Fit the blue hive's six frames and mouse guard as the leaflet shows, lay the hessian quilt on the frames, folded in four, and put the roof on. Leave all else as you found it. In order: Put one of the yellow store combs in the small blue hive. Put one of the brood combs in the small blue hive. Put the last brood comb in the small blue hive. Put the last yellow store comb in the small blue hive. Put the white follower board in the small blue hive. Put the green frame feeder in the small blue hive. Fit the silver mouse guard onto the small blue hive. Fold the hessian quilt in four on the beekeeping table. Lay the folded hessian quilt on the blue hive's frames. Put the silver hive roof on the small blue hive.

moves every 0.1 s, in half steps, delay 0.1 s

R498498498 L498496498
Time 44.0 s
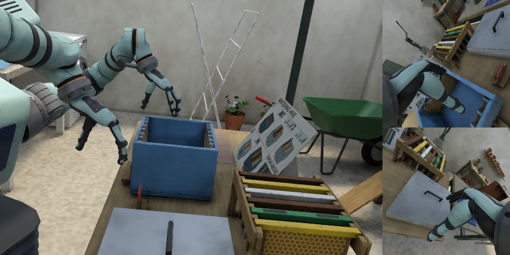C519 R466575418499600502593502464081t513490603i518589604m503589605e426515354 L489577501501600500405501532081t513510603i518411604m503411605e425574554

Re510510498
Re519520494
Re523524491
hold
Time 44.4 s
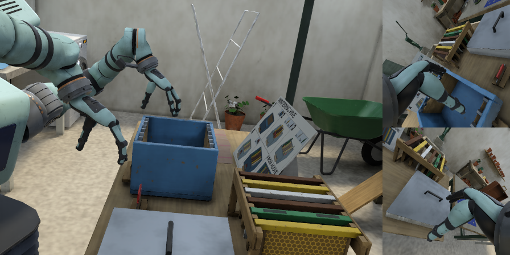C519 R466575418499600502593502464081t513490603i518589604m503589605e428516353 L489577501501600500405501532081t513510603i518411604m503411605e425574554

hold
hold
B500500503
B502501510
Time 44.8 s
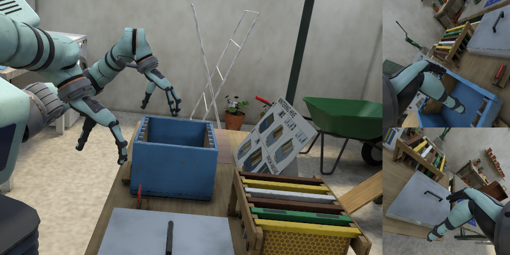C519 R466575418499600502593502464081t513490603i518589604m503589605e429518352 L489577501501600500405501532081t513510603i518411604m503411605e425574554

B504502521
B505504533
B506505543
B507506552
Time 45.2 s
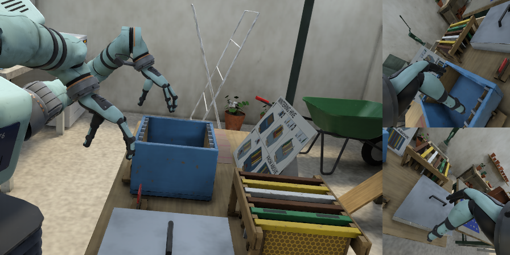C519 R469575426498600502596502471081t513490603i518589604m503589605e436518357 L486577510501600500403501524081t513510603i518411604m503411605e419574558

B509507561
B510508568
B511508573
B511508576
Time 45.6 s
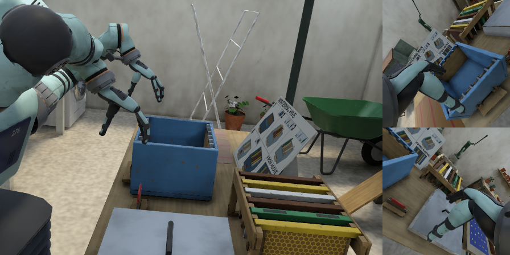C519 R473575448498600502599502490081t513490603i518589604m503589605e453518372 L473577534501600500400501505081t513510603i518411604m503411605e400574567

B511509577
B511509577
B511509576
B510508571
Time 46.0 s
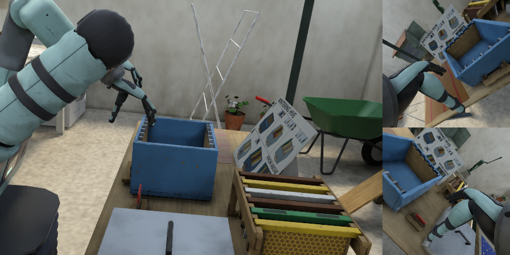C519 R472575474498600501599502514081t513490603i518589604m503589605e470518396 L452577558501600500402501482081t513510603i518411604m503411605e374574573

B510508566
B509507560
B507505551
B506504541
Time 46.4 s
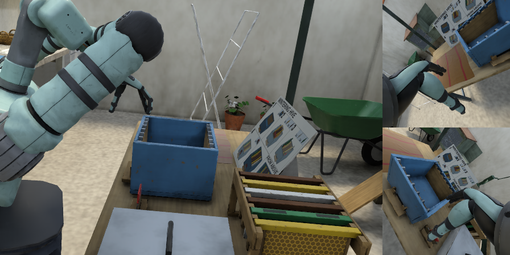C519 R467575496498600501595502533081t513490603i518589604m503589605e480518420 L431577574501600501407501463081t513510603i518411604m503411605e350574574

B505504531
R499496496 B503503520
B501501509
hold
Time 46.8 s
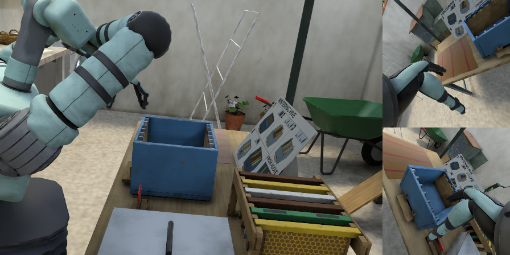C519 R463575505498600500591502540081t513490603i518589604m503589605e484518432 L421577580501600501411501455081t513510603i518411604m503411605e338574572

hold
hold
hold
hold
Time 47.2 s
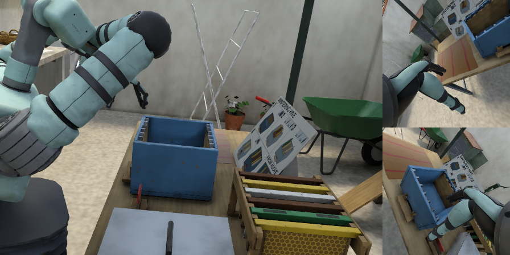C519 R463575505498600501591502540081t513490603i518589604m503589605e484518432 L421577579501600501411501455081t513510603i518411604m503411605e338574572

hold
hold
hold
B508502500
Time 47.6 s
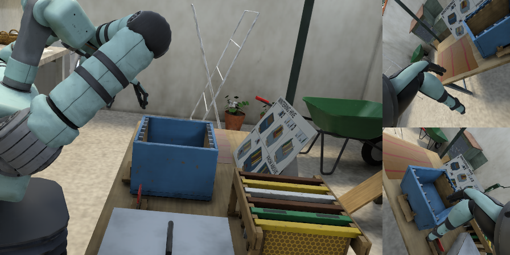C519 R463575505498600501591502540081t513490603i518589604m503589605e483518432 L421577580501600501410501455081t513510603i518411604m503411605e338574572

B522506500
B531509500
B531510501
B520507501
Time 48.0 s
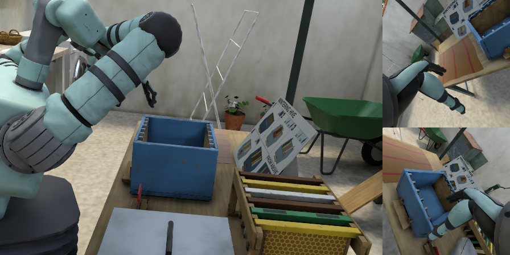C519 R471575512497600500591502540081t513490603i518589604m503589605e490518438 L429577586501600501411501455081t513510603i518411604m503411605e344574578

hold
hold
hold
hold
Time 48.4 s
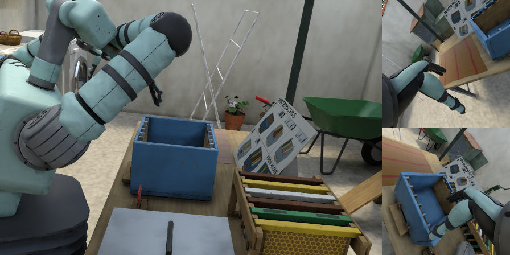C519 R472574513498600501591501541081t513490603i518589604m503589605e493517441 L430576588501600501411502455081t513510603i518411604m503411605e347574581

hold
hold
hold
hold
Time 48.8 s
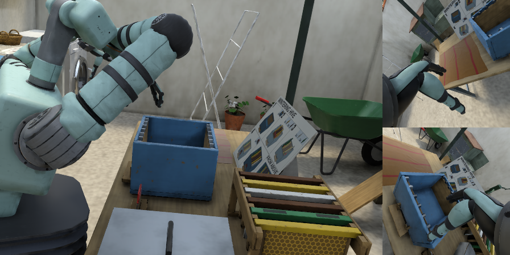C519 R474575514497600500591502541081t513490603i518589604m503589605e494518441 L431577589501600501411501455081t513510603i518411604m503411605e348574581

hold
hold
hold
R498502498499500504500
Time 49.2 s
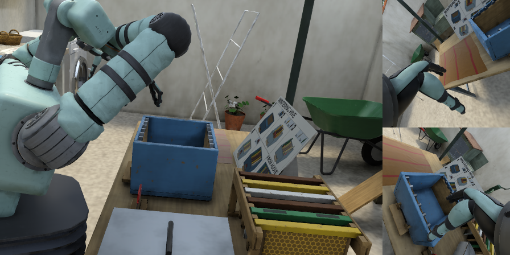C519 R473575514498600501591502541081t513490603i518589604m503589605e494518441 L431577589501600501411501455081t513510603i518411604m503411605e348574581

R491506496498498509500e506506501
R484510493497496515500e507506496
R480514494497494523500e511510496
R474520495496494531500e517514494
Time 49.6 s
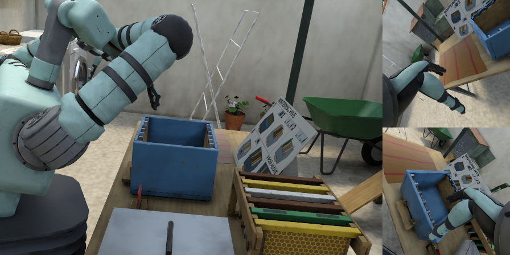C519 R471577513489599498590511542081t513490603i518589604m503589605e494519441 L431577589501600501411501455081t513510603i518411604m503411605e348574581

R466520495496494540500e519516494
R456518495498494547500e523518491
R448512496501496555500e526522488
R445502499505500562500e528526486
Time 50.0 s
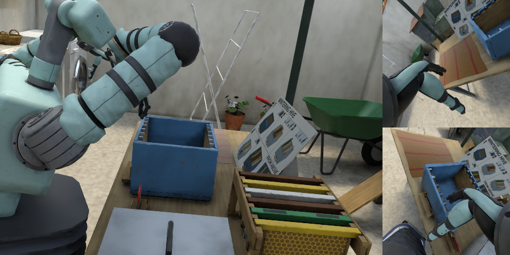C519 R462582513459591495580539546081t513490603i518589604m503590605e498522440 L431577589501600501411501455081t513510603i518411604m503411605e348574581

R442490506506504570500e529528484
R444474514512508577500e531532483
R452456524515516581500e533534481
R466440534518528584500e534540479
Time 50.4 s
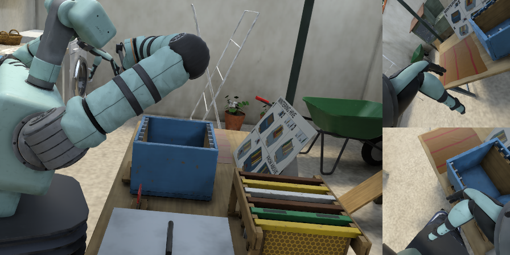C519 R449577516418557503552571547081t513490603i518589604m503590605e504527436 L431577589501600501411501455081t513510603i518411604m503411605e348574581

R491426545520538588500e534540475
R524416554521548590500e531540473
R560416563518560588500e533544471
R601428563516572585500e531550473
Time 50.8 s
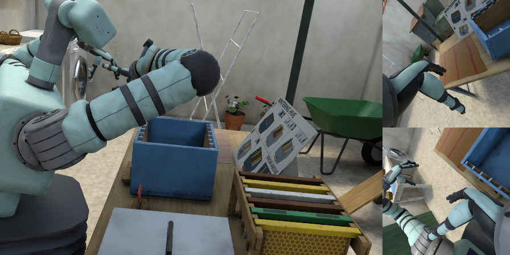C519 R450560528407495536514586549081t513490603i518589604m503590605e510534431 L431577589501600501411501455081t513510603i518411604m503411605e348574581

R639448557509580582500e528548468
R671482544500588578500e524546468
R693516525491594573500e522544469 Le507504505
R704550500482596571500e520546469
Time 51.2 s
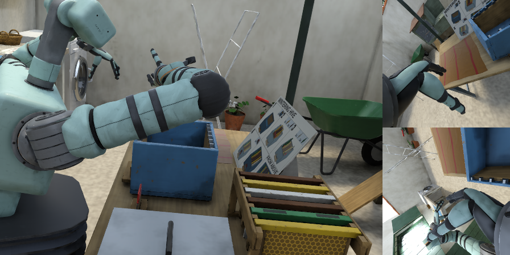C519 R485551540461451578493586551081t513490603i518589604m503590605e515542424 L431578589501600501411501455081t513510603i518411604m503411605e348574581

R708564471475598575500e515538466
R710558440479600586500e515544464
R708534412491604602500e512540459
R694518384503606614500e508534460
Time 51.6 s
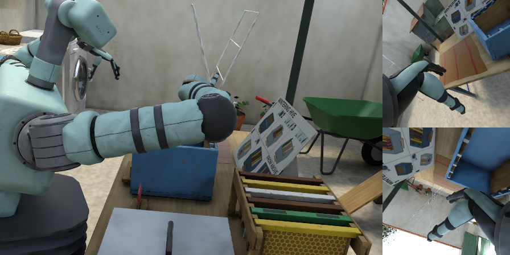C519 R539565528561474575472581551081t513490603i518589604m503590605e520553413 L431577589501600501411501455081t513510603i518411604m503411605e348574582

R661514362512602618500e506532458
R621518354518596617500e502526459
R580520357518586609500e501524463
R547518364517574601500e499522464
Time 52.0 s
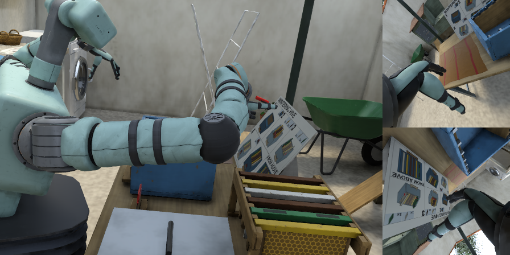C519 R565571500592533523463547580081t513490603i518589604m503590605e520558405 L431577589501600501411501455081t513510603i518411604m503411605e348574582

R521514377515564593500e497520466
R504502391516554585500e495516468
R492496404514544575500e497516474
R489490417511534563500e495514477
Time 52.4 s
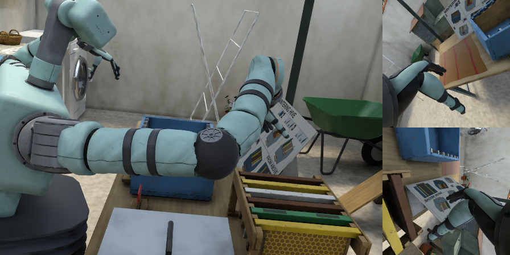C519 R567575474554584496482516597081t513490603i518589604m503590605e519562397 L431577589501600501411501455081t513510603i518411604m503411605e348574581

R485488428511528555500e496510478
R485486440509522545500e497508484
R488486451505516536500e498508492
R490486461506510527500e499506494
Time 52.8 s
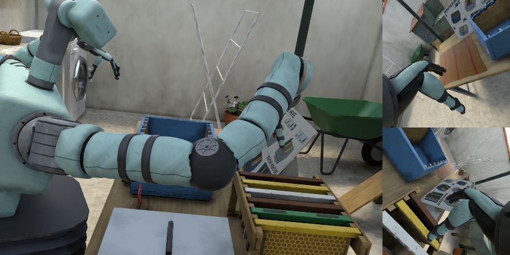C519 R563574460519598497497504600081t513490603i518589604m503590605e518565391 L431577589501600501411501455081t513510603i518411604m503411605e348574582

R490490473504506518500e499504496
R493492485502504510500
hold
hold
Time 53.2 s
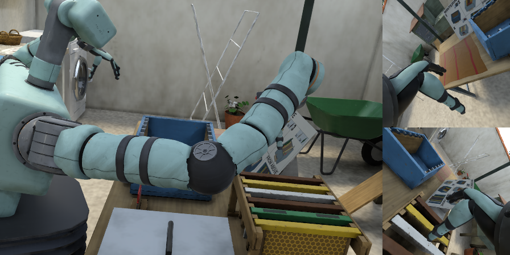C519 R561572456507600499501501600081t513490603i518589604m503590605e517565389 L431577589501600501411501455081t513510603i518411604m503411605e348574581

hold
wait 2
R497494496
hold
hold
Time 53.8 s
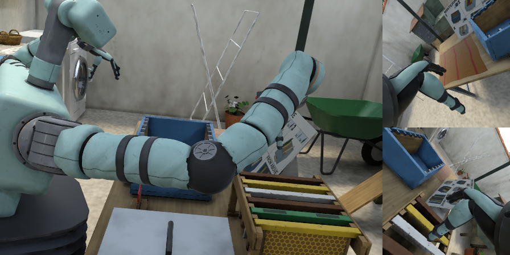C519 R561572456507600499501501600081t513490603i518589604m503590605e517565389 L431577589501600501411501455081t513510603i518411604m503411605e348574582

R500498498m500499500
R506508501t500501500i500499500
R513522503t500509503i500494502m500497501
R519536504500500502500t500501500i500499500m500498500
R526546505t500505501i500495501m500493500
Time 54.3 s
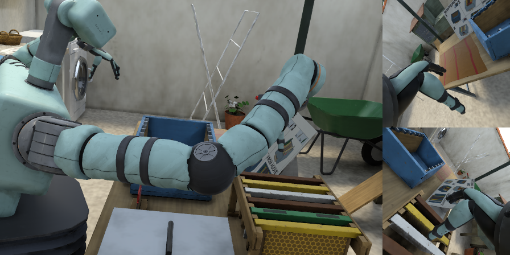C519 R563574456507600499501501600081t513492604i518587605m503588605e518566390 L431577589501600501411501455081t513510603i518411604m503411605e348574582

R528552506498500502500t500508500i500490500m500489500
R528554508t500513500m500489500
R526548507500502502500t500511500i500495499m500489500
R523542503t500510500i500493499m500488500
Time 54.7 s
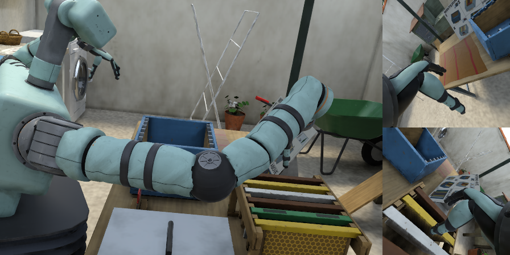C519 R569586458504600498500502600062t513502605i518576606m503578606e519572394 L431577589501600501411501455081t513510603i518411604m503411605e348574582

R516536501500500500500t500505500i500490500m500489500
R510532500t500504500i500490500m500495500
R504530499t500503500i500496500m500496500
R502530498t500503500i500497500
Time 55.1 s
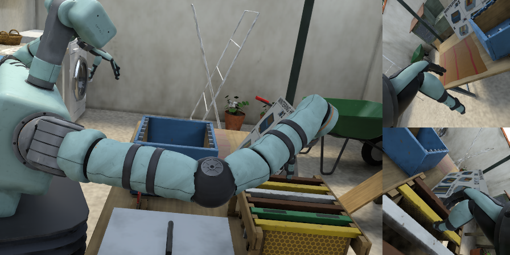C519 R573595459503600498501502600043t513510605i518567606m504565606e520576396 L431577589501600501411501455081t513510603i518411604m503411605e348574581

R500528498t500504500
R498526498t500504499i500495499m500498499
R498520498t501511498i500491498m500496498
R500512498t500501500i500501500m500501500
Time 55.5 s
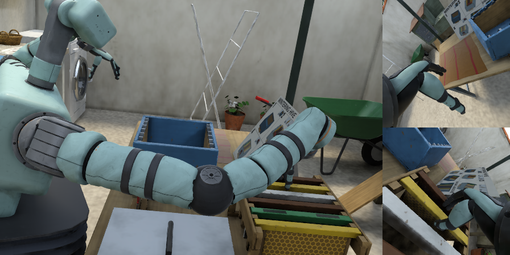C519 R574602459504600498501502600036t513515605i518563605m504563605e519580395 L431577589501600501411501455081t513510603i518411604m503411605e348574581

R500504498i500504501m500502501
hold
Ri500501500m500503501
hold
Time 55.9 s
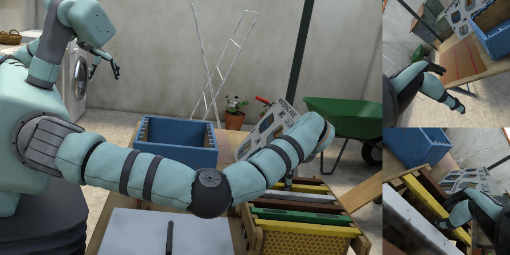C519 R574603458504600499501501600034t513516605i518563606m504562605e519581395 L431577589501600501411501455081t513510603i518411604m503411605e348574581

Rm500503501
hold
Rm500504501
hold
Rm499504501
Rt500501500i500499500m499501500
R500504500t500505500i500497500m500499500
R500506500t500510498i500494499m500496499
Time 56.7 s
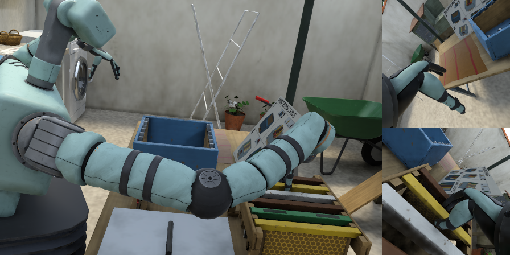C519 R574604459504600499501501600034t513516605i518562605m503562605e519581395 L431577589501600501411501455081t513510603i518411604m503411605e348574582

R502508498t501520494i500487497m500493498
Rt503530488i499480494m500489497
Rt504529487i499481493m500490497
R498498498i499481492m500491497
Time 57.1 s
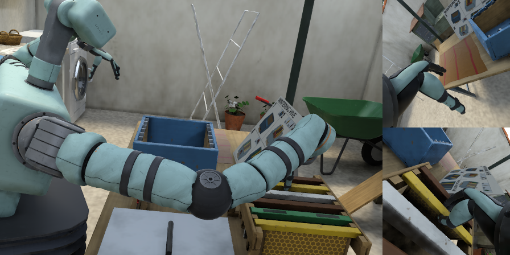C519 R574605458504600499501501600015t513528602i517555604m503555603e519582395 L431577589501600501411501455081t513510603i518411604m503411605e348574582

Rt503528487i500480492m501490497
Rt504528486i501479492m501490497
Rt504529486
hold
R498498498
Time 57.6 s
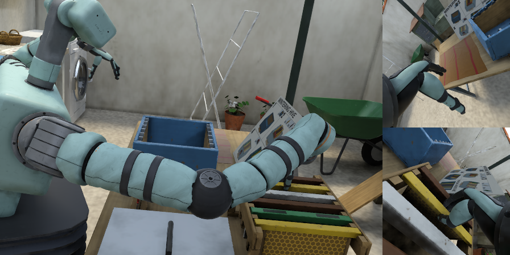C519 R575605459504600498501502600014t514528603i519554604m504555604e519581396 L431577589501600501411501455081t513510603i518411604m503411605e348574582

R498490498
R498480498
R498464498
R498452500
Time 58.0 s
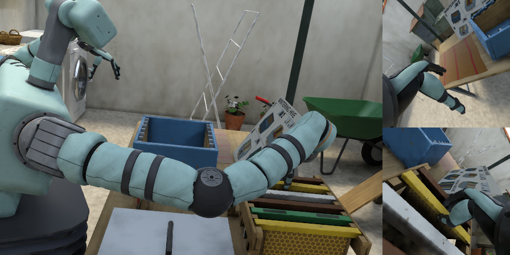C519 R575602459503600498501502600014t514528603i520554605m504555605e520581396 L431577589501600501411501455081t513510603i518411604m503411605e348574582

R498446500
R496448501
R498458498
R498470498
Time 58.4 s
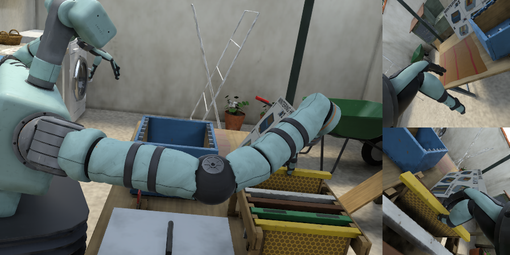C519 R575592459504600498501502600014t514528603i520554605m504555605e520575398 L431577589501600501411501455081t513510603i518411604m503411605e348574581

R498482498
hold
hold
R495482497502502498500
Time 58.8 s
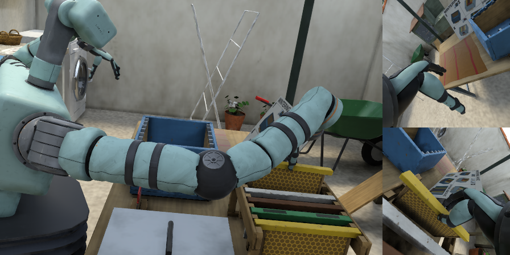C519 R575590459504600498501502600014t514528603i520554605m504555605e520573399 L431577589501600501411501455081t513510603i518411604m503411605e348574581

R495466497501504496500
R495448495503506495500
R495436495503506493500
R497428496
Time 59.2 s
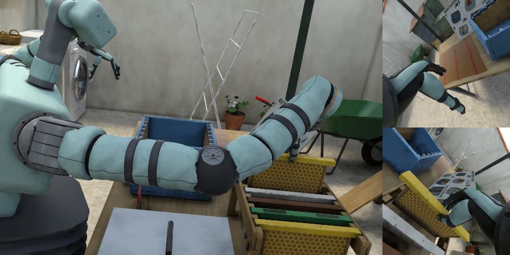C519 R574582458507600499504500600014t514528603i520554605m504555605e520570397 L431577589501600501411501455081t513510603i518411604m503411605e348574581

R498426500
R496426503
R493428504
R480444514
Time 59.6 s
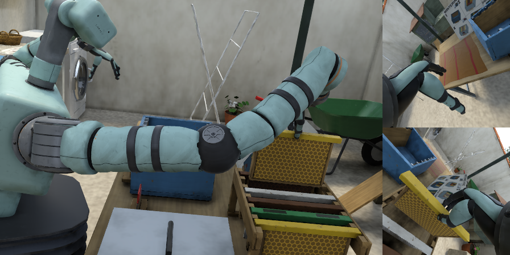C519 R574567459508600499505500600014t513528603i520554605m504555605e520561402 L431577589501600501411501455081t513510603i518411604m503411605e348574581

R466464532t505529485m500489495
R453480549
R443490561
R440494564
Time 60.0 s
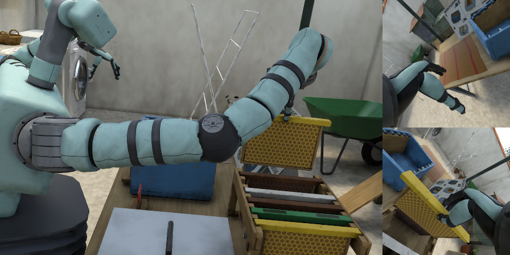C519 R567561467508600499505501600014t514528603i520554605m504555604e520557405 L431577589501600501411501455081t513510603i518411604m503411605e348574581

R440496564
R438496564
R437496562
R439496560
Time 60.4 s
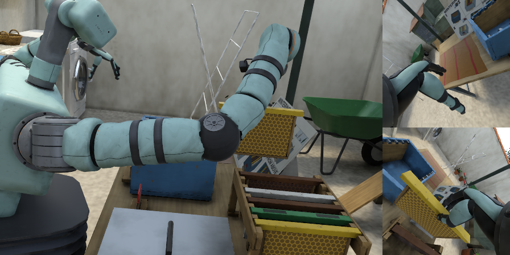C519 R554561482508600499505501600014t514528603i520554605m504555604e520558408 L431577589501600501411501455081t513510603i518411604m503411605e348574581

R439496560
R438498564
R434498567
R434496565
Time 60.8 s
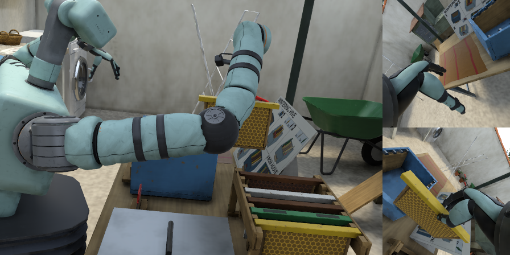C519 R540561497508600499505501600014t514528603i520554605m504555604e521557414 L431577589501600501411501455081t513510603i518411604m503411605e348574581

R435496562
R437494560
R437494560
R441492559
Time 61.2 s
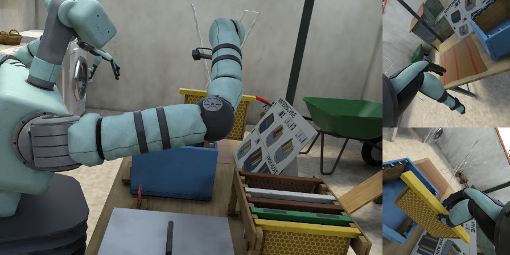C519 R527561511508600499505501600014t515528603i520554605m504555604e519555424 L431577589501600501411501455081t513510603i518411604m503411605e348574581

R443492561
R442494563
R439496562
R439498562
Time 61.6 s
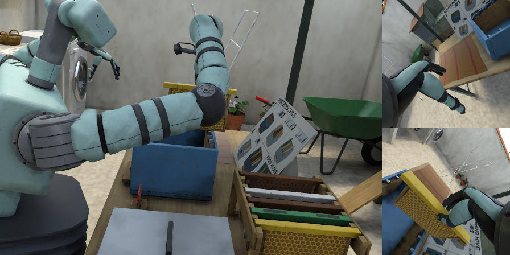C519 R514561526508600499505501600014t515528603i520554605m504555604e516552437 L431577589501600501411501455081t513510603i518411604m503411605e348574582

R441498559
R451496547
R466496532
R482496514
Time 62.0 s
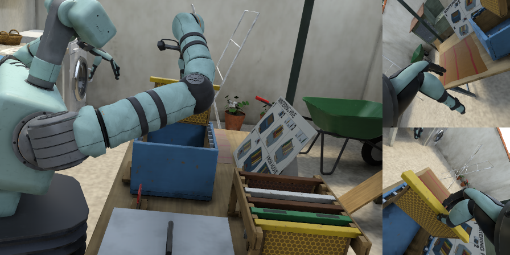C519 R503561539508600499505501600014t515528603i520554605m504555604e510549449 L431577589501600501411501455081t513510603i518411604m503411605e348574582

R494494501
hold
R499494496502500500500
hold
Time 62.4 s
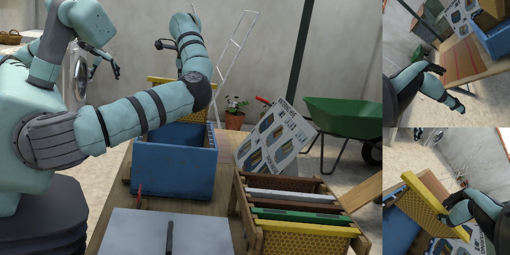C519 R502561540508600499505500600014t515528603i520554605m504555604e509549451 L431577589501600501411501455081t513510603i518411604m503411605e348574582

R497496496
R497504496
R497514496500498500500
R497526496498496500500
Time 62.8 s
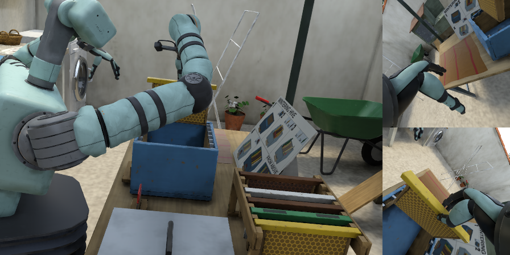C519 R501563540508600500505500600014t515528603i520554605m504555604e509549451 L431577589501600501411501455081t513510603i518411604m503411605e348574582

R497536496
R498542498498498500500
R498544498
R498546498
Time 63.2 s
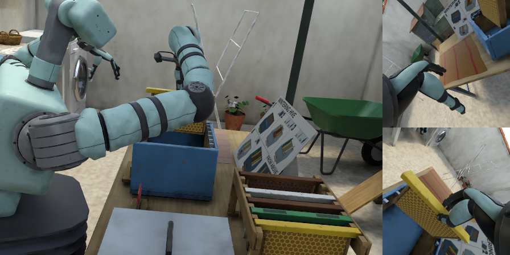C519 R501572540508600498503502600014t515528603i520554605m504555604e511554450 L431577589501600501411501455081t513510603i518411604m503411605e348574582

R499546496
R499546496i497479490
R499548496
R497548495
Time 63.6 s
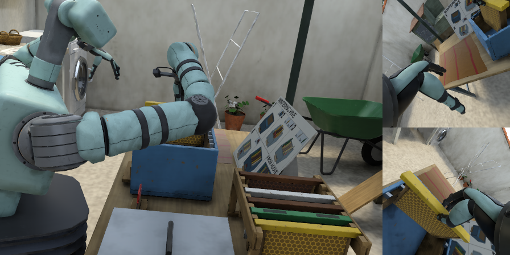C519 R501583540508600498503502600014t515528603i521553604m504555604e513561449 L431577589501600501411501455081t513510603i518411604m503411605e348574582

R497546495
R497536496
R497524496
R497510496
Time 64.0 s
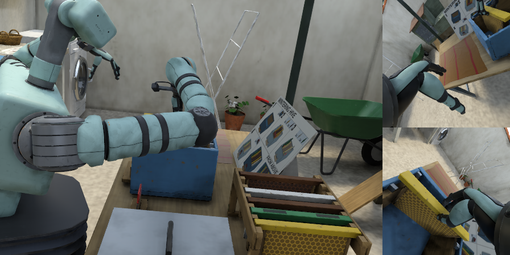C519 R501594540508600498503502600014t514527603i522553604m504555604e514569448 L431577589501600501411501455081t513510603i518411604m503411605e348574582

R498500498
hold
Ri495478490m500489495
R499494496
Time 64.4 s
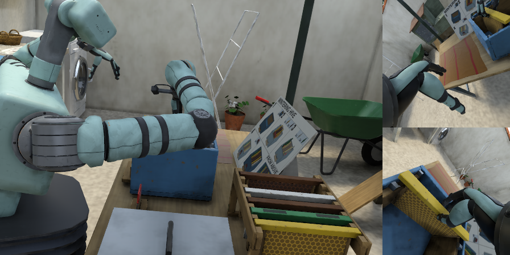C519 R501595540508600498503502600014t514527603i522553604m504555604e514569448 L431577589501600501411501455081t513510603i518411604m503411605e348574582

hold
R499494496i499480492
R499494494
hold
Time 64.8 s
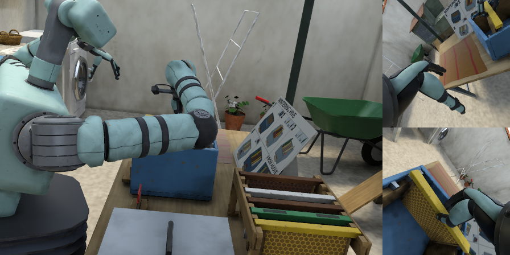C519 R501595540508600498503502600013t516528603i515554604m504553603e514569448 L431577589501600501411501455081t513510603i518411604m503411605e348574582

R499494496
hold
Rt499528486m501492497
R498494498500498500500
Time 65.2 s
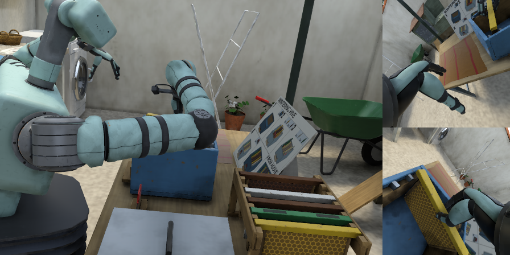C519 R501594540508600498503502600013t518528603i514555605m504552603e514569447 L431577589501600501411501455081t513510603i518411604m503411605e348574582

R497494496500494500500
R499494496500490500500
R500496498500486500500t498528486m500492496
R500496498500484500500
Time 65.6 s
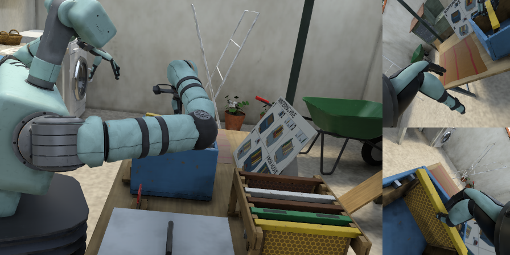C519 R501594540508600498497502600013t517528603i514555605m504553604e514570447 L431577589501600501411501455081t513510603i518411604m503411605e348574582

R500496498500482500500
R500498498498482500500
R500498498498484500500t498528486i503479491
R500496498500484500500
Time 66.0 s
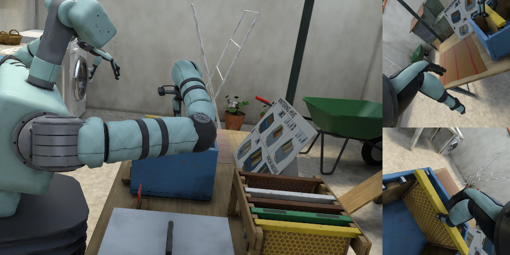C519 R502595540508600498484503599013t516528603i515555605m504553604e514572448 L431577589501600501411501455081t513510603i518411604m503411605e348574582

R499496496500482500500
R499496496498484500500
R500496498498490500500
R498494498500494500500
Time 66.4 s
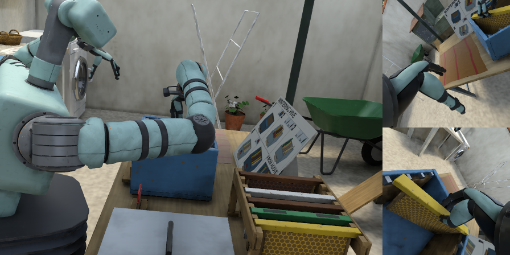C519 R502595540507600498472504596014t509528603i522552604m505556604e513573450 L431577589501600501411501455081t513510603i518411604m503411605e348574582

R498494498t506529486m499488495
hold
Rt507529485i494481491
hold
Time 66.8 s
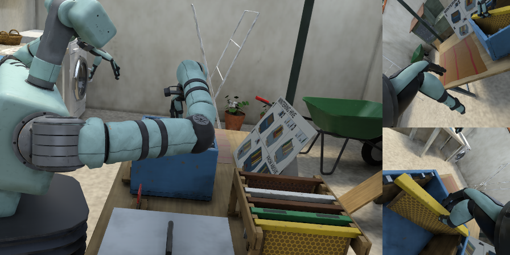C519 R502595540507600498471504596014t510528603i522552604m504556604e513573450 L431577589501600501411501455081t513510603i518411604m503411605e348574582

Rt507524490i497485494m500490496
Rt507520492i502489496m501493497
Rt504517493i503491497m501496498
R499496496500504500500t502514495i501491498m500497499
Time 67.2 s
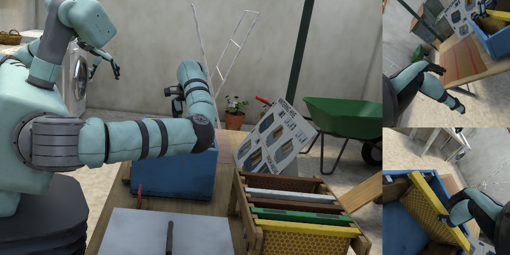C519 R502595540507600498471504595015t514527603i516555604m504554604e513573450 L431577589501600501411501455081t513510603i518411604m503411605e348574582

R499496496500508500500t500512496m500497499
R497494496502510500500t500511496i500491497m500497499
R497492496502512500500t499510497i500491497
R499494496502514500500t500510497i500492498m500498499
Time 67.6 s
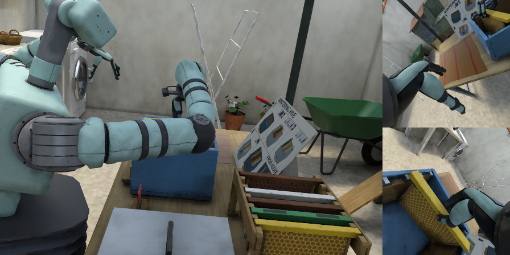C519 R502595540507600498477503597015t514527603i517555605m504554604e514573449 L431577589501600501411501455081t513510603i518411604m503411605e348574582

R499496496502514500500t500510497i500493498
R497496496500512500500t501512497i500492498m500496499
R499494496500514500500
R499494496502514500500t501511497
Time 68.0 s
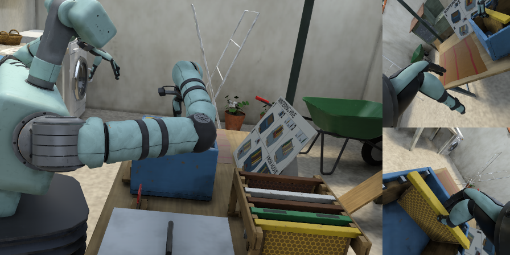C519 R502595540507600498487503599016t513526604i517555605m504554604e514572448 L431577589501600501411501455081t513510603i518411604m503411605e348574582

R499494496502512500500
R499494496502512502500
R500494498502512500500
R497496496500510500500
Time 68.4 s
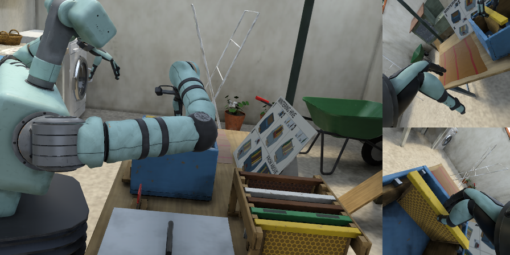C519 R502595540507600499497501600016t513526604i517555605m504554604e515571447 L431577589501600501411501455081t513510603i518411604m503411605e348574582

R497496496500506500500
hold
hold
R497494496500498500500
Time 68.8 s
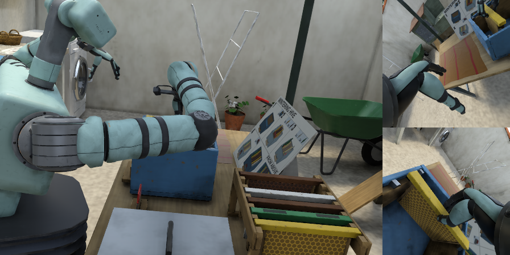C519 R502595540507600499501501600016t513526604i517555605m504554604e515570447 L431577589501600501411501455081t513510603i518411604m503411605e348574582

hold
R497496496500496498500
R497496496500494498500
R495496497500494498500
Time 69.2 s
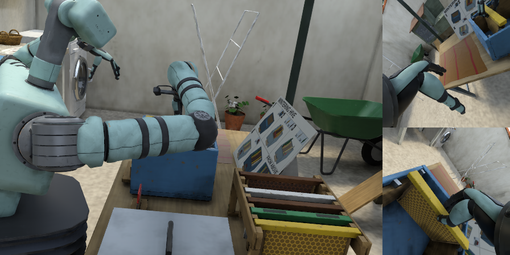C519 R501595540507600498498502600016t513526604i517555605m504554604e514570447 L431577589501600501411501455081t513510603i518411604m503411605e348574582

R496496499500494498500
R496496499500494498500
R495496497500494498500
hold
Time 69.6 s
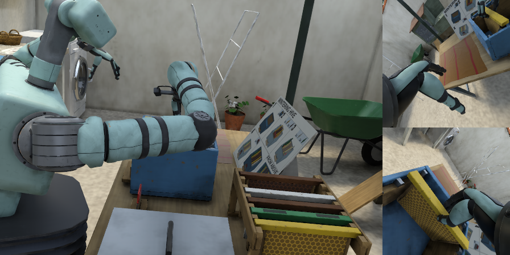C519 R501596540509600498493503600016t513526604i517555605m504554604e514571448 L431577589501600501411501455081t513510603i518411604m503411605e348574582

R497494496500498500500
R497494496500498500500
hold
hold
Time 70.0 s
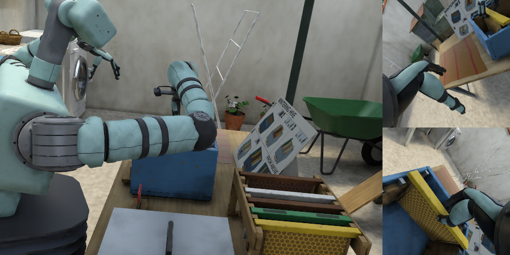C519 R501596540509600498492503600016t513526604i517555605m504554604e514571448 L431577589501600501411501455081t513510603i518411604m503411605e348574582

hold
R500498498502500498500
R502500498
R502502498
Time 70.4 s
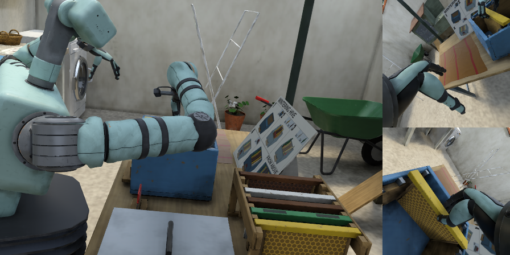C519 R501596540510599498492502600016t513526604i517555605m504554604e514571448 L431577589501600501411501455081t513510603i518411604m503411605e348574582

R500504498
R499504496
R499504496
R499506496
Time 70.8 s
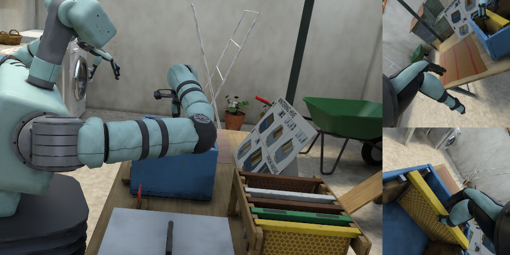C519 R501598540510599498492502600016t513526604i517555605m504554604e514572448 L431577589501600501411501455081t513510603i518411604m503411605e348574582

R499506496
R500502498
hold
R499496496500500498500
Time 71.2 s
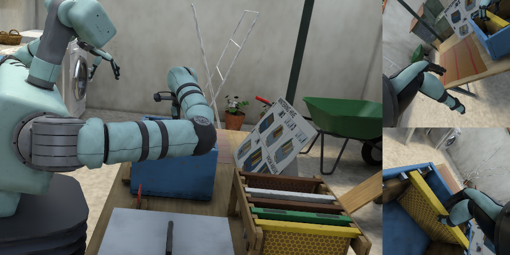C519 R501600540510599499492502600016t513526604i517555605m504554604e514573448 L431577589501600501411501455081t513510603i518411604m503411605e348574582

hold
R500498498t501509497i500494498m499498499
Rt500503499i500498500m500499500
Rt500499500i500501500m500501500
Rt500499500i500502500m501502500
Rt500498500i500502500m500502500
Rt500498500i500503500m500503500
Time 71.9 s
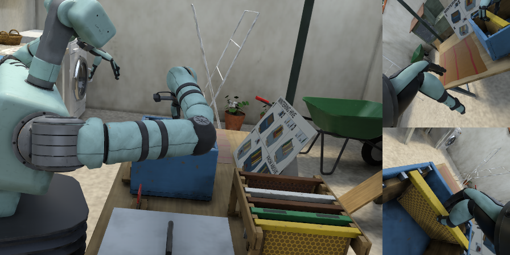C519 R501600540511599498492503600020t513524604i517557605m505556604e514573448 L431577589501600501411501455081t513510603i518411604m503411605e348574582

Rt500496500i500503500m500503500
R497496496t500496500
Rt500496500m500502500
Ri501501500m499502501
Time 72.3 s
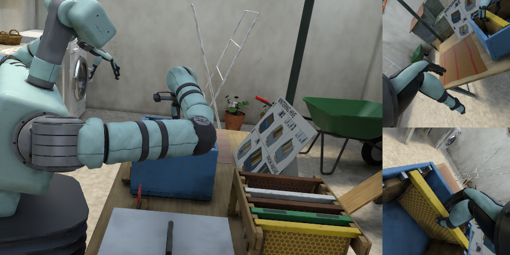C519 R501600540511599498492503600026t513520604i517559605m504559604e514573448 L431577589501600501411501455081t513510603i518411604m503411605e348574582

hold
R500490498
R500480498
R500466498
R499460496
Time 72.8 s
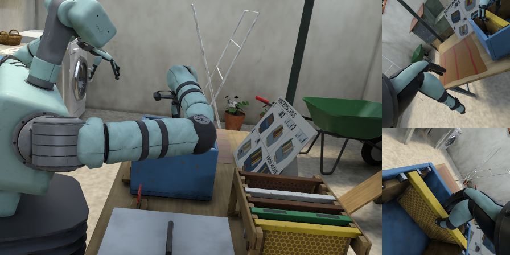C519 R501598540511599498492503600029t513519604i518560605m504560605e514572448 L431577589501600501411501455081t513510603i518411604m503411605e348574582

R499472496
hold
hold
R498496498
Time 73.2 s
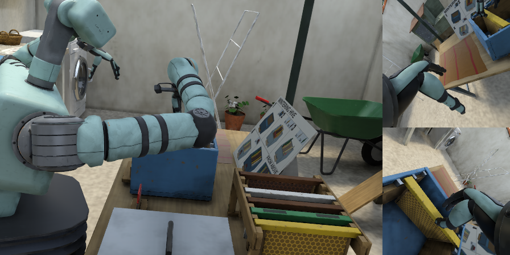C519 R501593540511599498492503600029t513519604i518560605m503560605e514569448 L431577589501600501411501455081t513510603i518411604m503411605e348574582

hold
hold
hold
R498498498
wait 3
R501484496t500499500i500501500m500501500
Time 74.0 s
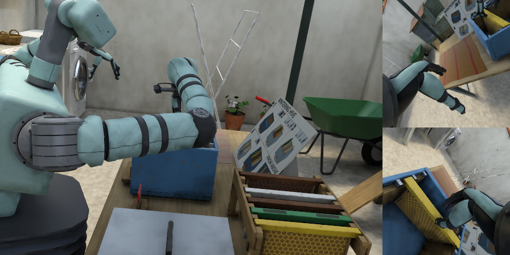C519 R501593540511599498492503600029t513519604i518560605m504560605e514569449 L431577589501600501411501455081t513510603i518411604m503411605e348574582

R504474491t500498500
R523478473
R546486454500502502500
R563492438
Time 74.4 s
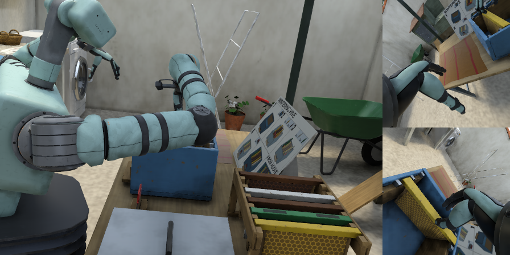C519 R503590538511599498492503600031t513517604i518561605m503561605e515567446 L431577589501600501411501455081t513510603i518411604m503411605e348574582

R568496433500502502500
R567500431500502502500
R569498430500504502500i500501500
R569498430498504502500
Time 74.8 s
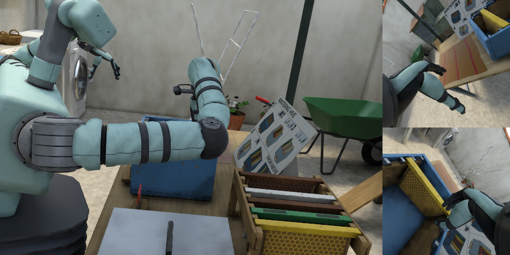C519 R518589524509600499493502600032t513517604i518561605m503561605e520570433 L431577589501600501411501455081t513510603i518411604m503411605e348574582

R570500432498502502500
R571500430498502502500
R569498430
R567498431500502502500
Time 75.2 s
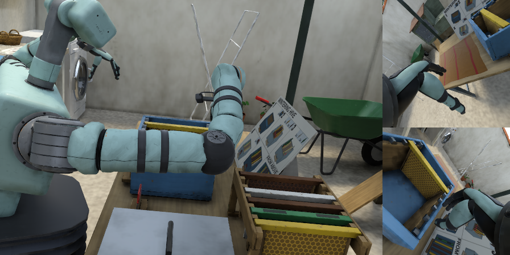C519 R533590509507600499495502600032t513517604i518562605m503561605e522572420 L431577589501600501411501455081t513510603i518411604m503411605e348574581

R567498431500504502500m500501500
R568498433
R566498433498502502500
R567498431498504502500
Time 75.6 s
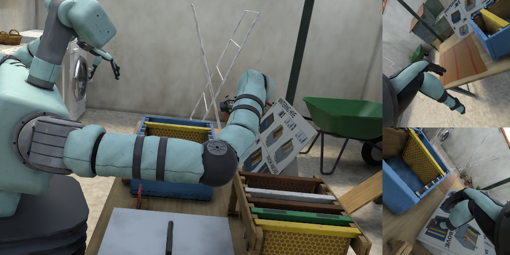C519 R548590495506600499497501600033t513517604i518562605m503562605e522573410 L431577589501600501411501455081t513510603i518411604m503411605e348574581

R569500430
R572498432500502500500
R568498435500502502500
R556502445
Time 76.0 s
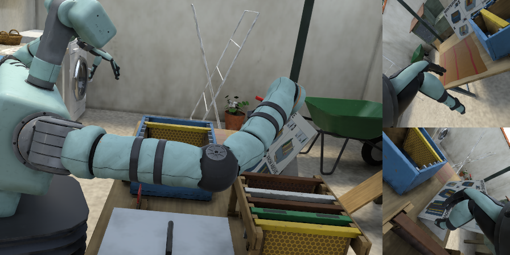C519 R564590480504600499499501600033t513517604i518562605m503562605e522573405 L431577589501600501411501455081t513510603i518411604m503411605e348574581

R542506458500504500500
R527514474
R515524485
R506530491
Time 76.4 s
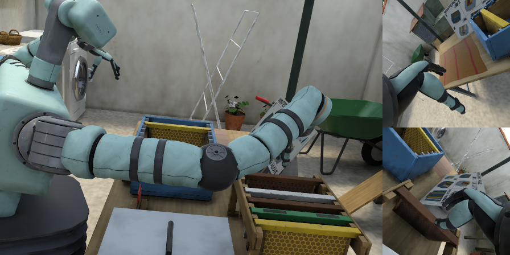C519 R574592471503600499501501600033t513517604i518562605m503562605e522573406 L431577589501600501411501455081t513510603i518411604m503411605e348574581

R501534496
R500532498
R498530498
R498524498
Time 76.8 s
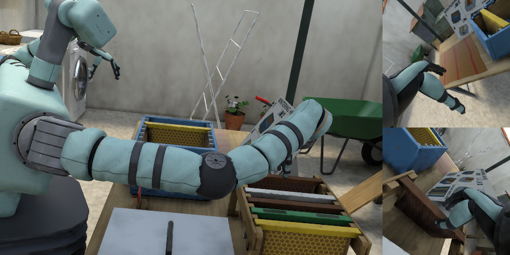C519 R575600470503600499501501600033t513517604i518562605m503562605e521577405 L431577589501600501411501455081t513510603i518411604m503411605e348574581

R497516496
hold
hold
R498498498
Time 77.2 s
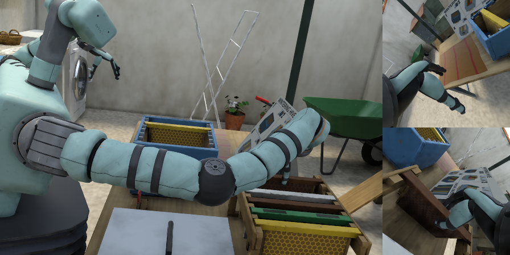C519 R575604469503600499501501600033t513517604i518562605m503562605e521579404 L431577589501600501411501455081t513510603i518411604m503411605e348574581

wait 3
R494496501
R493494504t500505500i500497500m500498500
R494494501t500502500i500498500
Rt500504500i500496500m500495500
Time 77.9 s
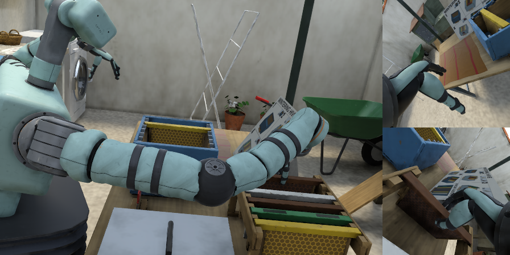C519 R574604470503600499501501600031t513518604i518561605m503562605e521579404 L431577589501600501411501455081t513510603i518411604m503411605e348574581

Rt500503500i500496500m500495500
Rt500503500i500496500m500495500
Rt500503500i500496500m500495500
Rt500503500i500496500m500495500
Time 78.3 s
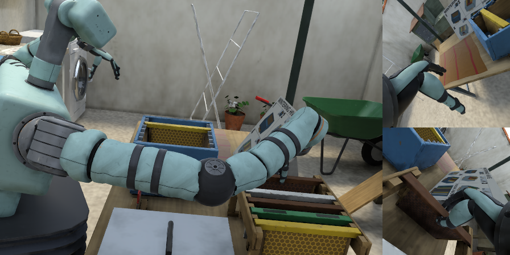C519 R574604470503600499501501600022t513522604i518557605m504556605e521579404 L431577589501600501411501455081t513510603i518411604m503411605e348574581

Rt500503500i500496500m500499500
Rt500499500i500495500
Rt500502499i500499499m500497499
Rt500508498i500496498m500495498
Rt501514496i500493497m500494498
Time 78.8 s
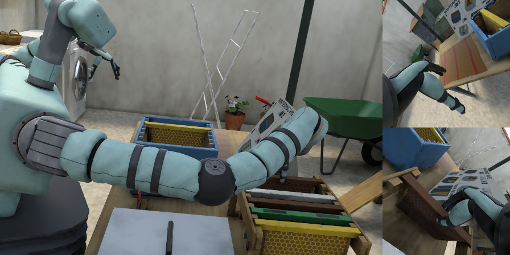C519 R574604470503600499501501600018t513523604i518553605m503553605e521579404 L431577589501600501411501455081t513510603i518411604m503411605e348574581

hold
hold
R498486498i499493498
R498472498
R499458496
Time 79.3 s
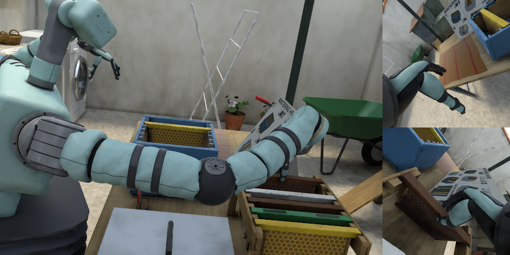C519 R574603470503600499501501600016t513525604i518553605m503553605e521579404 L431577589501600501411501455081t513510603i518411604m503411605e348574581

R499446496
R497442496
R496442499
R498436500
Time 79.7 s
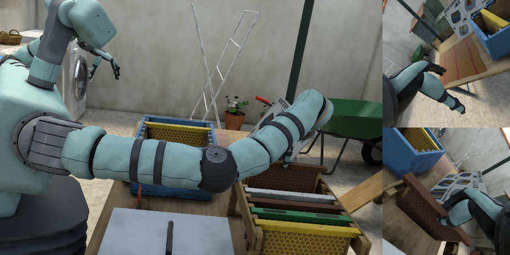C519 R574592470503600499501501600016t513525604i517553605m503553605e522574405 L431577589501600501411501455081t513510603i518411604m503411605e348574581

R500426500
R498422500
R496422499
R495422497
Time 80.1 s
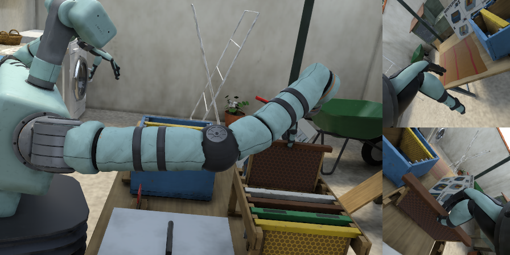C519 R575577470503600499501501600016t513525604i517553605m503553605e522565410 L431577589501600501411501455081t513510603i518411604m503411605e348574581

R492424500
R484436510
R473450520
R456470534
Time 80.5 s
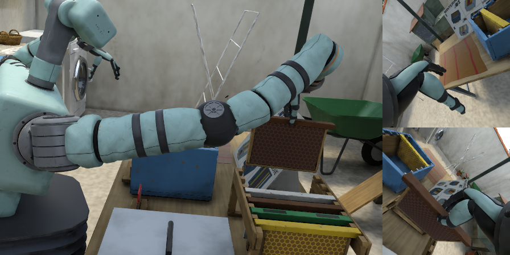C519 R572561473503600499501501600016t513525604i517553605m503553605e520553417 L431577589501600501411501455081t513510603i518411604m503411605e348574581

R440488545
R435498550
R433498553e502506498
R431498553
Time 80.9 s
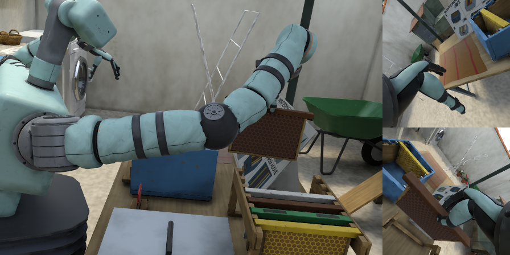C519 R560560483504600498501502600016t513525604i517553605m503553605e520555415 L431577589501600501411501455081t513510603i518411604m503411605e348574581

R429498553
R429496553
R429496553
R430498555
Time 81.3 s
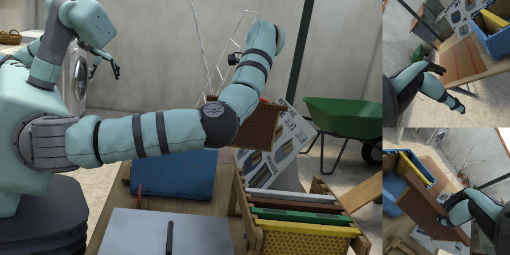C519 R545560495504600498501502600016t513525604i517553605m503553605e520555416 L431577589501600501411501455081t513510603i518411604m503411605e348575582

R430498555
R431498551
R431498549
R431496549
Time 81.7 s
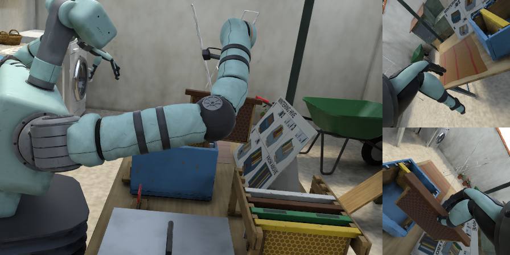C519 R528561509503600498501502600016t513525604i517553605m503553605e519553424 L431577589501600501411501455081t513510603i518411604m503411605e348574582

R433496549
R433496551
R433498553
R433498551
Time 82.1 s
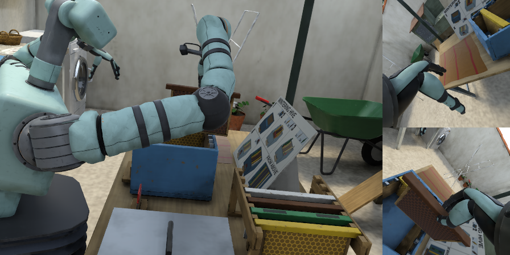C519 R516561520503600498501502600016t513525604i517553605m503553605e517551431 L431577589501600501411501455081t513510603i518411604m503411605e348574582

R434496548
R447496540
R461496527
R480496510
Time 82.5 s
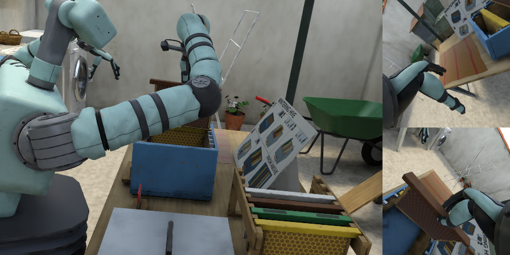C519 R503561530503600498501502600016t513525604i517553605m503553605e513549441 L431577589501600501411501455081t513510603i518411604m503411605e348574582

hold
R499496496
hold
hold
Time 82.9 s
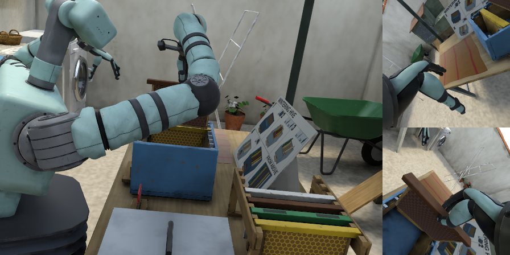C519 R502561531503600499501501600016t513525604i517553605m503553605e513548443 L431577589501600501411501455081t513510603i518411604m503411605e348574582

R495502497500498498500
R495512497
R495522497498498498500
R494530499498496498500
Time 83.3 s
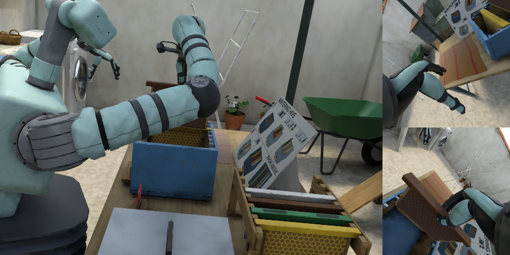C519 R501563531504600498500502600016t513525604i517553605m503553605e513549443 L431577589501600501411501455081t513510603i518411604m503411605e348574582

R494534499
R496538499500498498500
R499542496
R499544494
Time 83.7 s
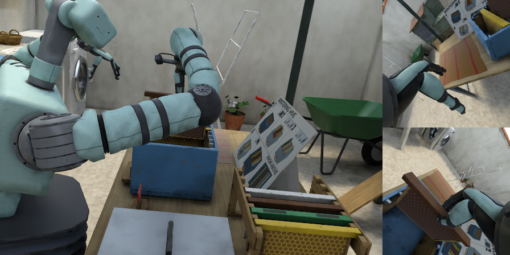C519 R500572532505600497498503600016t513525604i517553605m503553605e514554443 L431577589501600501411501455081t513510603i518411604m503411605e348574582

R499544496
R500542498
R500542500t500512497m500494498
R500544498
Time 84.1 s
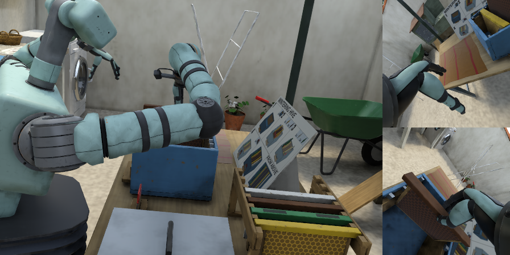C519 R501583532505600497498503600016t513525604i517553605m503553605e516560441 L431577589501600501411501455081t513510603i518411604m503411605e348574582

R499544496
R499540494
R499530496
R500520498
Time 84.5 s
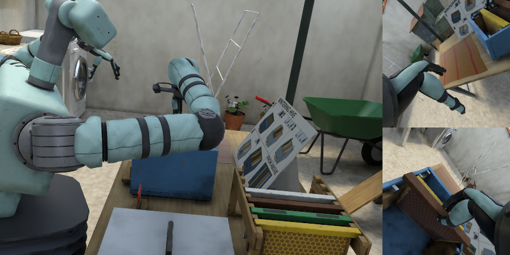C519 R501593531505600497498503600015t513524604i517553605m503552605e517567440 L431577589501600501411501455081t513510603i518411604m503411605e348574582

R500508498
R499500496
hold
hold
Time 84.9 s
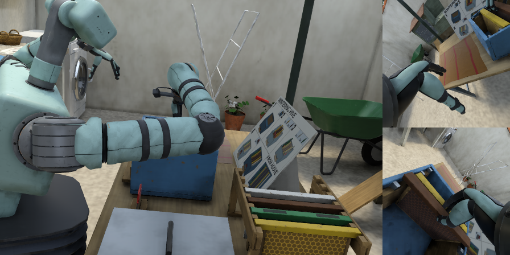C519 R501595532505600497498503600015t513524604i517553605m503552605e518569440 L431577589501600501411501455081t513510603i518411604m503411605e348574582

R499498496
R499500494
R499504494
R499506494502498500500
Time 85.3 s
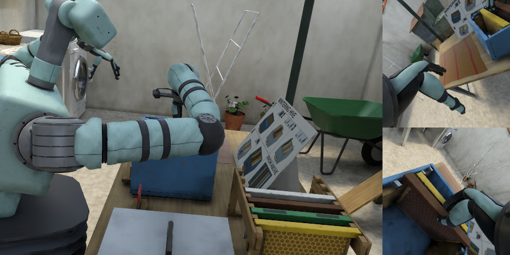C519 R501596531505600497498503600015t513524604i517553605m503552605e518569440 L431577589501600501411501455081t513510603i518411604m503411605e348574582

R497506496
R498506498500500500500
R498506498
R499506496
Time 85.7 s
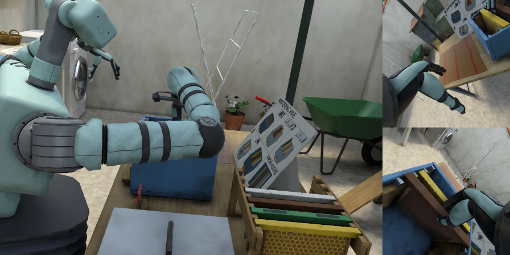C519 R501598531506600498497503600015t513524604i517553605m503552605e518571439 L431577589501600501411501455081t513510603i518411604m503411605e348574582

hold
hold
R500502498
hold
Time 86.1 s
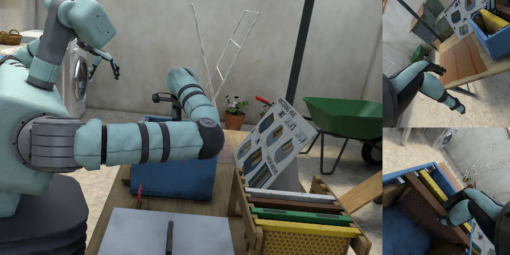C519 R501599531506600498497502600015t513524604i517552605m503552605e518571439 L431577589501600501411501455081t513510603i518411604m503411605e348574582

Rt499509497i500495499m501496498
R499500496t500503499i500499499m500499499
R499496496t500499500i500501500m500501500
R499496496t500499500i500502500m500502500
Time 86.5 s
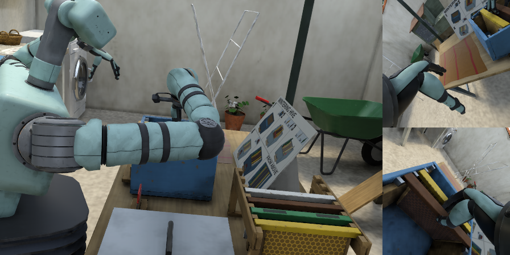C519 R501599531506600498497502600017t513523604i517553605m503552605e518572439 L431577589501600501411501455081t513510603i518411604m503411605e348574582

R499494496t500499500i500502500m500502500
R499488496t500498500i500503500m500503500
R500480498t500498500m500503500
R498468498m500504500
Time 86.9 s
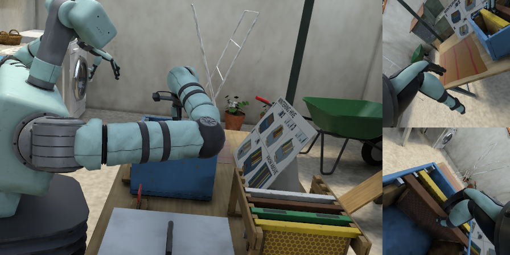C519 R501597531506600498497503600022t513521604i517556605m503555605e518571439 L431577589501600501411501455081t513510603i518411604m503411605e348574582

R497460496i500501500
R497470496i500501500
hold
Ri500501500
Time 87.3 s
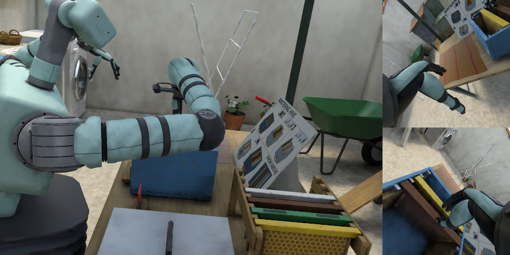C519 R501591531506600498497503600025t513520604i518557605m503558605e518567439 L431577589501600501411501455081t513510603i518411604m503411605e348574582

hold
hold
hold
R499486496t500498500i500502500m501502500
R504478491i500503500
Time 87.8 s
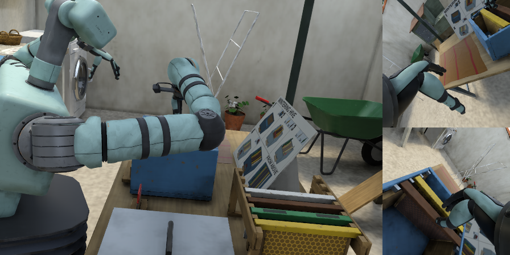C519 R501591531506600498497503600026t513520604i518558605m503559605e518566439 L431577589501600501411501455081t513510603i518411604m503411605e348574582

R522480469m500502500
R544488444
R555494429
R558496425500502500500t500499500
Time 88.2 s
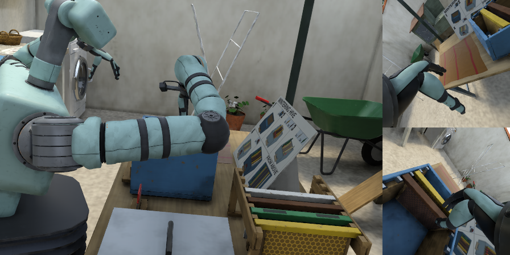C519 R509588521506600498497502600030t512518604i518561605m503561605e521566429 L431577589501600501411501455081t513510603i518411604m503411605e348574582

R556498423
R554498423
R554500423
R557502423m500501500
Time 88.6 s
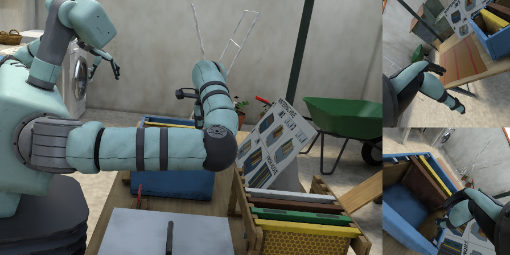C519 R519588506506600498498502600030t512518604i518561605m503561605e522568417 L431577589501600501411501455081t513510603i518411604m503411605e348575582

R557500423500502502500
R558500425
R558500425
R559498422t500499500i500501500
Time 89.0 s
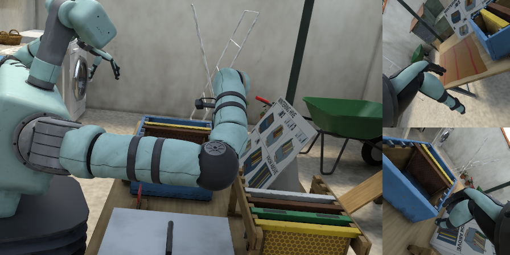C519 R532589490505600499499501600031t512518604i518561605m503562605e521570401 L431577589501600501411501455081t513510603i518411604m503411605e348575582

R559500422
R558502425
R561502428
R561500428500502500500
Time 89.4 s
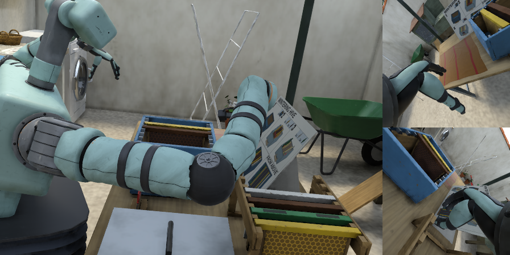C519 R545590473505600499499501600032t512517604i518562605m503562605e518571390 L431577589501600501411501455081t513510603i518411604m503411605e348575582

R558496425
R556496423
R558498425498502500500
R558500425m500501500
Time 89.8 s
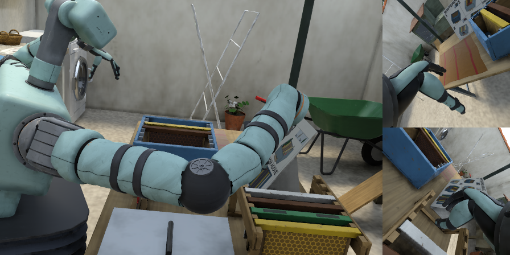C519 R559590457504600499500501600032t512517604i518562605m503562605e516571383 L431577589501600501411501455081t513510603i518411604m503411605e348575582

R558498425
R554500427
R543502442
R530506457
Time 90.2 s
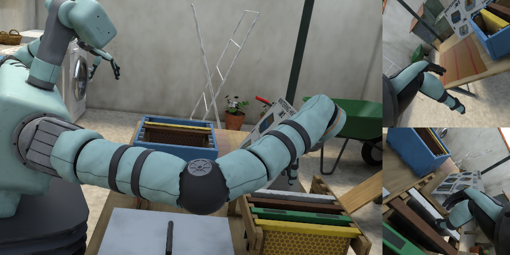C519 R571591441504600499500501600033t512517604i518562605m503563605e515571382 L431577589501600501411501455081t513510603i518411604m503411605e348575582

R519516474
R511524483
R504528491500502500500
R499530496
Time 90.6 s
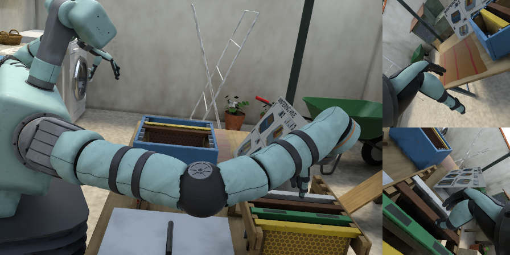C519 R575596436504600499501501600033t512517604i518562605m503563605e515573382 L431577589501600501411501455081t513510603i518411604m503411605e348575582

R498532498
R498528498
R496522499
R496516499
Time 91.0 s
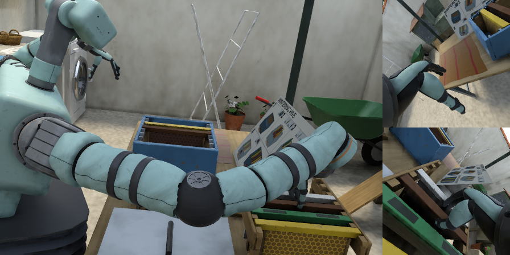C519 R575602435504600499501501600033t512517604i518562605m503563605e514576381 L431577589501600501411501455081t513510603i518411604m503411605e348575582

hold
hold
hold
R500502500t500502500i500499500m501498500
R502502500t500505500i500496500m500496500
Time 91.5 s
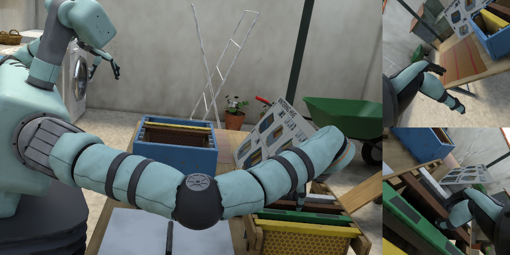C519 R575603435504600499501501600032t512517604i518562605m503562605e514577380 L431577589501600501411501455081t513510603i518411604m503411605e348574582

Rm500496500
R500502498t500504500i500496500m500496500
Rt500503500i500496500m500496500
Rt500503500m500496500
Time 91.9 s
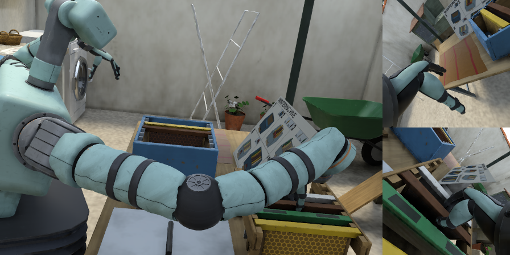C519 R576604436504600499501501600023t512522604i518557605m503557605e514577380 L431577589501600501411501455081t513510603i518411604m503411605e348574582

Rt500504500i500496500m500496500
Rm500496500
Rt500499500i500496500m500501500
Rt501504499i500499500m500499500
Rt501510498i500496499m500497499
Rt501515495i500493497m500495498
Rt501513496
Rt501514496i499492497m500494498
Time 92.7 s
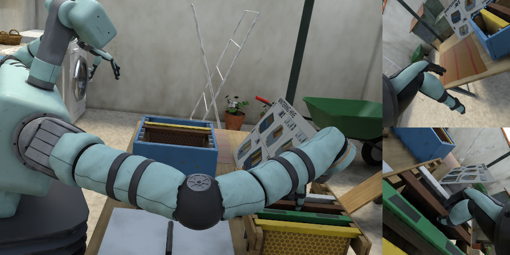C519 R575604435504600498501501600016t513526604i518553605m503554605e514577380 L431577589501600501411501455081t513510603i518411604m503411605e348575582

Rt501513496
hold
Ri500492498
hold
R498490498
R498480498
R496464501
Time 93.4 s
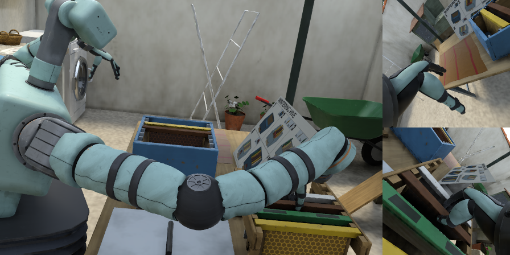C519 R575604435504600498501501600015t513526604i517553605m503554605e514577380 L431577589501600501411501455081t513510603i518411604m503411605e348575582

R496452501
R498446498
R498444498
R498440498
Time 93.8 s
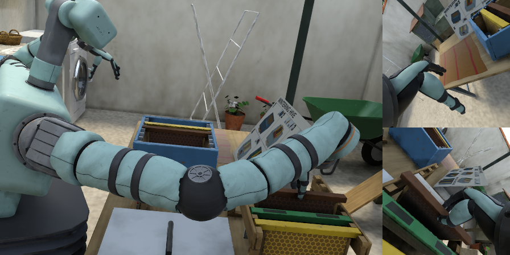C519 R575594435504600498501501600015t513526604i518553605m503554605e515572382 L431577589501600501411501455081t513510603i518411604m503411605e348575582

R498432498
R498428498
R497424496
R497422496
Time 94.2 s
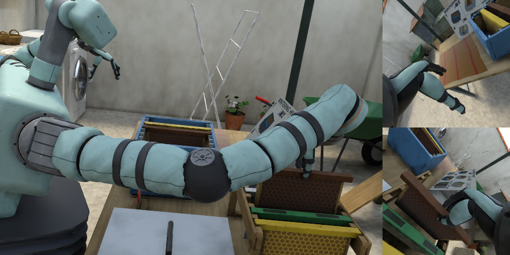C519 R575579435504600499501501600015t513526604i518553605m503553605e516564387 L431577589501600501411501455081t513510603i518411604m503411605e348575582

R498422498
R491430506
R483442516
R470458531
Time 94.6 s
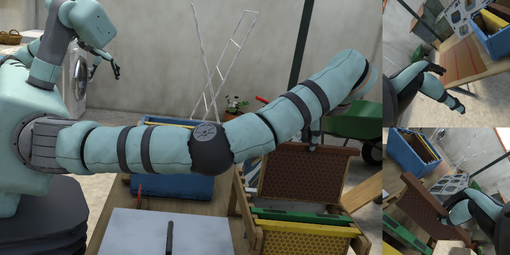C519 R575564436504600499501501600015t513526604i518553605m503553605e517555393 L431577589501600501411501455081t513510603i518411604m503411605e348574582

R453480549
R443494559
R440498564
R440496566
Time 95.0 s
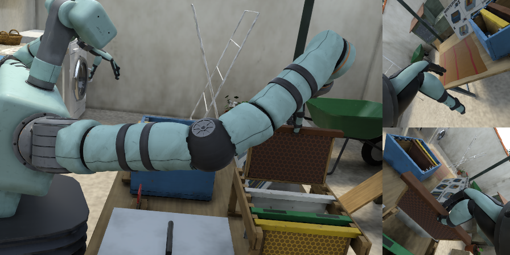C519 R566561446504600498501502600015t513526604i518553605m503553605e516556391 L431577589501600501411501455081t513510603i518411604m503411605e348575582

R440496566
R442496565
R444498565
R444498565
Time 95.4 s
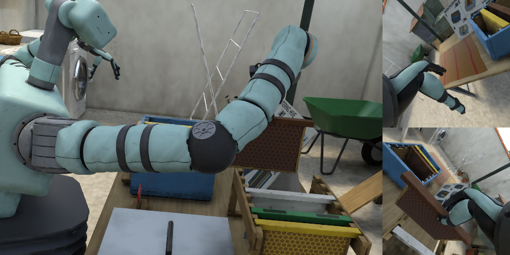C519 R554560460504600498501502600015t513526604i518553605m503553605e517557391 L431577589501600501411501455081t513510603i518411604m503411605e348574582

R442496565
R440494564
R440496564
R443498561
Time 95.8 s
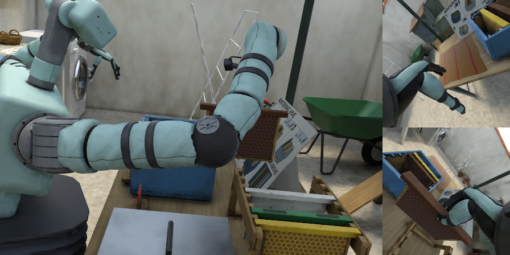C519 R542560475504600498501502600015t513526604i518553605m503553605e518556397 L431577589501600501411501455081t513510603i518411604m503411605e348574582

R443498561t500513496m501495498
R444498563
R442500565
R440500564
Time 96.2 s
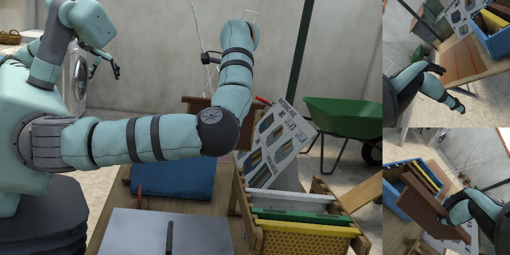C519 R530561490504600498501502600015t512526604i518553605m503554605e519554406 L431577589501600501411501455081t513510603i518411604m503411605e348574582

R441498561
R441496561
R441498559
R441496559
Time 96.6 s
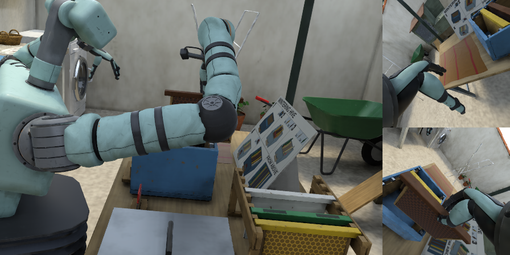C519 R517561504504600498501502600015t512526604i518553605m504554605e519552417 L431577589501600501411501455081t513510603i518411604m503411605e348574582

R443494561
R450494555
R462498543
R476496523
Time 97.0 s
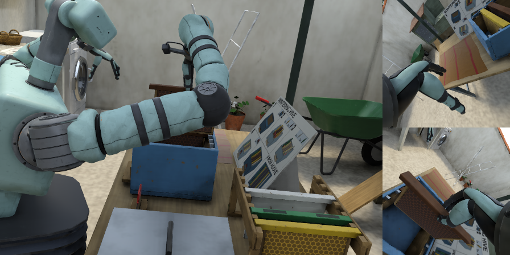C519 R504561519504600498501502600015t512526604i518553605m504554605e516548432 L431577589501600501411501455081t513510603i518411604m503411605e348574582

R489496506
hold
hold
hold
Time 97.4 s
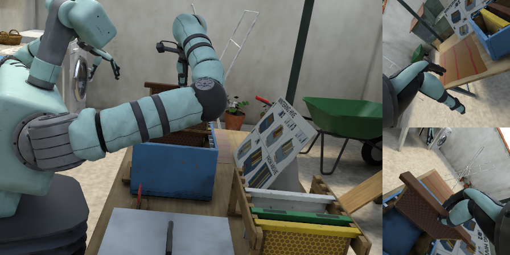C519 R502561522504600498501502600015t512526604i518553605m504554605e516548434 L431577589501600501411501455081t513510603i518411604m503411605e348574582

R498502498
R500512498
R499522494502498502500
R500530492
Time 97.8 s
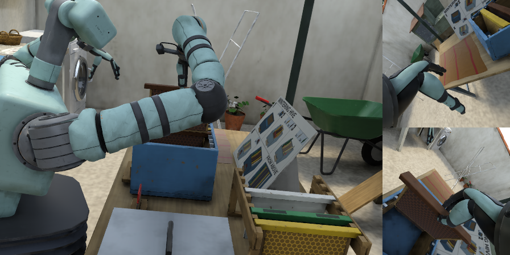C519 R502564522504600499501501600015t512526604i518553605m504554605e517550433 L431577589501600501411501455081t513510603i518411604m503411605e348574582

R501534494
R499538496500500502500
R500540498
R500542498
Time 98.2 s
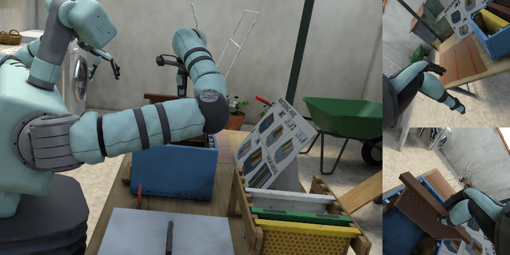C519 R502571521503600500500500600015t512526604i518553605m504554605e518555432 L431577589501600501411501455081t513510603i518411604m503411605e348574582

R499542496
R499542494
R497542495
R497542496
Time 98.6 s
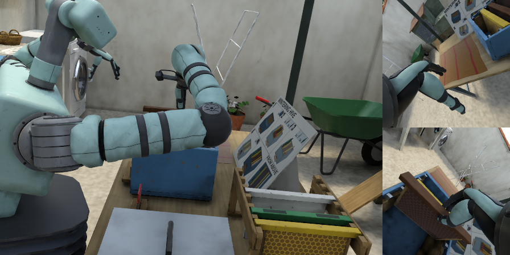C519 R502583521502600500500500600015t512526604i518553605m504554605e520563430 L431577589501600501411501455081t513510603i518411604m503411605e348574582

R498542498
R498542498
R500534498
R499522496
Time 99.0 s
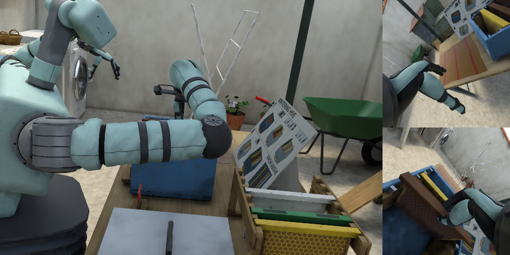C519 R502592521502600499500501600015t512526604i518553605m504554605e521567429 L431577589501600501411501455081t513510603i518411604m503411605e348574582

R497510496
hold
hold
hold
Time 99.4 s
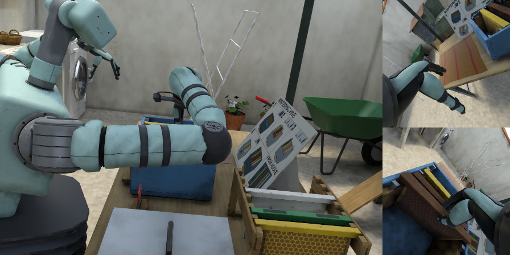C519 R502596521502600500500500600015t512526604i518553605m504554605e521570429 L431577589501600501411501455081t513510603i518411604m503411605e348574582

R500498498498500500500
R502502498t502513496i500491497
R502504498
R500506498500502500500
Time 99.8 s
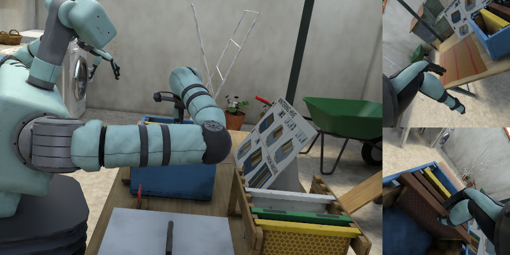C519 R502596521502600499500501600015t513526604i518553605m504554605e521570429 L431577589501600501411501455081t513510603i518411604m503411605e348574582

R500508498
R499506496
R499502496
hold
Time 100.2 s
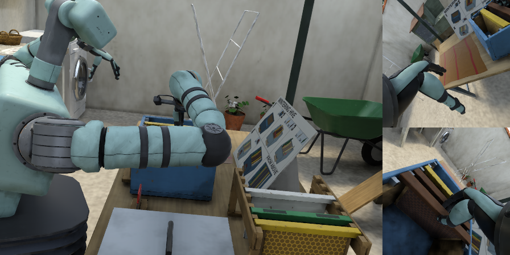C519 R503598521502600498501502600015t513525604i518553605m504554605e521571429 L431577589501600501411501455081t513510603i518411604m503411605e348574582

hold
Rt500507498i500496499m500497499
R499496496t500501500i500500501m500501500
Rt500499500i500501500
Rt500499500i500501500m500502500
R500490498t500498500i500502499m500502500
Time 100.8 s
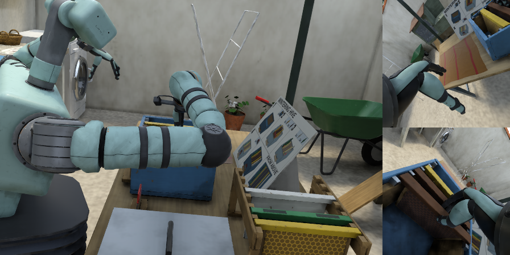C519 R503598521502600499501501600018t513524604i518555606m504555605e521571429 L431577589501600501411501455081t513510603i518411604m503411605e348574582

R500480498t500497500i500503500m500503500
R498466498t500498500i500502500
R497460496t500498500m500502500
R497472496i500501500
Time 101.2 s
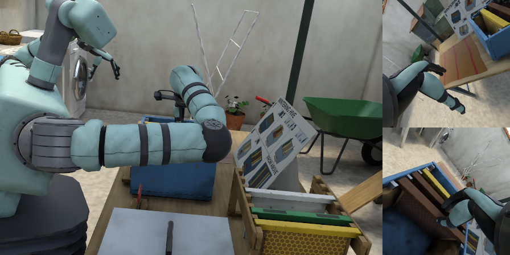C519 R503594521502600498501502600023t512521604i518557605m504557605e521569429 L431577589501600501411501455081t513510603i518411604m503411605e348574582

R500488498
Ri499501500
hold
R497494496
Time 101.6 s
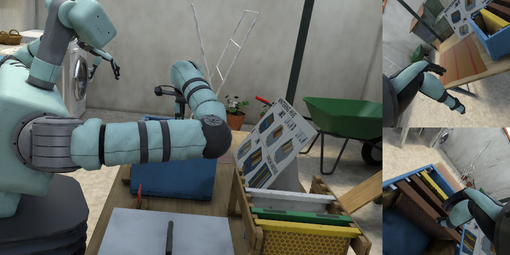C519 R503592521502600498501502600025t512521604i518558605m504558605e520567430 L431577589501600501411501455081t513510603i518411604m503411605e348574582

R499486494
R504478489
R520480467
R537488441t500499500
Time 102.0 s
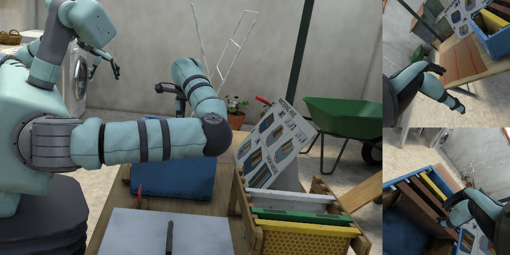C519 R503589520502600498501501600025t512521604i517558605m504558605e520565429 L431577589501600501411501455081t513510603i518411604m503411605e348574582

R548494425
R553500422
R553502422
R553500422i500501500m500501500
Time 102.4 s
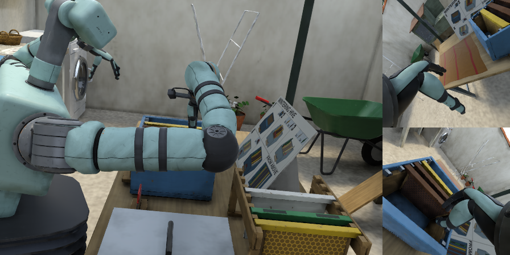C519 R514588504502600499501501600026t512520604i517558605m504558605e522567414 L431577589501600501411501455081t513510603i518411604m503411605e348574582

R553500420
R550500418
R551500420
R553498420500500498500
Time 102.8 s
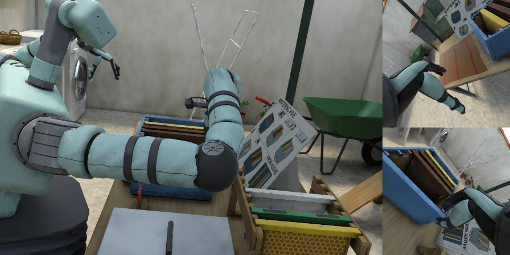C519 R526589487502600499501501600027t512520604i517559605m504559605e520569397 L431577589501600501411501455081t513510603i518411604m503411605e348575582

R553498420
R551500422
R551498422
R553496422t500499500
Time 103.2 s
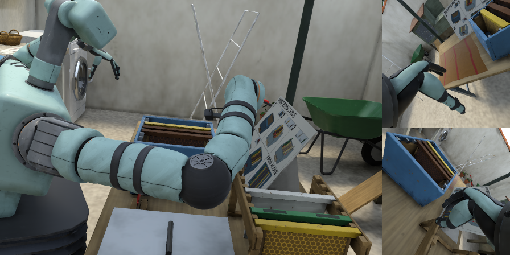C519 R537589470503600499501501600027t512520604i517559605m504559605e515569383 L431577589501600501411501455081t513510603i518411604m503411605e348575582

R551498422
R549500420
R548500418
R551500420498498498500i500501500m500501500
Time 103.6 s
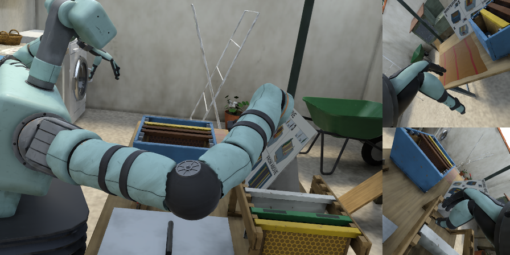C519 R549590452503600499501501600028t512519604i517559605m504559605e511569374 L431577589501600501411501455081t513510603i518411604m503411605e348575582

R551500422
R551500422
R551500422
R549500420t501499500
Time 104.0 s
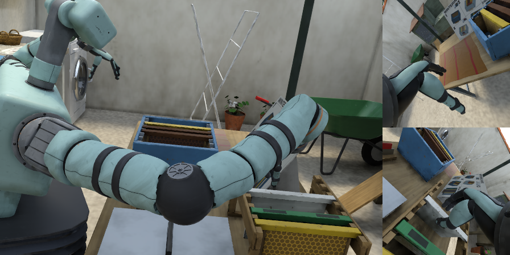C519 R560590435503600499500501600029t512519604i517560605m504560605e508569370 L431577589501600501411501455081t513510603i518411604m503411605e348575582

R549500422
R548500427
R539502441
R528506455
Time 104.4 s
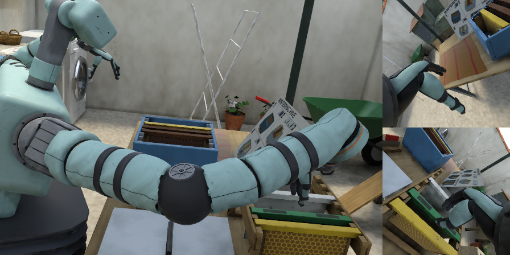C519 R571591418503600499500501600029t513518604i517560605m504560605e508569371 L431577588501600501411501455081t513510603i518411604m503411605e348575582

R518514470
R511524483
R504530491
R500532498
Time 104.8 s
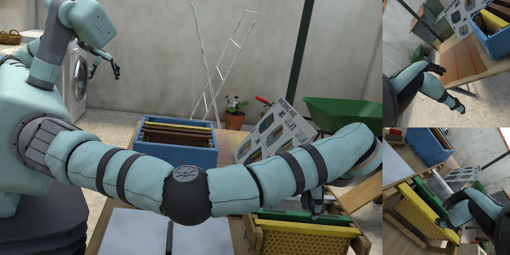C519 R575595412503600499500501600029t513518604i517560605m504560605e510570372 L431577589501600501411501455081t513510603i518411604m503411605e348574582

R498530500
R498526500
R498522500
R498516498
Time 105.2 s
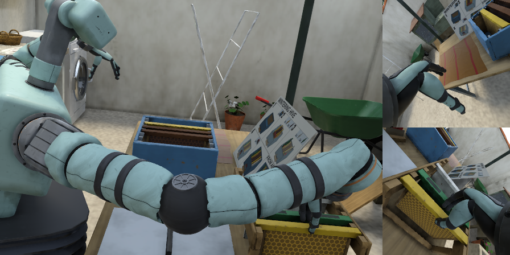C519 R575602412503600498500502600029t513518604i517560605m504560605e509573371 L431577589501600501411501455081t513510603i518411604m503411605e348574582

R498506498
hold
R498498500
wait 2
Rm500501500
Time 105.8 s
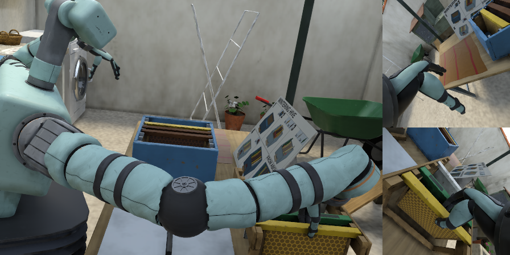C519 R575604412503600498500502600029t513518604i517560605m504560605e509575371 L431577588501600501411501455081t513510603i518411604m503411605e348574582

R498498500
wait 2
Rt500503500i500497500m500498500
Rt500505500i500495500m500496500
Ri500495500m500495500
Rt500504500i500495500m500495500
Rt500504500i500495500m500495500
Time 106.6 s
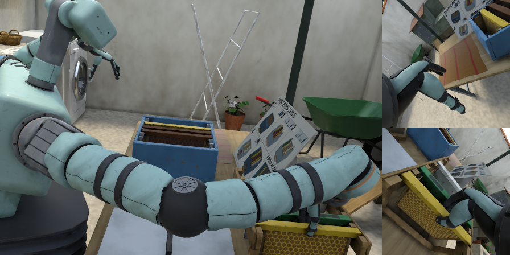C519 R575604413503600498500502600020t513523604i517555605m504556605e509575371 L431577589501600501411501455081t513510603i518411604m503411605e348574582

Ri500497500m500495500
Rt500501499i500498499m500499499
Rt500507498i500495498m500499499
Rt501512496i500492497m500497498
Rt501513496i500491497m500496498
hold
R496494501m500496499
R496486501
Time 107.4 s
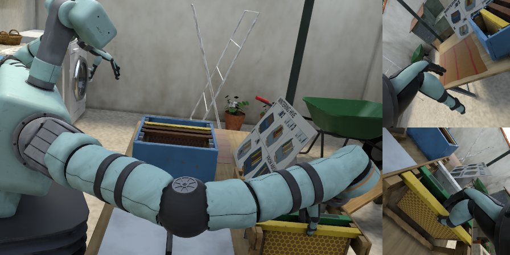C519 R575604413503600498500502600016t513525604i518553605m504553605e509575371 L431577589501600501411501455081t513510603i518411604m503411605e348574582

R498472500
R498456500
R498444500
R498440500
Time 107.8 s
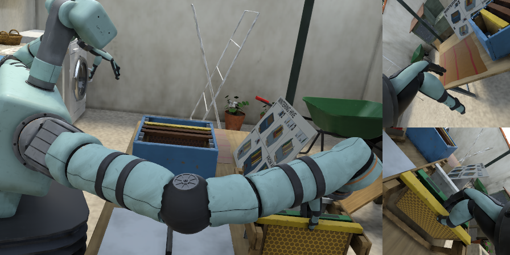C519 R576600413503600498500502600016t513525604i518553605m504553605e509573372 L431577588501600501411501455081t513510603i518411604m503411605e348574582

R498440500
R496434501
R494426499
R494422499
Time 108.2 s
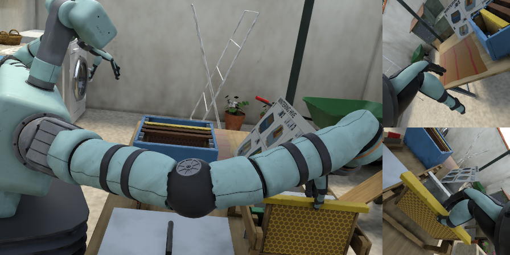C519 R576587413503600498500502600016t513525604i518553605m504553605e511567375 L431577588501600501411501455081t513510603i518411604m503411605e348575582

R496422499
R496422501
R495424503
R486436513
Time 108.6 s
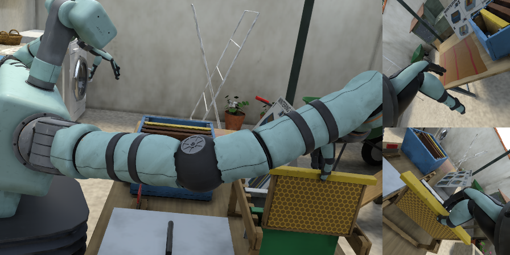C519 R575571413503600499500501600016t513525604i518553605m504553605e513559381 L431577588501600501411501455081t513510603i518411604m503411605e348574582

R477450527
R462470545
R449488560e488510470
R446496566e486510472
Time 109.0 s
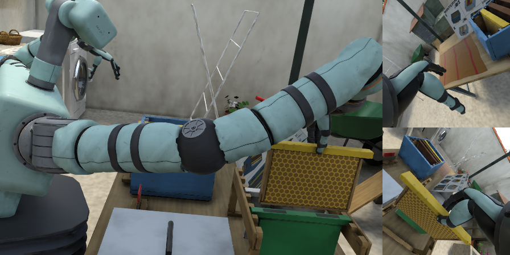C519 R571561419504600498500502600016t513525604i518553605m504553605e513554383 L431577589501600501411501455081t513510603i518411604m503411605e348574582

R445498569
R445498569
R445498569
R445498569
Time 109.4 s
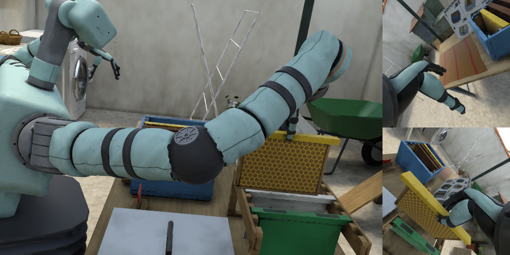C519 R558561436504600497500503600016t513525604i518553605m504553605e510556378 L431577589501600501411501455081t513510603i518411604m503411605e348574582

R445498569
R445498569
R445498569m500495498
R445498571
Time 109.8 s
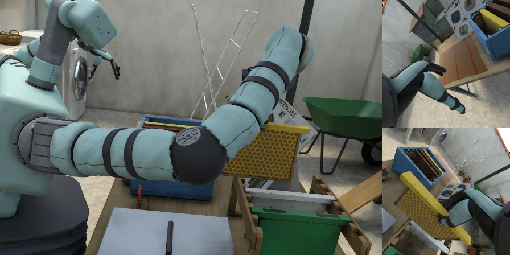C519 R548561449504600498500502600016t513525604i518553605m504553605e511556379 L431577589501600501411501455081t513510603i518411604m503411605e348574582

R445498571
R445496569
R445494569
R447494568502500500500
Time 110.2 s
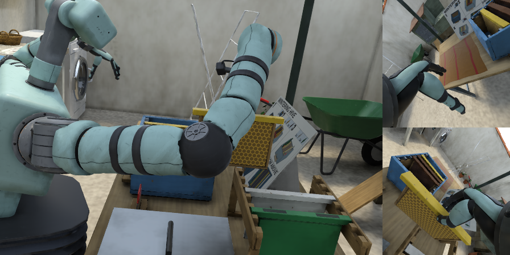C519 R537562465504600498500502600016t513525604i518553605m503553605e514556385 L431577589501600501411501455081t513510603i518411604m503411605e348574582

R447496568
R447496568
R446496566
R444496567
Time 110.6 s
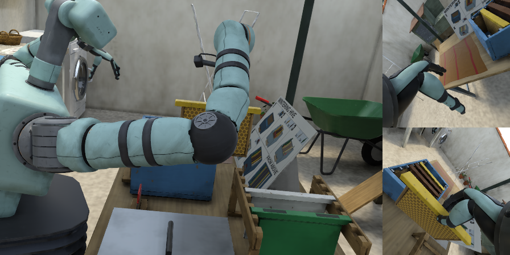C519 R526561481504600498500502600016t513525604i518553605m503553605e517554396 L431577589501600501411501455081t513510603i518411604m503411605e348574582

R446496564
R448496564
R448496564
R446494564
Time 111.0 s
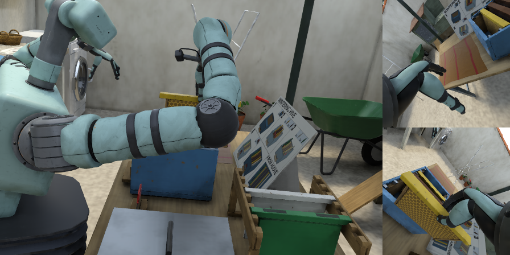C519 R514562496504600498500502600016t513525604i518553605m503553605e519551409 L431577589501600501411501455081t513510603i518411604m503411605e348574582

R448494562
R457494550
R468496535
R483496518
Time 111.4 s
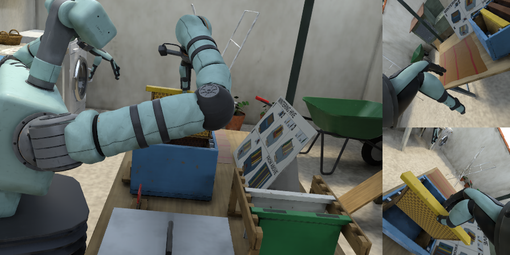C519 R504562510504600498500502600016t513525604i518553605m503553605e518548422 L431577589501600501411501455081t513510603i518411604m503411605e348574582

R495496503
hold
hold
hold
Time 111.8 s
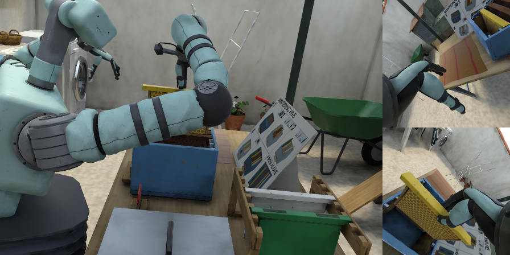C519 R502562513504600498500502600016t513525604i518553605m503553605e517547424 L431577589501600501411501455081t513510603i518411604m503411605e348574582

hold
R499496494
hold
R499494494
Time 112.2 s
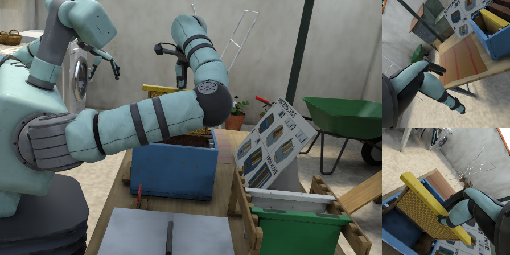C519 R502562512504600498500502600016t513525604i518553605m503553605e517547424 L431577589501600501411501455081t513510603i518411604m503411605e348574582

hold
hold
hold
R500504498
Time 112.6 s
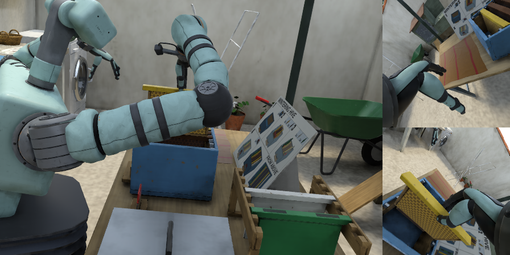C519 R502562512504600498500502600016t513525604i518553605m503553605e517547424 L431577589501600501411501455081t513510603i518411604m503411605e348574582

R500512500
R502520500
R502528502
R502534500
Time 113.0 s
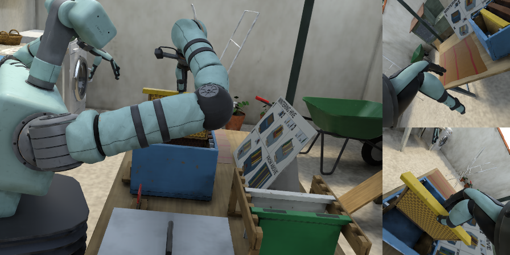C519 R502565512504600498500502600016t513525604i518553605m503553605e518549424 L431577589501600501411501455081t513510603i518411604m503411605e348574582

R499536496
R499540496
R500542498
R498542498
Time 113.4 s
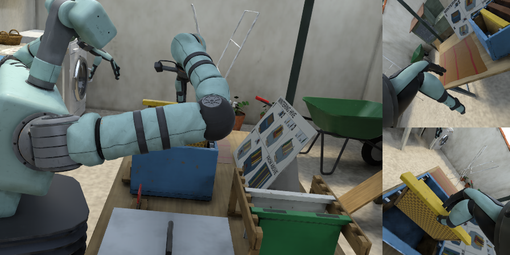C519 R503574513504600498500502600016t513525604i518553605m503553605e520555423 L431577589501600501411501455081t513510603i518411604m503411605e348574582

R497540496
R497540496
R500540498t501511497m501494497
R500542498
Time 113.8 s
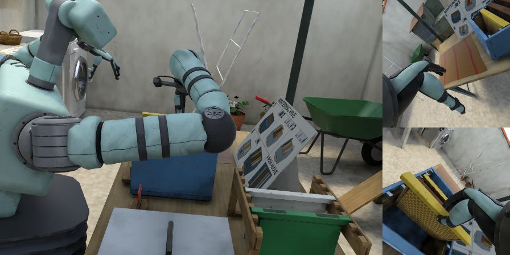C519 R502584513504600498500502600016t513525604i518553605m503553605e521561422 L431577589501600501411501455081t513510603i518411604m503411605e348574582

R500540498
R500530498
R499520496
R499508496
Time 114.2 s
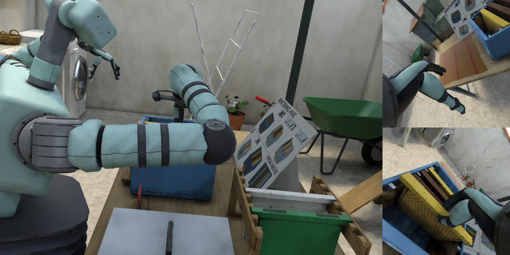C519 R503594513504600498500502600016t514524604i518552605m504553605e522567421 L431577589501600501411501455081t513510603i518411604m503411605e348574582

Rt501512497i499492498m500496498
hold
hold
R497498496498498500500
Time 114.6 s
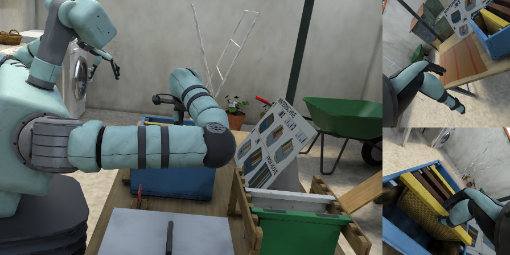C519 R503595513504600498500502600016t514524604i518552605m504553604e522568421 L431577589501600501411501455081t513510603i518411604m503411605e348574582

R495502495
R495504497498498500500
R497506496
R497506496
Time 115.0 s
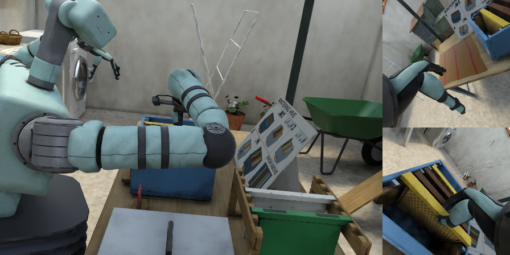C519 R502597513503600497499503600016t514524604i518552605m504553604e522568421 L431577589501600501411501455081t513510603i518411604m503411605e348574582

R498504498
R500500498
hold
hold
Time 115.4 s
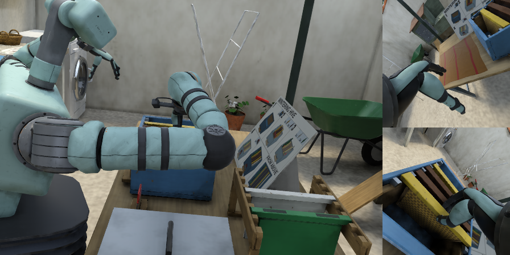C519 R502598513503600497499503600016t514524604i517552605m504552604e522569421 L431577589501600501411501455081t513510603i518411604m503411605e348574582

R499498496t501510497i500494498m500498499
Rt500503499i500498499m500499500
Rt500499500i500501500m500501500
R499494496t500499500i500501500m500501500
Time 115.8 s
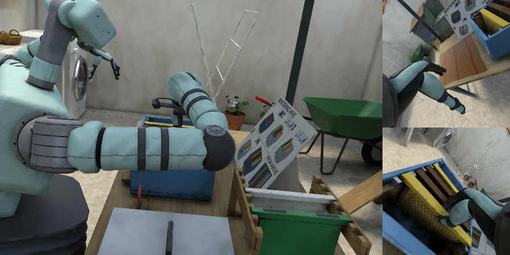C519 R502598512503600497499503600016t514524604i518553605m504552604e522570421 L431577589501600501411501455081t513510603i518411604m503411605e348574582

R500488498t500499500i500502500m500502500
R498480498t500498500i500502500m500503500
R497466496t500497500i500503500
R499458496t500498500i500504500
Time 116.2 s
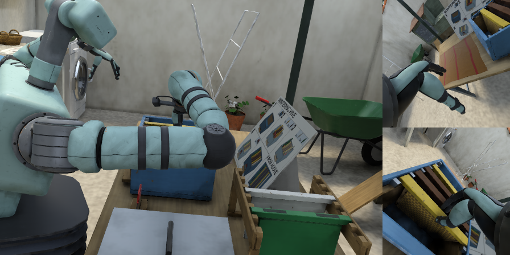C519 R502597513503600497499503600020t513522605i518555605m504555604e522568421 L431577589501600501411501455081t513510603i518411604m503411605e348574582

R499470496m499502501
Rt499500500
hold
Rm500501500
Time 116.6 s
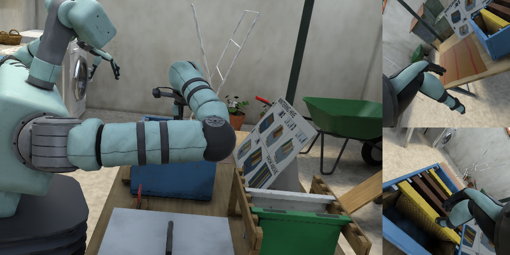C519 R502591512503600497499503600025t513520605i518559605m504557605e521565422 L431577589501600501411501455081t513510603i518411604m503411605e348574582

R500496498
R500486498
R505478493m500501500
R525482474
R547492453
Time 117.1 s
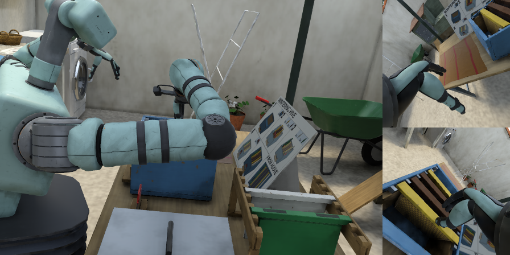C519 R503589512503600497499503600026t513520605i518559605m504558605e521563421 L431577589501600501411501455081t513510603i518411604m503411605e348574582

R563498440
R566500435500502500500t500499500i500501500
R568500435
R568500435m500501500
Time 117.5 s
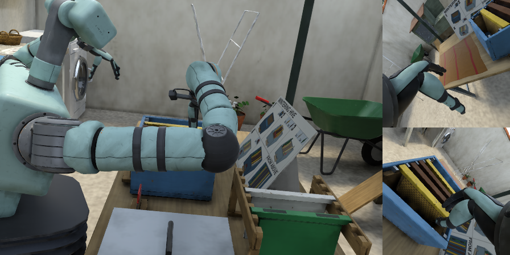C519 R517589499503600497500503600027t513520604i518559605m504559605e521566405 L431577589501600501411501455081t513510603i518411604m503411605e348574582

R567500437500500500500
R569498439t500499500
R569500439
R567502437i500501500
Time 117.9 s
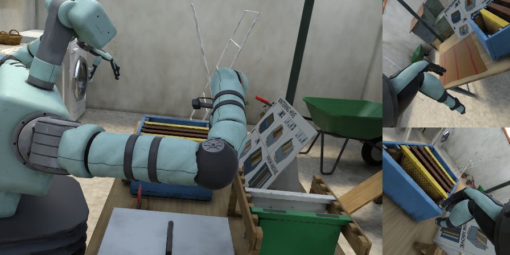C519 R530589487503600498499502600028t512519604i518560605m504560605e520568396 L431577589501600501411501455081t513510603i518411604m503411605e348575582

R568502435500502500500
R568500435m500501500
R571500436
R571502436500500498500t500499500
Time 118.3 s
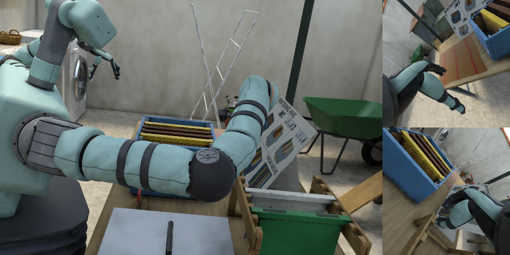C519 R546590473502600498500502600029t512519604i518560605m504560605e518569388 L431577589501600501411501455081t513510603i518411604m503411605e348575582

R571500436
R568500435500502498500i500501500
R568500435
R565500439t500499500m500501500
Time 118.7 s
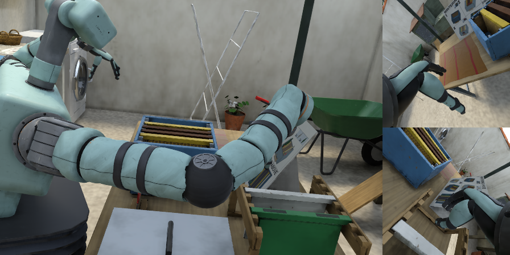C519 R561591459503600498500502600030t512518604i518561605m504561605e517570386 L431577589501600501411501455081t513510603i518411604m503411605e348575582

R551504453
R536508466500502498500
R522514477
R512522487
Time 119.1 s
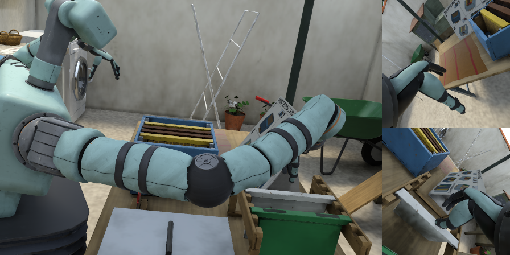C519 R573592448503600499501501600032t512517604i518561605m504562605e517571387 L431577589501600501411501455081t513510603i518411604m503411605e348575582

R505528493500500500500
R500532498
R498530500
R498528500
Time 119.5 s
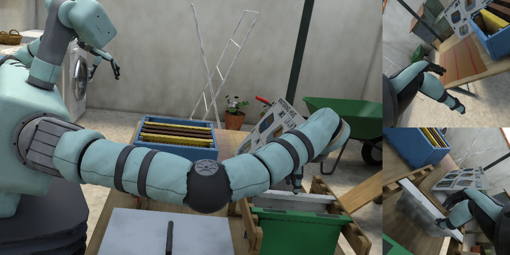C519 R575600447503600499501501600032t512517604i518561605m504562605e517575387 L431577589501600501411501455081t513510603i518411604m503411605e348574582

R498522500
R498516500
hold
hold
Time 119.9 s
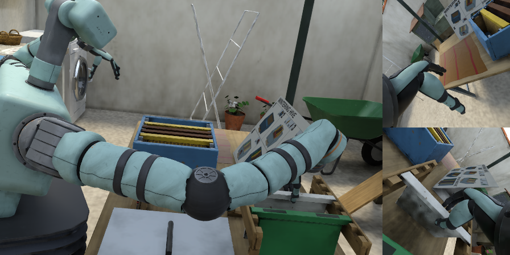C519 R575604447503600499501501600032t512517604i518561605m504562605e517577387 L431577589501600501411501455081t513510603i518411604m503411605e348574582

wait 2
R497496496t500503500i500497500m500497500
Rt501503500i500498500m500499500
Rt501508499i500495499m500498499
Rt500504500i500496500m500496500
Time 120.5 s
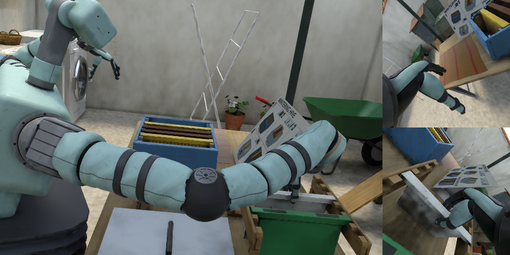C519 R575604447503600499501501600028t512519604i518560605m504560605e517577386 L431577589501600501411501455081t513510603i518411604m503411605e348574582

R500496498t500504500i500496500m500496500
Rt500503500i500496500m500496500
Rt500503500i500501500m500495500
Rt500501500
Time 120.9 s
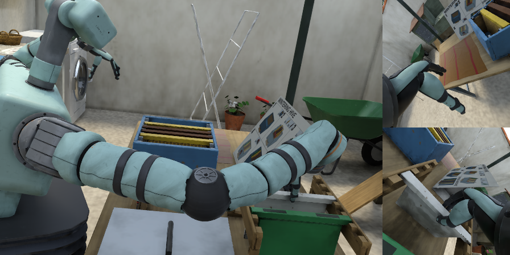C519 R575604447503600499501501600019t513524604i518555605m504556605e517577387 L431577589501600501411501455081t513510603i518411604m503411605e348574582

Ri500498500m499500500
Rt500507498i500494499m500499499
Rt501512496i500491497m500497498
Rt501512496i499492497m500496498
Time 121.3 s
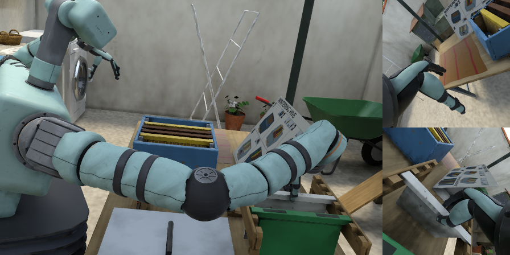C519 R575604447503600499501501600016t513526604i518554605m503555605e517577387 L431577589501600501411501455081t513510603i518411604m503411605e348574582

Rt501512497i499492498m500496499
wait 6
R496498501
hold
hold
hold
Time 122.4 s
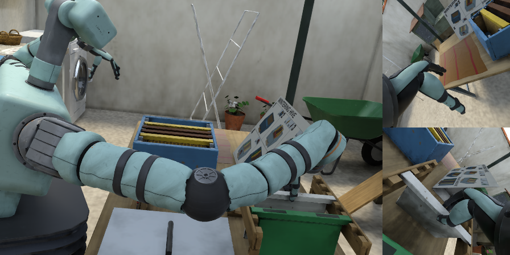C519 R575604447503600499501501600016t513526604i517554605m503555605e517577386 L431577589501600501411501455081t513510603i518411604m503411605e348574582

R498486498
R498472498
R498458498
R496446499
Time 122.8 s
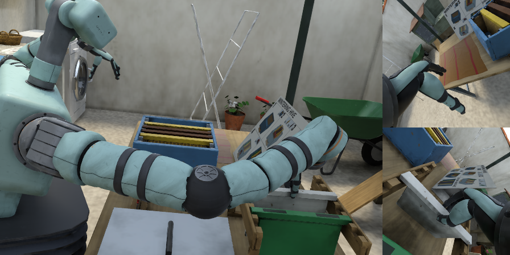C519 R575600447503600499501501600016t513526604i517554605m503555605e517575387 L431577589501600501411501455081t513510603i518411604m503411605e348574582

R496444501
R498444500
R498438500
R500430498
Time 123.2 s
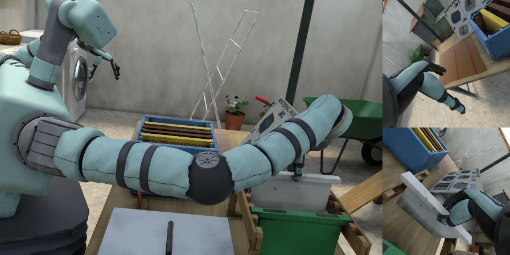C519 R575589447503600499501501600016t513526604i517554605m503555605e518570389 L431577589501600501411501455081t513510603i518411604m503411605e348574582

R498424498
R496424499
R498426498
R496428499
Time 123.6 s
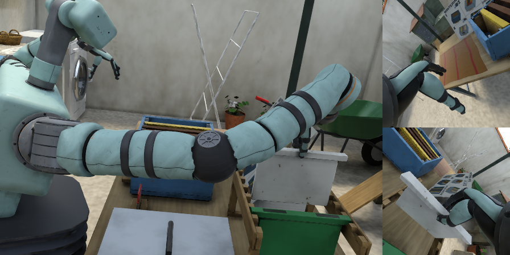C519 R575574447503600499501501600016t513526604i517554605m503555605e519562394 L431577589501600501411501455081t513510603i518411604m503411605e348574582

R489434506
R477446517
R457466529
R441484541
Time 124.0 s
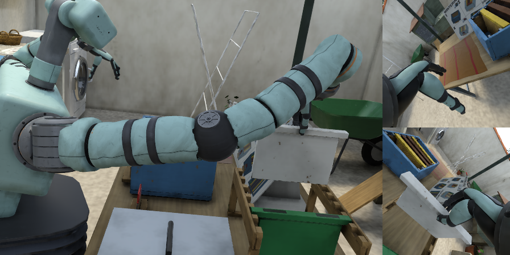C519 R570561451503600498501502600016t513526604i517554605m503555605e518554397 L431577589501600501411501455081t513510603i518411604m503411605e348574582

R434494546
R431496549m501495498
R431496549
R430498547
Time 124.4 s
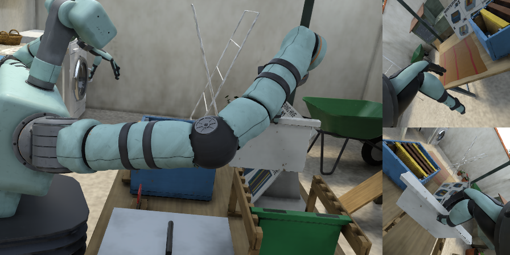C519 R558560460504600498501502600016t513526604i517554605m504555605e517556394 L431577589501600501411501455081t513510603i518411604m503411605e348574582

R428500548
R429502550
R429502552e502496512
R429502553e504494518
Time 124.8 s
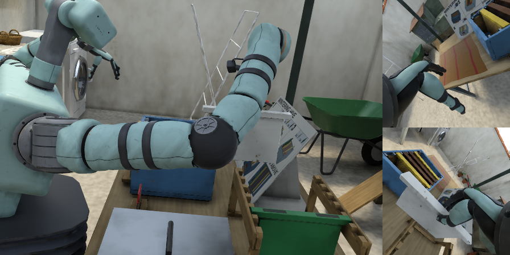C519 R543561472504600498501502600016t513526604i517554605m504554605e517556393 L431577589501600501411501455081t513510603i518411604m503411605e348574582

R429500552e504494522 Le498492498
R429498550
R428496548
R430498547
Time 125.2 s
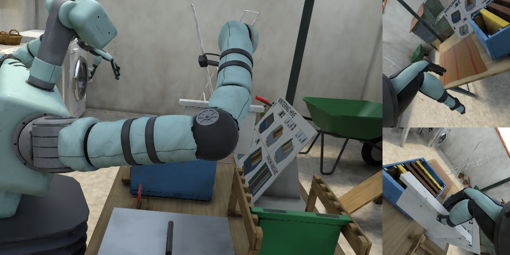C519 R528561484504600498501502600016t513526604i517554605m504554605e518554398 L431577589501600501411501455081t513510603i518411604m503411605e348574581

R430498547
R432498547
R433496549
R433494549
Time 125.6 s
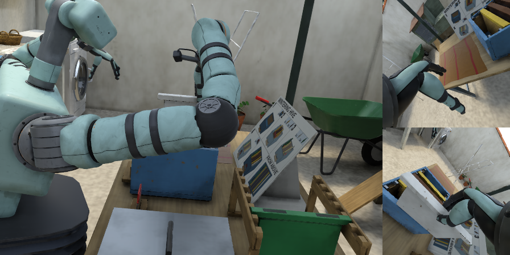C519 R513562495503600498501502600016t513526604i517554605m504554605e518551406 L431577589501600501411501455081t513510603i518411604m503411605e348574581

R445496538
R461498527
R480498512
hold
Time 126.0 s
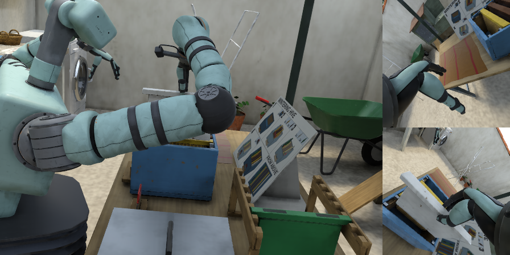C519 R502562503503600498501502600016t513526604i517554605m504554605e518547414 L431577589501600501411501455081t513510603i518411604m503411605e348574581

R499496496
hold
hold
hold
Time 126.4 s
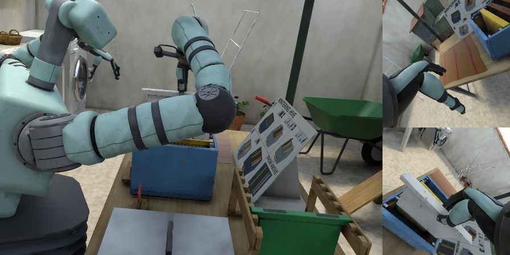C519 R502562503503600498501501600016t513526604i517554605m504554605e518547415 L431577589501600501411501455081t513510603i518411604m503411605e348574581

R499496496
hold
hold
R499496496
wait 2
R499504496
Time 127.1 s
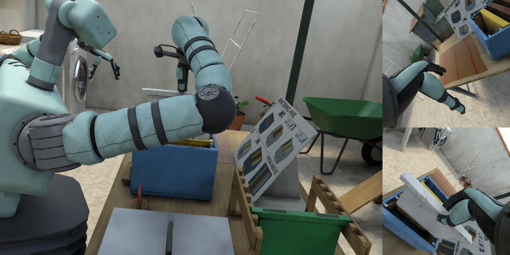C519 R502562503503600499501501600016t513526604i517554605m504554605e518547415 L431577589501600501411501455081t513510603i518411604m503411605e348574581

R499514496
R501524496500498502500
R503532493501498504500
R501540494
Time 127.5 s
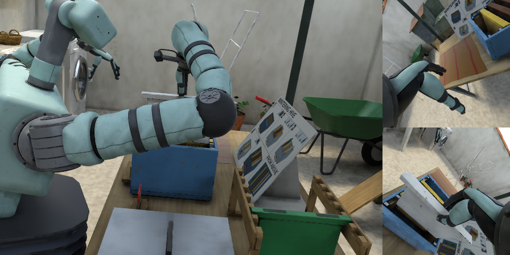C519 R502565503503600499501501600016t513526604i517554605m504554605e519550414 L431577589501600501411501455081t513510603i518411604m503411605e348574581

R499546496
R500548498
R500550498
R497552496
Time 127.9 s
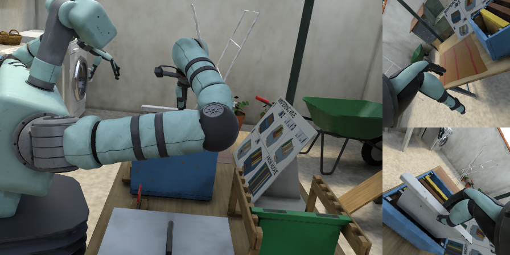C519 R503576503502600499500501600016t513526604i517554605m504554605e520556412 L431577589501600501411501455081t513510603i518411604m503411605e348574581

R497552496
R499550496
R499546496
R498536498
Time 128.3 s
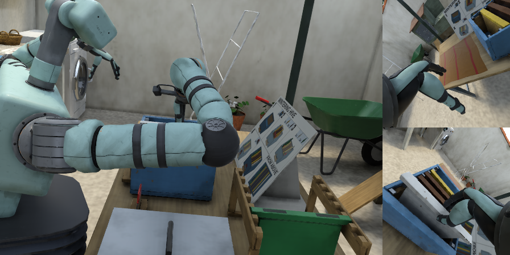C519 R503588502501600499500501600016t513526604i517554605m504554605e522563411 L431577589501600501411501455081t513510603i518411604m503411605e348574581

R496524499
R498512498
hold
hold
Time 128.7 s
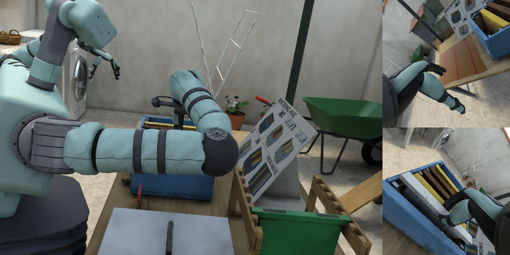C519 R503595503501600499500501600016t513526604i517554605m504554605e522567410 L431577589501600501411501455081t513510603i518411604m503411605e347574581

hold
R500498498
R500502498500500502500
R499504496
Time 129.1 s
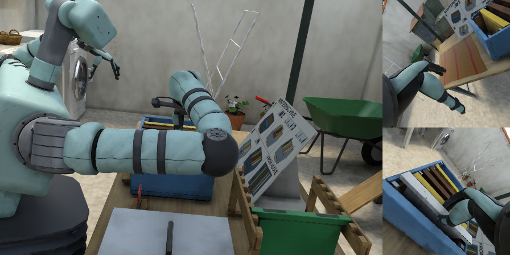C519 R503595503501600499500501600016t513526604i517554605m504554605e522568410 L431577589501600501411501455081t513510603i518411604m503411605e347574581

R499504496
R500504498
R498506498
R498506498
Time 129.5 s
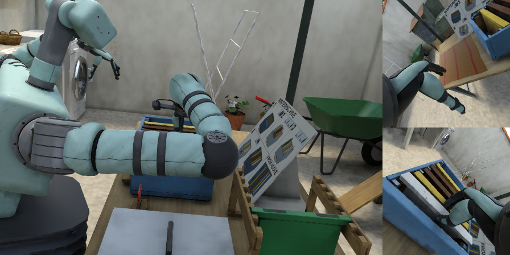C519 R503597503501600499500501600016t513526604i517554605m504554605e522569410 L431577589501600501411501455081t513510603i518411604m503411605e348574581

R499504496
R499502496
hold
hold
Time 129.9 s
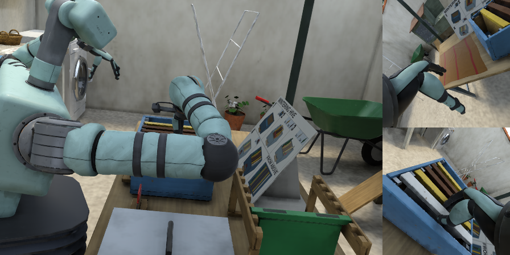C519 R503598503500600499500501600016t513526604i517554605m504554605e522570410 L431577589501600501411501455081t513510603i518411604m503411605e348574581

hold
Rt500506498i500496499m500498499
Rt500501500i500499500m500499500
Rt500499500i500501500m500501500
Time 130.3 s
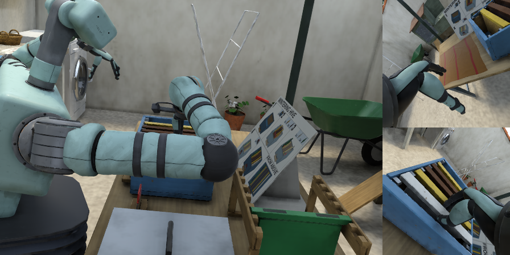C519 R503598503501600499500501600016t513526604i517554605m504554605e522570410 L431577589501600501411501455081t513510603i518411604m503411605e348574581

Rt500499500i500502500m500502500
Rt500498500i500503500m500503500
Rm500503500
R500496498i500501500m500503500
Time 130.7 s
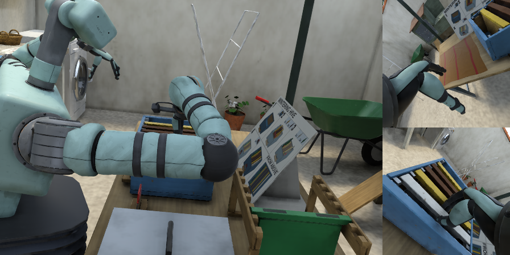C519 R503598503501600499500501600021t513523605i517557605m504556605e522570410 L431577589501600501411501455081t513510603i518411604m503411605e348574581

Rm500503500
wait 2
R499494496m500502501
R499486496
R497474496m500500501
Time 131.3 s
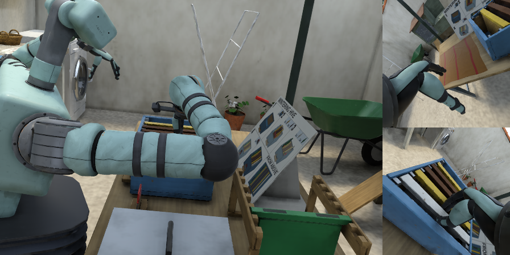C519 R503597502501600499500501600023t513523605i517557605m504559605e522569410 L431577589501600501411501455081t513510603i518411604m503411605e348574581

R497462496t500498500m500498500
R499464496
R499480496
hold
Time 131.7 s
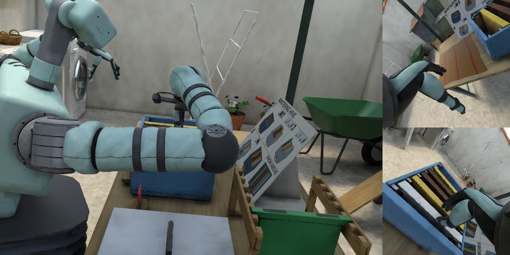C519 R503591502501600499500501600024t512521605i517557605m504558605e522566410 L431577589501600501411501455081t513510603i518411604m503411605e348574581

hold
R499486496m499500500
R504476491i500501500m499501500
R526480470
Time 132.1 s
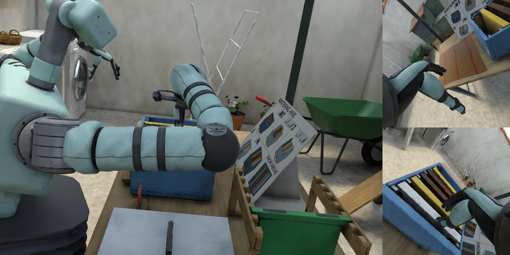C519 R503590502501600499500501600024t512521605i517557605m504557605e522565410 L431577589501600501411501455081t513510603i518411604m503411605e348574581

R550490447t500499500m500501500
R563496432
R568496425500500498500i500501500
R568498427
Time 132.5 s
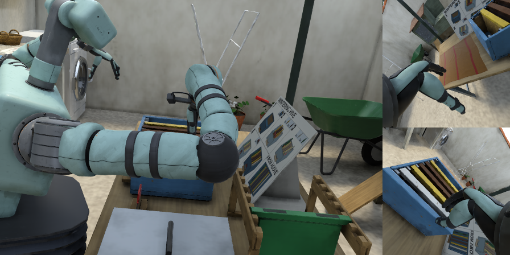C519 R514588490501600499500501600026t512520605i517558605m503559605e520565399 L431577589501600501411501455081t513510603i518411604m503411605e348574581

R567500429t500499500m500501500
R565502429
R565504427i500501500m500501500
R567502427
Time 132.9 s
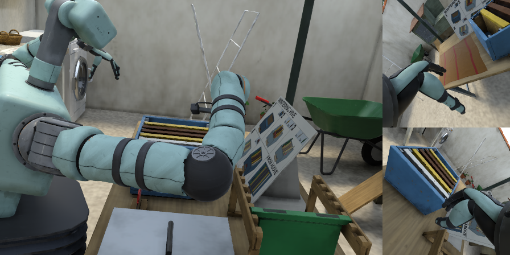C519 R529589475501600499500501600027t512520605i517559605m503559605e516567385 L431577589501600501411501455081t513510603i518411604m503411605e347574581

R568500427500500498500t500499500m500501500
R567498427
R566500425i500501500
R564500425498500498500
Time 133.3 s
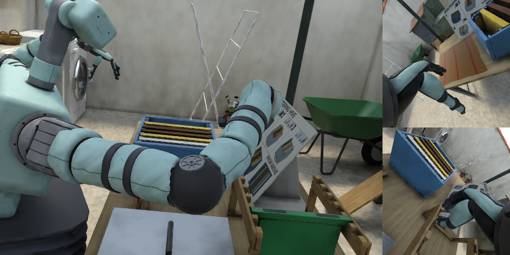C519 R544589459502600500500500600029t512519605i518560606m503560605e512568376 L431577589501600501411501455081t513510603i518411604m503411605e347574581

R563500428t501499500m500501500
R563500428
R563502430t500499500i500501500
R565500427t500499500
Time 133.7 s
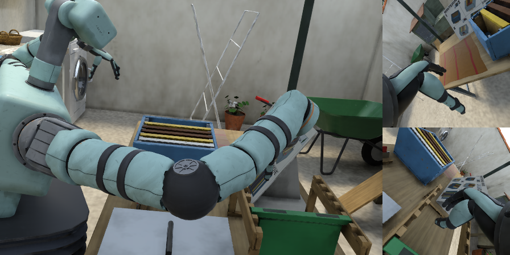C519 R558590442502600499500501600030t513518605i518561606m503561605e510568373 L431577589501600501411501455081t513510603i518411604m503411605e348574581

R563500428499500496500t500499500m500501500
R554502438t500499500
R545504450
R532512467
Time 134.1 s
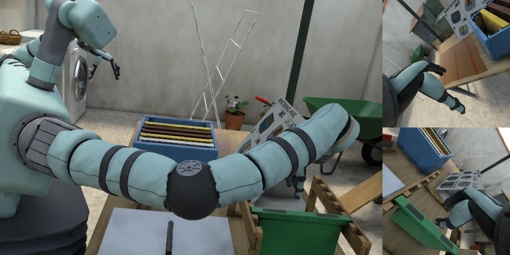C519 R571591428503600500500500600032t513517605i518562606m503562605e511569374 L431577588501600501411501455081t513510603i518411604m503411605e348574581

R519522482
R508528490
R501532496
R498532500
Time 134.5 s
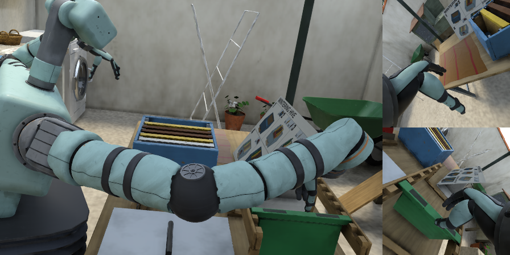C519 R575597424503600499500501600032t513517605i518562606m503562605e512571376 L431577589501600501411501455081t513510603i518411604m503411605e348574581

R498532500
R498524500
R498514500
R498506498
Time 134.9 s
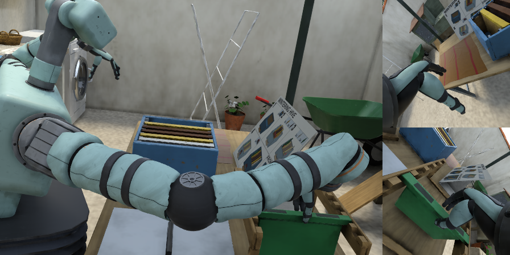C519 R576603424503600499500501600032t513517605i518562606m503562605e512574375 L431577589501600501411501455081t513510603i518411604m503411605e348574581

hold
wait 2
R498496500
hold
R496496503
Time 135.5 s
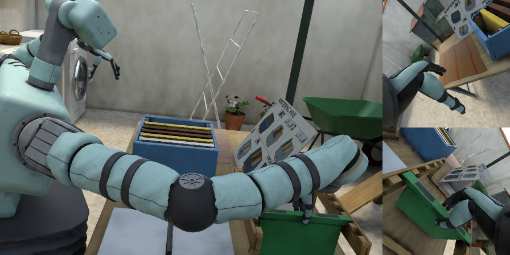C519 R576604424503600499500501600032t513517605i518562606m503562605e511575375 L431577589501600501411501455081t513510603i518411604m503411605e348574581

hold
hold
hold
R498500498t500501500i500499500m500499500
Rt500506499i500496499m500498499
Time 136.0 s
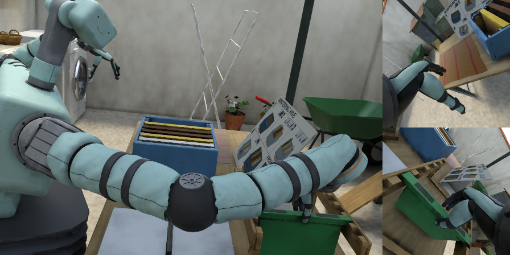C519 R575604424503600499500501600032t513517605i518562606m503562605e511575375 L431577589501600501411501455081t513510603i518411604m503411605e348574581

R500500500t500503500i500497500m500497500
Rt500505500i500495500m500495500
Ri500496500
R498496498t500504500i500495500m500495500
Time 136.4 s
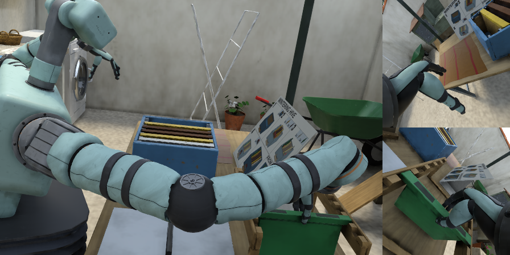C519 R576604425503600499500501600023t513522604i518557605m503558605e512575375 L431577589501600501411501455081t513510603i518411604m503411605e348574581

Rt500504500i500495500m500495500
Rt500504500i500495500m500495500
Rt500501500i500499500m500499500
Rt500506498i500496498m500499499
Rt501512496i500493497m500497498
Rt501516495i500490497m500495498
hold
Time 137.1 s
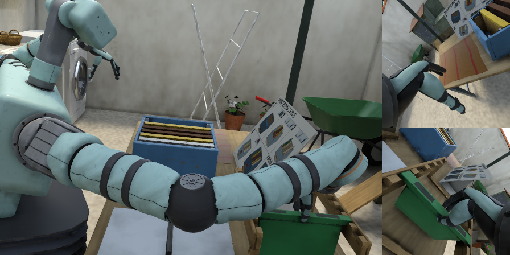C519 R576604424503600499500501600016t513525604i518553605m503553605e512575375 L431577589501600501411501455081t513510603i518411604m503411605e348574581

hold
R496488499
R498478498
R498466498
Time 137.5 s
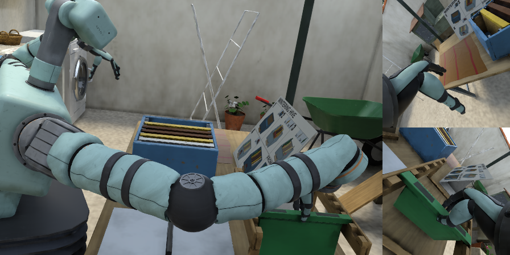C519 R576603424503600499500501600015t513525604i518553605m503553605e512575375 L431577589501600501411501455081t513510603i518411604m503411605e348574581

R498458500
R498452500
R496454499
R496464499
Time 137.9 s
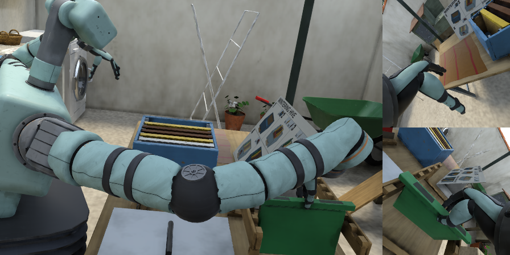C519 R576595424503600499500501600015t513525604i518553605m503553605e512571377 L431577589501600501411501455081t513510603i518411604m503411605e347574581

R498474500
R498486500
hold
R498496498
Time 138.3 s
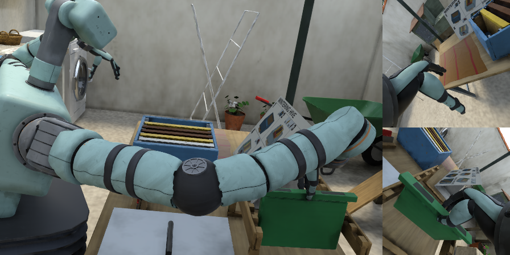C519 R576591425503600499500501600015t513525604i518553605m503553605e513569378 L431577589501600501411501455081t513510603i518411604m503411605e347574581

hold
hold
hold
hold
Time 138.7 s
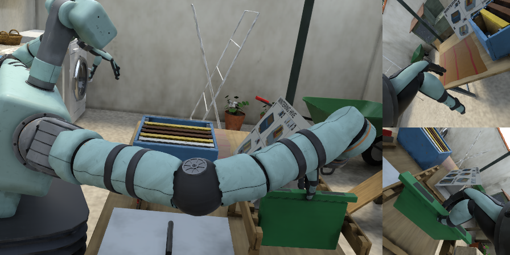C519 R576591425503600499500501600015t513525604i518553605m503553605e513569378 L431577589501600501411501455081t513510603i518411604m503411605e347574581

hold
hold
R495482497
R495464497t503514496i499490497m501495498
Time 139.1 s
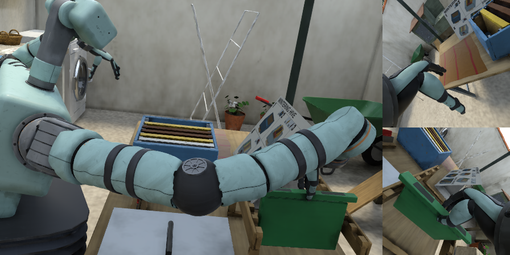C519 R576590424503600499500501600015t513525604i518553605m503553605e513569378 L431577589501600501411501455081t513510603i518411604m503411605e347574581

R495446497
R495434497
R498426498
R498426500
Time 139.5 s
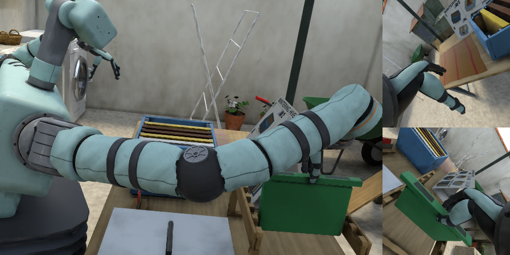C519 R575578424503600499500501600015t514525604i518553606m504553605e514564380 L431577589501600501411501455081t513510603i518411604m503411605e347574581

R498428500
R496432503
R488444519
R477460535
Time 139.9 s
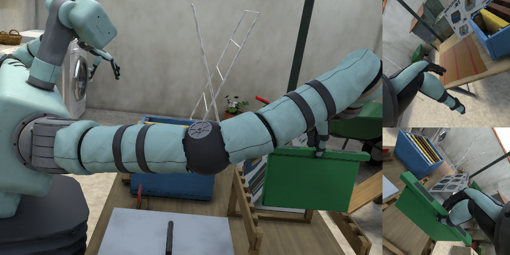C519 R575564425503600499500501600015t514525604i518553606m504553605e515556387 L431577589501600501411501455081t513510603i518411604m503411605e347574581

R464478554
R457492568
R454498573e499506494
R452498575t500515495
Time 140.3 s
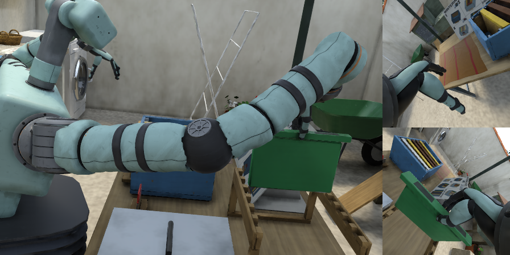C519 R568561438504600498500502600015t514525604i518553606m504553605e515555387 L431577589501600501411501455081t513510603i518411604m503411605e347574581

R450496576502502502500
R450498576
R452498573
R452500573
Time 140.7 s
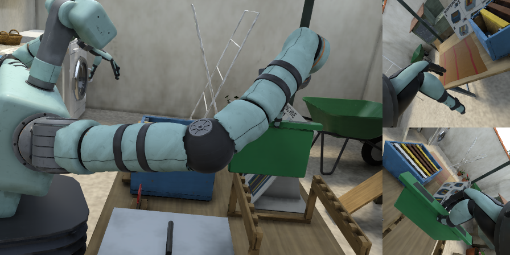C519 R558561455503600498501502600015t513525604i518553606m504553605e515555388 L431577589501600501411501455081t513510603i518411604m503411605e347574581

R452500573
R450498574
R450496574
R452494573
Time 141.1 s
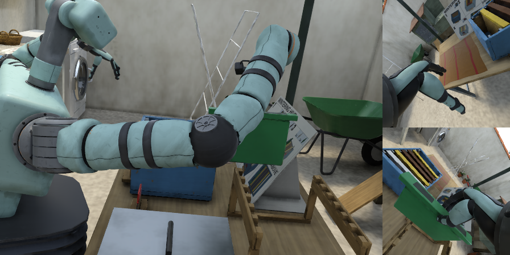C519 R547561471503600498501502600015t513525604i518553606m504553605e517555394 L431577589501600501411501455081t513510603i518411604m503411605e347574581

R454496573
R456498574
R456498573
R454496573
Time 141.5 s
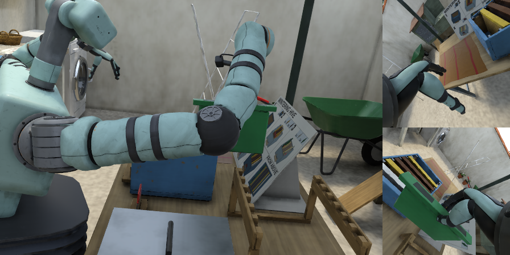C519 R538561488503600499501501600015t513525604i518553606m504553605e519554404 L431577589501600501411501455081t513510603i518411604m503411605e347574581

R453496571
R453496571
R453496571
R455496571
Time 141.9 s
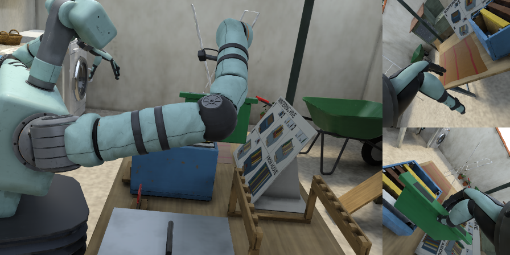C519 R528561505503600498501502600015t513525604i518553606m504553605e519552417 L431577589501600501411501455081t513510603i518411604m503411605e347574581

R457496570502502500500t502514495i499490496
R455498571
R453496571
R452494571
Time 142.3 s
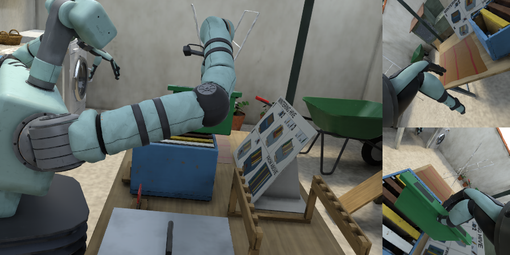C519 R517561524503600498502501600015t513525604i518553605m504553605e516549435 L431577589501600501411501455081t513510603i518411604m503411605e347574581

R453496571
R453496571
R455496571
R459496568
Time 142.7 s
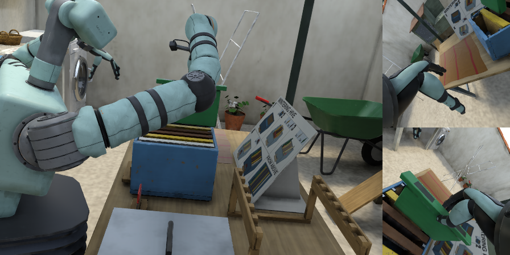C519 R509561538503600498502502600015t513525604i518553605m504553605e510547447 L431577589501600501411501455081t513510603i518411604m503411605e348574581

R466496554
R475496536
R487496517
hold
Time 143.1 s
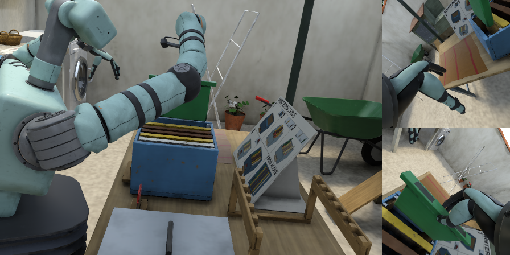C519 R502561550503600499502501600015t513525604i518553605m504553605e502546459 L431577589501600501411501455081t513510603i518411604m503411605e348573581

hold
hold
hold
hold
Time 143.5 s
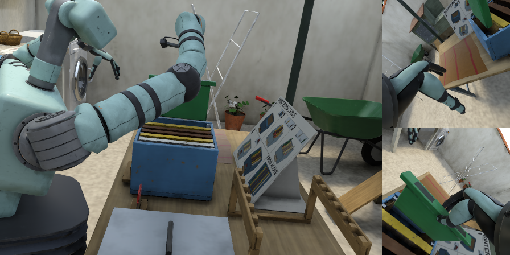C519 R502561550503600499502501600015t513525604i518553605m504553605e502546459 L431577589501600501411501455081t513510603i518411604m503411605e348573581

R499496494
hold
R499494494
hold
hold
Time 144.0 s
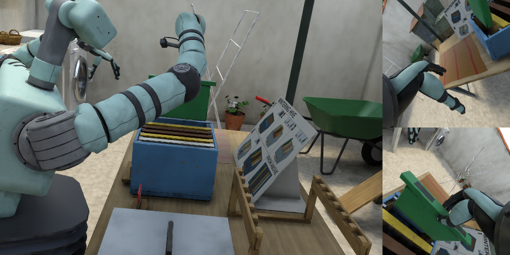C519 R502561550503600499502501600015t513525604i518553605m504553605e502546459 L431577589501600501411501455081t513510603i518411604m503411605e348574581

hold
R499504496502500502500
R497514496
R497522496502498500500
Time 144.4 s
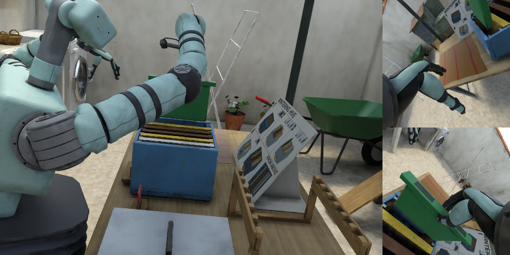C519 R502562550502600500502500600015t513525604i518553605m504553605e503546458 L431577589501600501411501455081t513510603i518411604m503411605e348574581

R497530496502496500500
R497534496500496502500
R497538496500498502500
R495540497e510522498
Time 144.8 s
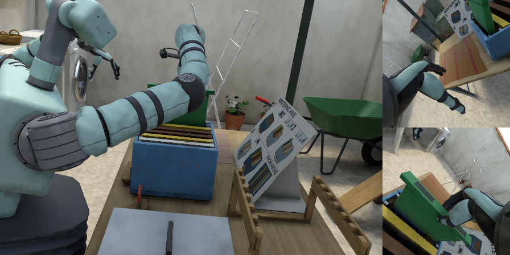C519 R502570550502600501499499600015t513525604i518553605m504553605e505551457 L431577589501600501411501455081t513510603i518411604m503411605e348574581

R497542496e509522496
R499542496
R501544496
R499544496
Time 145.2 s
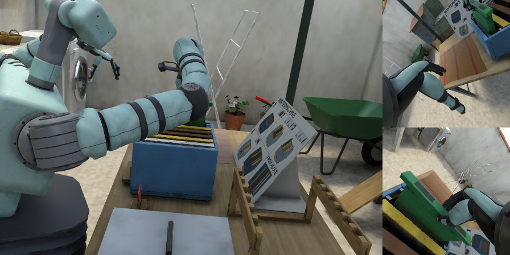C519 R502580550502600501499499600015t513525604i518553605m504553605e508556455 L431577589501600501411501455081t513510603i518411604m503411605e347573581

R499544496
R499544496
R497544495
R497534495
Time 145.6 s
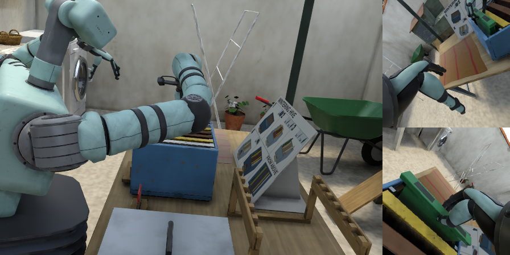C519 R502591549502600501499499600015t513525604i518553605m504553605e510563454 L431577589501600501411501455081t513510603i518411604m503411605e347573581

R499522496
R500508498
hold
hold
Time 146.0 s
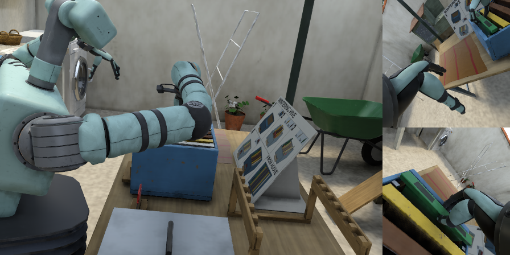C519 R502596549502600501499499600015t513525604i518553605m504553605e511566454 L431577589501600501411501455081t513510603i518411604m503411605e347573581

hold
R499498496
R501502496502498500500
R501504496
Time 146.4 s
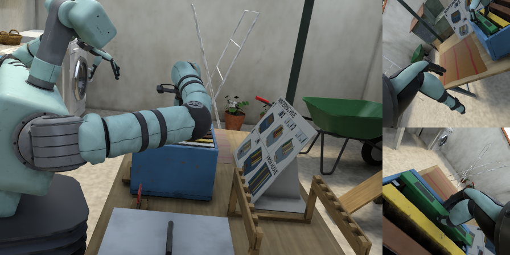C519 R502596549502600501499499600015t513525604i518553605m504553605e511567453 L431577589501600501411501455081t513510603i518411604m503411605e347573581

R499504496
R497506496
R498506498
hold
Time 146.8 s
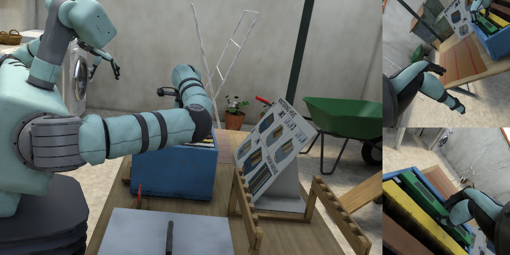C519 R502598549502600502498498600015t513525604i518553605m504553605e511568453 L431577589501600501411501455081t513510603i518411604m503411605e347573581

hold
hold
Rt500507498i500495498m500498499
R499496496t499500500i500499500m500499500
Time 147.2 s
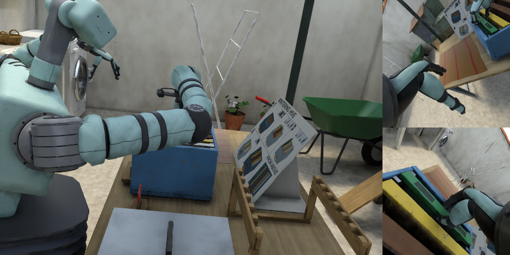C519 R502599549502600502498498600015t513525604i518553605m504553605e511568453 L431577589501600501411501455081t513510603i518411604m503411605e347573581

Rt500499500i500501500m500501500
Rt500499500i500502500m500502500
Rt500499500i500502500m500503500
Rt500499500i500502500
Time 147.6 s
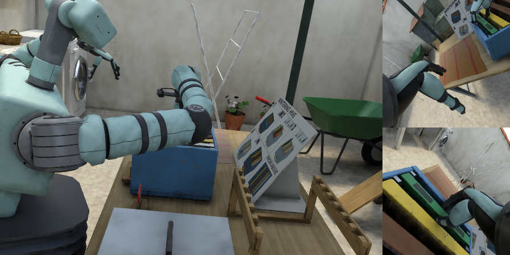C519 R502598549502600502498498600020t513522604i518555605m504555605e511568453 L431577589501600501411501455081t513510603i518411604m503411605e347573581

Rm500503500
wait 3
R499492496m500502501
R497486496
R498474498i500501500
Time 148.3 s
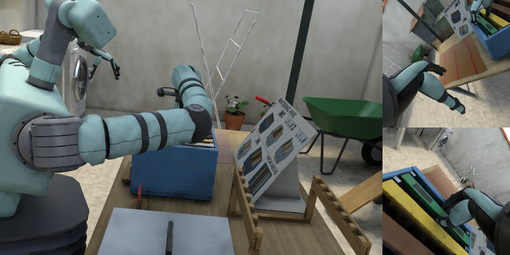C519 R502598549502600502498498600022t513522604i518556605m504557605e511568453 L431577589501600501411501455081t513510603i518411604m503411605e347573581

R498460498
R497464496t500499500i500501500
R497480496i500501500
hold
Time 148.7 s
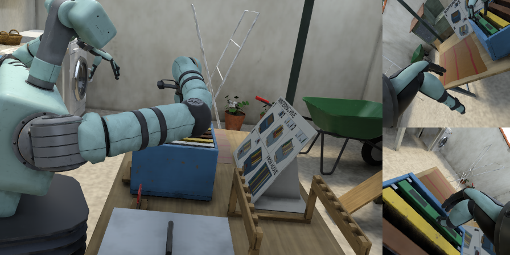C519 R502592549502600502498498600023t513521604i518557605m504558605e511565454 L431577589501600501411501455081t513510603i518411604m503411605e347573581

hold
hold
R500488490t500498500i500501500m500502500
R500476482t500497500i500503500m500503500
R499466476t500496500i500504500m500504500
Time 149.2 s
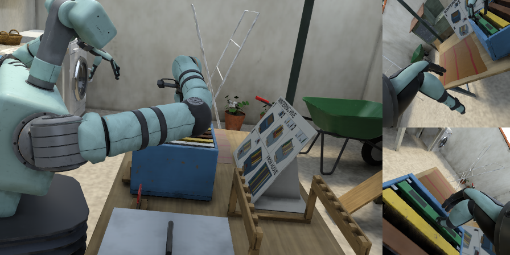C519 R502591549502600502498498600025t513521604i518558605m504558605e511564453 L431577589501600501411501455081t513510603i518411604m503411605e347573581

R498460472
R499464476t500497500i500503500m500503500
R500472480
R500482488
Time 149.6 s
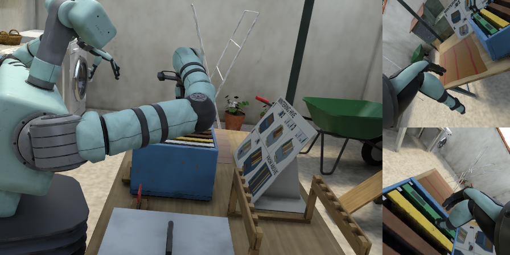C519 R502584544502600502498498600033t513517604i518562605m504562605e513560449 L431577589501600501411501455081t513510603i518411604m503411605e347573581

hold
hold
hold
Rt500499500i500501500m500499500
Rt500493501i499508501m500492496
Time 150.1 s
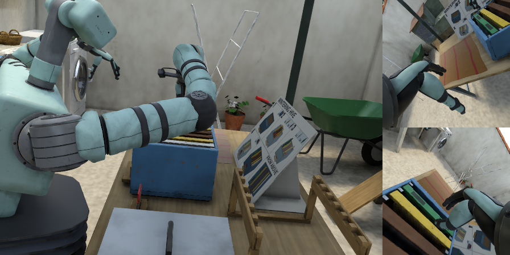C519 R502582543502600502498498600035t513516604i518563605m504563605e513559449 L431577589501600501411501455081t513510603i518411604m503411605e347573581

Rt500484501i497517501m500481483
Rt500478500i496519500m501476467
Rt500481498i496517497m502483464
Rm501493479
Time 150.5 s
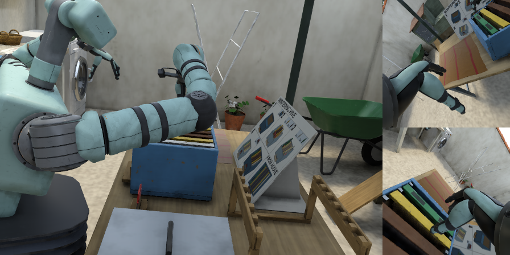C519 R502582543502600502498498600051t512498605i515583606m504540580e513559449 L431577589501600501411501455081t513510603i518411604m503411605e347573581

Rm500498492
Rm500500496
hold
hold
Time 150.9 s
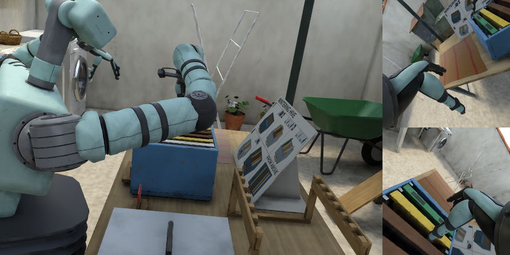C519 R502582543502600502498498600058t512490603i513586605m505536564e513559449 L431577589501600501411501455081t513510603i518411604m503411605e347573581

hold
hold
B499503498
B495509493
B489518485
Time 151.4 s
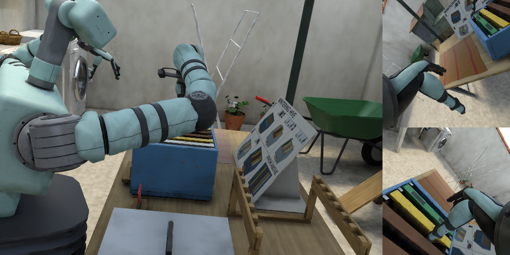C519 R502582542502600502499498600059t512490603i513586605m505537563e512559449 L431577589501600501410501456081t513510603i518411604m503411605e347573582

B484528478
B480536472
B477543466
B474549462
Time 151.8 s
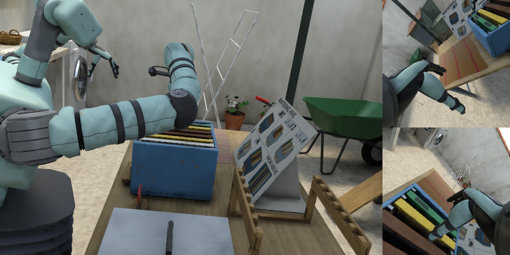C519 R495582543502600502506498600059t512490603i513586605m505537563e501559449 L428577595501600501407501462081t513510603i518411604m503411605e345574592

B471554458
B469557455
B469559454
B469558455
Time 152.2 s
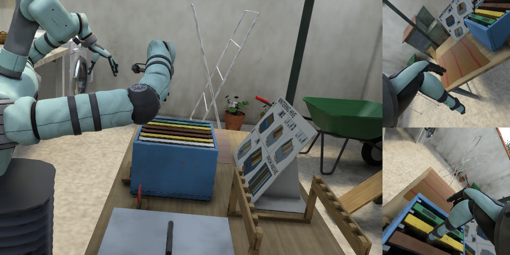C519 R485582546502600501519498598059t512490603i513586605m505537563e479559451 L425577606501600501403501475081t513510603i518411604m503411605e342574613

B470557456
B472554458
B474549461
B477542467
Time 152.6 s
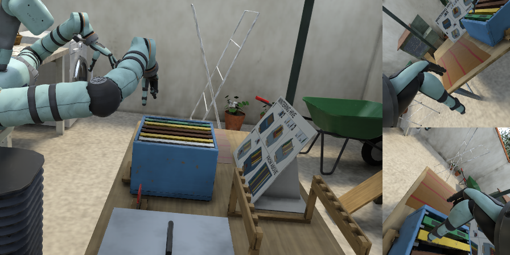C519 R475582551502600501532498595059t512490603i513586605m505537563e456559457 L423577618501600500401501488081t513510603i518411604m503411605e342573636

B480535473
B485527479
B490518485
B495509493
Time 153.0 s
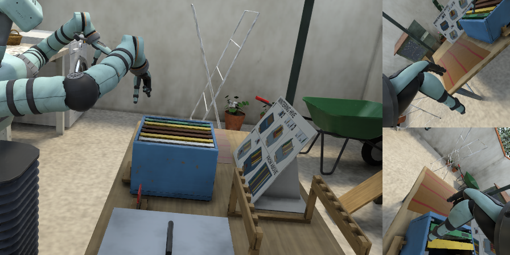C519 R469582554503600501539498592059t512490603i513586605m505537563e442559462 L423577625501600500400501496081t513510603i518411604m503411605e344573651

hold
hold
hold
hold
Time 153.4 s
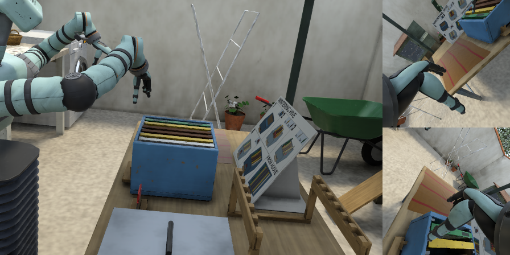C519 R469582553502600501540498592059t512490603i513586605m505537563e440559463 L423577625501600501400501496081t513510603i518411604m503411605e344573653

hold
hold
hold
hold
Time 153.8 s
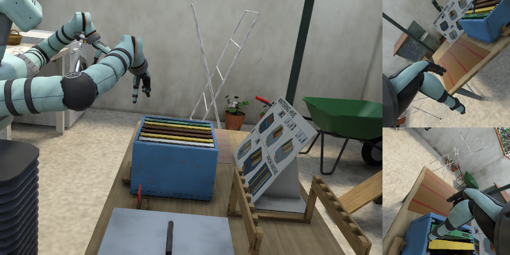C519 R469582554503600501540498592059t512490603i513586605m505537563e440559464 L423577625501600500400501496081t513510603i518411604m503411605e344574653

hold
hold
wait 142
R496498478499498496500
R493500457499494494500
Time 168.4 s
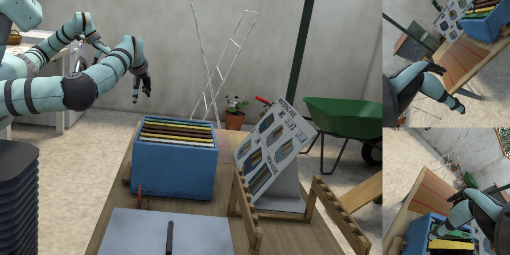C519 R469582554502600501540498592059t512490603i513586605m505537563e440559464 L423577625501600500400501496081t513510603i518411604m503411605e344573653

R492498432498490490500
R493498416498488488500
R493500407496488489500
R493500407495486487500
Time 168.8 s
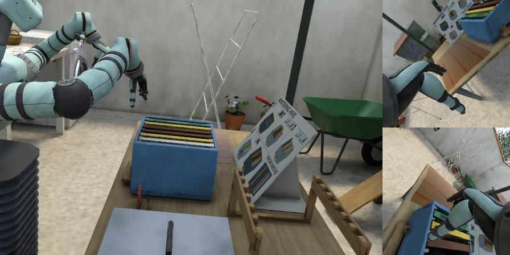C519 R468582541510600500534497594059t512490603i513586605m505537563e440561450 L423577625501600500400501496081t513510603i518411604m503411605e344573653

R493500407495486487500
R491502406496488489500
R493502406496488489500
R493504407493486487500
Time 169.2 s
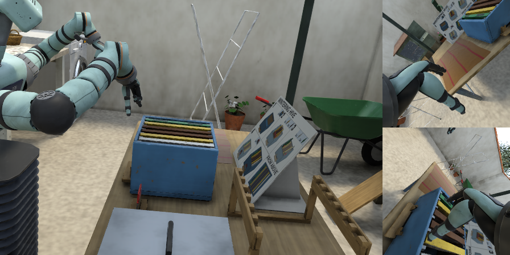C519 R467583520520598499524496597059t512490603i513586605m505537563e435564431 L423577625501600500400501496081t513510603i518411604m503411605e344574653

R491504408493486487500
R491502408496486489500
R491500408496488489500
R491502410495488487500
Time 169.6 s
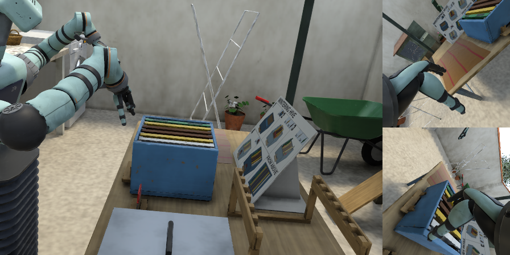C519 R465584500530595498514498599059t512490603i513586605m505537563e426567414 L423577625501600500400501496081t513510603i518411604m503411605e344574653

R492504414495486487500
R495510419495486487500
R502522432497490486500
R505534444497494486500
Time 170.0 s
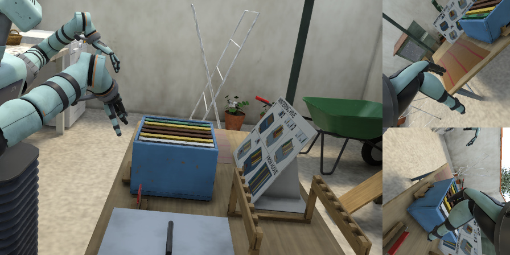C519 R464586482540591499504500600059t512490603i513586605m505537563e413569401 L423577625501600500400501496081t513510603i518411604m503411605e344574653

R508550458498498482500
R512562471500500482500
R514568479500500482500
R514570481500500480500
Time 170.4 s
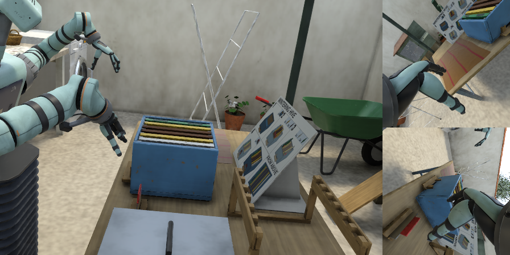C519 R467597472552586500501500600059t512490603i513586605m505537563e403575394 L423577625501600500400501496081t513510603i518411604m503411605e344574653

R513564483500500480500
R511556485500500480500
R512546491499500486500
R517538494
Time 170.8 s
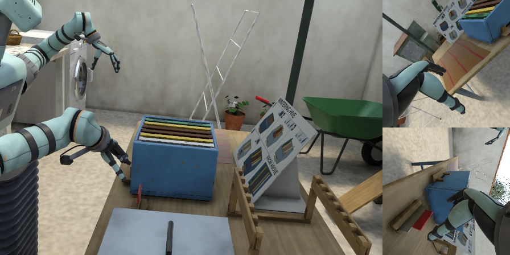C519 R471612469564577500501500600059t512490603i513586605m505537563e398584392 L423577625501600500400501496081t513510603i518411604m503411605e344574653

R522534497
R524532497
R522528497
R520522498
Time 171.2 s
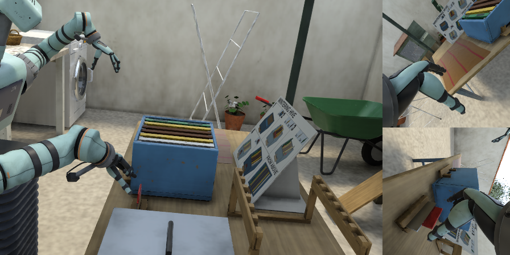C519 R476620468565576500501500600059t512490603i513586605m505537563e399590393 L423577625501600500400501496081t513510603i518411604m503411605e344574653

R516514499
R511510502
R504504501
hold
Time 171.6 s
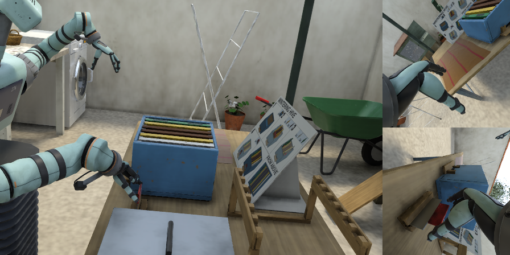C519 R480625468565576499501500600059t512490603i513586605m505537563e401594395 L423577625501600500400501496081t513510603i518411604m503411605e344574653

hold
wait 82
Rt500507501i500497500
Rt500509501i500495500
Ri500496500
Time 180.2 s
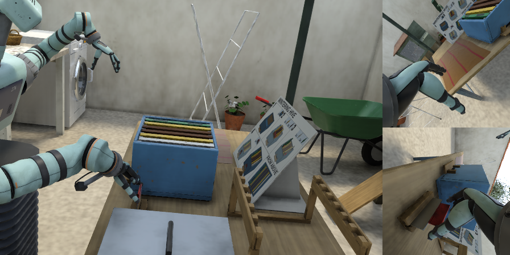C519 R480625468565576499501500600053t513494604i513582606m505537563e401594395 L423577625501600500400501496081t513510603i518411604m503411605e344574653

Rt500505500i500500499
Rt500505500i500502498
Rt500505500
Rt500505500i500507498
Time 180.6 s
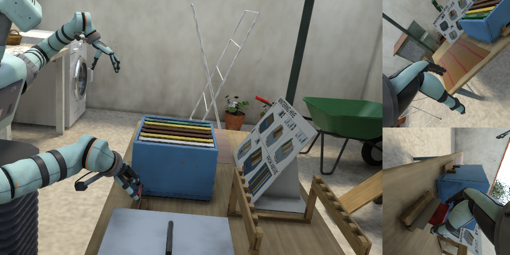C519 R480625468565576499501500600043t513502604i513578607m505537563e401594395 L423577625501600500400501496081t513510603i518411604m503411605e344574653

Rt500505500
Rt500505500
Rt500504500
Rt500504500
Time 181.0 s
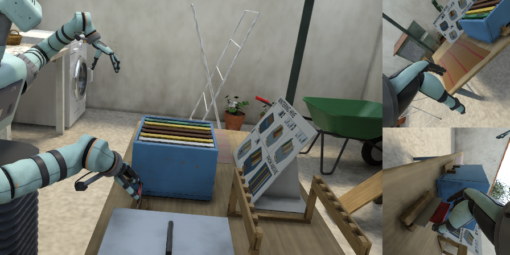C519 R480625468565576499501500600041t513507604i513585605m505537563e401594395 L423577625501600500400501496081t513510603i518411604m503411605e344574653

hold
hold
Rt500502500
hold
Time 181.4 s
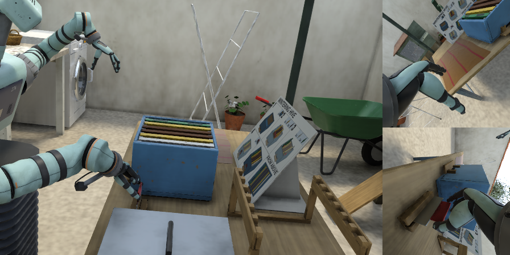C519 R480625468565576499501500600039t513510604i513585605m505537563e401594395 L423577625501600500400501496081t513510603i518411604m503411605e344574653

hold
Rt500502500
hold
hold
Rt500502500
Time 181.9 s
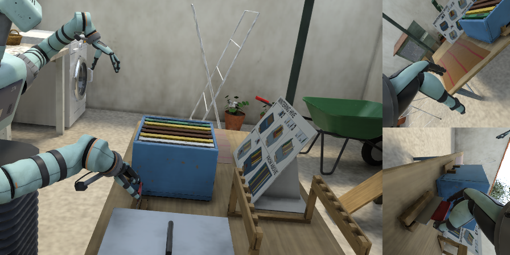C519 R480625468565576499501500600037t513511604i513585605m505537563e401594395 L423577625501600500400501496081t513510603i518411604m503411605e344574653

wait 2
Rt500498500i500497501
Rt500502500i500492502m500500499
Rt500507499i500488502m500500497
hold
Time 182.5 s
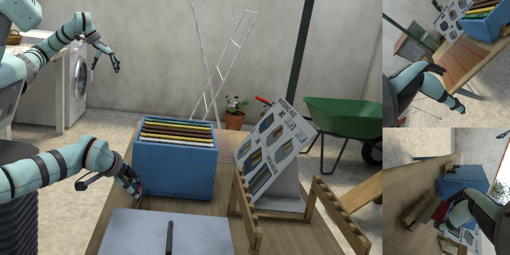C519 R480625468565576499501500600035t513512604i513583606m505537562e401594395 L423577625501600500400501496081t513510603i518411604m503411605e344574653

Rt501508499i500493501m500500497
Rt501509499m500500497
hold
Ri500493501m500500497
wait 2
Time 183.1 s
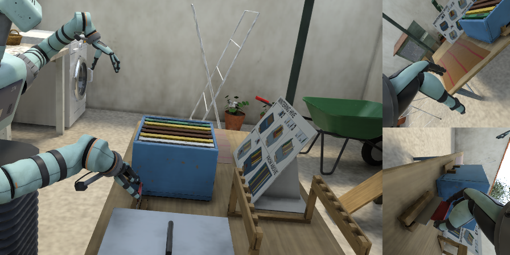C519 R480625468565576499501500600034t513513604i513581606m505537556e401594395 L423577625501600500400501496081t513510603i518411604m503411605e344574653

R498492498t500508499m500500498
R498484498
R498476500
R498470500m500501498
R498470500
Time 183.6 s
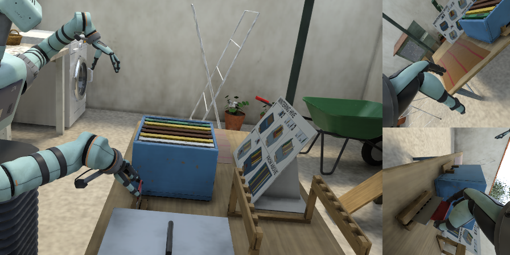C519 R480622468565576499501500600034t513513604i513581606m505537554e401593395 L423577625501600500400501496081t513510603i518411604m503411605e344574653

R498472498
R498476498
R498482500
hold
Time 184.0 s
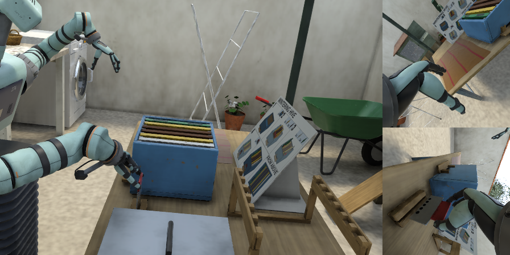C519 R480617468565576499501500600034t513513604i513581606m505538553e402589395 L423577625501600500400501496081t513510603i518411604m503411605e344574653

hold
R498496498
R488492500500500498500
R474486503499500496500
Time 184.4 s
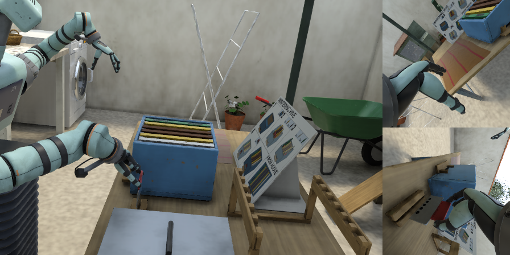C519 R480616468565576499501500600034t513513604i513581606m505538553e402589395 L423577625501600500400501496081t513510603i518411604m503411605e344574653

R460480506501500496500
R451476508501500496500
R448474513501498496500
R451478518501498496500
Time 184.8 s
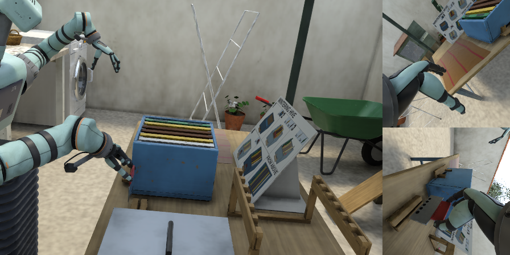C519 R472612470568573499501500600034t513513604i513581606m505538553e398586392 L423577625501600500400501496081t513510603i518411604m503411605e344574653

R464484532499500496500
R478488550499500496500
R489492564
R493494575502498498500
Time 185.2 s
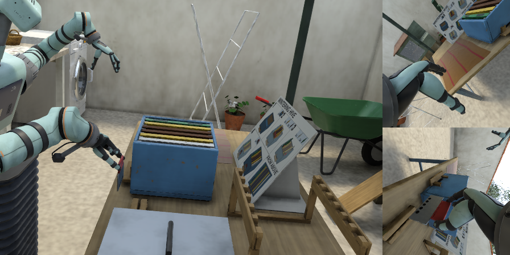C519 R465609477570571499501500600034t513513604i513581606m505538553e399585392 L423577625501600500400501496081t513510603i518411604m503411605e344573653

R495494577501498496500
R495494577501500496500
R495494577501500496500
R495494577501500496500
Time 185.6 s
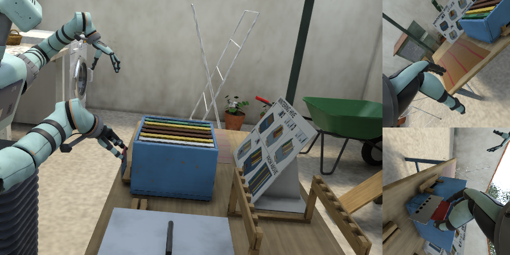C519 R464609494572570500500500600034t513513604i513581606m505538553e413593403 L423577625501600501400501496081t513510603i518411604m503411605e344573653

R495496573501500496500
R496498568
R500500559500500498500e533524563
R502500551
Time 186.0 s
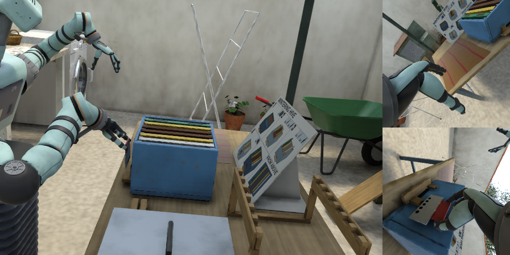C519 R464608510574568500501500600034t513513604i513581606m505538553e424598418 L423577625501600500400501496081t513510603i518411604m503411605e344574653

R505498544502498498500
R506498538
R506498527
R504500518
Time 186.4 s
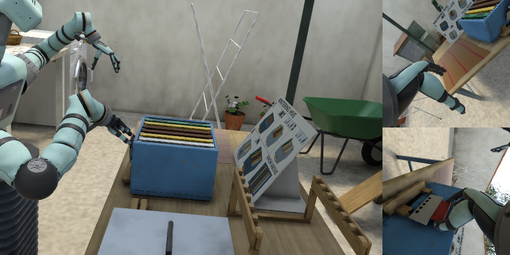C519 R466609521574567500500500600034t513513604i513581606m505538553e429601429 L423577625501600500400501496081t513510603i518411604m503411605e344574653

hold
R498496500
hold
hold
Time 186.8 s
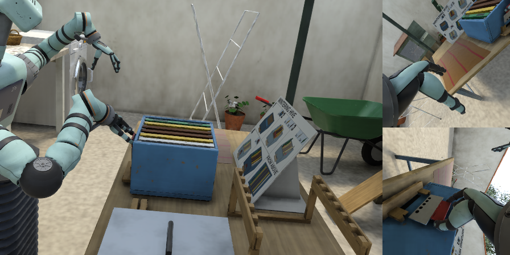C519 R467609523574567500500500600034t513513604i513581606m505538553e430601431 L423577625501600500400501496081t513510603i518411604m503411605e344574653

R500498500500500498500
R500500500499500496500
R500504500501500496500
R500506500501500496500
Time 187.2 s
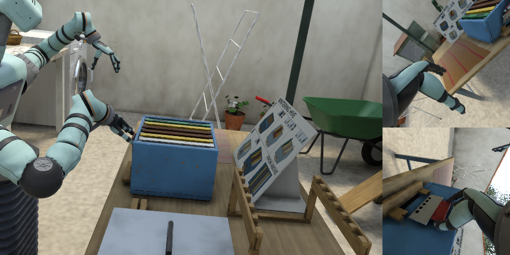C519 R467610523575566500500500600034t513513604i513581606m505538553e430601431 L423577625501600500400501496081t513510603i518411604m503411605e344574653

R500510500
R500514498
R500516498
R500516498
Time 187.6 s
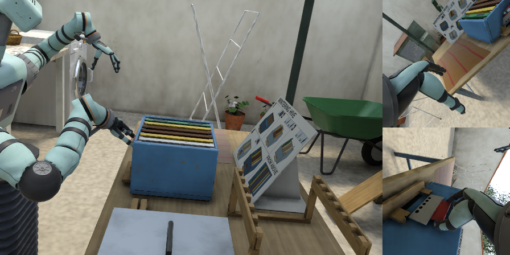C519 R467613524576564500500500600034t513513604i513581606m505538553e429605431 L423577625501600500400501496081t513510603i518411604m503411605e344574653

R498514498
R498514498
R498514498
R498514498
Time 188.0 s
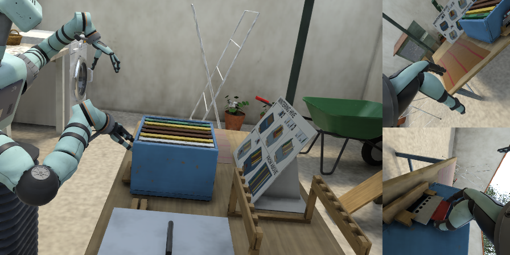C519 R468617524576564500500500600034t513513604i513581606m505538553e428607431 L423577625501600500400501496081t513510603i518411604m503411605e344574653

R498514498
R498512498
R496506499
hold
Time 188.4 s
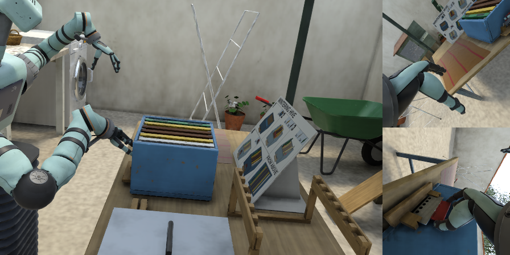C519 R468620524577564500500500600034t513513604i513581606m505538553e426609431 L423577625501600500400501496081t513510603i518411604m503411605e344574653

hold
R500498498
R500500498
R500500498
R500500498
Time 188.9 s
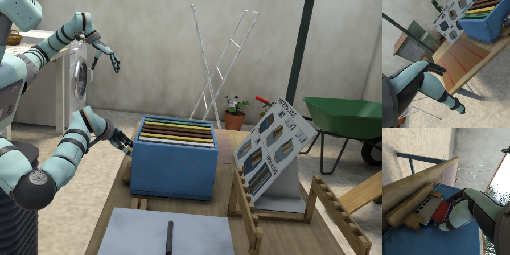C519 R468621524576564500500500600034t512513604i513581606m505538553e426609431 L423577625501600500400501496081t513510603i518411604m503411605e344574653

hold
hold
hold
Rt500504500i500497501
Rt499500500i500499500
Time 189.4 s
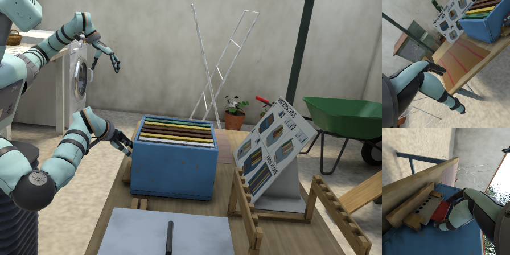C519 R468621524576564500500500600034t512513604i513581606m505538553e426610431 L423577625501600500400501496081t513510603i518411604m503411605e344574653

Rt500499500i500501500
Rt500498500i500501500
Rt500498500i500502500
Rt500497500i500502500
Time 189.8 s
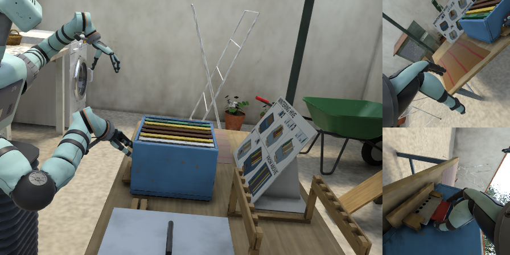C519 R468621524576564500500500600037t512511604i513584605m505538553e426610431 L423577625501600500400501496081t513510603i518411604m503411605e344574653

Rt500485500i500504499m500499504
Rt500480499m500500505
Rt500481498i500503499m500500505
Rt500490498m500500505
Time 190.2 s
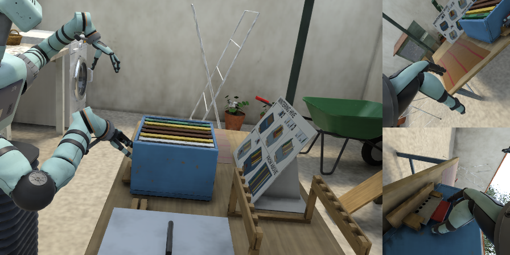C519 R468621524576564500500500600051t513498605i513587604m505537556e426610431 L423577625501600500400501496081t513510603i518411604m503411605e344574653

Rt500497499m500500504
Rm500499504
hold
Rm500500501
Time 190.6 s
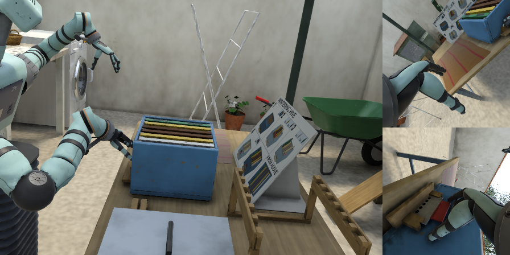C519 R468621524576564500500500600061t513489603i512588604m505536562e426610431 L423577625501600500400501496081t513510603i518411604m503411605e344574653

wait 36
R496496499
R492496500
R484492501
R474486501
R465478499499500504500
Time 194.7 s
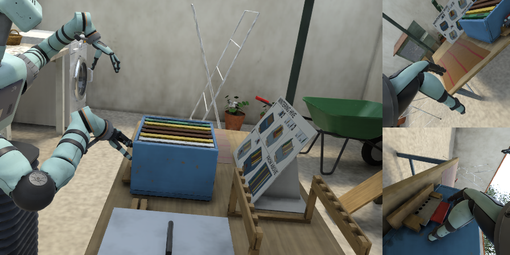C519 R466621524576564500500500600061t512489603i512588604m505537562e426610431 L423577625501600500400501496081t513510603i518411604m503411605e344574653

R459470498500500512500
R453464498499500516500
R449464498500500518500
R453466500499500516500
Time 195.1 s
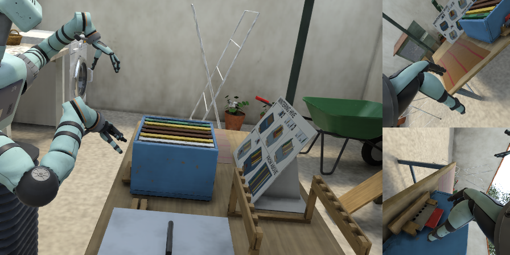C519 R457615524572570500500500600061t512489603i513588604m505537562e428606432 L423577625501600500400501496081t513510603i518411604m503411605e344574653

R463472499499500513500
R475480499500500508500
hold
hold
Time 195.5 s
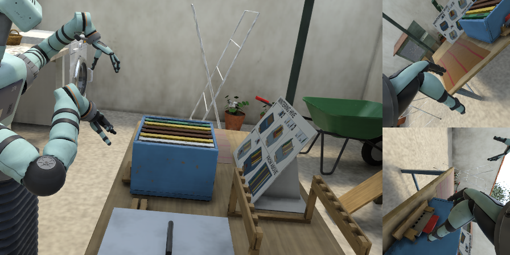C519 R449610524565576500500500600061t512489603i513588604m505537562e431601434 L423577625501600500400501496081t513510603i518411604m503411605e344574653

hold
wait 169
Ri501501500m500500502
Ri502501500m499502513
Ri504501500m499515531
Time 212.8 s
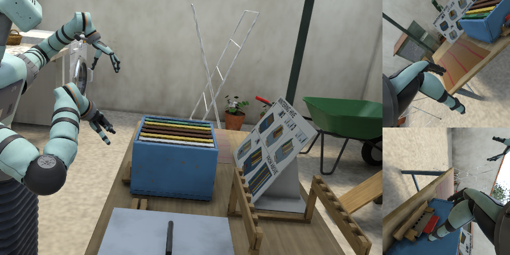C519 R449610524564577500500500600061t512489603i513589604m505537564e431601434 L423577625501600500400501496081t513510603i518411604m503411605e344574653

Ri504500500m498541538
Rm499548527
Rm499534510
Rm500517501
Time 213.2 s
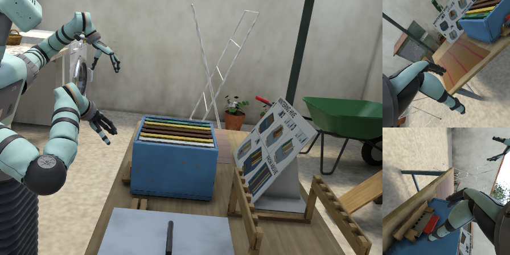C519 R449610524564577500500500600081t512489603i517586605m503578605e431601434 L423577625501600500400501496081t513510603i518411604m503411605e344574653

Rm500508500
hold
Rm500502500
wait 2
B500503499
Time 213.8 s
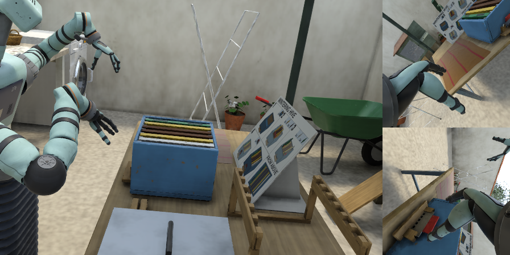C519 R449610524564577500500500600081t513489603i517586605m503590605e431601434 L423577625501600500400501496081t513510603i518411604m503411605e344574653

B500508497
B500515495
B500523494
B500530491
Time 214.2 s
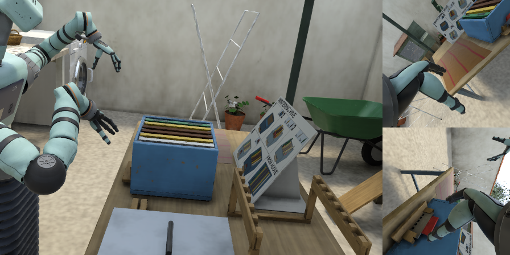C519 R449610526564577500501500600081t512489603i517586605m503590605e431601436 L424577627501600501400501497081t513510603i518411604m503411605e345574656

B500536489
B500543487
B500549485
B500554484
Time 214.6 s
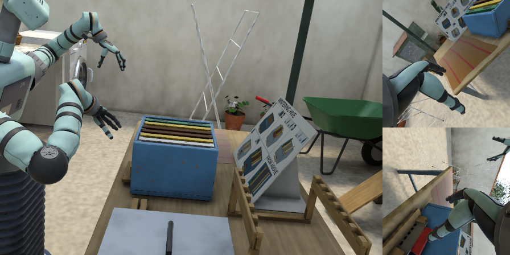C519 R449610538564577497504500600081t512489603i517586605m503590605e428601449 L427577640501600501400501500081t513510603i518411604m503411605e350574671

B500558483
B500562481
B500566480
B500568480
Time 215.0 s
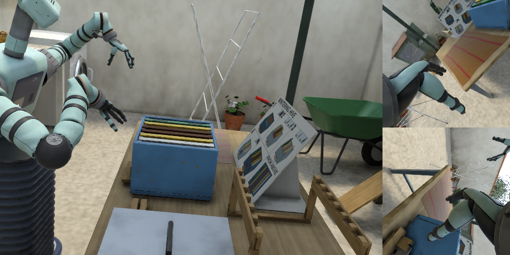C519 R450610558564577494509500600081t512489603i517586605m503590605e424601469 L434577660501600500400501506081t513510603i518411604m503411605e358574695

B500570479
B501571479
B501571479
B501571479
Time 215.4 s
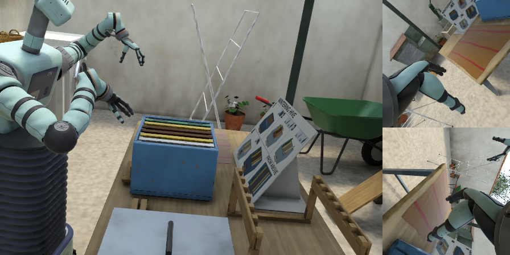C519 R453610581564577490516500599081t512489603i517586605m503590605e421601494 L443577684501600500401501512081t513510603i518411604m503411605e369574724

B500570479
B500567479
B501565480
B501561482
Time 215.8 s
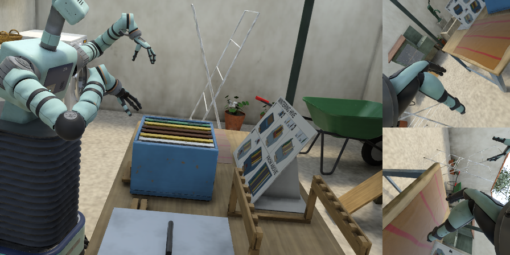C519 R457610604563577486522500598081t512489603i517586605m503590605e419601519 L454577708501600500402501518081t513510603i518411604m503411605e383573752

B500557483
B500552484
B500547486
B500541488
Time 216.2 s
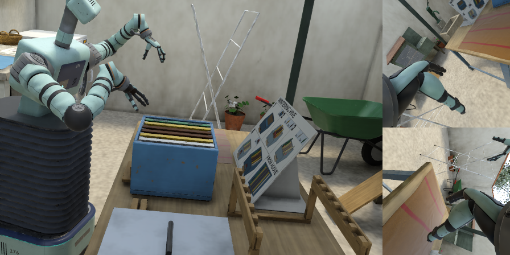C519 R462610622562577482527500596081t512489603i517587605m503590605e419601540 L464577726501600500403501524081t513510603i518411604m503411605e396573774

B500534490
B500527491
B500521493
B500514496
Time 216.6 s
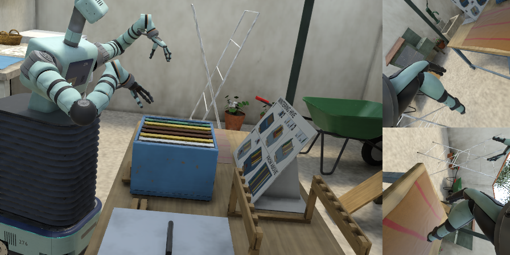C519 R465610634561577480531500595081t512489603i517587605m503590605e420601552 L471577738501600500404501527081t513510603i518411604m503411605e404573787

hold
hold
hold
hold
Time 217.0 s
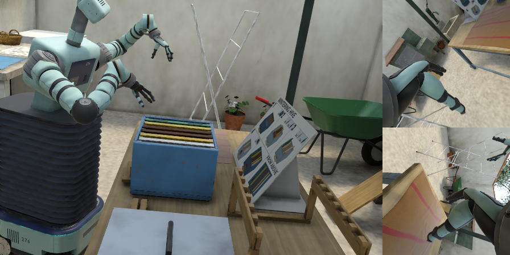C519 R466610636561577480531500595081t512489603i517587605m503590605e420601555 L472577740501600500404501528081t513510603i518411604m503411605e406573791

hold
hold
hold
hold
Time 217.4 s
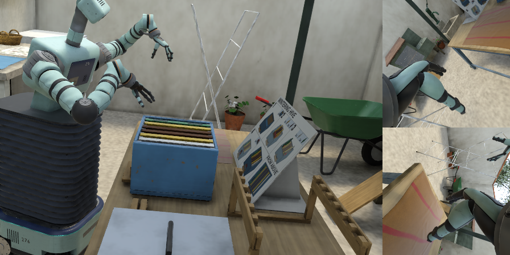C519 R466610636561577480531500595081t512489603i517587605m503590605e420601555 L472577740501600500404501527081t513510603i518411604m503411605e406574790

hold
hold
hold
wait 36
R504498491502506500500t500501501i500501500m500499500
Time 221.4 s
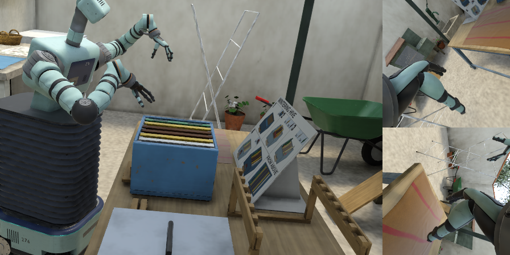C519 R466610636561577480531500595081t512489603i517588605m503590605e420601555 L472577740501600500404501528081t513510603i518411604m503411605e406574790

R510498481504514501500t500503501i500499500m500497500
R519498472509524502500
R524498466511530502500i500498501
R525496464511532502500t500503501i500497501
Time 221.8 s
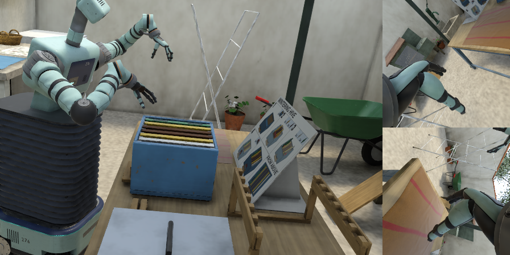C519 R468610632558578476541497591081t512491604i517587605m503587605e419601554 L472577740501600500404501528081t513510603i518411604m503411605e406574790

R525498464509532502500t500507502i500494501m500498500
R527498464509532504500t500502500i500499500m501500500
R528498466511532504500t500503501i500498500m500498500
R527496464511532502500t500499499i501500499m500498500
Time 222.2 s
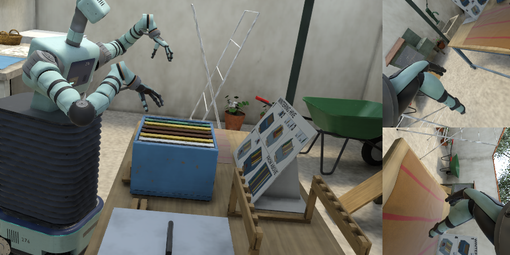C519 R474611625549582469562492578075t512496605i517582606m503586605e419602554 L472577740501600500404501528081t513510603i518411604m503411605e406574790

R529496463511532502500t501500500i501500500m500499500
R529496463511532502500t500505500i500498500m500498500
R529498463509532502500t500503500i500496500m500495500
R529498463509532502500t500503500
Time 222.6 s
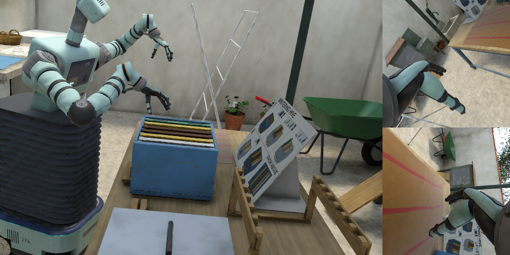C519 R481611617539585466579488560073t513497605i518582606m504584605e419602554 L472577740501600500404501528081t513510603i518411604m503411605e406574790

R527498464511532502500t500502500i500497500m500495500
R527498464511532502500t500500499i500499500m500499500
R527498464509532502500t500505500i500497500m500498500
R528496466509532502500t500502500m500496500
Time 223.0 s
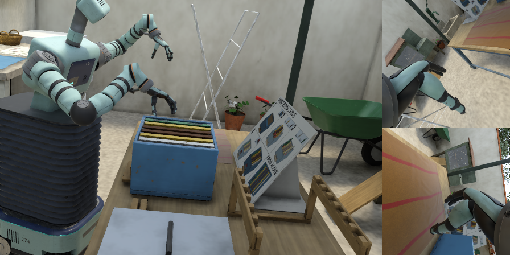C519 R487611609528589464592486538065t513501605i518577606m504579605e420602555 L472577740501600500404501528081t513510603i518411604m503411605e406574790

R528496466511532502500t500502500i500499500m500498500
R527498464511532502500t500506500i500496500m500497500
R529500461511532502500t500503500m500496500
R527500462509532502500t500499500i500500499m500499500
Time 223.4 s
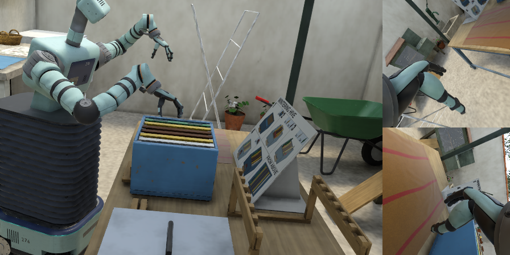C519 R494611602517592466598487513058t513504605i518575605m504576605e422601557 L472577740501600500404501528081t513510603i518411604m503411605e406574790

R527498464509532502500t500504500i500497500m500498500
R530498459511532502500t500501500i500498500m500498500
R533500454511532502500t500503500i500495500m500495500
R531508455509532502500t500503500i500497500m500495500
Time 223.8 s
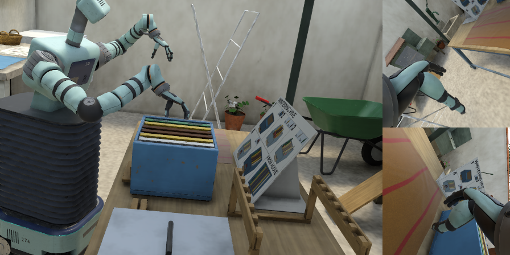C519 R501612593507595470599489488052t513508605i518571605m504573605e424600560 L472577740501600500404501528081t513510603i518411604m503411605e406574790

R526516458508530500500m500499500
R521524463506520499500t500500499m500498500
R518532468504510499500t500501500i500498500m500499500
R513538473t500505500i500495500m500497500
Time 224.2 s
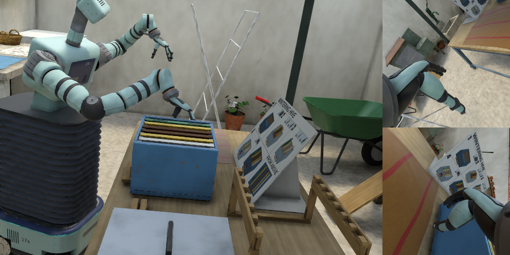C519 R507616584499597476594492467046t513510605i518568605m504570605e426599562 L472577740501600500404501528081t513510603i518411604m503411605e406574790

R510536480t500502500i500499500m500499500
R503520487i500502500
Rt500498500
Rt500499500
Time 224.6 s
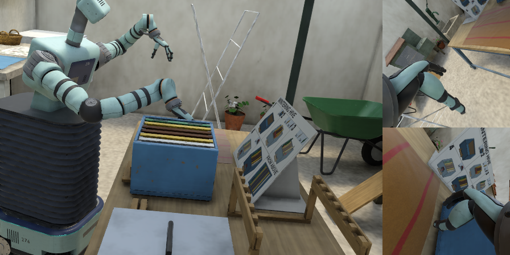C519 R510623580499597476593492465042t513512605i518566605m504568605e425601562 L472577740501600500404501528081t513510603i518411604m503411605e406574790

hold
R498498500
L500498498
L502502498498498500500
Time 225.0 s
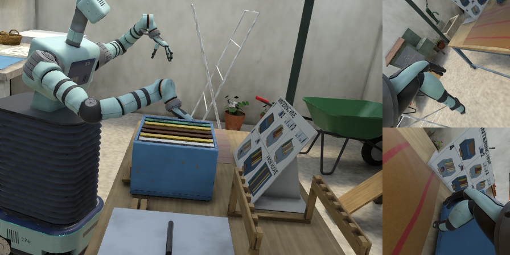C519 R510624580499597476593492465044t513511605i518568605m504568605e425601562 L472577740501600500404501528081t513510603i518411604m503411605e406574790

L505508497495496503500e512514500
L511514496491494504500e518522498
L517520492487492505500e522522496
Re502502502 L522526489485490507500e525528495
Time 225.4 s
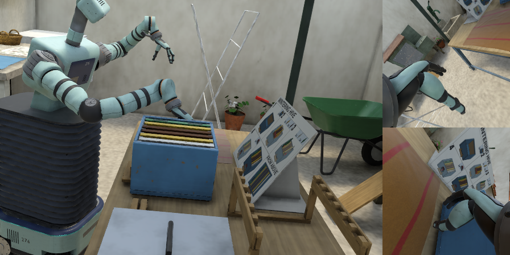C519 R510623580499597476593492465044t513511605i518568605m504568605e425601562 L475580739499600495403500524081t513510603i518411604m503411605e407576790

L527532484483488508500e531536492
L534538475482488510500e540538488
R498496498 L535542464480490512500e548544484
L538542455480490512500e553542479
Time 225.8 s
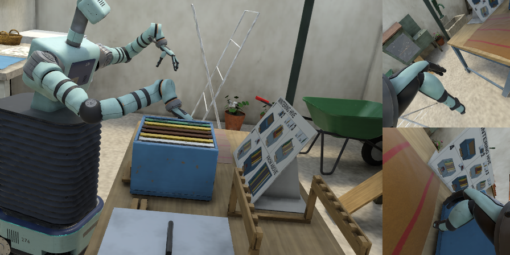C519 R510623580499597476593492465044t513511605i518568605m504568605e425601562 L482589734492598481401495516081t513510603i518411604m503411605e414584788

L542546444482492512500e560542473
L545546429482494514500e567538468
L542546416485494515500e573536460
L539542404489496515500e580528453
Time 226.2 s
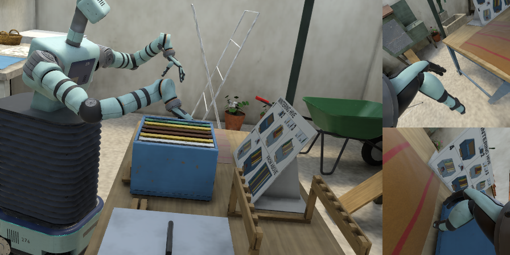C519 R510624580499597476593492465044t513511605i518568605m504568605e425601562 L491599720482593468402485512081t513510603i518411604m503410605e426592783

L535536395494498511500e583520446
L530532390498498509500e583512440
L523526387502500508500
L518524388505500505500e579490430
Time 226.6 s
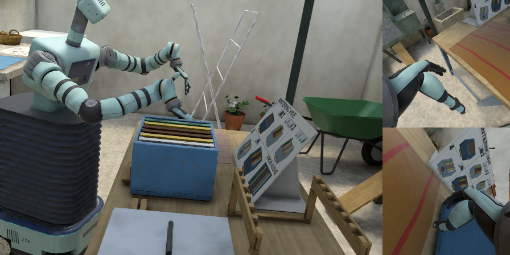C519 R510623580499597476593492465044t513511605i518568605m504568605e425601562 L498608697473590466404475511081t513510603i518411604m503410605e444595772

L514518393510500500500e573478430
L510512400513500495500e567468431
L508508411514498491500e559458432
L506506423518498488500e550454435
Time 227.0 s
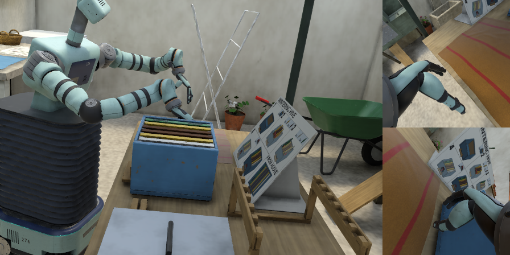C519 R510624580499597476593492465044t513511605i518568605m504568605e425601562 L501613675473593474404474508081t513510603i518411604m503410605e460589757

L507500437518498486500e542448438
L510498451517496484500e533446444
L513496463517494482500e526448450
L515490472516494480500e519448455
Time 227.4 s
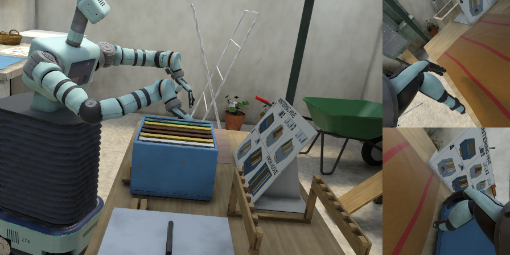C519 R510623580499597476593492465044t513511605i518568605m504568605e425601562 L505614663483598487401483503081t513510603i518411604m503410605e469577744

L514488481514494481500e514454460
L514486487511496483500e510460467
L511488494509496486500e505468476
L510490498508496488500e504476479
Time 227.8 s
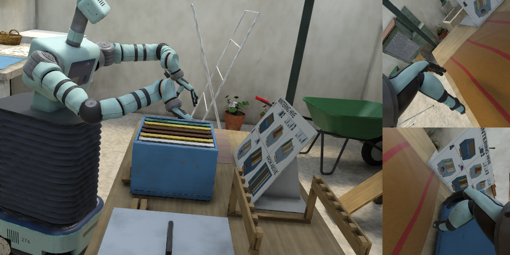C519 R510624580499597476593492465044t513511605i518568605m504568605e425601562 L509613659496600497400496498081t513510603i518411604m503410605e472566736

L506490499505498493500e503484483
L502492500503500495500
hold
hold
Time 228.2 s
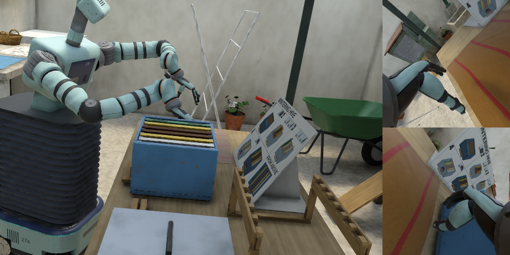C519 R510624580499597476593492465044t513511605i518568605m504568605e425601562 L511612659502600501400502496081t513510603i518411604m503410605e472562734

L498498498
hold
L498502500t500497501i500503501m500503500
R498502498500502500500 L496514501500506500500t500493502i500504501m500502500
R498510498 L496528499500514500500t500499500i500501500m500501500
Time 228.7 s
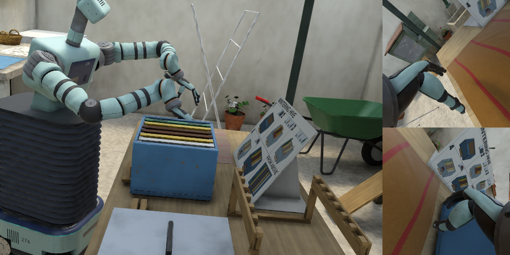C519 R510624580499597476593492465044t513511605i518568605m504568605e425601562 L511613659502600501400502497081t513509604i518413605m503412605e472562734

R498518498 L500546498500522500500t500496500i500503500m500505500
R498524498 L500558500500526500500t500492500i500508500m500509500
R498526498 L500562500498528500500t500488500i500513500m500512500
R497524496 L498560500498528500500t500488500i500512500m500512500
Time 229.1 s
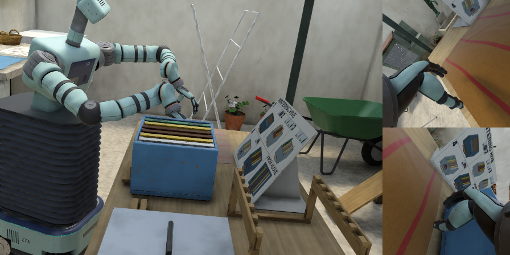C519 R510629579499597476593492464044t513511605i518568605m504568605e424603562 L511624659501600501401501514069t513501605i518420605m503419605e472569736

R497524496 L498556500500526500500i500505500
R498522498 L498550500500522500500t500488500i500508500m500505500
R498518498 L498534500t500496500i500503500
R498516498 L498520500t500494500i500504500m500503500
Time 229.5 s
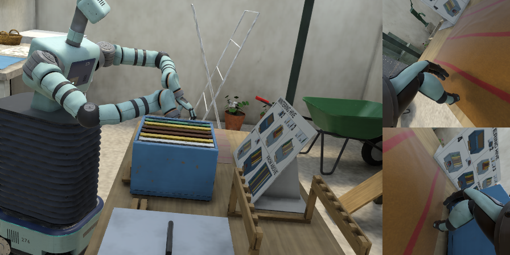C519 R510635579499597476593492464044t513511605i518568605m504568605e423606562 L511637659501600500405501531044t513487605i518432605m504429605e471578740

R498514498 L498516498t500502500i500501500
R498514500 L498516498m500502500
R498510500 L498512498
R498506500 L498506500m500501500
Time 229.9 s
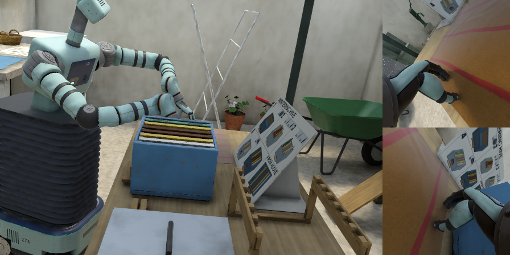C519 R510638579499597476593492464044t513511605i518568605m504568605e422607562 L511641658501600500405501531044t513488605i518433605m504432605e471580739

hold
Li500499500
hold
Rt500499500
R498498500500498500500
R498496500498492502500 L498492498500496500500
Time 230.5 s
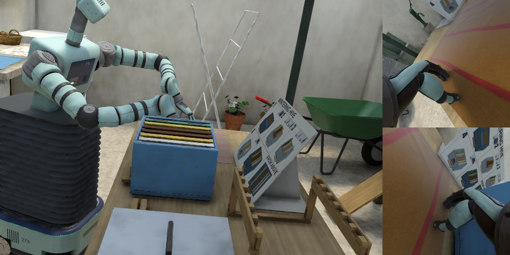C519 R510639579499597476593492465044t512512604i518568605m504568605e422607563 L511641658501600500405501531044t513489605i518433605m504432605e471581739

R498492500499484504500 L498488498500488500500
R498492500499476504500t500499500 L498488498500478500500
R498494498501472506500 L496492499500470500500
R496496499501472506500e497486484 L496494499500468500500e510496471
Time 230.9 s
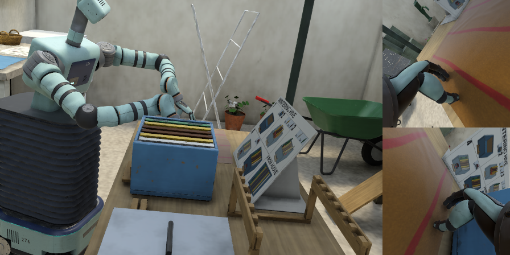C519 R511638579499597475597496478044t513511604i518568605m504568605e422606561 L511640658501600500402501520044t513489605i518432605m504432605e472581738

R496496499499474506500 L498496500502470500500
R498500500499478506500 L498502500502474500500
R498504500501482504500 L498504500500482498500
R498506500 L496506501500492500500
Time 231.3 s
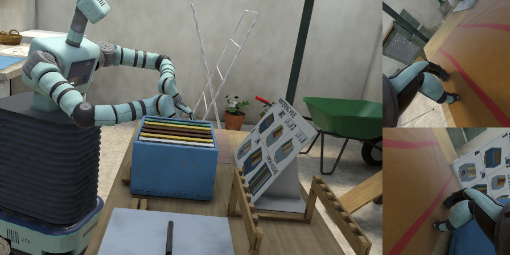C519 R510639579499597475600500496044t512511604i518568605m504568605e420604557 L511640658501600500400501498044t513489605i518432605m504432605e473580733

R498504502 L496506501
R496504503500500502500
R498504500i501500500 L498502502500500500500
Li500501500
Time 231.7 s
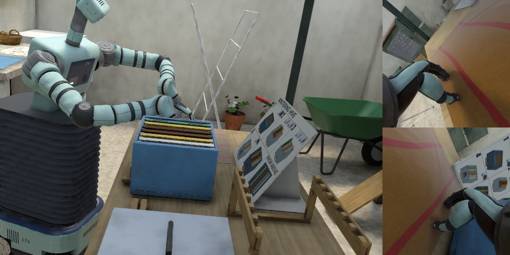C519 R510639579499597475600500499045t512511604i517568605m504568605e420604557 L511641659501600501400501496045t513489605i518432605m504432605e474581732

R498504500
Ri501499501
L500504500
R496506501t500504500i501496500m500496500 Lt500496500i500504500m500504500
R496506501t500505500i501495500m500495500 Lt500495500i500505500m500505500
Rt500505500i501495500m500495500 Li500505500
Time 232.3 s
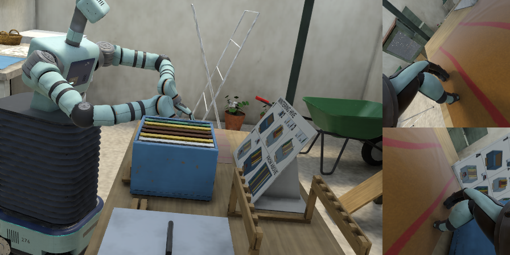C519 R510639579500597475600500499042t513512604i517568605m504566605e420604557 L511641659501600501400501496043t513489605i518434605m504434605e474581732

Rt500504500m500495500 Lt500495500i500505500m500505500
Rt500504500m500495500 Li500505500m500504500
Rt500504500m500495500 Lt500495500i500505500m500504500
Rt500504500i501500500m500495500 Lt500495500i500505500m500504500
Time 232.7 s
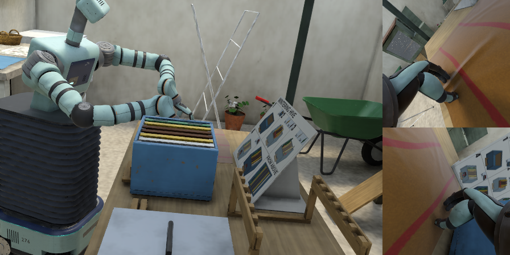C519 R510639579500597475600500499034t513517604i517568605m504559605e420604557 L511641659501600500400501496035t513486605i518439605m504439605e474581732

Rt500504500m500495500 Lt500495500i500505500m500504500
Rt500504500m500495500 Lt500494500i500505500m500504500
Rt500504500i501500500m500495500 Lt500494500i500505500m500504500
Rt500505500m500495500 Lt500494500i500505500m500504500
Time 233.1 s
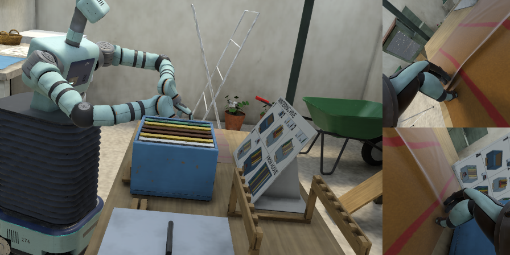C519 R510639579500597475600500499028t512521605i517569605m504553605e420604557 L511641659501600500400501496026t512482605i518444605m504444605e474581732

Rm500495500 Lt500493499i500506500m500504500
Rt500505500m500494500 Lt500493499i500506500m500504500
Rt501505500m500494500 Lt500494500i500506500m500505501
Rt501506499m500494499 Lt500495500i500506500m500505500
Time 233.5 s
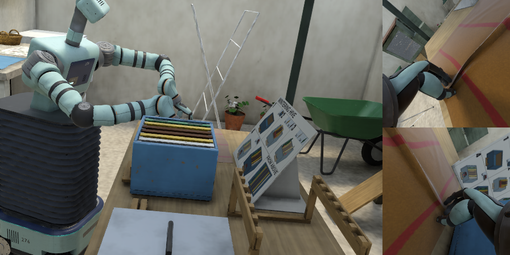C519 R510639579499597475600500499021t512524605i517569605m504547606e420604557 L511641659501600500400501496014t513475604i518449606m504449605e474581732

Rt501506499m500494499 Lt500496500i500507500m500505500
Rt501506500m500495500 Lt500495500i500507500m500506500
Rt500504500m500496500 Lt500495500i500503499m500505500
Rt500504500 Lt500494500m500506500
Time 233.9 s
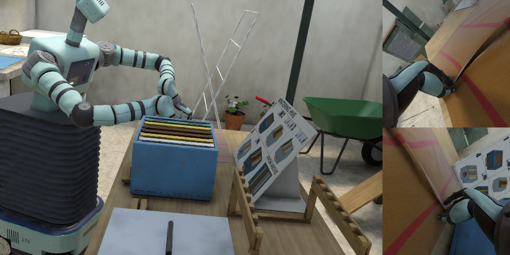C519 R510639579500597475600500499012t513530605i517569605m504540605e420604557 L511641659502600500400502496004t513471605i518456606m504456606e474581732

Rt500505500 Lt500493500m500506500
Rt500505500 Lt500492498i500505499m500502499
Rt500506500 Lt502477491i498516494m500507496
Rt501508499 Lt504465481i497524488m501512493
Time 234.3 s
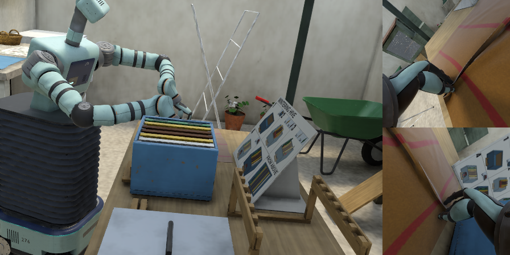C519 R510639579499597475600500499009t512532606i517569605m504539605e420604557 L511641659501600500400501496000t513469606i518456606m504459606e474581732

Rt501511498i500497500m500498499 Lt505462477i495526485m501514492
Rt503522490i500487499m500493496 Lt505462477
Rt505535482i500477496m501488493 Li495526485
Rt504534478i500473493m502487492
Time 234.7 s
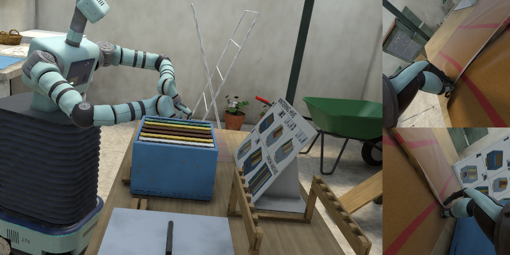C519 R510639579499597476600500499000t514548601i517565605m503536604e420604557 L511641658501600500400501496000t513466605i519458606m504461605e474581732

Rt503521486m501493496
Rm500497498 Lt505463477
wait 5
R498502500 L498502502
R498496500 L498496502
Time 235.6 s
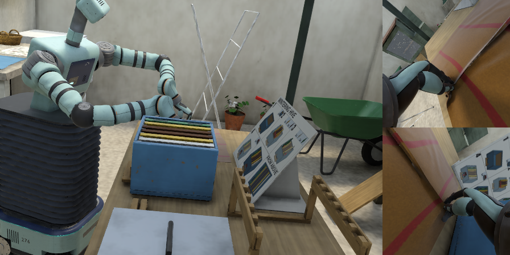C519 R510639579500597475600500499000t514555598i518563605m505528599e420604557 L511641658501600500400501496000t513466605i519458606m504461605e474581732

R498490500 L500490502
R496482501 L498482502
R496474501t503512492i498483496m500501501 L496476501
R496470499t502505497i498488498m500503502 L496472501
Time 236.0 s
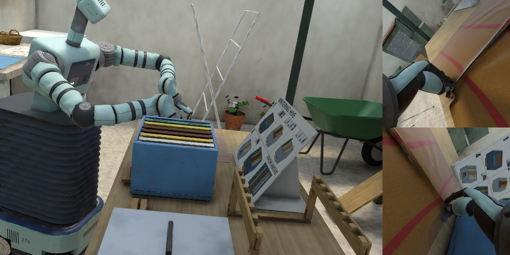C519 R510638579499597475600501499000t514556598i519562605m505528599e420603557 L511639659501600501400501496000t513466605i519458606m504461605e474580732

R498468498t501500500i499492499m500504503 L498468500
R498468500 L500466500
R498470500t501502499 L498468500
R498472500 L496472501
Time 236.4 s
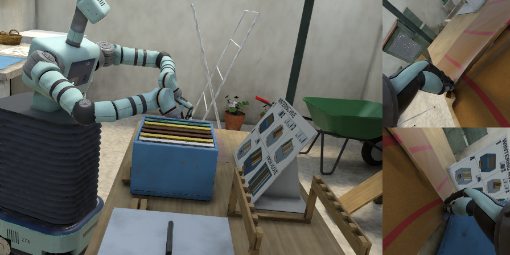C519 R510631579499597475600501499000t514555599i519562605m504531601e421601556 L511633659501600500400501496000t513466605i519458605m504461605e474576733

R496482501t500502499 L496482499
hold
R498498500 L498498500
hold
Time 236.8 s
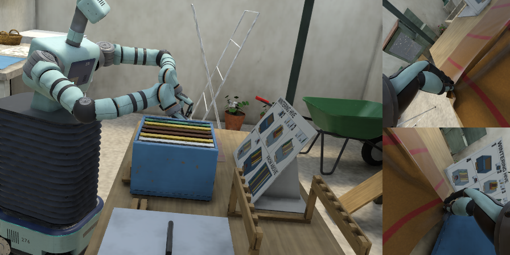C519 R510628579499597476600501499000t515555599i520562605m504531601e421599556 L511629659501600501400501496000t513466605i519458605m504461605e474574733

hold
hold
L496496501
R498498502 L496494501
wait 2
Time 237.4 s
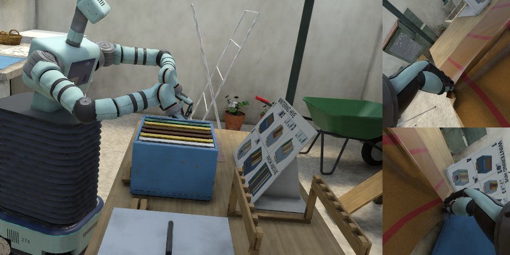C519 R510628579499597475600501499000t515555599i520562605m504531601e422599556 L511629659501600501400501496000t513466605i519458605m504461605e473574733

L498498500
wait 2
R500488500500500498500 L502488500500500498500
R502476500499500496500 L506476501499500496500
R504466501500500492500 L509464502500500492500
R506458501500500490500 L511456502500500490500
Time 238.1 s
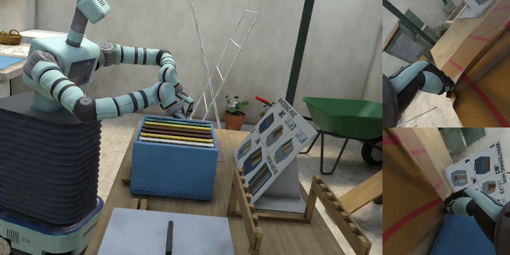C519 R511626579500597475600500499000t515555599i520562605m504531601e422598556 L512627659502600500400502496000t513466605i519458605m504461605e473573733

R506454501500500490500 L513452501500498490500
R508454500500500492500 L515452501500498492500
R510454500500500492500 L515454501500500492500
R511456502500500490500 L516456501500500490500
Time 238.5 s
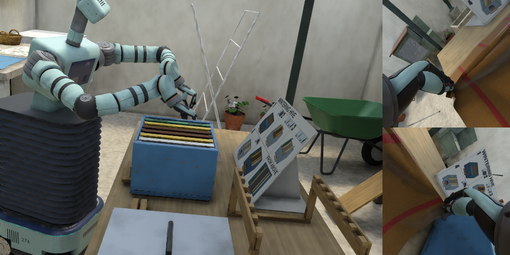C519 R513617579507597475600493499000t515555599i520562605m504531601e423595555 L515617659509600500401509495000t513466605i519458605m504461605e473569733

R511456502500500490500 L518456500502500489500
R515456501500500490500 L520458500502500489500
R518460498500500490500 L522458499500500490500
R520462500500500490500 L523460501500500490500
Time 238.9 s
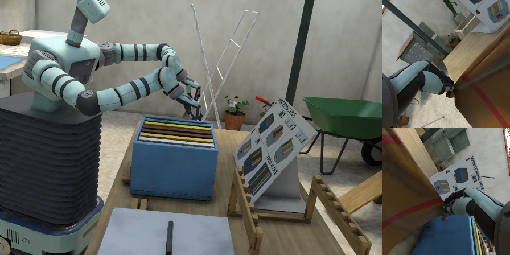C519 R516608579514596475599485499000t515555599i520562605m504531601e424592556 L520608659517599501401517496000t513466605i519458605m504461605e473566733

R522462499500500490500 L525460503500500490500
R525462501500500490500 L527460503500500490500
R527462501500500492500 L529462502500500490500
R529464502500500492500 L529464502500500490500
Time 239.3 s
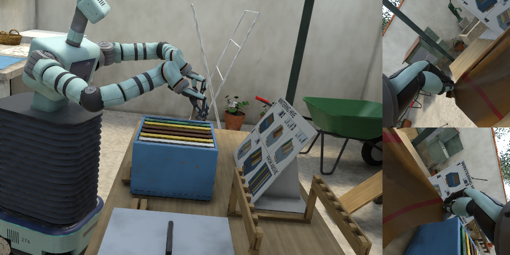C519 R522600579521595475598478499000t515554599i520562605m504531601e427588558 L527600659523597501403523496000t513466605i519458605m504461605e473563732

R531468502500500490500 L531466502500500490500
R531468502500500490500t500504498i498491498 L533468501500500490500e502492489
R531468500500500490500t501507496i498488497m501500500 L533468501500500490500m501512493
R527468501500500490500t501511493i498486496m500499499 L531468502500500490500
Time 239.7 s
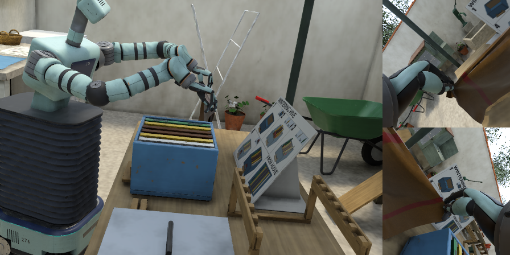C519 R530593579526593476596473499000t515554599i520562605m504531601e431584563 L534593660530595501405530496000t513466605i519458605m504462605e473562731

R521474502500500492500t502514491i498483495m500498498 L525472501500500492500
R513482501501500494500t503516489i498481494m500497498 L516478501
R506488501499500496500t502510494i498486497m500499500 L506486501499500496500
Rt501503498i498491498m500502501
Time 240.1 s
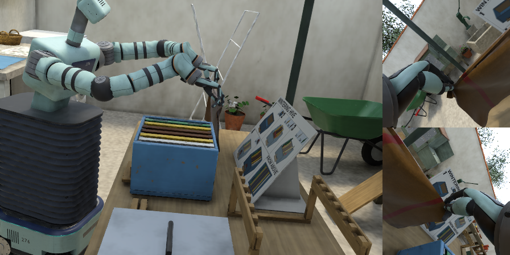C519 R535588579531592476594467499000t514556598i519561605m504530600e433580567 L541588660535594501406535496000t513466605i519458605m503463605e473560729

Rt501502499i499492498m500503501
Ri499492498m500502501
R496496499
Rt501502499
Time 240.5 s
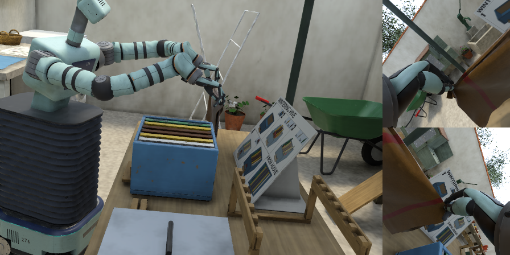C519 R536588579532592476594467499000t514555599i519562605m504531601e433580567 L541587660536593501407536496000t513466605i519458605m503463605e473561729

hold
R494496499
hold
hold
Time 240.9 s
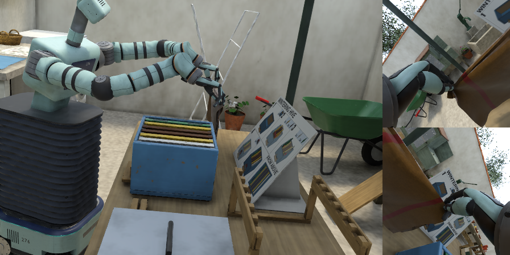C519 R536588579532592476594467499000t514555599i519561605m504531601e433580567 L541587660536593501407536496000t513466605i519458605m503463605e473561730

hold
hold
hold
hold
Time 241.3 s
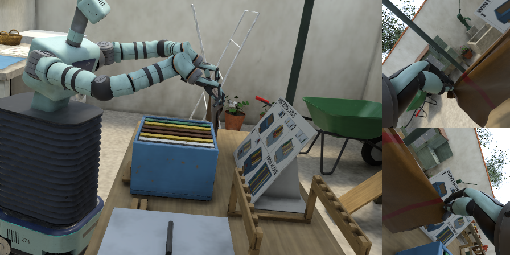C519 R536588579532592476594467499000t514555599i519561605m504531601e433580567 L541587660536593501407536496000t513466605i519458605m503463605e473561730

hold
hold
hold
hold
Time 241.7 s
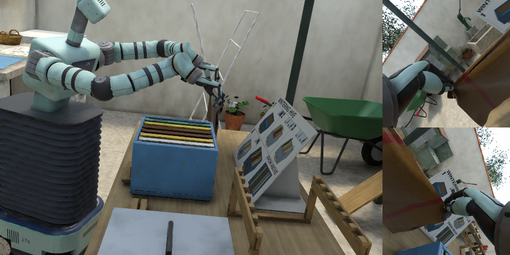C519 R536588579532592476594467499000t514555599i519561605m504531601e433580567 L541587660536593501407536496000t513466605i519458605m503463605e473561730

hold
R494504499 L494506499
R490512500 L490516500
R484524499e491514486 L486524501500500502500
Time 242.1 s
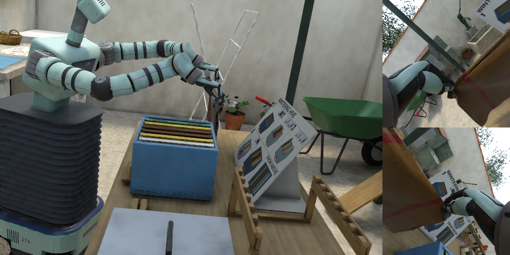C519 R535589579532592475594467499000t514555599i519561605m504531601e433582566 L540589660536593501407536496000t513466605i519458605m503463605e473561730

R478530501502500500500e488520482 L484530499
R475532499t501504498i498491498 L480532500
R473530499t501507496i498488497m500499500 L478530501502502500500
R471528500t500502499i498492498m500501501 L473528499
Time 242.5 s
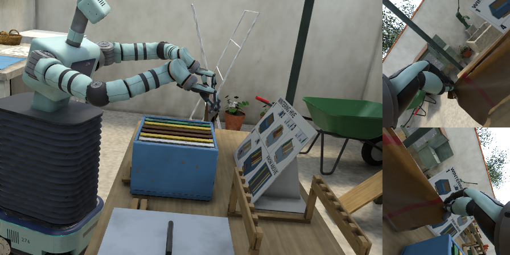C519 R532595579532592476594466499000t514555599i519561605m504531601e430585562 L538595660535594501407535496000t513466605i519458605m503463605e473564731

R471526498t501505497i498489498m500500499 L471526500
R469524500500498502500t502509495i498487497m500499499 L469526498t505462477
R467524501t503512492i498484495m500498498 L467526499
R467522499t503515489i498482494m500497498 L467524499
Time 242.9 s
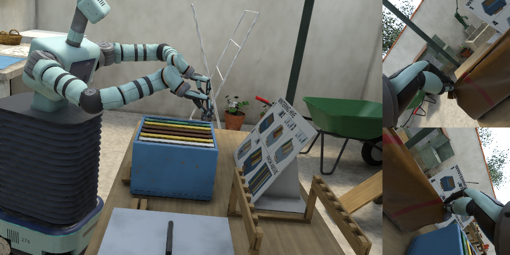C519 R526602579532592476594467499000t513555599i519561605m504531601e425591557 L532602660536593501407536497000t513466605i519458605m503463605e473566733

R467522499t504518487i499480494m501496498 L467524501
R467524499t505519486i499479493m501496498 L467524501
R467524499 L467522499i495526484
R467524499m500498498 L465522499
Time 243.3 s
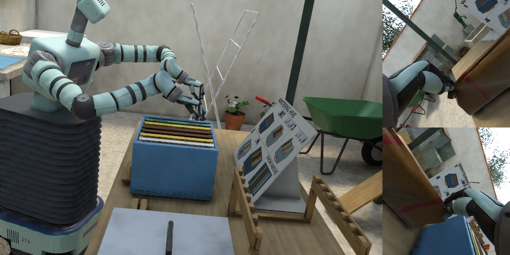C519 R519608579532592477594467500000t513557598i519561605m505529600e420596553 L525608660535594501407535497000t513466605i519458605m503463605e473569734

R467524499t504513491i497483495m500500499 L465524499
R467524499t505513489i497483494m500499499 L467524499e502508498
R469522498t505510492i498488496 L467524501
R469522498 L467522501
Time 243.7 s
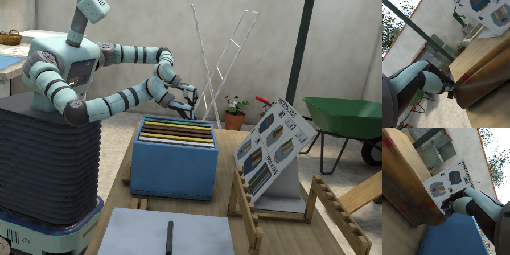C519 R512614579532592476594467499000t512563594i518551602m505529599e415601550 L518614659535593501407535497000t513466605i519458605m503463605e473571734

R467524501 L467522499
R467524501 L467522499
R467522501t505505493m500502500 L467522499
R467522501 L465524499
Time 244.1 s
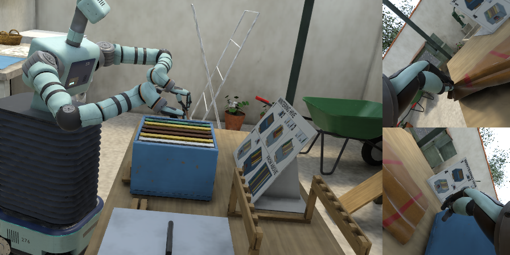C519 R505619578532592476594467499000t512563594i518550602m505529599e410605547 L511619659535594501407535497000t513466605i519458605m503463605e473574734

R467524499e477510488 L465526501
R467524499t505505495e477510486 L467524501
R465524499t505505496m499502501e476514491 L465524499
R467522499e476514493 L465526501
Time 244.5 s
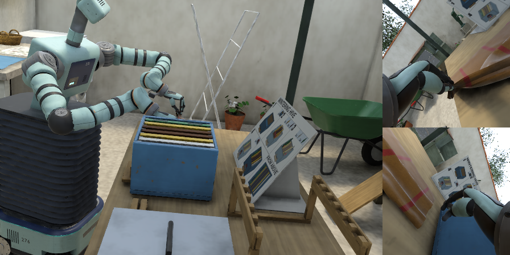C519 R498625578532592477594467499000t512562592i518548602m505529598e404608544 L504625659535593501407535497000t513466605i519458605m503463605e474577733

R469520500e478512494 L465524501
R470522502e478514494 L465524501
R469524500e476514495 L465524501
R467524501e474512495 L467524501
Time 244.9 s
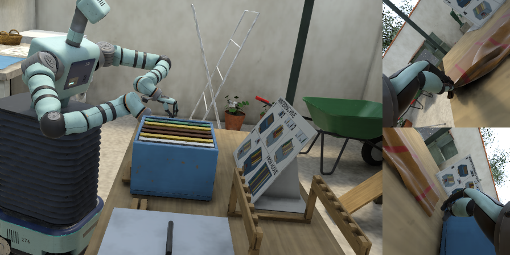C519 R492631578532592477594467499000t512562592i518548602m504529598e398611542 L497631659535594501407535497000t513466605i519458605m503463605e474582731

R467524501e474512495 L467522499
R474520501 L473518499
R482512502 L482512500
R490504502 L490504500
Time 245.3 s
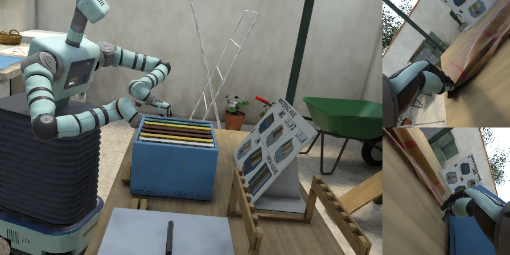C519 R485636578532592477594467499000t512562592i518548602m504529598e392614541 L491637659535594501407535497000t513466605i519458605m503463605e473587729

L494498501
hold
R498496500
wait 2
R500496502
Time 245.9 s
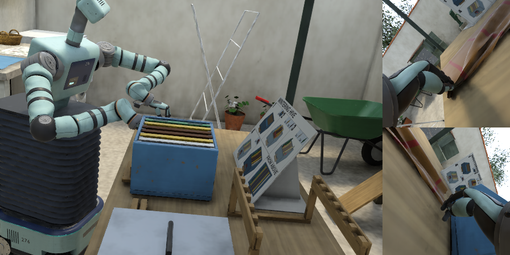C519 R484637578532592477594467499000t512562592i518548602m504529598e391614540 L490638659535594501406535497000t513466605i519458605m503463605e473588729

hold
hold
hold
R503492505503500505500t504502498i499494498m500503501
R509486512507500513500t502490505i499496500m500509504
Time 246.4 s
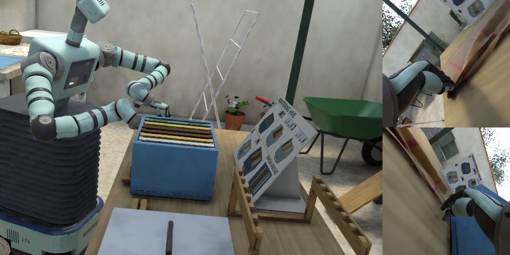C519 R485637578532592477594467499000t512562592i518548602m504529598e391614541 L490638659535594501406535497000t513466605i519458605m503463605e473587729

R514480520512500520500t501475510i499504503m500520506
R519476523515498525500t500474511i499498502m500515506
R526482519514498526500t500468511i500505502m499520506
R534490515513498524500t500465511i500511502m499523507
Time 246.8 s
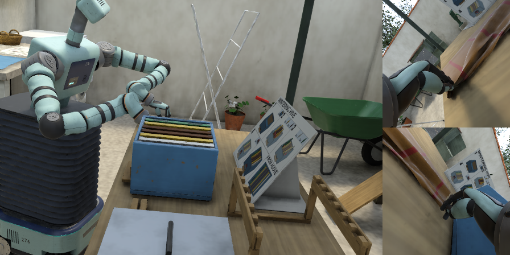C519 R488634582519597485598481498000t513556594i519548604m504533598e399610543 L490638659535594502406535497000t513466605i519458605m503463605e473587729

R539496512512498520500t500466510i500516501m499528508
R539500510510498518500t500468509
R528504508509498512500t499480503i499508500m500513502
R517508505506500507500
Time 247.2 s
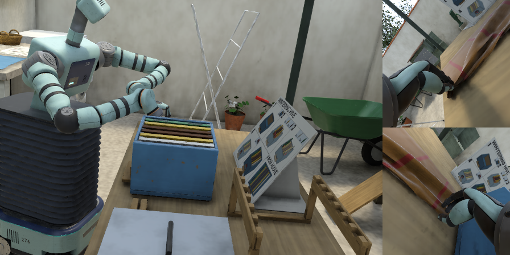C519 R496634585502600494600498498022t513525604i519561605m503558605e410606548 L490638659535594502406535497000t513466605i519458605m503463605e473588729

R509514502503500504500
R502516502t500498500
R498514500
R498510500
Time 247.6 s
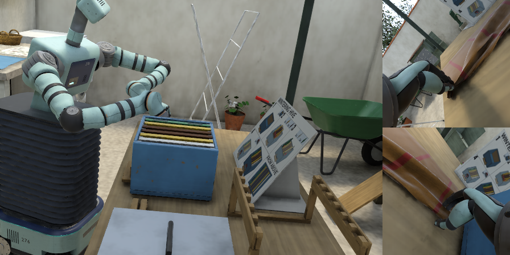C519 R498637586498600497600502499035t512516605i518563605m503563605e412607550 L490638659535594501406535497000t513466605i519458605m503463605e473587729

hold
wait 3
Rt500503500i500498500m500497500
Rt500506500i500495500m500495500
hold
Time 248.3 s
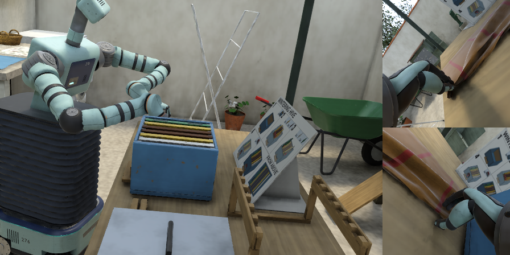C519 R498639586498600497600502499034t512516605i518563605m503562605e412608550 L490638659535594501406535497000t513466605i519458605m503463605e473587729

Rt500505500i500495500m500495500
Rt500504500i500495500m500495500
Rt500504500m500495500
R498498500t500504500i500495500m500495500
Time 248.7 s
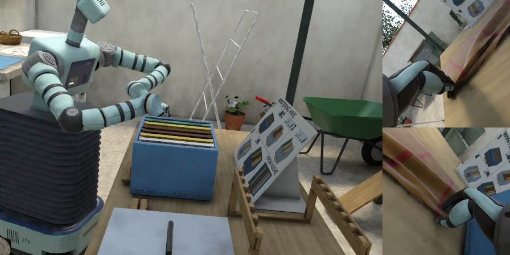C519 R498639586498600497600502499022t513522605i518557605m503556605e412608550 L490638659535594501406535497000t513466605i519458605m503463605e473587729

Rt500504500i500495500m500495500
Rt500505500i500495500m500495500
Rt500505500i500495500m500495500
Rt500505500i500495500m500495500
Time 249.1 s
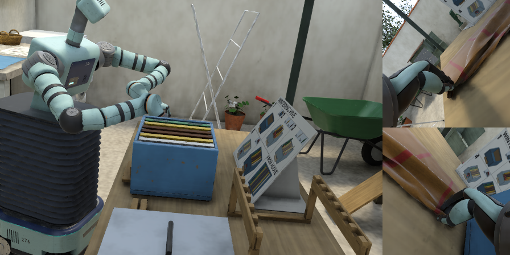C519 R498639586499600497600501499011t513527605i518552605m503550605e412608550 L490638659535594501406535497000t513466605i519458605m503463605e473587729

Rt500505500i500494500m500495500
Rt500505500i500494500m500495500
Rt500506500i500493500m500495500
Rt500507500i500493499m500494500
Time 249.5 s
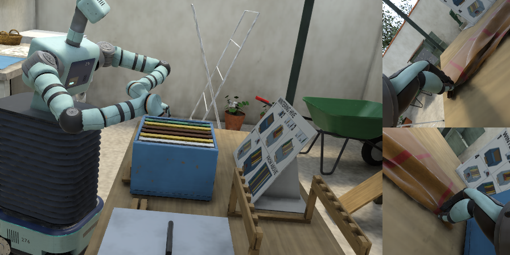C519 R498639586499600497600501499001t513532605i518546606m503544606e412608550 L490638659535594501406535497000t513466605i519458605m503463605e473587729

Rt500508499i499493498
Rt501509497m500497498
Rt501517495i498490496m501494497
Rt502523492i498486494m501492496
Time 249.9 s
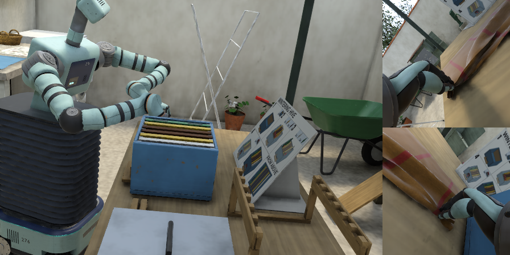C519 R498639586498600497600501499000t512533606i518542606m503541606e412608550 L490638659535594501406535497000t513466605i519458605m503463605e473588729

Rt503524491i498485493m501491496
hold
hold
hold
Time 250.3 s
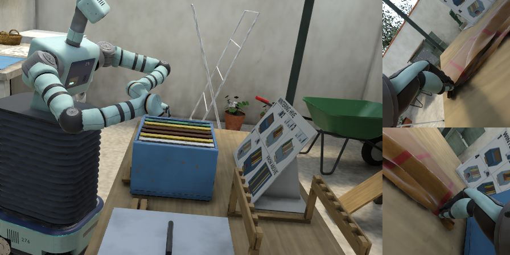C519 R498639586498600497600502499000t512534606i518542605m503540606e412608550 L490638659535594501406535497000t513466605i519458605m503463605e473587729

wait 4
R494496501500500498500
R492492500
R489490498499500496500
R485488499499500494500
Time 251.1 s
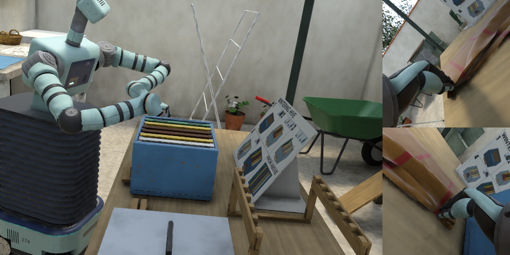C519 R498638586500600496600500499000t512534606i519542605m503540606e411608550 L490638659535594501406535497000t513466605i519458605m503463605e473588729

R481490498499500494500
R479494496498498492500
R479496496498500492500
R478498494498500492500
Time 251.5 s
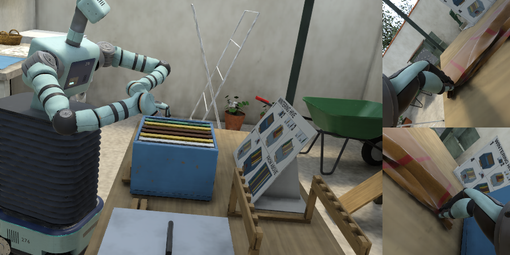C519 R493637585506600495600494499000t512534606i519542605m503540606e406609546 L490638659535594501406535497000t513466605i519458605m503463605e473587729

R478496492498500492500
R476496493498500492500
R476496495498500492500
R477498497498500492500
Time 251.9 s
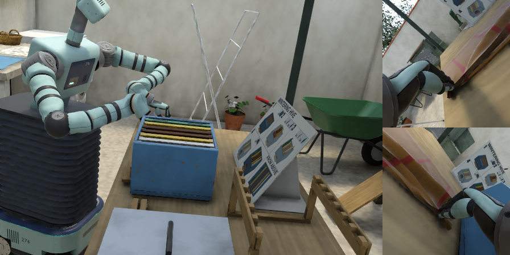C519 R489637583511599494599489499000t512534606i519542605m503540606e402610544 L490638659535594501406535497000t513466605i519458605m503463605e473587729

R481498496499500494500
R485498497499500496500
hold
hold
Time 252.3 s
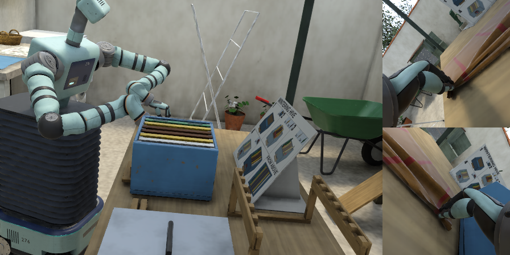C519 R486637583515599493599485499000t512534606i519542605m503540606e397612542 L490638659535594501406535497000t513466605i519458605m503463605e473587729

hold
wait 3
Rt502521492i498488494m501494496 Lt505464479i496524486m501510493
Rt501508497i499498499m501504499 Lt503480490i498510495m500498498
Rt501491499i501513501m501514500 Lt500505499i499489501m500486501
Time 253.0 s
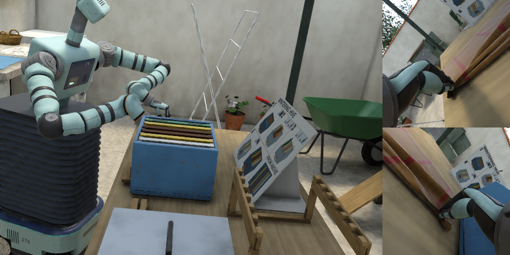C519 R486637583515599493599485499000t511535606i516543606m502540606e397612542 L490638659535594501406535497000t513466605i518458606m504462605e473587729

Rt502482499i502518500m501518500 Lt500518500i500480500m500478502
Rt501480499i501520500m501514499 Lt500521500i499480499m501481500
Rt500488499i500511499m500511499 Lt500515500i499487499m500487499
Lt500505500i499496500
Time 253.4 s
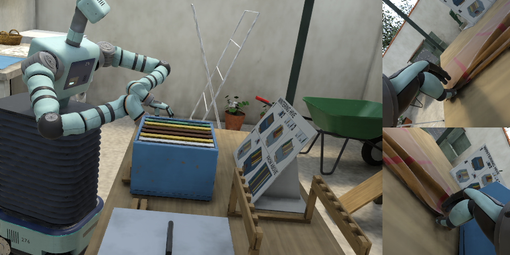C519 R486637582515599493599485499029t513518605i518562606m503558605e397612542 L490638659535594501406535497029t513482605i518439605m504441605e473587729

Rt500499500i500500499 Lm500498500
Ri500499500 Li500501500
hold
R498494500i500501500m500501500 L498496500t500501500i500499500m500499501
R496490501i500501500 L496492501
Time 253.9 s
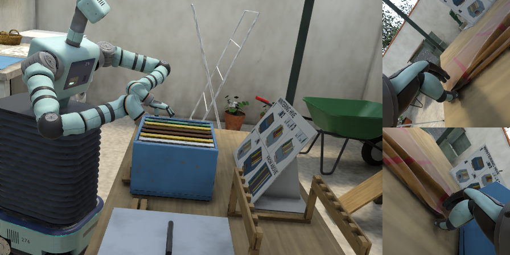C519 R486637582515599493599485499034t513516604i518562605m503563605e397611542 L490638659535594501406535497034t513484605i517438605m504437605e473587729

R496486503t500497500i500503500m500503500 L496484501t500503500i500497500m500497500
R495478503 L496478499498500502500
R495470505500496498500t500496500i500504500m500504500 L500472498500498508500t500504500i500497500m500497500
R498462509500486498500t500497500 L505464497500498520500i500497500m500497500e505462503
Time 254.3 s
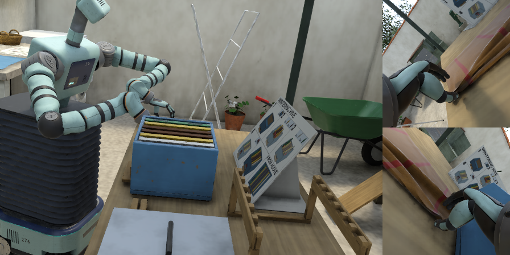C519 R486634583515599493599485500039t512514604i518565605m503566605e397610541 L489635659534594501406534497039t513486605i517435605m504435605e474586729

R500460512500482500500 L509460494497498527500e504456509
R500464510500484500500 L507466494497500523500
R499474506500488500500 L504476497499500516500
R499486504 L502486500500500508500
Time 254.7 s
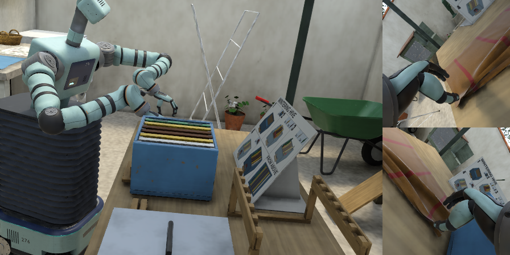C519 R486627585517598495598484511044t512511604i518567605m503568605e398606539 L491628658517598500402517496044t513489605i517432605m504432605e474578730

hold
hold
R497496507500492502500 L501498496500506500500
R499496513501486504500 L508496490500514502500
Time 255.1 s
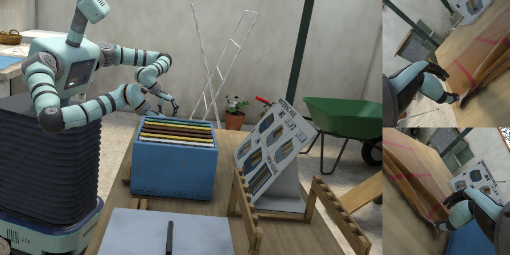C519 R486626585516599495598484514044t512511604i518567605m503568605e399605539 L491627657515599500401515496044t513489605i517432605m504432605e474577731

R500496518499478504500 L515494485502524502500
R501494524499472504500t500499500 L522494479502532502500
R499494527499470504500 L524496477501534504500
R499494527499470506500 L524496477501534504500t500501500
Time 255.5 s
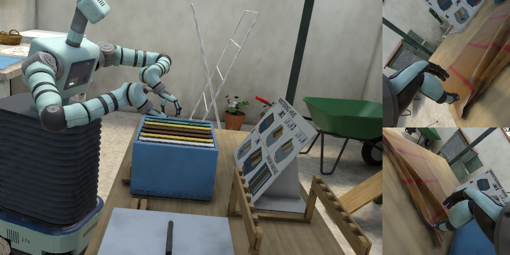C519 R486626589514599497594488531044t512511604i518567605m503568605e400604539 L495627653513599499402513516044t513489605i517432605m504432605e473579733

R499494527499470506500 L524494477500534502500
R501494526499468504500i500501500 L524492477500534502500
R501494526499468504500 L524494477502534502500
R499492527499470506500m500501500 L526494476502532502500i500499500m500499500
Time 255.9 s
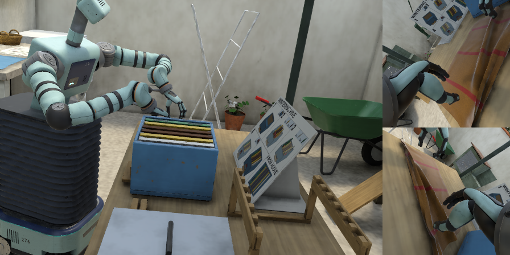C519 R486625595510599499585492553045t512511604i518568605m503568605e404602541 L500627647510599498409510540045t513489605i517432605m504432605e473580734

R499494527499470506500 L526494476501532504500
R499494527499470506500 L524494477501534504500
R499494527499470506500 L522494477500534502500
R501494526499468504500t500499500i500501500 L522494477500534502500t500501500
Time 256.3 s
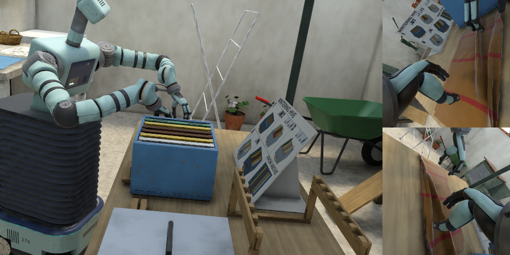C519 R486625600505600500571496571045t512511604i518568605m503569605e409600544 L505626642507600498422506562046t513490605i517432605m504431605e473581733

R501492526499468504500 L524494477501534504500
R500494529499470506500 L524494477501534504500
R500496529499470506500 L525496474500534502500
R502498528499470504500 L527498474502532502500i500499500m500499500
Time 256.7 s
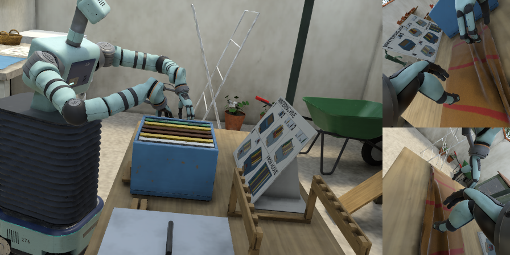C519 R487624607500600500549500587046t512510604i518569605m503569605e417599550 L511626635503600498443503582047t513490605i517432605m504431605e475582727

R501502526499470504500 L524500470502532502500
R501504524499470504500 L522502469500534502500
R501504522498470502500 L520504467500534500500
R501504522498468500500 L519508465500534498500
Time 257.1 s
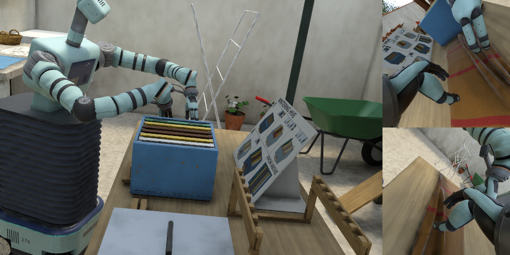C519 R488625612498600499528502596046t512510604i518569605m503569605e423598556 L517627628500600499465501594047t513490605i517431605m504431605e476584717

R499508523500468500500 L519510463500534498500
R499512523500470500500 L517514462500532498500
R500516518500474500500 L513516463500530498500
R499518515500480500500 L510518469500526498500
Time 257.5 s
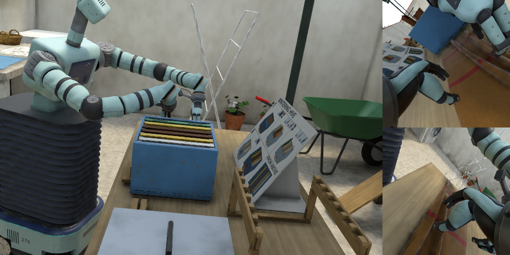C519 R488629616497600498505502600046t512510604i518569605m503569605e427598563 L521631620500600498489502599047t513490605i517431605m504430605e475587701

R498520509500490498500 L504522481502514498500
R497522505 L498524492
R496518503500500500500 L498522498
R498514502 L496516501
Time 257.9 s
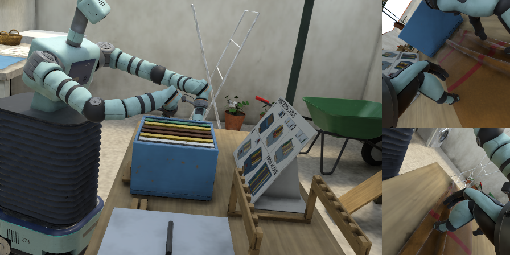C519 R488633617498600498501502600046t512510604i518569605m503569605e427600565 L522636617500600499496501600047t513490605i517431605m504430605e473588694

L496506503500500500500
hold
hold
hold
hold
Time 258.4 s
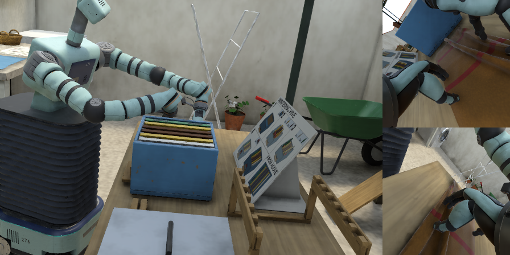C519 R488635617498600498501502600046t512510604i518569605m503569605e427601565 L522638617500600499496501600047t513490605i517431605m504430605e472590693

hold
L495496503
hold
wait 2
R498506500 L495502503
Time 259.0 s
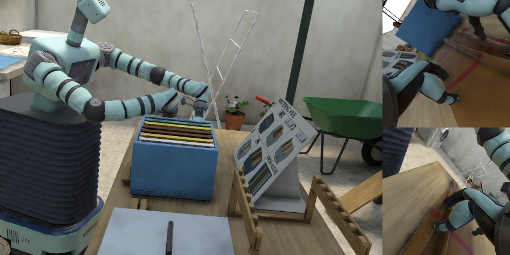C519 R488635617498600498501502600046t512510604i518569605m503569605e427601565 L521638617500600499496501600047t513490605i517431605m504430605e473590693

R498514500 L495508503
R498514500 L495510503
R498510500 L495508503
R496508501 L495504503
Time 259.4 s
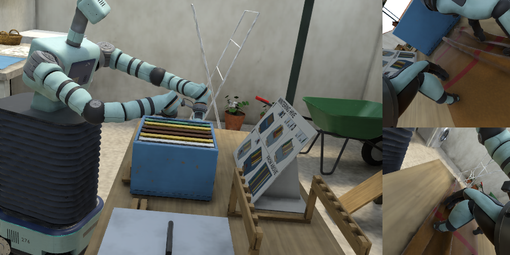C519 R489638617498600498501502600047t512510604i518569605m503569605e427603566 L521640617500600499496501600047t513490605i517431605m504430605e472591694

R496506501 L495502503
R498502500
Rt501500500
Rm501501500
hold
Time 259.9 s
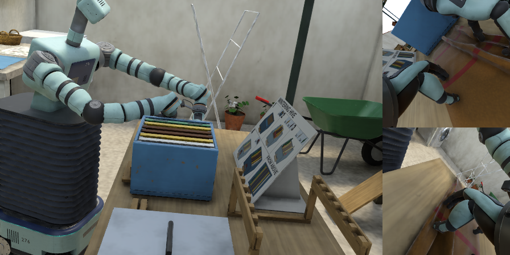C519 R488639617498600498501502600047t513509604i518569605m504569605e427603566 L521641618500600499496501600048t513490605i517431605m504430605e472592694

Ri499500500
R498500502m500501501 L496500501
Rt500503500i500497500m500498501 Lt500497500i500503500m500503500
Rt500505500i500495500m500496500 L498500502t500495500i500505500m500505500
Ri500495500m500495500
Rt500505500i500495500m500495500 Lt500495500i500505500m500505500
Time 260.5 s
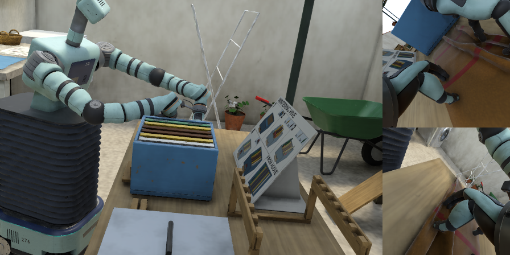C519 R488639618498600498501502600042t513511604i518566605m504567605e427604566 L521641618500600499496501600043t513488605i517434605m504433605e472592694

Ri500495500m500495500 Li500505500m500505500
Rt500504500i500495500m500495500 Lt500496500i500505500
Rt500504500i500495500m500495500 Lt500495500i500505500m500504500
Rt500505500i500495500m500495500 Li500505500m500504500
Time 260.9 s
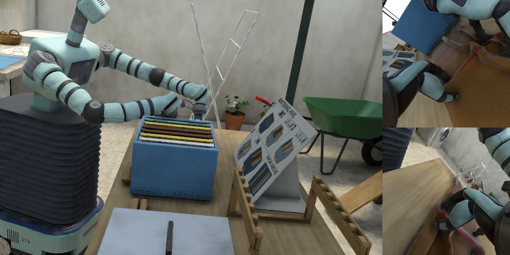C519 R488639618498600498501502600034t512514604i518561605m504560605e427604566 L521641618500600499496501600034t513485605i517439605m504438605e472592693

Rt500505500i500495500m500495500 Lt500495500i500505500m500504501
Rt500505500i500495500m500495500 Lt500495500i500506500m500504501
Rt500505500i500495500m500495500 Lt500494500i500506500m500505500
Rt500505500i500495500m500495500 Lt500494500i500506500m500505500
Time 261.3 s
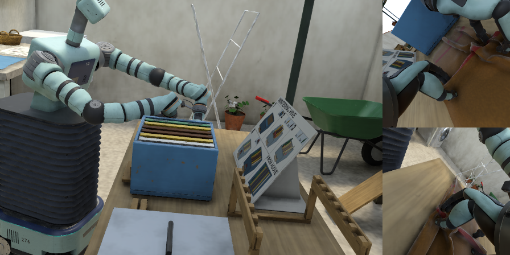C519 R488639618498600498501502600024t512518605i518555605m504555605e427603566 L521641618500600499496501600024t513481605i517445606m504444605e472592693

Rt500506500i500495500m500495500 Lt500494500i500506500m500505500
Rt501506500i500495500m500495500 Lt500494500i500507500m500505500
Rt501506500i500494500m500495500 L496502501t500493500i500507500m500505500
Rt501506500i500494500m500495500 Lt500493499i500507499m500505500
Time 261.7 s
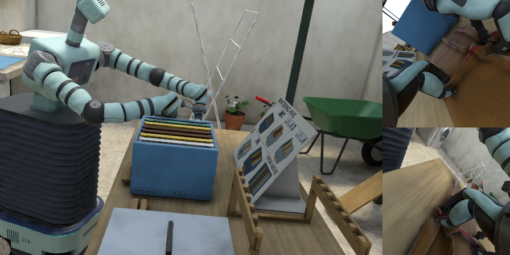C519 R488639618498600498501502600013t512523605i518549606m504549605e427603566 L521641618500600499496501600012t513475605i517452606m504450605e472592693

Rt500507500i500494500m500495500 Lt500493499i500508498m500505500
Rt500507500i500494499m500495500 Lt500493499i500507498m500505500
Rt500508499i500493498m500494500 Lm500505500
Rt500504499m500494499 Lt500499500m500505500
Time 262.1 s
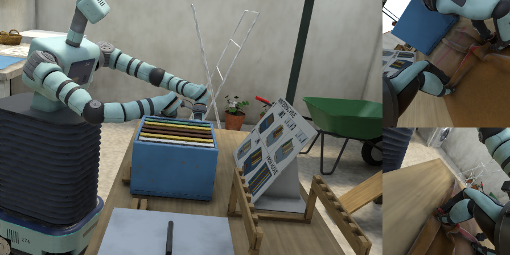C519 R488639618498600498501502600003t512527606i518543606m504544606e427603566 L521641618501600499496501600002t513471605i518457605m504456605e472592693

Rt501510497m500497498 Lt500499499i500501500m500505500
Rt502518494i499491496m500495497 Lt501491498i500504499m500502499
Rt503525490i498486494m501493496 Lt501482494i499509496m500503497
Rt503525490 Lt502475491i498514494m500505496
Lt502475490i498514493m500507496
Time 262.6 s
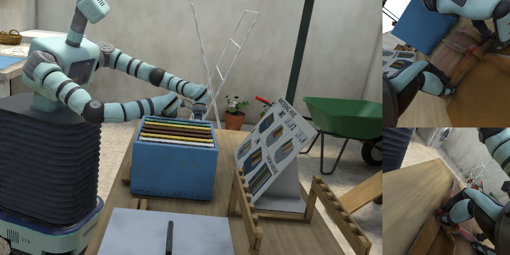C519 R488639618498600498501502600000t512529605i518541605m503542606e427603566 L521641617501600499496501600000t513470605i518458606m504458605e472592693

hold
Rt503525490
Rm499493496
Li498516493
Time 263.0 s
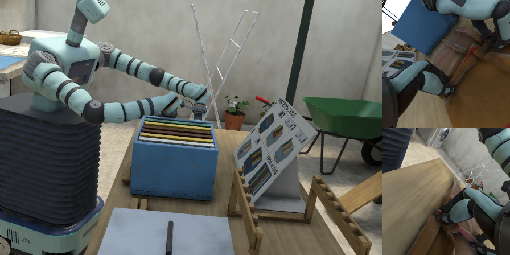C519 R489639618498600498501502600000t512529605i517540605m505542606e427603566 L521641618500600499496501600000t513468605i518457606m502460604e472592693

hold
hold
Rm501493496
hold
R500498500 L496498503
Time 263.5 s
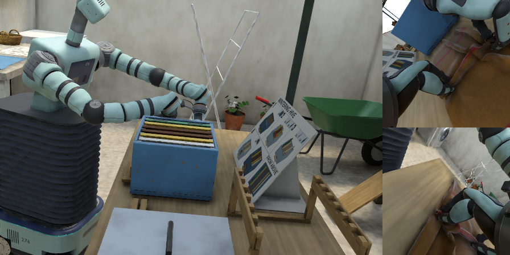C519 R488639618498600498501502600000t512529605i517541605m503542605e427603566 L521641618500600499496501600000t513468605i518457606m502460604e472592693

R500494500 L496494503
R498488500 L498488502
R496480499 L496478501
R494474499 L494472501
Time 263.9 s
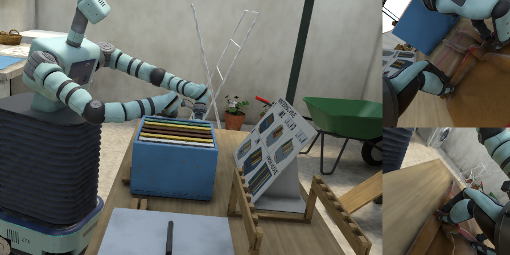C519 R489638618498600498501502600000t511530605i517541605m503542605e427603566 L521640618500600499496501600000t513468605i518457606m502460604e472591694

R492470500 L496468501
R494466499 L496466501
R494466499 L498466502e501478494
R494468501 L499468504
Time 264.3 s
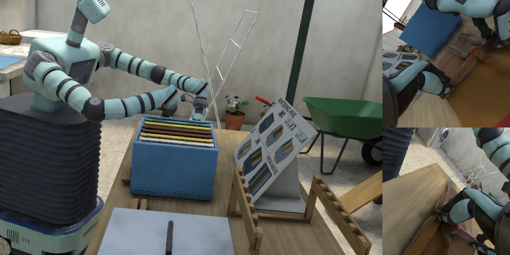C519 R488631617498600498501502600000t511530605i517541605m503542605e427600564 L521633617500600499496501600000t513468605i518457606m502460604e473589695

R494474501 L499472504
R496484501i499487494 L498484502
hold
hold
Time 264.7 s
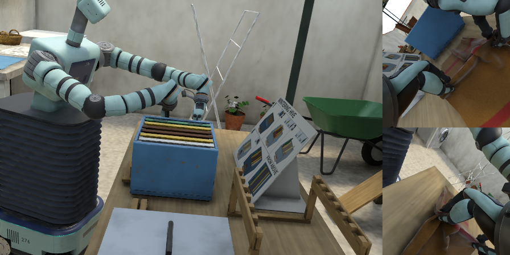C519 R487627617498600498501502600000t511530605i517541605m503542605e428597564 L521629618500600499496501600000t513468605i518457606m502460604e474585695

hold
hold
R494490501 L496488503
R492478502 L496476501
R492464502 L496462501
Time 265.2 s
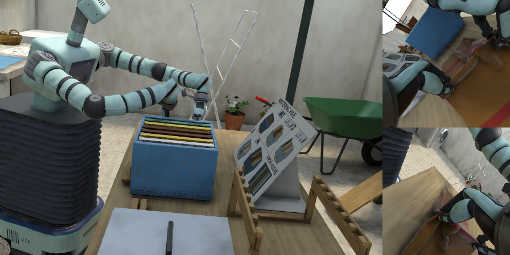C519 R487626617498600498501502600000t510530605i517541605m503542605e428597563 L521628618500600499496501600000t513468605i518457606m502460604e474585695

R490456502 L496454503
R490454502 L497452505
R490454500 L497452505
R489452498 L498452502
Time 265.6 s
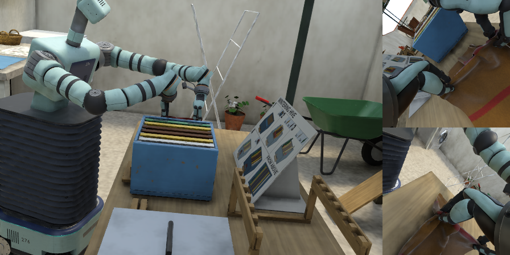C519 R486617618498600498501502600000t510530605i516541605m503542605e428592562 L521619618500600499496501600000t513468605i519457606m502460604e475581696

R489452498 L500450500
R490450500 L498450500
R490452500 L498448500500500498500
R492452500 L496450501
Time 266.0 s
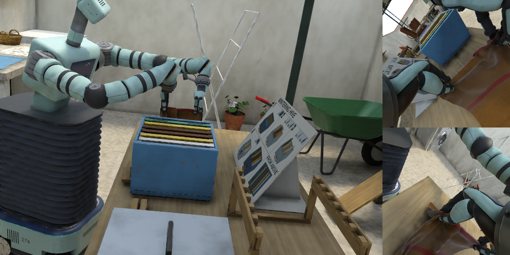C519 R485605617498600498501502600000t509530605i516540605m503543606e429585561 L520607617501600499496501600000t514468605i519457606m502460604e475574695

R492450502 L494450501
R492452500 L496450501
R491452498 L498448500
R493450495 L498450498
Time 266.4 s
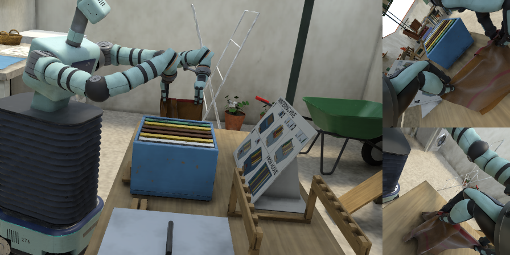C519 R484597617498600498501502600000t508530605i516540605m503543606e430580560 L520598616501600498496502600000t514468605i519457606m502460604e474570694

R493452495 L498452498
R493460497 L498460500
R492470500 L498472502
L499484504
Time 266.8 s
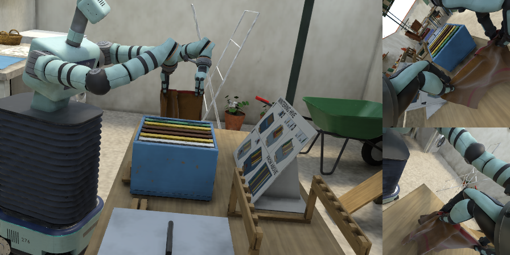C519 R484588616498600498500502600000t508530605i516540605m503543606e430573561 L519589616501600498496502600000t514468605i519457606m502460604e473564691

R496494501 L499492504
R496496501 L501496504
hold
hold
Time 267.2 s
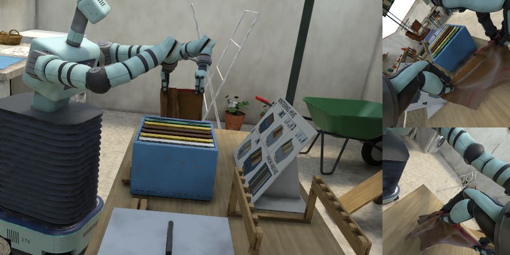C519 R484587616498600498501502600000t508530605i516540605m503544606e430572561 L519588615501600499496501600000t514468605i519457606m502460604e473563690

hold
hold
hold
hold
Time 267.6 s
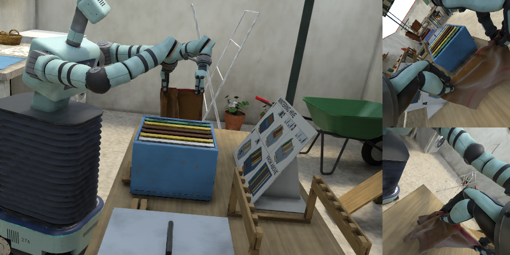C519 R484587616498600498501502600000t508530605i516540605m503544606e430572561 L519588615501600499496502600000t514468605i519457606m502460604e473563690

hold
hold
hold
hold
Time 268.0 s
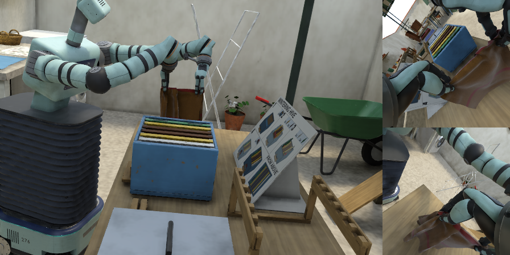C519 R484587616498600498501502600000t508530605i516540605m503544606e430572561 L519588615501600499496501600000t514468605i519457606m502460604e473563690

hold
hold
hold
hold
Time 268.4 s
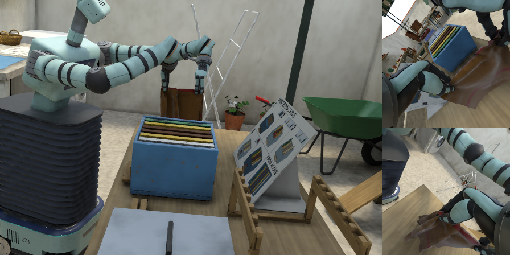C519 R484587616498600498501502600000t508530605i516540605m503544606e430572561 L519588615501600499496501600000t514468605i519457606m502460604e473563690

hold
hold
hold
hold
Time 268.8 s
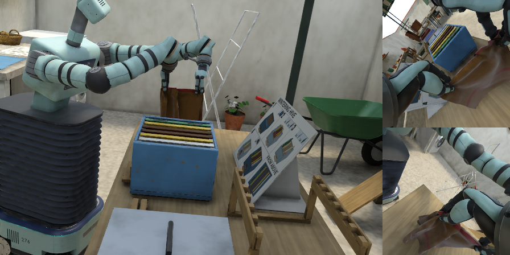C519 R484587616498600498501502600000t508530605i516540605m503544606e430572561 L519588615501600499496501600000t514468605i519457606m502460604e473563690

hold
hold
hold
hold
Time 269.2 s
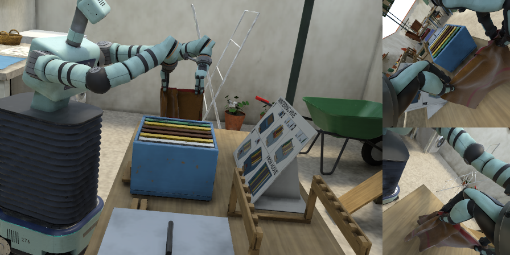C519 R484587616498600498501502600000t508530605i516540605m503544606e430572561 L519588615501600499496501600000t514468605i519457606m502460604e473563690

hold
hold
hold
hold
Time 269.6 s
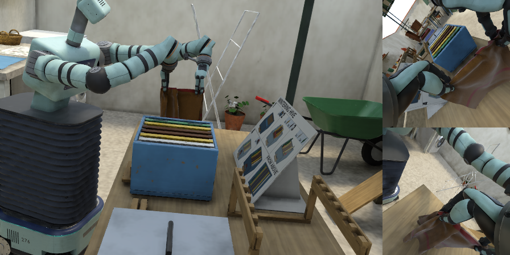C519 R484587616498600498501502600000t508530605i516540605m503544606e430572561 L519588615501600499496501600000t514468605i519457606m502460604e473563690

R489492504 L493492508
R479484508 L484484511e503494514
R472476512 L477478515e505492523
R467470517 L472474520
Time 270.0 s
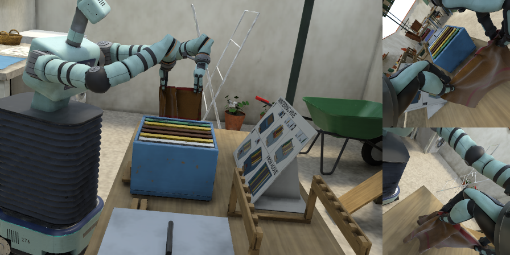C519 R482585617498600498501502600000t508530605i516540605m503544606e430572560 L517586616501600499496501600000t514468605i519457606m502460604e473563693

R463470518 L470472523
R465470518 L470472523
R465470518 L470472521
R465470518 L469470519
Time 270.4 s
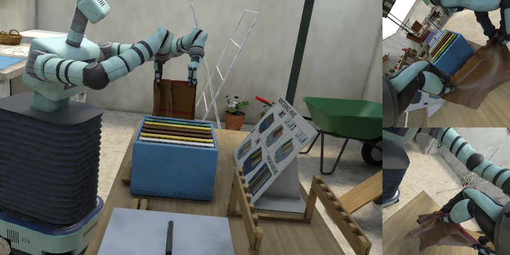C519 R475579620498600498501502600000t508530605i516540605m503544606e428568558 L510581621501600498496502600000t514468605i519457606m502460604e475561701

R467470517 L469470519
R466472515 L469470519
R465472518 L467470519
R467470519 L467472517500500502500
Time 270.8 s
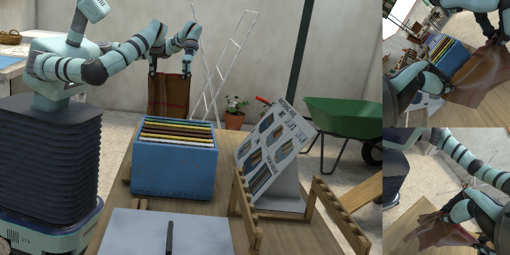C519 R469573624498600498501502600000t508530605i516540605m503543606e427565557 L504575624501600498496502600000t514468605i519457606m502460604e475558708

R472474514 L473476516
R480482510 L480482510
R489490504
R494494501
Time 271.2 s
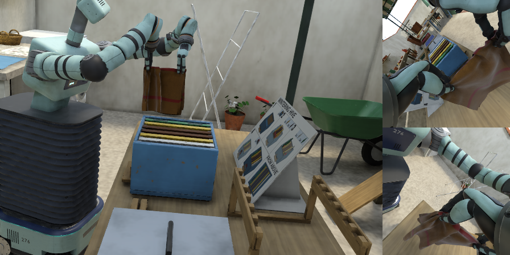C519 R464569627498600498501502600000t508530605i516540605m503543606e427562557 L498571627501600499496502600000t514468605i519457606m502460604e475556712

hold
L498496502
hold
hold
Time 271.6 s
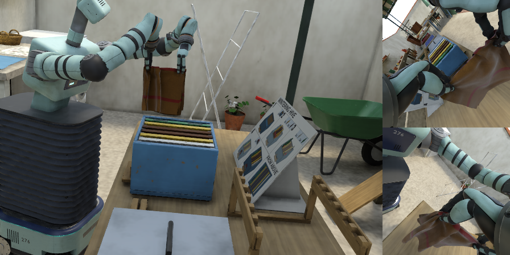C519 R464569627498600498501502600000t508530605i516540605m503543606e427561557 L498571627500600499496501600000t514468605i519457606m502460604e475556712

hold
hold
hold
hold
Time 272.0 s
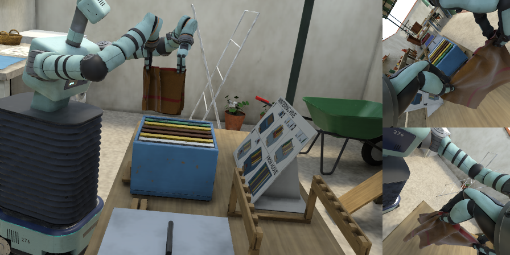C519 R464569627498600498501502600000t508530605i516540605m503543606e427561557 L498571627500600499496501600000t514468605i519457606m502460604e475556712

hold
hold
hold
hold
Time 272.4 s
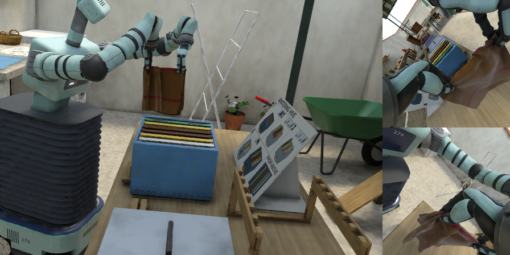C519 R464569627498600498501502600000t508530605i516540605m503543606e427561557 L498571627500600499496501600000t514468605i519457606m502460604e475556712

hold
hold
hold
hold
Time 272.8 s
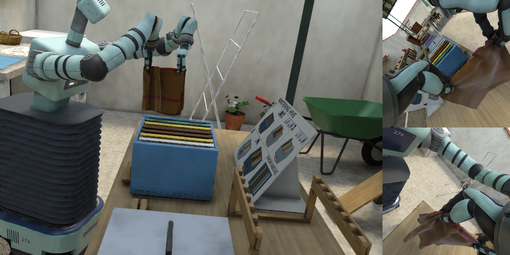C519 R464569627498600498501502600000t508530605i516540605m503543606e427561557 L498571627500600499496501600000t514468605i519457606m502460604e475556712

hold
hold
hold
hold
B504495500
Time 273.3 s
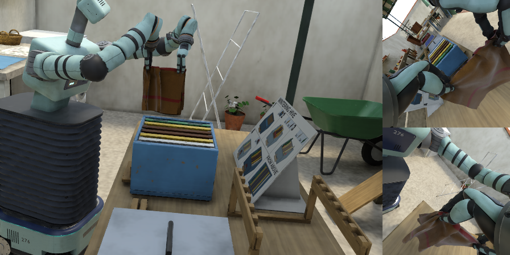C519 R464569627498600498501502600000t508530605i516540605m503543606e427561557 L498571627500600499496501600000t514468605i519457606m502460604e475556712

B511486500
B519475500
R501502487502500500500 B527466500
B533459500
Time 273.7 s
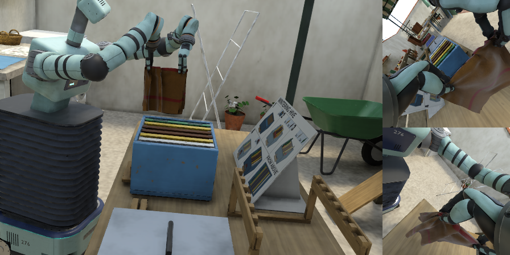C519 R466568621498600498501502600000t508530605i516540605m503543606e429561550 L501570622501600498496502600000t514468605i519457606m502460604e477556705

B536454499
B537452499
B536454500
B534457500
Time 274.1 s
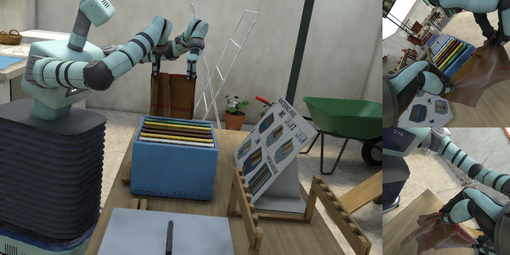C519 R475569596498600499501501600000t508530605i516540605m503543606e438562527 L510571596500600499496501600000t514468605i519457606m502460604e486556682

B529463500
B522472500
B515482500
B507491500
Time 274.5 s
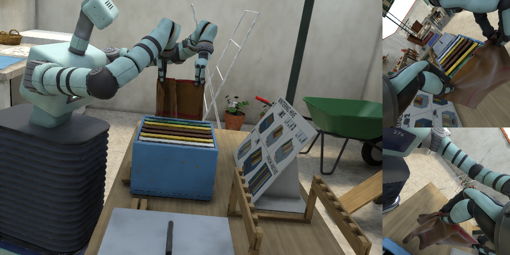C519 R483569576498600499501501600000t508530605i516540605m503543606e445561508 L517571576500600499496501600000t514468605i519457606m502460604e493556663

B504491500
B506480500
B511465500
B515454500
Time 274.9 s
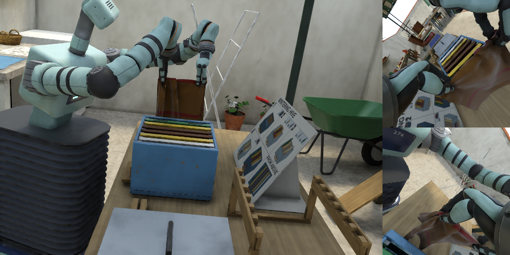C519 R483568571498600497501503600000t508530605i516540605m503543606e446561496 L518570572501600497496503600000t514468605i519457606m502460604e494556651

B516449499
B516450499
B515456500
B512465500
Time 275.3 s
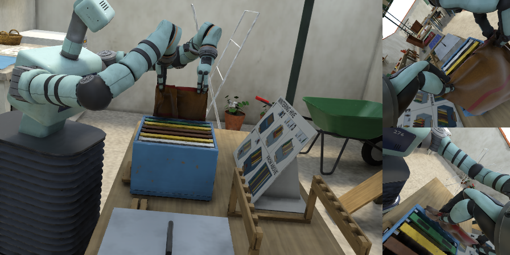C519 R484569547498600499501501600000t508530605i516540605m503543606e446562479 L518571547500600499496501600000t514468605i519457606m502460604e495556633

B507479500
hold
hold
hold
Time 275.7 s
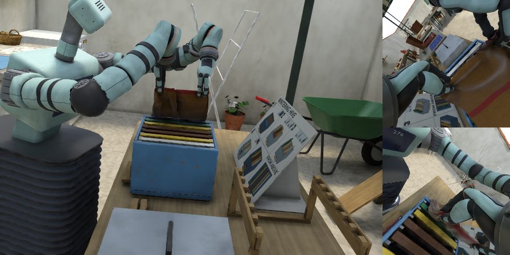C519 R484569537498600499501501600000t508530605i516540605m503543606e447561468 L518571537501600499496501600000t514468605i519457606m502460604e495556624

hold
hold
hold
hold
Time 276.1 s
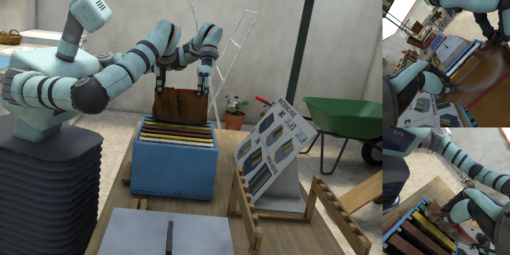C519 R484569538498600498501502600000t508530605i516540605m503543606e446561468 L518571538500600499496501600000t514468605i519457606m502460604e495556623

hold
hold
hold
L498498500
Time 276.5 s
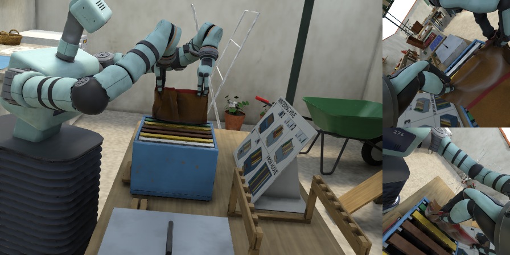C519 R484569538498600498501502600000t508530605i516540605m503543606e446561468 L518571538500600499496501600000t514468605i519457606m502460604e495556623

R498498500
R497498505 L497496505 B501499500
R496496509 L498496509 B501497500
R496496511 L498498511 B502495500
R497498513 L497498513 B503493500
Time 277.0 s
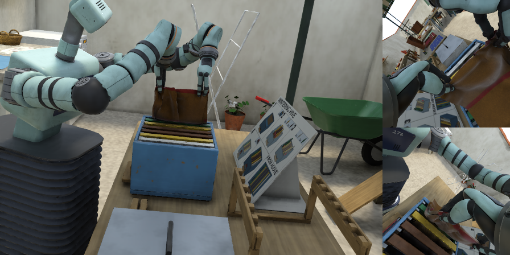C519 R484569538498600498501502600000t508530605i516540605m503543606e447561468 L518571538500600498496502600000t514468605i519457606m502460604e495556623

R497498515 L497496517 B503491500
R496498519 L496496521 B503490500
R493496524 L495496524 B504489500
R494496528 L496498527 B505487500
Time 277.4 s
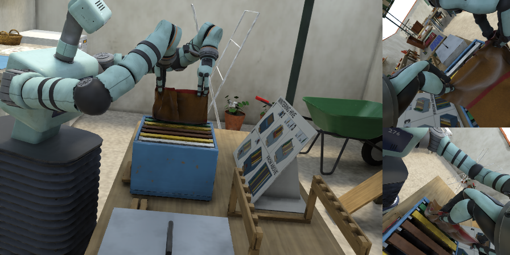C519 R484569538498600498501502600000t508530605i516540605m503543606e448561466 L518571538501600498496502600000t514468605i519457606m502460604e495556623

R496498527 L496498529 B505486500
R496498527 L496498527 B506486500
R494496530 L496496529 B506486500
R494496532 L497496533 B506485500
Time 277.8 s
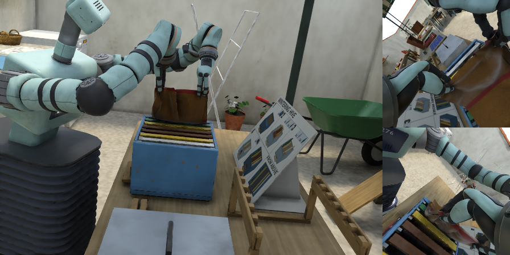C519 R484569538498600498501502600000t508530605i516540605m503543606e451560464 L518571538501600498496502600000t514468605i519457606m502460604e495557623

R494498532 L495496534 B505485500
R494498530 L494496532 B505486500
R494496530 L496496529 B506486500
R496496529 L498498529 B506486500
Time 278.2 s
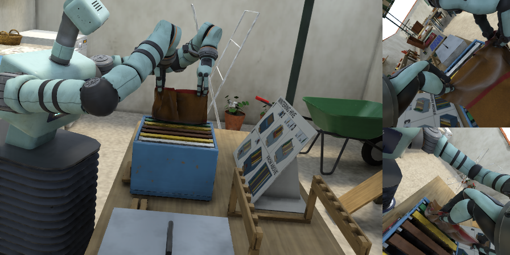C519 R484569538498600498501502600000t508530605i516540605m503543606e454560462 L518571538501600498496502600000t514468605i519457606m502460604e494558623

R497498525 L497500527 B505487500
R495498524 L495496524 B504489500
R494496522 L494494522 B503490500
R494496520 L496496519 B503491500
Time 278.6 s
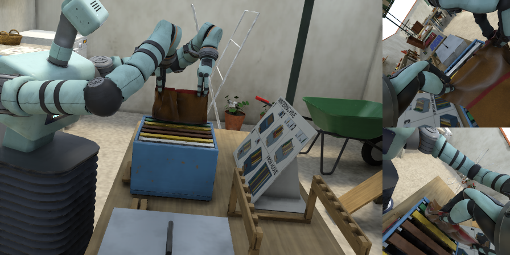C519 R484569538498600498501502600000t508530605i516540605m503543606e456559460 L518571538501600498496502600000t514468605i519457606m502460604e493558622

R495498513 L497498515 B503493500
R498498509 L498498511 B502495500
R497498507 L500498508 B501497500
L497496505 B501498500
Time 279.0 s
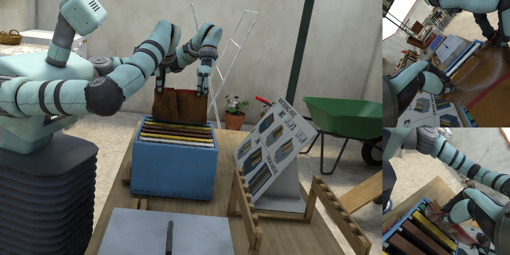C519 R484569538498600498501502600000t508530605i516540605m503543606e457558459 L518571538500600499496501600000t514468605i519457606m502460604e492558621

hold
hold
hold
R499502494502500500500 L496502493502500500500
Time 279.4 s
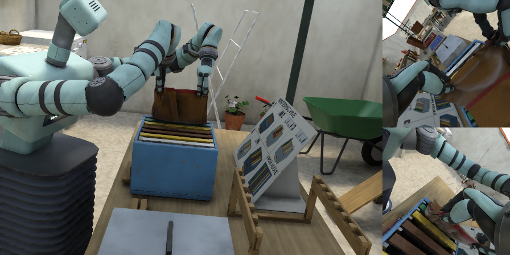C519 R484569538498600498501502600000t508530605i516540605m503543606e457558458 L518571538500600499496501600000t514468605i519457606m502460604e492558621

R497508486504500499500 L497506486504500499500
R497512478506500501500 L499512478506500501500
R498516472506500501500 L498516472508500500500
R496518470508500500500 L498518470508500498500
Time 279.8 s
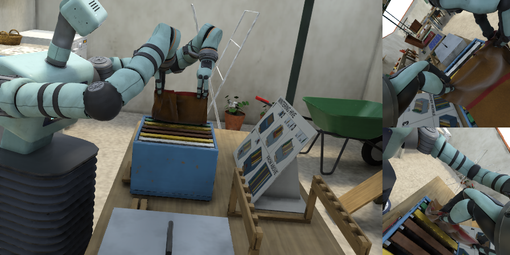C519 R484571536498600501501499600000t508530605i516540605m503543606e456561455 L518573536500600501496499600000t514468605i519457606m502460604e493558618

R496518472508500500500 L498518472508500498500
R498520472506500501500 L498516472508500500500
R499520474506500501500 L499516474508500500500
R499520474508500500500 L498518472506500499500
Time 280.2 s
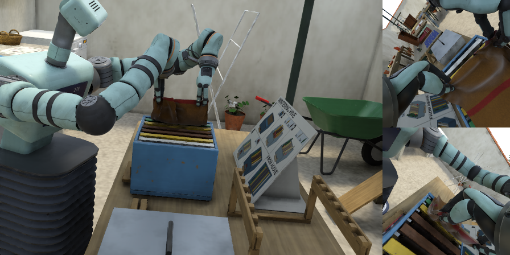C519 R484576529498600507501493600000t508530605i516540605m503543606e453570448 L518578529500600509496491600000t514468605i518457606m502460604e495559610

R498520472508500500500 L498518472506500499500
R498518472508500500500 L499516474508500500500
R498518472508500500500 L496516472508500500500
R498520472508500500500 L496516472510500498500
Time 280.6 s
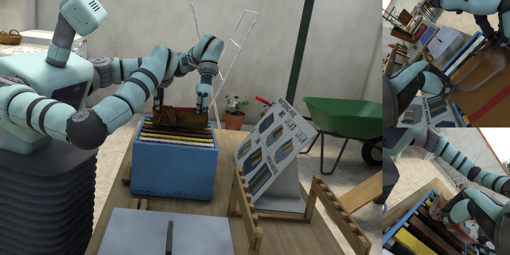C519 R484581524498599513501487599000t508530605i516540605m503543606e451575443 L518582524500599513496487599000t514468605i518457606m502460604e496559605

R498518472510500500500 L499518474510500498500
R498518472510500500500 L499518474510500500500
R498518472512500500500 L498516472512500500500
R499516474513500501500 L500516471514500499500
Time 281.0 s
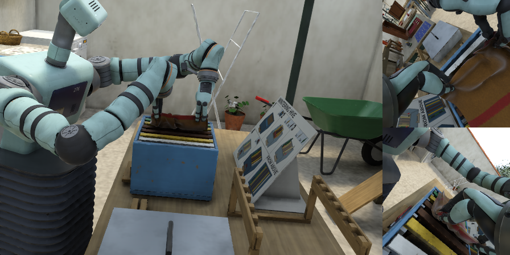C519 R484586517498598522501478598000t508530605i516540605m503544606e445585437 L518587517500597522496478597000t514468605i518457606m502460604e497559595

R499516474513500501500 L500516471512500500500
R497518474512500500500 L499516474512500500500
R496518472512500500500 L497518474512500500500
R496516472513500501500 L497520474512500498500
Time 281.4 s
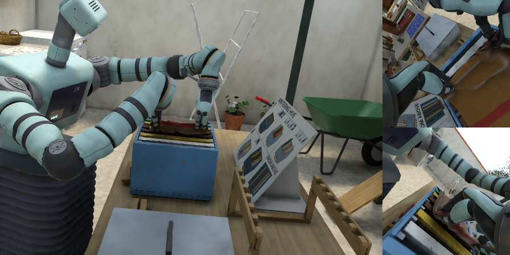C519 R484590511498595532501468595000t508531605i516540605m503544606e440592433 L519592512500595532496468595000t514468605i518457606m502460604e496558584

R496516472513498501500 L499518474512500498500
R497514478510498500500 L498514480510500500500
R499510486506500501500 L497508486508500498500
hold
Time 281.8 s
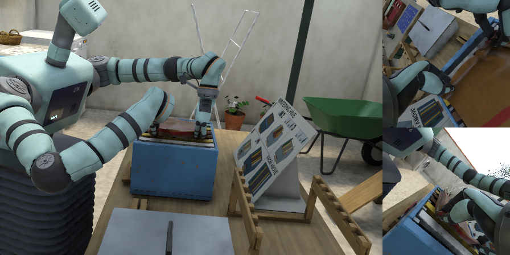C519 R484594506498592539500461592000t508531605i516540605m503544606e436597431 L519596507500592539496461592000t514468605i519457606m502460604e495559577

R498498500500500500500
hold
hold
R498496498 L499496496
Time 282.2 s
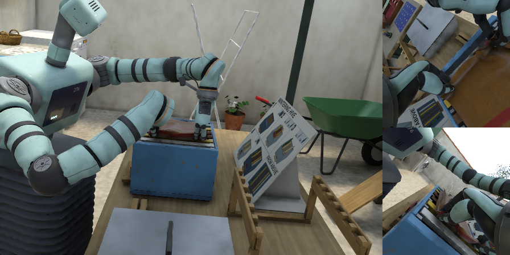C519 R484594505498591540501460592000t508531605i516540605m503544606e435598431 L519596506501591541496459591000t514468605i518457606m502460604e494558576

R497492496 L499494494500500502500
Rt506515494i500495497m501497497 L497494496t501486494i498509496m501500499
R498496500502500500500t505500499i501510502m501508499 Lt500501498i499493500m501489501
Rt504489500i501517501m501515500 Lt499512500i500485500m501483501
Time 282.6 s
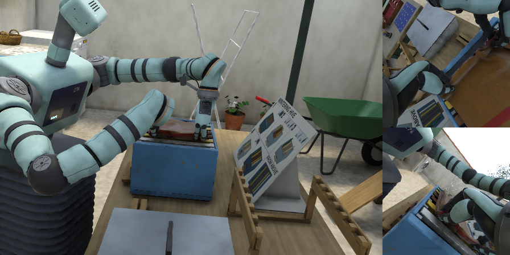C519 R484594504498592540501460592000t508531605i516541605m503544606e435598430 L518596505500591541496459591000t513468605i518457606m502460604e494558574

Rt504486501i501519501m500515500 Lt499515500i500482500m501483501
Ri501512499m500509500 Li500488499
Rt500495500i500505499 Lt500505500i500496499
hold
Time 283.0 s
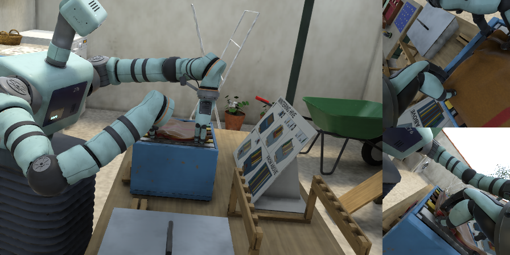C519 R484594504498591541501459591027t513520605i518559606m504559605e435598431 L519596505500591541496459591027t512480604i518440606m503442605e494558574

hold
hold
R498496500
R499496494 L499496494
R497496486 L499494486
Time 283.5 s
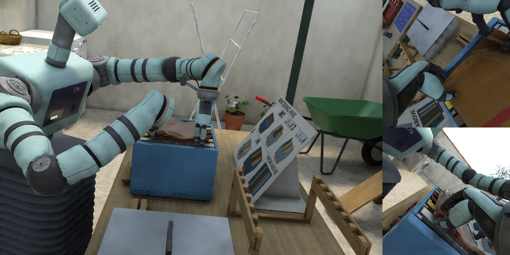C519 R484594504498591541501459591029t513519605i517560605m504560605e435598430 L519596505500591541496459591029t513481604i518440605m503440605e494558574

R498494480 L498492480
R499488476t500498500i500502500m500503500 L497490476t500502500i500498500m500498500
R499480476 L497480476
R498472480t500498500i500502500 L496470480t500503500i500498500m500497500
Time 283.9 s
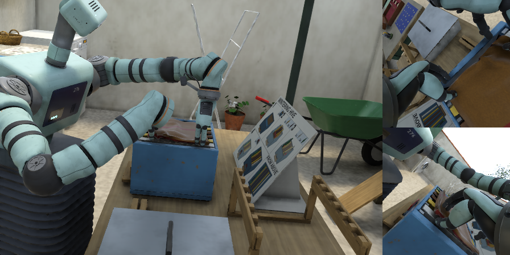C519 R484592499498591541501459591031t513518605i517561605m504561605e433597429 L519594500500591541496459591031t513482604i518439605m503439605e492558568

R495458487t500496500i500504500m500503500 L496458489t500504500i500496500m500496500
R494450491m500503500 L497452495
R495464497 L496466499
hold
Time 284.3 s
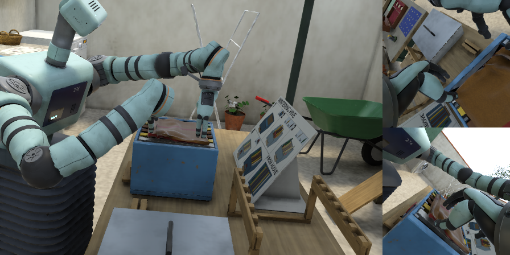C519 R484584496498591541501459591038t512514605i518565605m503565605e433591427 L519586497500591541496459591038t512486604i518435605m503435605e488553562

hold
hold
hold
L496496503
hold
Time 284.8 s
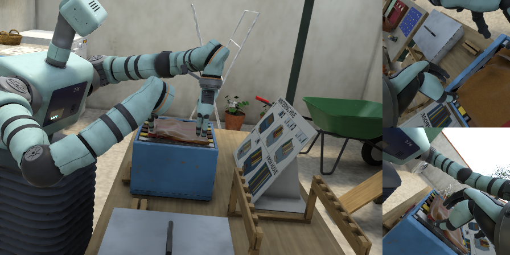C519 R484583496498591541501459591039t512514605i518565605m503565605e434590427 L519586497500591541496459591039t512486604i518435605m503435605e487552561

hold
hold
R500496492498508500500t500499500 L496494521496498499500t500501500m500499500
R502494479496514503500t500498500i500501500m500501500 L494490540494496499500t500503500i500498500m500498500
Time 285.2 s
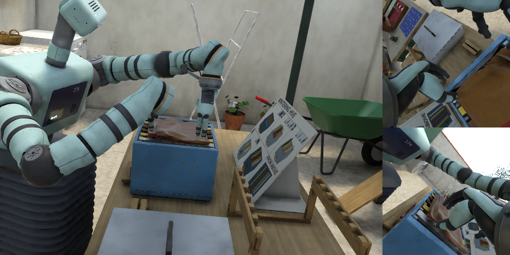C519 R484583495498591541501459591039t512514605i518565605m503565605e434590427 L518586497500591541496459591039t512486604i518435605m503435605e487552561

R501492467493522506500 L490482561489492498500
R501492457491528506500t500498500i500502500m500502500 L485478575487490499500i500498500m500498500
R503490454493532506500 L484478581487490499500t500502500i500498500m500498500
R502488453493532508500t500498500i500502500m500502500 L484480581487490499500t500502500i500498500m500498500
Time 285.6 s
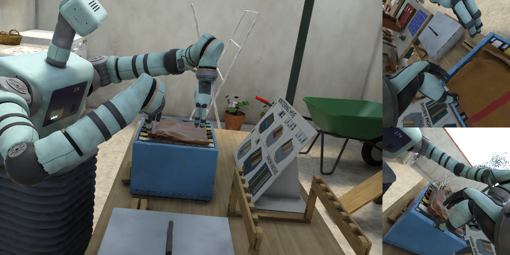C519 R484582487501593537520464591043t512512605i518567605m503567605e428588422 L517582510500594533490467594044t512489604i518433605m503432605e494552580

R502490451491532508500 L486480579485490499500t500502500i500498500m500498500
R502492451491532508500i500502500 L486480581486490501500t500502500i500498500m500498500
R502490451491530506500m500501500 L487484582488490500500t501503500i500498500m500498500
R504488450493530506500t501498500m500502500 L487488582488490500500i500498500m500498500
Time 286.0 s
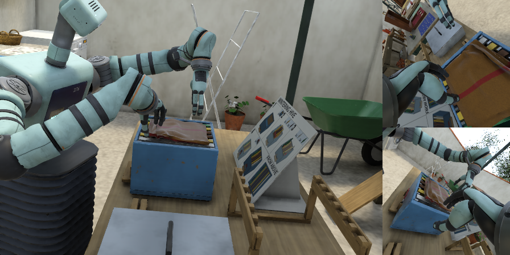C519 R485581476504595531543470585046t512510605i518569605m503568605e419583416 L514579526500597523482477596049t512491604i518430605m503430605e495553603

R505490446493532508500i500501500 L487490582488492500500t500503500i500497500m500497500
R507490443491532508500t500498500i500502500 L488494582490492500500t500502500
R508492441491532506500m500501500 L492498581492492500500t500503500i500497500m500497500
R508496441491532506500t500499500m500501500 L495500583492494500500
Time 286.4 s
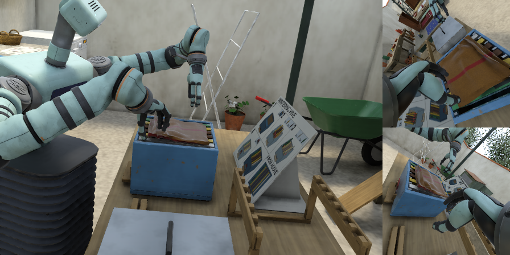C519 R487579463506597524564478574049t513509605i518570605m503570605e412577413 L512578543500599514476486596054t513494604i518427605m503427605e491555623

R510500441491532508500 L497504584492494500500t500503500i500497500m500497500
R513502442491532508500 L499506584494494499500
R513504442491532506500 L499508584494494499500t500503500i500497500m500497500
R514508440491530506500 L497506582494496499500
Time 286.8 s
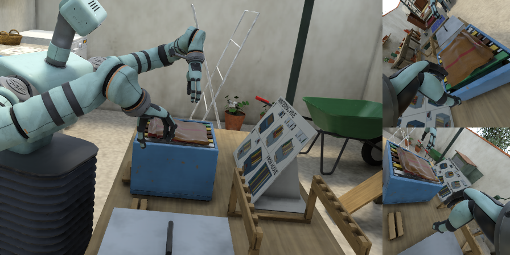C519 R490580449505599516583487555050t513508605i518571605m503571605e406572411 L512580563501600507471494595061t513497604i518424605m503424605e477557645

R517512435493532506500 L494506581494496499500t500503500i500497500m500497500
R520516430493532506500 L496508578494494499500
R524518428491532506500 L495512577494494501500t500503500i500498500m500497500
R526518427491532506500 L497516574494494501500i500498500
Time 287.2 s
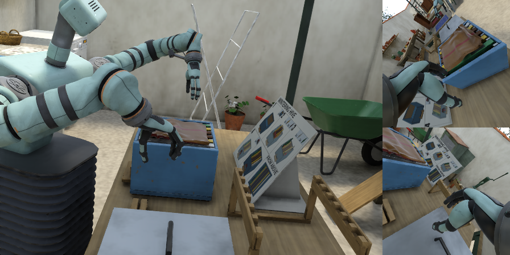C519 R494583435504599511593492536050t513508605i518571605m503571605e405571411 L511582578501600502468498595067t513500604i518421605m503421605e465555655

R527518425491532506500 L499526566494496499500t500504500i500496500m500496500
R527518425491532506500 L498538560t500502500i500498500m500498500
R525520425491532506500 L496550552t500505500i500496500m500496500
R522524428491530506500 L497558546t500503500i500498500
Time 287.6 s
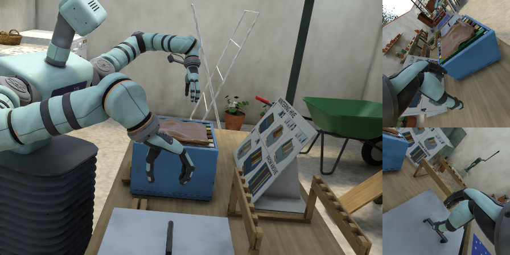C519 R501589416500600505599500510050t513508605i518571605m503571605e409571412 L512591593501600498466502594075t513505605i518417605m503417605e448547662

R518530447493520504500 L497562544t500505499i500495500m500495500
R512532469494512501500 L495562544t500502500i500498500m500497500
R507530486 L495548534t500503499i500496499m500496500
R501524494 L497532523
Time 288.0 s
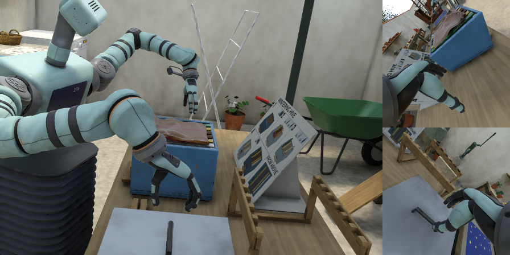C519 R504595408498600502600502499050t513508605i518571605m503571605e412573413 L511603601501600498466502594081t512509604i518412605m503413606e445546662

R500514498500500500500 L497516513
hold
Lt500501500
hold
hold
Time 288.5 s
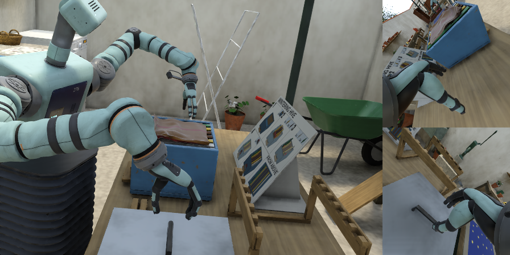C519 R504598408498600501600502499050t513508605i518571605m503571605e412574413 L511606603501600499466502594081t512511603i518410604m503411606e444545662

hold
L500498498
hold
R498496498
hold
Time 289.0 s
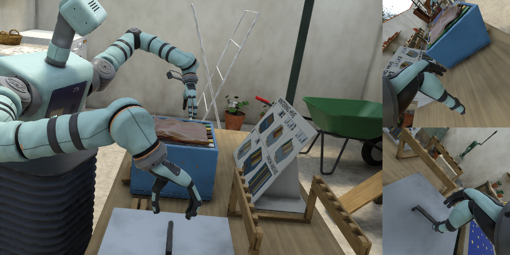C519 R505598408498600501600502499050t513508605i518571605m503571605e412574413 L511606603501600499466502594081t512511603i518410604m503411606e444546662

hold
hold
R498508502t500501500i500499500m500499500
R498520502t500503500i500497500m500497500
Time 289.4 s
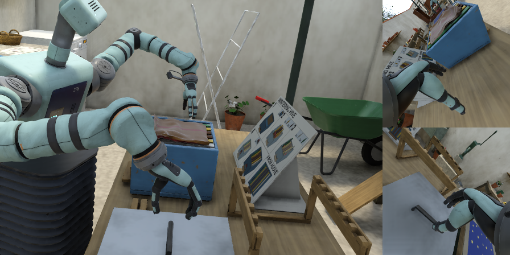C519 R504598407498600501600502499050t513508605i518571605m503571605e412574413 L511606603501600499466502594081t512511603i518410604m503411606e444546662

R498532500t500504500m500499500
R498538500t500511499i500493500m500497499
R498542502t500503500i500496500m500496500
R498538500500500498500t500505500i500496500m500497500
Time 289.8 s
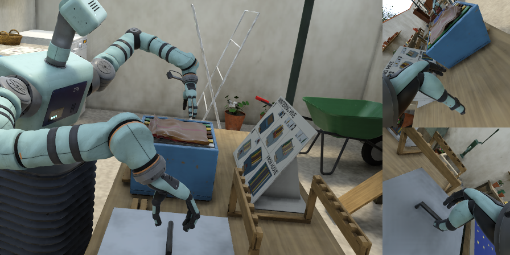C519 R505606408498600502600502499039t513515604i518566605m503568605e411577412 L511606603501600499466502594081t512511603i518410604m503411606e444546662

R498530500t500499500i500499500
R498524498t500502500i500498500
R498516498t500508499i500494500m500497500
R498512498t500501500i500499500m500499500
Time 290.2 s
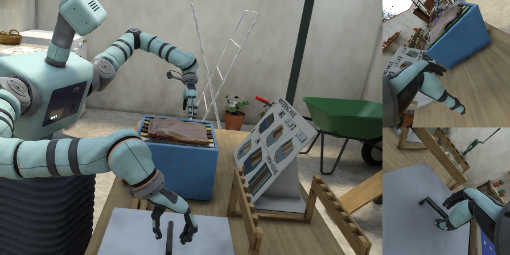C519 R505613407498600501600502499035t513516604i518563605m503566605e410581412 L511606603501600499466502594081t512511603i518410604m503411606e444546662

R498504500t500497500i500501500m500498500
Ri500503500
Rt500497500
Rt500502500i500497500m500498500
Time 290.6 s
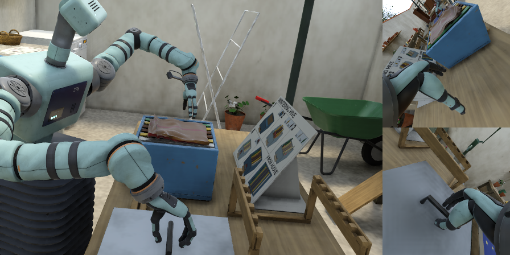C519 R505615407498600501600502499035t513516604i518563605m503563605e410582412 L511606603501600499466502594081t512511603i518410604m503411606e444546662

Rt500505500i500495500m500495500
Ri500495500
Rt500504500i500495500m500495500
Rt500503500i500495500m500495500
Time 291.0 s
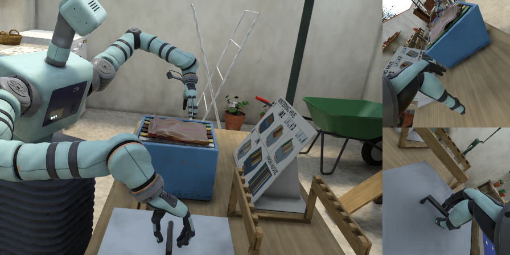C519 R505615407498600501600502499026t513520604i518558605m504559605e410582412 L511606603501600499466502594081t512511603i518410604m503411606e444546662

Rt500503500i500495500m500495500
Rt500503500i500495500m500495500
Rt500504500i500495500m500495500
Rt500504500i500495500m500495500
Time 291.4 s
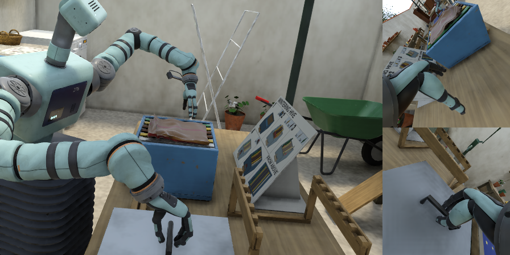C519 R505615407498600501600502499017t513523604i518552605m504553605e410582412 L511606603501600499466502594081t512511603i518410604m503411606e444546662

Rt500504500i500495500m500495500
Rt500504500i500495500m500495500
Rt500504500i500494500m500495500
Rt500504500i500495500m500495500
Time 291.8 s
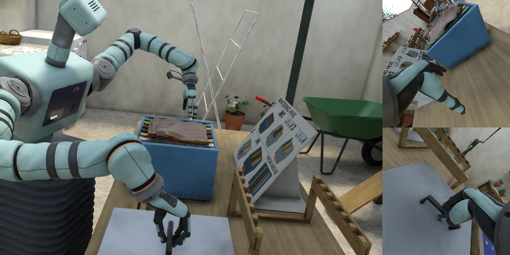C519 R505615407498600501600502499006t513528604i518546606m504547605e410582412 L511606603501600499466502594081t512511603i518410604m503411606e444546662

Rt499504500i500498499m500496500
Rt500504499i500494498m500499499
Rt501513495i499487495m500497498
Rt503522490i498483492m500495496
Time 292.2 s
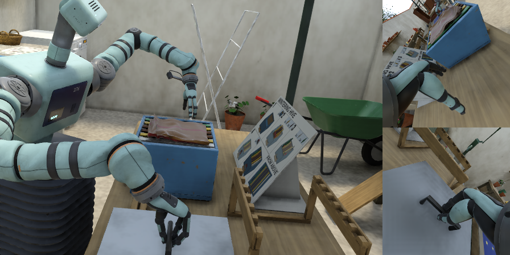C519 R505615407498600501600502499003t513528605i518544606m504543605e410582412 L511607603501600499466501594081t512511603i518410604m503411606e444546662

Rt503525489i498484492
hold
hold
Rt503521490
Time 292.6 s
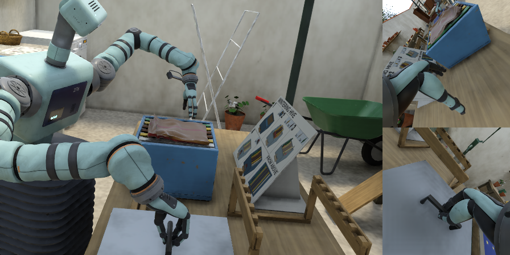C519 R505615407498600501600502499000t513532603i517542605m503542604e410582412 L511606603501600499466501594081t512511603i518410604m503411606e444545662

hold
hold
hold
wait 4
R496488503
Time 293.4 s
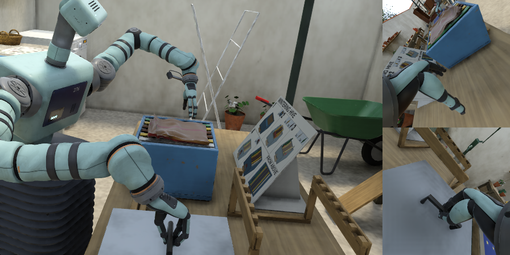C519 R505615407498600502600502499000t513533603i517543605m503542604e410582412 L511606603501600499466501594081t512511603i518410604m503411606e444545662

hold
hold
hold
R496488503
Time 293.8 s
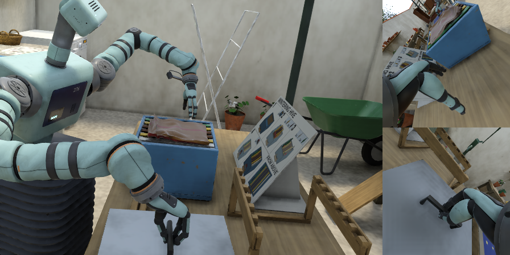C519 R505615407498600501600502499000t513533603i517543605m503542604e410582412 L511606603501600499466501594081t512511603i518410604m503411606e444545662

R496482503
R496476501
R494474501500502500500
R492466502500504500500
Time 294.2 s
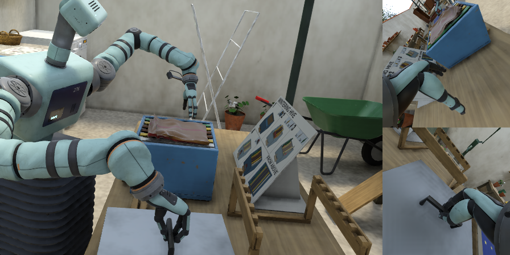C519 R505613407498600501600502499000t512533603i517543605m503542604e410581412 L511606603501600499466501594081t512511603i518410604m503411606e444545662

R492464502500504500500
R493466504500504500500
R493470504500504500500
R494478501500504500500
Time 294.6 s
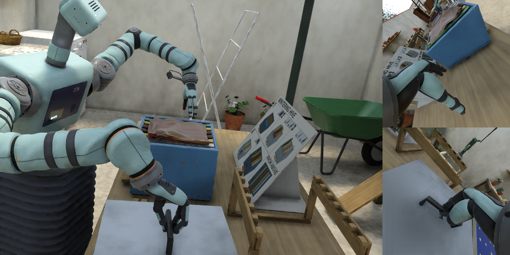C519 R504607407498600502600502496000t512533603i517543605m503542604e409578412 L511606603501600499466501594081t512511603i518410604m503411606e444545662

Rt504519492i499483492m501496498
hold
hold
hold
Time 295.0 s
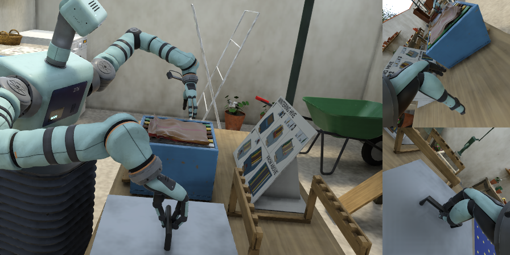C519 R503606407498600502600502495000t512532603i517543605m504542604e409577412 L511606603501600499466501594081t512511603i518410604m503411606e444545662

R498492502
R498496502
hold
hold
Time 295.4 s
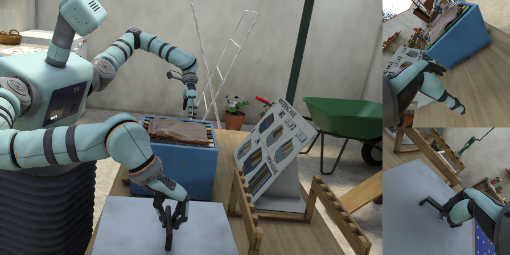C519 R503606407498600502600502495000t512532603i517542605m504542604e409577412 L511606603501600499466501594081t512511603i518410604m503411606e444545662

hold
R495480503
R495470503
R493458504500502500500
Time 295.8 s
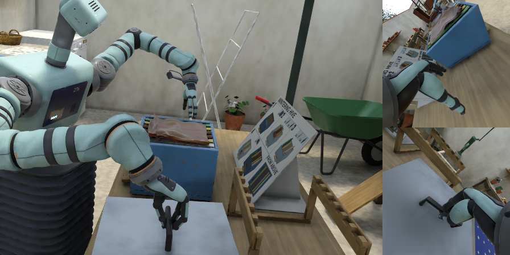C519 R503605408498600502600502495000t512532603i517542605m504542604e409577412 L511607603501600499466501594081t512511603i518410604m503411606e444545662

R493448506
R491442508500502500500
R491440508t505520491m500497499
R490442512500502500500
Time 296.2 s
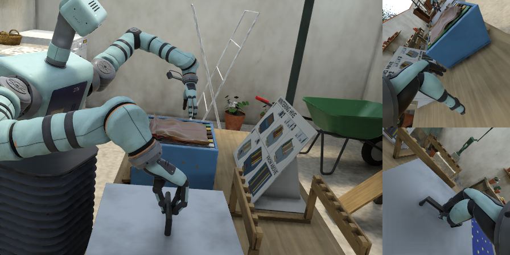C519 R502597408498600502600502493000t512532603i517542605m504542604e409573412 L511606603501600499466501594081t512511603i518410604m503411606e444545662

R491444516498504500500
R492446522
R494446528500502500500
R494450532
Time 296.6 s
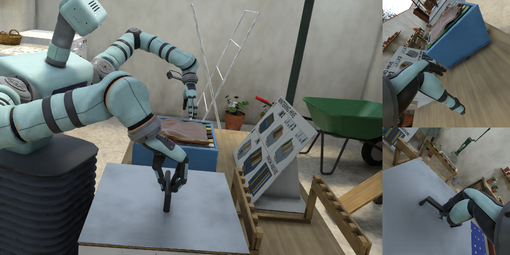C519 R501586411498600501600502491000t512532603i517542605m504542604e410568412 L511606603501600499466501594081t512511603i518410604m503411606e444545662

R496454538500502498500
R494458542
R495456546500502500500
R496454548
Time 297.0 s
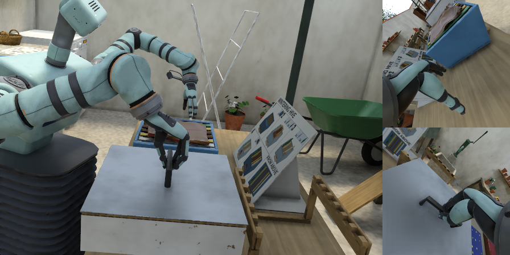C519 R500577419499600501599502490000t512532603i517542605m504542604e411565413 L511607603501600499466501594081t512511603i518410604m503411606e444545662

R498454549
R498456549502502500500
R496456550
R495456552
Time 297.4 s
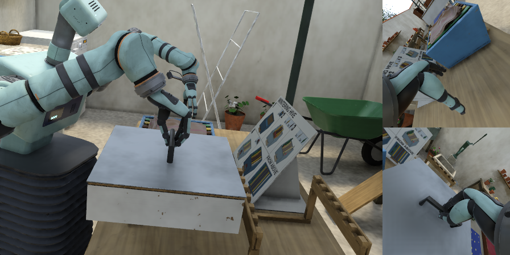C519 R501569430498600502599502488000t512532603i517542605m504542604e414560415 L511607603501600499466501594081t512511603i518410604m503411606e444545662

R495460552
R497466554500502500500
R496472558
R496478560
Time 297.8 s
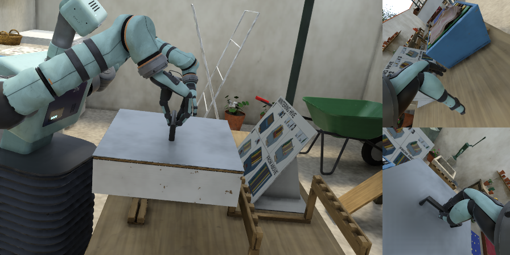C519 R500562441498600502599502487000t512532603i517542605m504542604e418556418 L511607603501600499466501594081t512511603i518410604m503411606e444545662

R498480560
R499484562
R499488564
R499490566
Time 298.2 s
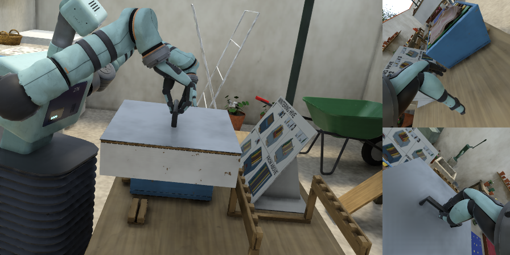C519 R501560454498600502599502487000t512532603i517542605m504542604e423552421 L511607603501600499466501594081t512511603i518410604m503411606e444545662

R497490566
R497492566
R497494566
R497494564
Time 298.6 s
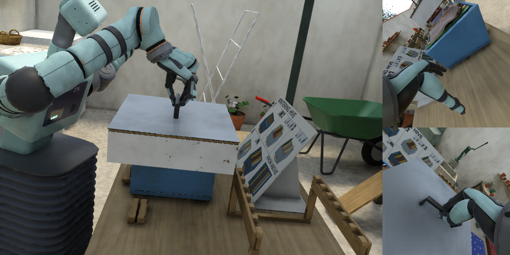C519 R501559469498600502599502487000t512532603i517542605m504542604e429549426 L511607603501600499466501594081t512511603i518410604m503411606e444545662

R497494564
R497492566
R497490566t506520491
R497492562
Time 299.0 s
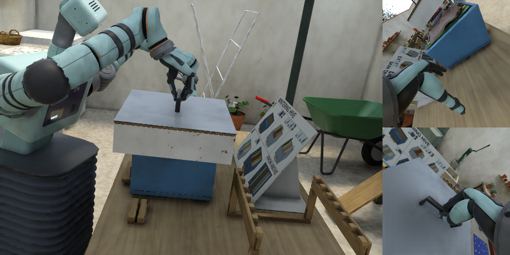C519 R502559485498600501599502487000t512533603i517542605m504542604e436544434 L512607603501600499466501594081t512511603i518410604m503411606e444545662

R497492556
R497494554
R497494554e530498537
R496494552e528500535 Le507510503
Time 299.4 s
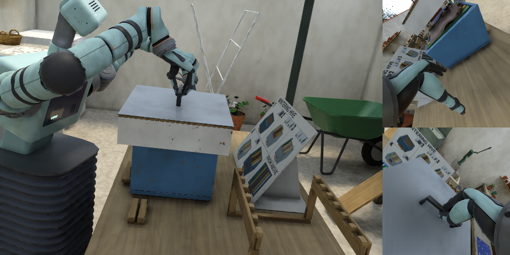C519 R502559496498600502599502487000t513532603i517542605m504542604e440542439 L512607603501600499466501594081t512511603i518410604m503411606e444545662

R496494550e521494534
R498494547e519492535
R497494546
R495492544
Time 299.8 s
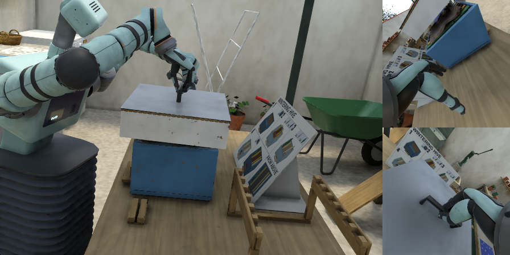C519 R502560509498600502599502487000t513532603i517542605m504541604e446540449 L512607603501600499466502594081t512511603i518410604m503411606e444546663

R497494544
R497494544
R497496544
R497494544
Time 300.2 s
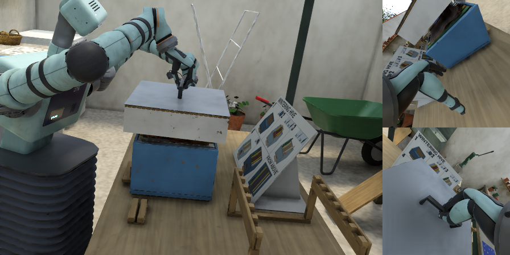C519 R502560518498600502599502487000t513532603i517542605m504541604e448538455 L511607603501600499466502594081t512511603i518410604m503411606e444546663

R496494542
R497494533
R497492523
R496492511
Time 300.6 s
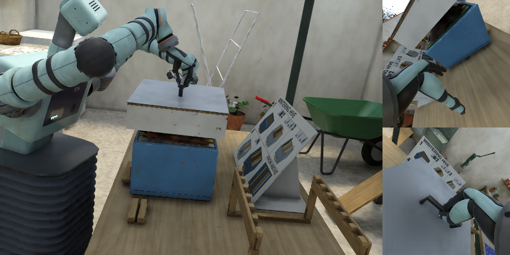C519 R503561528498600501599502487000t514532603i517542605m504542604e451536463 L511607603501600499466502594081t512511603i518410604m503411606e444546663

hold
hold
hold
hold
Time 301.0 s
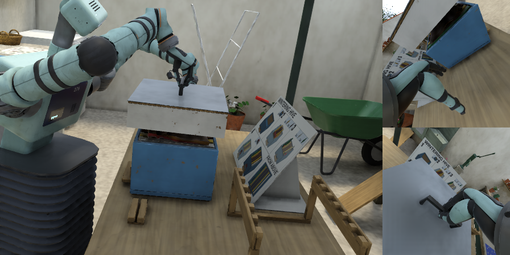C519 R503561529498600502599502487000t514532603i517542605m504541604e451536463 L512607603501600499466502594081t512511603i518410604m503411606e444546663

hold
R495492497t504520491
hold
hold
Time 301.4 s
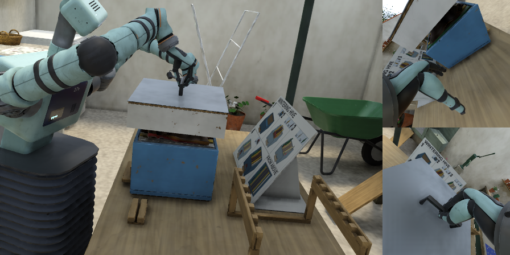C519 R503561528498600502599502487000t513533603i517542605m504541604e451536463 L512607603501600499466502594081t512511603i518410604m503411606e444546663

hold
R495496497
R495500497
R497502496498498500500
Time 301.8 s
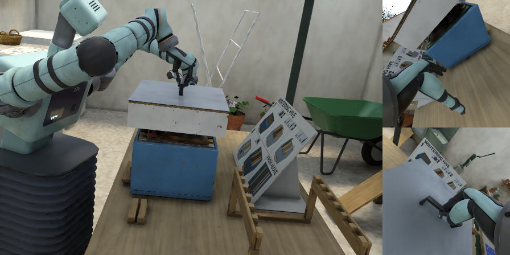C519 R503561528498600502599502487000t513533603i517542605m504541604e451536463 L512607603501600499466502594081t512511603i518410604m503411606e444546663

R497504496
R497506496498498498500
R496506499500496498500
R496506499500496500500
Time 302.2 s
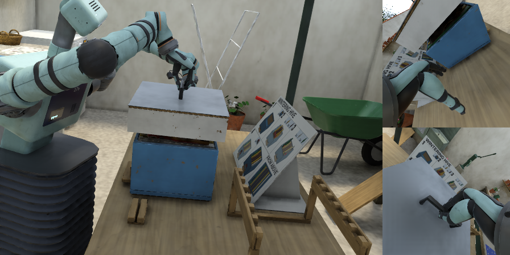C519 R503564528498600500599502489000t513533603i517542605m504541604e451538462 L512607603501600499466502594081t512511603i518410604m503411606e444546663

R495506497498498500500
R495508497
R495506497500498500500
R496506499
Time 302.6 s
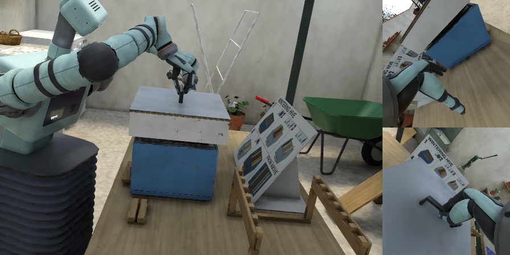C519 R503567527498600499600502491000t513533603i517542605m504542604e452540461 L511607603501600499466502594081t512511603i518410604m503411606e444546663

R496506499
R496506499
R496502499
hold
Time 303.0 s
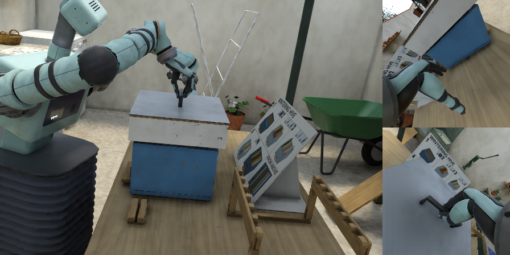C519 R502570527498600500600502491000t513533603i517542605m504542604e452541460 L512607603501600499466502594081t512511603i518410604m503411606e444546663

hold
hold
R498494500500502498500
R498496502
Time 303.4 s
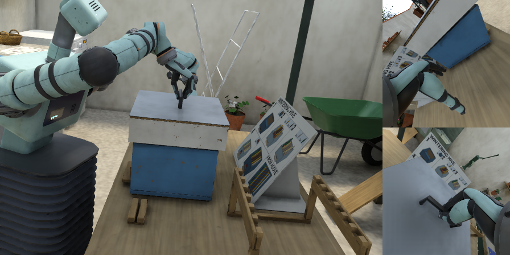C519 R502570527498600500600502491000t513533603i517542605m504542604e452541460 L511607603501600499466502594081t512511603i518410604m503411606e444546663

R496498501
R496502501502502500500
R496504499
R496504499e508520500
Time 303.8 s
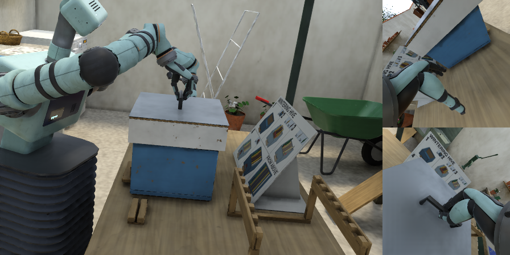C519 R503572528499600500599501490000t513533603i517542605m504542604e453542461 L512607603501600499466502594081t512511603i518410604m503411606e444546663

R496502499e509518502
R496504499e505508503
R496506499
R496504499
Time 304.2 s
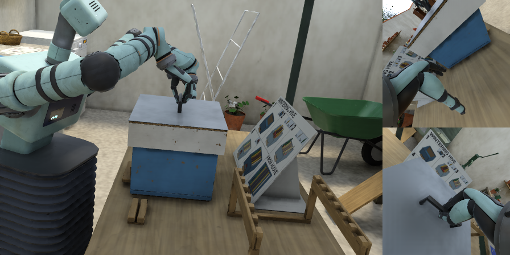C519 R503574528499600500599501489000t513533603i517542605m504542604e454544460 L511607603501600499466502594081t512511603i518410604m503411606e444546663

R496504499
R496502499
R498500498t503520491i499484492m500498499
hold
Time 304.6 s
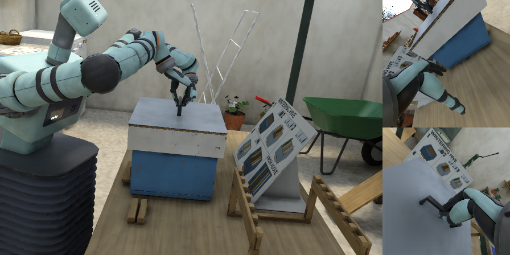C519 R503577528499600500599501489000t513533603i517542605m504542604e454545460 L511607603501600499466502594081t512511603i518410604m503411606e444546663

R496494499
hold
Ri498486493
R496496499
R498500498
R498506498
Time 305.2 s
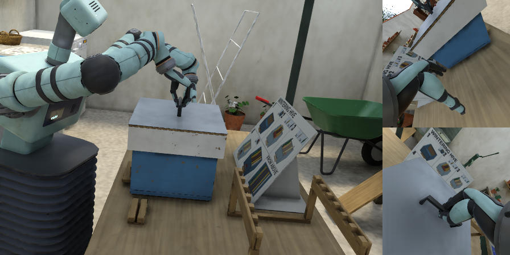C519 R503577528499600500599501489000t513533603i518542605m504541604e454545460 L511607603501600499466502594081t512511603i518410604m503411606e444546663

R498510498t503520491i498485493m500497499
R499510496t502518492i498485493m500495497
R499506496i498485493
Rt503517492i498484492
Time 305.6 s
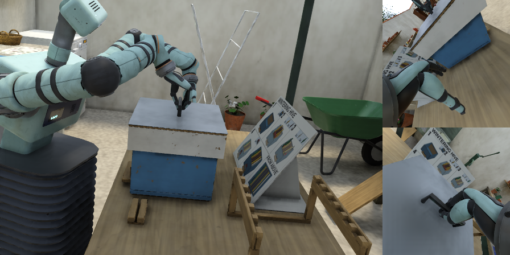C519 R503580528499600500599501489000t512537602i518540605m503540603e454547459 L511607603501600499466502594081t512511603i518410604m503411606e444546663

R498498498m501496498
hold
Ri498486493
R498500498t503513494i498489495m501497498
Rt501504498i499496498m500499499
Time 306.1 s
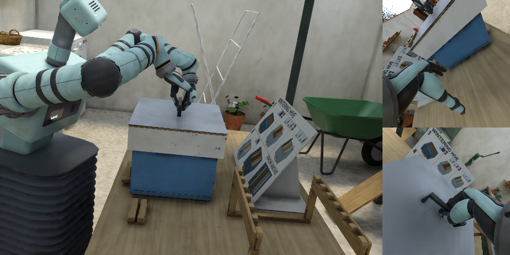C519 R503580528499600500599501489000t511537602i518540605m503540603e454547459 L511607603501600499466502594081t512511603i518410604m503411606e444546663

Rt500499500i499500500m500501500
Rt499499500i499501500m499501500
Rt500498500i500502500m499503500
Rt500491501i501511500m500510501
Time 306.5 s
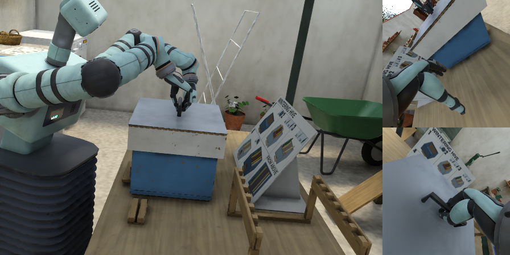C519 R503581528499600500599501489000t511535602i518542605m503541604e454548459 L511607603501600499466502594081t512511603i518410604m503411606e444546663

Rt501484502i501516500m500513501
Rt501480502i500520500m501520501
Rt501479501i499520500m500521501
Rt500482500i499517500m500518501
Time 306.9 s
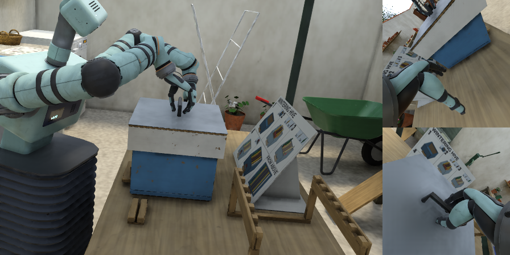C519 R503581528499600500599501489029t512517604i519560605m503559605e454548459 L511607603501600499466502594081t512511603i518410604m503411606e444546663

Rt500489500m500512500
Rt500496500
Ri500502500
hold
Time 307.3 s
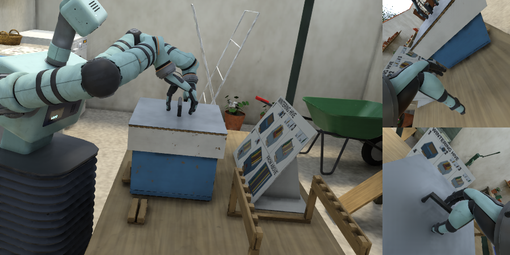C519 R503581528499600500599501489057t512504605i518574605m503574605e454548459 L511607603501600499466502594081t512511603i518410604m503411606e444546663

R496496499t500499500i500502500m500501500
R496488499
R496476499t500498500i500503500m500503500
R496462499
R496452499t500497500i500503500m500503500
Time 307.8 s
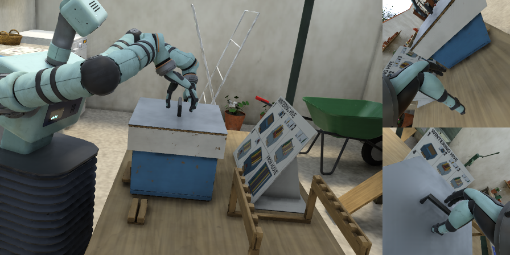C519 R503577528499600500599501489061t512503605i518576605m503576605e454546459 L511607603501600499466502594081t512511603i518410604m503411606e444546663

R496450499
R496452499t500497500i500502500m500502500
R494454493t501497500i500503500m500503500
R491458486t501497500
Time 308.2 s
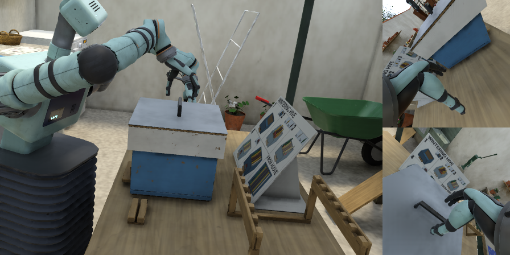C519 R502567528499600500599501489067t512500605i518579605m503579605e452540461 L511607603501600499466502594081t512511603i518410604m503411606e444546663

R480470473500502498500i500502500m500503500
R470482461500504500500t500497500i500503500m501503500
R464488452500504500500t500498500i500502500e479498457
R460492447500504500500t500498500i500502500m500502500e474498452
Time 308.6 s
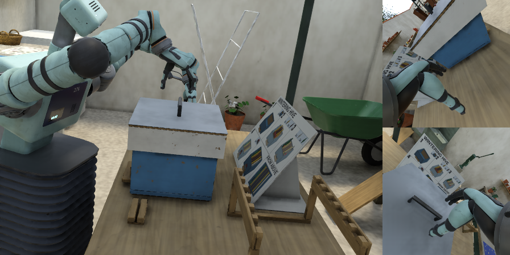C519 R498562521499600500599501488074t513496605i518583605m503582605e448536456 L511607603501600499466502594081t512511603i518410604m503411606e444546663

R458494443500506500500e469498449
R455494442t500498500i500502500m500502500
R457494441498504502500m500502500
R460494443498506502500t500498500i500502500m500503500
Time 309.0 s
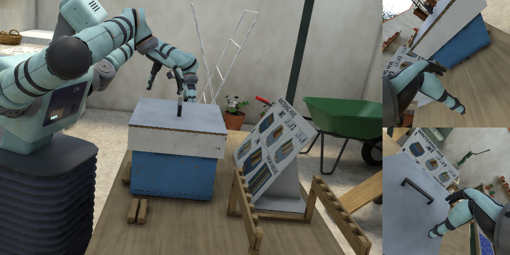C519 R488561508500600500599500484079t513493604i518586605m503585605e438535442 L511607603501600499466502594081t512511603i518410604m503411606e444546663

R460494443500506502500m500502500
R458494443500506502500t500498499i500501499m500502500
R458492443498506502500
R458492443498506500500t500498499i500503499m500502500
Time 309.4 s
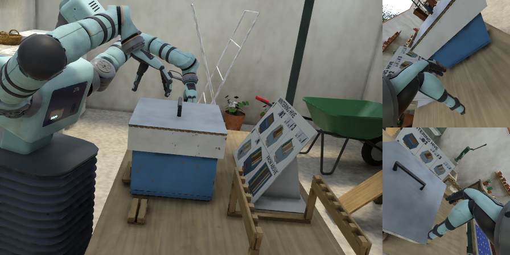C519 R480561497499600501598501480081t513492604i518585605m503587605e430535434 L511607603501600499466502594081t512511603i518410604m503411606e444546663

R460492443
R462492443500504502500t500499500i500503499e453516463
R466494454500504502500t500499500i500502499m500501500
R475496468t500499500m500501500
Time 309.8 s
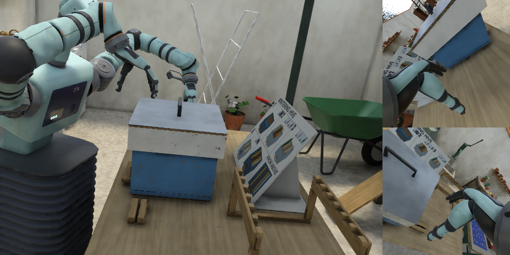C519 R472559485500600501597500477081t513490603i518588605m503589605e418536425 L511606603501600499466502594081t512511603i518410604m503411606e444546663

R487496484498502502500
hold
hold
hold
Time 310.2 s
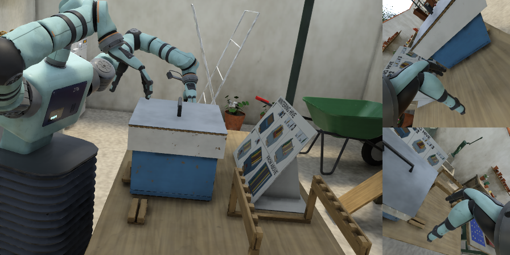C519 R470559482499600500597501476081t513489603i518586605m503589605e414537423 L511607603501600499466502594081t512511603i518410604m503411606e444546663

hold
B497499500
B488496500
B475491500
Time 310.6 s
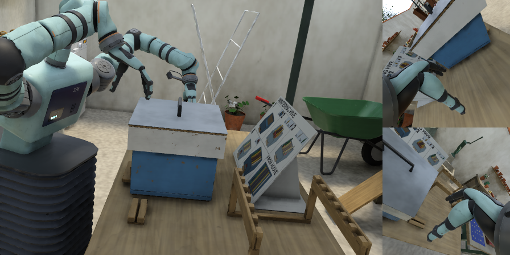C519 R470560482498600500597502476081t513489603i518586605m503589605e414537423 L511607603501600499466501594081t512511603i518410604m503411606e444546663

B463487500
B454484499
B447482499
B444480500
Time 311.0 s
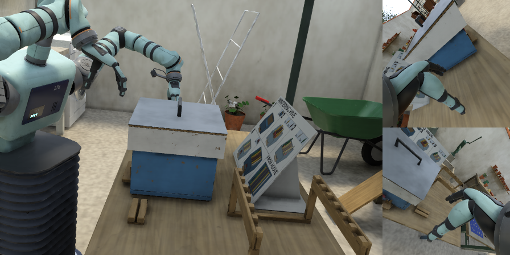C519 R450559482499600500597501476081t513489603i518586605m503589605e397536423 L492606602501600499466502594081t512511603i518410604m503411606e427546662

B443480500
B447482499
B453484499
B462487500
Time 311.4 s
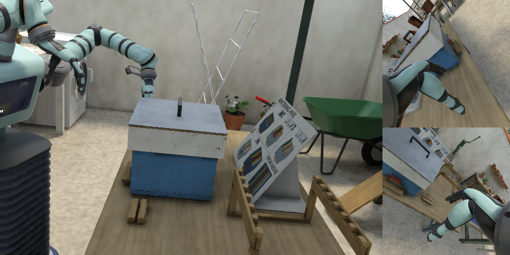C519 R424559481499600500597501476081t513489603i518586605m503589605e372537422 L466606601501600499466502594081t512511603i518410604m503411606e403546661

R504500499 B474491500
R506500501500500500500 B487496500
R506500501
hold
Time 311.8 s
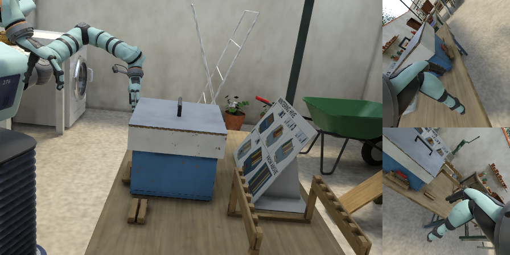C519 R414559480499600500597501476081t513489603i518586605m503589605e360537422 L456606601501600499466502594081t512511603i518410604m503411606e391547661

hold
hold
hold
hold
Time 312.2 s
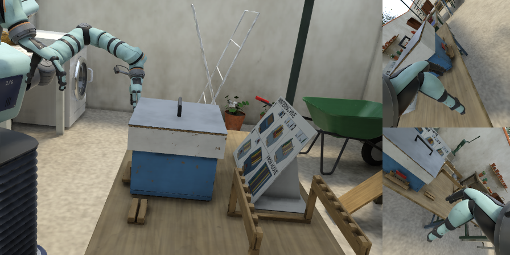C519 R415559481499600500597501476081t513489603i518586605m503589605e359537422 L457606601501600499466502594081t512511603i518410604m503411606e390546661

hold
hold
hold
hold
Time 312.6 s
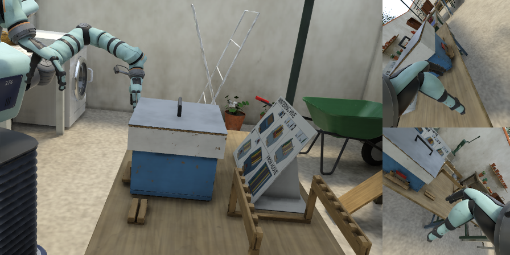C519 R416559481499600500597501476081t513489603i518586605m503589605e359537422 L457607601501600499466502594081t512511603i518410604m503411606e390546661

hold
hold
hold
hold
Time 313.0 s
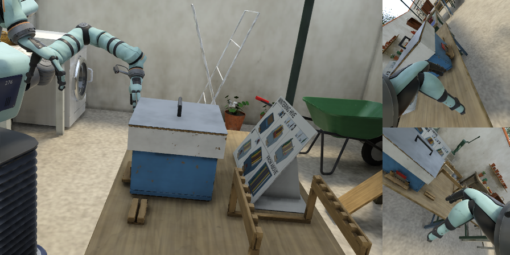C519 R415559481499600500597501476081t513489603i518586605m503589605e359537422 L457606601501600499466502594081t512511603i518410604m503411606e390546661

hold
hold
hold
hold
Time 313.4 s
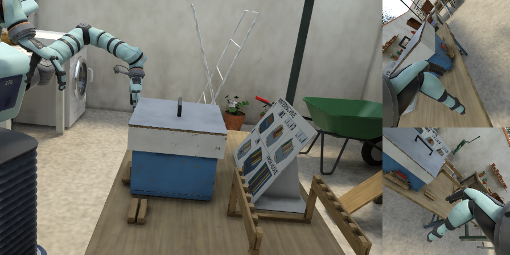C519 R415559481499600500597501476081t513489603i518586605m503589605e359537422 L457607601501600499466502594081t512511603i518410604m503411606e390546661

hold
hold
hold
hold
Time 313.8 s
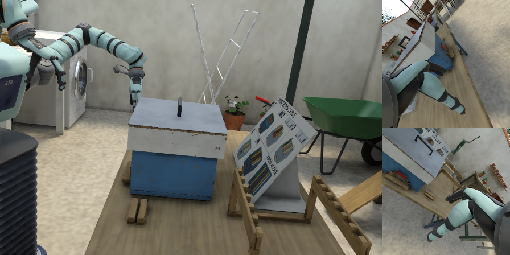C519 R415559481499600500597501476081t513489603i518586605m503589605e359537422 L457607601501600499466502594081t512511603i518410604m503411606e390546661

done
